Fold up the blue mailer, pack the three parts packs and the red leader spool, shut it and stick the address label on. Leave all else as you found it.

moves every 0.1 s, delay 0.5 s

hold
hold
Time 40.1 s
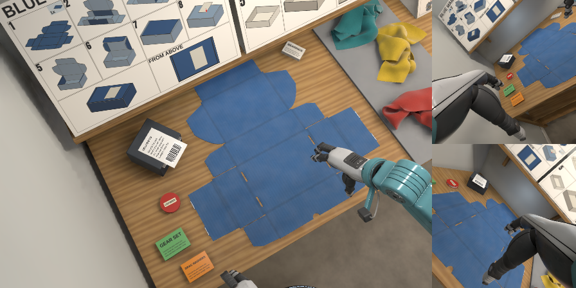C569 R572734317500600500438500579096t515488623i521606624m504606625e642716262 L518721247500600500561500421096t515512623i521394624m504394625e541719173

Re499503501 Le500503503
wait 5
Ri499500500m500495500
Ri497500500m500471496
Ri495500500m501447477
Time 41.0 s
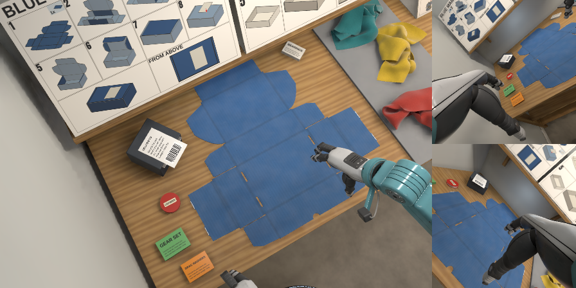C569 R572734317500600500438500579096t515488623i521606624m504606625e642716263 L518721247500600500561500421096t515512623i521394624m504394625e541720174

Rm502449460
Ri497500500m502471456
Rm501490473
Rm500499490
Rm500499497
hold
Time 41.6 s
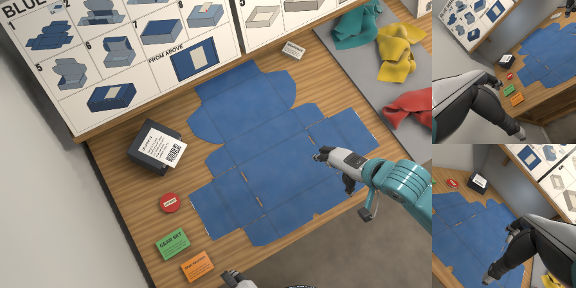C569 R572734317500600500438500579080t515488623i517605624m505561611e642716263 L518721247500600500561500421096t515512623i521394624m504394625e541720174

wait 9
Le494502501
Le484503500
Le476501498
hold
Le491500499
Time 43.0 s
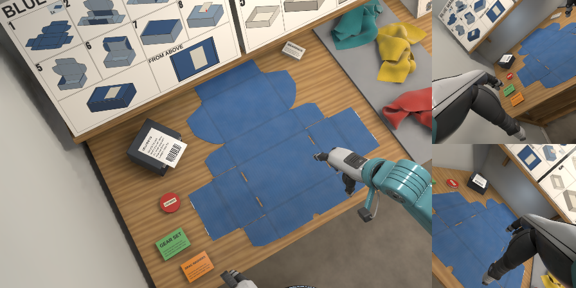C569 R572734317500600500438500579071t515488623i515605624m506543575e642716263 L518721247500600500561500421096t515512623i521394624m504394625e541720174

hold
hold
hold
B500498499
B501489495
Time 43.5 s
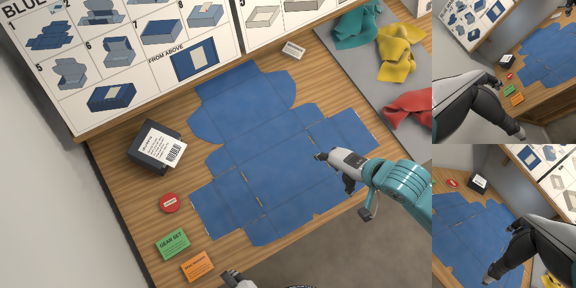C569 R572734318500600500438500579071t515488623i515605624m506543575e642717263 L518721247500600500561500421096t515512623i521394624m504394625e534720173

B503475488
B504461481
B504450476
B504444473
B505442472
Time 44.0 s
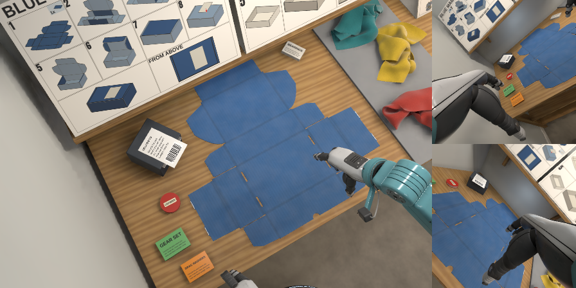C569 R573734318500600500439500579071t515488623i515605624m506543575e642717263 L519721248500600500561500421096t515512623i521394624m504394625e533720174

B505445474
B504451477
B503462481
B502475487
B501490495
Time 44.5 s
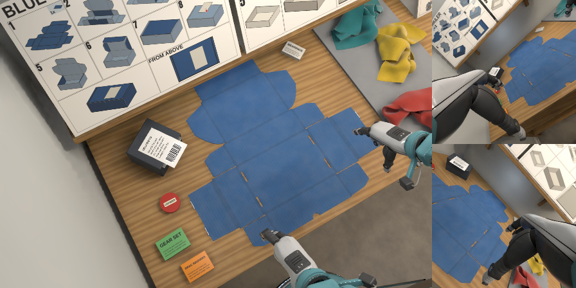C569 R601734335500600500445500584071t515488623i515605624m506543575e663717274 L542721270500600500554500416096t515512623i521394624m504394625e548720192

hold
hold
hold
hold
hold
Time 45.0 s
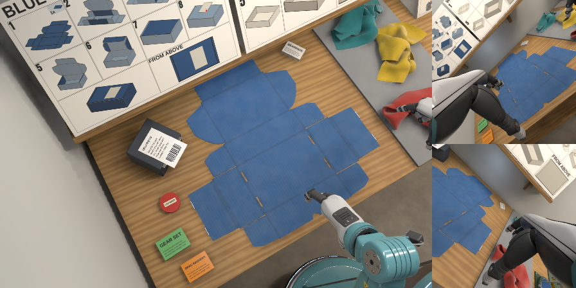C569 R628734349500600500452500587071t515488623i515605624m506543575e687717283 L564721288500600500548500412096t515512623i521394624m504394625e566720212

hold
hold
hold
hold
R500499500 L500499500
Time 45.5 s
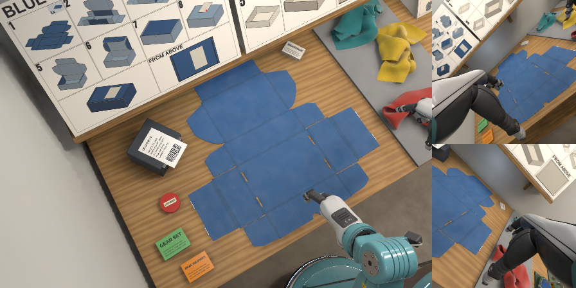C569 R627734348500600500451500587071t515488623i515605624m506543575e687717283 L563721287500600500548500412096t515512623i521394624m504394625e566720212

Re498507504 Le500507508
Re497512507 Le500512513
Re496515509 Le500515516
Re497513508 Le500513515
R500500500e497510506 L500501500e499510511
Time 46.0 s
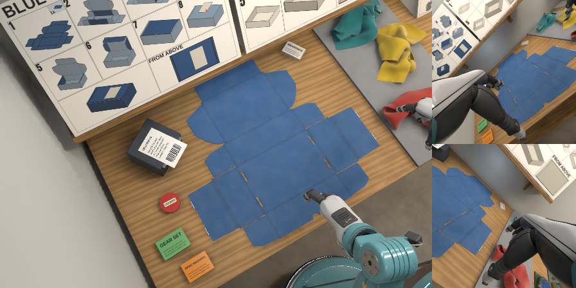C569 R627734348500600500451500587071t515488623i515605624m506543575e687717284 L563721287500600500548500412096t515512623i521394624m504394625e566720212

Le500505506
L500500500
hold
hold
hold
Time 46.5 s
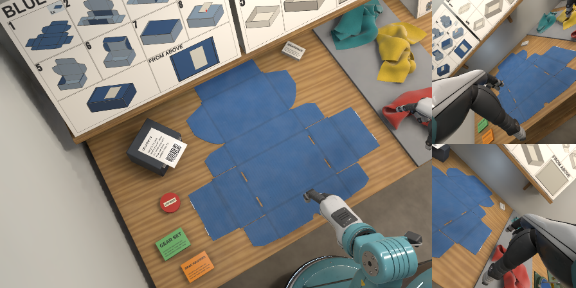C569 R627734348500600500452500587071t515488623i515605624m506543575e686722287 L563721287500600500548500412096t515512623i521394624m504394625e566726218

R484501487501498501500t500504501i500491501 L492503516500509500500t500496501i500504501m500504500
R468501474502497501500t500510501i500486501 L484505532500518500500t500490501i500510501m500510500e473495514
R460500468502496501500t500512501i500485496 L479505539501522500500t500489501i500512501m500512500e456491517
R460499468502496501500t500511500i500487489e486502499 L478505539501522500500t500487500i500512500m500512500e448487516
R461500468502496502500t500510494i501488483e488500503 L479505539501522500500t500488500i500511500m500512500e448483515
R462501469502496502500t500512487i500496492e490498509 L479505539501522499500t500488500i500511500m500512500e457480516
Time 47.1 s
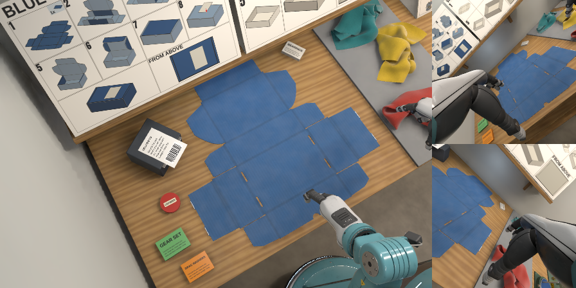C569 R627734348500600500451500587071t515488623i515605624m506543575e685724287 L563721287500600500548500412096t515512623i521394624m504394625e566727219

R461501468501496502500t501511485i500498496e488496514 L478505539501522499500t500495500i500502500m500502500
R461501469501496501500t500510497i500494497m500500498e484495516 L479505539501522499500t501482498i500510499m500505499
R461501469501496501500t499498502i500498497m500501500e479497510 L480505540502522500500t500497500i500503500m500504500
R461501469502495502500t500500497i500501500e474499499 L480504540502522500500t500490499i500509499m500507499
R461500469502495502500t500500494i500503500m500500501e471501491 L479505539501522500500t499506500i500498500m500501500
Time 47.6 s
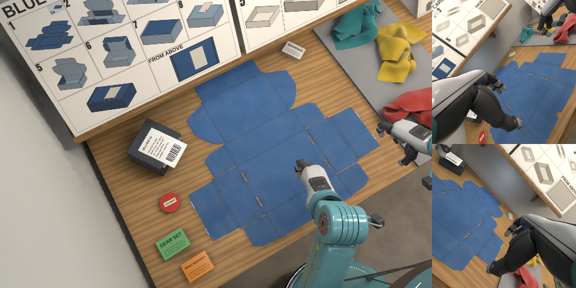C569 R608734333498600504446496584043t515504623i516581614m506543575e678725285 L553724306499600500514500401069t515495624i521412626m504411625e545721228

R464500471501496502500i500501499e471500489 L481505537501520500500e487471531
R477500481t500501497 L488503524501513500500e490479519
Rt500500498
hold
L501500500501500500500
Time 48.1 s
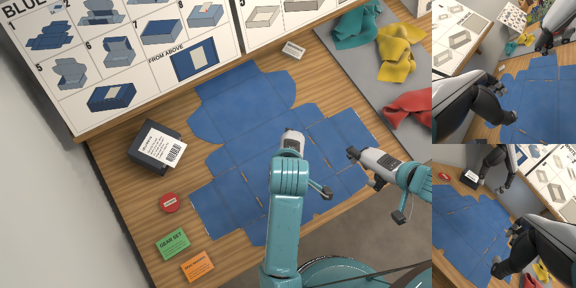C569 R587734317495600507440492580032t516514613i516577608m506544574e668724290 L543727327500600501474501403046t516482624i521422625m504420625e533711240

L500500501
R499502500 L499502501
R500508500e500508501 L499508500e497507500
R500516500e500517501 L500517500e495516499
R500524500e500523501 L500524500e495522499
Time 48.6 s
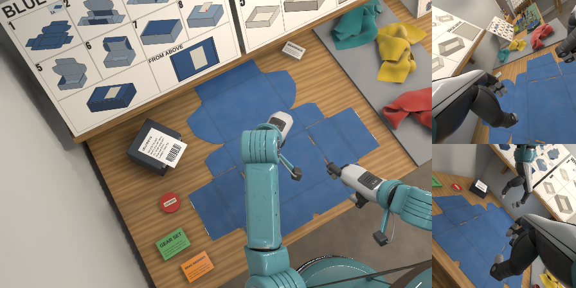C569 R577734309494599508437490577030t516516607i516578607m506544575e660724286 L538728337501600501456501410052t515487624i521420625m504419625e530703249

R500528500e502524500 L499528500e495524499
R500526500e501524500 L499526500e495524499
R500523500e500523500 L500524500e496523500
R500520500e499522501 L500520500e496522501
R500521500e499522501 L500520500e495522501
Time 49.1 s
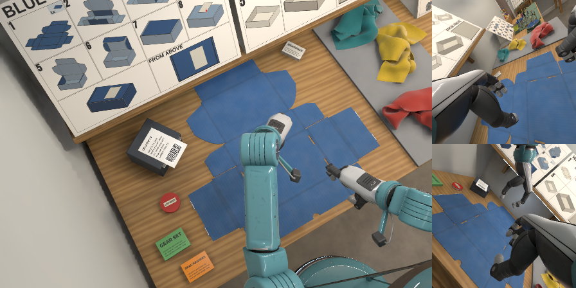C569 R577738309493599508437490577030t516516607i516578607m506543575e660727287 L538732337501600502456502410052t515487624i521420625m504419625e529706249

R500520500e498522502 L500520500e494522501
R500518500e497522502 L500518500e494521501
R500513500e495521503 L500513500e493520502
Re496513502 Le494511502
L500500500
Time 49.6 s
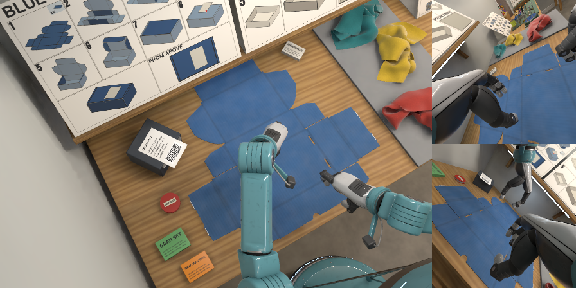C569 R577751309494599508437490577030t516516607i516578607m506543575e660739287 L537745337501600502456502410052t515487624i521420625m504419625e526718248

hold
L501501499
hold
hold
R502514497 L501513500
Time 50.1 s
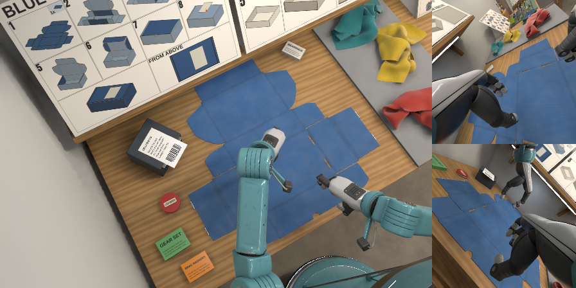C569 R577759309493599508437490577030t516516607i516578607m506543575e659750288 L537753337501600502456502410052t515487624i521420625m504419625e523728249

R504527495501500500500 L502526500
R505533494 L503533500
R505532495 L503533500
R503529496 L502535500
R501525500 L501535499
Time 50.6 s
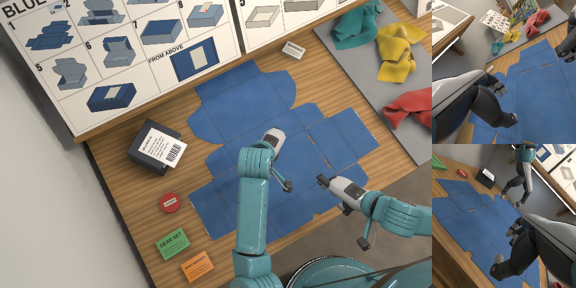C569 R577759309493599508437490577030t516516607i516578607m506543575e659750288 L537752337501600502456502410052t515487624i521420625m504419625e523728249

R499521501 L500528500
R499517502 L500520500
R500512502 L500517500
R499509503 L500517500
R497506506 L500516498t500498501
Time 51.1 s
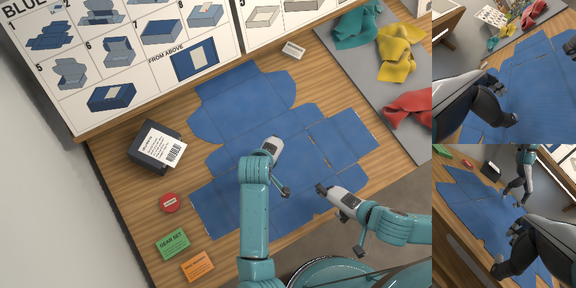C569 R579774307494599509437489577030t516516607i516578607m506543575e667751284 L539768337501600501456502410052t515487624i521420625m504419625e526733246

R495504509e496499508
R495504510 L499516497500500499500
R497504508 Lt501496501
R498504505 L499516497i500502500
Lt501492500i500505500m500502500
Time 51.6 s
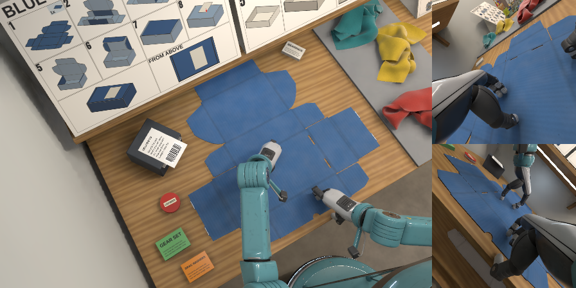C569 R578781307493599509437489577030t516516607i516578607m506543575e669751283 L539777337501600502456502410055t515489623i521420625m504419625e529734245

Lt501489500i500507500m500503500
hold
Li500504500
Lt500491500i500501500
Lt500493500i500499500m500499500
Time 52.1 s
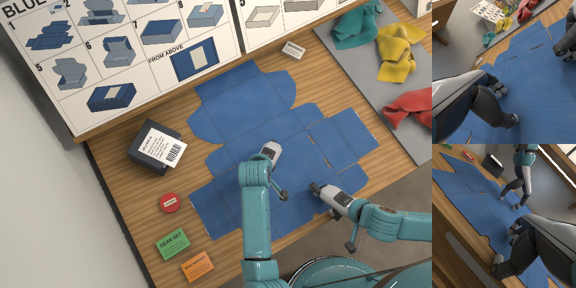C569 R577781310493599508437489577030t516516607i516578607m506543575e667751286 L539777337500600501456501410054t515489624i521420625m504419625e529734246

R499504503 Lt500495500
R498504504 Lt500496500i500498500
R498504505 Lm500499500
Rt501500500 Lt500497500
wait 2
Rt500501500 Li500497500
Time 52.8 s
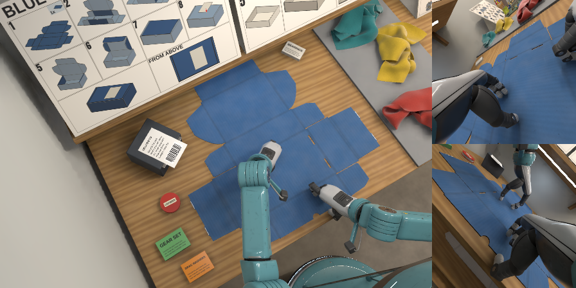C569 R577781310493599508437490577030t516516607i516578607m506543575e667751286 L539777337500600501456501410051t515488624i521423625m504421625e529734246

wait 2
R498504505 L500517497
R497504506t500502500 L501518495
R497502507
R497500506 Lt501498501
R497496506501500500500t499503499
R497491506
R496486506t498504498
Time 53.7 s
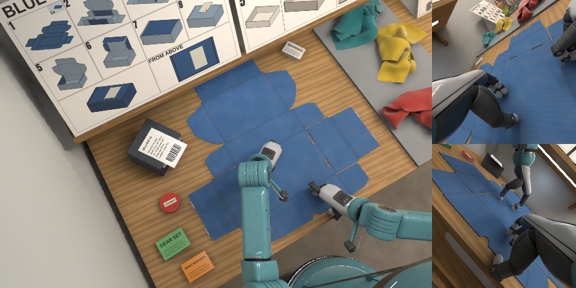C569 R576781310494599508437490577031t516514607i516578607m506543575e667751286 L539777337500600501456501410052t515488624i521422625m504421625e529734246

R495484507t498505498
R494483509t498505497
R494484508t499501499
R495486508t500498500
R496488507
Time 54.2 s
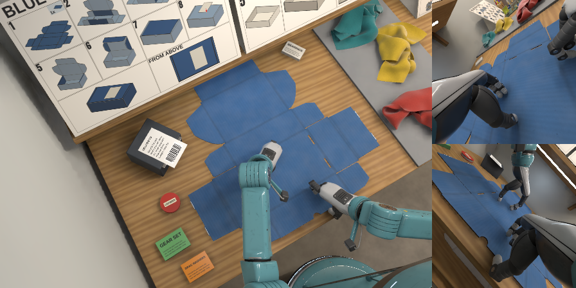C569 R577779311494600508437490577032t517514608i516578607m506543575e666751286 L539777337500600501456501410051t514487624i521421625m504421625e529734245

R497493505
Rt501499500
hold
hold
hold
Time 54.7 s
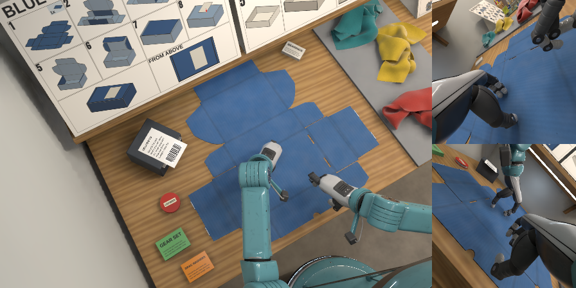C569 R574771315494599509437489577029t515517607i516578607m506543575e662750289 L539777337500600501456501410051t514487624i521421625m504421625e529734246

hold
R498502502
hold
R498501502
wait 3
R508514485
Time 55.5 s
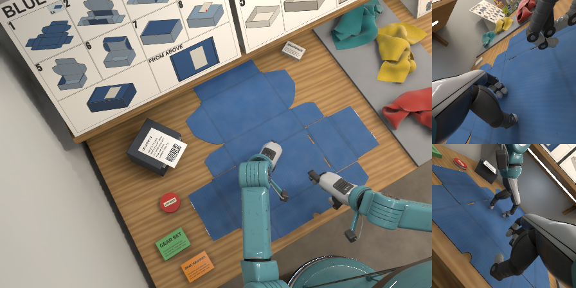C569 R574770315494599509437489577030t516516607i516578607m506543575e661749290 L539777337500600501456501410051t514487624i521421625m504421625e529734246

R515525472e523506483
R513528478e521504487
R504524494
R498518503
R496511505
R495505508
R495505511
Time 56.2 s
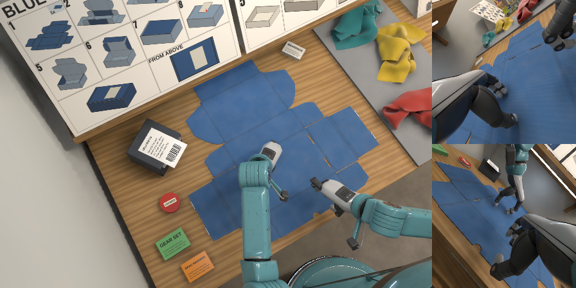C569 R577775309494599509437489577030t516516607i516578607m506543575e666751286 L539777337500600501456501410051t514487624i521421625m504421625e529734246

R494505513
R495505512
R496505509
Rt499501500
Lm500499500
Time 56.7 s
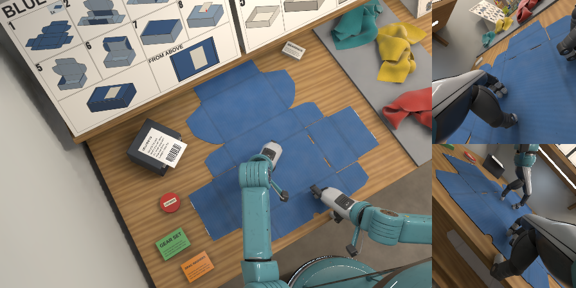C569 R577781309494599508437489577030t516516607i516578607m506543575e668751285 L539777337500600501456501410051t513487624i521421625m504421625e529734245

Rt499503499
Rt499504499
hold
Rt499505499
R498505507
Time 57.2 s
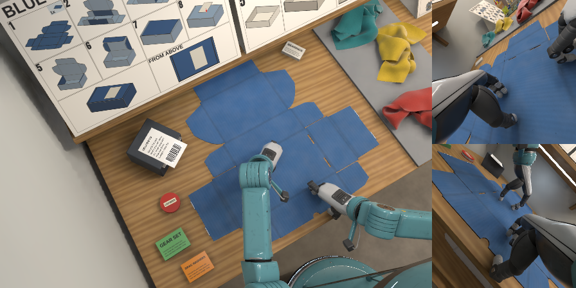C569 R576781311494600508437490577033t517513608i516578607m506543575e666751286 L539777337499600501456501410051t513487624i521420625m504421625e529734245

R498502507t498505498
R497499507t498506498
R497494506
R496489505
R495485506
R494483508
R494482510
R495485509t501499500
R495487508t501497501
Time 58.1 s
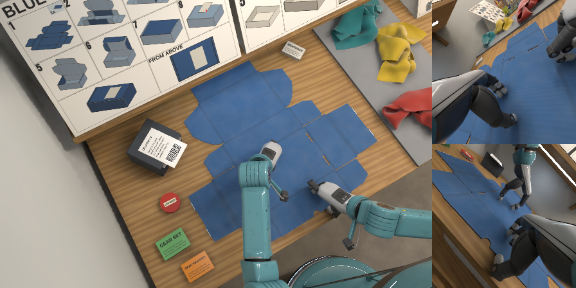C569 R576781312494600508437490577030t515516607i516578607m506543575e666751287 L539777337500600501456501410051t513486624i521420625m504420625e529734246

R496491507t501497501
R497496504
hold
hold
R508514485e512503493
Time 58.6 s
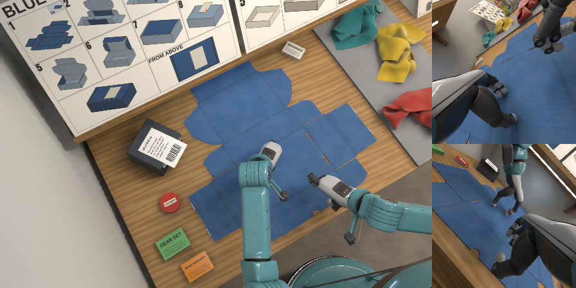C569 R574772315494599509437489577027t515519606i516578607m506543575e662750289 L539777337500600501456501410051t512486624i521420625m504420625e529734246

R515526472e523506485
R513528478
R504523493
R499517502
R497512505
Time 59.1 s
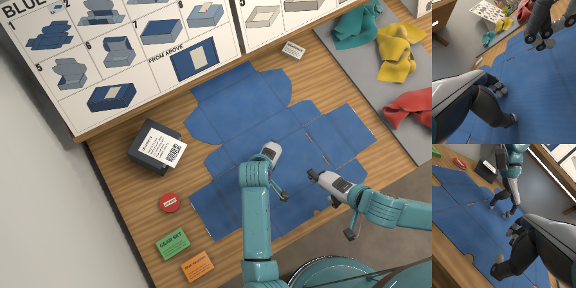C569 R573770316494599509437489577030t516516607i516578607m506543575e661749290 L539777337500600501456501410051t512486624i521420625m504420625e529734246

R495506508
R494505511
R494505512
R495505511
R496505508
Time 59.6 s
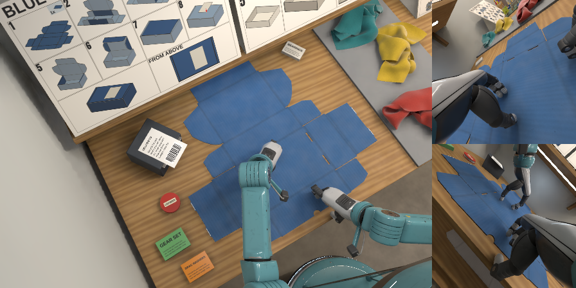C569 R578781308494599509437489577030t516516607i516578607m506543575e668751285 L539777337500600501456501410051t512486624i521420625m504420625e529734246

hold
R499505505
hold
hold
R499503504
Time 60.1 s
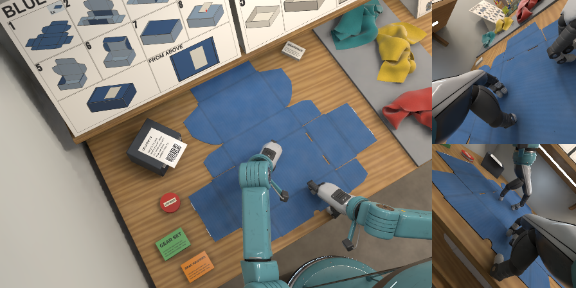C569 R575781312494599508437490577030t516516607i516578607m506543575e666750287 L539777337499600501456501410051t512486624i521420625m504420625e529734245

R499500504
R498496504
R498492504
R497487505t499502499
R496484507t499503499
R495483508
R494483510t498504498
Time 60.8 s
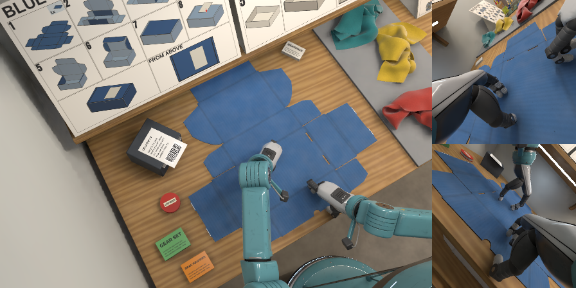C569 R575781312494599508437490577031t517514608i516578607m506543575e666750287 L539777337500600501456501410051t512486624i521420625m504420625e529734245

R494486508t499501499
R495488508t500499500
R496493506
R498498503
hold
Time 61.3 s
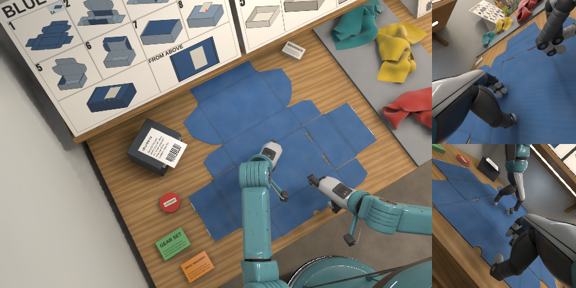C569 R574774314494599509437489577029t516516607i516578607m506543575e664750288 L539777337500600501456501410051t512486624i521420625m504420625e529734245

hold
R508514486e512503493
R515526473e523506485
R512528478
R504523492
R499518501
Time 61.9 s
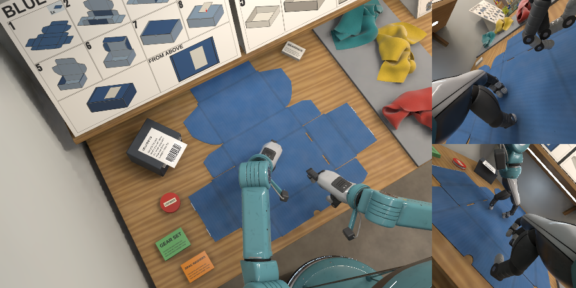C569 R573770316494599509437489577030t516516607i516578607m506543575e660749290 L539777337500600501456501410051t512486624i521420625m504420625e529734245

R497512505
R496506508
R494504511
R494504512
R494505511
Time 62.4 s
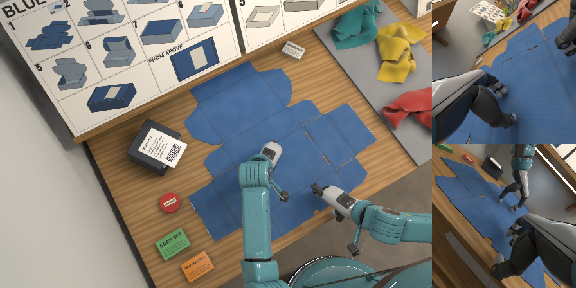C569 R577779308494599509437489577030t516516607i516578607m506543575e668751285 L539777337500600501456501410051t512486624i521420625m504420625e529734246

Rt501499500
R498505506
hold
Rt500502500
hold
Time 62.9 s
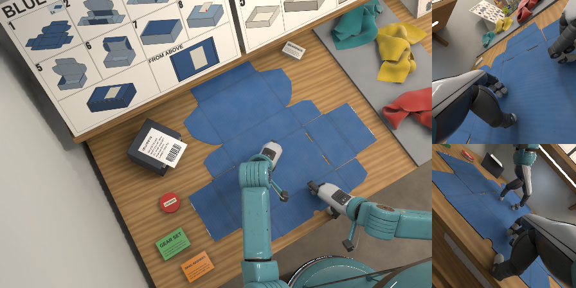C569 R575781312494599508437490577030t516516607i516578607m506543575e666750287 L539777337499600501456501410051t512486624i521420625m504420625e529734245

hold
R498503505
R498501505t500503499
R497497505
R497492506t499503499
R496486506
R495483507t498504498
R494483509
R493483510t498505497
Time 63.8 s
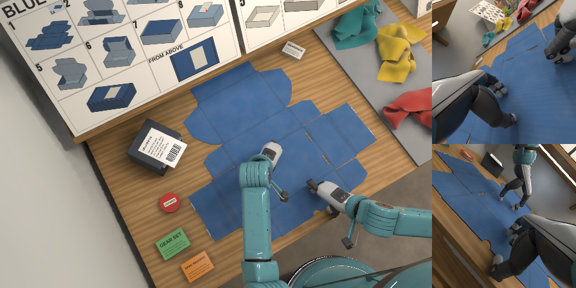C569 R575781312494600508437490577032t517514608i516578607m506543575e665750287 L539777337499600501456501410051t512486624i521420625m504420625e529734245

R495487508t500499500e492497509
R496488508
R497493506
hold
hold
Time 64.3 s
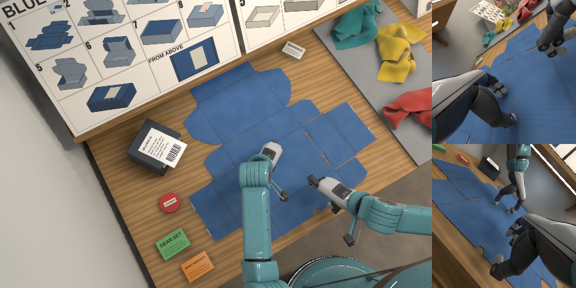C569 R574775314494599509437489577029t516517607i516578607m506543575e663750289 L539777337499600502456501410051t512486624i521420625m504420625e529734245

hold
R504501498500497500500 L500508498500500499500
R509501495500495500500 L501498500
R511503492 L506486504500504500500
R509504489 L511476508500509500500
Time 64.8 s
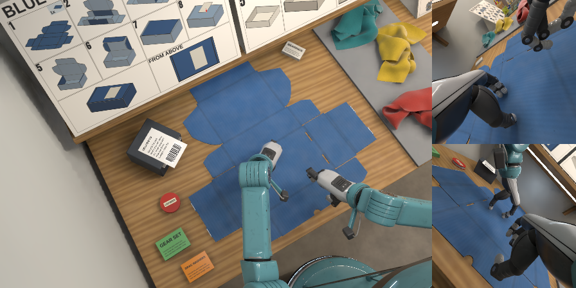C569 R573770317494599509437489577030t515516607i516578607m506543575e660749292 L539777337500600501456501410051t512486624i521420625m504420625e529734245

R508508488 L518478516500514500500t500501500
R500500501 L499501500500500500500t500501500
L491509492500493500500
hold
hold
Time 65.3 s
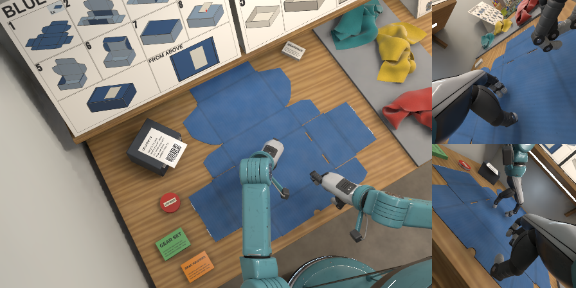C569 R576770314493599509434489574030t515516607i516578607m506543575e665749291 L541773338499600500452500412051t515486625i521420625m504420625e528734247

hold
R504511493 L522496519498516501500
R508521487 L541493536497530501500
R509522490 L538498532498526501500
R504518497 L520511515499513501500
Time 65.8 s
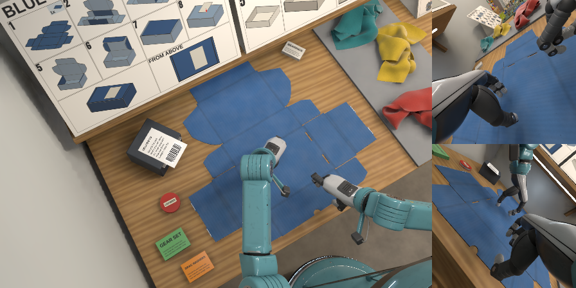C569 R576770314493599509434489574030t516516607i516578607m506543575e665750291 L541772338499600500451500413051t515486625i521420625m504420625e528732248

R499514499 L505518504500505500500
R498511500499500500500 L500518501
R499509502 L501518501
R499506503 L501518500
R497504505 L499516498i500497501m500499501
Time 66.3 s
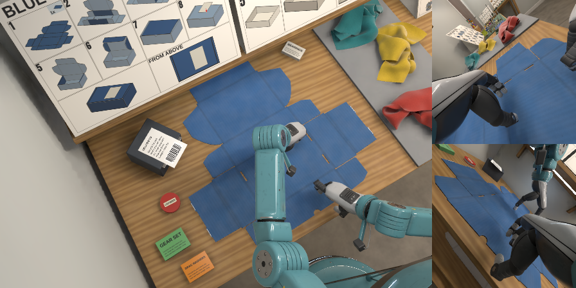C569 R580777311493599508434489574030t516516607i516578607m506543575e670751287 L554771349498600497426497432052t515486625i521420625m504420625e535723264

R495504508 L498516497
R495504509t501499500 Li500494501
R496504508 Lm500497501
R497504508 Li499492502m500496502
R497504508 Li499491502
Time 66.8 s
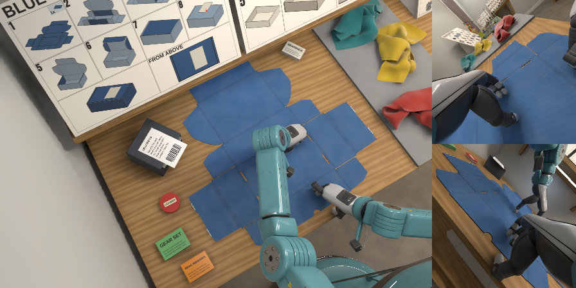C569 R579781311493599508434490574030t515516607i516578607m506543575e670751287 L555777350499600500425499434049t515487624i521424624m504422624e539721268

R497504507 L499516496m500495502
R497504507t500501500 Li500490501
Li500489501m500495501
R498505506t500503499 Li500488501
Li500487500m500495501
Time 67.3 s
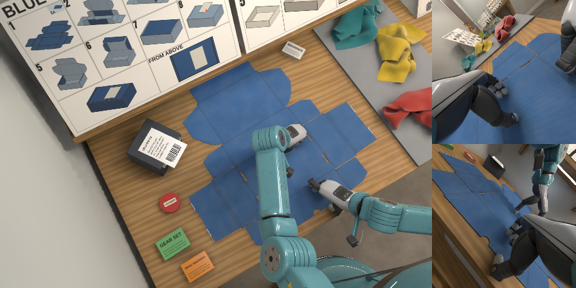C569 R577781313493600507434490574031t516515607i516578607m506543575e668750288 L555777350499600500425499434049t515487624i521424625m504422625e539721268

Rt499504499 Lm500495501
Li501486500
Rt499504499
Rt499504499 Lt501501500i501486500
Rt499504499 L500518497i501485500
Rt499504499 L500522496
L500524496
R498504508 Lt501501500i501490500
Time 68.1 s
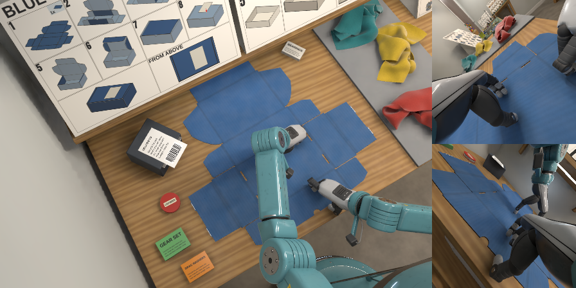C569 R577781314494600507434491574032t516514607i516578607m506543575e668750289 L555777350499600501425500434050t515486624i521423625m504419625e539722267

R497504509
Rt499504499 L500524495i501490501
R496503509
R496501509t498504499
R497498509 Lt502500501
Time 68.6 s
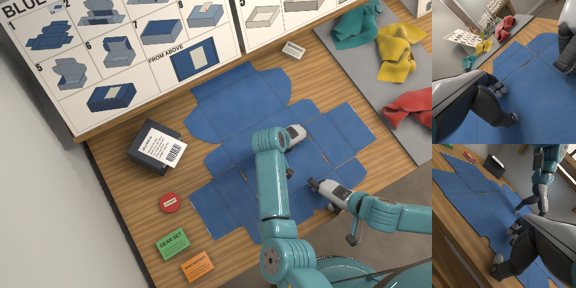C569 R576781313494600507434490574030t516515607i516578607m506543575e668750289 L555777350499600501425500434053t515487624i521419625m504419625e539722267

R497494510t498505498
R496489510e497498508
R495484511t497506497
R494482512 Li501490500
R493482514t496507496 Lm500497501
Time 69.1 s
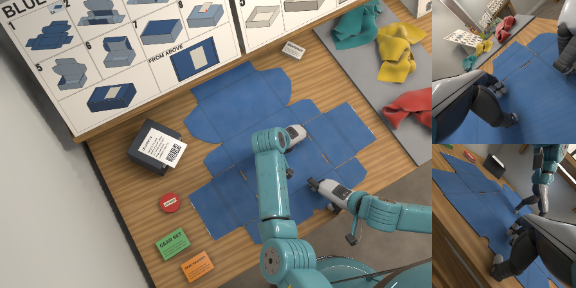C569 R576781314494600507434491574031t516515607i516578607m506543575e667750289 L555777350500600501425501434053t514487624i521419625m504419625e539722267

R492483515 Li501491500
R492486517
R493490516t497507496 Lt503500500
R495496513
Rt497505497 Lm500498502
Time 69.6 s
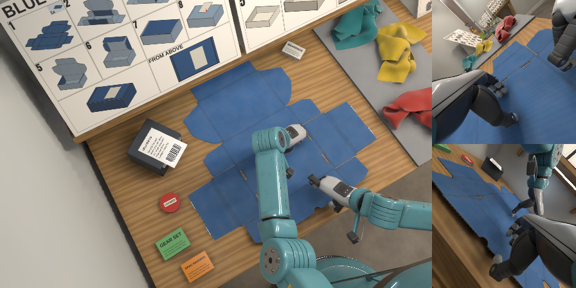C569 R576776315494600507434490574032t517514608i516578607m506543575e666750291 L555777350499600501425500434053t515487625i521419625m504419625e539722267

hold
Rt497503498 Li502492501
Rt498502498 L499503503499500500500
Rt498501499
Lt501500500i501497500
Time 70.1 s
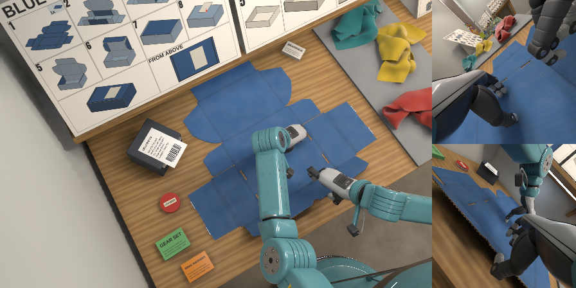C569 R574769318493600507434490574028t516517606i516578607m506543575e662748294 L555777351499600501425500434053t515487624i521419625m504419625e539722267

Rt499499500 L500504497499500501500t499500500i499506499m501499500
Rt499498500 Li498508499m501500500
Rt500498500 Lt499500500
Rt500498500 Lm500501499
Rt501498500 L500500500500500500500i500501500
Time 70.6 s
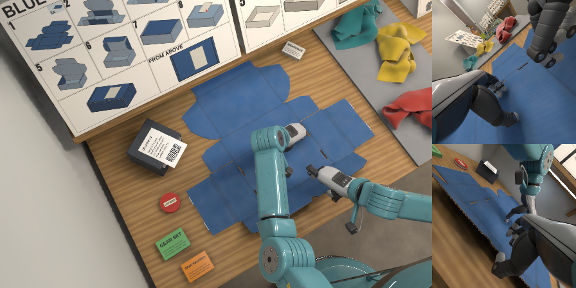C569 R573770320494600507434490575026t514520605i516578607m506543575e662749294 L555776352500600502425502434057t517487624i523412626m504418626e539722267

Lm500502499
hold
R500500500
hold
R502501496 Lt500503500i500498500m500498500
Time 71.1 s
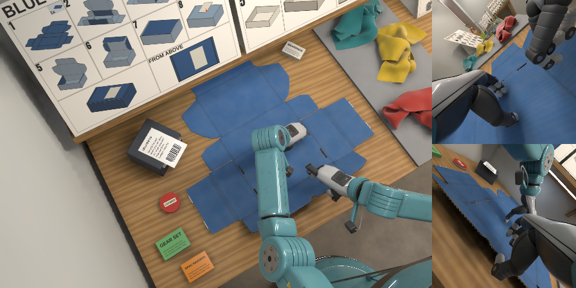C569 R573770320493599508434490575029t514517606i516578607m506543575e662748294 L555776352500600502425501434053t516486624i521419625m504418626e539722267

R506503489t501499499
R510506484 L500501499498499501500t500504500
R511511483t501499500 L501500497t500501500
R509514485 L498494495501498500500
R506516488 L492484493501493499500
R504515492 L482480489500487499500
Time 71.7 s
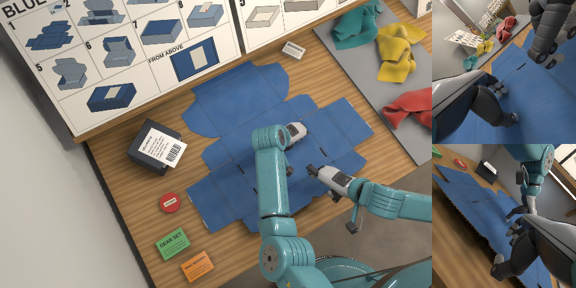C569 R574770319493599508434490574030t515516607i516578607m506543575e662748294 L555776352500600502424501434054t515488624i521419625m504418625e539722267

R503514496 L470485482499481499500
R501512499 L464495478499478499500
R499511501 L466503478500477499500
R498509503 L476510483500482500500
R498505505500501500500 L487516491499491500500
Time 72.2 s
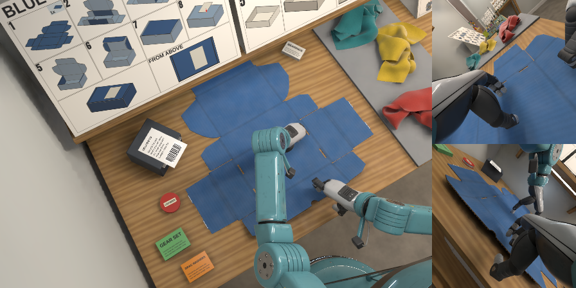C569 R578776311493599508434490574030t516515607i516578607m506543575e668750288 L553771349499600501430500429057t515489624i521418625m504418625e536724264

R497502506i500501501 L495519497499497500500
R496502507 L499520499
R496500507 L501517500
R496498507 L501514500
R495494508 L500515499t501499500
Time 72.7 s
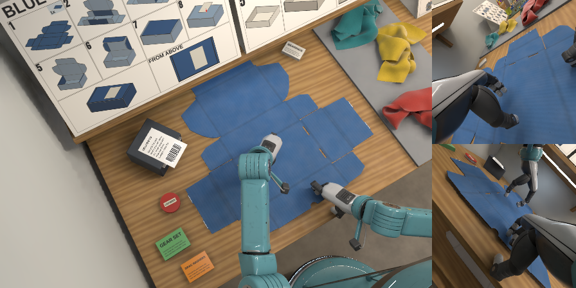C569 R578781311493599508434490575030t516515607i516578607m506543575e670751287 L538772339500600500458500409057t515489624i521418625m504418625e528732249

R493487510e492497511 Lt501497500
R491480513 Li500497501
R490478516 Lt501496501m499498501
R488479520 Lt501495501i500496501
R486482524 Li500495501m499498501
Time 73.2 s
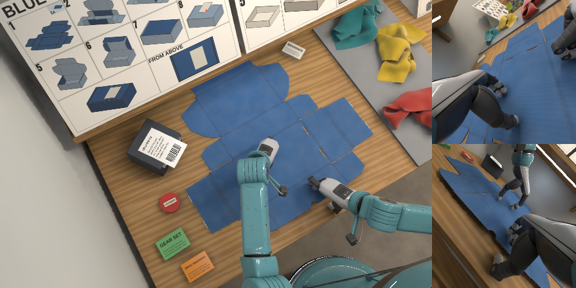C569 R576780315493599508435489575030t516515607i516578608m506543575e668750288 L537777340500600501460501408057t515491624i521420625m504419625e529733248

R484487526 Lt501494500i500495500
R483492527 Li500494500
R483498527 Lt501494500m500498501
R484503526 Lt501493500i500494500
R486508524 Li500494500
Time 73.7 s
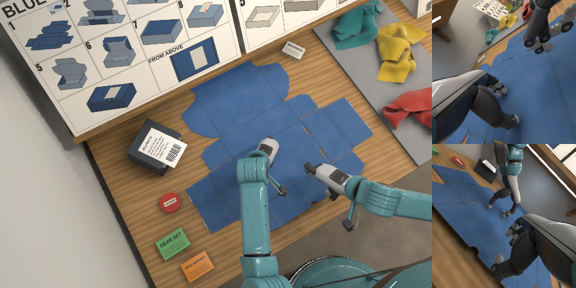C569 R572770322493599508435490575031t516515607i516579608m506543575e661748295 L537777340500600501459501409057t515491624i521420625m504418625e529733248

R488511520 Li500495500
R491510514 Lt500492500
Lt500494500i500498500m500499500
Lt500493500i500504500m500501500
Lt500489500i500507500m500503500
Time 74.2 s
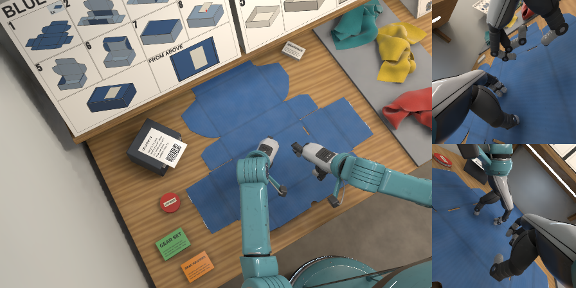C569 R564768336494599508435490575031t516515607i516579608m506543575e653743301 L537777340500600501459501409058t515491624i521417625m504418625e529733248

Lt501486499i500509500m500504500
hold
hold
R508500491 L500506498
R516500479e518509492 L500497500500500500500t500491500i500506500m500499500
R522500468e522512487 L499488503t500502500i500502500m500496500
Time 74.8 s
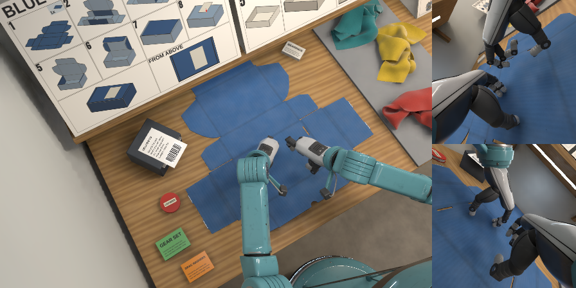C569 R561771340493599508435489575031t516515607i516579608m506543575e650742303 L537777340500600501460501409058t515491624i521416625m504420625e529733248

R523499462e523512483 L498482506500501500500t499510501i500495500m500495501
R524503461e523511480 L497490508t499509500m500496500
R522507464e522509480 L496502509
R517512472 L496513505m500499500
R512515481 L498517502
R506517489 L500520500
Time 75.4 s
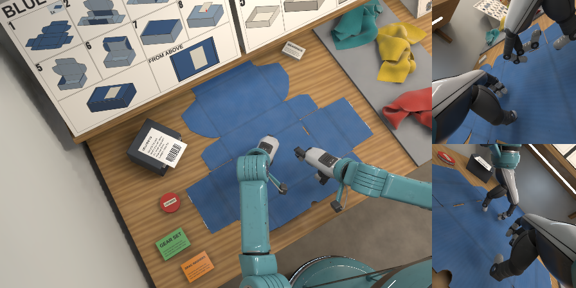C569 R568771330493599508435489575031t516515607i516579608m506543575e656745300 L537774341500600501460501408049t516483624i521420625m504419625e528733248

R502517496 L500519500
R500516500 L499519498
R498513504
R496508506 Lt501498501i500497500m500497501
R496505507 Lt500497501m500496501
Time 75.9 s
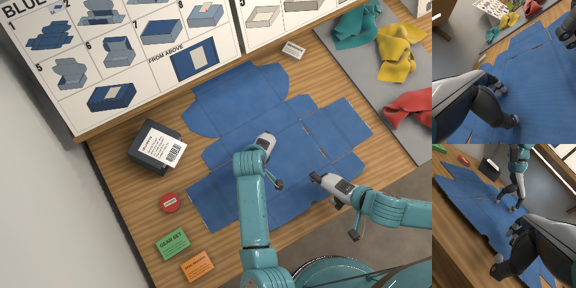C569 R577775315493599508435489575031t516515607i516579608m506543575e667750291 L536777344501600500459501409059t515490624i521416625m504417625e529730252

R495503508
R495502509 Lt500496501i499496500m499495501
R494501510
R494500510t499500500 Lm499494501
R494497509 Li499496501
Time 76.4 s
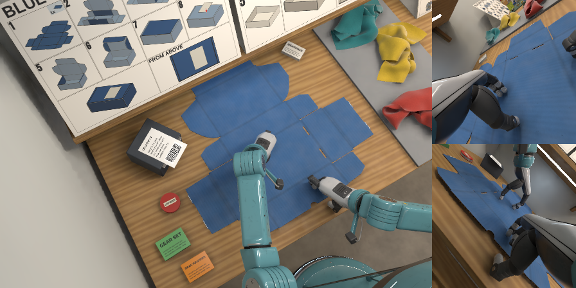C569 R576781316493599508435489575030t516515607i516578607m506543575e668750289 L536777344500600501459501409060t515493624i522418625m504418625e530730253

R495493507 Lt500496501
R496489506 Lm500494501
R496486506 Lt500495501i500495500
R493482511 Lt500496500i500500499m500501500
R490479515e487494515 Lt500491499i500505499m500504499
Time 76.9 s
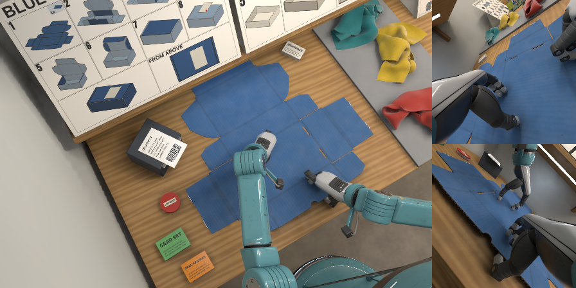C569 R574781319493599508435489575031t516515607i516578608m506543575e666749291 L536777344500600500459500409061t515492624i521416625m504417625e530730253

R492485512 Lt501483498i500511499m500507499
Rt500502499 Lt501478498i500513499m500508499
Lt501481499i500509500m500505500
Lt500485499i500505500m500500501
Rt500502499 Lt500489500i500501501m500497501
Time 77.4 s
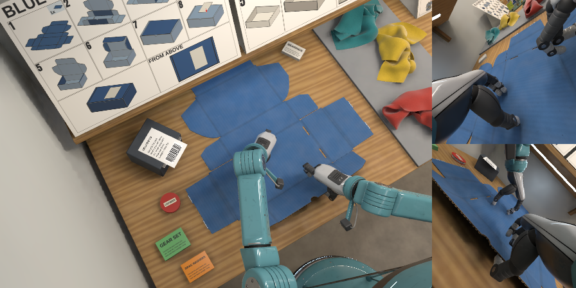C569 R572774323493599508435489575031t516515608i516579608m506543575e662748294 L536777344500600500459500409062t515493625i521417625m504414625e530730253

R497499505 Lt500492500i500499500
R492493514 Lt500494500i500498500m500497500
R486488523 Lt500495500i500497500m500497500
R483490528 Lt500496500
R482495529t499502499 Li500496501
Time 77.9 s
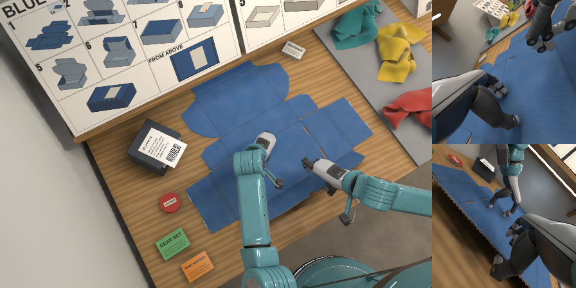C569 R571771325493599508435489575031t516515607i516579608m506543575e660747297 L536777344500600501459501409056t516492624i521421625m504421625e530730253

R483501528t499502499 Lt500497501
R485506527 Lm500498501
R487510523
R489511519
R493509512 Li500495500
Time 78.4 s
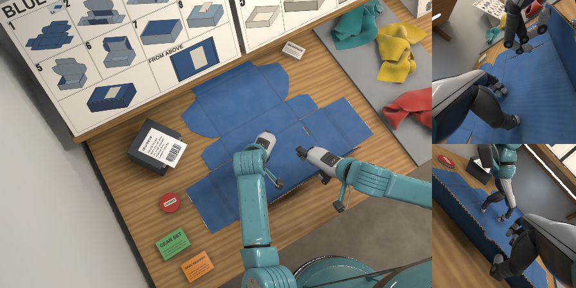C569 R566767333493599508435489575031t516515607i516579608m506543575e655745301 L536777344500600501459501409057t516492624i521421625m504418624e530730253

R499503505 Lt500497500
R511497496t499501499
R522494490e524504505
R528496485e531504508
R529500482e531506502
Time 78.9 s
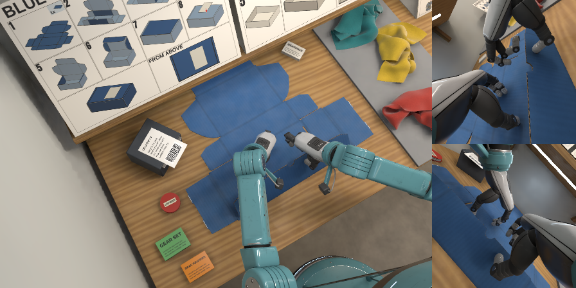C569 R560770343493599508435490575030t516516607i516579608m506543575e649741305 L536777344500600501459501409058t516492624i521422625m504417625e530730253

R527506481t499499500 Lt499497500
R524510483e524510485
R518512487t500498500e518509484
R510511491
R504508496 L499519496499500500500
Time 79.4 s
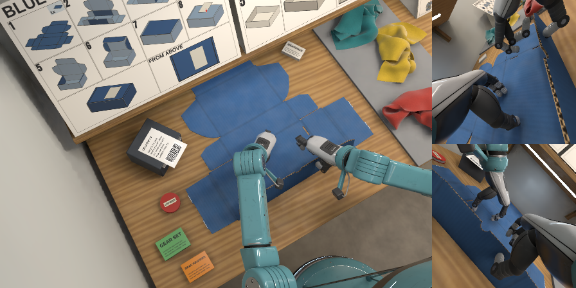C569 R569767338493599508435489575029t516517606i516579608m506543575e657742307 L536777344500600501459501409059t516493624i521421625m504418625e530730253

Rt501499500
hold
hold
hold
hold
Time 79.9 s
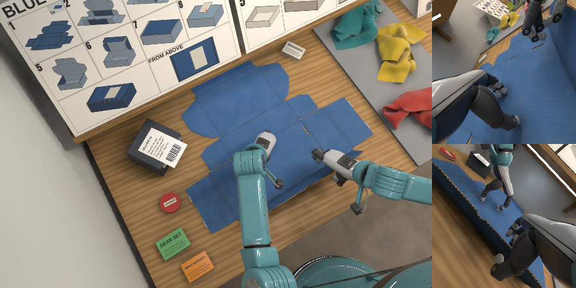C569 R578771331493599508435489575030t515516607i516579608m506543575e668746301 L536777344500600501459501409059t516493624i521421625m504418625e530730253

hold
R499501502
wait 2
R497504501 L499507498
R495507499 L500497499t500498501i500495501m500497501
R494508498 L500489499t500501501i500494501m500497501
R496507496 L500484498t500503500i500496500m500497500
R498504496 L499489498m500498500
R500502496 L500497499
R503501495 L502500497i500499500
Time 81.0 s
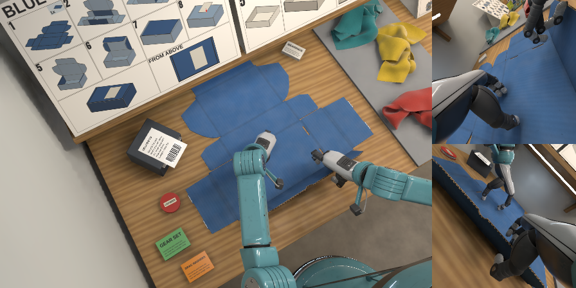C569 R578773331493599508435490575030t516516607i516579608m506543575e668746301 L536777344500600500459500409058t515491624i521419625m504417625e529730253

R505501492 L504501493
R506501490 L505501491
R507501490 L506500491
R506501491 L506501491
R505501492 L505501492
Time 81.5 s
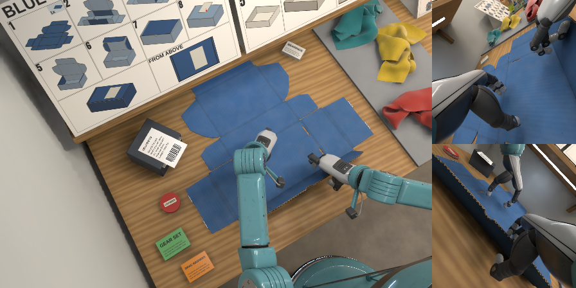C569 R577775329493599508435490575030t516516607i516579608m506543575e667747299 L536772343500600500459500409065t515494624i521413625m504413626e528730252

R504500493 L503501494
R503500495 L502500496
L501500498
hold
Rm500500499
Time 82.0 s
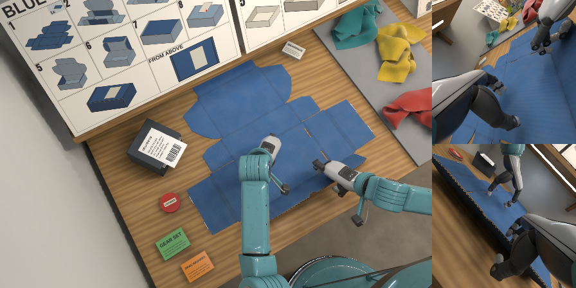C569 R580775324493599508435490575030t516516607i516579608m506543575e670748296 L538772339500600500459500409065t515493624i521413625m504413626e528732248

hold
hold
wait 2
R501500499
R501499498
Rm500500501
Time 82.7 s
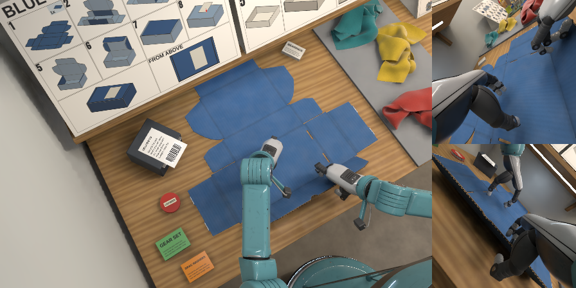C569 R581775323493599508435490575030t516516607i516579608m506544574e671748295 L539772337500600500459500409065t515493624i521413625m504413626e527733246

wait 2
R499499502 L498503506500501500500t500494500i500505500m500505500
R498498503 L495507512500503500500
R494496504 L496511510i500505500m500505500
R490495502 L499515504t500496500m500501500
R489493499 L500517500t500488499i500507499m500504499
R489493496 L499517500t500498500i500502500m500502500
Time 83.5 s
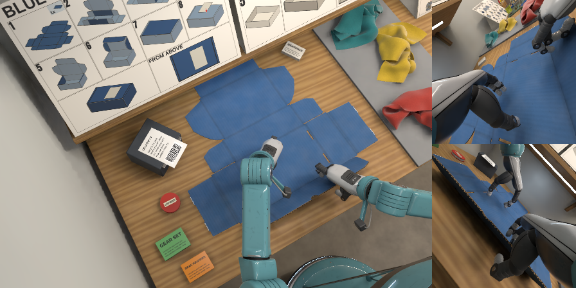C569 R581775322493599508435490575030t516516607i516579608m506544574e671749295 L539772337500600500459500409065t515493624i521413625m504413626e528733246

R490496498 L499518499t499500500i500499500m500500501
R489498502 L499518498t499500500m500499500
R485494511500501500500
R481488519500503500500e478493512 Lt499498501i500495501m500497501
R480489525 Li500494501m500497501
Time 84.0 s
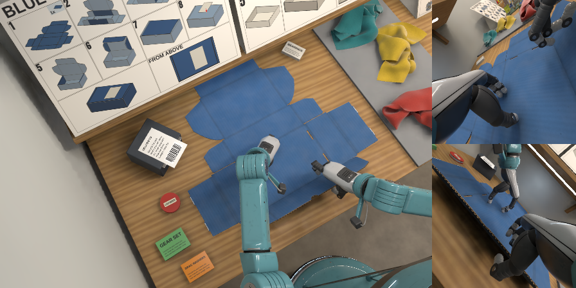C569 R577772323493599508435490575030t516516607i516579608m506544575e667748296 L538777341500600501457501410052t515487624i521420625m504420625e529732250

R481494528 Lt498497501i500493501m500497501
R484501528 Lm500497501
R485506526 Li500492501m500497501
R487510522 Lm500496501
R489512519t500501500 Li500491501
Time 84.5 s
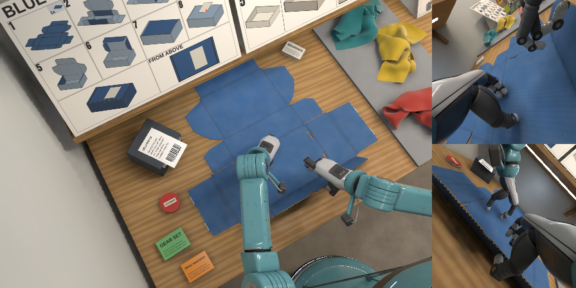C569 R571768326493599508436489576031t516515607i516579608m506544575e659746298 L538777342500600501457501410051t516488624i521423625m504421625e529732250

R493508512
Rt499502500 Lt497498500i500491500
Rt499502499 Li500490500
hold
hold
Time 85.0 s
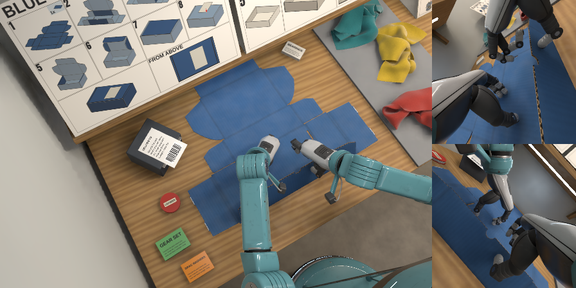C569 R563769338494599508437490577031t516515607i516579608m506544575e652742304 L538777341500600500457500410051t516487625i521422625m504420625e529732250

R512497497501499501500 Lt497497500
R526493491501498501500t499502499 Li499496500
R538494489501498501500e542506503 Lm500499501
R544498490501497501500t499501500e550504504 Lt499494500i500502500m500501500
R549503492502497501500t499500500e555503499 Lt500490499i500506500m500503500
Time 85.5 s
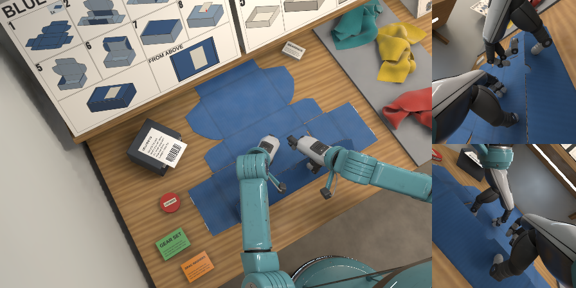C569 R562770340493599508437489577031t516515607i516579608m506544575e651742304 L538777341500600501457501410054t516487625i521417626m504419625e529732250

R550508495501497501500e557501495 Lt500487499i500507500m500503500
R547509503501497501500t500499500e556494498
R541508510501496501500 Lt500487499
R525509516 Lt499489499
R509510518 Lt499490500i500505500
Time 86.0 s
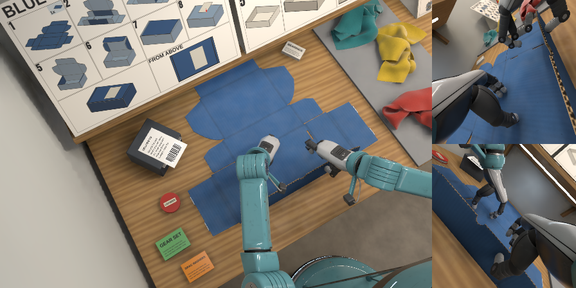C569 R576767336491599511435486574029t516517607i516579608m506544575e666744305 L538777342500600501457501410054t516488624i521417625m504420625e529731250

R496503522 Lt499491500m500499500
R490494525 Lt499492500i500504500
R481489525499500499500 Lt499493500
R473490522499500498500t501499500 Li500503500
R465494515498500498500
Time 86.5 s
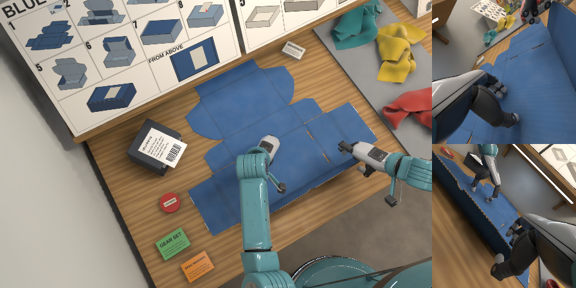C569 R597771338487598513431482570030t515516607i516579608m506544575e691741304 L538777342500600501457501410053t516488624i521417625m504423625e529731250

R461500508497500497500
R462508501496500496500
R465514496496500497500
R472516491497500497500
R478515488497500497500e479500497
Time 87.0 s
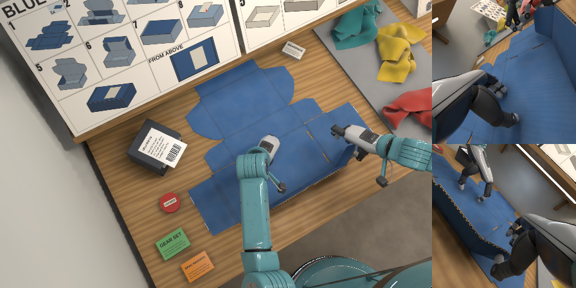C569 R591768349489599512431484570030t516516607i516579608m506544575e683739311 L538777342500600501457501410054t516488624i521417625m504422625e529731251

R484512485498500497500e486499500
R489511482498500498500e491501498
R493508483
R494506489
R490502513501497501500
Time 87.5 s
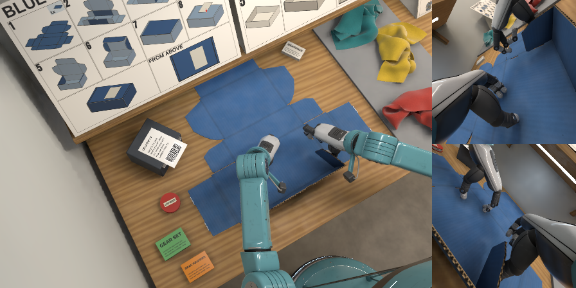C569 R574772349495600505430492571031t516515607i516579608m506544575e663739313 L538777342500600501457501410054t516488624i521417625m504422625e529731251

R484498538503493503500
R486495552505489504500
R493496551507487503500 Li500504500
R508497546511483501500
R521498542515479499500
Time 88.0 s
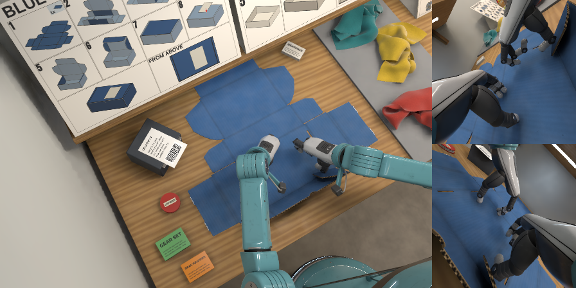C569 R568777341497600503430496571030t516516607i516579608m506544575e658740311 L538777342500600501457501410054t516488624i521417625m504422625e529732251

R526500542516479499500
R523503545514481499500
R518506549511484499500
R513508550509487499500
R507511534506493500500
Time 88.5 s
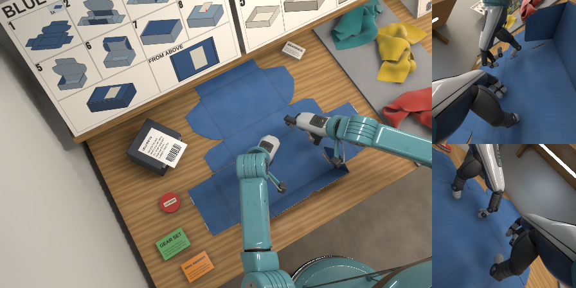C569 R565774363492599513417486554031t516515607i516579608m506544575e658732321 L538777342500600500457501410054t516488624i521417625m504422625e529732251

R502514514
R498515501
R496511498
R494507497
R493503496
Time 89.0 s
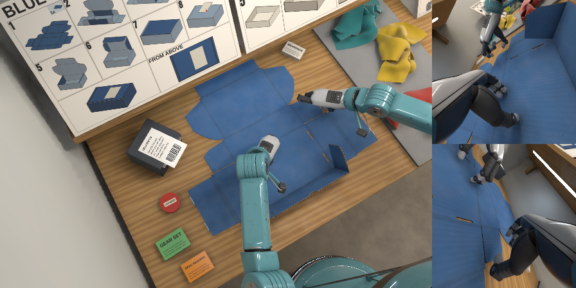C569 R576776387487594532404480520031t516515607i516579608m506544575e665722331 L538777342500600500457500410054t516488624i521417625m504422625e529732251

R492503496
R493503497
hold
Rt502501500
hold
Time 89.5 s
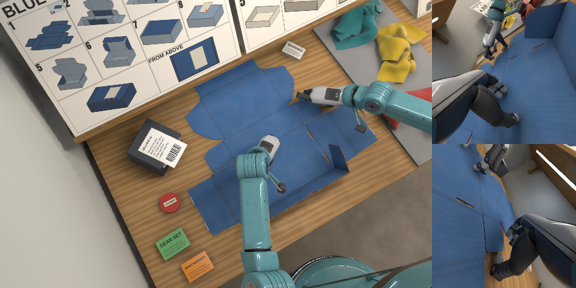C569 R576780390486593535404479518030t516516607i516579608m506544575e662722331 L538777342500600501457500410054t516488624i521417625m504422625e529732251

hold
R495501500
R495498499t504502500
R495493499t504502499
R494489499
R493486498t504503498
R491485497
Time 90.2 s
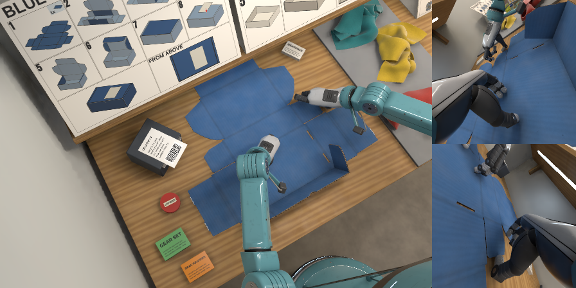C569 R574780388487593535404479518031t514515607i516579608m506544575e661722331 L538777342500600501457500410054t516488624i521418625m504422625e529732251

R489486496t504503498
R488487495
R490492496
hold
Rt505501499
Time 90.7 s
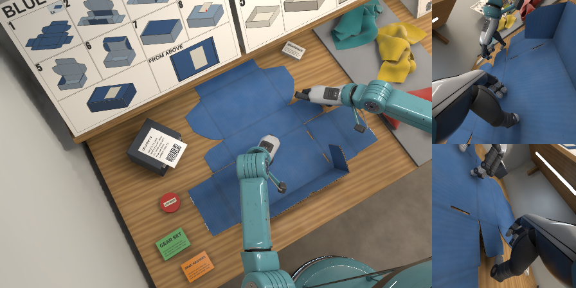C569 R574776388487593535404479518031t515515608i516579608m506544575e663721332 L538777342500600500457500410054t516488624i521418625m504422625e529732251

R494503498
hold
R499505501
R508508505
R513514508
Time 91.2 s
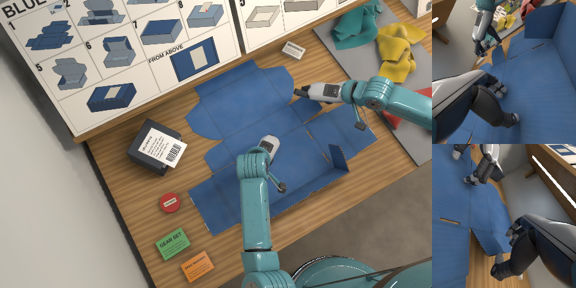C569 R572770387487593535404479518030t515516607i516579608m506544575e663720332 L538777342500600501457500410054t516488624i521418625m504422625e529732251

R512519508500500500500
R507521506t498498501
R501519502t497498501
R495514499t497498501
R491507497
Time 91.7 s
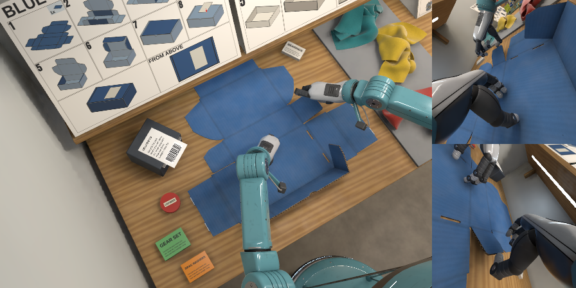C569 R573771388486593534404479518029t518517607i516579608m506544575e664720333 L538777342500600500457500410054t516488624i521418625m504422625e529732251

R490502496t499500500
R490499496
R490494497498500500500
R489488497495499501500
R487483496492498501500
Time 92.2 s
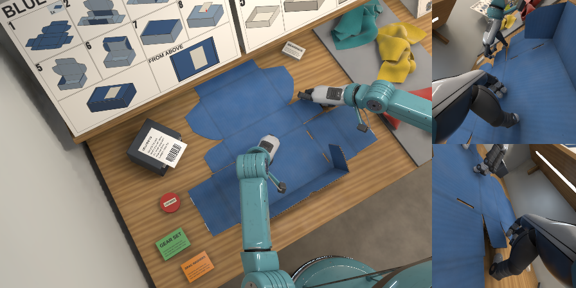C569 R576780389486593534404479518030t517516607i516579608m506544575e663722331 L538777342500600500457500410054t516488624i521418625m504422625e529732251

R485480494490498501500
R482480492489499502500
R479483490488502503500
R478489489488505504500
R476493488489508505500
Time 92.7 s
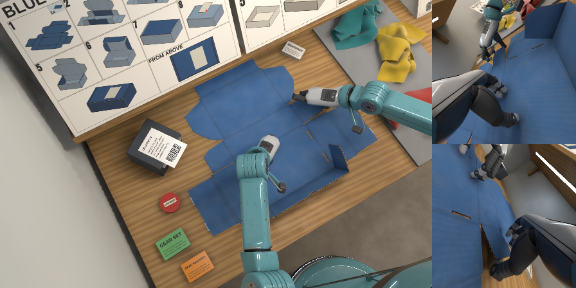C569 R572777387485594532404479518031t516515607i516579608m506544575e660721331 L538777342500600500457500410054t516488624i521418625m504422625e529732251

R477499488493511505500t500500499
R476505488497512503500
R478510488500511502500
R481513490501510502500
R485516492501509502500
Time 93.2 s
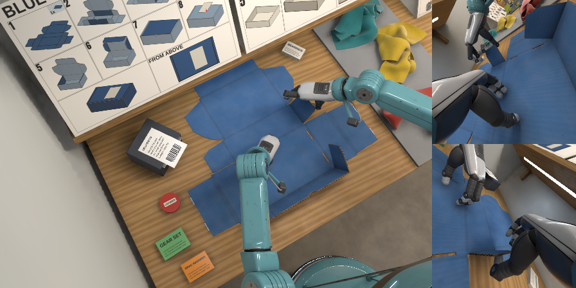C569 R562768381481597513405478523031t516515607i516579608m506544575e654717332 L538777342500600500457500410054t516488624i521418625m504422625e529732251

R488517494501508502500
R492515496
R496509499500502500500
hold
hold
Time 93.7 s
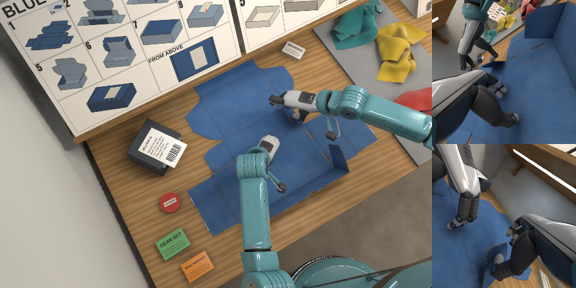C569 R551770375477597512413474542030t516516607i516579608m506544575e647721328 L538777342500600500457500410054t516488624i521418625m504422625e529732251

hold
hold
R499502502
R499503503t501499500
R499503503
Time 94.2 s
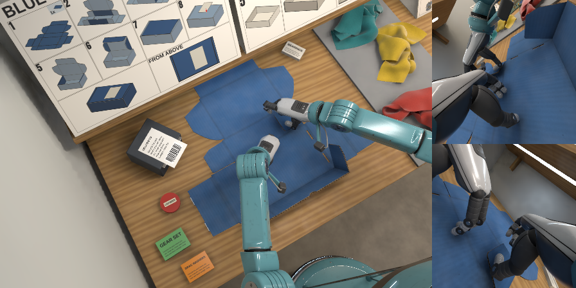C569 R548774372476596514417472549030t516516607i516579608m506544575e643724324 L538777342500600500457500410054t516488624i521418625m504422625e529732251

hold
Rt500499500
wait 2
R497507501
R496508500t499499500
R496485500
R500459502e513492513
R512452505501500499500e523491518
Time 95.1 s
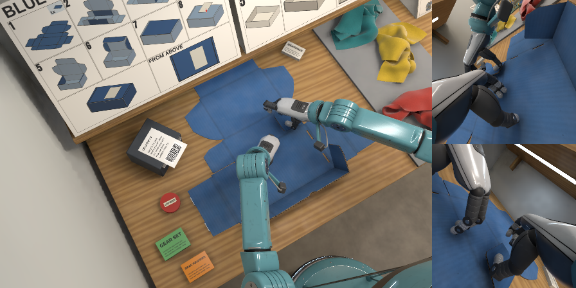C569 R548775373476596514417472548031t516515607i516579608m506544575e643723324 L538777342500600500457500410054t516488624i521418625m504422625e529732251

R525462506503499497500t500501500
R540481509504497496500
R551496512505497496500
R558504513505497495500
R559505512506496495500
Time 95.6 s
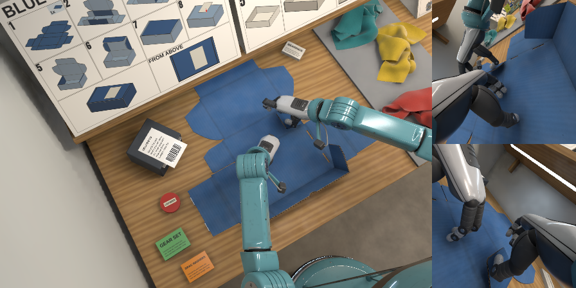C569 R547768373476596514417472548031t516515607i516579608m506544575e644722325 L538777342500600500457500410054t516488624i521418625m504422625e529732251

R558509510506496495500
R556515508506496495500
R554523504505497495500
R552529500505497495500
R550533498505497495500e541495488
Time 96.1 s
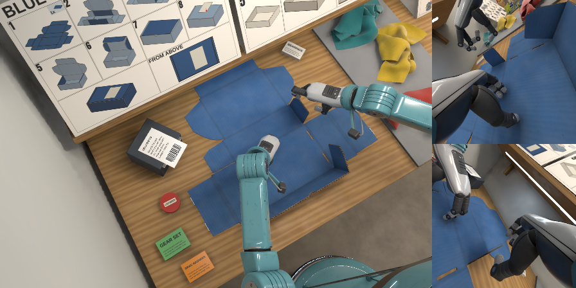C569 R569758377481596522414473543030t515516607i516579608m506544575e667722331 L538777342500600500457500410054t516488624i521418625m504422625e529732251

R546534498505497495500
R528532498503498497500
R508527499
R497519500
R495511500
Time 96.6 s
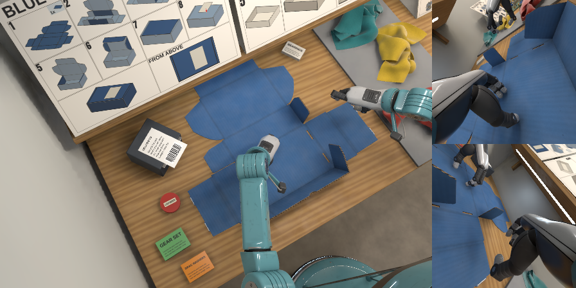C569 R599766379488594531409477535030t515516607i516579608m506544575e693720328 L538777342500600500457500410054t516488624i521418625m504422625e529731251

R493506498
R491505496t501500500
R491504496
R493504498t503499500
R496504499
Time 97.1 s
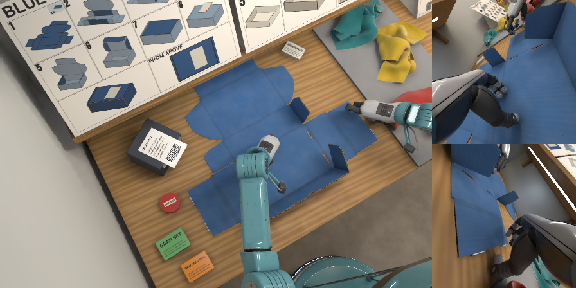C569 R611780378491593536407479531030t515516607i516579608m506544575e701721324 L538777342500600500457500410054t516488624i521418625m504422625e529732251

Rt504499500
hold
Rt504499500
hold
Rt505499500
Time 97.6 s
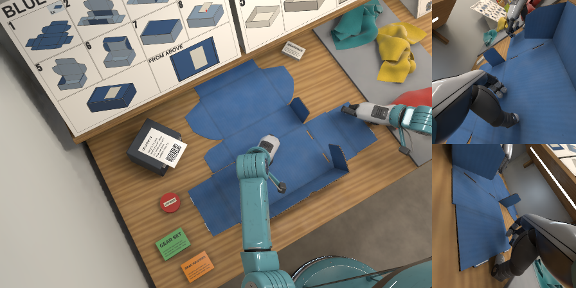C569 R608780377491593536407479531030t514516607i516579608m506544575e698723323 L538777342500600500457500410054t516488624i521418625m504422625e529731251

hold
R498503500
R497500500t505499500
R496495499
R495489499
R493484498
R492481497
R491484496
Rt504502499
hold
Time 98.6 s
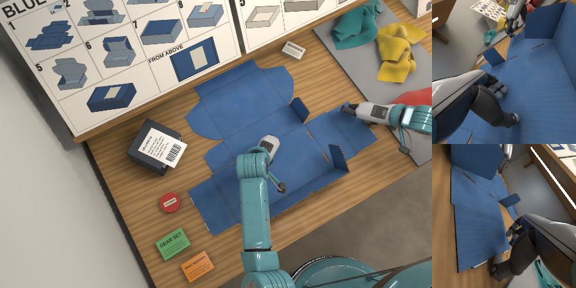C569 R608779377491593536407479531031t516515607i516579608m506544575e698723324 L538777342500600500457500410054t516488624i521418625m504422625e529732251

Rt503502499
hold
R495499499t503502498 Li500503500
R490492496
R485485493t503502498
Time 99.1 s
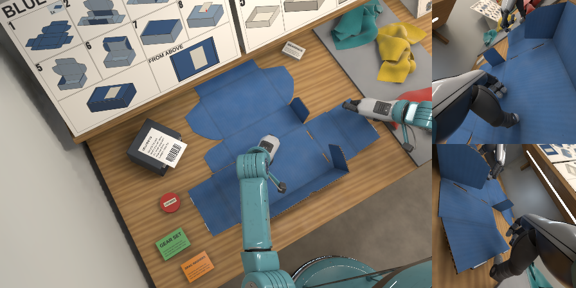C569 R607772376491593536407479531032t516514608i516579608m506544575e699721325 L538777342500600500457500410054t516488624i521418625m504422625e529732251

R480483491
R481485492
R495492500
R514499511t501500500
R524510516500500500500t498498501
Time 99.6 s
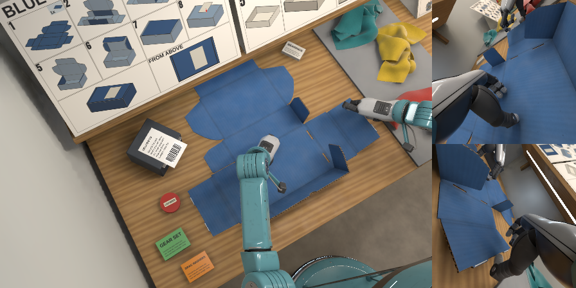C569 R606771376491593536407479531031t516515607i516579608m506544575e699721325 L538777342500600500457500410054t516488624i521418625m504422625e529732251

R521522514
R511531509
R502531503t499500500
R490522496t499500500
R481510491
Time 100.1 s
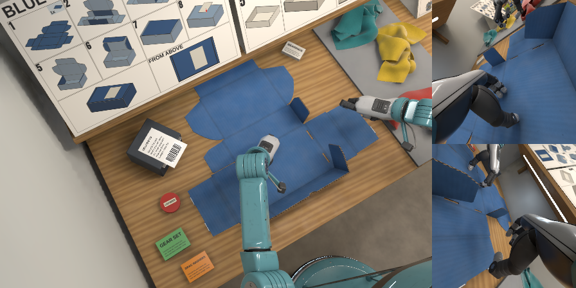C569 R604764375491593536407479531028t519518606i516579608m506544575e699719326 L538777342500600500457500410054t516488624i521418625m504422625e529731251

R478494489
R479480489
R478467489
R476461487
R472460485e482495511
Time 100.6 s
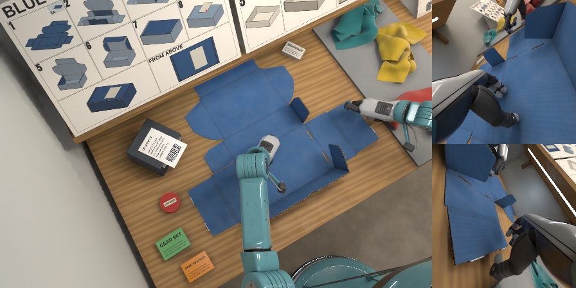C569 R609777377491593536407479530030t516516607i516579608m506544575e699722324 L538777342500600500457500410054t516488624i521418625m504422625e529732251

R468463484e475496512
R464470483
R462477481
R462484480
R465488481
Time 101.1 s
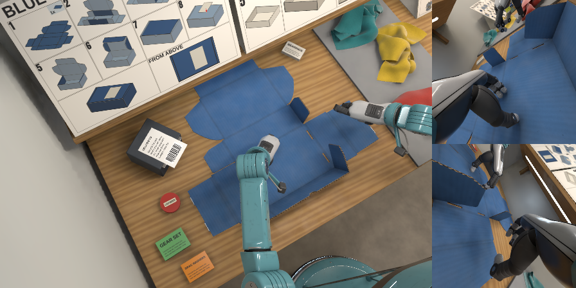C569 R597765370491593536407479531030t516516607i516579608m506544575e693724325 L538777342500600500457500410054t516488624i521418625m504422625e529731251

R478484489
R491477497
R500473502
R502474502
R501484503
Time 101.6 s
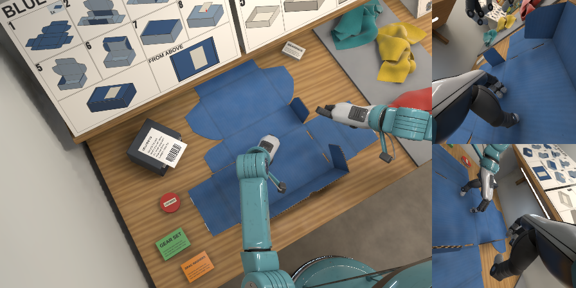C569 R579749361491593536407479531030t516516607i516579608m506544575e677724330 L538777342500600500457500410054t516488624i521418625m504422625e529732251

R500495502
hold
hold
hold
R515512512
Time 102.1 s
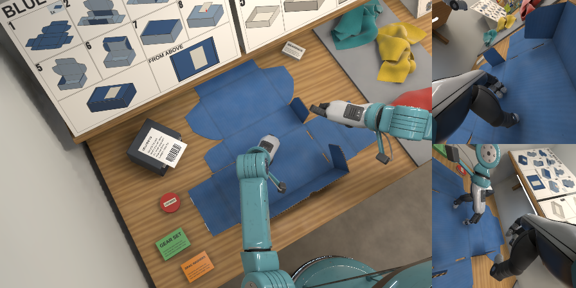C569 R574737357491593536407479531030t516516607i516579608m506544575e670721332 L538777342500600500457500410054t516488624i521418625m504422625e529732251

R532523523
R542528528
R542529527e546495494
R540531526
R538535525
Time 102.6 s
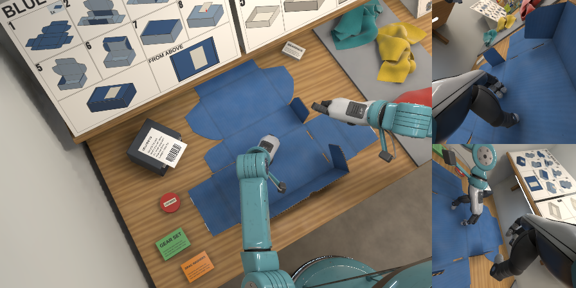C569 R575736358491593536407479530030t516516607i516579608m506544575e670720333 L538777342500600500457500410053t516488624i521418625m504422625e529732251

R533540521
R528545518
R524548516
R520548514
R512539509
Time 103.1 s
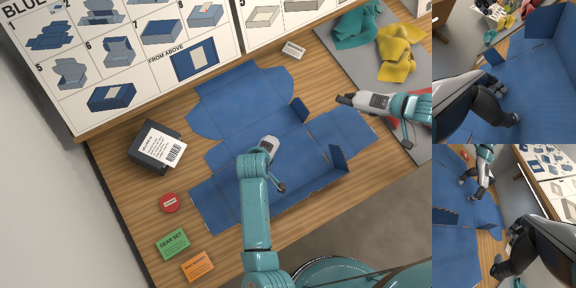C569 R597751371491593536407479530030t516516607i516579608m506544575e691719330 L538777342500600500457500410053t516488624i521418625m504422625e529731251

R503528503
R498519500
R496513499
R494507498
R492504497
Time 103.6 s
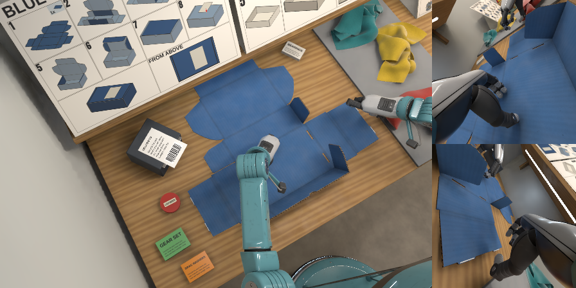C569 R610774379491593536407479531030t516516607i516579608m506544575e701721324 L538777342500600500457500410053t516488624i521418625m504422625e529731251

R491504496
R492503497
R495503498t503499500
hold
hold
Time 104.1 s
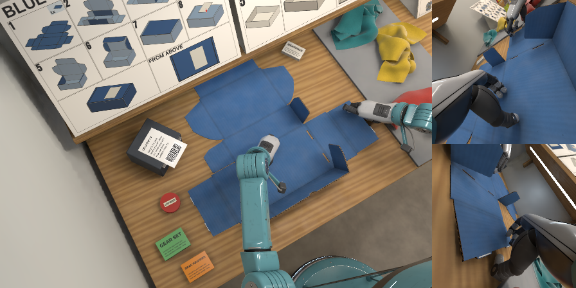C569 R609780378491593536407479530030t515516607i516579608m506544575e699724322 L538777342500600500457500410053t516488624i521418625m504422625e529731251

R498499499
R497495499t504500500
R496489500t502500500
R494486499t499500500
R493484498
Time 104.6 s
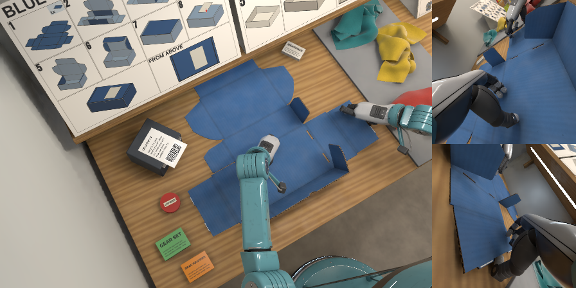C569 R607780377491593536407479530030t514516607i516579608m506544575e697725322 L538777342500600500457500410053t516488624i521418625m504422625e529731251

R491484497t498500500
R489484496
R486485494
R486488494t500501500
R487491494
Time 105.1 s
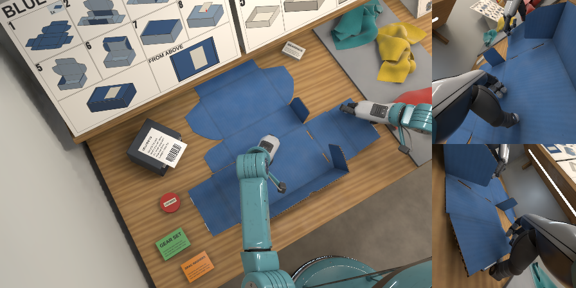C569 R606775376491593536407479531031t517515607i516579608m506544575e698725323 L538777342500600500457500410053t516488624i521418625m504422625e529731251

R490495496
hold
hold
Rt502500499 Lt499494500
hold
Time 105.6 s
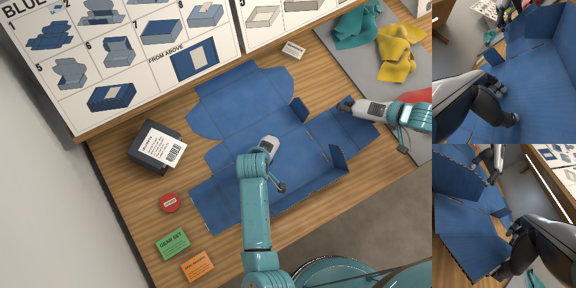C569 R600767373491593536407479531031t515515607i516579608m506544575e695724324 L538777342500600500457500410053t516488624i521418625m504422625e529731251

R496498499
R491491496
R483481492
R474472487
R467469483
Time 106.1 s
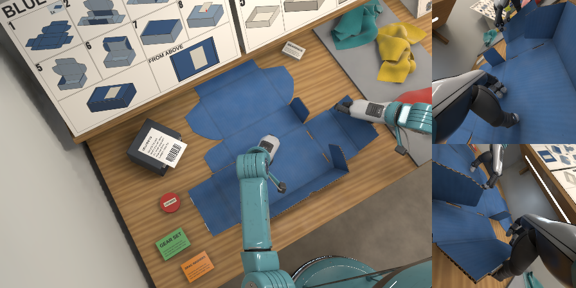C569 R599766372491593536407479530030t515516607i516579608m506544575e694725324 L538777342500600500457500410053t516488624i521418625m504422625e529731251

R462473480
R461480479
R461487480
R469488485t503500500
R483483493m500499499
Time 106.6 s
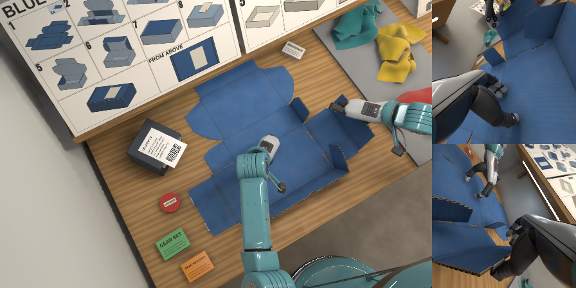C569 R591757368491593536407479530030t516516607i516579608m506544575e689725326 L538777342500600500457500410053t516488624i521418625m504422625e529731251

R495475500e493489509
R501472503t502501499
R502478503t501501499
R500489502t499500500
R499498502m500501501
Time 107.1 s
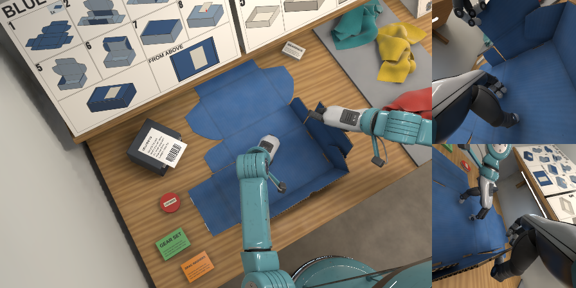C569 R574746358491593536407480530031t515515607i516579608m506544575e671726328 L538777342500600500457500410053t516488624i521418625m504422625e529731251

Rt498499500
hold
hold
Rt501498504i500503506m500500504
Rt503491512i500511514m499504522
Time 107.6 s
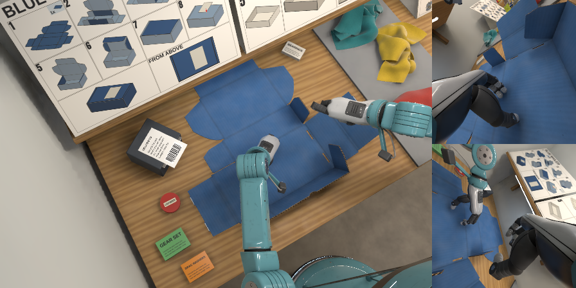C569 R574736358491593536407479530030t517516607i516579608m506543574e669721332 L538777342500600500457500410053t516488624i521418625m504422625e529731251

Rt500483516i502521515m498526542
Rt497477511i504521509m498551543
Rt499483504i505512502m499554525
Rt499490500i504505500m500536507
Rm500517500
Rm500506499
R497503501498499499500t500505501i500493501m500498499 L499514496
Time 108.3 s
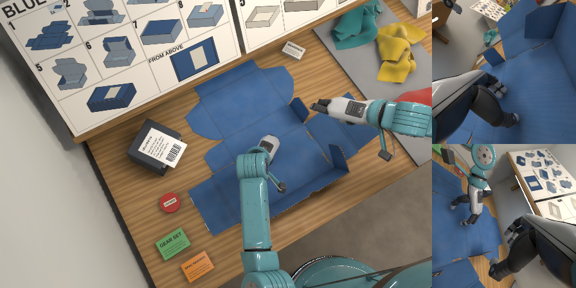C569 R574736358491593536407479531050t518506619i516593622m505549601e669721332 L538777342500600500457500410053t516488624i521418625m504422625e529731251

R488509495491493496500t500510502i500487502m500490500 L499492496
R479515489482487492500t500514502i500485501m500488500 L499465497
R475518486477483491500t500511501i500488500m500488500 L499440498t500502500i500501500m500498500
R478521486478484491500i500490500m500488500 L499437492501498500500
R507495503506505502500i500491500m500488500 L500516501500500500500
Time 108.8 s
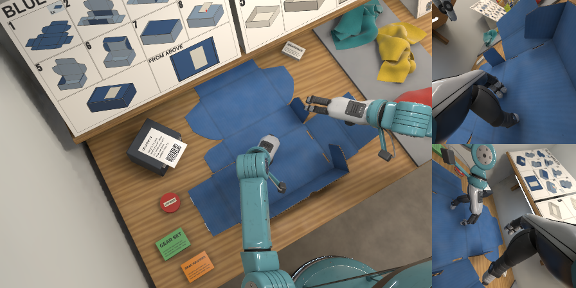C569 R574736358491593536407479531096t515488623i522606624m504606626e669721332 L538777342500600500457500410053t516488624i521418625m504422625e529731251

R515486509515511506500t499502498i500496500m500495500
Rt499507499i500497500m500495500
Rt500505500i500499500m500499500 L500499501
Rt500501500i500496500m500497500
Rt501506500i500493499m500495499
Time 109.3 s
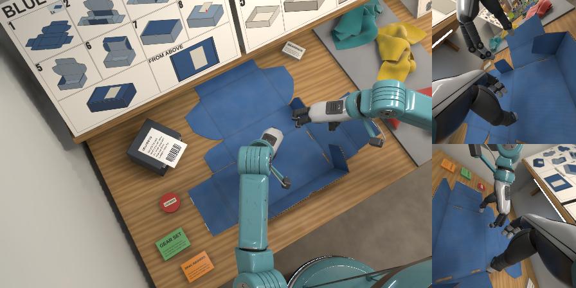C569 R565744352499600506401498513068t516504626i521586626m504589625e657717333 L537757340500600501458500409050t515485624i521420625m504420625e524728250

R494514496495497498500t500502500i500500499m500499500 L499487490501495500500
R482534489488492496500t500503500i499500500m500499500 L496466473503487499500
R473548484484489494500i500504501m500502501 L493452460505481499500
R476553486488491495500i500502500m500501500 L492464450506475499500
R485556493 L493485441507470499500e502523439
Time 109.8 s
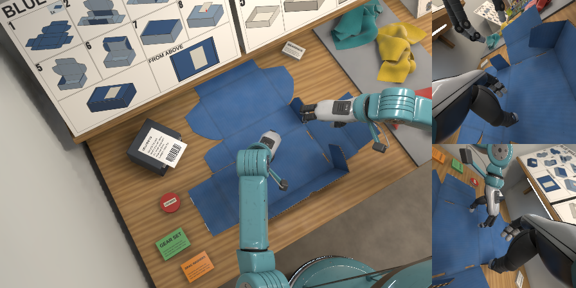C569 R569740355495598519403490522057t515509625i521580626m504581625e663718334 L537768341500600500457500410052t515486624i521420625m504420625e527730250

R494552498499499500500 L493499435507468499500e512525430
R498543499 L492502435507468499500e519520430
R499531500 L494502454505476500500
R501521500 L497501480502489500500
R501515501 L499501497
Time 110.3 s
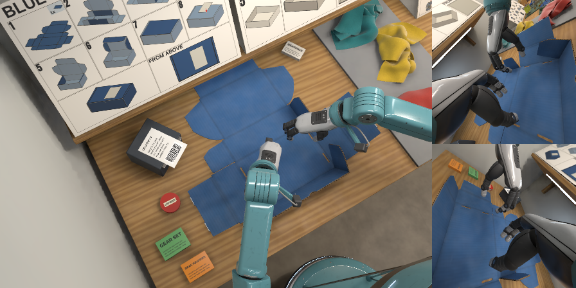C569 R560757349500600501401500510052t515513625i521580626m504580626e653720330 L535752326500600507481507402052t515486624i521420625m504420625e522735235

R501515501t500501500
R502517500
Rt499503500m500502501
Rt499505500i500502501
hold
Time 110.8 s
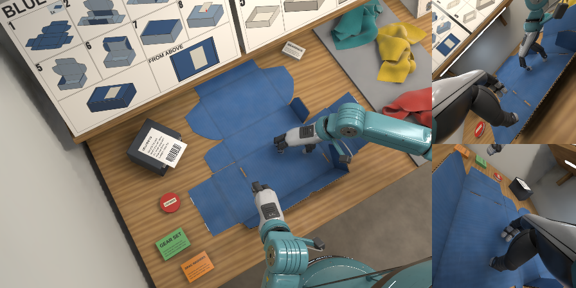C569 R558777348500600500400500509053t515512625i521580625m504580625e650726325 L532752301496598518525518405052t515486624i521420625m504420625e528743207

Rt499506500m500503501
Rt499507500i500503501
Rm500504501
Rt499508500 L498502502
Ri500504501 L497502503
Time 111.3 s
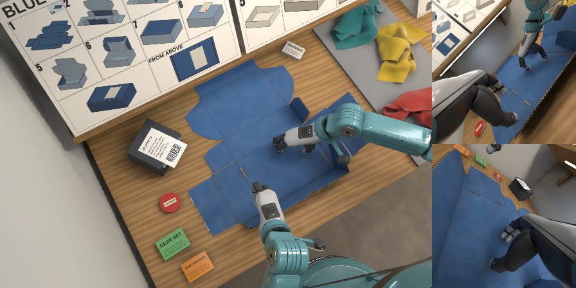C569 R558777348500600500400500509054t516510624i521579625m504579625e649726324 L532752301495598517525518405052t515486624i521420625m504420625e528743207

Rt499509500i500504500
hold
Rt499510500i500504500
hold
Ri500504501 Li500499500
Rt498510499 Lt500503500i500496501m500505499
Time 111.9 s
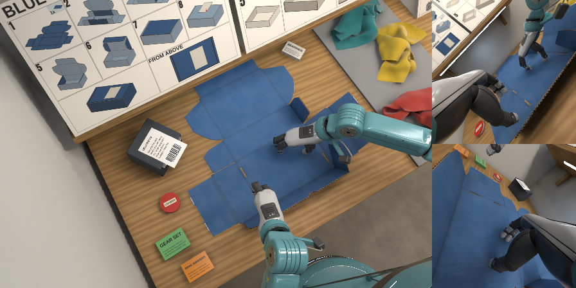C569 R558777348499600500400499509054t515511624i521579626m504580625e649726324 L532752301495598517524518405052t515486624i521420625m504420625e528743207

Rt498511499 Lt500511501i498488501m500518489
Ri501505500 Lt500519500i496482500m501531471
Rt498511499 Lt500521498i495482498m502529458
Rt498512499 Li496487497m502515466
Rm500501501 Lt500508498m501505481
Lm500501492
Li500499500
Rt498513499i500504500
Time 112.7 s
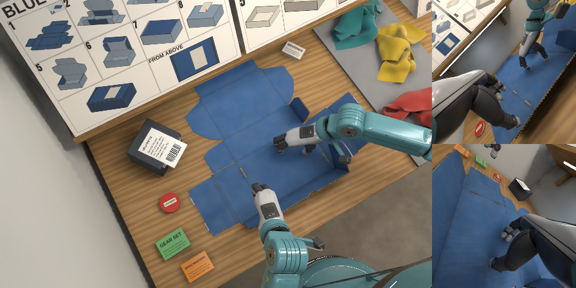C569 R558777348499600500400499509054t515512624i521580626m504581625e650726324 L532752301495598517524518405059t515498625i519407626m504440611e528743208

Rm500500501 L499505500t500491502i500510502
L499516493t500485502i500512502
L498527486t500485499i500511501
Rt498514499 L498533482t500488494i500510494
Rt498514499m500500501 L498533484t500489487i500511488
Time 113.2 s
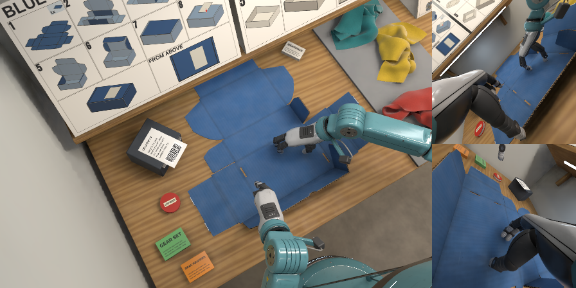C569 R558777348500600500400500509054t516512624i521580625m504581625e650726324 L532752301495598517524518405072t515512623i515394623m506456575e528743208

Rm500500501 L495530493t501490485i501511483
Ri500502500 L490526505t500493496i500505498m500500499
Rt498513499 L487523516t500488497i501513495m500500497
Rm500499501 L485517523t500500499i500501499m500501500
Ri500501500 L484504524t500494497i501506496m500500499
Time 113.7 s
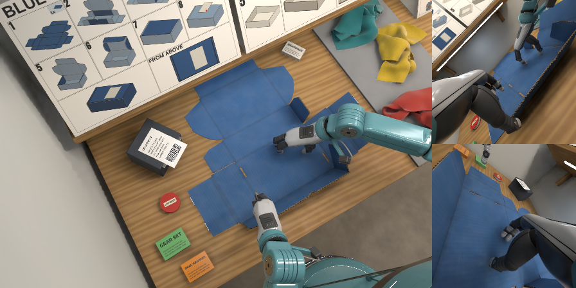C569 R558777348500600500400500509054t515512624i521581625m504581625e650726324 L531761296496598517524518405047t515495622i515410624m506456575e531743198

L485492525t501487492i502511491m500500497
L489486529499500500500t502480490i504519489m500500497
Rt499511499i500500501 L495487534498500499500t500508499i499491500m500500502
L503491537497500499500t499516502m500500502
L512496537496499499500t500515501m500500503
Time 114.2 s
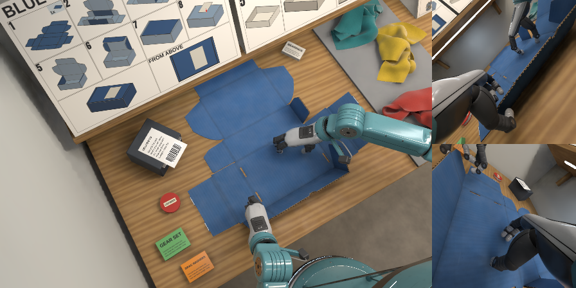C569 R558777348500600500400500509052t515514624i521582625m504581625e649726324 L527773299495598517525517405023t516480611i516427611m506456573e532743197

Rt499509499i500499500 L519506532495500499500t501509499
L521513527495500498500
Rt500508500i500498500m501499501 L521516520496500498500
Rt500507500 L521515514496500499500t502501498
L521513507496500499500t502500498
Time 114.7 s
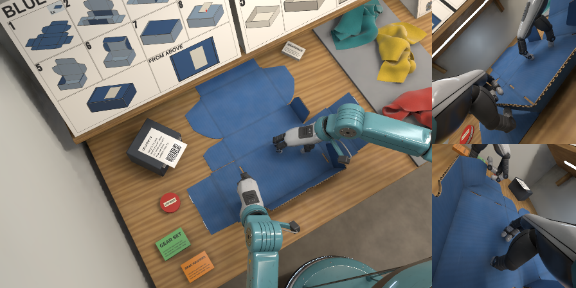C569 R558777349500600500400499509051t514515624i521582626m504581625e649726324 L523768314496599514525515404025t515482607i517427607m506456573e529743215

Rt500507500i500498500 L521511502t502499498
Rt500507500 L518510497t501499498
Rt500506500 L510508500t501499498
Ri500497500 L491503517502504501500
Ri500497499m501500500 L472498534504508501500t501500498
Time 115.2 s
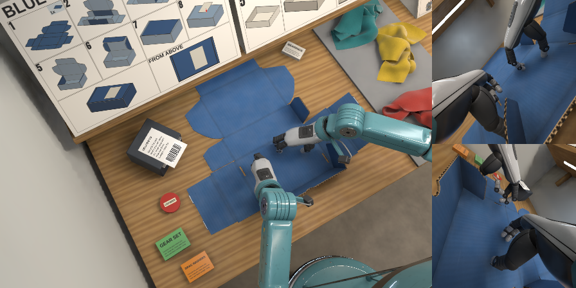C569 R558777349499600500400499509050t515515624i521582626m504580626e649726324 L534773326499600506525506403035t515489608i516422608m506456574e535745230

Rt500505500 L461495539505510502500t500500498
L458496532506512504500t499500500
Rt500504500i500501500 L455497516507517509500
Rt500503500 L452498502507521513500
Ri500502501 L449500498507522515500
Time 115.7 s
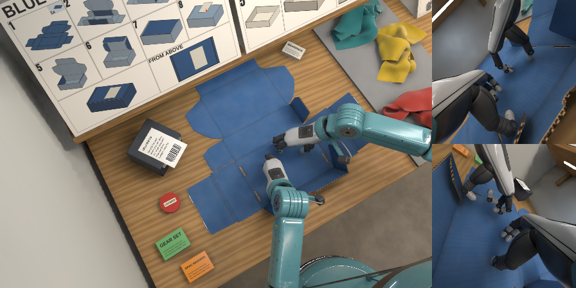C569 R558777349499600501400499509050t515515625i521581626m504580626e649726324 L540777328499600505523505403031t517485607i516422608m506456574e539745232

Rm500500501 L448503502507520513500
R504517499t500502500 L447505509505516511500
Ri500503500 L451507513504512509500
Rt500501500 L469511510
Ri500504500 L489515504
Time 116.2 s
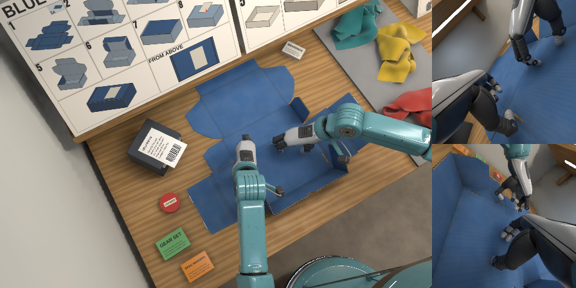C569 R558777349500600501400500509049t515516624i521579625m504580625e649726324 L519775340489598516494516401030t516484607i516422608m506456574e525736238

Rt500501500 L500514502
L503511503500501500500
Rm500501501 L506507505
Rt500500501i500503501 L507507505500500500500
L508507506
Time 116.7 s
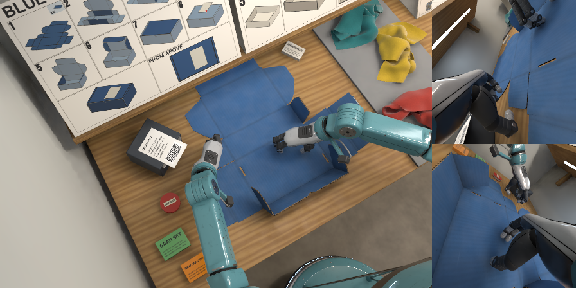C569 R558777349500600500400500509049t515515624i521579625m504580625e649726324 L494777344478593529466521408030t516484607i516422608m506456574e516726242

L506506504t503500500
Rt501499501i500504500 L504506503
hold
Rt501498500m500502500 Lt505501500
hold
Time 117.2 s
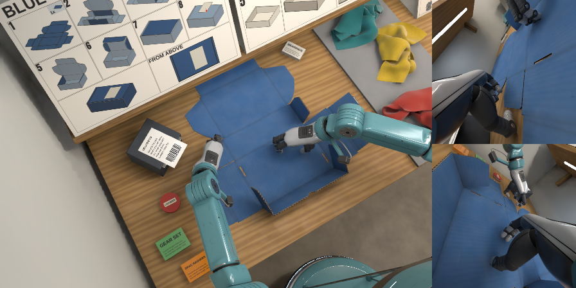C569 R558777349499600501400499509050t515515624i521580625m504580625e649726324 L496780345478593529466521408030t514484607i516422608m506456574e517727244

hold
Rt501498501 Lt506500500
hold
Rt502497501i501502500 L503505503t506500500
Ri501501500 L503503505500501499500t506500500
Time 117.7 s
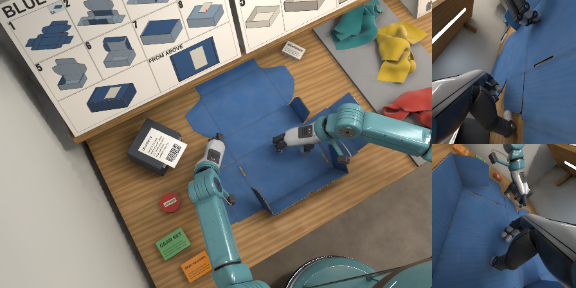C569 R557777349500600501400500509051t515515624i521581626m504580625e649726324 L497780346477593529466521408030t514484607i516422608m506456574e518727245

Rm500502501 L504499506t506500500
L505494505
Rt502497501 L506489505
L507486505
Rt502497500m500503501 L508485506t504497498
L510486507500500499500
Rt502496500i500501500 L510490506t503496498
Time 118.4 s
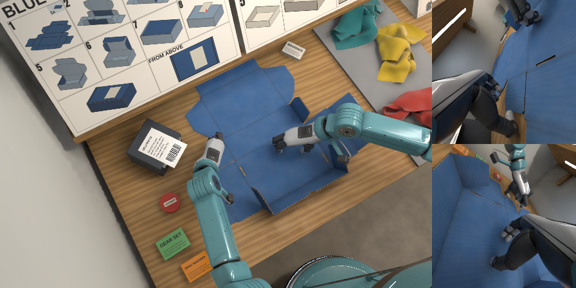C569 R557777349500600500400500509051t515514624i521581625m504580625e649726325 L496779347478593529465520409032t517486608i516422608m506456574e518726246

Rm500504501 Lt503497498
L505501504t504497498
hold
Rm500505501
hold
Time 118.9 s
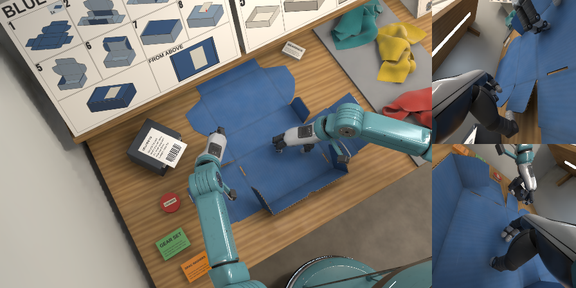C569 R557777349500600501400500509051t515513624i521581625m504579625e649726324 L498772348478593530464520409032t516486608i516422608m506456574e516725245

L503504503t503499499
Rt502497501m500505501 L496507499
L489511495
Rm500505501 L487517494t502500499
L489520495t499502500
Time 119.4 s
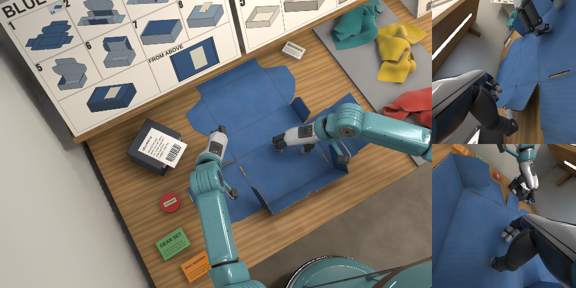C569 R557777349500600501400500509052t515513624i521581625m504579625e649726324 L498771348478593529464520409029t516483607i516422608m506456574e516725245

Ri500500501 L496520498t497502501
Rt502496501 L501516501
L506510505
L509505507
L510503507
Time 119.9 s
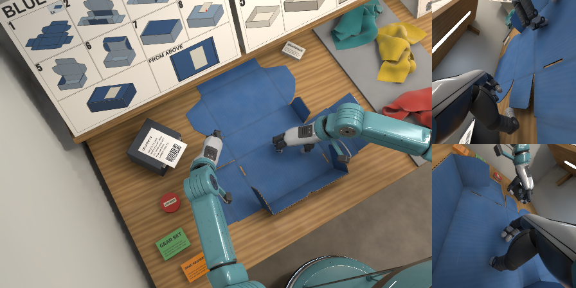C569 R558777349500600500400500509052t515514624i521581625m504580625e649726325 L495776346479593530464521409028t519482606i516422608m506456574e516725244

Ri501501500m500502501 L509500506t501501500
Rm500501500 L509492506499501497500
Rt502496500 L510485507498501494500
Ri501501499m499500500 L512480509497502491500
L515479510496502489500
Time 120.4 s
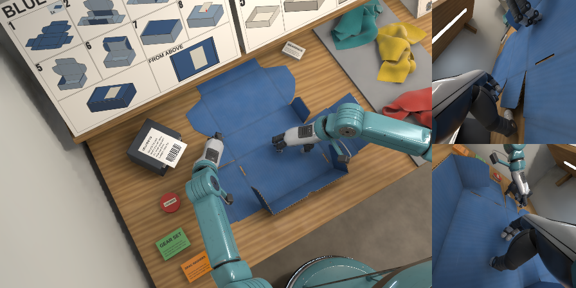C569 R557777349500600500400499509053t515513625i521580626m504583626e649726324 L496780347478593530465521409030t515484607i516422608m506456574e518726246

L518481512496500488500
Rt501499500i500499500 L521485513497496488500
Rt501505500i499496500m500499500 L522491514499492488500
Rt501510500i499493500m501497500 L523497514500490490500
L523503514500489494500t501499500
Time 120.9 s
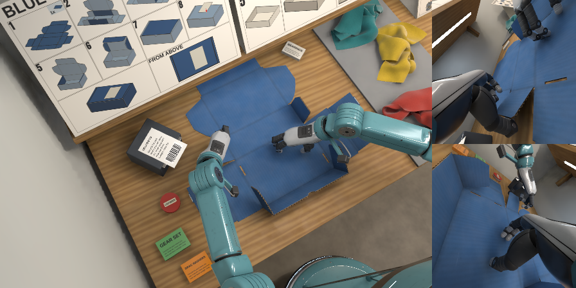C569 R557777349500600500400500509053t515513624i522580625m504582625e649726324 L502774350488596527465521409031t516485607i516422608m506456574e518724248

L523508514501489497500m500501500
Rt501507500i500497500m500498500 L520513512502489499500t503499499
Rt501505500i500498500 L516515509502490500500
Rt501504500i500499500 L512516507502492500500
Rt501503500 L509517505502494500500
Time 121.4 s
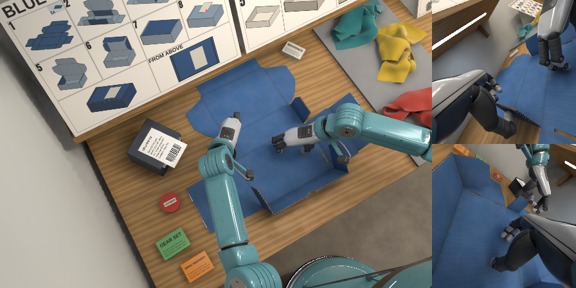C569 R557777348500600500400500509051t514513624i521579625m504581625e649726324 L514767356504597524479524405032t513486608i516422608m506456574e521723253

Rt501502500m500500501 L505515504
Ri500500501 L503508502
Rt501501500m500501500 L499483499e492497496
Ri500501500 L494461495e483494491
L487451490t500501500
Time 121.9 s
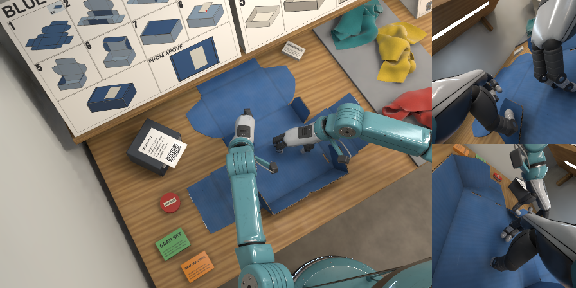C569 R557777348500600500400500509050t514514624i521579625m504579625e649726324 L523774361501596527496527404030t517484607i516422608m506457575e528728254

L482456485t499501500
L472465479
L468476476
L478489484
hold
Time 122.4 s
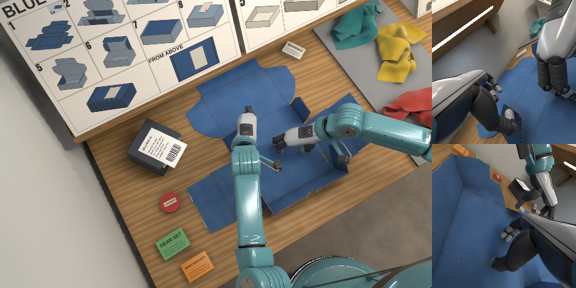C569 R557777348499600500400499509050t514514624i521579625m504580625e649726324 L523765359500596528498528404029t517484607i516422608m506457575e527728252

L499501502
Rt501501501
hold
L500502501
R506517497 L501502499 B503500500
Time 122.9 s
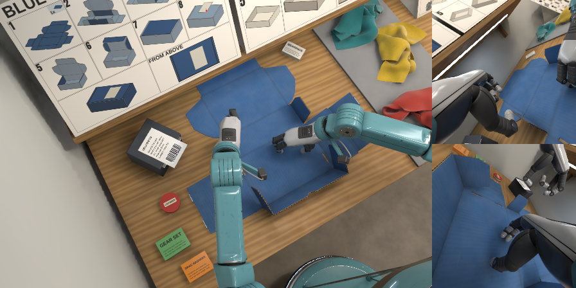C569 R557777348500600500400500509051t514513624i521579625m504580625e649725324 L512751350501596528497528404030t516484607i516422608m506457575e516725244

R508517494 L502502495 B506500500
R509517491 L503502493 B509500500
R510517490 L504501492 B511500500
R509517490 L504501493 B511500500
R508517493 L503502495 B508499500
R507517496 L501501497 B504499500
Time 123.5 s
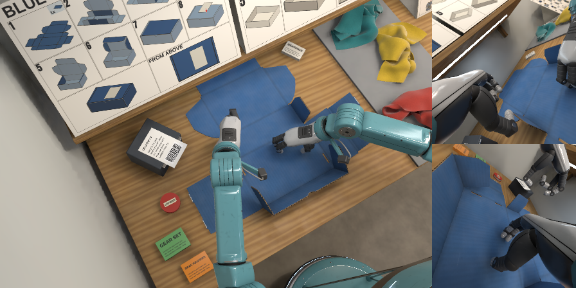C569 R557777348500600500400500509050t514514624i521579625m504580625e649726325 L512751350501596528497528404030t516484607i516422608m506457575e515725244

hold
L500501501
hold
hold
hold
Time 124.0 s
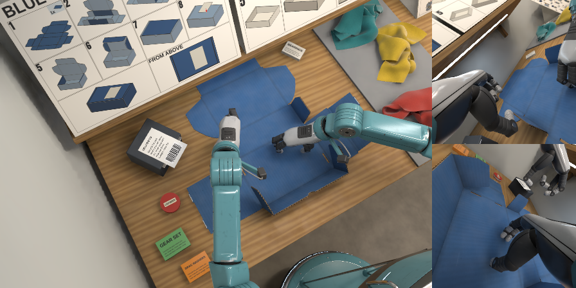C569 R557777349500600500400500509051t514513624i521578625m504579625e650728329 L512751350501596528498528404030t516484607i516422608m506457575e512727244

R499501501500500500500 Lt500500501i500499502
Lt501504508i500493510m500499511
Lt503513515i502483516m499490532
Lt498522514i503479513m498462546
Lt498521507i505485506m499441536
Lt499513501m499457517
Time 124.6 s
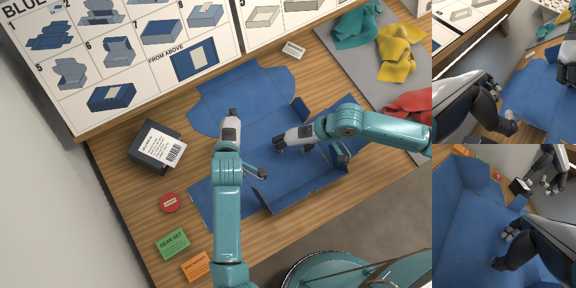C569 R557777349500600500400500509051t514514624i521579625m504580625e650728329 L512751350501596528498528404030t516484607i516422608m506457575e512727244

Lt500505500i502496499m500475501
Lt500503500m500489499
hold
R500500500t500498500i500502500m500501500 L500501500500501500500t500495501i500504501m500502500
R497483497t500491500i500508501m500507501 L499501498500509503500t500489501i500511501m500510500
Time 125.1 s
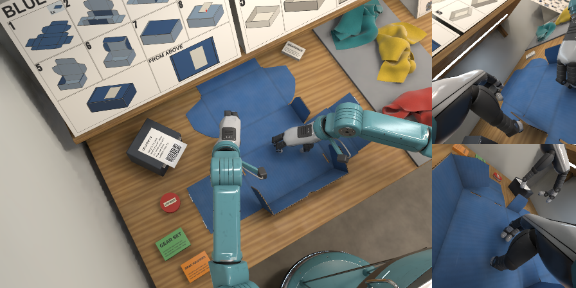C569 R557777349500600500400500509050t515514625i521579625m504580625e650728329 L512751350501596528498528404081t515506624i519398625m504421623e512727244

R492462492500501500500t501483499i500513500m500512500 L499502496501519507500t500485501i500515501m500512500
R486474489500502500500t501483500i500516500m500516500 L498503495501525509500t499488500i500512500m500512500
R483506487500502500500t500489500 L498503495501527510500t499489500i500511500m500512500
R488523491 L498503495501527510500t500488500i500512500m500512500
R495520496 L499503496501527509500t500487500i500512500m500512500
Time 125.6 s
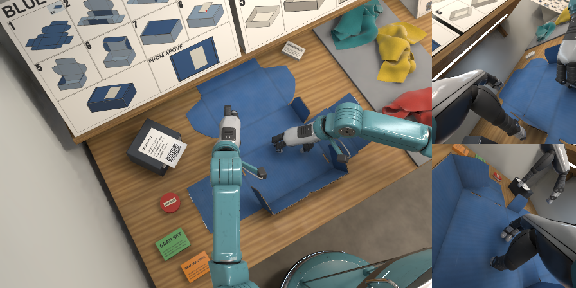C569 R557777349500600500400500509050t515514625i521580625m504580625e650728329 L512752350501596528497528404096t516510624i521395624m504395625e512727244

R500515500 L499503495501527509500t500489500i500512500m500512500
R501514501 L499504495501527510500t500491500i500505500m500511500
R500510500 L498504495501527510500t500498500i500505500m500505500
L498504496501526510500t500497500i500503500m500503500
L498515502500518507500t500496499i500504499
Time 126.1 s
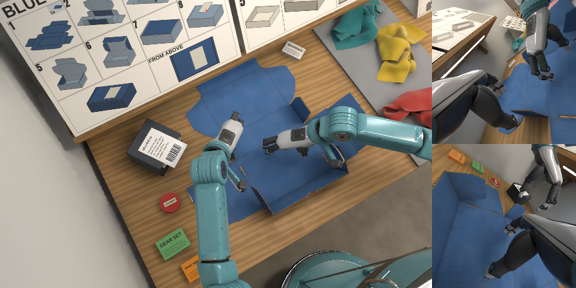C569 R551772344500600500401500511088t515495624i521598626m504598625e645727328 L511753348498595530454526415059t515490625i521417626m504415625e507721245

Rm500502501 L497529509t500499500i500501500
Rm500503501 L498533511t500497500i500503500m500501500
L499526509500500500500t501491498i500507499m500503499
L500515506t500499500i500499500m500501500
R501504500m500504500 L500506503t500503500m500499500
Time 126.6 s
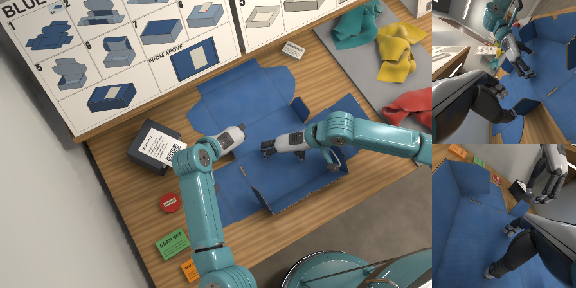C569 R551777344499600501401499511088t515495624i521598626m504597625e645728326 L510754346497594533416516448035t515479625i521429626m504429625e508716252

hold
Rm500505500
hold
Rm500505500
hold
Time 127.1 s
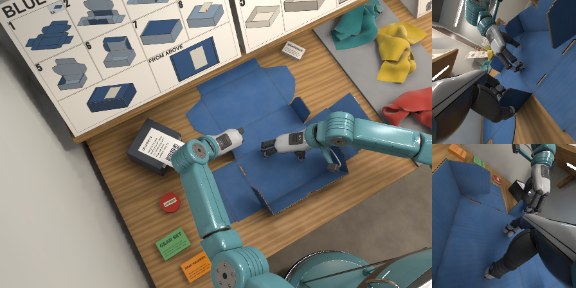C569 R551777344499600501401499511088t515495624i521598626m504597625e645729326 L510767350497594533412514454024t516472623i521434625m504431625e514715261

L500500499
Rt501501500m500505501
hold
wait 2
Lt500496500i500504500m500504500
Rm499504500 Lt500491500i500510500m500510500
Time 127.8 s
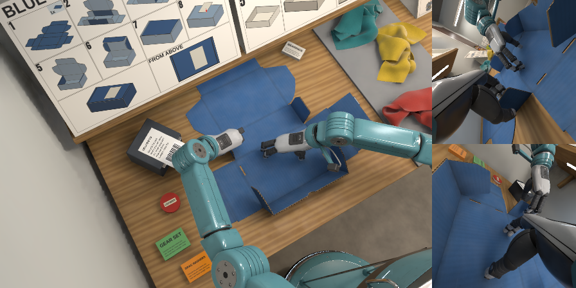C569 R551777344499600501401499511088t515495624i521598626m504598625e645729326 L510767350497594533413513453032t515477624i521430625m504430625e514715261

Lt500494499i500504499m500502499
Lt500501500i500501500m500501500
Lt500498500i500504500m500504500
Lt500498501i500503501m500504501
Rt500499500m500503500 Li500504500m500504500
Lt500496500m500502500
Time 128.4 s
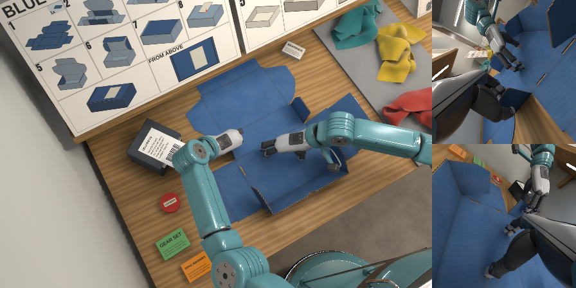C569 R551777344499600501401499511088t515495624i521598626m504599626e645729326 L510767350497594533413513453020t515471624i521436625m504436625e514715261

Lt501487496i500510497m500505498
Rt499500500 Lt500499500i500501500m500501500
Lt500497499i500502499m500501499
Lt500497499i500501499m500501500
Lt500502501i500497501m500499501
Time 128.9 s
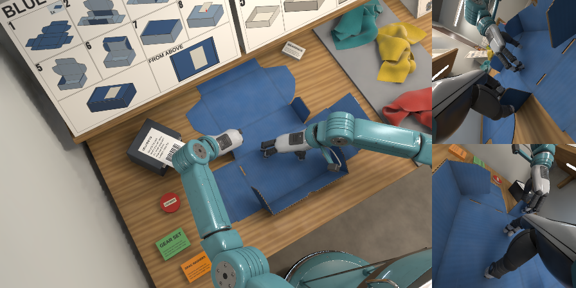C569 R551777344499600501401499511089t515495624i521598626m504599625e645729326 L510767350497594533413513453014t515469624i521440626m504439625e514715261

Rm500502500
Lt499504502
Lt500500501i500501500m500502500
Lt500495500i500505500m500505500
Lt500494500i500505500m500505500
Lt500494500i500506500m500505500
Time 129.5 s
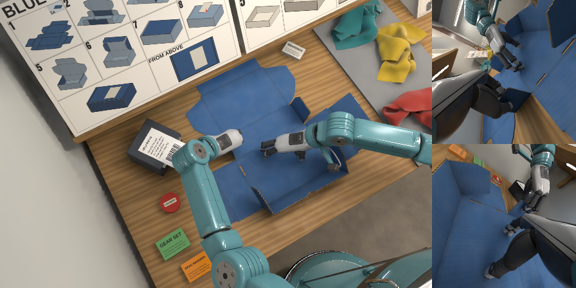C569 R551777344499600501401499511089t515495624i521598626m504599625e645729326 L510767350497594533413513453006t516463623i521442625m504442625e514715261

Rt500501500 Lt500498500m500502500
Lt500495498i500503499m500502499
Rm500501500 Lt501490496i500505497m500503498
Lt501487495i500506497
Lm500503498
Li499508497m500505498
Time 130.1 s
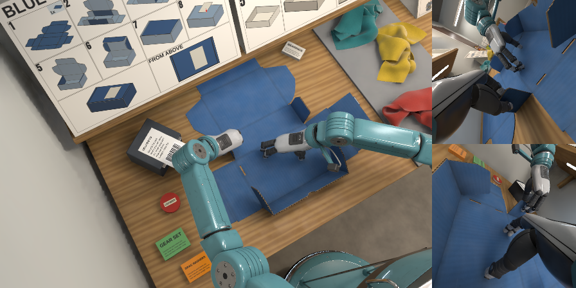C569 R551777344499600501401499511089t515495624i521598626m504599625e645729326 L510767350497594533413514453001t515461625i521445626m504446626e514715261

hold
Rm500501501
hold
L500500500
Rm500501501
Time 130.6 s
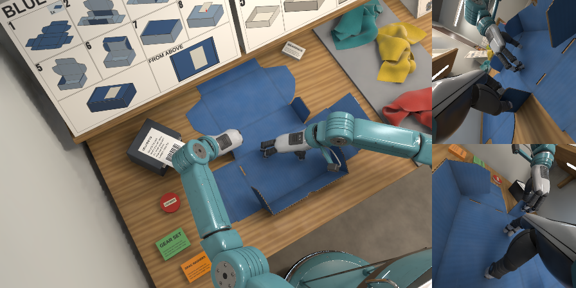C569 R551777344499600501401499511088t515495624i521598626m504599625e645729326 L510767350497594533413513453000t515460624i522446625m504446625e514715261

Rt501500500
hold
Rm500501500
R501505500t499500500
R501508500499501497500t499500500
R501512500
R502515500
R503517499 L500499499500501499500
Rt500502501m499503502 L500497495501502497500
R504517500498500497500t501503501m499504502 L502494491502503499500
L507493488502502505500
Rt501504501m499506502 L512493487501501509500
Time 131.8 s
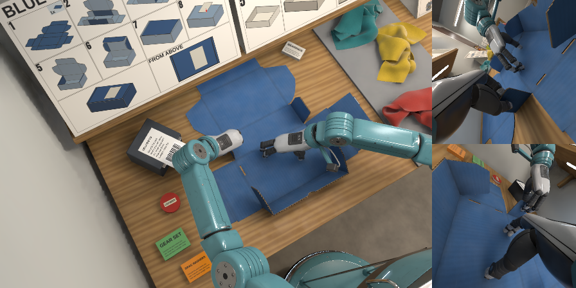C569 R550777344499600501401499512089t515494624i521598626m504597624e644728326 L510767350497594533413513453000t515460624i521447625m504446625e514715261

Rt501505501 L515494484501499511500
Rt501506501m499507502 L516497482502497511500
Rm499508502 L516500481503496509500
Rt501506501 L516503481503496507500t504488496
Rt501506501m499508502 L515507482504495505500
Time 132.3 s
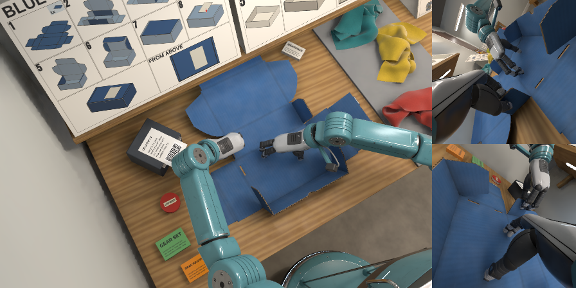C569 R550777344498600500401498512090t515492624i521598626m504596624e644728326 L511765346496593536411513456000t514460624i521447625m504447625e511718255

Rt501507501 L513510483505496504500
Rm499509502 L511512483505498502500e498506475
Rt501507501 L508513485504500501500
Rm498509501 L506513488503501500500
Rt501508502m498510501 L504512491502502500500
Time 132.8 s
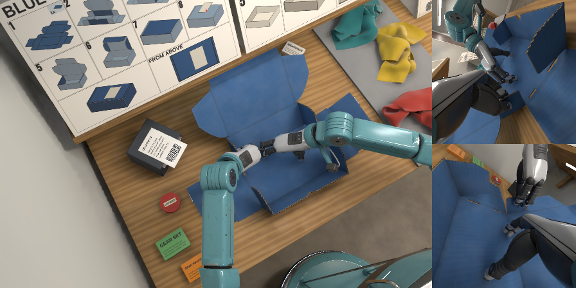C569 R550777344498600500401498512089t515493624i521598626m504596625e644728326 L518763338478589540412500452000t513460624i521447625m504447625e507723240

hold
L500504498t505488496
Rm498511501 L500503499
Rt501508501
R503516499t501506501i500502500m498513500 Lt505486495i499508497m501506497
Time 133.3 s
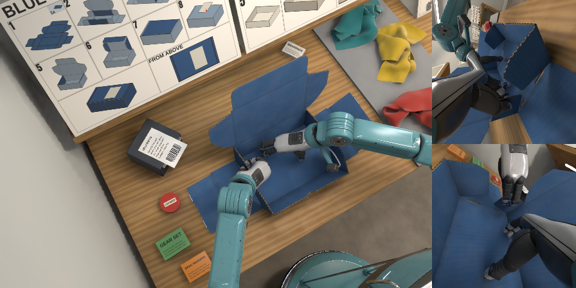C569 R550777344497600500401497512089t515494624i521598626m504597626e645729326 L523768330472584547414500449000t513460624i521447625m504447625e507727228

R504499496499506496500t501505502i500503500m498515500 L500506499t507474489i499516493m501509495
R506476492499513498500t502504502 L500508499t508463479i498524487m501514492
R508454486500518500500t501499500m500507499 L500507499500500500500t508461477i497525486
R513446481501520501500t500496499m501493500 L500506499502500502500
R520457472501522501500t499495499m502490500 L499506499504500502500
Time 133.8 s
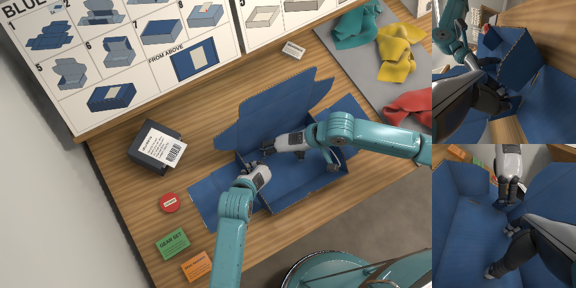C569 R550777344498600500401498511088t515494624i521598626m504597626e645729326 L523769329473583548413500450000t514460624i521447625m504447625e506727226

R527469464501524502500t499496499 L499505499504500502500
R530481460502524503500 L499505499504500503500
R528492462502522502500e506517480 L499505499504500503500
R518512475501514501500 L499505500504500503500
R506530492 L499504500504499502500
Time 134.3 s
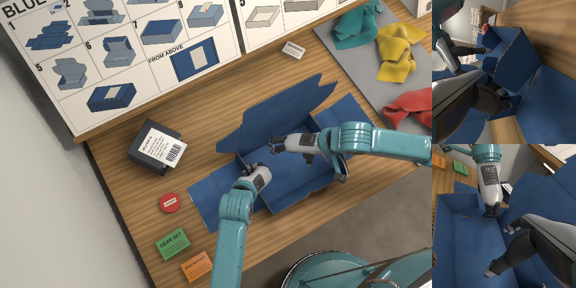C569 R555760337498600502407497537093t516496625i521601625m503607626e648730326 L524770329472582550413501450000t515459624i521448625m506447624e507728225

R496530509499501499500 L499504500504499502500
R489517520 L499504500504500503500
R485506526 L499504500504500503500
R485502527 L499504500504500503500
R490500519 L500503500503500502500
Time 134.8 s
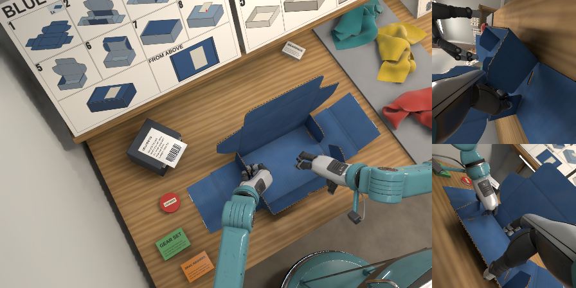C569 R567756321494600506425492566094t515493625i521601626m504602626e653739317 L524770329469576557413501451000t515459624i521448625m506447625e507729222

L500502500502500501500
L500504499507500504500
L501505499515500508500t509463478
R500501500t500502500 L501505498515500509500
L501503498511500507500
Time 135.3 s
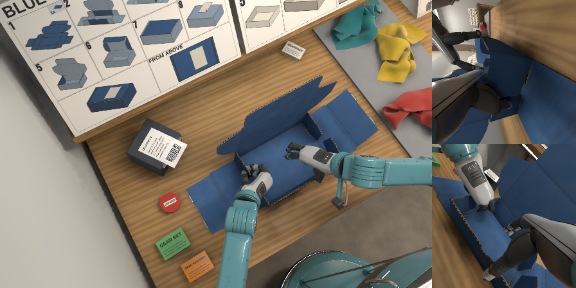C569 R561763332495600505426493566095t515492624i521601626m504602626e652738318 L523771329465570562413501450000t515459624i521448625m506447625e509730219

L501502499506500504500
Rt499500500
hold
L500505499
hold
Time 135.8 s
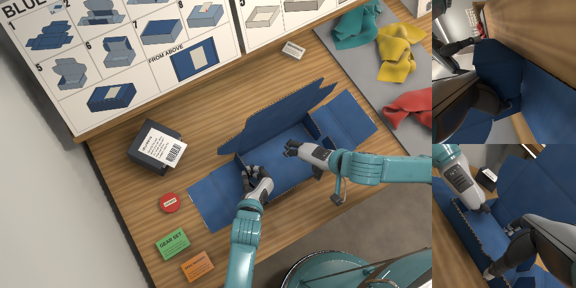C569 R561763332495600505426493566093t515493624i521601626m504602626e652737318 L523771329460555573413502450000t516459624i521448625m506447625e511733214

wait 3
R500499499
Lm499515491
hold
hold
R500496499t500501500 Lm502513493
R503477496t500507500i500494500m500495500e496494507
R509459495t500512500i500488500m500489500e496490511 Lm500514492
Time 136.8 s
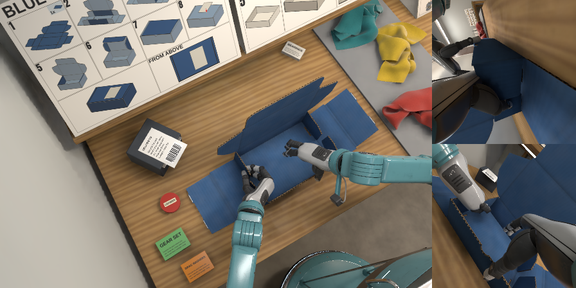C569 R561762332495600505426493566094t515493624i521601626m504602626e652737318 L523770329459554574413502450000t516459624i521448625m506447625e512733213

R524462508501501504500t500511500i500489500m500489500e516494513 Li498524487m496515491
R538476524502501508500t500511500i500490500m500489500e542499513
R548488534502501509500t500505500i500490500m500488500e561500510
R550493537502501510500t500505500i500497500m500495500e568495506
R550495537502501510500t500504500i500496500m500495500e570491501
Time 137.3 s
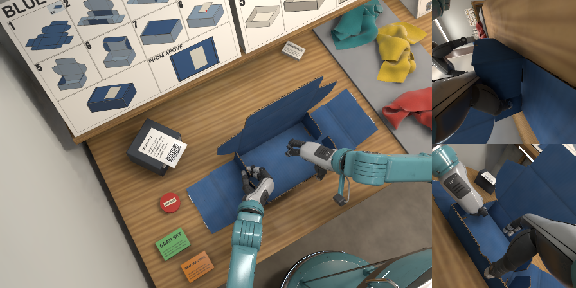C569 R562756331494600505425493566085t515498625i521597626m504598626e651736319 L523770329459553574413502450000t517459624i521448625m509447625e512733213

R549495538502501510500
R549495537502501510500
R550496536502501509500t501511499i500492499m500495499
R550503534501501508500t500501500i500499500m500499500
R548512531501501506500i500502500m500501500
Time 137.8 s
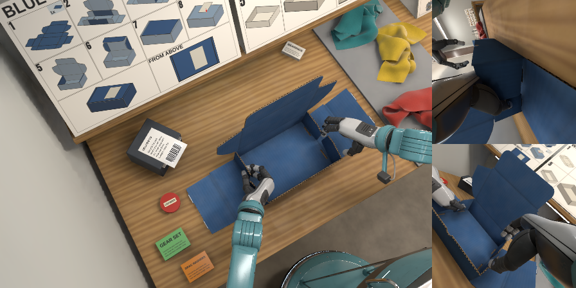C569 R583746345480598509429479567058t515510625i521583626m505583626e673734325 L523770329459553574413502450000t516459624i521448625m505447625e512733213

R537522523
R523530514
R505535503500500501500
R493534495
R492521495
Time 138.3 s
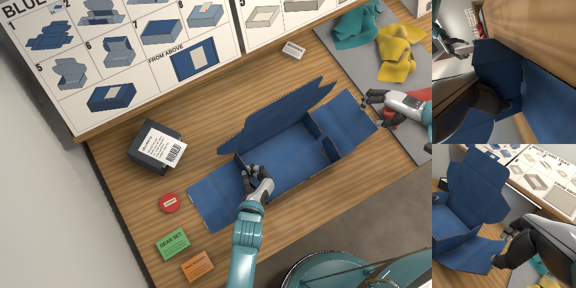C569 R609745363464593512434466567046t515516624i521577626m505578625e708723320 L523770329459553574413502450000t516459624i521448625m505447625e512733213

R496508498
hold
hold
hold
R486495493503497500500
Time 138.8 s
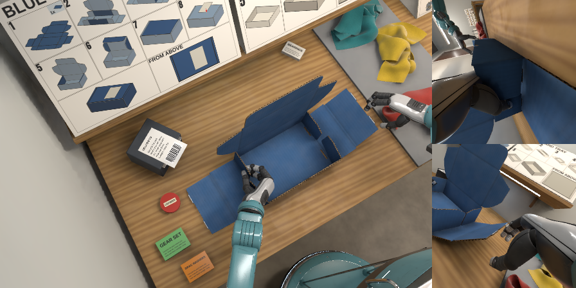C569 R615760367462592512435464567051t515514625i521580626m505580626e715721314 L523770329459553574413502450000t516459624i521448625m505447625e512733213

R472491487506494501500
R465490484507492501500
R464490485507490502500
R464492488509484502500
R464494491511478502500
R466497493511475503500
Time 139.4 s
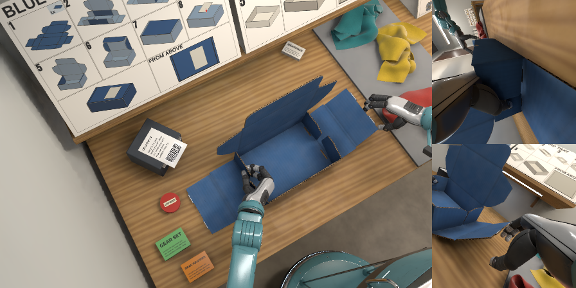C569 R613760366462592513434463566051t515514625i521580626m505580626e713724314 L523770329459553574413502450000t516459624i521448625m505447625e512733213

R471500494509475504500
R481501496506481504500
R490501499503489503500
R492501497501492502500
R490501495501492502500
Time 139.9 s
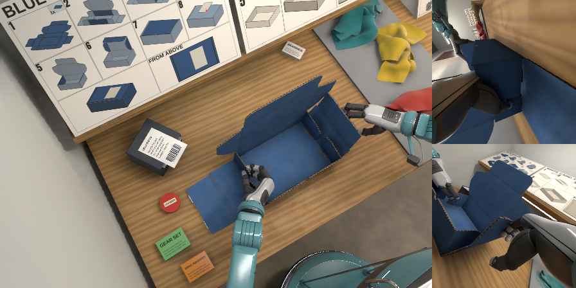C569 R594756359455588517422453541051t515514625i521580626m505580626e703727320 L523770329459553574413502450000t516459624i521448625m505447625e512734213

R492501498502493501500
R489502496501493501500i501503500
R490503495501493501500e473456526
R492504500502493500500i501504500e467454523
R486508503504490498500e458464518
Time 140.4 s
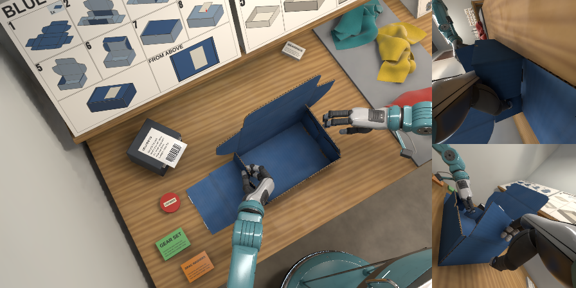C569 R584756357446583511417445511051t515514625i521579625m505580626e698714334 L523770329459553574413502450000t516459624i521448625m505448625e512734213

R479511502505487494500i501504500e451472513
R480512496508487484500e452470509
R485510494512489476500
R490511493515489473500i501501500
R492512495517490475500
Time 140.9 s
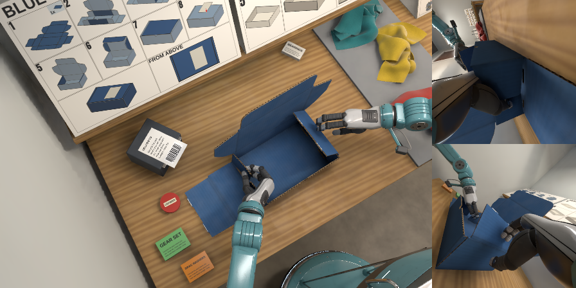C569 R579756356442581508418442499051t515514625i521579625m505580626e687694347 L523770329459553574413502450000t517459624i521447625m505448625e512733213

R495513497519490479500i500498500
R497512497517491484500
R498508498510495491500i499498500
hold
Ri500498501m499500500
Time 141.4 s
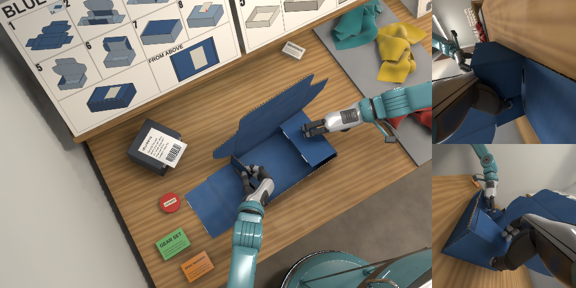C569 R572761356465593512409470473053t515513625i522583625m504580625e663676351 L523770329458553574413502450000t517459624i521447625m505448625e512733213

Ri500498501
Lt506464479i498526486m500513492
hold
Rm501500500
Lm503510494
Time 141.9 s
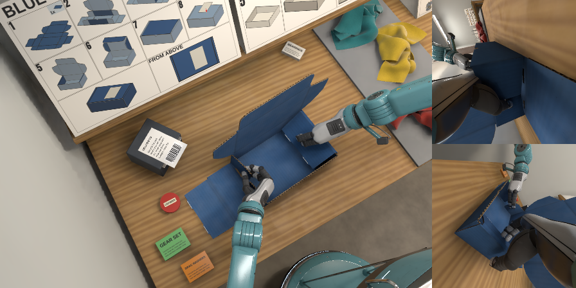C569 R571765355485594531409499459052t515513625i521581625m504581625e650669349 L523770329458553574413502450000t517459624i521447625m505448625e512734213

R499503501501498500500t500503500m500496500
R493509505505489501500t500509500m500491500
R489514508509483504500t500512500m500488500 Lt506464479i498526485m502512493
R494514506512487506500t500511500m500501500
R503512503513495508500t500501500i500499500m500499500
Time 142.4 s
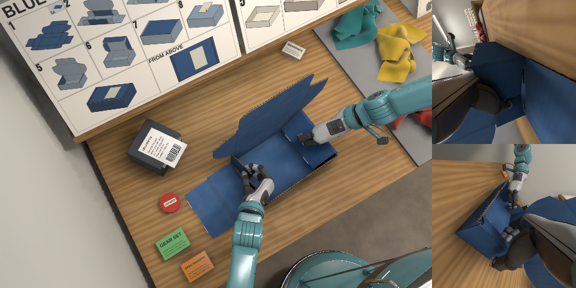C569 R571765355485594531409499459052t515513625i521580626m504581625e650669349 L523770329459553574413502450000t517459624i521447625m501449625e512733213

R507509502514499509500t501507498i500494499m500498499e558560507 Lt504464479m499514492
R508506504514501509500t501508498i500491499m500494499e550555499
R507502506510501507500t500505499i500494499e533536496
R505500506t500503499i500495499m500496499e518517497
R502500504502500501500t500503499i500495499m500496499e507506498 Lm500513492
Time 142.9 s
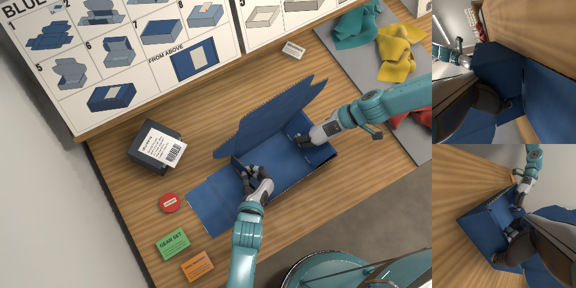C569 R568769357475589537417500444040t515521625i521579626m504573626e648674348 L523770329459553574413502450000t517459624i521447625m506448625e512734213

Rt500504499i500494499e503502499
R500500500499500500500t500504500 L500500500500500500500
Rt500505499i500494499m500496499 Li497525486m497515491
Rt501506499i500494500m500496500
Rt501507498i500494499m500496499
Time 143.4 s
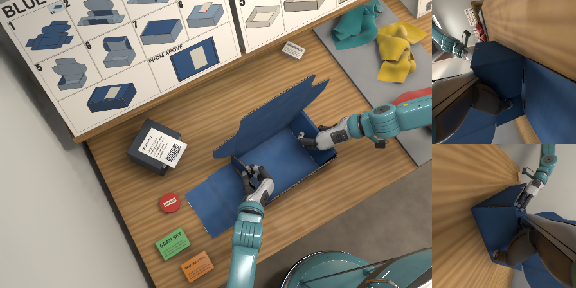C569 R571772359464577552418500443028t515529623i521574625m504570625e668695349 L523770329459553574413502450000t517459624i521447625m505448625e512734213

Rt501509498i500493499m500496499 Lm501512493
Rt501510497i500493498m500495499 L500501500
R500499500501501500500t501511497i499492498 L500503501501500501500
R500498501502501501500t501513496i499491498m500495499 L500506501502500502500m499513492
Rt501514495m500494498 L500507501
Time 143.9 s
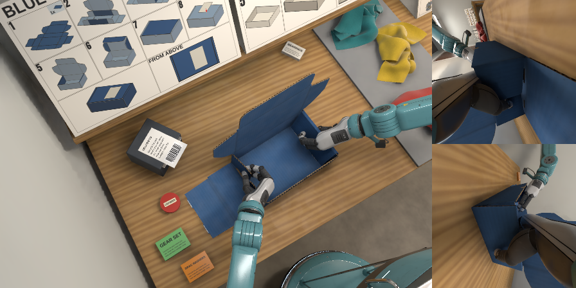C569 R571772359464578552418500443021t515532623i521570625m504566624e668695349 L523770329459553574413502450000t517459624i522447625m504448625e512733213

Rt502515495i500490498 Lm498514491
R500500501t502516495i500489498m501493498
Ri500488497m501492498
Rt502518493i499487496m501491497 Lm501512493
Rt502520493i499486496
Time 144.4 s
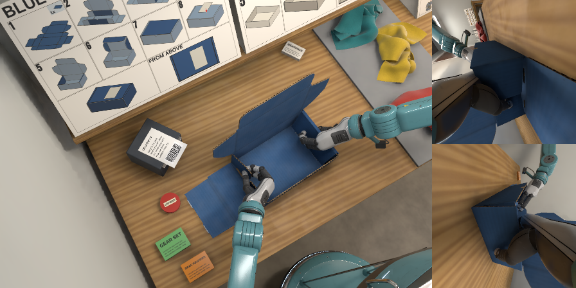C569 R571771359464577553417501444018t516533623i521568624m504565625e669696349 L524770329458552575413502450000t517459624i522447625m507448625e513734213

hold
Rt502521492i500486496m500491497 Lm497514492
Rt502522491i500486496m500490497
Rt502523491i499486496
Rt502524490i499487496m500491497
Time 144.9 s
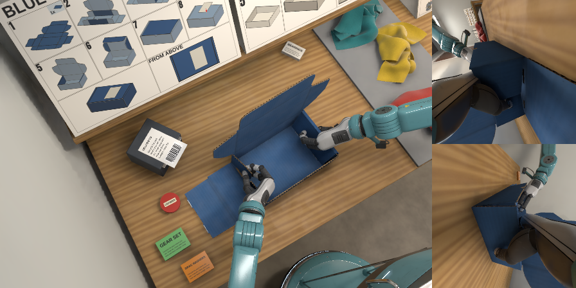C569 R571771359464576554417500444017t516534623i521567625m504564625e669696349 L524770329458552574413502450000t517459624i522447625m505448625e513734213

Rt502525489i499487496m500491497
Rt503526488i499488495m500490496
Ri499488496m500490496
Rt503526488m500490496
Rt503527487i500487495m501489496
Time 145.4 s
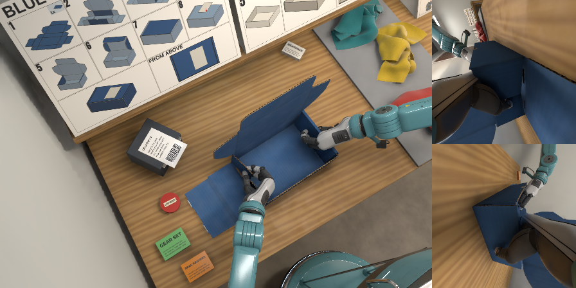C569 R571771359464576554417501444010t516536623i521562624m504561625e669696349 L524770329458552574413502450000t517459624i522447625m507448625e513734213

Rt504529485i500486494m501488495
R498501498500500501500
R497504498502500502500t504530484i499485494
R497506498503500502500
R498506498503500502500t504532482i499484493m501487493
R498507498
R498508498t505534481i500484493
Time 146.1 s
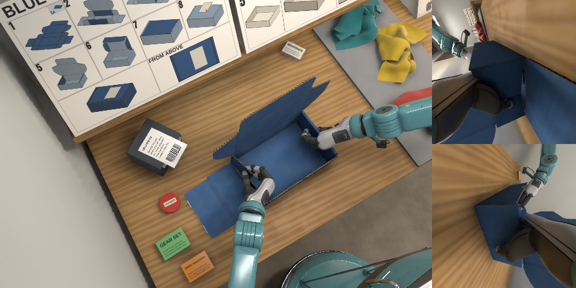C569 R572771360464576554417501444003t516540622i521558624m504558625e669696349 L524771329458552574414502450000t517459624i522447625m507448625e513734213

hold
hold
Rt506532483m500487494
R497510498t505528486i500488495m500489495
R497513498t504525489i500490497m499490496
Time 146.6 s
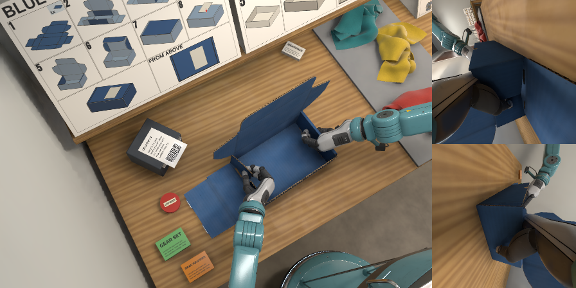C569 R571772360462573557417500444003t515540622i520557623m505558624e672701347 L524771329458552574414501450000t517459624i522447625m507448625e513734213

R498515498t503522490i500489495m499492496
R498517498t504521491i500490496m500492497
R498516499t505520491i500491496m501493497
R498516499t505520492i500492497
R498516499i500493497
Rt506520493m500495498
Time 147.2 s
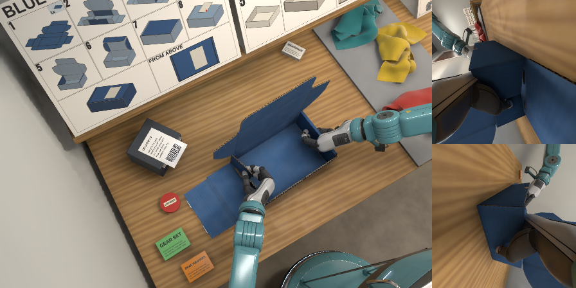C569 R571773359461572557417500444003t513539623i520557624m504557624e672702347 L524771329457552574414501450000t517459624i522447625m507448625e513734213

hold
Rt506520493i499494498
Lt503464480
R499512500 L499505501498501498500
R499508500 L498503502490501493500
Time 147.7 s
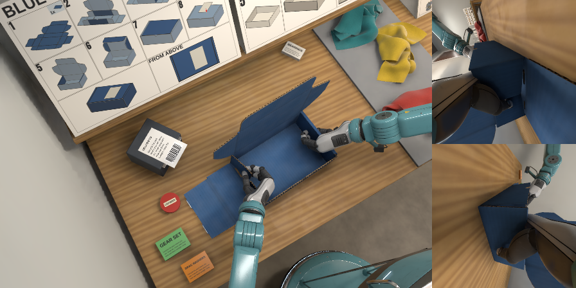C569 R571774359462573556417500444004t511537623i521556623m504556624e671703347 L524771329457552574414501450000t517459624i522447625m507448625e513734213

R499505500 L497502503482501488500
R499504499 L497501504478501486500
L497502504477500485500
L497502504477500485500
L497502503480500487500
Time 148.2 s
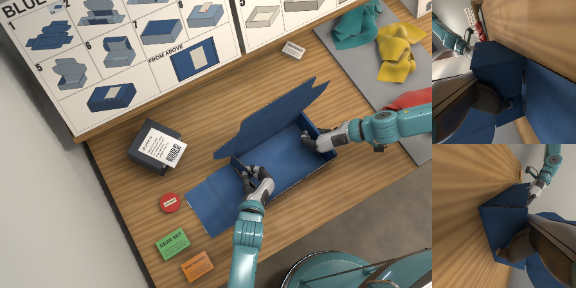C569 R571774359462574556417500444004t511536623i520556623m504556624e671702347 L524771329459555573414502450000t517459624i522447625m507448625e513734213

L499503502488501492500
hold
L500504500
L500504500499500499500
R500505499
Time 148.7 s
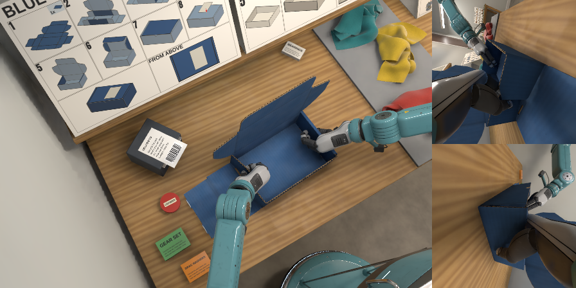C569 R571774359462573557417500444004t512537623i520556623m504556624e671702347 L523770330476586546414504449000t517459624i521446625m507449624e506726226

R507505498501501501500 L507504502499502499500
R517505496501503501500 L514504503499504500500
R524505496501504500500t504518493m501494497 L521504504499505500500t503464479i497526485m498511494
R526505496501504500500 L522504504499505499500
R519505497500503500500 L516503503499504499500
Li497527485m499510495
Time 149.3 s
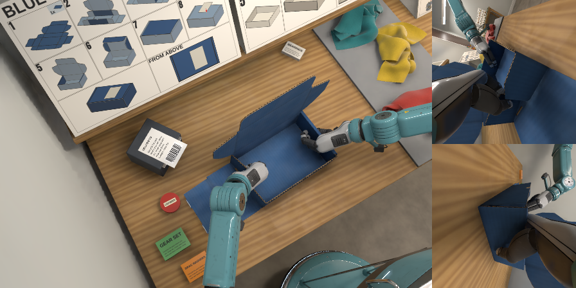C569 R571774359462573557417500444004t512537623i520556623m504556624e671702347 L523770330480589541414504449000t517459624i521446625m507449624e505725230

hold
R502505501501500501500 Lm500509496
Lm500507497
hold
Rt502511496i500496498m500496498 Lt502465480i497528484m500508496
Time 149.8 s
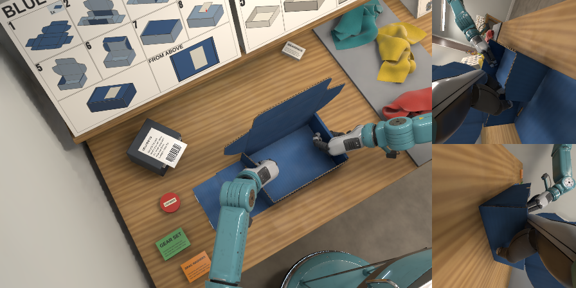C569 R580774357466573559414501450004t512537623i520557623m504557624e682706344 L531770331483589542411504454000t517459624i521446625m506449624e507726233

Rt500502500i500499500m500499500 Lm501507496
Rt500499500i500501500m500501500
Rt500499500i500501500m500501500
R502505501i500501500
hold
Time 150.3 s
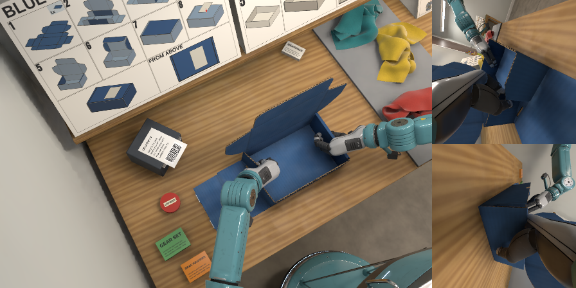C569 R581774357466573559413500450004t512537623i520557623m504557624e682706344 L531770331483589542411504455000t517458624i521446626m504449624e507726233

hold
R502506501 Le505506501
R502508501 Le512513500
R502509501t501501499 Le517518501
R502511501 Le520519502
R502512501 Lt501465481e521518502
R503514502i500499500 Le519515503
R503514502t501503500i500497500
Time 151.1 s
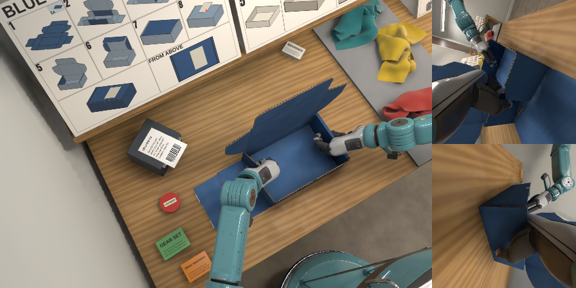C569 R581774357466573559413500450009t512535624i520559624m504558625e682706344 L531770331483589542411504455000t517458624i521446626m504449624e508727233

R502515502
hold
R503515503t502504499
Rt502505499
L500501501500500500500
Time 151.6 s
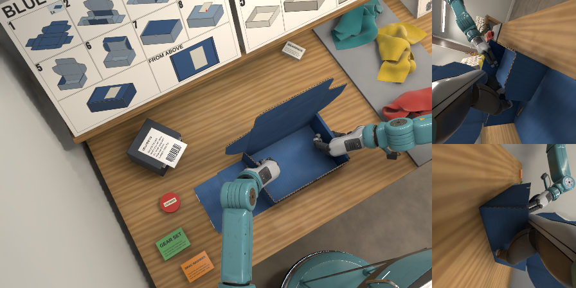C569 R581775357466574558413499450010t512534623i520558624m504558625e682706344 L531770331483589542411504455000t517458624i521446626m504449624e517735233

Rt502506498i500499499
L500501502t500465480i497529483
Rt503506498i500498499
L500501501500500500500
Rt503507499
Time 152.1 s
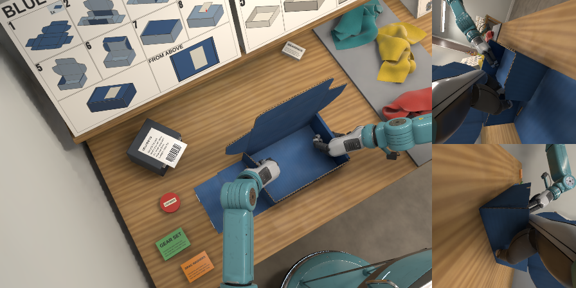C569 R580775356467575557413500450009t511533624i520556624m504558625e681706344 L531770331483589542411504455000t517458624i521446626m504449624e518736233

hold
Rt503508498
hold
Ri500498500 Lt499480491i498517492m500504498
R502515502 Lt500498500i500502500m500501500
Rt503508498i500497500 Lt501501500i502499500m500499500
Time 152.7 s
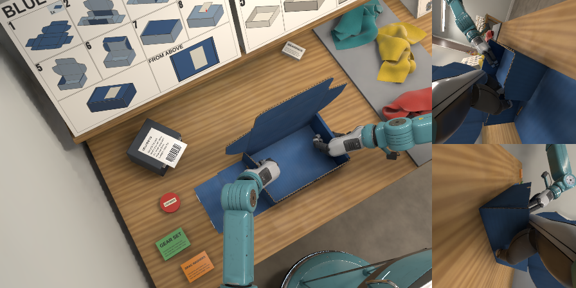C569 R581775357467575557413500451008t512534624i520556623m504558625e681706344 L531770331482589543411504454000t517458624i521446626m504449624e518736232

Rt503509497 Lt501502500i504499500
Ri499497499 L499502502t500502499i501499499m500498499
Lt500502500i500498500m500497500
Lt499508500i500492499m500491500
Lt498516500i500488500m500486501
Rt503510497i501498498 Lt499518500i500485500m500483501
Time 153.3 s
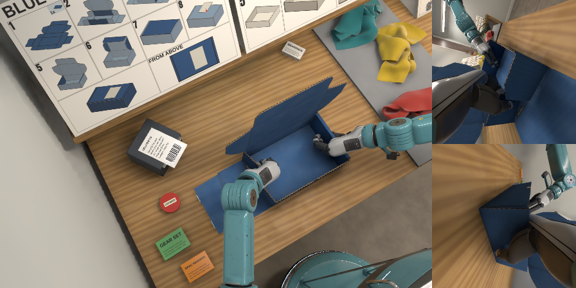C569 R581775357467575557413500451008t512534624i521555624m504558625e681706344 L531770331482589543411504455000t517460624i521444626m504447625e518736232

Lt499516500i500485500m501484500
Li500491500
Rt503511497
Rt504511497 Lm500498500
hold
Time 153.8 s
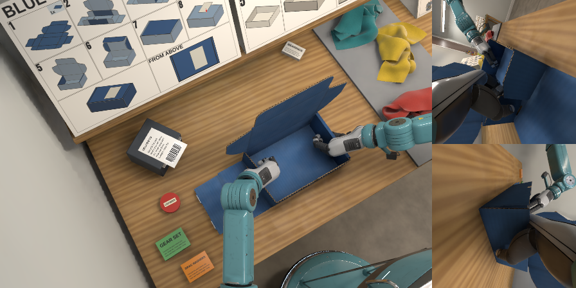C569 R581775357467575557413500451008t512534623i520555624m504558625e681706344 L531770331483589543411504455023t516472624i521434625m503435625e518736233

Rt504511497 L501490498498501499500
Rt504512497 L505466492
Ri499496500 L501454487499497499500
L489462484500489497500
Rt504512496 L472480483501481495500
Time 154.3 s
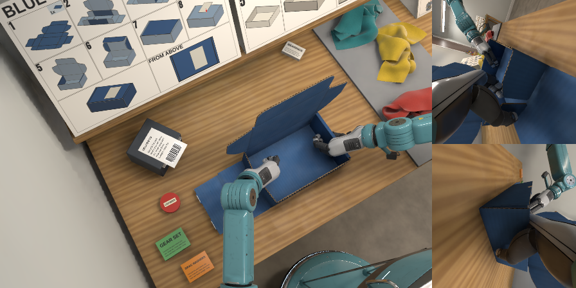C569 R581775357467575557413500451007t512535623i521556623m504558625e681706344 L531770331482589543411504455047t515485624i521422626m504422625e518736233

Ri500496498 L457499482501474493500
L449510482502469491500e504506465
L446514482502467491500e509508468
Rt504513496 L446515482502467492500
L445515481502467492500
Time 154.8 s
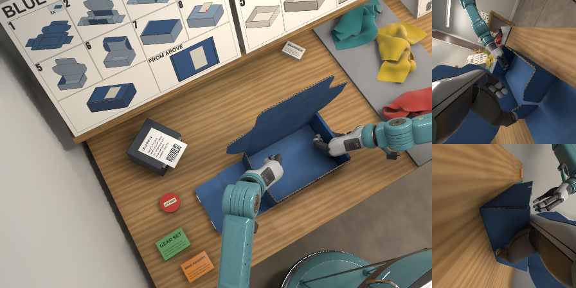C569 R581775357467575557413500451007t512535623i520556624m504558625e681706344 L529754325481590540416507446048t515485624i521422626m504422625e513733230

L455512484501473494500
L476507492500486497500
hold
Rt504513495i500495498 L500502502500499500500
hold
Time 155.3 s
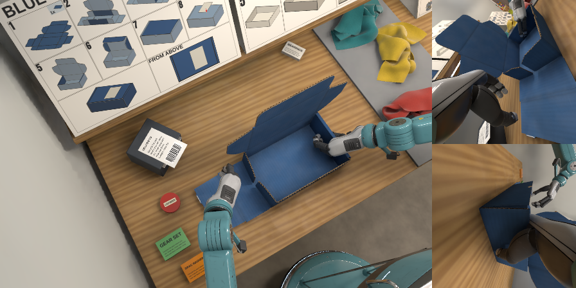C569 R581775357467575557413500451007t512535623i520556623m504558625e681706344 L502759315475592531460519411048t515485624i521422626m504422625e514735213

hold
hold
Rt504514496i501495498
L499501502
Ri500495498 L499501503
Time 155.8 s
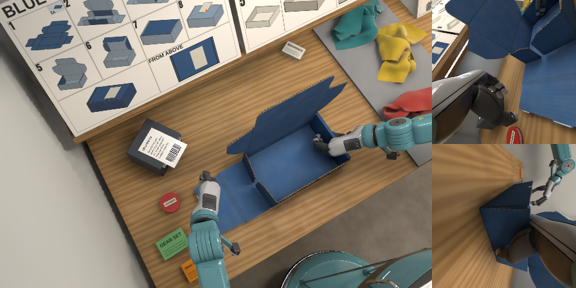C569 R581775357468575557413500451007t512535623i520556623m504558625e681706344 L493761311474593527478521405048t515485624i521422626m504422625e517737209

hold
Rt504514495
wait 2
Li500498500
Rt504514495 Lt500506501i499492501m500510496
Lt500515501i497483501m500522483
Rt504515495i499494498 Lt500522499i495480499m501530465
Lt500521498i495482497m502521460
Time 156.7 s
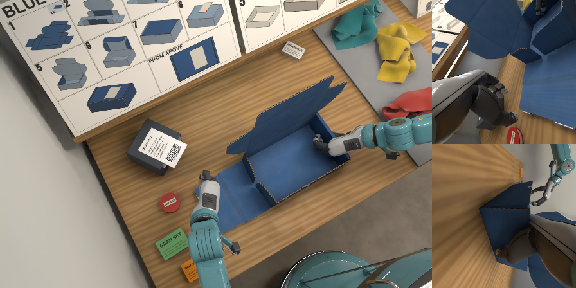C569 R581775357468575557413500451007t512535623i521556623m504558625e681706344 L493761311474593527478521405048t515485624i521422626m504422625e517737210

Li497489497m501511473
hold
Lm500501494
L500501502m500500495
hold
hold
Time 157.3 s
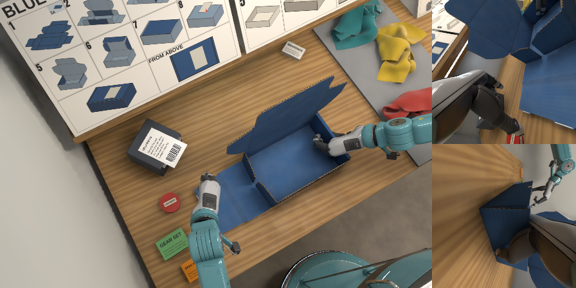C569 R581775357468575557413500451007t512535623i520556623m504558625e681706344 L493761311474593527478521405069t515510624i516397625m506454584e517737210

hold
Ri501494497
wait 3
Ri499493498
Rt504516495
hold
hold
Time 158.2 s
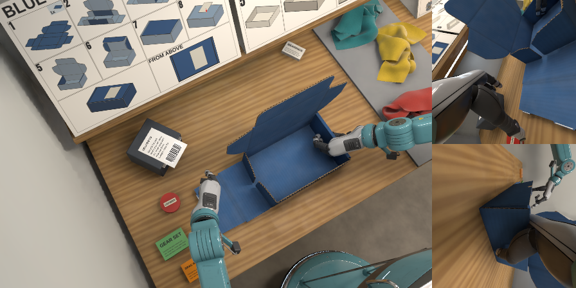C569 R581775357468575558413500451007t512535623i521556623m504558625e681706344 L493761312474593527478521405072t515512623i515394623m506456574e517737210

hold
hold
hold
Ri500493497
hold
hold
Rt504516494
Ri499493497
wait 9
Ri501493497
hold
hold
hold
hold
hold
Ri499492497
hold
hold
hold
Ri499492496
hold
hold
hold
Rt505516494
hold
hold
hold
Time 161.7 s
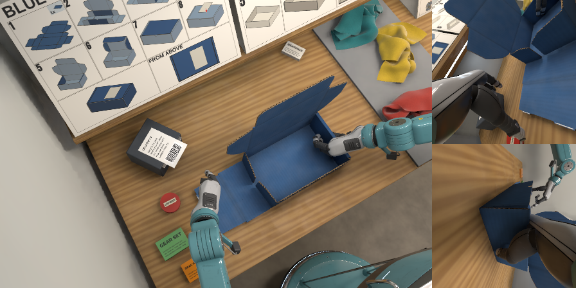C569 R581775357468575557413500451006t512535623i520555623m504558625e681706344 L493761312474593527478521405072t515512623i515394623m506456574e517737210

Ri501492497 L499523499t500491501i500511502
L498543497t500486501i500516501
L498547497t500486499i500516496
L499537499t500489494i500512489
L501524502t501489488i501511484
Rt504516495i499491497 L503522503t504487490i500505497
L506517506t506485498i501510498m501500498
L509510506t506480495i503519491m501500497e510508503
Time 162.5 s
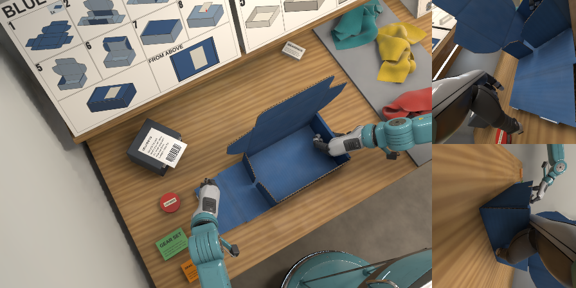C569 R581775357468575558413500451006t512536623i521555623m504558625e681706344 L493772311474593527478521405054t515501624i515408625m506456574e519738209

L509508505t507481495i504521487m500500497e510507503
L507507505t507485492i503513490m500500497e507504502
Lt506512499i497483503m500500502e504502501
Lt508516499m500500502
Rt504517494 Lt510516498m500500504
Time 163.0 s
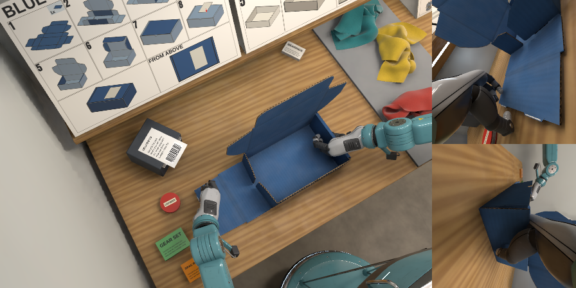C569 R581775357467575558413500451006t512535623i521555624m504558625e681706344 L493779311473593526478521405024t509480612i516426613m506456573e521740209

L504504501t510509498
L503505500t509506498i500499500
L503505500500499499500t509504497
Rt504516494
Lt508503497
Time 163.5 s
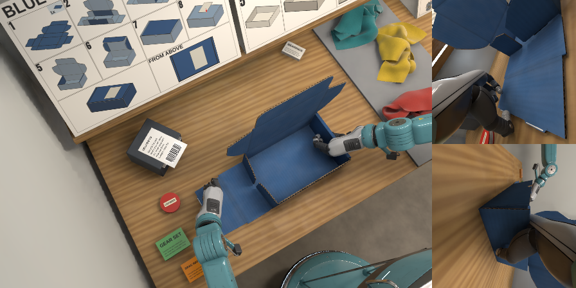C569 R581775357467575557413500451006t512536623i520555624m504558625e681706344 L495780313473593527478521405029t511484607i516424607m506457572e523741210

Rt504515494i499491496 L504504501t508502497
L505502501
L506497501t508502497
Ri500492496 L506490502
L506484505t505501496
Rt505517495 L507481506t503500496
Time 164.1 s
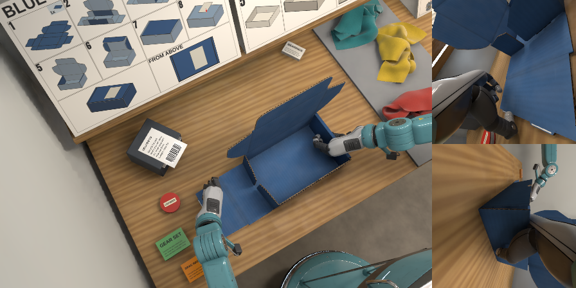C569 R581775357467575557413500451006t512536623i520555624m504558625e681706344 L495780312473592527478521405033t515487607i516422608m506457574e523741210

Rt506517495i501493497 L510479507t503499496
Ri501494498 L514479509t502500496
Rt506518494 L517481511t501500496
L519483513
L516488511t501501497
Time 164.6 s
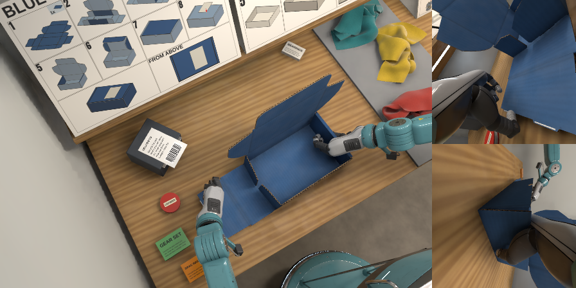C569 R581776357468575558413500451007t511534623i519554622m504558625e681706344 L495776312473593527478521405033t519487608i516422608m506457574e523741210

Ri500494498 L509496508
Rt506518494i500495498 L503501504
Ri499495498 Lt501503497
Rt506519494
L500502500t500503498
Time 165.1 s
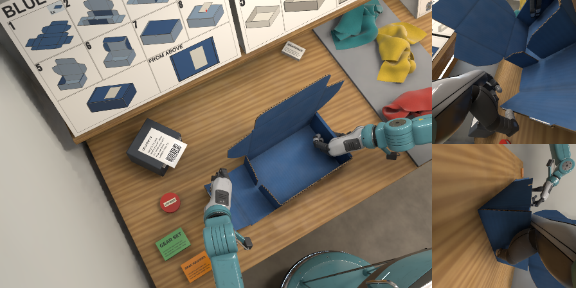C569 R581775357468574558413501451007t512534623i521554623m504558625e681707344 L501765315473593527478521405030t517484607i516422608m506457574e523741213

L495501488500497500500
Rt506519493i500496498 L489502476500494500500
L484511476t500503498
R502513501 L483522484
L488529493t499503499
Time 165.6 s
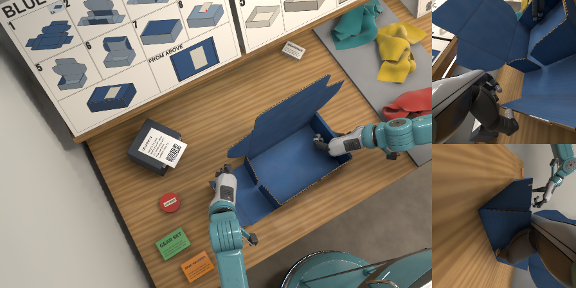C569 R581775357468575558413501451007t512535623i520554623m504558625e681707344 L503764317474593527478521405029t517483606i516422608m506457574e523742214

Rt506516494 L496530499t499501500
L508522507t499500500
Ri501494498 L516510512
Rt506515494 L519493514e513509513
Rm500500499 L520480514
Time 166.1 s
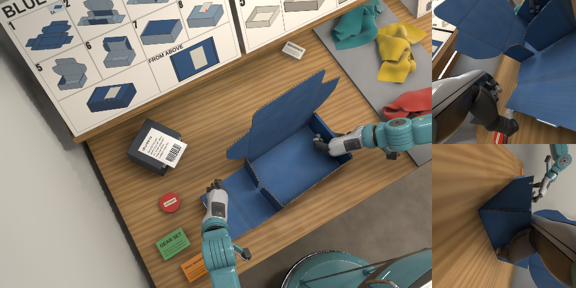C569 R581776357467575558413500451005t512537623i520556623m504558625e681707344 L497770307472593526483522404030t517484607i516422608m506457574e523741205

Ri499494498 L522468515
Rt505515495 L525462517
Ri499494498 L527460519t502500500
Rt505514495 L530462520
Ri500493498 L535467523
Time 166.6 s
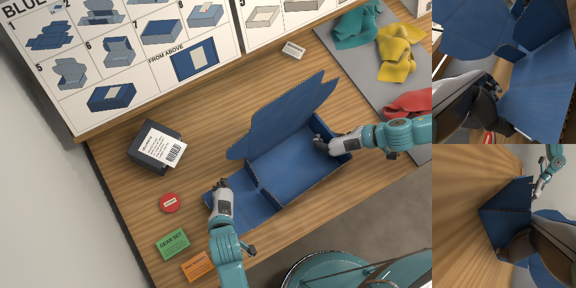C569 R581775357468574558413501451005t512537623i521556623m504558625e681707344 L502774311472593526483522404031t515485607i516422608m506457575e528744207

L537474525
L537483525
Rt505514496m500500501 L534489523t504499500
Rt505513496 L523486516m500501499
L509478507t506498499
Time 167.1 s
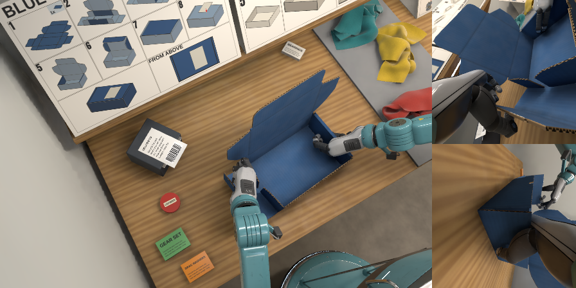C569 R581776357467575558413500451005t512537623i520556623m504559624e681707344 L516755319472593526483522404031t515485607i516422608m506457575e530745219

L500472501
L498473499e497494515
Rt505512496 L498483499t503499499
Lt501500500
L498500501t498501500
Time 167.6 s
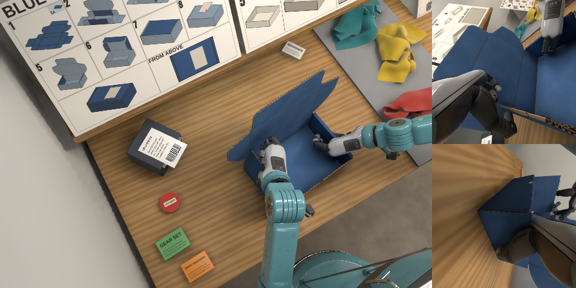C569 R581776357467574558413500450006t512537623i521555624m504559625e681707344 L532745329472593525483521404031t514485608i516422608m506456575e536746235

Lt497501500
Rt505512496
R502512501502499501500
Ri499492497
Rt505511496
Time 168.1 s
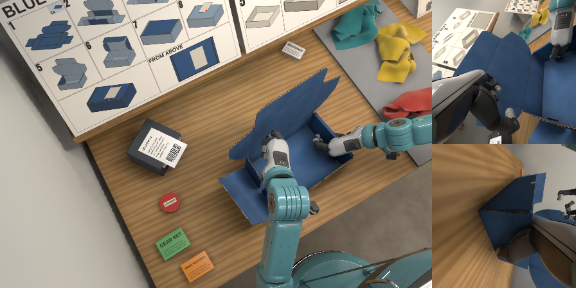C569 R581776357467574558413500450006t512536623i521556624m504559625e681707344 L531736329472593526483522404029t519483607i516422608m506457574e534743241

hold
hold
Lt500501501i500499502m500500501
Lt501505508i500493510m499499512
Ri501493497 Lt502513515i502483516m498490532
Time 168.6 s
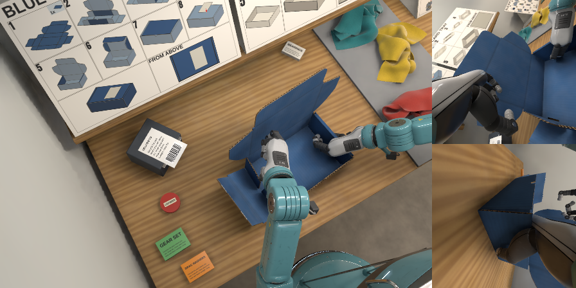C569 R581776357467574558413501450006t512536623i520555624m504559625e681707344 L531736329472593526483522404030t516484607i516422608m506457574e534743241

L499501501t498522514i503479513m498462546
Lt498521508i505486506m499441536
Ri500493497 Lt499513502m500457517
L500501501t500505500i502496500m500475501
Lt499503499m500489499
Lm500492499
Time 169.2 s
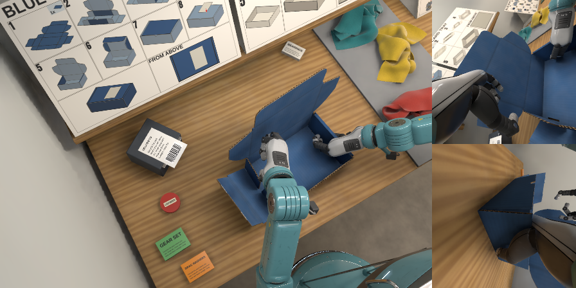C569 R581776357467574558413500450006t512536623i520555623m504559625e681707344 L531736329472593526483522404049t518493619i517407622m505452599e534743241

Ri499493497 L499501501t500499500i500501500m500499499
L491502485503494493500t500493502i500506501m500508500
L480505462508486483500t500487501i500511500m500512500
L474507446511482477500t500485501m500513500
L472508442511481476500i501505498m500512500e525515440
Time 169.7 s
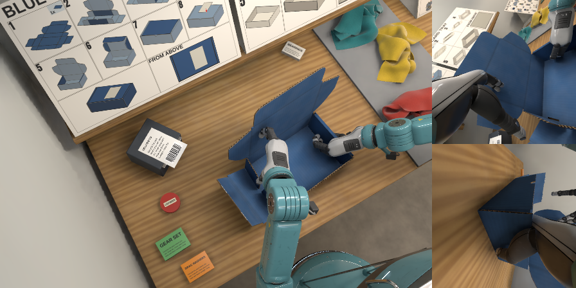C569 R581776357467574558413500450006t513536623i521555623m504559625e681707344 L531736328472593526483522404096t515512623i521396625m504397626e534743241

L470511446509483479500t500490499i501506499m500512500e527509444
L469516451508485482500t500491500i500511500m500505500e525503449
Rt504511497 L470523462505490489500t500496500i500506500m500505500e519499458
L475531476t500496500i500505500e513497469
L487536491500499499500t500495500e514498482
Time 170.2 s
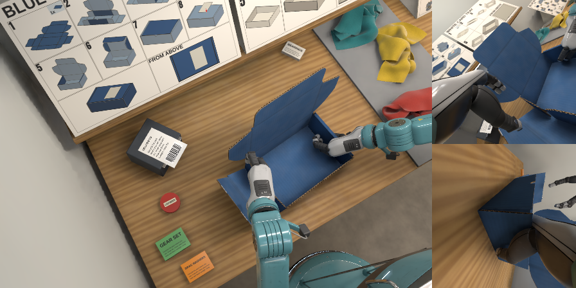C569 R581776357467574558413501450006t513536623i520555623m504559625e681707344 L523738312490594533509534406073t515497625i521409626m504409625e538748226

L501537502t500501500i500501500e515499489
L507526506t499500500i500501500e510499493
L504512504t500501500
Lt500499500
hold
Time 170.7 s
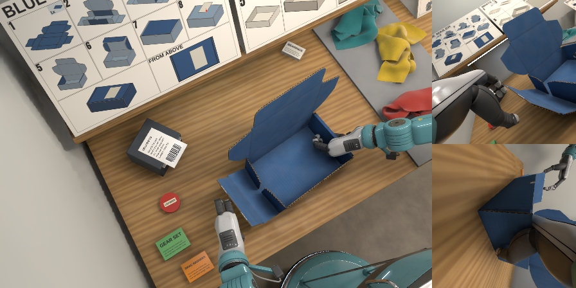C569 R581776357467574558413500450006t512536623i520555623m504559625e681707344 L510749292504591542533538414054t515488624i521418625m504419625e549750201

hold
hold
Rt504511496
L500500501
hold
L500500501
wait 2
Ri501493498 L514497512501504503500e496499499
L529495524504509506500e493499499
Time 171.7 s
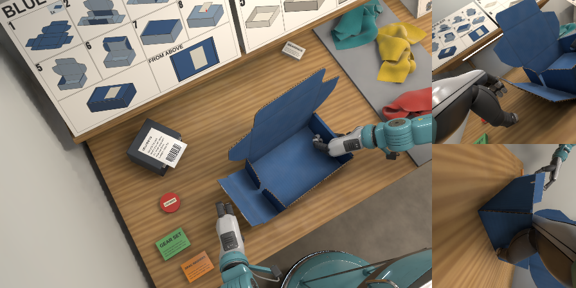C569 R581776357467574558413500450006t513536623i520555623m504559625e681707344 L511758293504591542533538414052t515487624i521420625m504420625e553749198

Rt503511497 L533495530506515509500
L528496531507520510500
L523499531508525510500
Ri499494497 L519503530508529509500
L516506527509531508500e453486514
L513507525508530506500e461488521
L512508526505524505500
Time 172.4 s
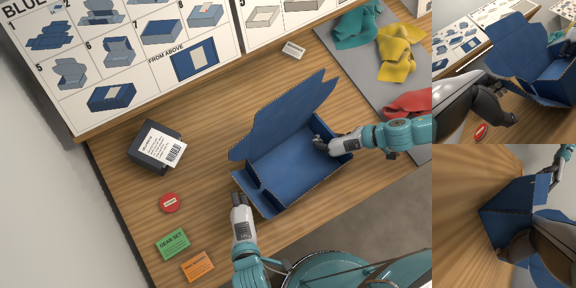C569 R581776357467574558413500450006t513536623i522555624m504559625e681707344 L520756301502589545520544412052t515487624i521420625m504420625e550749198

Ri499494497 L512510527501518506500i501497501
Ri499494498 L512511521492514512500
Ri499494498 L510510513484512519500i500498501
Rt504512496 L507510508482510524500i500499500
L506511506484509526500
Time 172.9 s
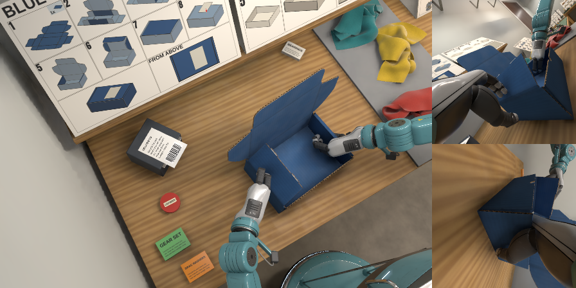C569 R580776357467574558413501450006t512536623i521555623m504559625e681707344 L531757316514582555469556423051t515487624i521422625m504420625e530744204

L506512505488509525500
L505511504492509522500i501501500
Ri500495498 L502508502496506514500
L501503501i501502500
hold
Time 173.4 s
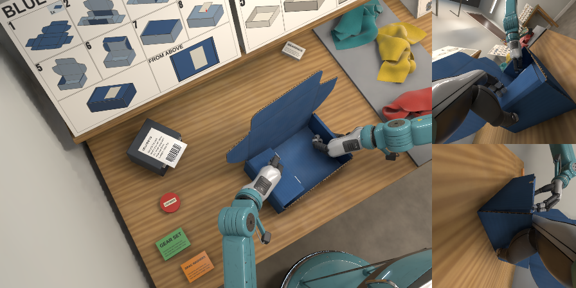C569 R580776357468575558413501451006t512535623i520555623m504559625e681707344 L536762324504592538438532429053t515487624i521418626m504420625e520740221

Li500502499
hold
L499505500501503502500i499500500m500506500
L497511498504508506500m500511500
L495515496508508509500m500512500
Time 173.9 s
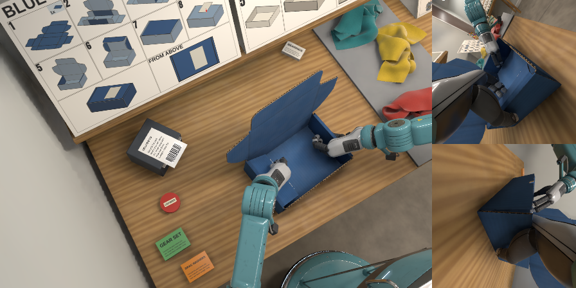C569 R580776357468575558413501451006t512536623i520555623m504559625e681707344 L537766324478594528424502435053t515487624i521418626m504420625e518737230

L495513495511505510500t500493499i500505500m500500499
L495510495513501510500
L495508495513500510500
L495506495511500508500t500495500i500505500m500502500e508505478
Rt504512496 L495503497506500505500
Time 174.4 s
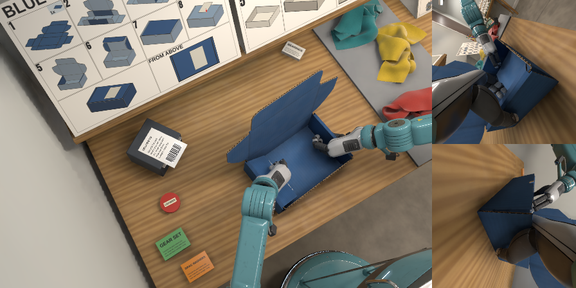C569 R580776357468575558413501451006t512536623i520555623m504559625e681707344 L536767324477592532421501439050t515487624i521419625m504425625e517737228

L497501499503500502500t500496500i500506499m500503500
Lt500495500i500507499m500504500
Lt500494499i500507499m500504499
Lt501494499i500508499m500505499
Lt501493499i500508499m500505500
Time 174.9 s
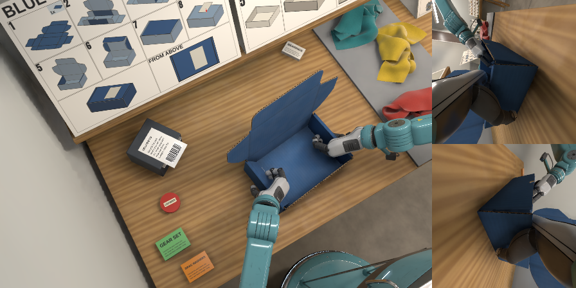C569 R581776357468575558413501451006t512536623i520555623m504559625e681707344 L533771322464578551418500442041t515480624i521422625m504425625e519739216

Rt504511496 Lt500494499i500508499m500505500
Lt500494498i500509498m500505499
Lt500494498i500510498m500506498
Ri500494497 Lt500493498i499511498m500506498
Lm500506499
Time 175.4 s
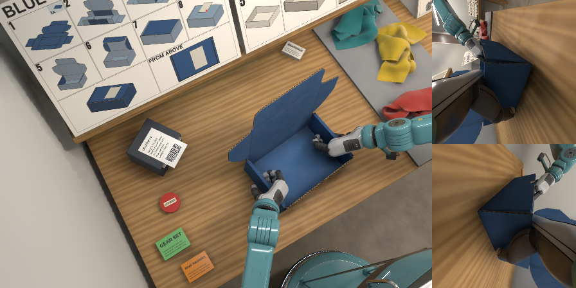C569 R581776357467575558413501450006t512536623i520555623m504559625e681707344 L533771321463576553418500442028t516472623i521428625m504430624e520739214

Lt501491498i499511498m500506499
Lt501490497i500512497m500507498
Lt501488497i500513497m500508498
Rt504510497 Lt501487496i500514496
Ri500493498 Lt501486495i499514496
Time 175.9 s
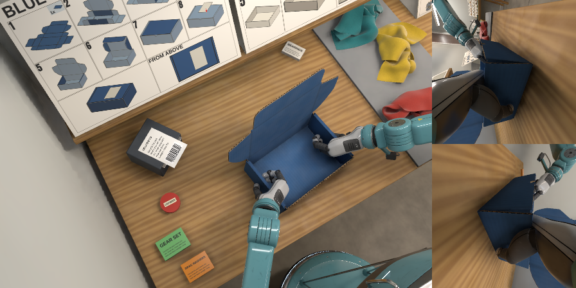C569 R581776357467575558413501450006t512536623i520556623m504559625e681707344 L533771322463576553418500442020t516467622i521430625m504433625e520739214

Lt501485495i499514496m501508497
Lt501484494i499515496m501509497
Lt502483494
Lt502482493i500514495m500509497
Lt502481493i500514496
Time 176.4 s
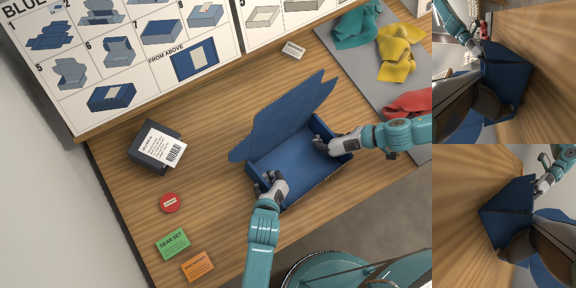C569 R581776357467575558413501450006t512536623i520556623m504559625e681707344 L533771321463576553418500442017t516466623i521433625m504435625e520739214

Lt502480492m500508498
Lt502480491i499511496m500507498
Ri499493498 Lt502478491i499511496m500508498
Lt502477490i499512495m500508497
Lt503475489i500514495m500509497
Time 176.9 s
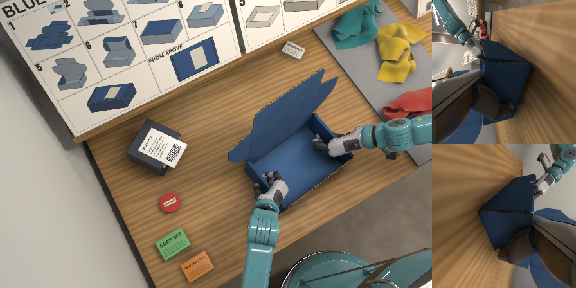C569 R581776357467575558413501450006t512536623i521555623m504559625e681707344 L533771321462576553418500442009t516463622i521438624m504439624e520739214

Lt503474487i500515494m501510496
Ri500494497 Lt503473487
L501501502t503472486i498516493m501511495
L501504502501500501500
Ri500494497 L502507502503500502500t503471485i498517493
L502508501503500502500t504470484
L502507501502500501500t504469483i500518492m500511495
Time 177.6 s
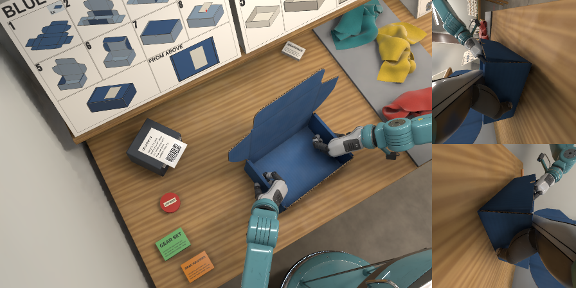C569 R581776357467575558413500450006t512536623i520555624m504559625e681706344 L532771321462576553418500442004t516461622i522443624m504442625e519739214

L503505502501500501500t504468482m500512494
L503506502t504467481i498518491
hold
Ri500495498
hold
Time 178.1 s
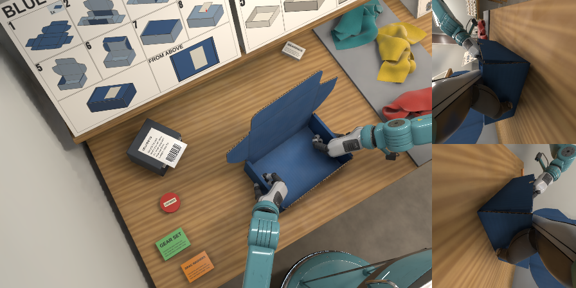C569 R580776357468575558413501451006t512535623i520555623m504559625e681707344 L532773321461573555419500442003t516461622i520443624m505443625e521740213

hold
Rt504512497 L502506502t505472486i501515494m501510496
L502509502t504475488i502512495m501508496
Ri500495499 L502512502t504477490i502510496m501507497
Rt504512496 L502515502t503479491i500512495m500508496
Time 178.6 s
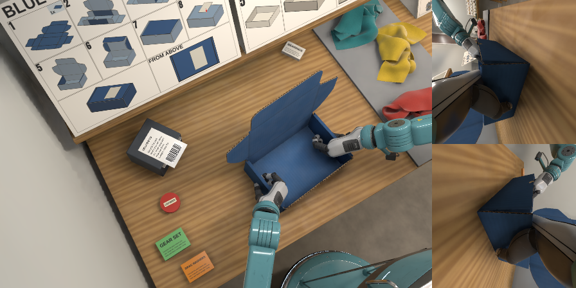C569 R580776357468575558413501451006t512535623i520555623m504559625e681707344 L532773321460574555419500442003t515461622i519444624m504443624e521740213

L502517502t503480492m500507497
L502518502t503481492i499510496
L501518501
Lt503481493m500505498
Ri500495498 Li500508497
hold
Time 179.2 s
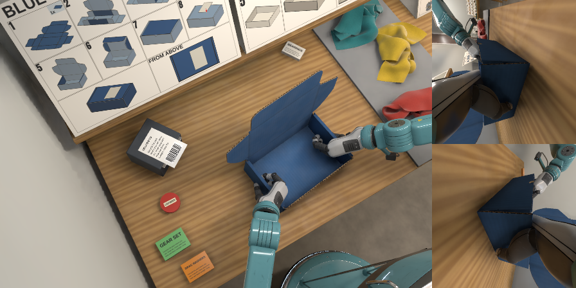C569 R581776357468575559413501451006t512536623i520555624m504559625e680707344 L533773322460573555419500442004t515462623i521444624m504443625e521740213

Lt504481493
L500517501
L500518501
Ri500496497 Lt502490497i500504499m500502499
Rt504512495 L500518501501501502500t500499500i500499500m500500501
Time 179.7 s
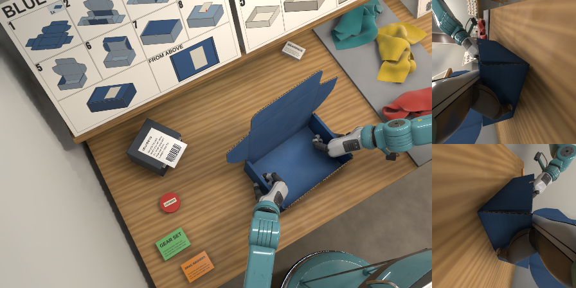C569 R581776357468575559413501451006t512536623i520555624m504559625e680707344 L533774322461574555419501441004t513464623i520445623m504444624e521740213

L500517500t500501500m500499500
L499516500i500498500m500498500
Lt501499499
Ri500496499 Li500501500
Lt501497499i500501500
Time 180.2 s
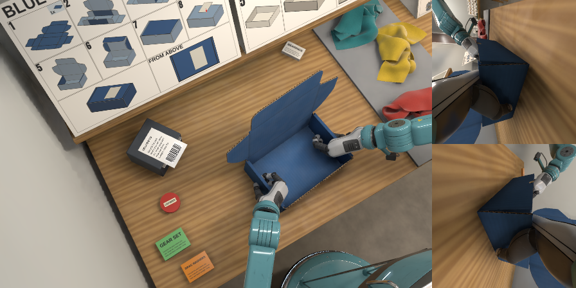C569 R581776357468575559413501451006t512535623i520555623m504559625e680707344 L533774322461574555419501441005t513464623i520445623m504445624e521740214

hold
Lt502496499
R502508502t503510497i500499499m500502500 L498511499t502499499i500497500m500497500
R503492502501499503500t504502499i500508501m500510500 L498493499t503507500i500489501m500488500
R504473502500501504500t505493500i501518501m500515500 L498473498503499501500t503514501i500483502m500484501
R504459502495507507500t504488501i501520501m500513500 L497459498505491494500i500486502m500487501
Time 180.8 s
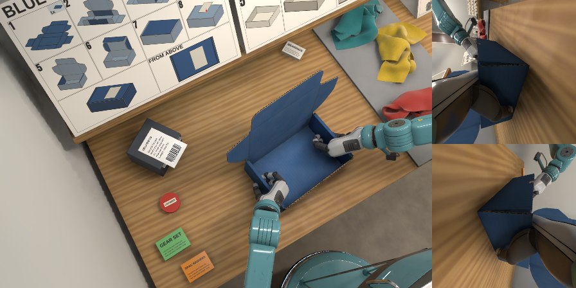C569 R581776357468575559413501451006t512535623i521555623m504559625e681707344 L534775322462575554419501442010t512468623i520445623m504443624e521740214

R506460503489513509500t501486502i500513501 L497460496505483487500t500507501i501491501
R507465510486517510500t498489501i500504501 L492466497504479482500
R509470517484519510500t498493501 L485470497504478481500e518511499
R512474523483520510500 L474475496504477481500
R514478528483520510500 L465480494503477481500
R516481533483521510500 L459482494503477481500
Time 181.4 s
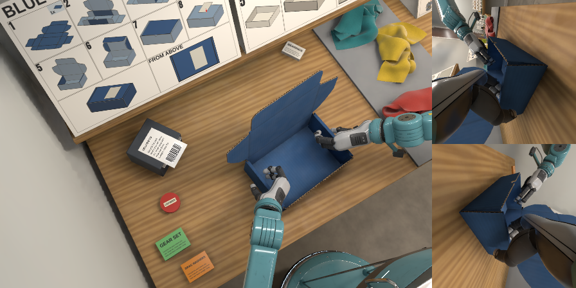C569 R582764357469576557410494458031t517528623i522574624m504574625e685703345 L533763321461576553424506435038t515480624i521428625m504427625e520740213

R517484537482521510500 L457484494503477481500
R518485539483520510500 L456485495503478481500
R519484539483520510500 L455485495503478481500
R519484538483520510500e506490500 L455485494503477481500
R517485536484519509500 L459486494503478482500
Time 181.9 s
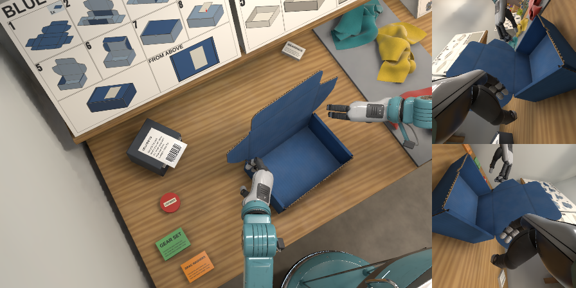C569 R589750368472586543405470497041t516519624i521576625m504575625e695701342 L520749318470585543463531413041t515482624i521425626m504425625e527744212

R511491523490512505500 L475491496502486489500
R504497509 L491497499
R501500501500501500500
hold
hold
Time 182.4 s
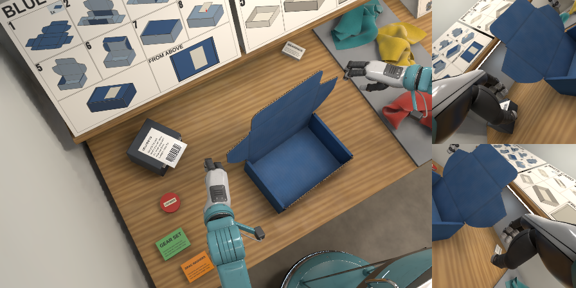C569 R598741387468591525419460542042t516519624i521576625m504575625e701697341 L498741315485591539514541410041t515482624i521425626m504425625e527744217

hold
hold
hold
L500501499
hold
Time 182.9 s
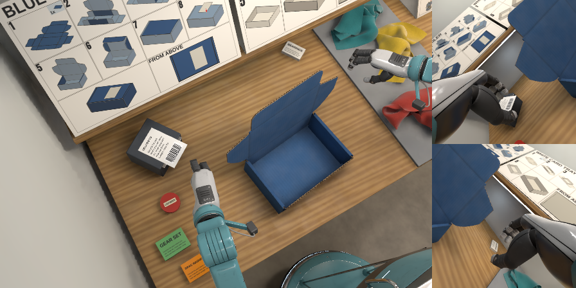C569 R600740391467592522423460550042t516519624i521576625m504575625e701696341 L494740315488592538524540412041t515482624i521425626m504425625e527744219

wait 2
Re499505499
Re499513496
Re499519494 Le503501502
R500501500e498521493
Re497523493
Re496524492
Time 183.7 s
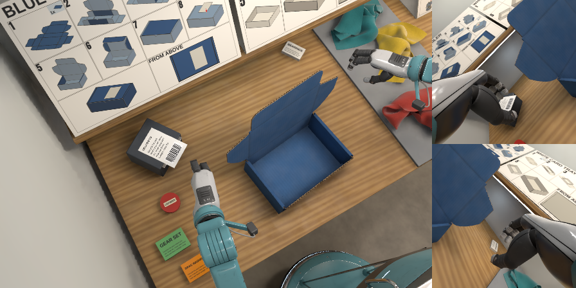C569 R600740391467592523423460550042t516519624i521576625m504575625e701696341 L494740315488592538523540412041t515482624i521425626m504425625e527744219

Re494525491
Re492525490
Re490526489
Re488527488
Re485528487
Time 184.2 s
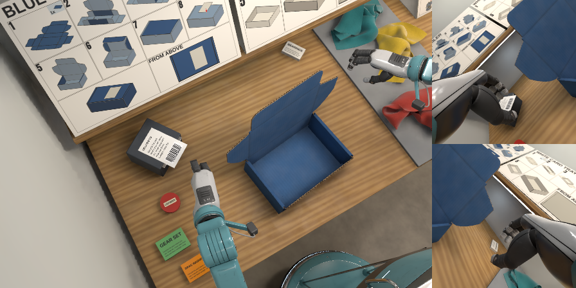C569 R600740391467592522423460550042t516519624i521576625m504575625e701705338 L494740315488592538523540411041t515482624i521425626m504425625e528744219

Re483526487
hold
hold
hold
hold
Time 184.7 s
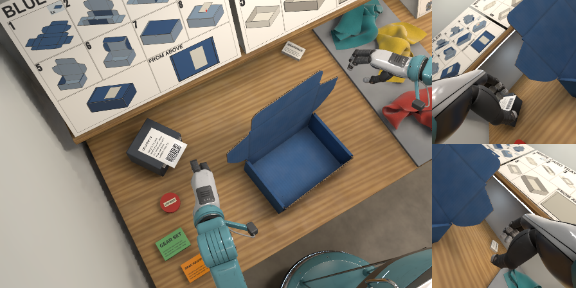C569 R600740391467592522423460550042t516519624i521576625m504575625e696718333 L494740315488592538523540412041t515482624i521425626m504425625e528744219

R500499500e498503499 L500499500
Re498505500
Re499506502 L500499500e496505503
R500499501e501507505 Le495508504
Re501509506 L500499500e493511506
Re500511507 Le491513507
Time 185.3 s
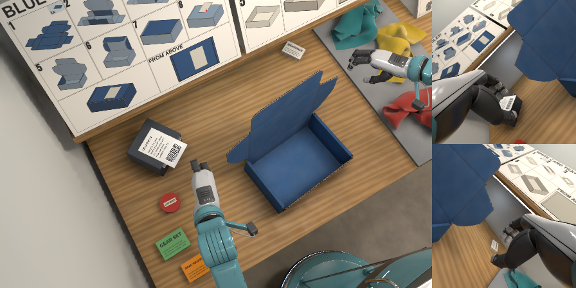C569 R600740391467592522423460550042t516519624i521576625m504575625e692725329 L494740315488592538523540411041t515482624i521425626m504425625e528744219

Re500513508 Le489514508
Re500514509 L500499500e488515509
R500499500e499515510 Le487515511
Re499515511 Le487515511
Re499514511 Le486515512
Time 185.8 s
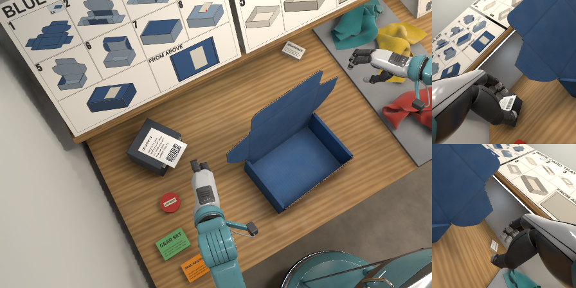C569 R600740391467592523423460550042t516519624i521576625m504575625e692728331 L494740314488592538523540411041t515482624i521425626m504425625e526748221

Re498514511 Le486514512
R500500500e498514511 Le486514512
Re498513511 L500500500e486513512
Re498512510 Le488511511
Re497510508 Le490509510
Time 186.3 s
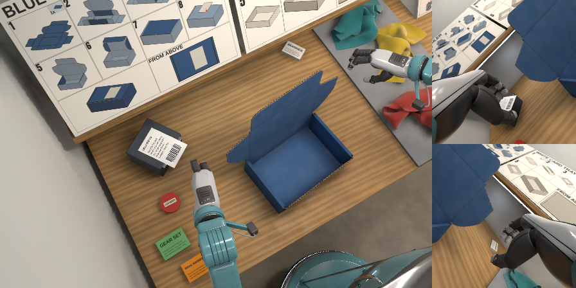C569 R600739391467592523423460550042t516519624i521576625m504575625e691736336 L494740314488592538523540412041t515482624i521425626m504425625e520755226

R500501500e498508507 Le491507508
Re499507505 L500501500
hold
L500501500
hold
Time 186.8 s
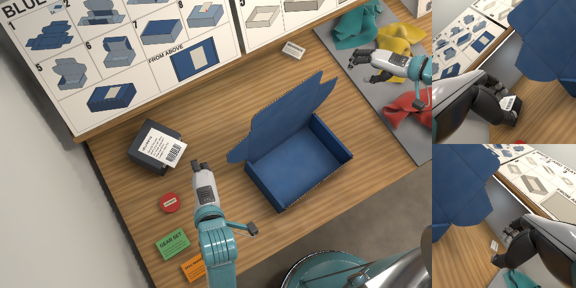C569 R600739391467592523423460550042t516519624i521576625m504575625e690743341 L494740314488592538523540412041t515482624i521425626m504425625e513762232

hold
hold
hold
hold
hold
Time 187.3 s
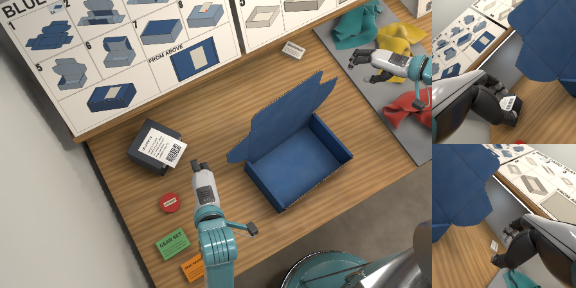C569 R600739391467592523423460550042t516519624i521576625m504575625e690745344 L494740314488591539523540412041t515482624i521425626m504425625e510764235

R500501499 L499501500 B500498501
R500500498 L498500500500501500500 B501496503
R500500497500501500500 L498500500 B501494505
R499500496500502500500 L496500501500501500500 B501492506
R499501494 L496501500500501500500 B502490507
R500501494500501500500 L496500500500502500500 B502488508
R500501494500502500500 L495500500500502500500 B502487509
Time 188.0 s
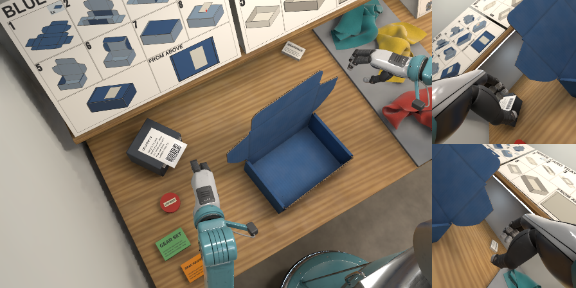C569 R600740391467592522423460550042t516519624i521576625m504575625e690745344 L494740314488592538524540412041t515482624i521425626m504425625e510764235

R500500492500502500500 L494499500500502500500 B502486509
R499500491500502500500 L493500500500502500500 B503486510
R499500492500502500500 L493501501500502500500 B503485511
R499500492500502500500 L493501500500502500500 B502485511
R500500492500502500500 L494500500500502500500 B502485510
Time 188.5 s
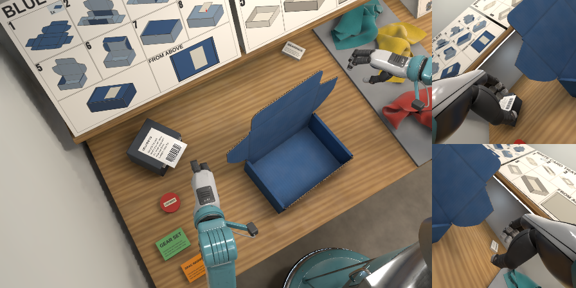C569 R600740391467592522423460550042t516519624i521576625m504575625e691746348 L494740314488592538523540411041t515482624i521425626m504425625e513764235

R500500492500502500500 L494499500500502500500 B503485510
R499501493500502500500 L494500500500502500500 B503486510
R499501493499502500500 L494500500500502500500 B502487509
R500500493500502500500 L495500499500502500500 B502488508
R500499494500502500500 L496500500 B502490507
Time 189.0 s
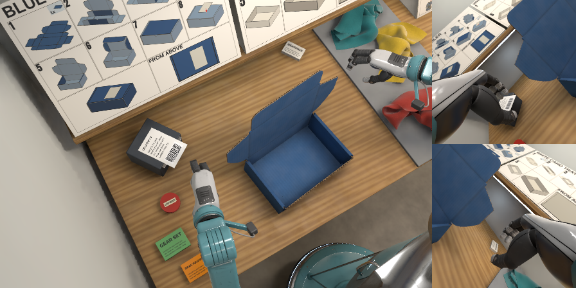C569 R600740391467592523423460550042t516519624i521576625m504575625e693747355 L494740314488592538524540412041t515482624i521425626m504425625e518763235

R500501496 L497501501500501500500 B501492506
R499500496 L497501500500501500500 B501494505
L498500499 B501496503
hold
R500500500
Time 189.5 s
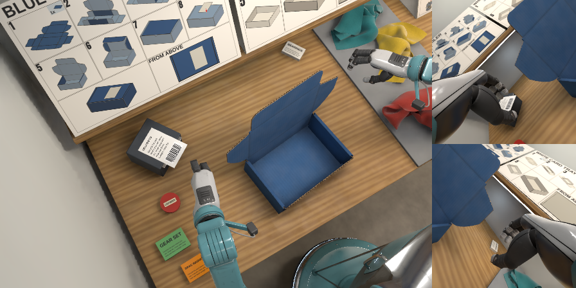C569 R600740391466591523423460550042t516519624i521576625m504575625e694748362 L494740314488592538523540412041t515482624i521425626m504425625e523762236

hold
hold
hold
R498516513502501497500t500496500i500503500m500503500
R494531526505501494500t500491500i500509500m500509500
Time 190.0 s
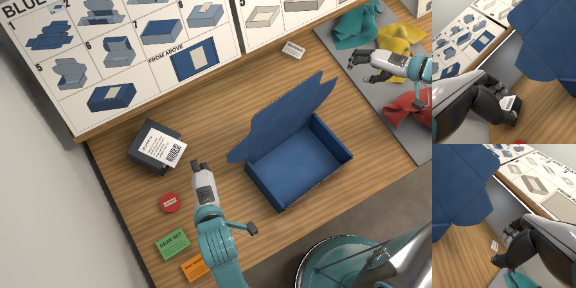C569 R600740391467592522423460550042t516519624i521576625m504575625e693749364 L494740315488592538524540412041t515482624i521425626m504425625e525761236

R481533535506501492500t500486500i500513500m500514500
R468525537507501491500t500483500i500516500m500517500
R461519538507502491500t500482500i500516500m500517500
R459517539506502492500i500510500
R459517540506501493500i500506500
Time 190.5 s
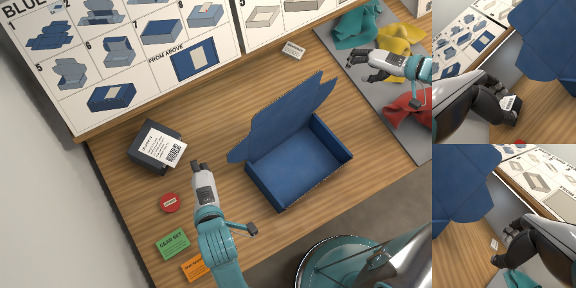C569 R599746396471592525422462549049t515515624i521579625m504579625e693750364 L494740314488592538524540412041t515482624i521425626m504425625e525761236

R459517539507501493500m500502500
R458517539507501493500
R460516536506502494500
R474510523504501496500
R490503508
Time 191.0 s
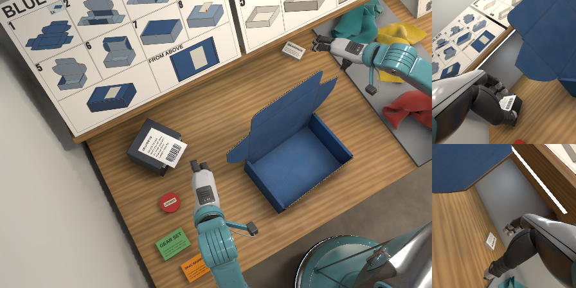C569 R583757415484593534418469548092t515493625i522600625m504600625e676749367 L494740314488592538524540412041t515482624i521425626m504425625e525761236

hold
R500499500501500501500
hold
R498505503496500497500
R496515508489501492500
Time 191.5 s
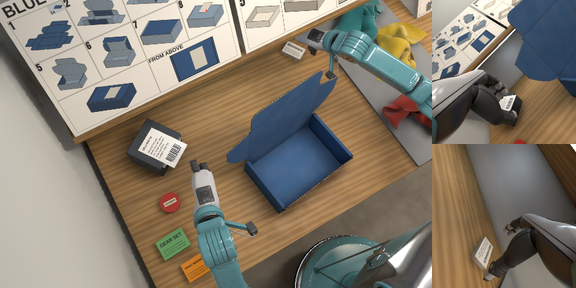C569 R566764432495591542416474547094t515492624i522601625m504601625e652741368 L494740314488592538524540412041t515482624i521425626m504425625e525761236

R494521510486501489500
R494522508487500490500
R497519505491500494500
R500518502496500497500
R500514501499500499500
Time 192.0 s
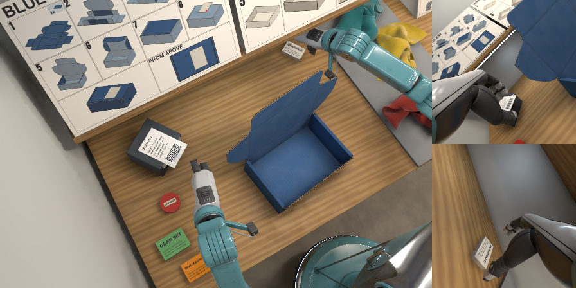C569 R566766433498592539415478548094t515492624i522601625m504601625e651740368 L494740314488592538524540412041t515482624i521425626m504425625e525761236

R500508500
hold
hold
hold
Rt500505500i500494500m500494500
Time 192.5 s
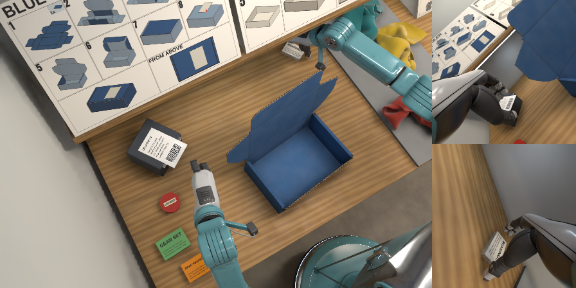C569 R565776435510597523414497551094t515492624i522601625m504601625e635727365 L494740314488592538524540412041t515482624i521425626m504425625e525761236

Rt500510500i500489500m500489500
Rt500511500i500489500m500488500
Rt500511500i500489500m500488500
Rt500511500i500490500m500490500
Rt500510500i500496500m500495500
Rt501500500i500496500m500499500
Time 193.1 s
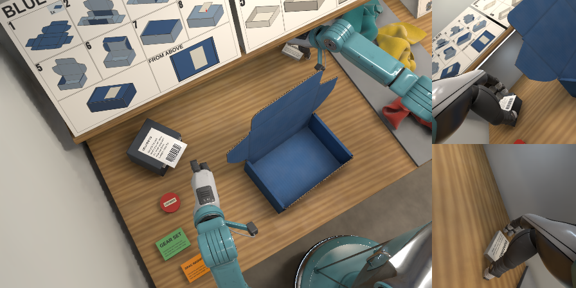C569 R565777435509597523414497551087t515495625i521597626m504597625e634727365 L494740314488592538524540412041t515482624i521425626m504425625e525761236

Rt501505500i500497500m500498500
Rt501511500i499493499m500496499
Rt502517499i499491499m500495499
hold
Rt502518499i500490499m500494499
Rm500493499
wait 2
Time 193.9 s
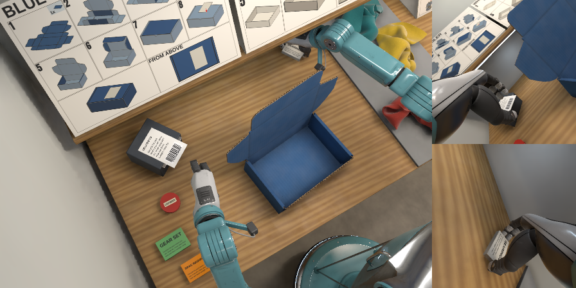C569 R565777435510597523414497551061t514506624i521582626m504583625e634727365 L494740314488592538524540412041t515482624i521425626m504425625e525761236

R501487499502500502500
R502475498505500504500
R506471495510500508500
R509474491514500511500
R513476487513500511500
R520474479506499508500e541519505
R527473472499499506500e540511505
R531474467495500504500
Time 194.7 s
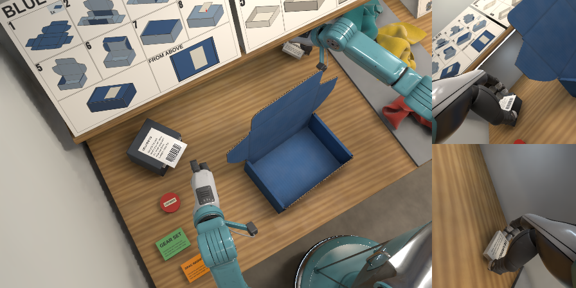C569 R565772434507596526414493550060t515507624i521582625m504582625e639731366 L494740315488592538524540412041t515482624i521425626m504425625e525761236

R531477464494500504500
R529482460494499504500
R527487457494499504500
R525492455494500503500t500518499
R522496453493500503500
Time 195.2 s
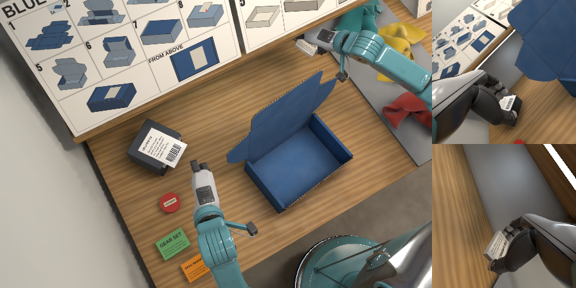C569 R573758426492591540417472547060t515507624i521582625m504582625e661743369 L494740315488592538524540412041t515482624i521425626m504425625e525761236

R521498452493500504500
R519499452494499504500
R518499451494499504500
R513500450494500503500
R504501450494503500500
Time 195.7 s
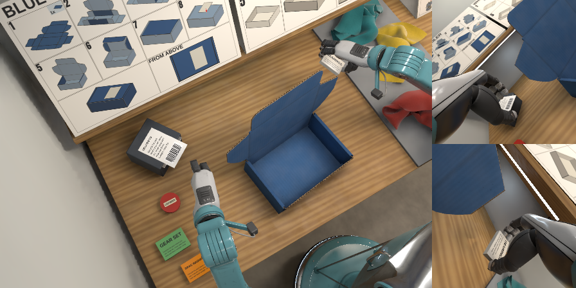C569 R587750404484594531418470549060t515507624i521582625m504582625e677748367 L494740314488592538524540412041t515482624i521425626m504425625e525761236

R492503451495506497500
R477503455496510492500
R467503459497512487500e424476511
R466502468499511487500e439441529
R472502479500510490500e457426532
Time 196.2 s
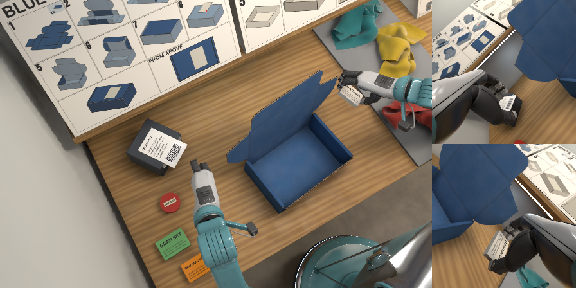C569 R596749378477595522421469552060t514507624i521582625m504582625e685754362 L494740315488592538524540412041t515482624i521425626m504425625e525761236

R477503484499509492500e462432518
R473504481498509491500e455440502
R464504475498512488500e442444485
R467503476499511489500e447457477
R482501486500506494500e472478484
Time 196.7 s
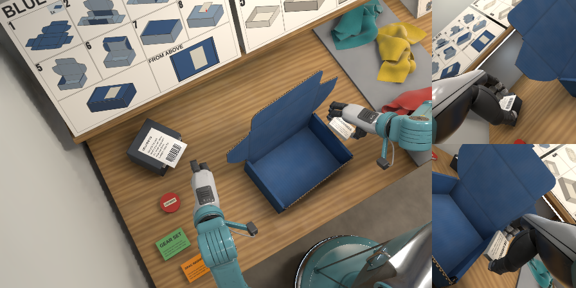C569 R585751355494598519427483566060t514507624i521582625m504582625e657746366 L493740314488592538524540412041t515482624i521425626m504425625e525761236

hold
R500499501
hold
R499502500500500501500
R500515500e501500501
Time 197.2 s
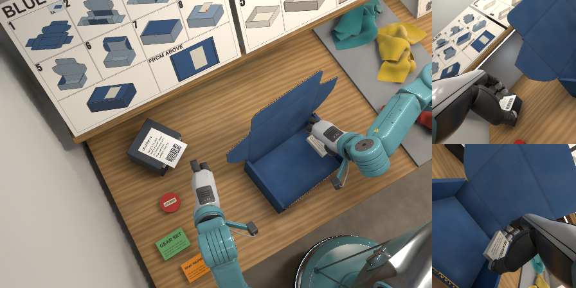C569 R571753345516597518439496579060t514507624i521582625m504582625e632715366 L493740314488592538524540412041t515482624i521425626m504425625e525761236

R500531500e501497501
R500539500e500496501
R500539500e498497499
R500532500e498501498
R500524500
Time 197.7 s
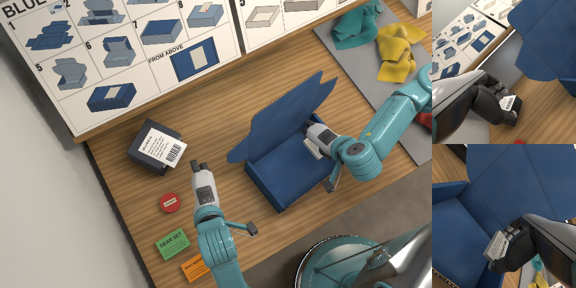C569 R570753344517597517441496580060t514507624i521582625m504582625e630714365 L494740314488592538524540412041t515482624i521425626m504425625e525761236

R500519499
R500515499
R500508500
R500503500
hold
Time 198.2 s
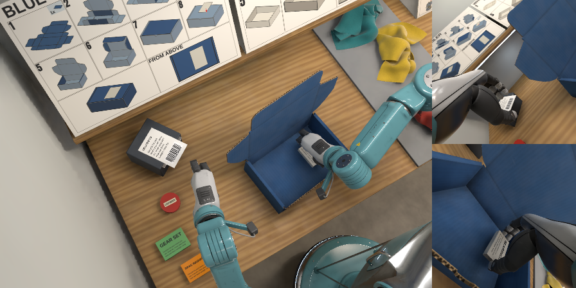C569 R570770344517597517441496580060t514507624i521582625m504582625e629713364 L494740315488592538524540412041t515482624i521425626m504425625e525761236

hold
R500500500
hold
hold
hold
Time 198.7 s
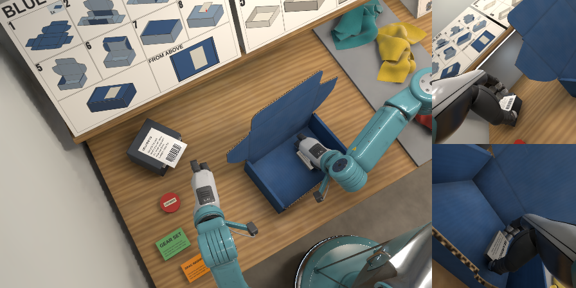C569 R569777344517597517441496580060t514507624i521582625m504582625e629716364 L494740314488592538524540412041t515482624i521425626m504425625e525761236

Rt500511500i500494500m500496500
Rt500503500i500498500m500499500
Rt500499500i500501500m500501500
Rt500499500i500501500m500501500
Rt500498500i500502500m500502500
Rt500498500i500503500m500503500
Rt501493500i500509500m500508500
Ri500509500m500508500
Rm500506500
Rt501500500
R500493500t501502500
R499473500
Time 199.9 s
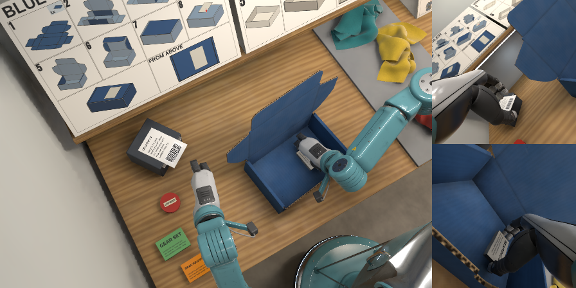C569 R569777344517597517441496580067t514504624i521586625m504586625e629716364 L494740314488592538524540412041t515482624i521425626m504425625e525761236

R499453500e500470503
R500444500e500451501
R500449500e501447498
R500470500e502467498
R500490500e501489499
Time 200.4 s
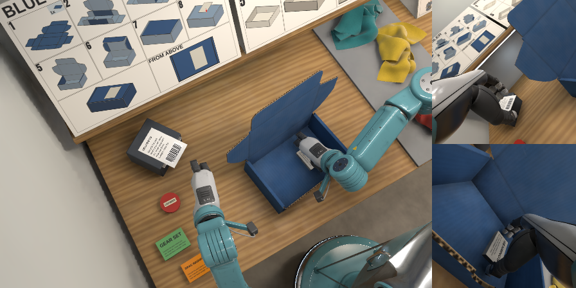C569 R569774344517597517441496580079t515500624i521593625m504593625e629716364 L494740315488592538524540412041t515482624i521425626m504425625e525761236

hold
hold
hold
R500501500 L500501500
R500502500e500498499 Le503498498
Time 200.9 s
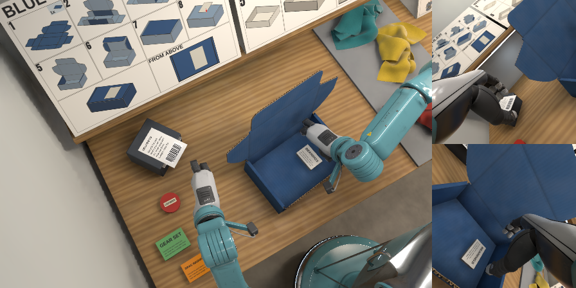C569 R569753343517597517440496580078t515500624i521593625m504593625e630696364 L494740314488592538524540412041t515482624i521425626m504425625e525761236

Re501495497 Le506495496
Re502493496 L500500500e509492495
R500501500e502492496 Le512491494
Re503491495 Le513489493
Re503490494 Le514488493
Re503490494 Le514487493
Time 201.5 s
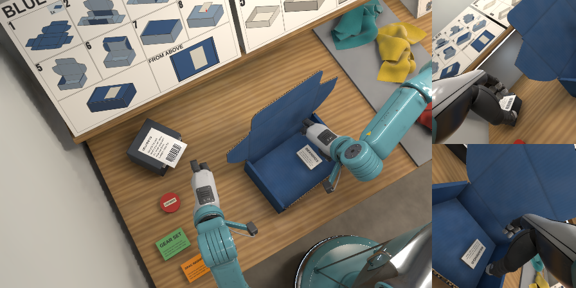C569 R569753344517597517441496580078t515500624i521593625m504593625e630696364 L494740315488592538524540412041t515482624i521425626m504425625e525761235

Re502490494 Le513487493
R500500500e502491495 Le511488494
Re502492496 L500500500e509489495
R500499500e502493497 L500499500e507491497
Re501495498 Le504494498
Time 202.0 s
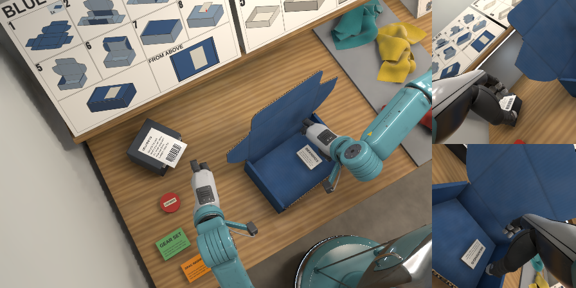C569 R569753344517597517441496580078t515500624i521593625m504593625e631691361 L494740315488592538524540412041t515482624i521425626m504425625e531756232

hold
hold
hold
hold
hold
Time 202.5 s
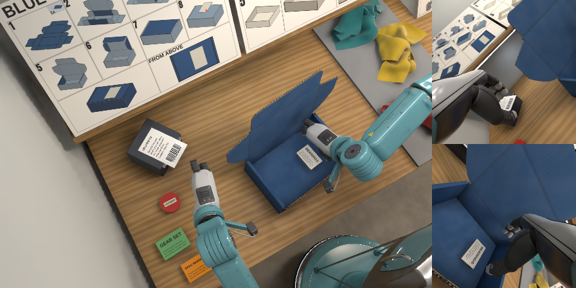C569 R569753344517597517441496580078t515500624i521593625m504593625e632686358 L494740315488592538524540412041t515482624i521425626m504425625e536749229

hold
R522496512500496504500 L498509482496497498500t500504500i500496500m501495500
R544492524501492509500 L497518463492494496500t500510500i500490500m501490500
R555490531502490511500e572488537 L498521456491493496500t500514500i500486500m500486500
R551489533502489511500e579489529 L497521457490493496500t500511500
R541488539501489511500e584491520 L495522457490493495500
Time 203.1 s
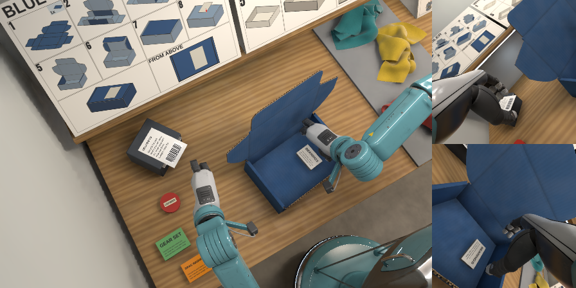C569 R569753344517597517441496580078t515500624i521593625m504593625e632686358 L494740315488592538524540412041t515482624i521425626m504425625e537749229

R532488547501489512500e587496510 L495522456490493495500m500498500
R522487555502489512500 L496523456490493495500
R514486559502490511500 L496522456490493495500
R509485560502490511500 L496522455490493495500e511499479
R507486555501491510500 L496520459490493496500
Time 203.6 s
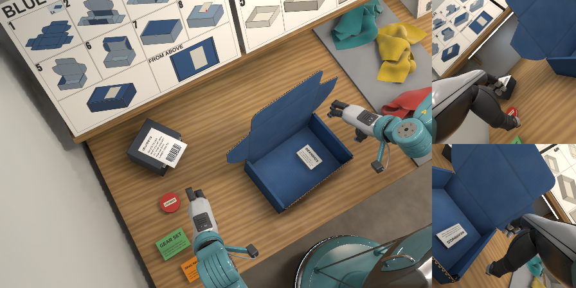C569 R590748357498598521430483570078t515500624i521593625m504593625e659682372 L492750295491597524535526410069t515495624i522411626m504411625e540750218

R505491535501494507500 L498513474
R502496513 L498505490497499499500
hold
hold
hold
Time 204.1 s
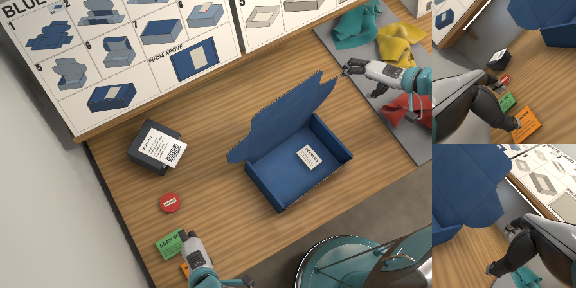C569 R599741386474594521423466555078t515500624i521593625m504593625e698682372 L490761271498600507548507413072t515497624i521410626m504410625e545749204

hold
hold
R499500499
hold
hold
hold
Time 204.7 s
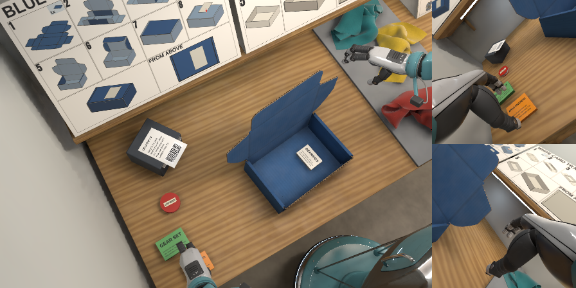C569 R599739392469593521423463552078t515500624i521593625m504593625e703682370 L489764267499600502550502413072t515497624i521410626m504410625e547749201

L501511500
L501522500
L501525500
L500522500
L499520500
L499517500
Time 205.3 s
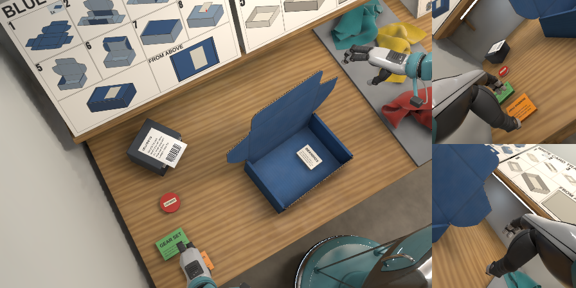C569 R599739392469593521423463552078t515500624i521593625m504593625e703682370 L489764267499600502550503413072t515497624i521410626m504410625e547749202

L500510500
hold
hold
hold
Lt500494500i500504500m500506500
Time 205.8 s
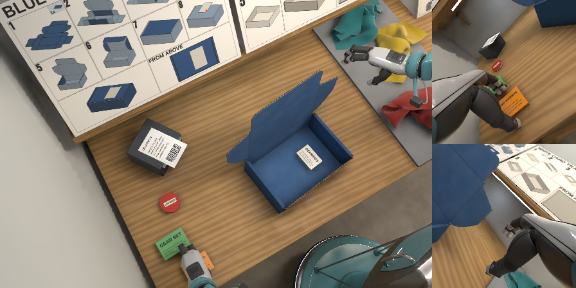C569 R599739392469593521423463552078t515500624i521593625m504593625e703682370 L489776267499600502550502413072t515497624i521410626m504410625e551751201

Lt500489500i500510500m500511500
Lt500488500i500511500m500512500
Lt500489500i500511500m500506500
Lt500497500i500505500m500505500
Lt500501500i500501500m500501500
Lt501495499i499504499m500502499
Lt501488499i499508499m500503499
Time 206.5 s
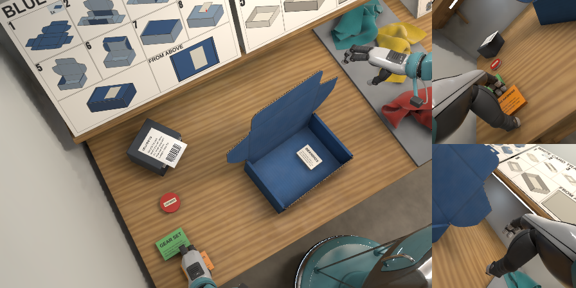C569 R599739392469593521423463552078t515500624i521593625m504593625e703682370 L490777267499600502550502413063t515493624i521415626m504416626e552752201

Lt501484498i499510498m500504499
Lm500504499
Lt501483498i500511498m500506499
hold
hold
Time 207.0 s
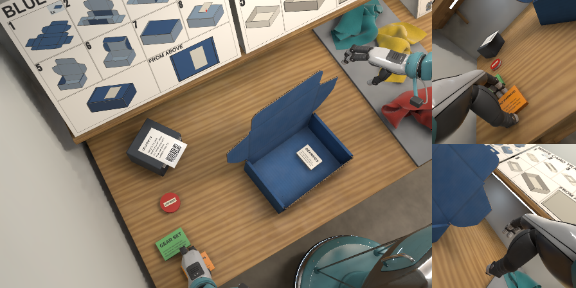C569 R599739392469593521423463552078t515500624i521593625m504593625e703682370 L490777267499600502550502413050t515488624i521423626m504423625e552752201

hold
L500485501
L501469502
L509462510500499500500
L519465519e489499512
L528473529500498500500
L534481535
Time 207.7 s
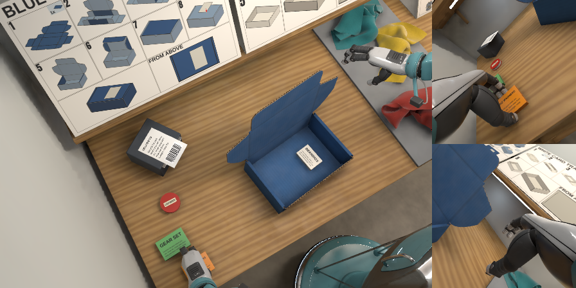C569 R599739392469593521423463552078t515500624i521593625m504593625e703682370 L490777267499600502550502413047t515486624i521425625m504424625e552752201

L536485538500498500500
L535486538
L536487539501499500500
L537489539501499499500e499507538
L537491539500498499500e502506541
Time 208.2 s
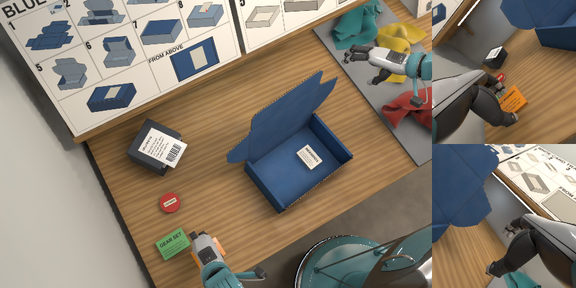C569 R599739392469593521423463552078t515500624i521593625m504593625e703682370 L499760276499600502552502415047t515486624i521424625m504424625e547751205

L536494539e504504541
L536496539500499500500
L537498539501499500500
L537499538501498500500
L538500538e509497535
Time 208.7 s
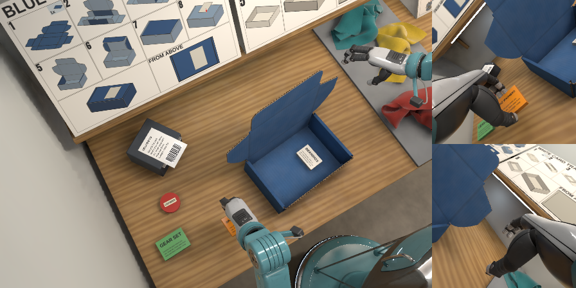C569 R599739392469593521423463552078t515500624i521593625m504593625e703682370 L518754296499600502554503416047t515486624i521424625m504424625e545753221

L538501538500499499500e502493534
L535501536500499500500e497489531
L522500523e497492519
L508500508e498496506
L501501500501500499500
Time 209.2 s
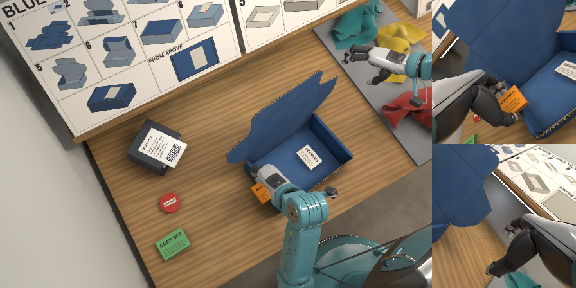C569 R599739392469593521423463552078t515500624i521593625m504593625e703682370 L537752316499600502557503418047t515486624i521424625m504424625e549755242

L499500499
hold
hold
L500517500
L500533500
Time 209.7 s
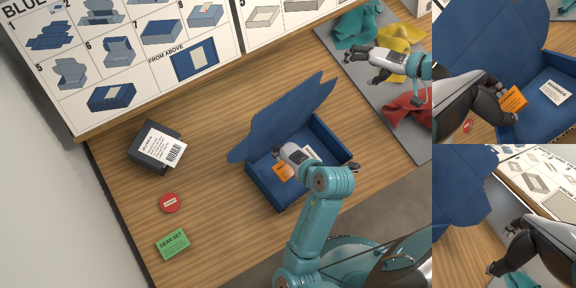C569 R599739392469593521423463552078t515500624i521593625m504593625e703682370 L549752328498600502558503419047t515486624i521424625m504424625e549751254

L500540499
L500538499500500500500
L500532500
L500525500
L500518500
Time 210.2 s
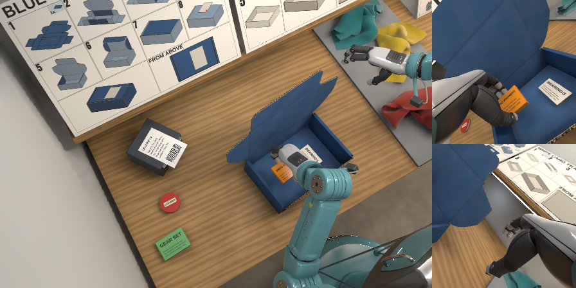C569 R599739392469593521423463552078t515500624i521593625m504593625e703682370 L549757328499600502558503419047t515486624i521424625m504424625e550752252

L500514500
L500508500
Lt500483497
hold
hold
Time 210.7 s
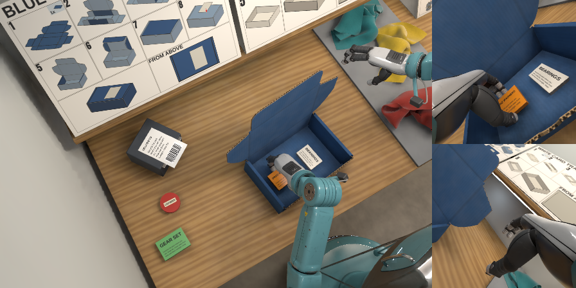C569 R599739392469593521423463552078t515500624i521593625m504593625e703682370 L549774328499600502558502419047t515486624i521424625m504424625e553756242

Lt500492499i500505499m500503499
Lt501500500i500501500m500501500
Lt501501500i500499500m500499500
Lt500501500i500498500m500498500
Lt500501500i500498500m500497500
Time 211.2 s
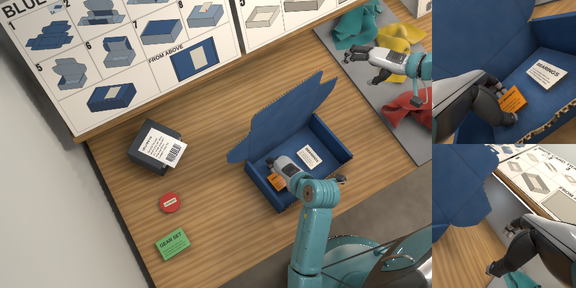C569 R599739392469593521423463552078t515500624i521593625m504593625e703682370 L549776328499600502558503419047t514486624i521424625m504424625e554757240

Lt500502500i500497500m500497500
Lt500507500i500491500m500491500
Lt500512500i500486500m500486500
Lt500512500i500486500m500486500
Li500491500
hold
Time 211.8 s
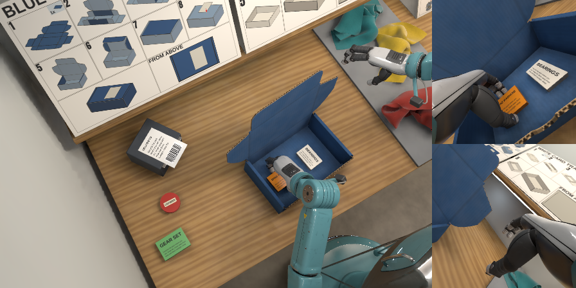C569 R599739392469593521423463552078t515500624i521593625m504593625e703682370 L549776328499600502558503419052t515489624i521422625m504421625e554757240

hold
L500487500t501500500
L499464500
L496449499e487489524
L491446496
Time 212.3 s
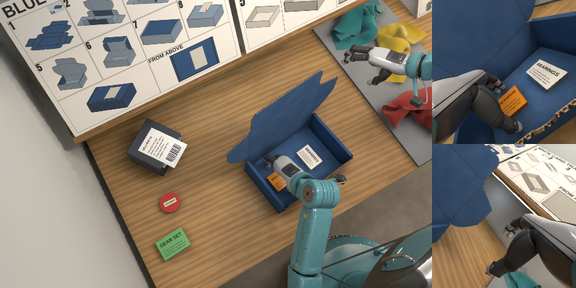C569 R599739392469593521423463552078t515500624i521593625m504593625e703682370 L549776328499600502558503419083t514502624i521405625m504405625e554757240

L479460488
L464483478499501500500
L454500471
L452506469500502500500
L452507469
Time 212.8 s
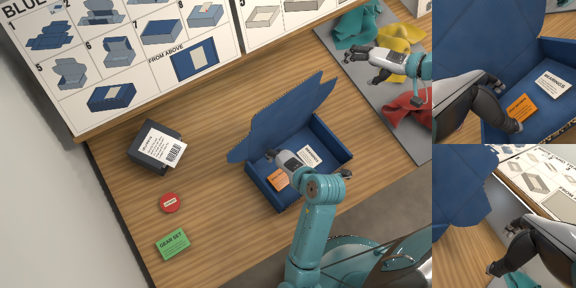C569 R599739392469593521423463552078t515500624i521593625m504593625e703682370 L548761328499600503558503419083t515503624i521404625m504405625e551755246

L451508468500501500500
L450508468500501500500
L450508469
L451508470500501501500
L451508470500502501500
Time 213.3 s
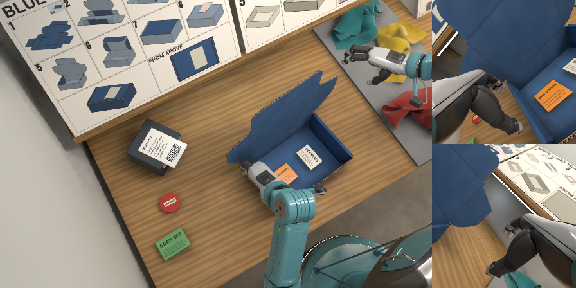C569 R599739392469593521423463552078t515500624i521593625m504593625e703682370 L528755315499600502556503417083t515503624i521404625m504405625e541751238

L451507469
L451507468500501500500
L451508469500501500500
L451507470500501500500
L461505477
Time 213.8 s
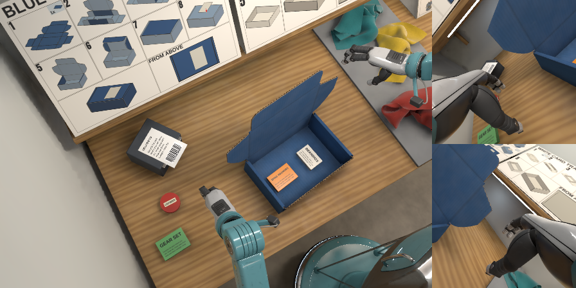C569 R599739392469593521423463552078t515500624i521593625m504593625e703682370 L502759299499600503554503416083t515503624i521404625m504405625e535746218

L480502489
L496501497499500501500
hold
hold
L508500500t500502500i500497500m500497500
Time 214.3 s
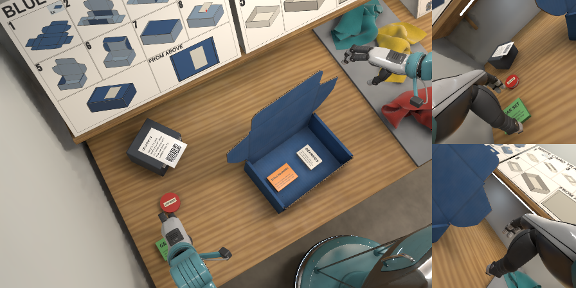C569 R599739392469593521423463552078t515500624i521593625m504593625e703682370 L476763283500600503552503415083t515503624i521404625m504405625e530739208

L515500499t500507499i500494500m500491500
L512500499t500509499i500492499m500490500
Li500494499
L500501500500501499500
hold
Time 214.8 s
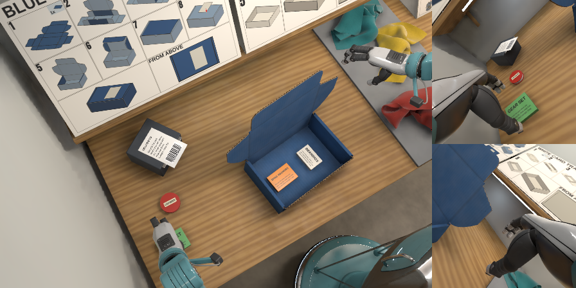C569 R599739392469593521423463552078t515500624i521593625m504593625e703682370 L473763282499600502552503415084t515503624i521404625m504404625e528737207

hold
hold
L492499502t500495501i500505501m500505500
L484499503t500490502i500505501m500510500
L487500502t500492501i500503500m500505500
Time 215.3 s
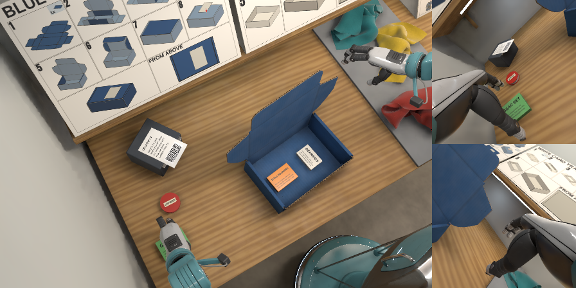C569 R599739392469593521423463552078t515500624i521593625m504593625e703682370 L477764281499600502552502414096t515512623i521395625m504394625e530738205

Lt500495500m500505500
hold
L500500500500500501500i500495498
Lt500496501i500495499
Lt500501500i500493498
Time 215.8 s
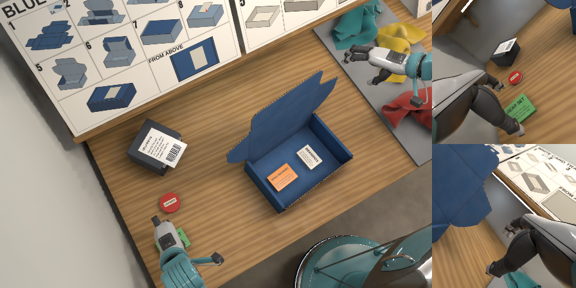C569 R599739392469593521423463552078t515500624i521593625m504593625e703682370 L473763282499600502552502414088t515505625i521403627m504401625e528737207

L505500499t500508499i500493498m500493500
L513500497t500512498i500493498m500490500
L514500496m500491500
hold
L502500499
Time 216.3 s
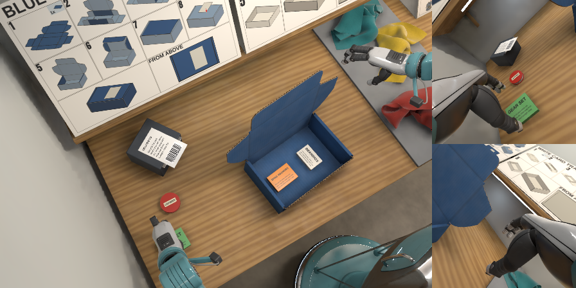C569 R599739392469593521423463552078t515500624i521593625m504593625e703682370 L473764282499600502551502414082t515500625i521402627m504404625e528737208

hold
hold
L492500502t500492502i500503501m500503500
L485500504t500490502i500505501m500508500
L488500504m500510500
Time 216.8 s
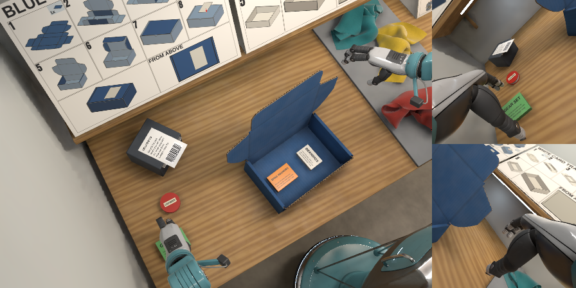C569 R599739392469593521423463552078t515500624i521593625m504593625e703682370 L477763281499600502551503414096t515512623i521395624m504394626e530738205

L495500502i500505500m500504500
Lt499500500i500501500m500499500
Lt500496501i500503501m501500500
Lt500499500i500502500m500502500
L505500498500499500500t500508499i500494499m500495500
L513500496t500511498i500491498m500491500
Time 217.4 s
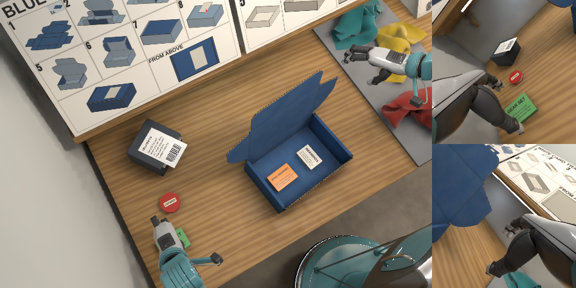C569 R599739392469593521423463552078t515500624i521593625m504593625e703682370 L473764282499600502551502414088t516503625i521400626m504401625e528737207

L515500496t500509498
L509500498
hold
L500500500
hold
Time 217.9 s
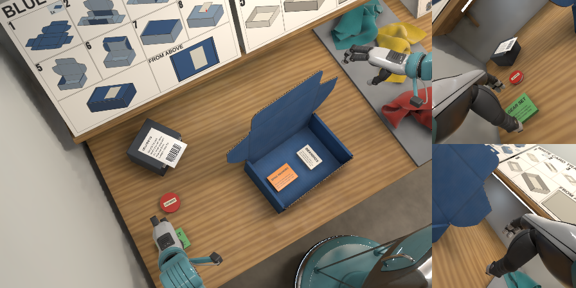C569 R599739392469593521423463552078t515500624i521593625m504593625e703682370 L474763282499600502552502415088t515504625i521401626m504401626e528737207

hold
hold
L491511503t500495501i500504500m500506499
L483521505t500490501i500504500m500511499e499505513
L487524504t500492501i500502500m500505500
L496523502t500495500m500504500
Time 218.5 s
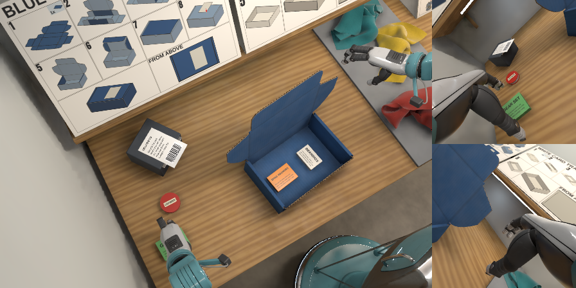C569 R599739392469593521423463552078t515500624i521593625m504593625e703682370 L478763281499600502552503415096t515512623i521397625m504393626e530738205

L500520500i501496498
L500517500i501494498
L499510500t500495501m500502501
Lt500501500i500493498m500501500
Lt500501500i500497498
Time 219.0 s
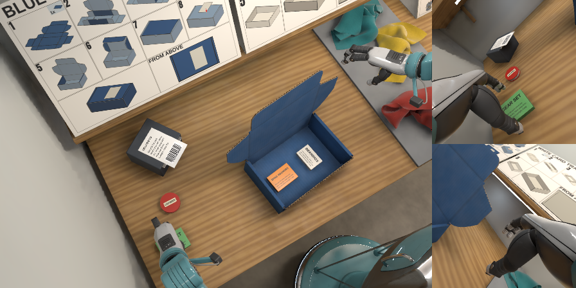C569 R599739392469593521423463552078t515500624i521593625m504593625e703682370 L473771282499600502552502415085t515503624i521405627m504401625e530740208

hold
Lt500501500i500498499
Lt500495500i500502498m500505500
Lt500489500i500503498m500511500
Lt500488500i500495499m500513501
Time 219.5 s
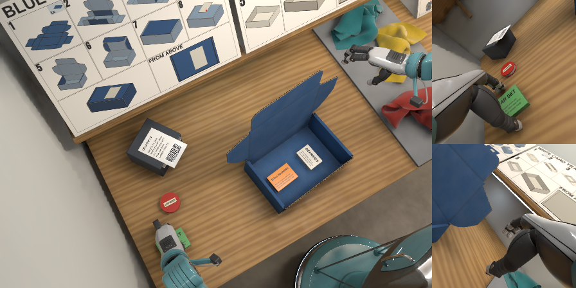C569 R599739392469593521423463552078t515500624i521593625m504593625e703682370 L473777282499600502552502415082t515501625i521403627m504404625e532742209

Lt500489500i500489499m500512501
Lt500489500m500510500
Lt500499500i500504500m500500499
Lt500495499i500510501m500500499
Lt500489499i500512501m500502499
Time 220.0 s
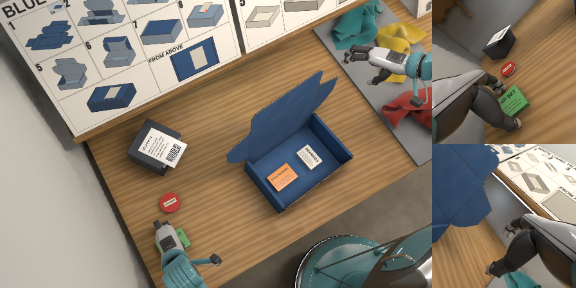C569 R599739392469593521423463552078t515500624i521593625m504593625e703682370 L473777282499600502552502415070t515494624i521407626m504412625e532742209

Lt501487499i500509500m500504500
Lt500488499i500507500m500507499
Li500505499m500510498
Lt499490498i500504499m500511498
Lt499488498i500504499m500512498
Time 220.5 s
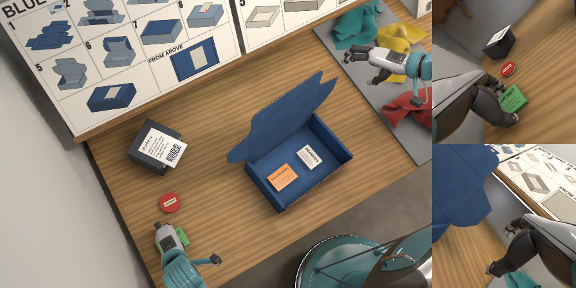C569 R599739392469593521423463552078t515500624i521593625m504593625e703682370 L473777282499600502552502415058t515486624i521407627m504419625e532742209

L500498500t499487498m501513498
L500484499t499486498i500504500m501513498
L501469501
L512464507
L527468515
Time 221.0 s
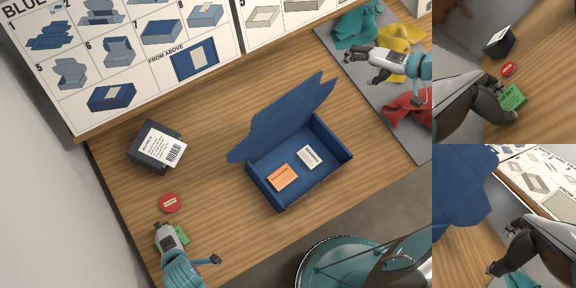C569 R599739392469593521423463552078t515500624i521593625m504593625e703682370 L473777282499600502552502415051t516483624i521416626m504418625e532742209

L539477521500499500500
L545485525
L547490526500499499500
L548491526500499499500
L548491526500498500500e508513523
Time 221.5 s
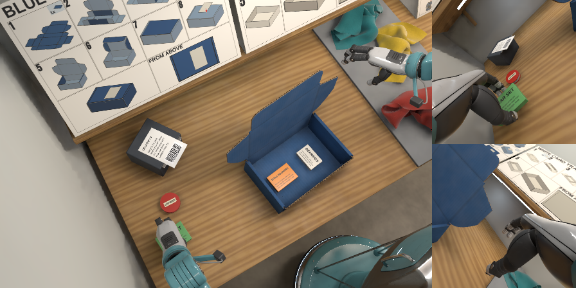C569 R599739392469593521423463552078t515500624i521593625m504593625e703682370 L476765284499600502552503415050t516483624i521417626m504419626e530739208

L549491527
L549490528501499499500
L548491529500499499500
L547493529500499500500
L546494530500499500500
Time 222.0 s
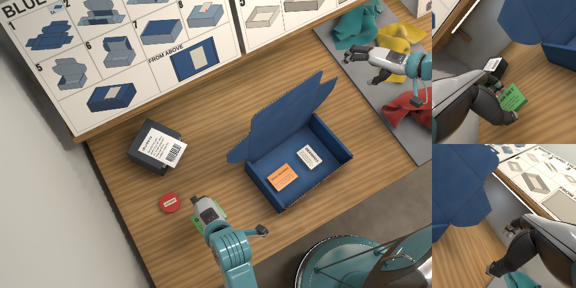C569 R599739392469593521423463552078t515500624i521593625m504593625e703682370 L500758297498600502554502416050t516483624i521417626m504419626e532743213

L545496531500499499500
L545497532500499499500
L545498533500499500500
L542497531500499500500
L527498519
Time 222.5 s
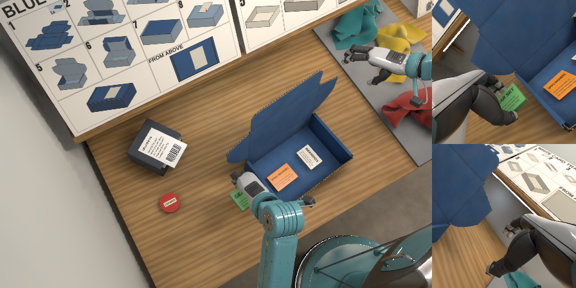C569 R599739392469593521423463552078t515500624i521593625m504593625e703682370 L526754312498600502556503417050t516483624i521417626m504419626e537749230

L510499507
hold
hold
hold
L500515500
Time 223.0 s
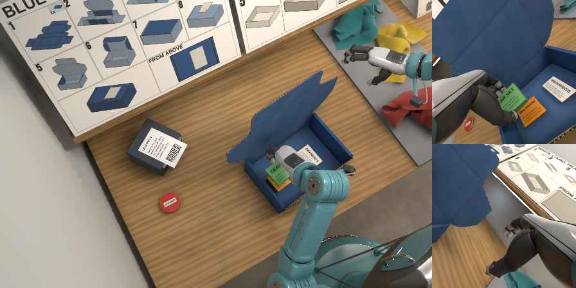C569 R599739392469593521423463552078t515500624i521593625m504593625e703682370 L548752328499600502558502419050t516483624i521417626m504419626e546751251

L500530499
L500537499
L499535500
L499528501t498485497i500502500
L500520500
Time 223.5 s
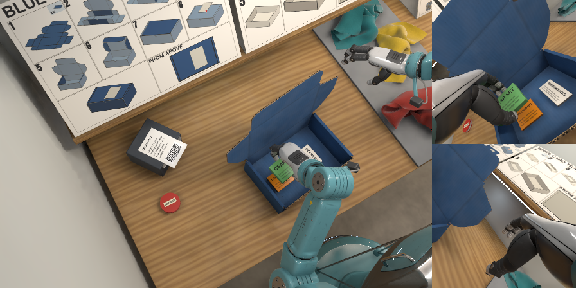C569 R599739392469593521423463552078t515500624i521593625m504593625e703682370 L549753328499600502558503419050t516483624i521417626m504419626e548751254

L500515500
L500512500
L500507500
hold
L500502499
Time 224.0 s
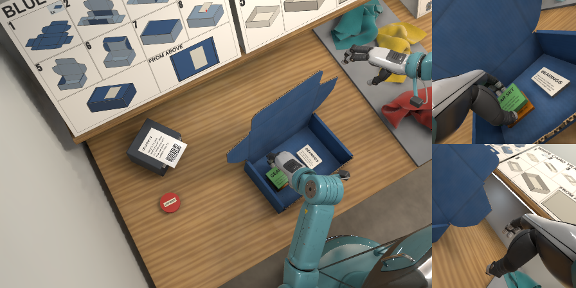C569 R599739392469593521423463552078t515500624i521593625m504593625e703682370 L549770328499600502558502419050t515483624i521417626m504419626e550755244

hold
hold
L500500500500500500500
hold
hold
hold
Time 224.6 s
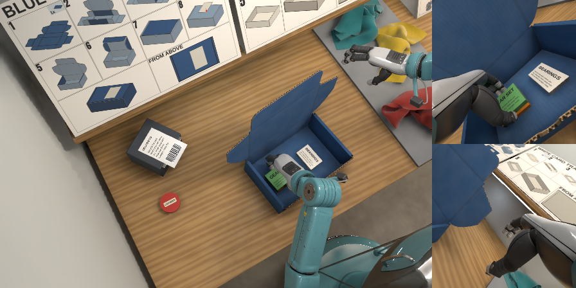C569 R599739392469593521423463552078t515500624i521593625m504593625e703682370 L549773328499600503558503419050t515483624i521417626m504419626e551756242

L500500500
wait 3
Lt500490499m501509498
Lt500497500i500501500m500503500
Lt500501500i500499500m500499500
Lt500501500i500498500m500499500
Lt500501500i500497500m500498500
Lt500502500i500497500m500498500
Lt500509500i500494500m500494500
Lt500514500i500488500m500490500
Lt500516500i500486500m500488500
Li500492499
Li500498499m500496499
Li500502500
L500495500i500502500
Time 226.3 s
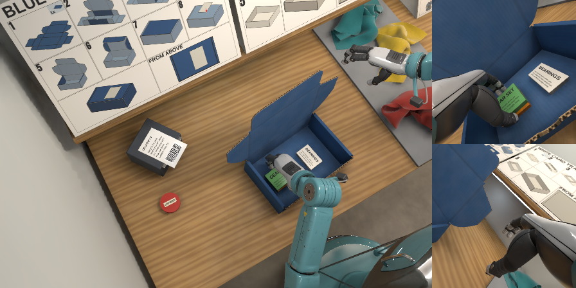C569 R599739392469593521423463552078t515500624i521593625m504593625e703682370 L549773328499600503558503419060t515488625i521412626m504415626e551756242

L500474500i500502500
L497454498
L488450490
L476460481
L462480472
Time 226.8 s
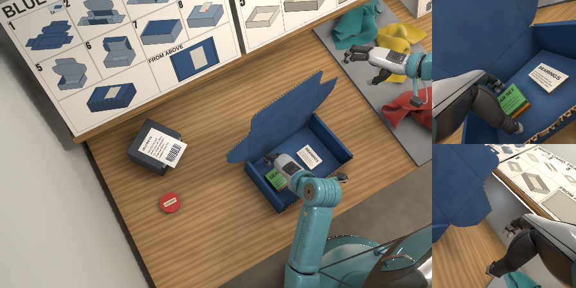C569 R599739392469593521423463552078t515500624i521593625m504593625e703682370 L549773328499600502558503419087t515504624i521401625m504403625e551756242

L452496468
L448504468
L446506473
L444507480
L442508486
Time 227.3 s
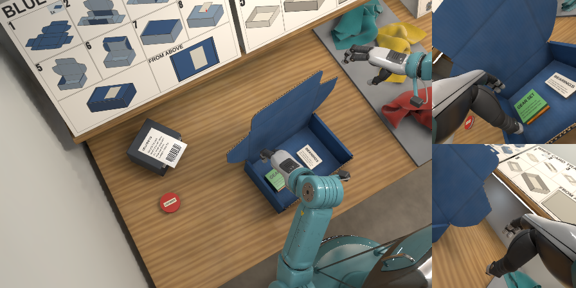C569 R599739392469593521423463552078t515500624i521593625m504593625e703682370 L542753323499600503558503419087t515504624i521403625m504403625e546752247

L440510492
L440511498500499500500
L440511502
L440512504
L439512504500500501500
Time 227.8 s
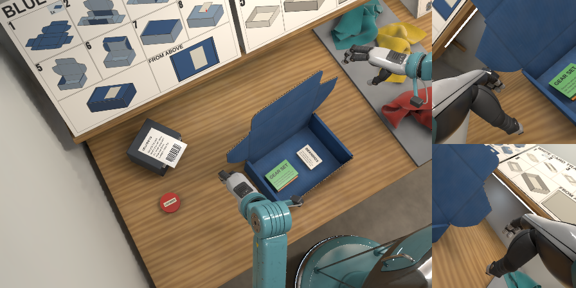C569 R599739392469593521423463552078t515500624i521593625m504593625e703682370 L514755309499600503558503418087t515504624i521403625m504403625e536748229

L445511503
L467507502
L489503501
hold
L501500501
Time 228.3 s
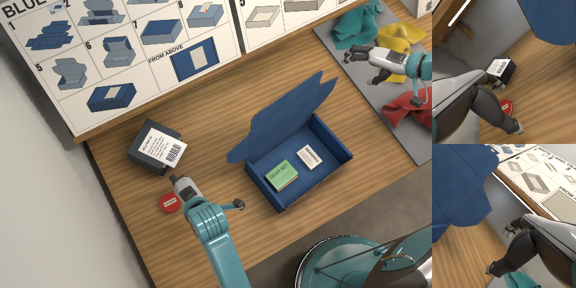C569 R599739392469593521423463552078t515500624i521593625m504593625e703682370 L482761309500600502558502419087t515504624i521403625m504403625e528741229

hold
hold
hold
hold
L500500501
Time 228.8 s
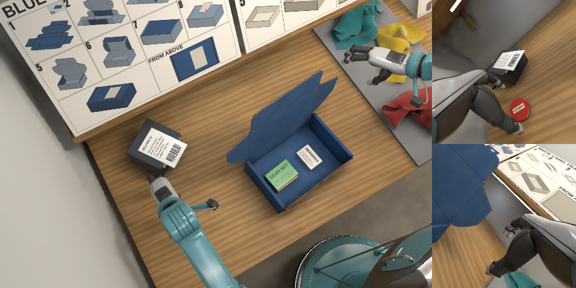C569 R599739392469593521423463552078t515500624i521593625m504593625e703682370 L470764310499600502558502419087t515504624i521403625m504403625e524737233

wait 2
L500501500
L500510500
L500521500
L500525500
L500522500
L501520500
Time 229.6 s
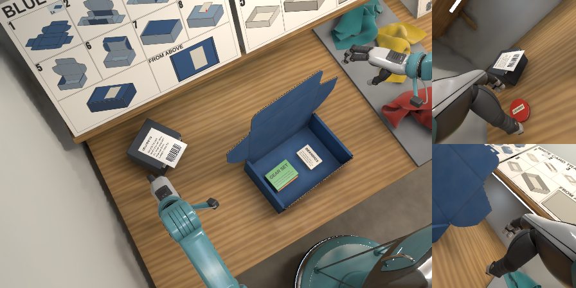C569 R599739392469593521423463552078t515500624i521593625m504593625e703682370 L470764310499600502558502419087t515504624i521403625m504403625e524737233

L501517500
L500510500
hold
hold
hold
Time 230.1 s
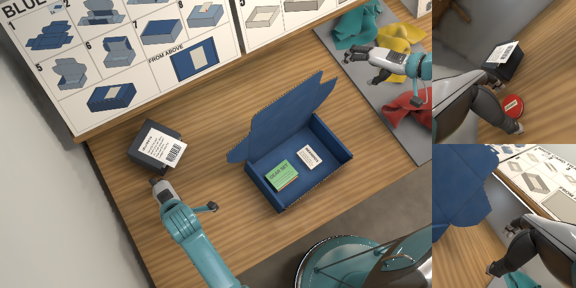C569 R599739392469593521423463552078t515500624i521593625m504593625e703682370 L470774310499600502558502419087t515504624i521403625m504403625e526739233

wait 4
Lt500495500i500505500m500506500
Lt500489500i500511500m500512500
Lt500489500i500512500m500512500
Lt500489500i500511500m500512500
Lt500489500i500510500m500510500
Lt500490500i500505500m500505500
Lt500501500i500501500m500500501
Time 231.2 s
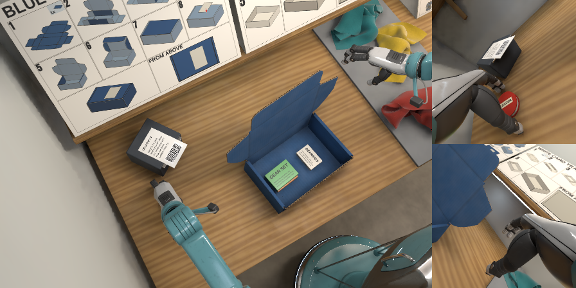C569 R599739392469593521423463552078t515500624i521593625m504593625e703682370 L470777310499600502558502419084t515503625i521404625m504404625e527741233

Lt500497500i500503500m500502500
Lt501491499i500507499m500504499
Lt501485498i500510498m500505498
Li500508499m500504499
Lt501483498i500511499m500507499
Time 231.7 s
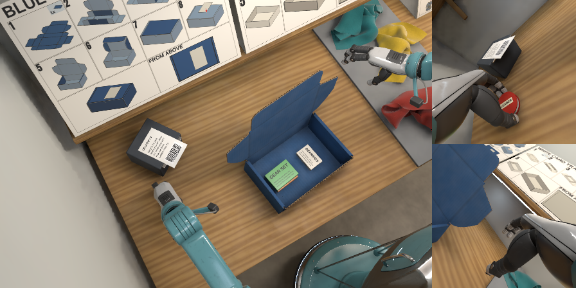C569 R599739392469593521423463552078t515500624i521593625m504593625e703682370 L470777310499600502558502419053t515488625i521421626m504420625e527741233

hold
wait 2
L500485500t500485498i499510498
L502469500
L513461500t500486498i499509498m501505499
L529466498
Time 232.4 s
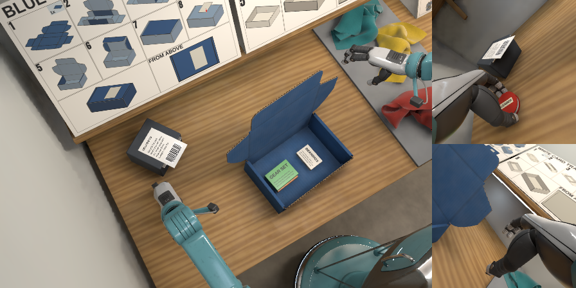C569 R599739392469593521423463552078t515500624i521593625m504593625e703682370 L470777310499600502558502419049t515487624i521423626m504423625e527741233

L542477497t501484498i500509499
L550485497m500506499
L553490497
L554491497
L554491499
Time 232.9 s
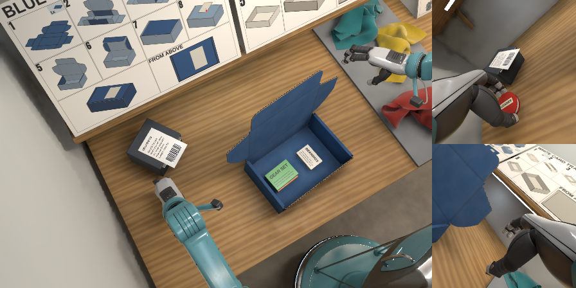C569 R599739392469593521423463552078t515500624i521593625m504593625e703682370 L474765310499600502558503419049t515488624i521424625m504423625e526739232

L555491502
L554492507t501486499m500505499
L553493512
L550495518
L548496524
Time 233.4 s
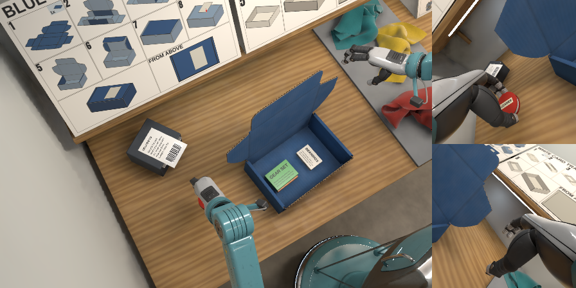C569 R599739392469593521423463552078t515500624i521593625m504593625e703682370 L500758308498600503559503419049t515487624i521424625m504423625e531744226

L546497528
L545497531
L545499532
L545499533e516497537
L546499532e505489536
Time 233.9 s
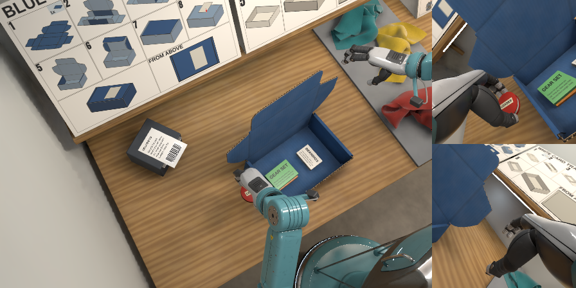C569 R599739392469593521423463552078t515500624i521593625m504593625e703682370 L528754314498600502559503419049t515488625i521424625m504423625e538749233

L545498532e498482536
L544498531e498478538
L541497530e501477536
L526498519e502485523
hold
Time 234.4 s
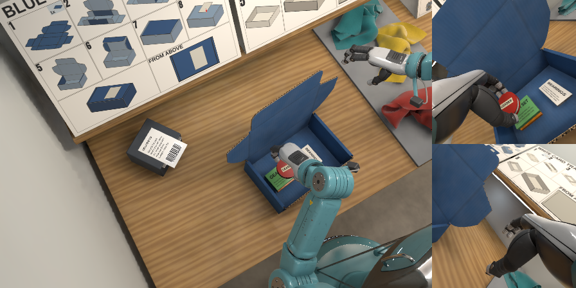C569 R599739392469593521423463552078t515500624i521593625m504593625e703682370 L552753330498600502559502419049t515488625i521424625m504423625e547750253

hold
hold
hold
L500515500
L500530500
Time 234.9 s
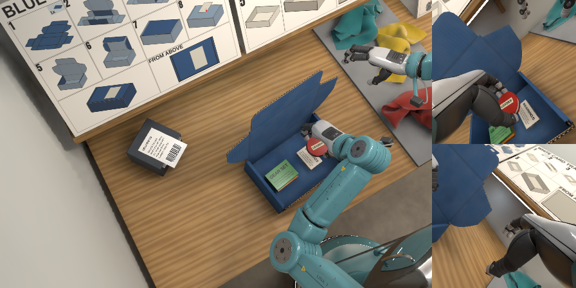C569 R599739392469593521423463552078t515500624i521593625m504593625e703682370 L571752343498600502559503419049t515488625i521424625m504423625e547740271

L500538500
L500536501
L500528500
L500520500
L500514500
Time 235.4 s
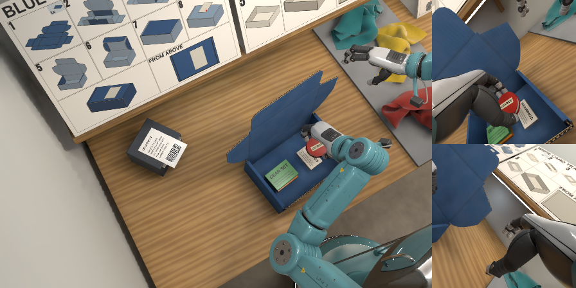C569 R599739392469593521423463552078t515500624i521593625m504593625e703682370 L570756343499600502558502419049t515488625i521424625m504423625e547741270

L500512500
L500508499t502486498i499508499m501505499
Le497499500
hold
L500501500
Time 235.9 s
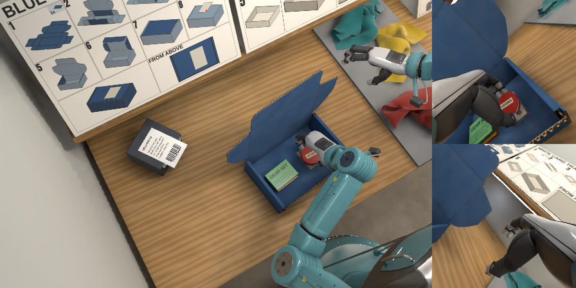C569 R599739392469593521423463552078t515500624i521593625m504593625e703682370 L570771344499600502558502419049t515488625i521424625m504423625e549747263

hold
L500500500500500500500t502485498i499509498
hold
hold
hold
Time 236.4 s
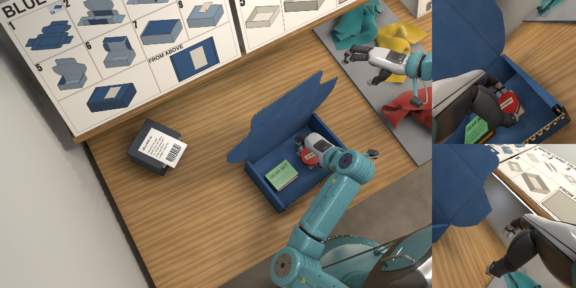C569 R599739392469593521423463552078t515500624i521593625m504593625e703682370 L570773343499600502558503419049t515487624i521423625m504423625e548747262

Lt500491499i500506499m500503499
Lt500499500i500501500m500501500
Lt500501500i500499500m500499500
Lt500501500i500498500m500498500
Lt500502500i500498500m500498500
Lt500502500i500498500m500497500
Lt500506500i500492500m500492500
Lt500507500i500490500m500490500
Lt499504500
hold
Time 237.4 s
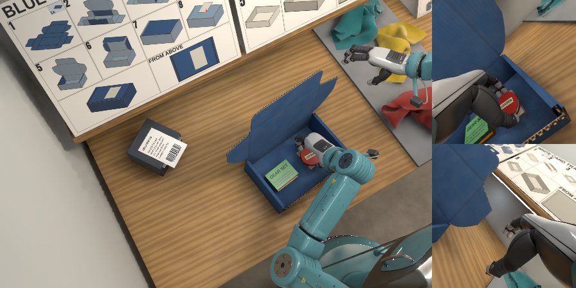C569 R599739392469593521423463552078t515500624i521593625m504593625e703682370 L570773343499600502558503419053t516489624i521421625m504421625e548747262

hold
hold
L500491500
L499467500
L495449497
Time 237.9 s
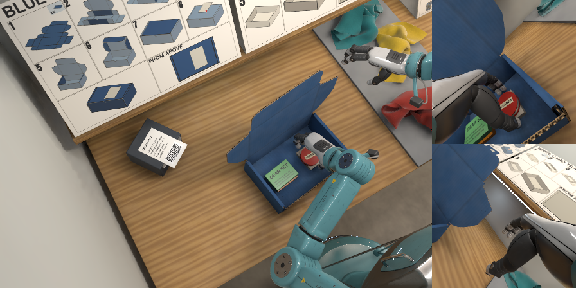C569 R599739392469593521423463552078t515500624i521593625m504593625e703682370 L570773343499600502558503419070t515496624i521411625m504411625e548747262

L486449487502502501500e475479507
L474462476503504502500e461481487
L460478465505506503500e457489461
L452490459506507503500
L451495456506507503500
L451495457506506503500
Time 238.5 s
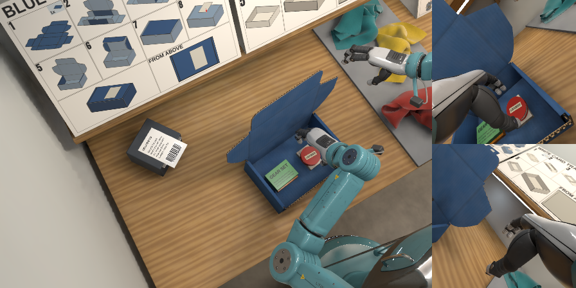C569 R599739392469593521423463552078t515500624i521593625m504593625e703682370 L569762343499600503558503419071t515496624i521411625m504410625e547744266

L450495459506506503500
L447494465506507503500
L444492474507508504500
L441489485507508504500
L440486497507507503500
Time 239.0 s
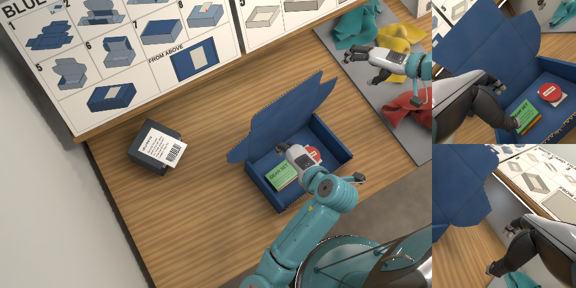C569 R599739392469593521423463552078t515500624i521593625m504593625e703682370 L549750326495599513549514414071t515496624i521411625m504410625e527738244

L440485506507507503500
L439484511508507503500
L448486510507505503500
L471492506
L492498502501501501500
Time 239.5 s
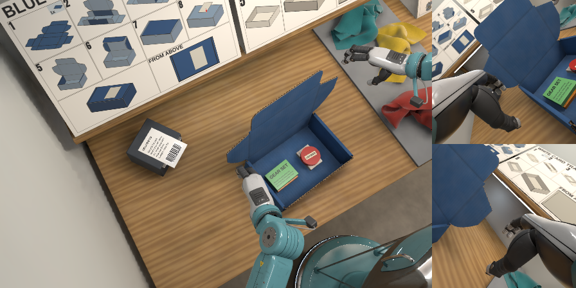C569 R599739392469593521423463552078t515500624i521593625m504593625e703682370 L521746310491596525536527411071t515496624i521411625m504410625e516720207

hold
hold
hold
hold
hold
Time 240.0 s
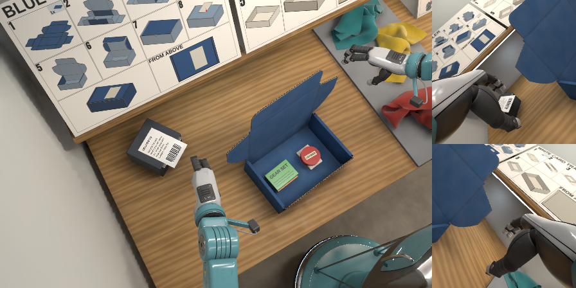C569 R599739392469593521423463552078t515500624i521593625m504593625e703682370 L494739315490593537526538411071t515496624i521411625m504410625e513711204

L501501500
hold
hold
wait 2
Re505513499
Re505520499
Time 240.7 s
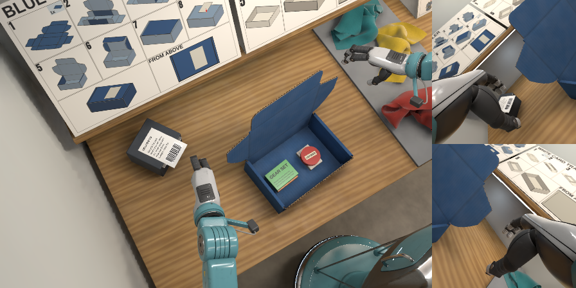C569 R599739392469593521423463552078t515500624i521593625m504593625e703682370 L494739315490593537525538411071t515496624i521411625m504410625e513711204

Re506523498
Re504522498
Re504523497
Re504525496
Re503523496
Re501522496
Re500523495
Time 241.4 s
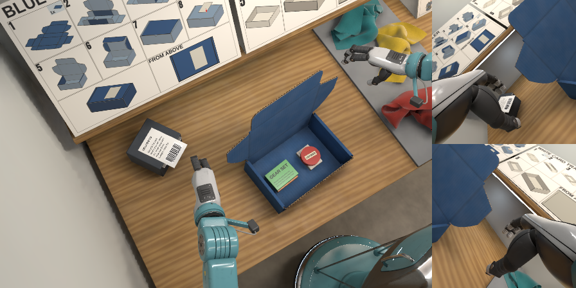C569 R599739392469593521423463552078t515500624i521593625m504593625e705689370 L494739315490593536525538411071t515496624i521411625m504410625e513711204

Re499524494
Re498524494
Re497526493
Re496528491
Re494529490
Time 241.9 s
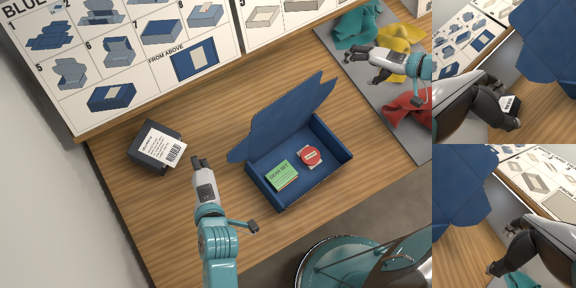C569 R599739392469593521423463552078t515500624i521593625m504593625e706701368 L494739315490593537525538411071t515496624i521411625m504410625e513711204

Re492530489
Re490531488
Re490525489
L500500500
hold
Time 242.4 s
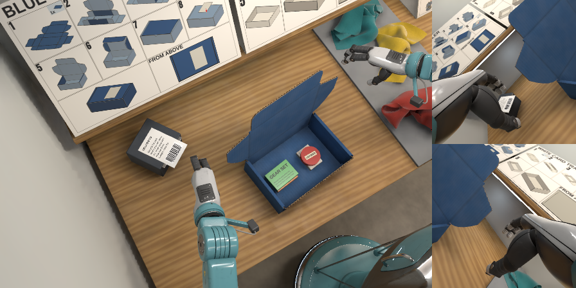C569 R599739392469593521423463552078t515500624i521593625m504593625e705714364 L494739315490593537525538411071t515496624i521411625m504410625e513711204

hold
hold
R492489490504487500500t500501500i500499500m500499500 L512490505501513504500t500499500i500501500m500502500
R484479480508474499500t500505500i500495500m500495500 L523479509502526508500
R481474476510468499500 L526474511502532510500t500499500m500501500
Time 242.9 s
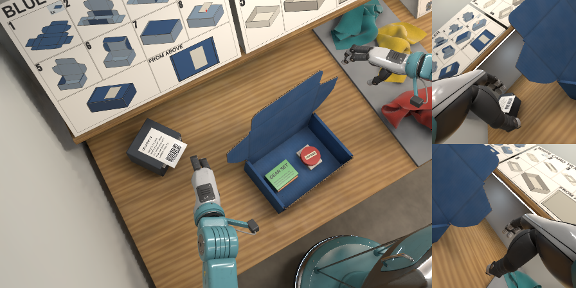C569 R599739392469593521423463552078t515500624i521593625m504593625e702727359 L494739315490593537525538411071t515496624i521411625m504410625e513711204

R481475478510467499500i500498500m500499500 L525475511502532510500
R483478482510467499500t500509500i500495500m500497500 L522478511502533510500
R486481486509467499500t500502500i500498500m500499500 L518481510502533510500
R489486491509468499500t500499500i499500500 L513485509503533510500
R491489495509468500500i500502500 L509488507503532510500
R492491496510467500500i500501500 L506491506502532510500
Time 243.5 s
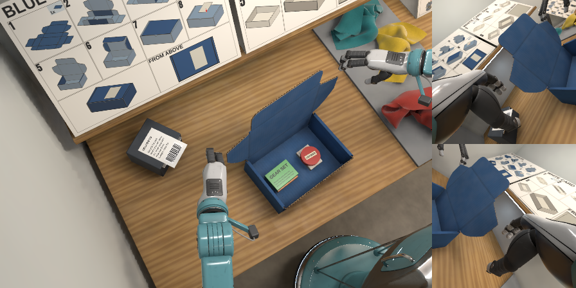C569 R594732385464591520411460524071t515504624i521589625m504589625e701722363 L502733318493591541495540409069t515495624i521411625m504412625e512708206

R492492497510467500500 L504492507502532510500
R492493498510467499500 L504493507502532510500
R493493498510468499500 L504494506502532510500
R493494498511468499500 L504496506502532510500
R492499498510470499500 L504499507501530510500
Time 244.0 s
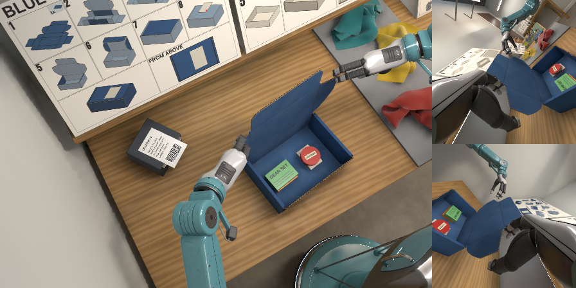C569 R587723379457589512414463464066t515506624i521588625m504588625e692715368 L511723323502589546439538431068t515495624i521411625m504412625e510712221

R484511496507480499500 L508510514501520507500
R477522495503490499500 L512522520500510504500
R478528496 L511528519
R484526498501500500500 L506526515
R492517499 L503516508
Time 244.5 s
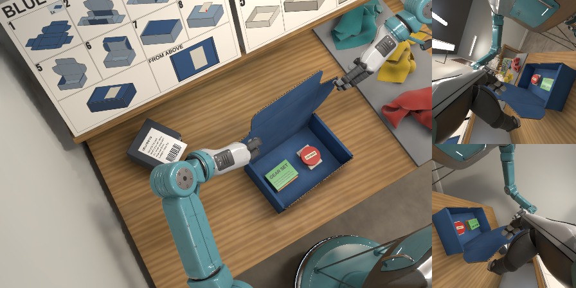C569 R583720377453588501451475416067t515506624i521588625m504588625e673709371 L513720326514588546406526480068t515495624i521411625m504412625e510709244

hold
hold
hold
hold
hold
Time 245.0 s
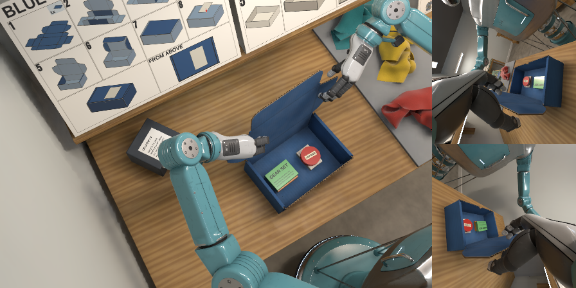C569 R573730375454589497468481407067t515506624i521588625m504588625e659710368 L518730334517589543402519499068t515495624i521411625m504412625e514710256

hold
R500500501 L499500500
hold
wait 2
R499499498500508500500 L502499501500492500500
R498499496500518500500 L504499501500482500500
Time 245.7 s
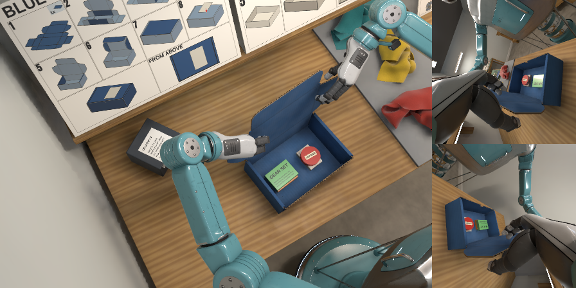C569 R573731375454589498468481407067t515506624i521588625m504588625e659710368 L518731335517589543402519499068t515495624i521411625m504412625e514710257

R502499491500529500500 L508499496500471500500e492514456
R505498486500537500500 L512498492500463500500
R504498482500538500500 L515498491500462500500
R500498482500535501500 L517497494501465499500
R494498481499531501500 L520498500501469499500
R488498479499528501500 L524498505501472499500t503499500
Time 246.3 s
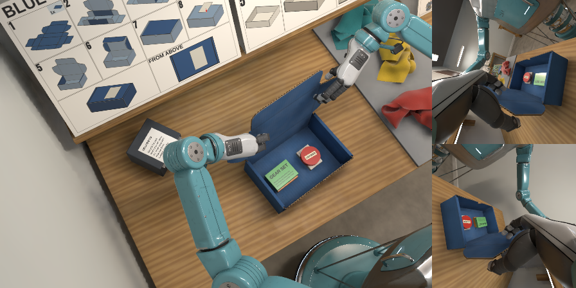C569 R572731375455589504457482412067t515506624i521588625m504588625e663712368 L518731335511589545403519487068t515495624i521411625m504412625e513713252

R483499479499523501500t502501500 L526499510501477499500t503498501
R480499479500518501500 L526499513501482499500
R479500482500510500500t502503500 L524500515t502496501
R479500484500502500500 L521501515500498500500t502495500
R485500490t502504501 L514500511500502500500t502495500
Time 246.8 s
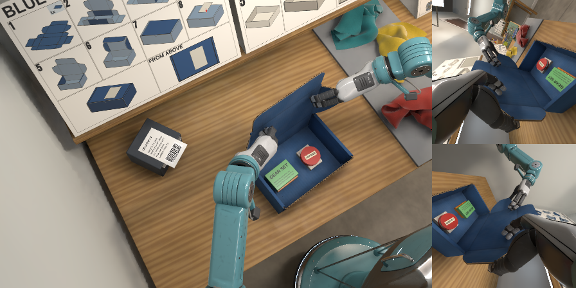C569 R573730367466589531413483454068t514505624i521588625m505587625e676716369 L525730332482589542429518432069t513496624i521411625m505413625e510715231

R493499495500498500500t503504501 L507499505t502495500
R501493496t503505501 L504494498
R505486494500500500500 L504487494t502495500
R507481492 L505480491500499500500
R507478491 L507477490t501497500
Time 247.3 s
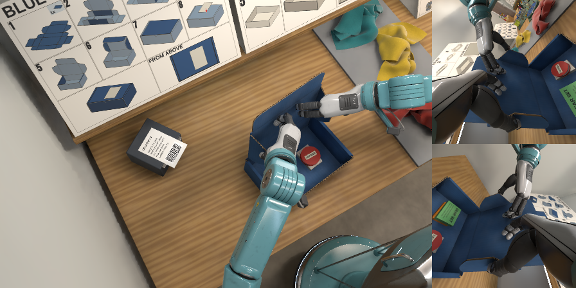C569 R564730358474589538404481477069t514503624i521588625m504587625e663719366 L537729338472588537449519416070t515497624i521411625m504412625e513719240

R508475490t500503500 L508476490t500498500
R508475489t499500500 L507476490t499502500
R505483493t498498499 L505483493t498503500
hold
L500499500
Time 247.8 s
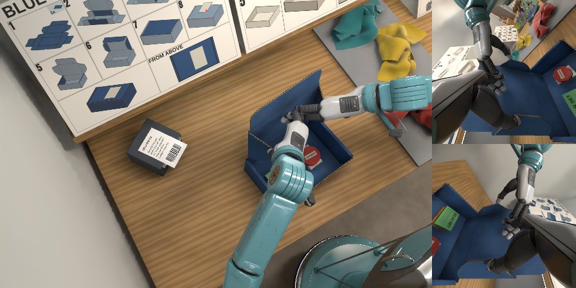C569 R564725355473589538405481476067t517506625i521588625m504588625e661717366 L540724337473588538448519417066t517493624i521411625m504412625e512717242

hold
R500500500
R500496502496504502500t500506500i500495500m500495500 L496496499500501498500t500505500i500496500m500496500
R498490505489511506500t500512500i500490500m500489500 L486488498502501494500t500511500i500490500m500490500
R497485508483516509500t500511500i500488500m500488500 L478482497503501491500
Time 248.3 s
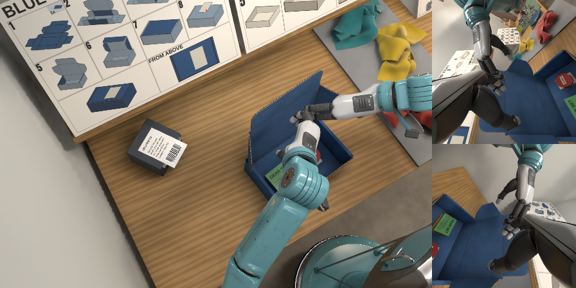C569 R567715351473589538405481476066t516506624i521588625m504588625e658712368 L543715333472588538448519417067t516494624i521411625m504412625e511713243

R497482509481518511500t500504500i500498500m500499500 L475480496503502490500i500495500m500494500
R498482509481519512500t500499500i500499500m500499500 L475482496503502490500
R498484509481519512500t500499500i500499500m500499500 L473487496504502489500
R497485509481519511500t500505499i500494499m500496499 L471492495504502489500
R497486509481519511500t500501500i500498500m500498500 L469494495504502489500
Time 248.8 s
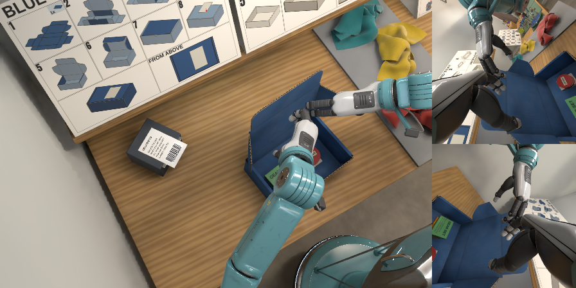C569 R566713352472590533404476484056t515511624i521583625m504583625e658712367 L541713333476589539448522418077t515499625i521407625m504407625e510712242

R497487510482519511500t500502500i500499500 L470498496504501489500
R497487512482519511500t500507500i500496500m500497500 L472506496503501489500
R495487514481519511500t500501500i500499500m500499500e492504494 L472513496503501490500
R494490516481519511500i500501500 L472515496503502490500
R491499513485515509500 L477512496503501492500
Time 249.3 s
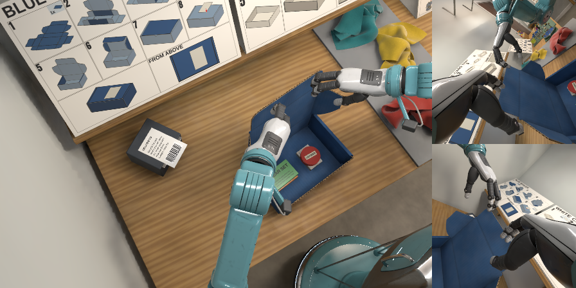C569 R565704356461591512413459528045t515516624i521576625m504577625e657717365 L528705331495589545451537421089t515505624i521401625m504401625e509711234

R485514506492508505500 L488507498
R482523501
R482525499e499510494
R486520499e501505498
R492511499501500500500e501501500
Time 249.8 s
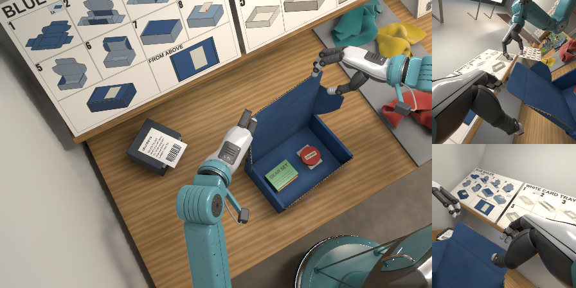C569 R562697362445583498438461568039t515520624i521574625m504575625e652720362 L513708329514585550457551425089t515505624i521401625m504401625e510715230

hold
hold
hold
Rt500501500i500498500m500498500
Rt500507500i500493500m500492500
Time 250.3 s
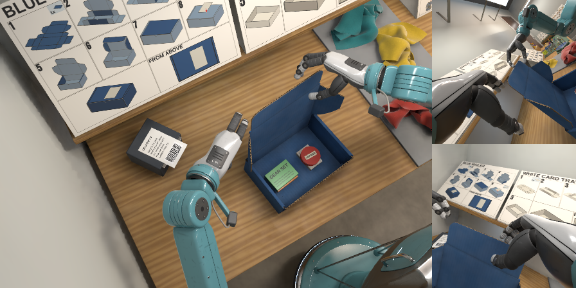C569 R554707363441581496445463575041t515519624i521575625m504575625e651725358 L510709329517584551459553426089t515505624i521401625m504401625e511716229

Rt500511500i500488500m500488500
Rt500511500i500488500m500488500
Rt500509500i500495500m500495500
Rt500502500i500496500m500496500
Rt500502500i500497500
Rt500500501i500499500m500499500
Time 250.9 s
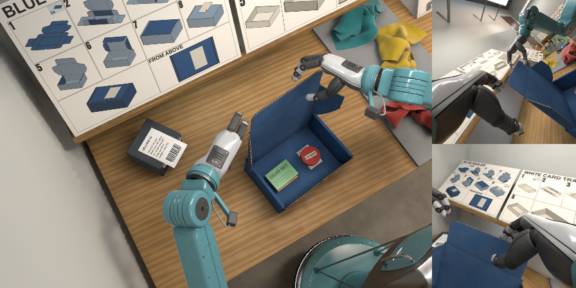C569 R553708363441581497445463575037t515520624i521572625m504572625e651725358 L510709329517584551459553426089t515505624i521401625m504401625e511716229

Rt500503499i500497499m500499499
Rt500501500i500499500m500499500
Rt500503500i500498500m500499500
Rt500507498i500495498m500498499
Rt500501500i500501500m500501500
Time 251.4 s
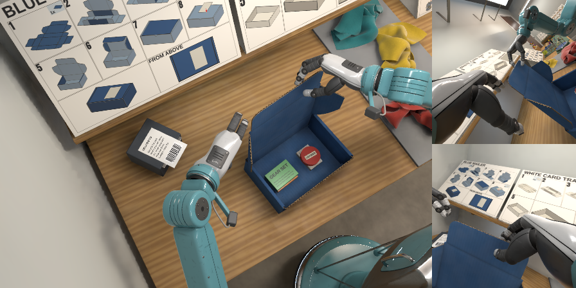C569 R553708363441581497445463575014t515531624i521561626m504560625e651725358 L510709329517584551459553426089t515505624i521401625m504401625e511716229

hold
Rt499497501m500501501
hold
Rt500503500i500495500m500495500
Rt500504500i500495500
Rt500504500i500495500m500495500
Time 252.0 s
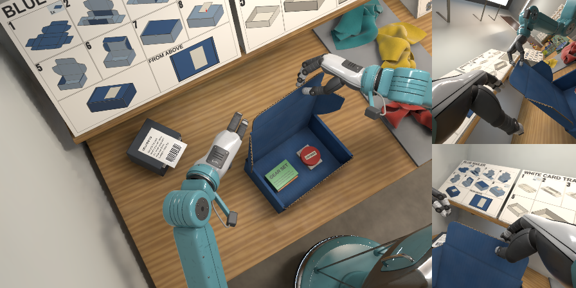C569 R553708363441581497445463575006t516537623i521557624m504558625e651725358 L510709329517584551459553426089t515505624i521401625m504401625e511716229

Rt500504500i500494500m500495500
Rt501505498i500496498m500499499
Rt502520491i499486493m500495496
Rt504533483i498478488m501491494
Rt505536480i498475486m501490494
Rm501489494
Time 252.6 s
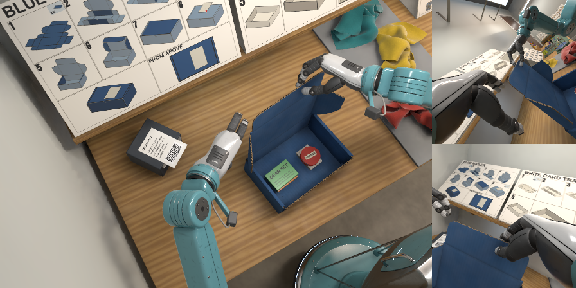C569 R553708363441581497445463575003t515537624i521556626m504555625e651725358 L510709329517584551459553426089t515505624i521401625m504401625e511716229

R502499499502500501500t504533481i498474486
R511501487512500508500
R521505472523500517500
R526509465528500521500
R524512468527500521500
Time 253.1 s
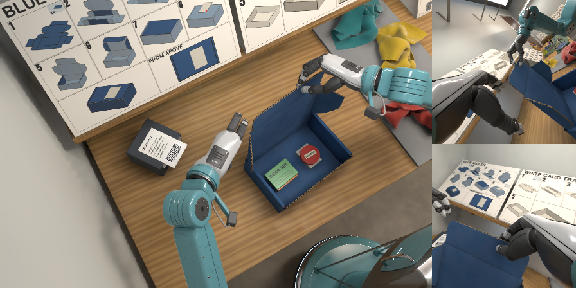C569 R553708363441581497445463575000t516541623i521554625m505552624e651725358 L510709329517584551459553426089t515505624i521401625m504401625e511716229

R515514478520499515500
R508515488512499509500
R502517495507500504500e516511490
R500521498504500502500t502531482m497487493
R499527500503500501500
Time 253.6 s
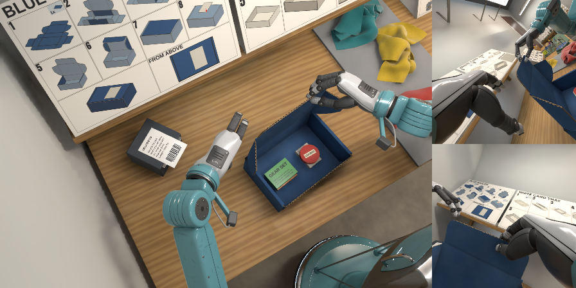C569 R560709355427566517455435561000t517542623i521554625m508552624e661737353 L510709329517584551459553426089t515505624i521401625m504401625e511716229

R497532501504500502500t503531482m497488494
R496533503506501504500
R497531503508500505500t505533480i498476487
R497523502506500503500t506535479i498478488
R498516502
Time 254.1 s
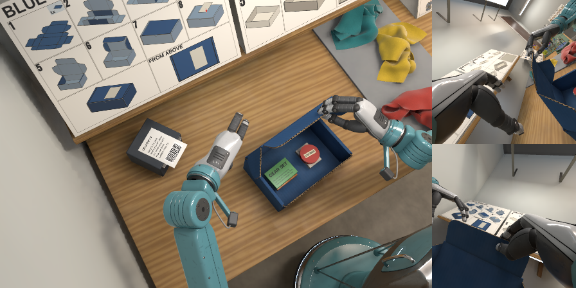C569 R565712348416546530469415543000t518544622i521555626m508554624e673747345 L511709328516584551459553426089t515505624i521401625m504401625e511716229

Ri498479489m497483492 L499501501
hold
Rt508535479m500481490
R500501501500500500500m506478489
R499500500
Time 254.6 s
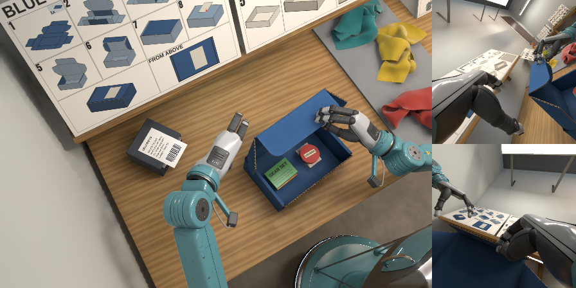C569 R565722348413534535477408532000t515541623i521552625m508557625e680754335 L511709328516584551459553426089t515505624i521401625m504401625e511716229

Rm499482490
hold
hold
Rm495486493
R499500500500500500500
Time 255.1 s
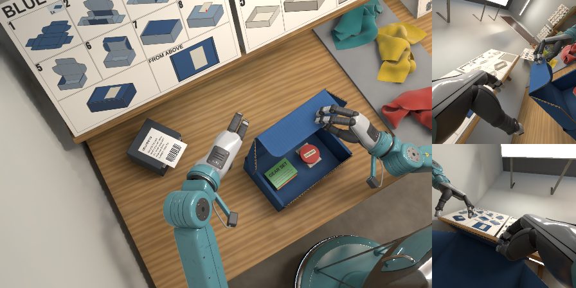C569 R565722347412531535479407530000t515542623i522553625m506558626e681755334 L511709329516584551459553426089t515505624i521401625m504401625e511716229

hold
Rt508535479m501484491
R499504502
hold
Rt503519491i498489495m501491496
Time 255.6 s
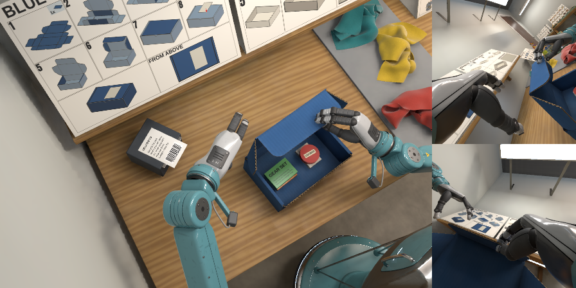C569 R565722347412531535479407530000t515541623i522553625m508556625e681755334 L510709328516584551459553426089t515505624i521401625m504401625e511716229

Rt499500500i500499500m499500500
Rt500499500i500501500m499501500
Rt500499500i501501500m499502500
Rt500499500i500502500m500502500
Rt500498500m500502500
Rt500491500i500508499m501508499
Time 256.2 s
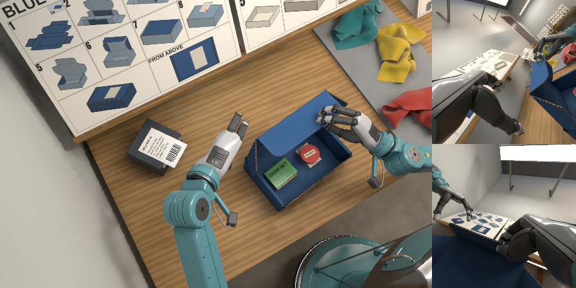C569 R565721347411530535480406529000t515541623i521553625m504556625e681755333 L510709328516584551459553426089t515505624i521401625m504401625e511716229

Rt501485501i500515499m501514499
Rt501481501i500522498m501517498
Rt500485501i499521498m501518498
Ri499515498m501514498
Rt500496500i499507499m501508499
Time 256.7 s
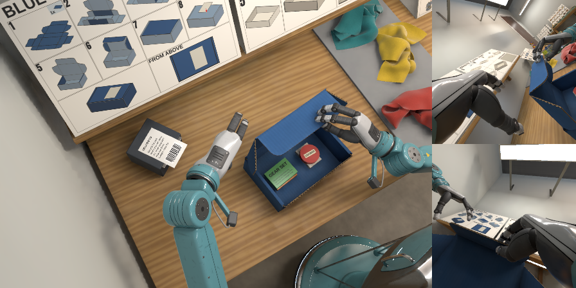C569 R565721347411530535479407529006t514538623i522558626m503561626e681755333 L510709329517584551459553426089t515505624i521401625m504401625e511716229

Ri499501501m500497502
Ri499497501m499492502
Ri500495502m499492502
Ri501493501m500493500
Ri501493501m500494500
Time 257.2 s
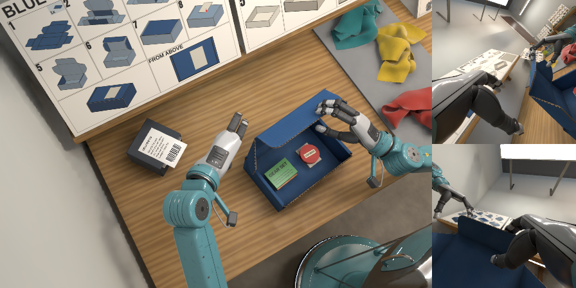C569 R565722347412531535479407530054t515517625i521587623m505586623e680755334 L510709329517584551459553426089t515505624i521401625m504401625e511716229

Rm500494500
Ri500496501
Ri500497500
Rm500497499
hold
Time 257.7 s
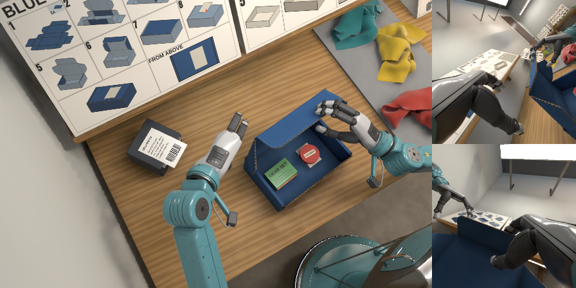C569 R565721347412531535479407530049t515516624i521582625m504580626e680755334 L510709329516584551459553426089t515505624i521401625m504401625e511716229

Rm500498499
Rm500499499
hold
R502499500499501499500
R512494501493505491500m500499500
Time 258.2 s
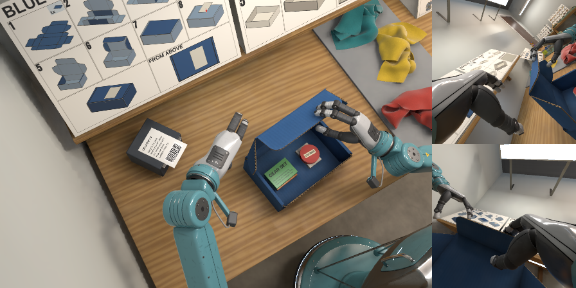C569 R565721347412531535479407530045t515516624i521577625m504576625e680755334 L510709329517584551459553426089t515505624i521401625m504401625e511716229

R521488503487510481500m500500501
R518474510484512475500e465479530
R511463517485513474500i500501500e438469533
R507462522486511474500i500501500m500501499e432461530
R507470523488506475500e448456529
R508483521496492482500m500501500e491468527
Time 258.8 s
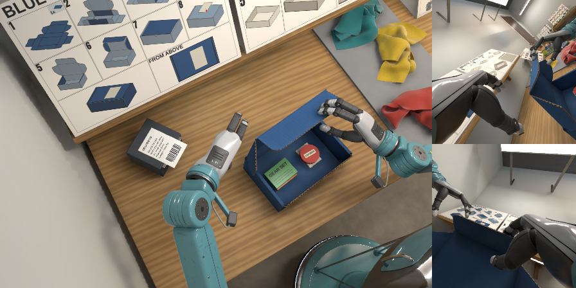C569 R568720348417540537474411537045t515516624i521577625m504576625e680754335 L510709329517584551459553426089t515505624i521401625m504401625e511716229

R507497518503477490500e532486523
R507508518506469494500
R506513518506467496500
R505516518506467496500
R505516519506467496500
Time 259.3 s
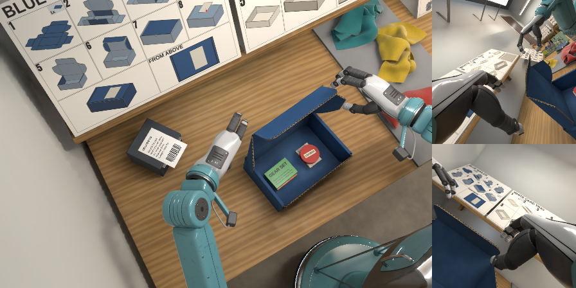C569 R575705358449579534448440561046t515516624i521578625m504577625e656737351 L510709329516584551459553426089t515505624i521401625m504401625e511716229

R506515520506468496500
R506513519505470497500
R503508512503481499500
hold
hold
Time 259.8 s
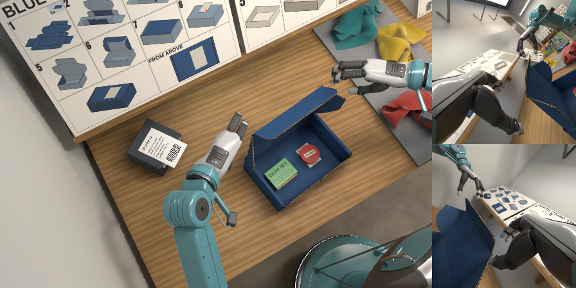C569 R578710366446583514418444516046t515516624i521578625m504578625e678731361 L510709329517584551459553426089t515505624i521401625m504401625e511716229

hold
hold
hold
R493503506500499500500t500497500i500503500m500503500 L515513505
R487508511499498499500t500491500i500508500m500508500 L528526510
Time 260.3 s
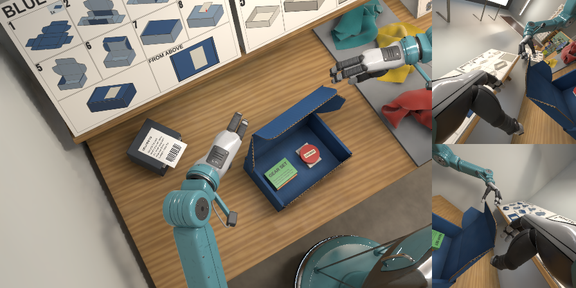C569 R580715371446584500417447483046t515516624i521578625m504578625e685724365 L510709329517584551459553426089t515505624i521401625m504401625e511716229

R484518504t500486500i500513500m500513500 L528533513
R484526493t500483500i500516500m500516500 L522531513
R483520484t500487500i500513500m500513500 L522520512
R481508480i500507500 L525507512
R481500478 L525500512500499500500
R482500479 L524500512
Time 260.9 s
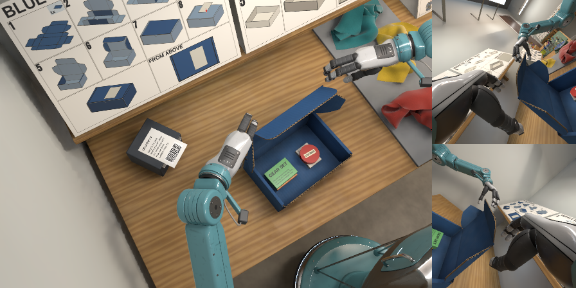C569 R576717374447585499417448483058t515511624i521583625m504583625e682724365 L518716331516584551459553426089t515505624i521401625m504401625e512719229

R488506487 L515505508
R496511496 L506511504
R502513496 L503513498t501498501
R506513492t502503500 L506513493
R509514487 L510513487t501497501
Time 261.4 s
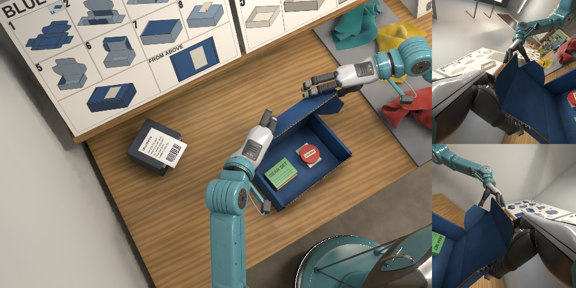C569 R567723365447585499416448483090t514494624i521599625m504598626e675728363 L530723338516584551459553426090t515506624i521401625m504401625e515725231

R511515484t502503501i500498501 L513515484t501496501
R512516483i501498500 L513516483
R513517483 L513517484t502497500
R512518484i501498500 L511518485t502497500
R510517486 L510517487
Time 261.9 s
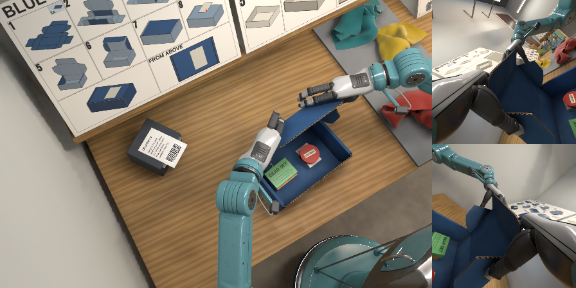C569 R566729361447585499417448483090t514494624i521600625m504598625e675731361 L534729337516584551459553426091t514507624i521401625m504401625e516727231

R506511491t502502500 L506511492
Ri500499500 Lt502499500
hold
L500500500
hold
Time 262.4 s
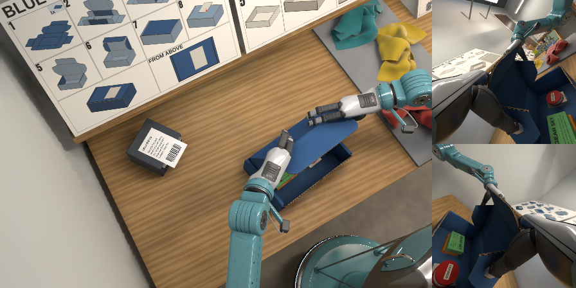C569 R573737352447585499417448483088t515495625i521598625m504598625e683736356 L540737329516584551459553426088t515504624i521401625m504401625e519730220

Ri500499501 L496505502501501499500t502500501
L487515507502502499500
L486523509503502499500
Rt502501501 L493526508t500499500
Rt501501501 L500522504
Ri500501500 L501514502
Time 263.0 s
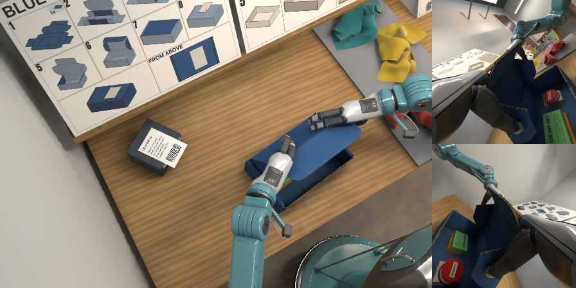C569 R574739351447585499417448483088t515496624i521598625m504598625e685738355 L541739327516584551459553426088t515504624i521401625m504401625e519730217

Lt500499500
hold
Rt499503501 Lt500499500
Rt499504500
L501504500
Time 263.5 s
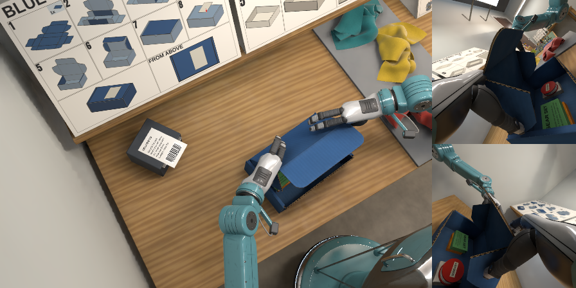C569 R574739351447585499416448483089t517494624i521597626m504598625e685738355 L537748330519582553458556428089t516505625i521401625m504401625e523735219

Rt499504500 L501506500t499498500
L501508500
L501510500
L501512501t500499501
L501513501
Lt500502500
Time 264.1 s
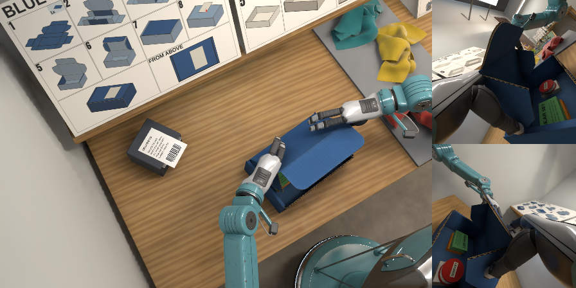C569 R574739351447585499417448483089t515495624i521599626m504598625e685738355 L537750331519583553458556428089t515505624i521401625m504401625e523735219

hold
Lt499505499
Rt501503501 Lt499506499
Rt502503501
R503491498499503495500t502499501i500504500m500504500 L502513502t499507499
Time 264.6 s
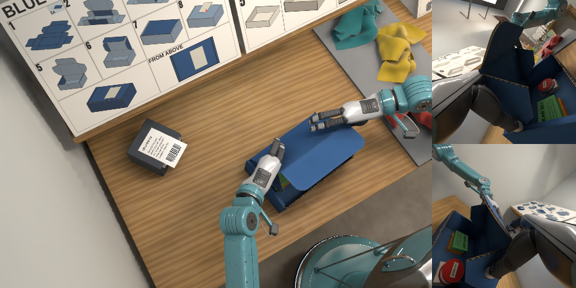C569 R574739350447585499417448482088t514495624i521599626m504598625e685738355 L537751330518583552458555427085t515501625i521401625m504401625e523735219

R512476494498508487500 L502515502t499508498
R516464490496513479500t502498500 Lt499509498
R516459486495516474500t500498500
R504464480496514477500 Lt499511498
R486474473498510483500
R468488468499506490500t499500500 Lt499512497
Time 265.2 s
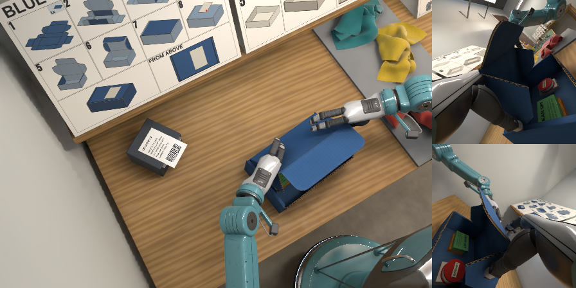C569 R575736350451587499414452485092t515494625i521601626m504601626e685737355 L537751330517584552458554427085t515501626i521401625m504401625e523735219

R456498464e445485488 Lt500513496
R462503472e463486491 Lt500513496
R479503486e484490497 Lt500514496
hold
Lt500514496
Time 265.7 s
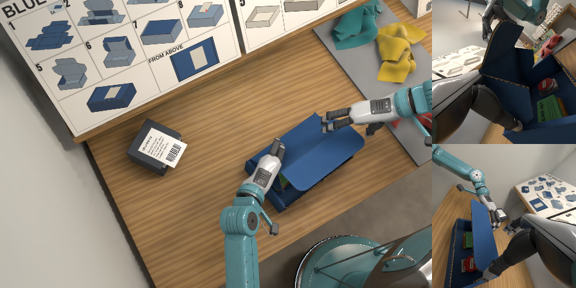C569 R578720339485599501402485508095t516492624i521602625m504602626e663722364 L537751330517584552458554427085t515501626i521401625m504401625e523735219

R499501502 Lt500514496
Lt500515496
hold
R498501502
R497502503 Lt500515496
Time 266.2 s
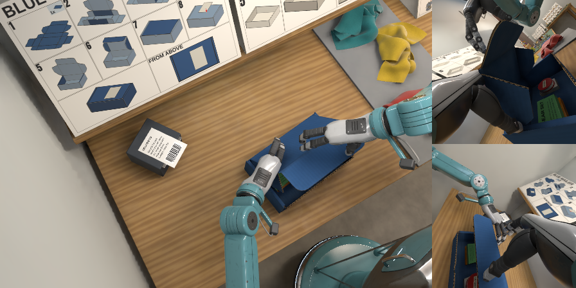C569 R566720329487599501401487510095t515492624i521602625m504602626e646716361 L537751330517584552458554427086t515503625i521401625m504401625e523735219

hold
hold
Lt501514496
Lt501514497
R499501501 Lt502513497
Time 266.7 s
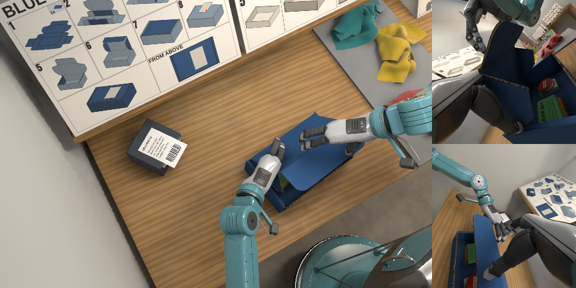C569 R566720329486599501401486509095t515492624i521602625m504602626e647716361 L537751330517583552458554427087t515503624i521401625m504401625e523735220

R499506500 Lt503512497
R499512500 Lt502512497
R500518499
R501522499 Lt503511497
R501525499504500503500 Lt502511497
R500527500508500506500 Lt503511497
R499528503508500506500
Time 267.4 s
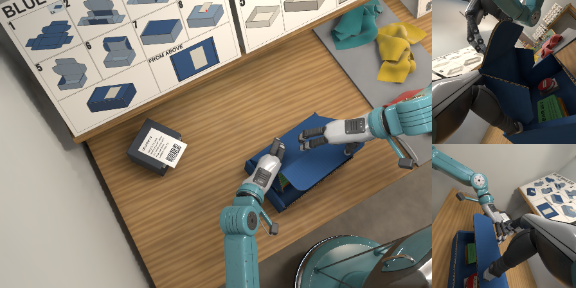C569 R566722329486599501401486509095t515492624i521602625m504602626e647717361 L537751330517583552458554427087t515503624i521401625m504401625e523735220

R496528506505500504500 Lt503511497
R492527510502500501500 L502515502t504511497
R491525511500500500500
R494522508
R497516505501500501500t498503501 L503515502t502511498
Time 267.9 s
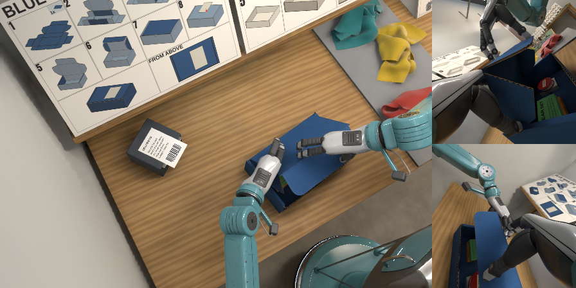C569 R566734329481598508402481508096t516491624i521602625m504602626e652724360 L537751330517583552458554427086t515502623i521401625m504401625e523735219

R499510503t497503501
Rt497503501i500498501
Rt498506501i500495501m500499500 Lt503511499
Rt498507502i500493502m500498500 L502515502
hold
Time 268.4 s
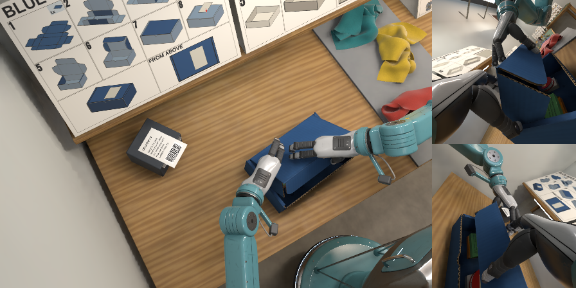C569 R564745332480597510403479508096t517489624i521603625m504602626e657730357 L537751330517583553458554427086t516502622i521401625m504401625e523735219

Ri500495501
R498502502t498504501i500496501
R499505500502500501500t498502500i500498500m500501500
R502511497506500504500t498501500 L503516502
R504515495507499505500
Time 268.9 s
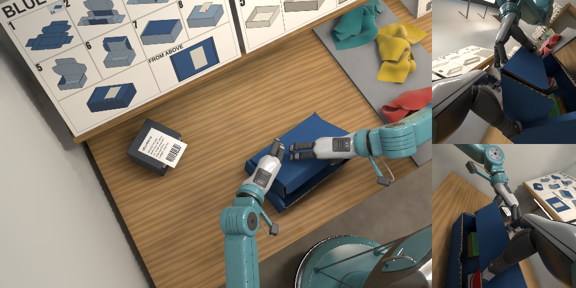C569 R564746332479597511403478508095t517491624i521602625m504601625e658731357 L537751330517584552458554427086t515502622i521401625m504401625e523735219

R503515495504499503500i501498501m500501500
R502514496499500499500t498501500
R502514497494500495500
R501512498492499493500
Ri501497501
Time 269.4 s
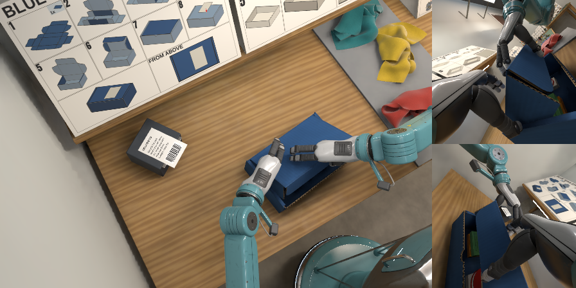C569 R565748331475595517404474507096t517490624i520602625m504601626e659733356 L537751330517584552458554427086t515502622i521401625m504401625e523735219

hold
hold
R502500497
R506497493
R508497491t499503501i501498501
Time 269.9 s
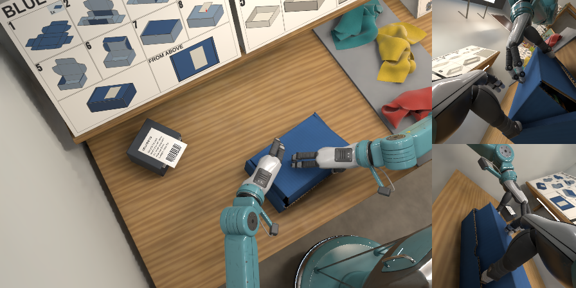C569 R567754328478597511403477508096t517489623i520603625m504602626e662736354 L537751330516584552458554427086t515502622i521401625m504401625e523735219

R507499491t500501501e500499501
R498501502500500500500
Ri502496501
hold
Ri501497501
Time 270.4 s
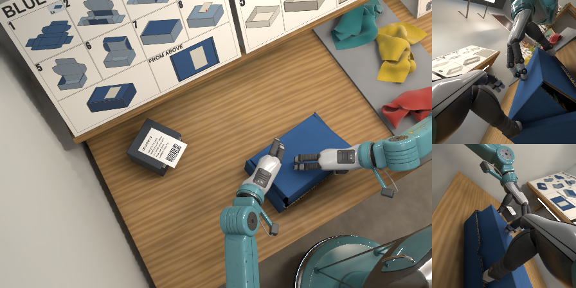C569 R569753326478597511403478508096t515490624i520604625m504602626e662736354 L537751330517584552458554427086t515502622i521401625m504401625e523735219

hold
R499502501
R502505497i500497501 L503515502502501497500
R506510491499500498500 L504513501
R507515490i500496501 L504513501501501497500
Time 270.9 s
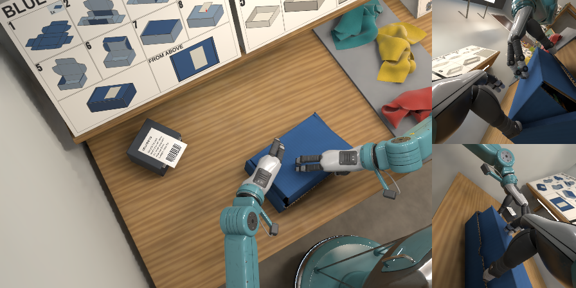C569 R569752326478597511403477508096t515491624i522603625m504602626e662736355 L537751330517584552458554427086t515502622i521401625m504401625e523735219

R504516493
R502516497
R501514499
R500511500
Ri501497501
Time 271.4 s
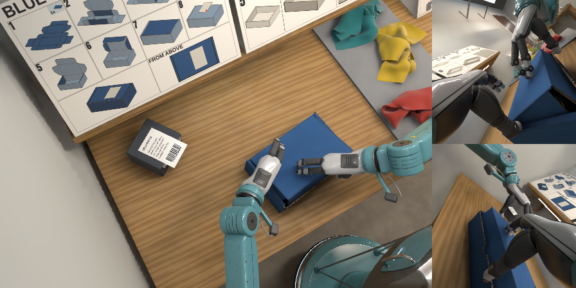C569 R571754323479597511403478508096t515491624i521603625m504602626e663737354 L537751330517584552458554427086t514502622i521401625m504401625e523735219

R499503501
hold
hold
R507480499i500498500 L494494495501499497500t503506500i500502500m500501500
R514459501 L483478489501496497500t501494502i500507500m500506500
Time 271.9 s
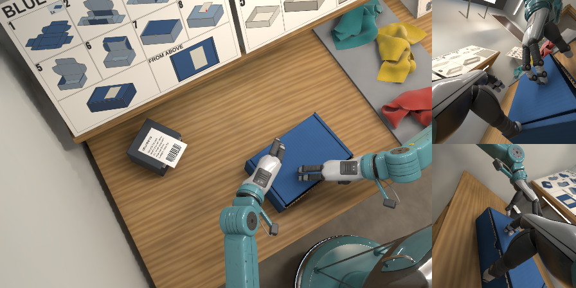C569 R572761322479597510403478508096t515491624i521601626m504602625e665740352 L537751330518584552458554427086t514502622i521401625m504401625e523735219

R516454515500499501500i500502500 L475473487500485498500t500483502i500512500m500512500
R515464532499498502500 L473485486497475499500i500512500m500512500
R508478548498497504500i500502500 L473492488496470499500t499489500i500512500m500512500
R501489557497496506500 L472493489496469499500t499490500i500512500m500512500e506502486
R497494561497495506500 L471493488495469499500t499500500i500501500m500501500e512515496
R496494561497495507500 L470493488495469499500t500494500i500504500m500502499
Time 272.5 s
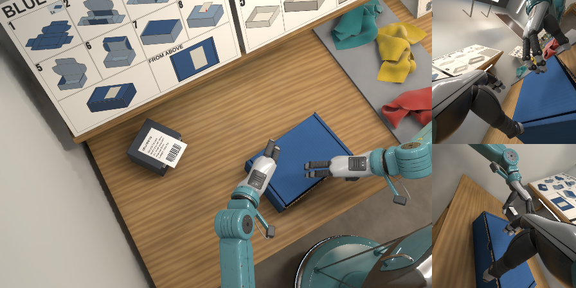C569 R575750322479597510403478508094t515491624i521599626m504602625e665738354 L532746327517584552463555425081t516502623i521407625m504405625e521733217

R496495560496495507500 L470494488495468499500t500498500m500504500
R496496556496496507500 L472495489495469499500t500496500m500505500
R498497537 L482496493496480499500t500497500i500502500m500501500
L493498497498492500500t501491499i500506499m500502499
Lt500499500i500501500m500501500
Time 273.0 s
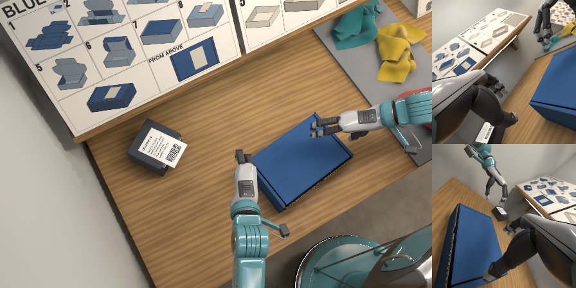C569 R577741349471595505404470502096t515491624i522602626m504602625e680727363 L517741320491588547508547412051t515487624i521421625m504420626e522730208

Li500499500
R500501500
L500501501
Li500499500
R500501498
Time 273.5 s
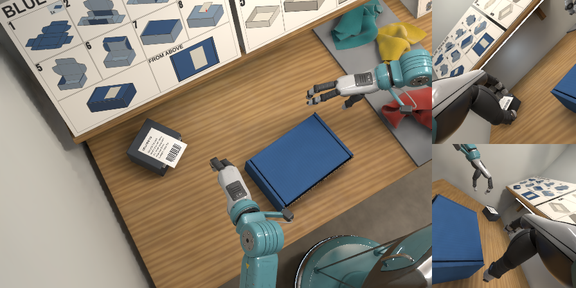C569 R576739368463593499407463499096t515491624i522602626m504602625e686722366 L507739316477590536539543418037t515478624i521428625m504424625e526737213

hold
hold
hold
R501500500
R502500501 L502501501 B500502500
R503500503 L503501502 B500504500
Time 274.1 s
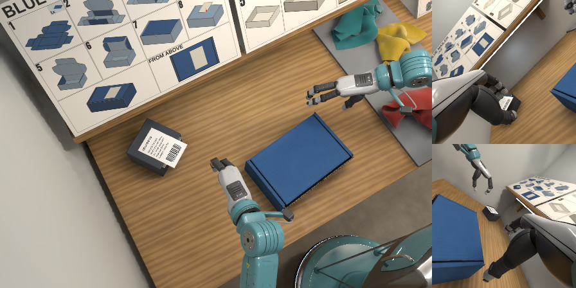C569 R576739367463593499407463499096t515491624i522602626m504602625e686722366 L507739316477590536539542418041t515481624i521425625m504425625e526737213

R504500503 L504500503 B500505500
R505500504 L505500504 B500506500
R507500505 L508500506 B500508500
R508501506 L509500507 B500510500
R509501507 L509500507 B500512500
R511500508 L510500507 B500513500
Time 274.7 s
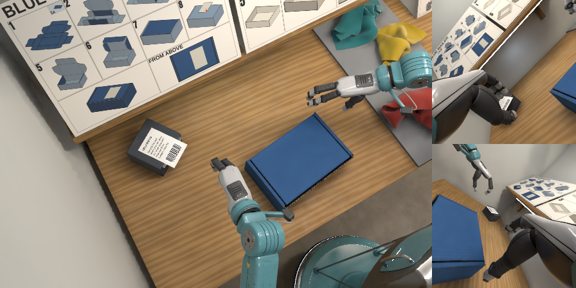C569 R576739367463593499407463499096t515491624i522602626m504602625e686722365 L507740316477590536539542418042t515481624i521425625m504425625e525737213

R512500509 L511500508 B500513500
R512500509 L512501509 B500514500
R513500510 L513500510 B500515500
R513500510 L513500510 B499516500
R513500510 L514500510 B499516500
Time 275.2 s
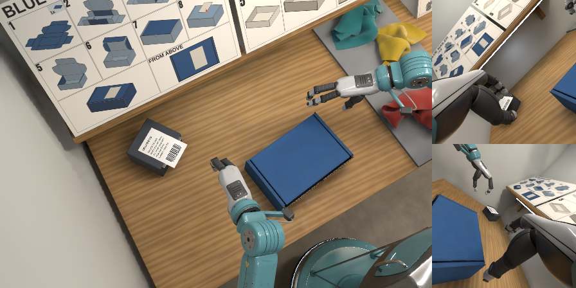C569 R576740367463593499407463499096t515491624i522602626m504602625e686721362 L507740317477591536539542418042t515481624i521425625m504425625e522739215

R514500510 L514500510 B500516501
R514501510 L514500510 B500516501
R513501510 L513501510 B500516500
R513500509 L513500510 B500515500
R513500509 L513500510 B500515500
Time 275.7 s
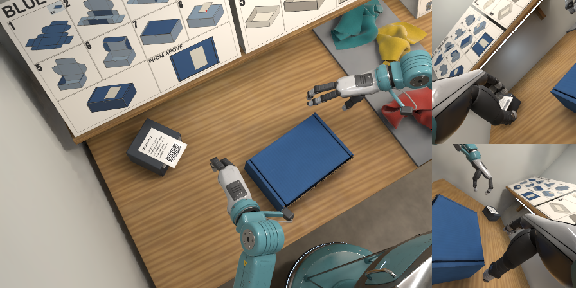C569 R576739367463593499407463499096t515491624i522602626m504602625e685719357 L507740317477591536539542418042t515481624i521425625m504425625e518742217

R512500509 L512500509 B500514500
R510500508 L510500507 B500513500
R510500508 L510500507 B500512500
R509500507 L509500507 B500510500
R508500506 L508500506 B500509500
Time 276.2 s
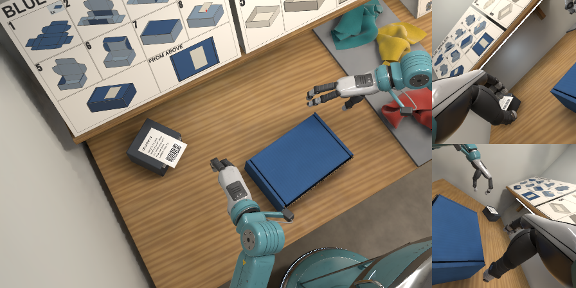C569 R576739367463593499407463499096t515491624i522602626m504602625e684717351 L507740316477590536539542418042t515481624i521425625m504425625e514745219

R507501505 L507500505 B500507500
R505500504 L505500504 B500506500
R503500503 L504500503 B500504500
R502500501 B500503500
hold
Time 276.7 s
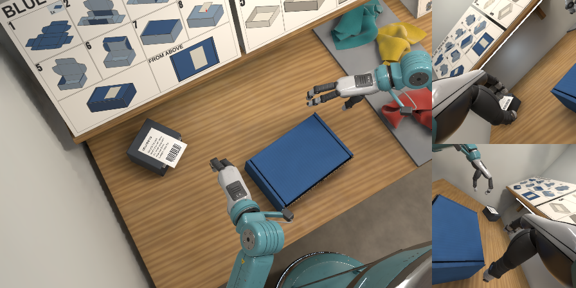C569 R576739367463593499407463499096t515491624i522602626m504602625e682716346 L507740316477590536539542418042t515481624i521425625m504425625e511747221

R500500500
hold
hold
R500500500
hold
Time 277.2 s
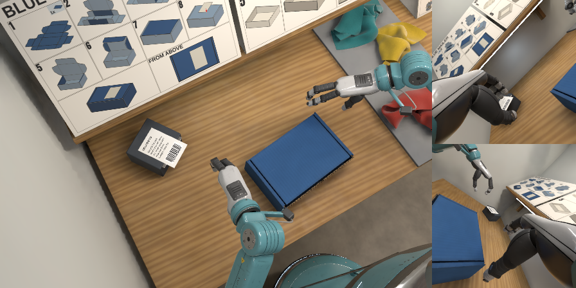C569 R576740367463593499407463499096t515491624i522602626m504602625e682715344 L507740316477590536539542418042t515481624i521425625m504425625e510747222

hold
L483503512505491503500
L465506524511481505500
L458509530513477506500
L460511528514477508500
L470517520517484513500e520511505
L482524512519492518500e519513489
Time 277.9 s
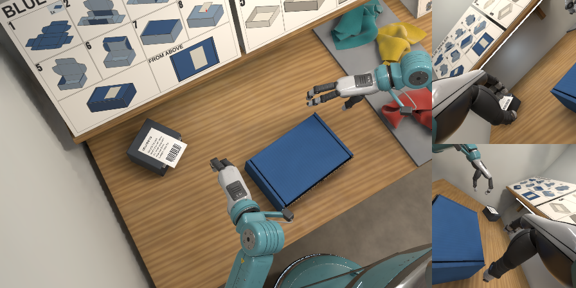C569 R576740367463593499407463499096t515491624i522602626m504602625e682715344 L507740316477590536539542418042t515481624i521425625m504425625e510747221

L490530508518497519500e520513486
L494532508516500517500e519510492
L498523507509501511500
hold
hold
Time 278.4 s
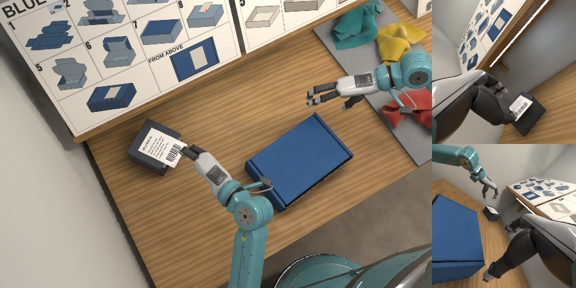C569 R576740367463593499407463499096t515491624i522602626m504602625e682715344 L488744330453577543556564447042t515481624i521425625m504425625e519752228

hold
Rt500506500i500498500m500495500 L495504504
L490508508
Rt500505500m500495500 L488511511
Rt500505500m500495500 L487511511
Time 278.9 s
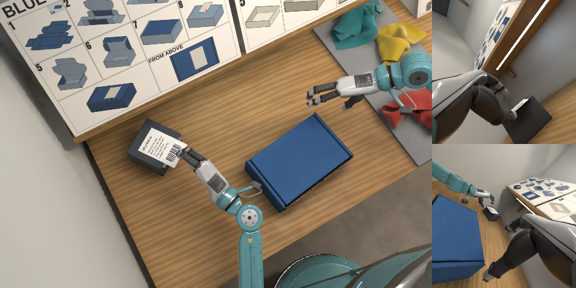C569 R576740367463593499407463499096t515491624i522602626m504602625e682715344 L484755333437553556539585464042t515481624i521425625m504425625e526756224

Rt500506500m500495500 L488510510
Ri500505498m500495500 L491508508
Rt500505500i500508498m500495500 L495504504
Rt500505500m500495500
Rt500505500m500495500
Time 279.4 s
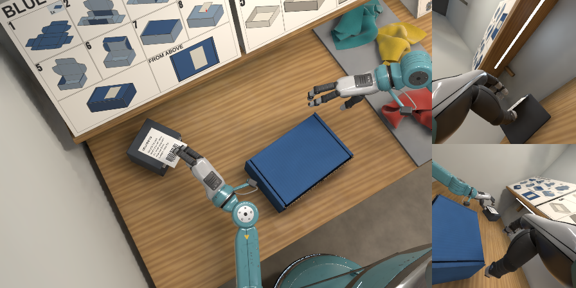C569 R576740367463593499407463499084t515497624i521596627m504597625e682715344 L480758336436553556539585464042t515481624i521425625m504425625e525755227

Rt500505500m500495500 L500500500
Rt500505500m500495500
Rt500504500m500495500
Rt500504500m500495500
R500499500t500504500m500495500
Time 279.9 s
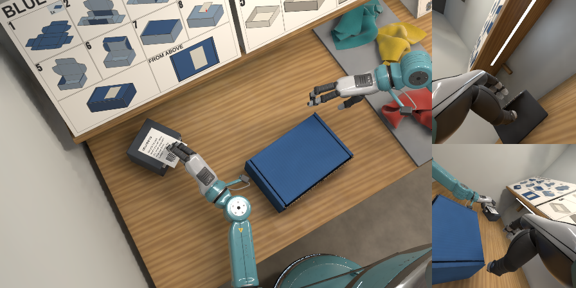C569 R576740367463593499407463499075t515505624i521601626m504589625e682715344 L477761340437553556539585464042t515481624i521425625m504425625e524754231

Rm500495500
Rt500503500m500495500
Rm500495500
Rt499503500m500495500
Rm500495500
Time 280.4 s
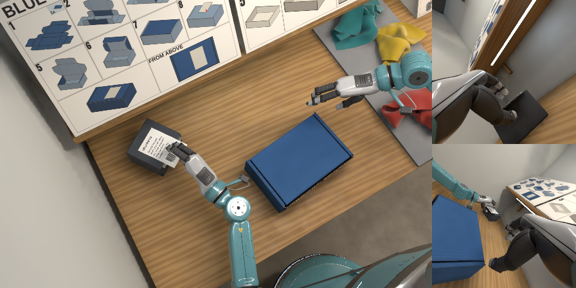C569 R576740367463593499407463499066t516512624i521603625m504581626e682715344 L477761339437553556539585464042t515481624i521425625m504425625e524754231

Rt500502500m500495500 Lt500497500i500503500m500503500
Rt500502500m500495500 Lt500491500i500508500m500509500
Rt500502500m500495500 Lt500489500i500511500m500512500
Rt500502500m500494500 Lt500489500i500512500m500512500
Rt500503500m500494500 Lt500494500i500505500m500505500
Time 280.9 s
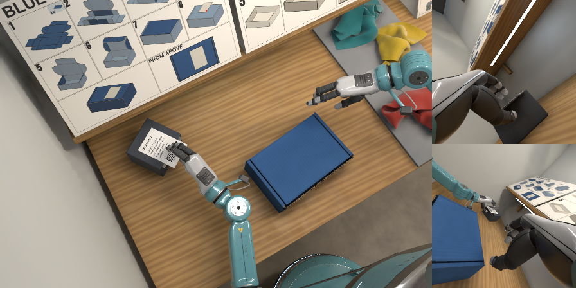C569 R576739367463593499407463499057t515516624i521603625m504573626e682715344 L477761340437553556539585464042t515481624i521425625m504425625e524754231

Rm500494500 Li500505500m500504500
Rt500503500m500494500 Lt500497500
Rt500503500m500494500 Lt500497499i500503499m500502499
Rm500494500 Lt500499500i500501500m500501500
Rt500503500m500494500 Lt500499500
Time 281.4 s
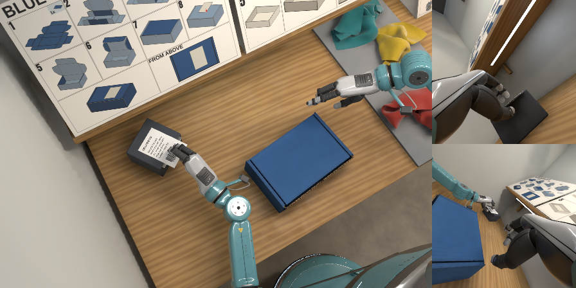C569 R576739367463593499407463499050t515519624i521603625m504565626e682715344 L477761340437553556539585464020t515471624i521436625m504437626e524754231

Rt500503500m500495500
Rt500503500
Rt500503500
Rt500503500
Rt500503500
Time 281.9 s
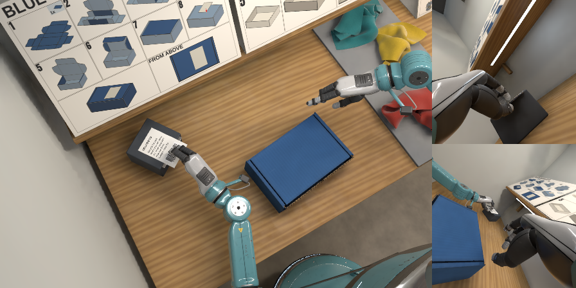C569 R576739367463593499407463499042t515523624i521603625m504556626e682715344 L477761340437553556539585464010t515466624i521441625m504441625e524754231

Rt500504500
Lt500498500i500504500m500504500
Rt500503500 Lt500496500i500505500m500506500
Rt500503500 Li500506500m500506500
Rt500503500 Lt500496501i500506500m500505500
Rt500503500 Lt500499500i500502499m500502499
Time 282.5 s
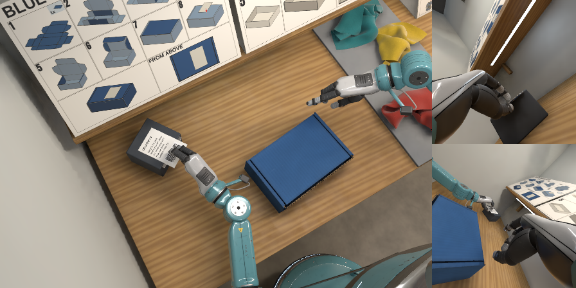C569 R576739367463593499407463499034t515528624i521603625m504551626e682715344 L477761340437553556539585464010t515466624i521441625m504441626e524754231

Rt499503500 Lt501493497i499504497m500503497
Rt499503500 Lt501486494i499507496m500504497
Rt500503500 Lt501485494i499509496m501506497
Rt500504500 Lt501488495
Lt501489496i499510496
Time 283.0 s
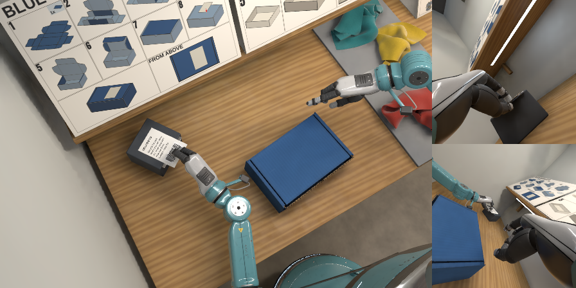C569 R576739367463593499407463499029t516533624i521603625m504551626e682715344 L477761339437553556539585464002t515463625i521446626m504446626e524753231

Rt500504500
Rt500504500
Rt500504500
Rt501506497i500495501m500497498
Rt500499500i500501500m500499500
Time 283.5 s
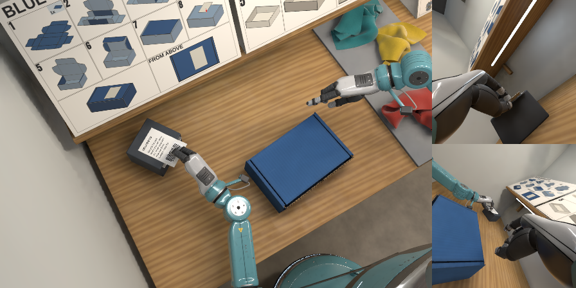C569 R576739367463593499407463499025t515537625i521603625m504551626e682715344 L476761340436553556539585465000t515459623i521447625m504446625e524753231

Rt499500500i500497500
Rt499500501i500496500
Ri500495500
R501502501501496498500t500484500i500469500m500513500 L502497499
R502505503502487494500 L506487498
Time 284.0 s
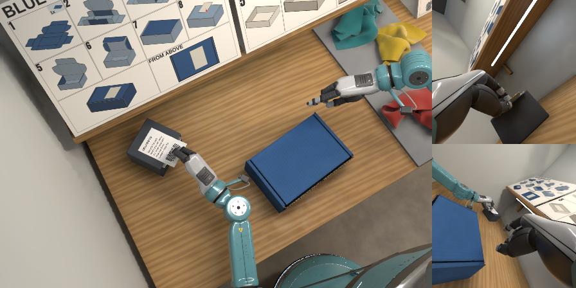C569 R576739367463593499407463499016t516544624i521600626m504550625e682715344 L476761340436553556539585465000t515460623i520447625m505446625e524753231

R503508505503479491500m500514500 L509475497499500498500
R503508505503476490500 L512463496497500493500
R503508504503476489500 L510456497495499490500e493495506
R502508504503476489500 L510454499494500488500e489490513
R502507503503480491500 L514456499494501488500e490489517
L523460499495503489500e489488517
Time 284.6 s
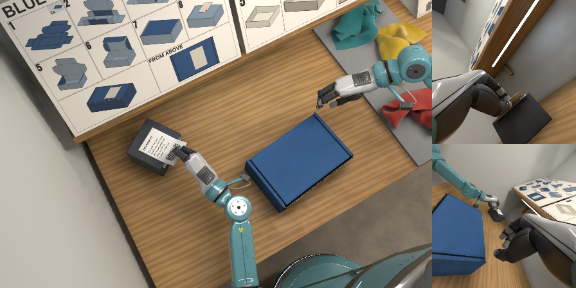C569 R577741368469595497406469487021t515530625i521571626m504562626e679715345 L478758339437553556540585464000t515459623i520448624m505448625e524754231

R501501501 L533471498497506493500e489490510
R501500501500500500500 L543486496499508498500e497499499
L548497495501510502500
L550501495502511503500
L550501496503511503500
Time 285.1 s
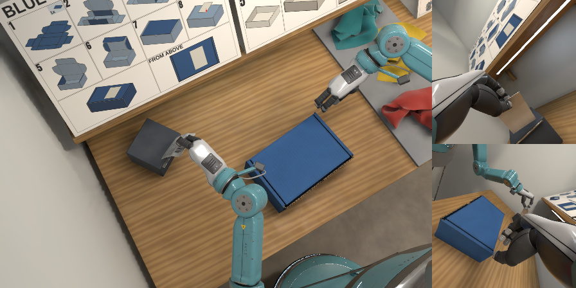C569 R579745370487599493415485449026t515527624i521568626m504567626e663714350 L485736338448569551554572457000t515459623i520448624m505448625e522751235

L550501496503510503500
L550501496503510503500e506505494
L550501496502511503500e498500496
L550502496502511503500e502501498
L550503496502511502500e510505499
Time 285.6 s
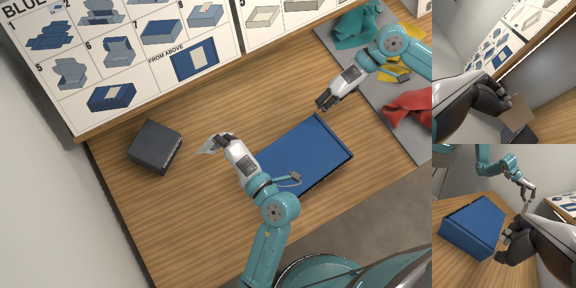C569 R579745370488599493415486449026t515527624i521568626m504567626e662713350 L509730336458569559547572449000t515459623i520448624m505448625e522751234

L551503498502510502500e516506500
L550504500502509502500e518506503
L549507505502507502500e522505507
L546512513501504501500
L537511515
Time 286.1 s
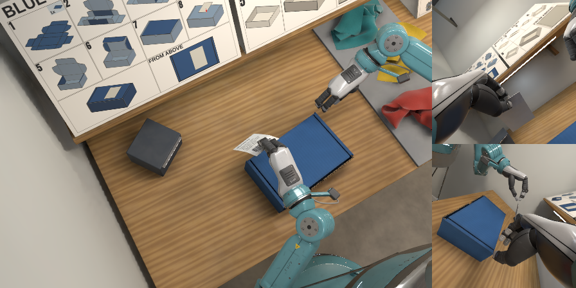C569 R579745370488599493415486449026t515527624i521568626m504567626e662713350 L536731334466564569533577445000t515459623i520448624m505448625e526754232

R500500500 L520507508
hold
hold
hold
Rt500503500i500496500m500496500 L500506500
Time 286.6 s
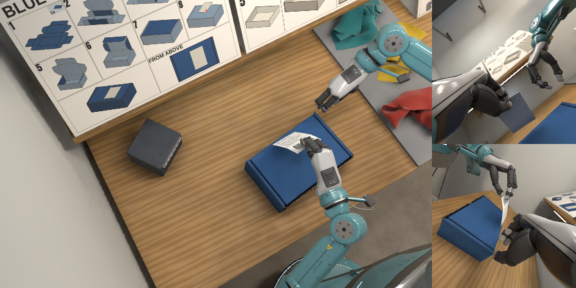C569 R579745370488599493415486449026t515527624i521568626m504567626e662713350 L561734337473561574524579444000t515459623i520448624m505448625e537757234

Rt500505500i500493499m500494499 L500511500
Rt500505500m500494499 L500513500
R498500498t500505500i500494500m500494500 L500511499
R492501491t500504500m500495500 L504512495
R483502482t500504500i500496500m500495500 L507514491t500489496i500508497
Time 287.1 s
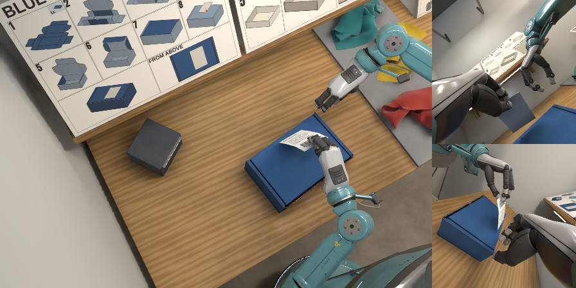C569 R579745370488599493415486449025t515527624i521567626m504567626e662713350 L564736338473561575524579444000t515459623i520448624m505448625e541757236

R476504474t500505500i500494500m500494500 L508518489e501504488
R471507471t500505500m500495500 L508521488e500504487
R468511469t500505500i500494500m500495500 L507525489e501504486
R468515469t500505500 L506526491
R473518475500500500500t500504499i500496499m500498499 L504517495
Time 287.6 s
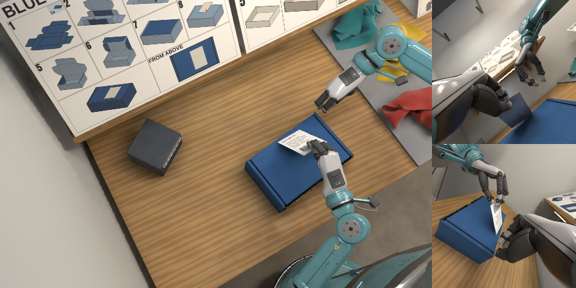C569 R577745367488599493415486449009t515534624i521558626m504558625e661714350 L565742336473561575524579444000t515459623i520448624m505448625e541758233

R479520483t501516494i499488495m500495497
R489518491t503526487i498482491m501491495
R497515496t506538478i497474485m501488493
R500511500
R500508500t506534479
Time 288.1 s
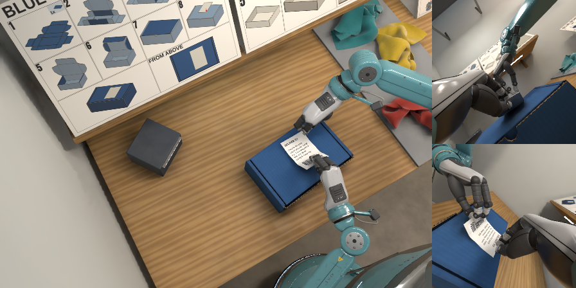C569 R561751352488599493415486449000t515540625i521552626m504551626e653718349 L569754331473561575524579444000t515459623i520449625m505448625e542761226

R500508500t506532481i497475486
Rt506530482i497476487m501490494
Rt506529484i497477488
Rt505525487i497480490m501492496
Rt505519491i498485493m502495498
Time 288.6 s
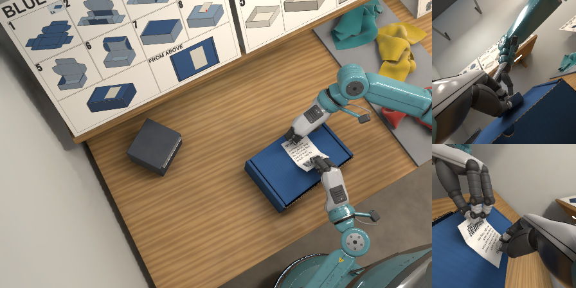C569 R557758349488599493415486449000t514547622i521550625m505548624e649722347 L569754331473561575524579444000t515459623i520448625m505449624e542761225

R501508501t505517492i498486493m502496498
R501509501
R501511501t505522489i499481491m502494497
Rt506527485i499477488m502491495
R501512501t506528484
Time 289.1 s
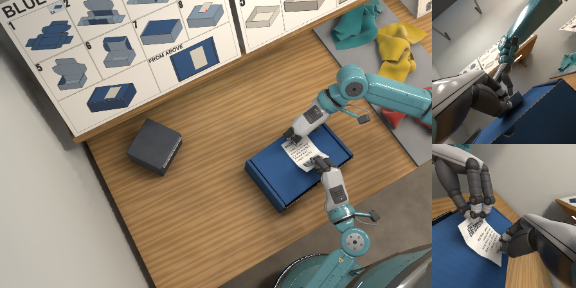C569 R557758349487599493415485449000t513548622i522549625m502547623e649722347 L569754331473561575524579444000t515459623i520448625m505449624e542761225

Rt506531481i498474485m499489494
Rt505533480i497473485
hold
Rt506531481i497475486m499490494
Rt505528484i497477488m499491495 Li500508497m499502499
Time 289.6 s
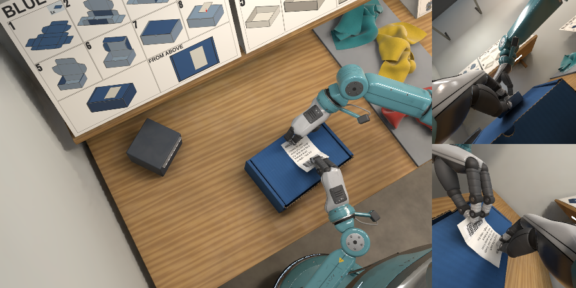C569 R556758349486599493415485449000t515547622i521551626m507548624e649723347 L569754331473561575524579444000t515459623i520448625m505449624e542761225

Rt505525486i497479489m500492496
Rt505521489i498483491m502494497 Lt500491497i500506498
R503513500i497482491 Lt500497499i500502499m501501500
Rt505525486i497479489m501492496 Lt500501500i499500500m501499500
R503513500t506529482i497476487m500490494 Lt500501500i499499500m501498500
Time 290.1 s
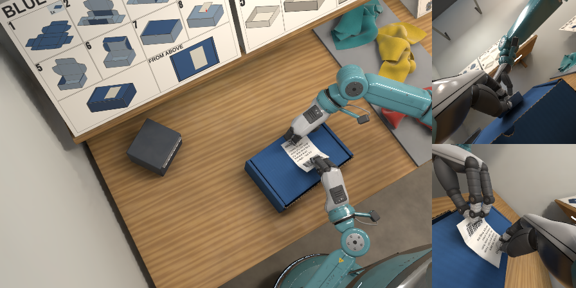C569 R556758349486599493415485449000t513548622i521550625m504547624e649723347 L569754331473561575524579444000t515459623i520448625m505449624e542761225

Rt506531481i496475486 L500501501t500502500i500498500m500498500
R503513500 Lt500502500i500497500m500497500
Rt506526485i497479488m501491495 Lt500506500i500493500m500493500
Rt506524487i497481490m501492496 Lt499508500m500493500
Rt506522489i497482491m502493497 Lt499508501i501495501m500494501
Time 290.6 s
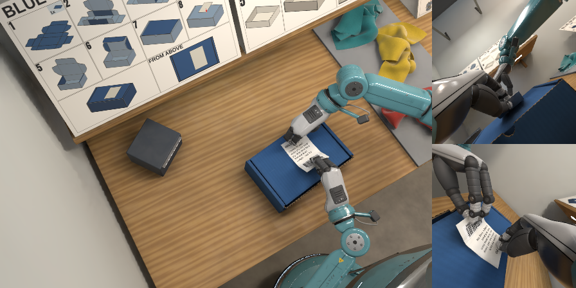C569 R556758349486599493415484449000t515548622i522550625m506548624e649723347 L569754331473561575524579444000t516461624i521447625m505448624e542761225

Rt506520489i498484491m502494497 Lt499507501
Rt505521489i497483491
Rt505523487i497481490m501492496 L501499498t499503500
Rt506526485i497479489m502491496 L504499495i500500499
Rt506526484m501491495 L506499493t498501500
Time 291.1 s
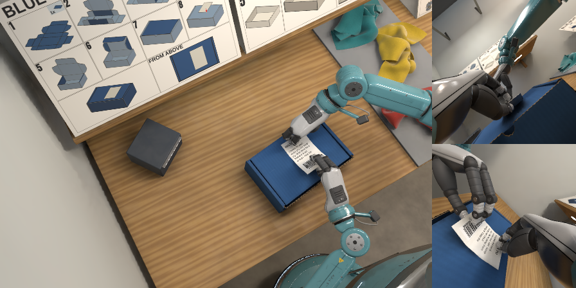C569 R556758349486599493415484449000t513549622i522548625m503547623e649723347 L569754331473561575524579444012t516467624i520441625m505441624e542761225

Rt506529482i496477487m500490494 L507498492
Rt505531481i496475486m498489494 L505499494t501500500
Rt505531481 Lt501497500
Rt505523487i497481490m501492496 Lt501496500
Rt505517491i498486493m502494498
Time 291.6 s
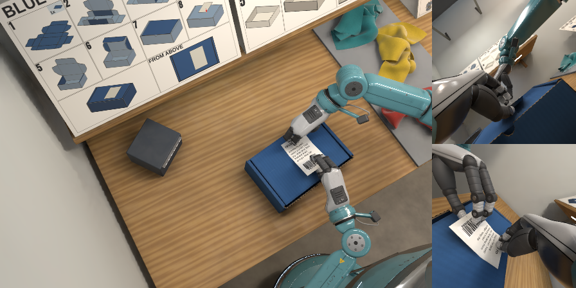C569 R556758349486599493415484449000t515549622i522549625m506548624e649723347 L569754330473561574524579444018t515472624i521439625m505439625e543761225

Rt505518490i498485492m502494497
Rt505521488i498483491m501493496
R503513502t506526485i497480489m501491495
Rt507529482i497478487m501490495 L500501503
Rt507527483
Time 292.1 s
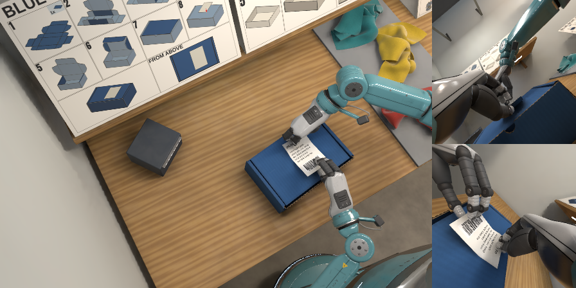C569 R556758348486599493415484449000t513550621i521548624m503548623e649723347 L571754328473561575524579444016t515469624i521439625m505439625e544761223

Ri497479488 L499501502
Rt506528482i497478487m501489494
hold
Rt506526484i497479488m501490495
Rt506525485i497480489m502491495
Rt506524486m502491496
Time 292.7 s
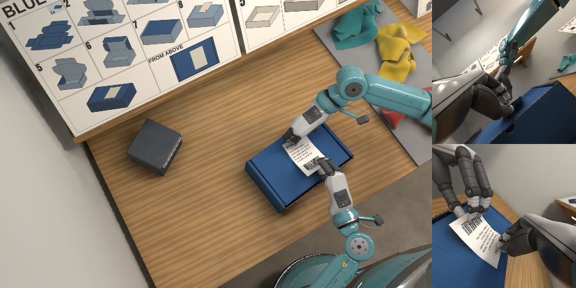C569 R556758348486599493415484449000t514551621i522547624m504548623e649723347 L571754328473561575524579444015t515468624i521439625m505439625e544761223

Rt506522488i497482491m502492497
Rt506520489i497484491m502493497
Rt505520489i497484491
Rt505517491i497486493m502494498
Rt506522487i497483490m502492496
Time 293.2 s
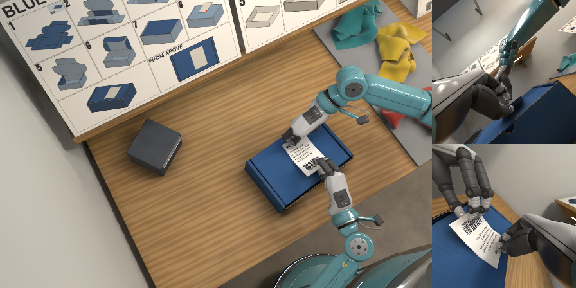C569 R556758348486599493415484449000t513551621i521547624m503548623e649723347 L571754328473561575524579444015t515468624i521439625m505439625e544761223

Rt506524486i497481490
Rt506525485i496480489m501491495
Rt506527483i497479488m501490495
Rt506525484i497480488m501490495
Rt506524485i497481489m501491495
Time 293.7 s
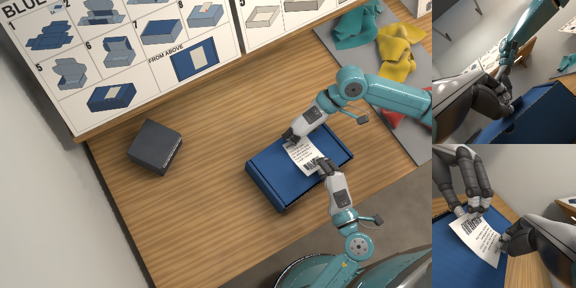C569 R556758348486599493415484449000t514551621i522547624m503548623e649723347 L571754328473561575524579444015t515468624i521439625m505439625e544761223

Rt506522487i497482490m502492496
Rt506526484i497479488m501490495
Rt506528482i496478487m500489494 L500501501500501500500
Ri496478487m499489494 L500500498500506500500
Rt506526484i497479488 L500499495500511500500
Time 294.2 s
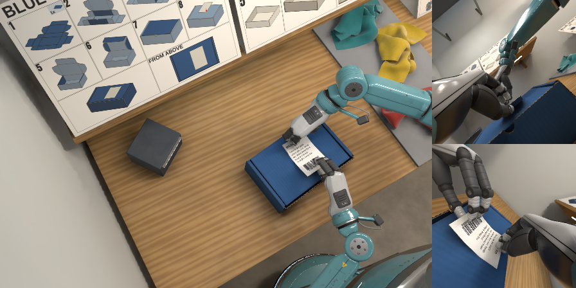C569 R556758348486599493415484449000t513552621i521547624m503547623e649723347 L571754328473561575524579444015t515468624i521439625m505439625e544761223

Rt505521487i497482490m501492496 L499499493500514500500
Rt505523485i497480489m501491495 L497497493500513500500
Rt505522486i497481489 L484485493e470491495
Rt506518489i498483491m502493497 L469473494500500500500e470489498
Rt506519488i497482490 L456473499500495500500e472489499
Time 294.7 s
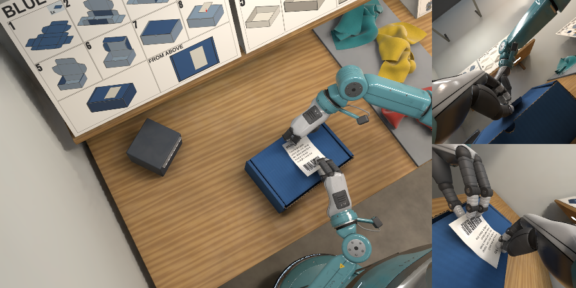C569 R556758348486599493415484449000t514553620i522547624m504548623e649723347 L571754327477561576520579443015t515468624i521439625m505439625e542761223

L449481504499493500500e475489498
Rt506520488 L446485506499492500500e475487498
R504513502i497482490m502493496 L445485505500491500500e475486497
L445485505501491500500e476486497
L449486505500492500500e478486498
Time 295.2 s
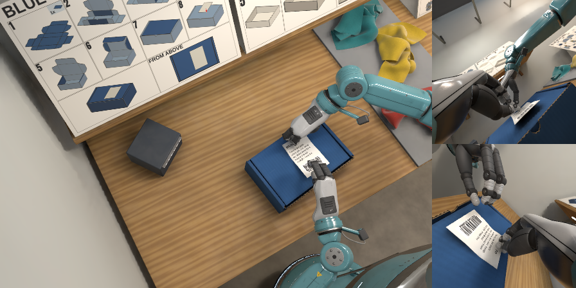C569 R556758348486599493415484449000t513554620i521546624m503547623e649723347 L563746323487561578513579441015t515468624i521439625m505439625e527757219

L468491504500495500500
Rt506520488 L488497502
L498501502500499500500
Rm502492496
Rt506520488
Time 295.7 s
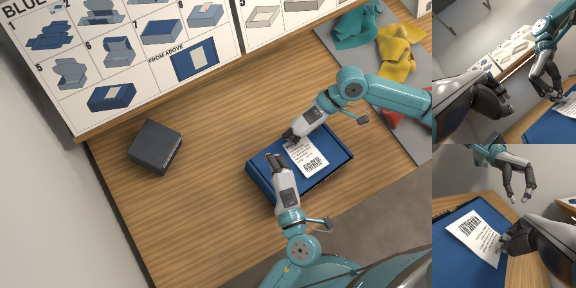C569 R556758348486599493415484449000t513554619i521546624m503547623e649723347 L534737326476561576522579443015t515468624i521439625m505439625e513750217

hold
hold
Rm502493496 L501501501
hold
hold
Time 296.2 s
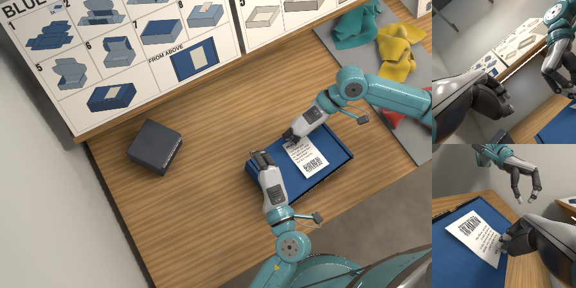C569 R556758348486599493415484449000t513554619i521546624m503547623e649723347 L528736326473561575524579444015t515468624i521439625m505439625e510748217

hold
hold
hold
hold
hold
hold
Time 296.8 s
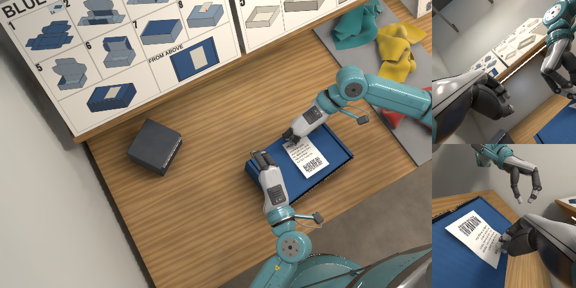C569 R556758348486599493415484449000t513555619i521546624m503547623e649723347 L529736326473561575524579444015t515468624i521439625m505439625e510748217

hold
hold
hold
hold
hold
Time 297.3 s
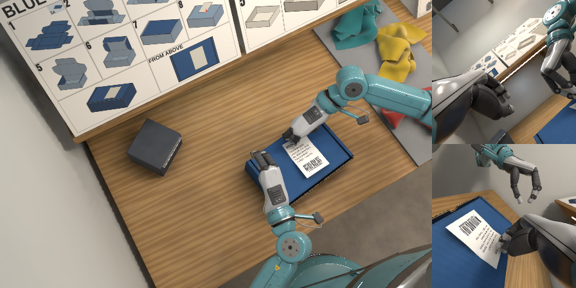C569 R556758348486599493415484449000t513555619i521546624m503547623e649723347 L529736326473561575524579444015t515468624i521439625m505439625e510748217

hold
hold
hold
hold
hold
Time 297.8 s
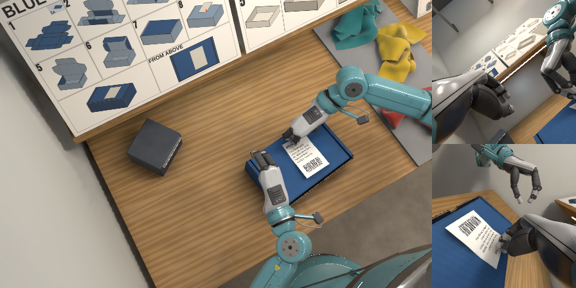C569 R556758348486599493415484449000t513555619i521546624m503547623e649723347 L529736326473561575524579444015t515468624i521439625m505439625e510748217

hold
hold
hold
hold
hold
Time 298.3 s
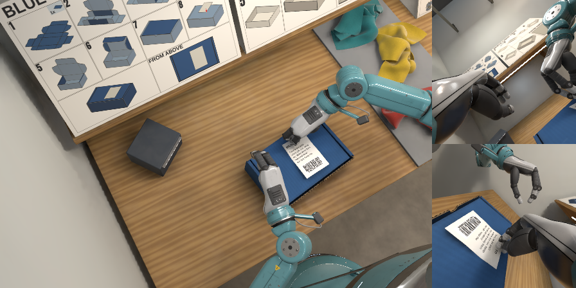C569 R556758348486599493415484449000t513555619i521546624m503547623e649723347 L529736326473561575524579444015t515468624i521439625m505439625e510748217

hold
hold
hold
hold
hold
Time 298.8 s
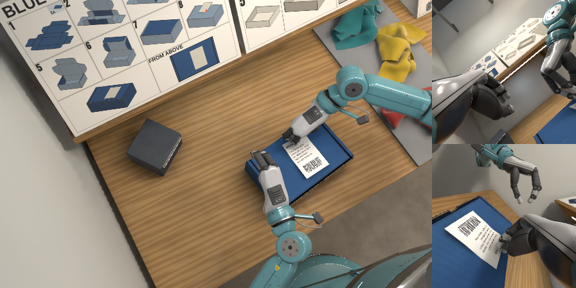C569 R556758348486599493415484449000t513555619i521546624m503547623e649723347 L529736326473561575524579444015t515468624i521439625m505439625e510748217

R501499501500500497500
R504498500500500496500
R509495493
R515493484t506519489
R518496480
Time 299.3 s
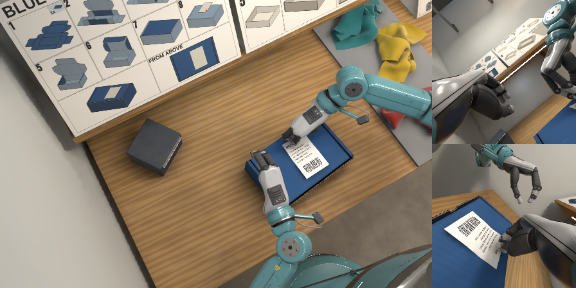C569 R556758348486599493415484449000t513555619i521546624m503547623e649723347 L529736326473561575524579444015t515468624i521439625m505439625e510748217

R517503481
R511508488t506518489i497483491
R504510495
R500509500
R500508501
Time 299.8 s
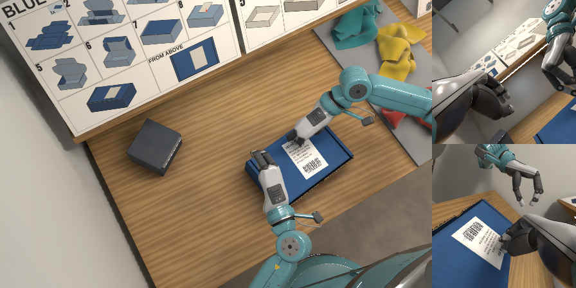C569 R560756345489599493415487449000t513555619i521546624m502547623e652722347 L529736326473561575524579444015t515468624i521439625m505439625e510748217

Rt506519489
hold
Rm502493497
hold
Rt506518489i497484491m502494497
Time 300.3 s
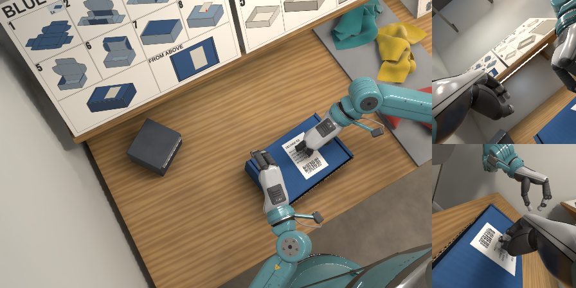C569 R564758340489599493415487449000t513554619i521546624m503547623e658724346 L529736326473561575524579444015t515468624i521439625m505439625e510748217

R501507501t505517490i497485492
R501501501t505518489i497484491m502494497
R502496498t506520488i497483490m502493496
R507492491500500500500
R511491483t506522486i497481489m501490495
R513496479t505524484i497479488m500490494
R512502481
R508507489t505521486i497481489m501491494
R503510497t505519488i498483490m501492495
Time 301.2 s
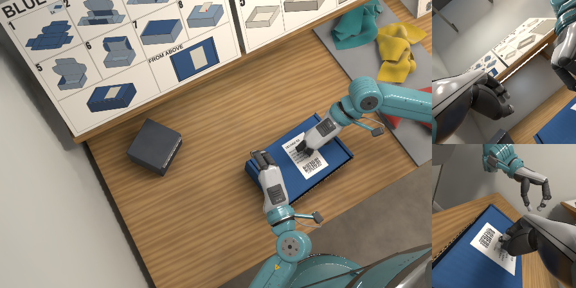C569 R565758340490599493415487449000t514555619i522546624m504547624e658724346 L529736327473561575524579444015t515468624i521439625m505439625e510748217

R501510500t505518489i498483491
R500509500i498484491m502493496
Rt506519488i498483490
Rt506519489
Rt506520488
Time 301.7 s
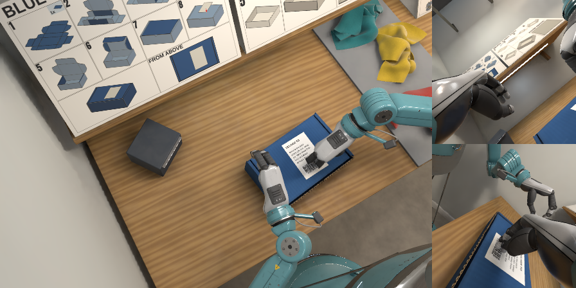C569 R570757331489599493415487449000t513555619i521545623m503547623e665724345 L529736326473561575524579444015t515468624i521439625m505439625e510748217

Rt507521486i498482489m502493496
hold
R501502500t506521487i498483490 Lt500503500i500496500m500496500
R503483502500501500500t504506496i499496497m500503500 Lt500509500i500491500m500491500
R506462507500503501500t502476506i502520504m498524504e506481509 Lt500514500i500486500m500486500
R514455520499509504500t501458507i503536504m498536503 Lt500517500i500484500m500484500
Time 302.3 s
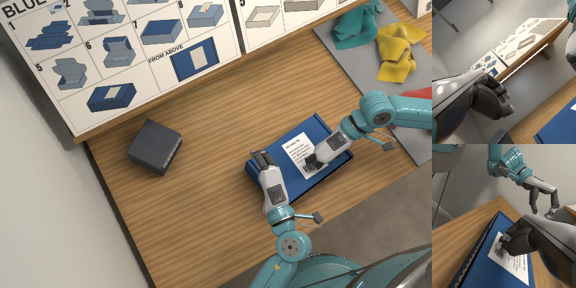C569 R570759331488599493415487449000t513556619i521544623m503546622e665725344 L529736326473561575524579444015t515468624i521439625m505439625e510748217

R523462532497515507500t501457508i501535504m500534503 Lt500516500i500485500m500485500
R528468538496518509500t503461504i499528501m502519500 Lt500510500
R528470539497519509500i498512499m502507499
R527470539497519509500
R526471536497517508500
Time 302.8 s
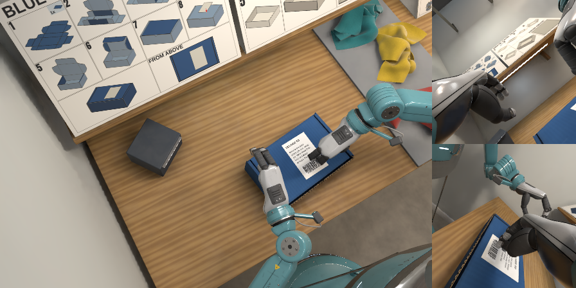C569 R572749333487599494413486452000t514556617i521549622m503554623e666722346 L529736326473561575524579444037t515479624i521427625m505427625e510748217

R517481523498511505500
R506493509
hold
hold
R500501500
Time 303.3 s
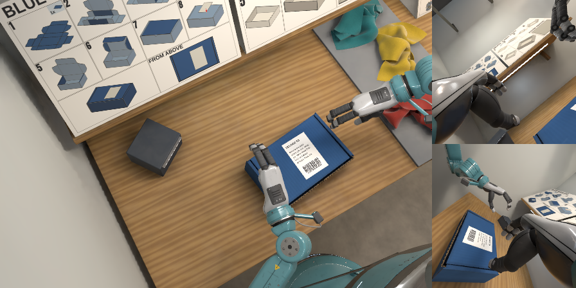C569 R585732353470595495406469483061t515509624i521585625m504585625e687711343 L529736326473561575524579444062t515492624i521415625m505415625e510748217

hold
hold
R500501500 L500500499
R500501500 L500499499
hold
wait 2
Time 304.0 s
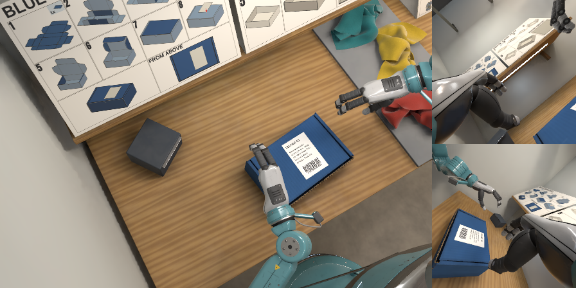C569 R588728357467594496406467490062t515509624i521585625m504585625e692708341 L529736326473561575524579444062t515492624i521415625m505415625e510748217

hold
hold
hold
hold
hold
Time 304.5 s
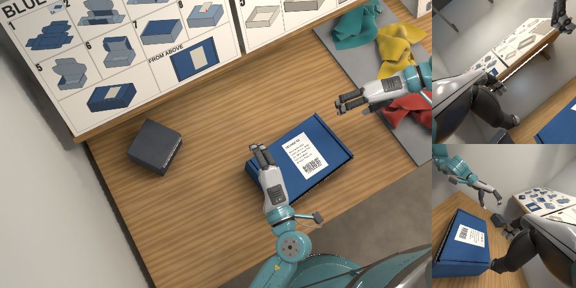C569 R588729357467594496406467490062t515509624i521585625m504585625e692708341 L529736326473561575524579444062t515492624i521415625m505415625e510748217

hold
hold
hold
hold
hold
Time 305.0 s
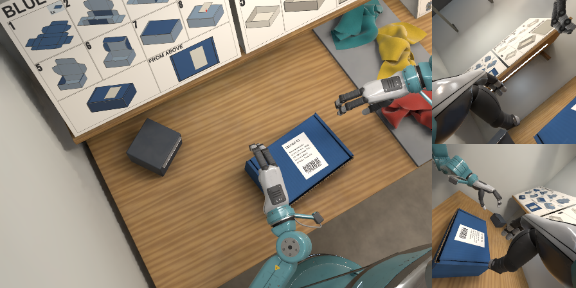C569 R588729357467594496406467490062t515509624i521585625m504585625e692708341 L529736326473561575524579444062t515492624i521415625m505415625e510748217

done
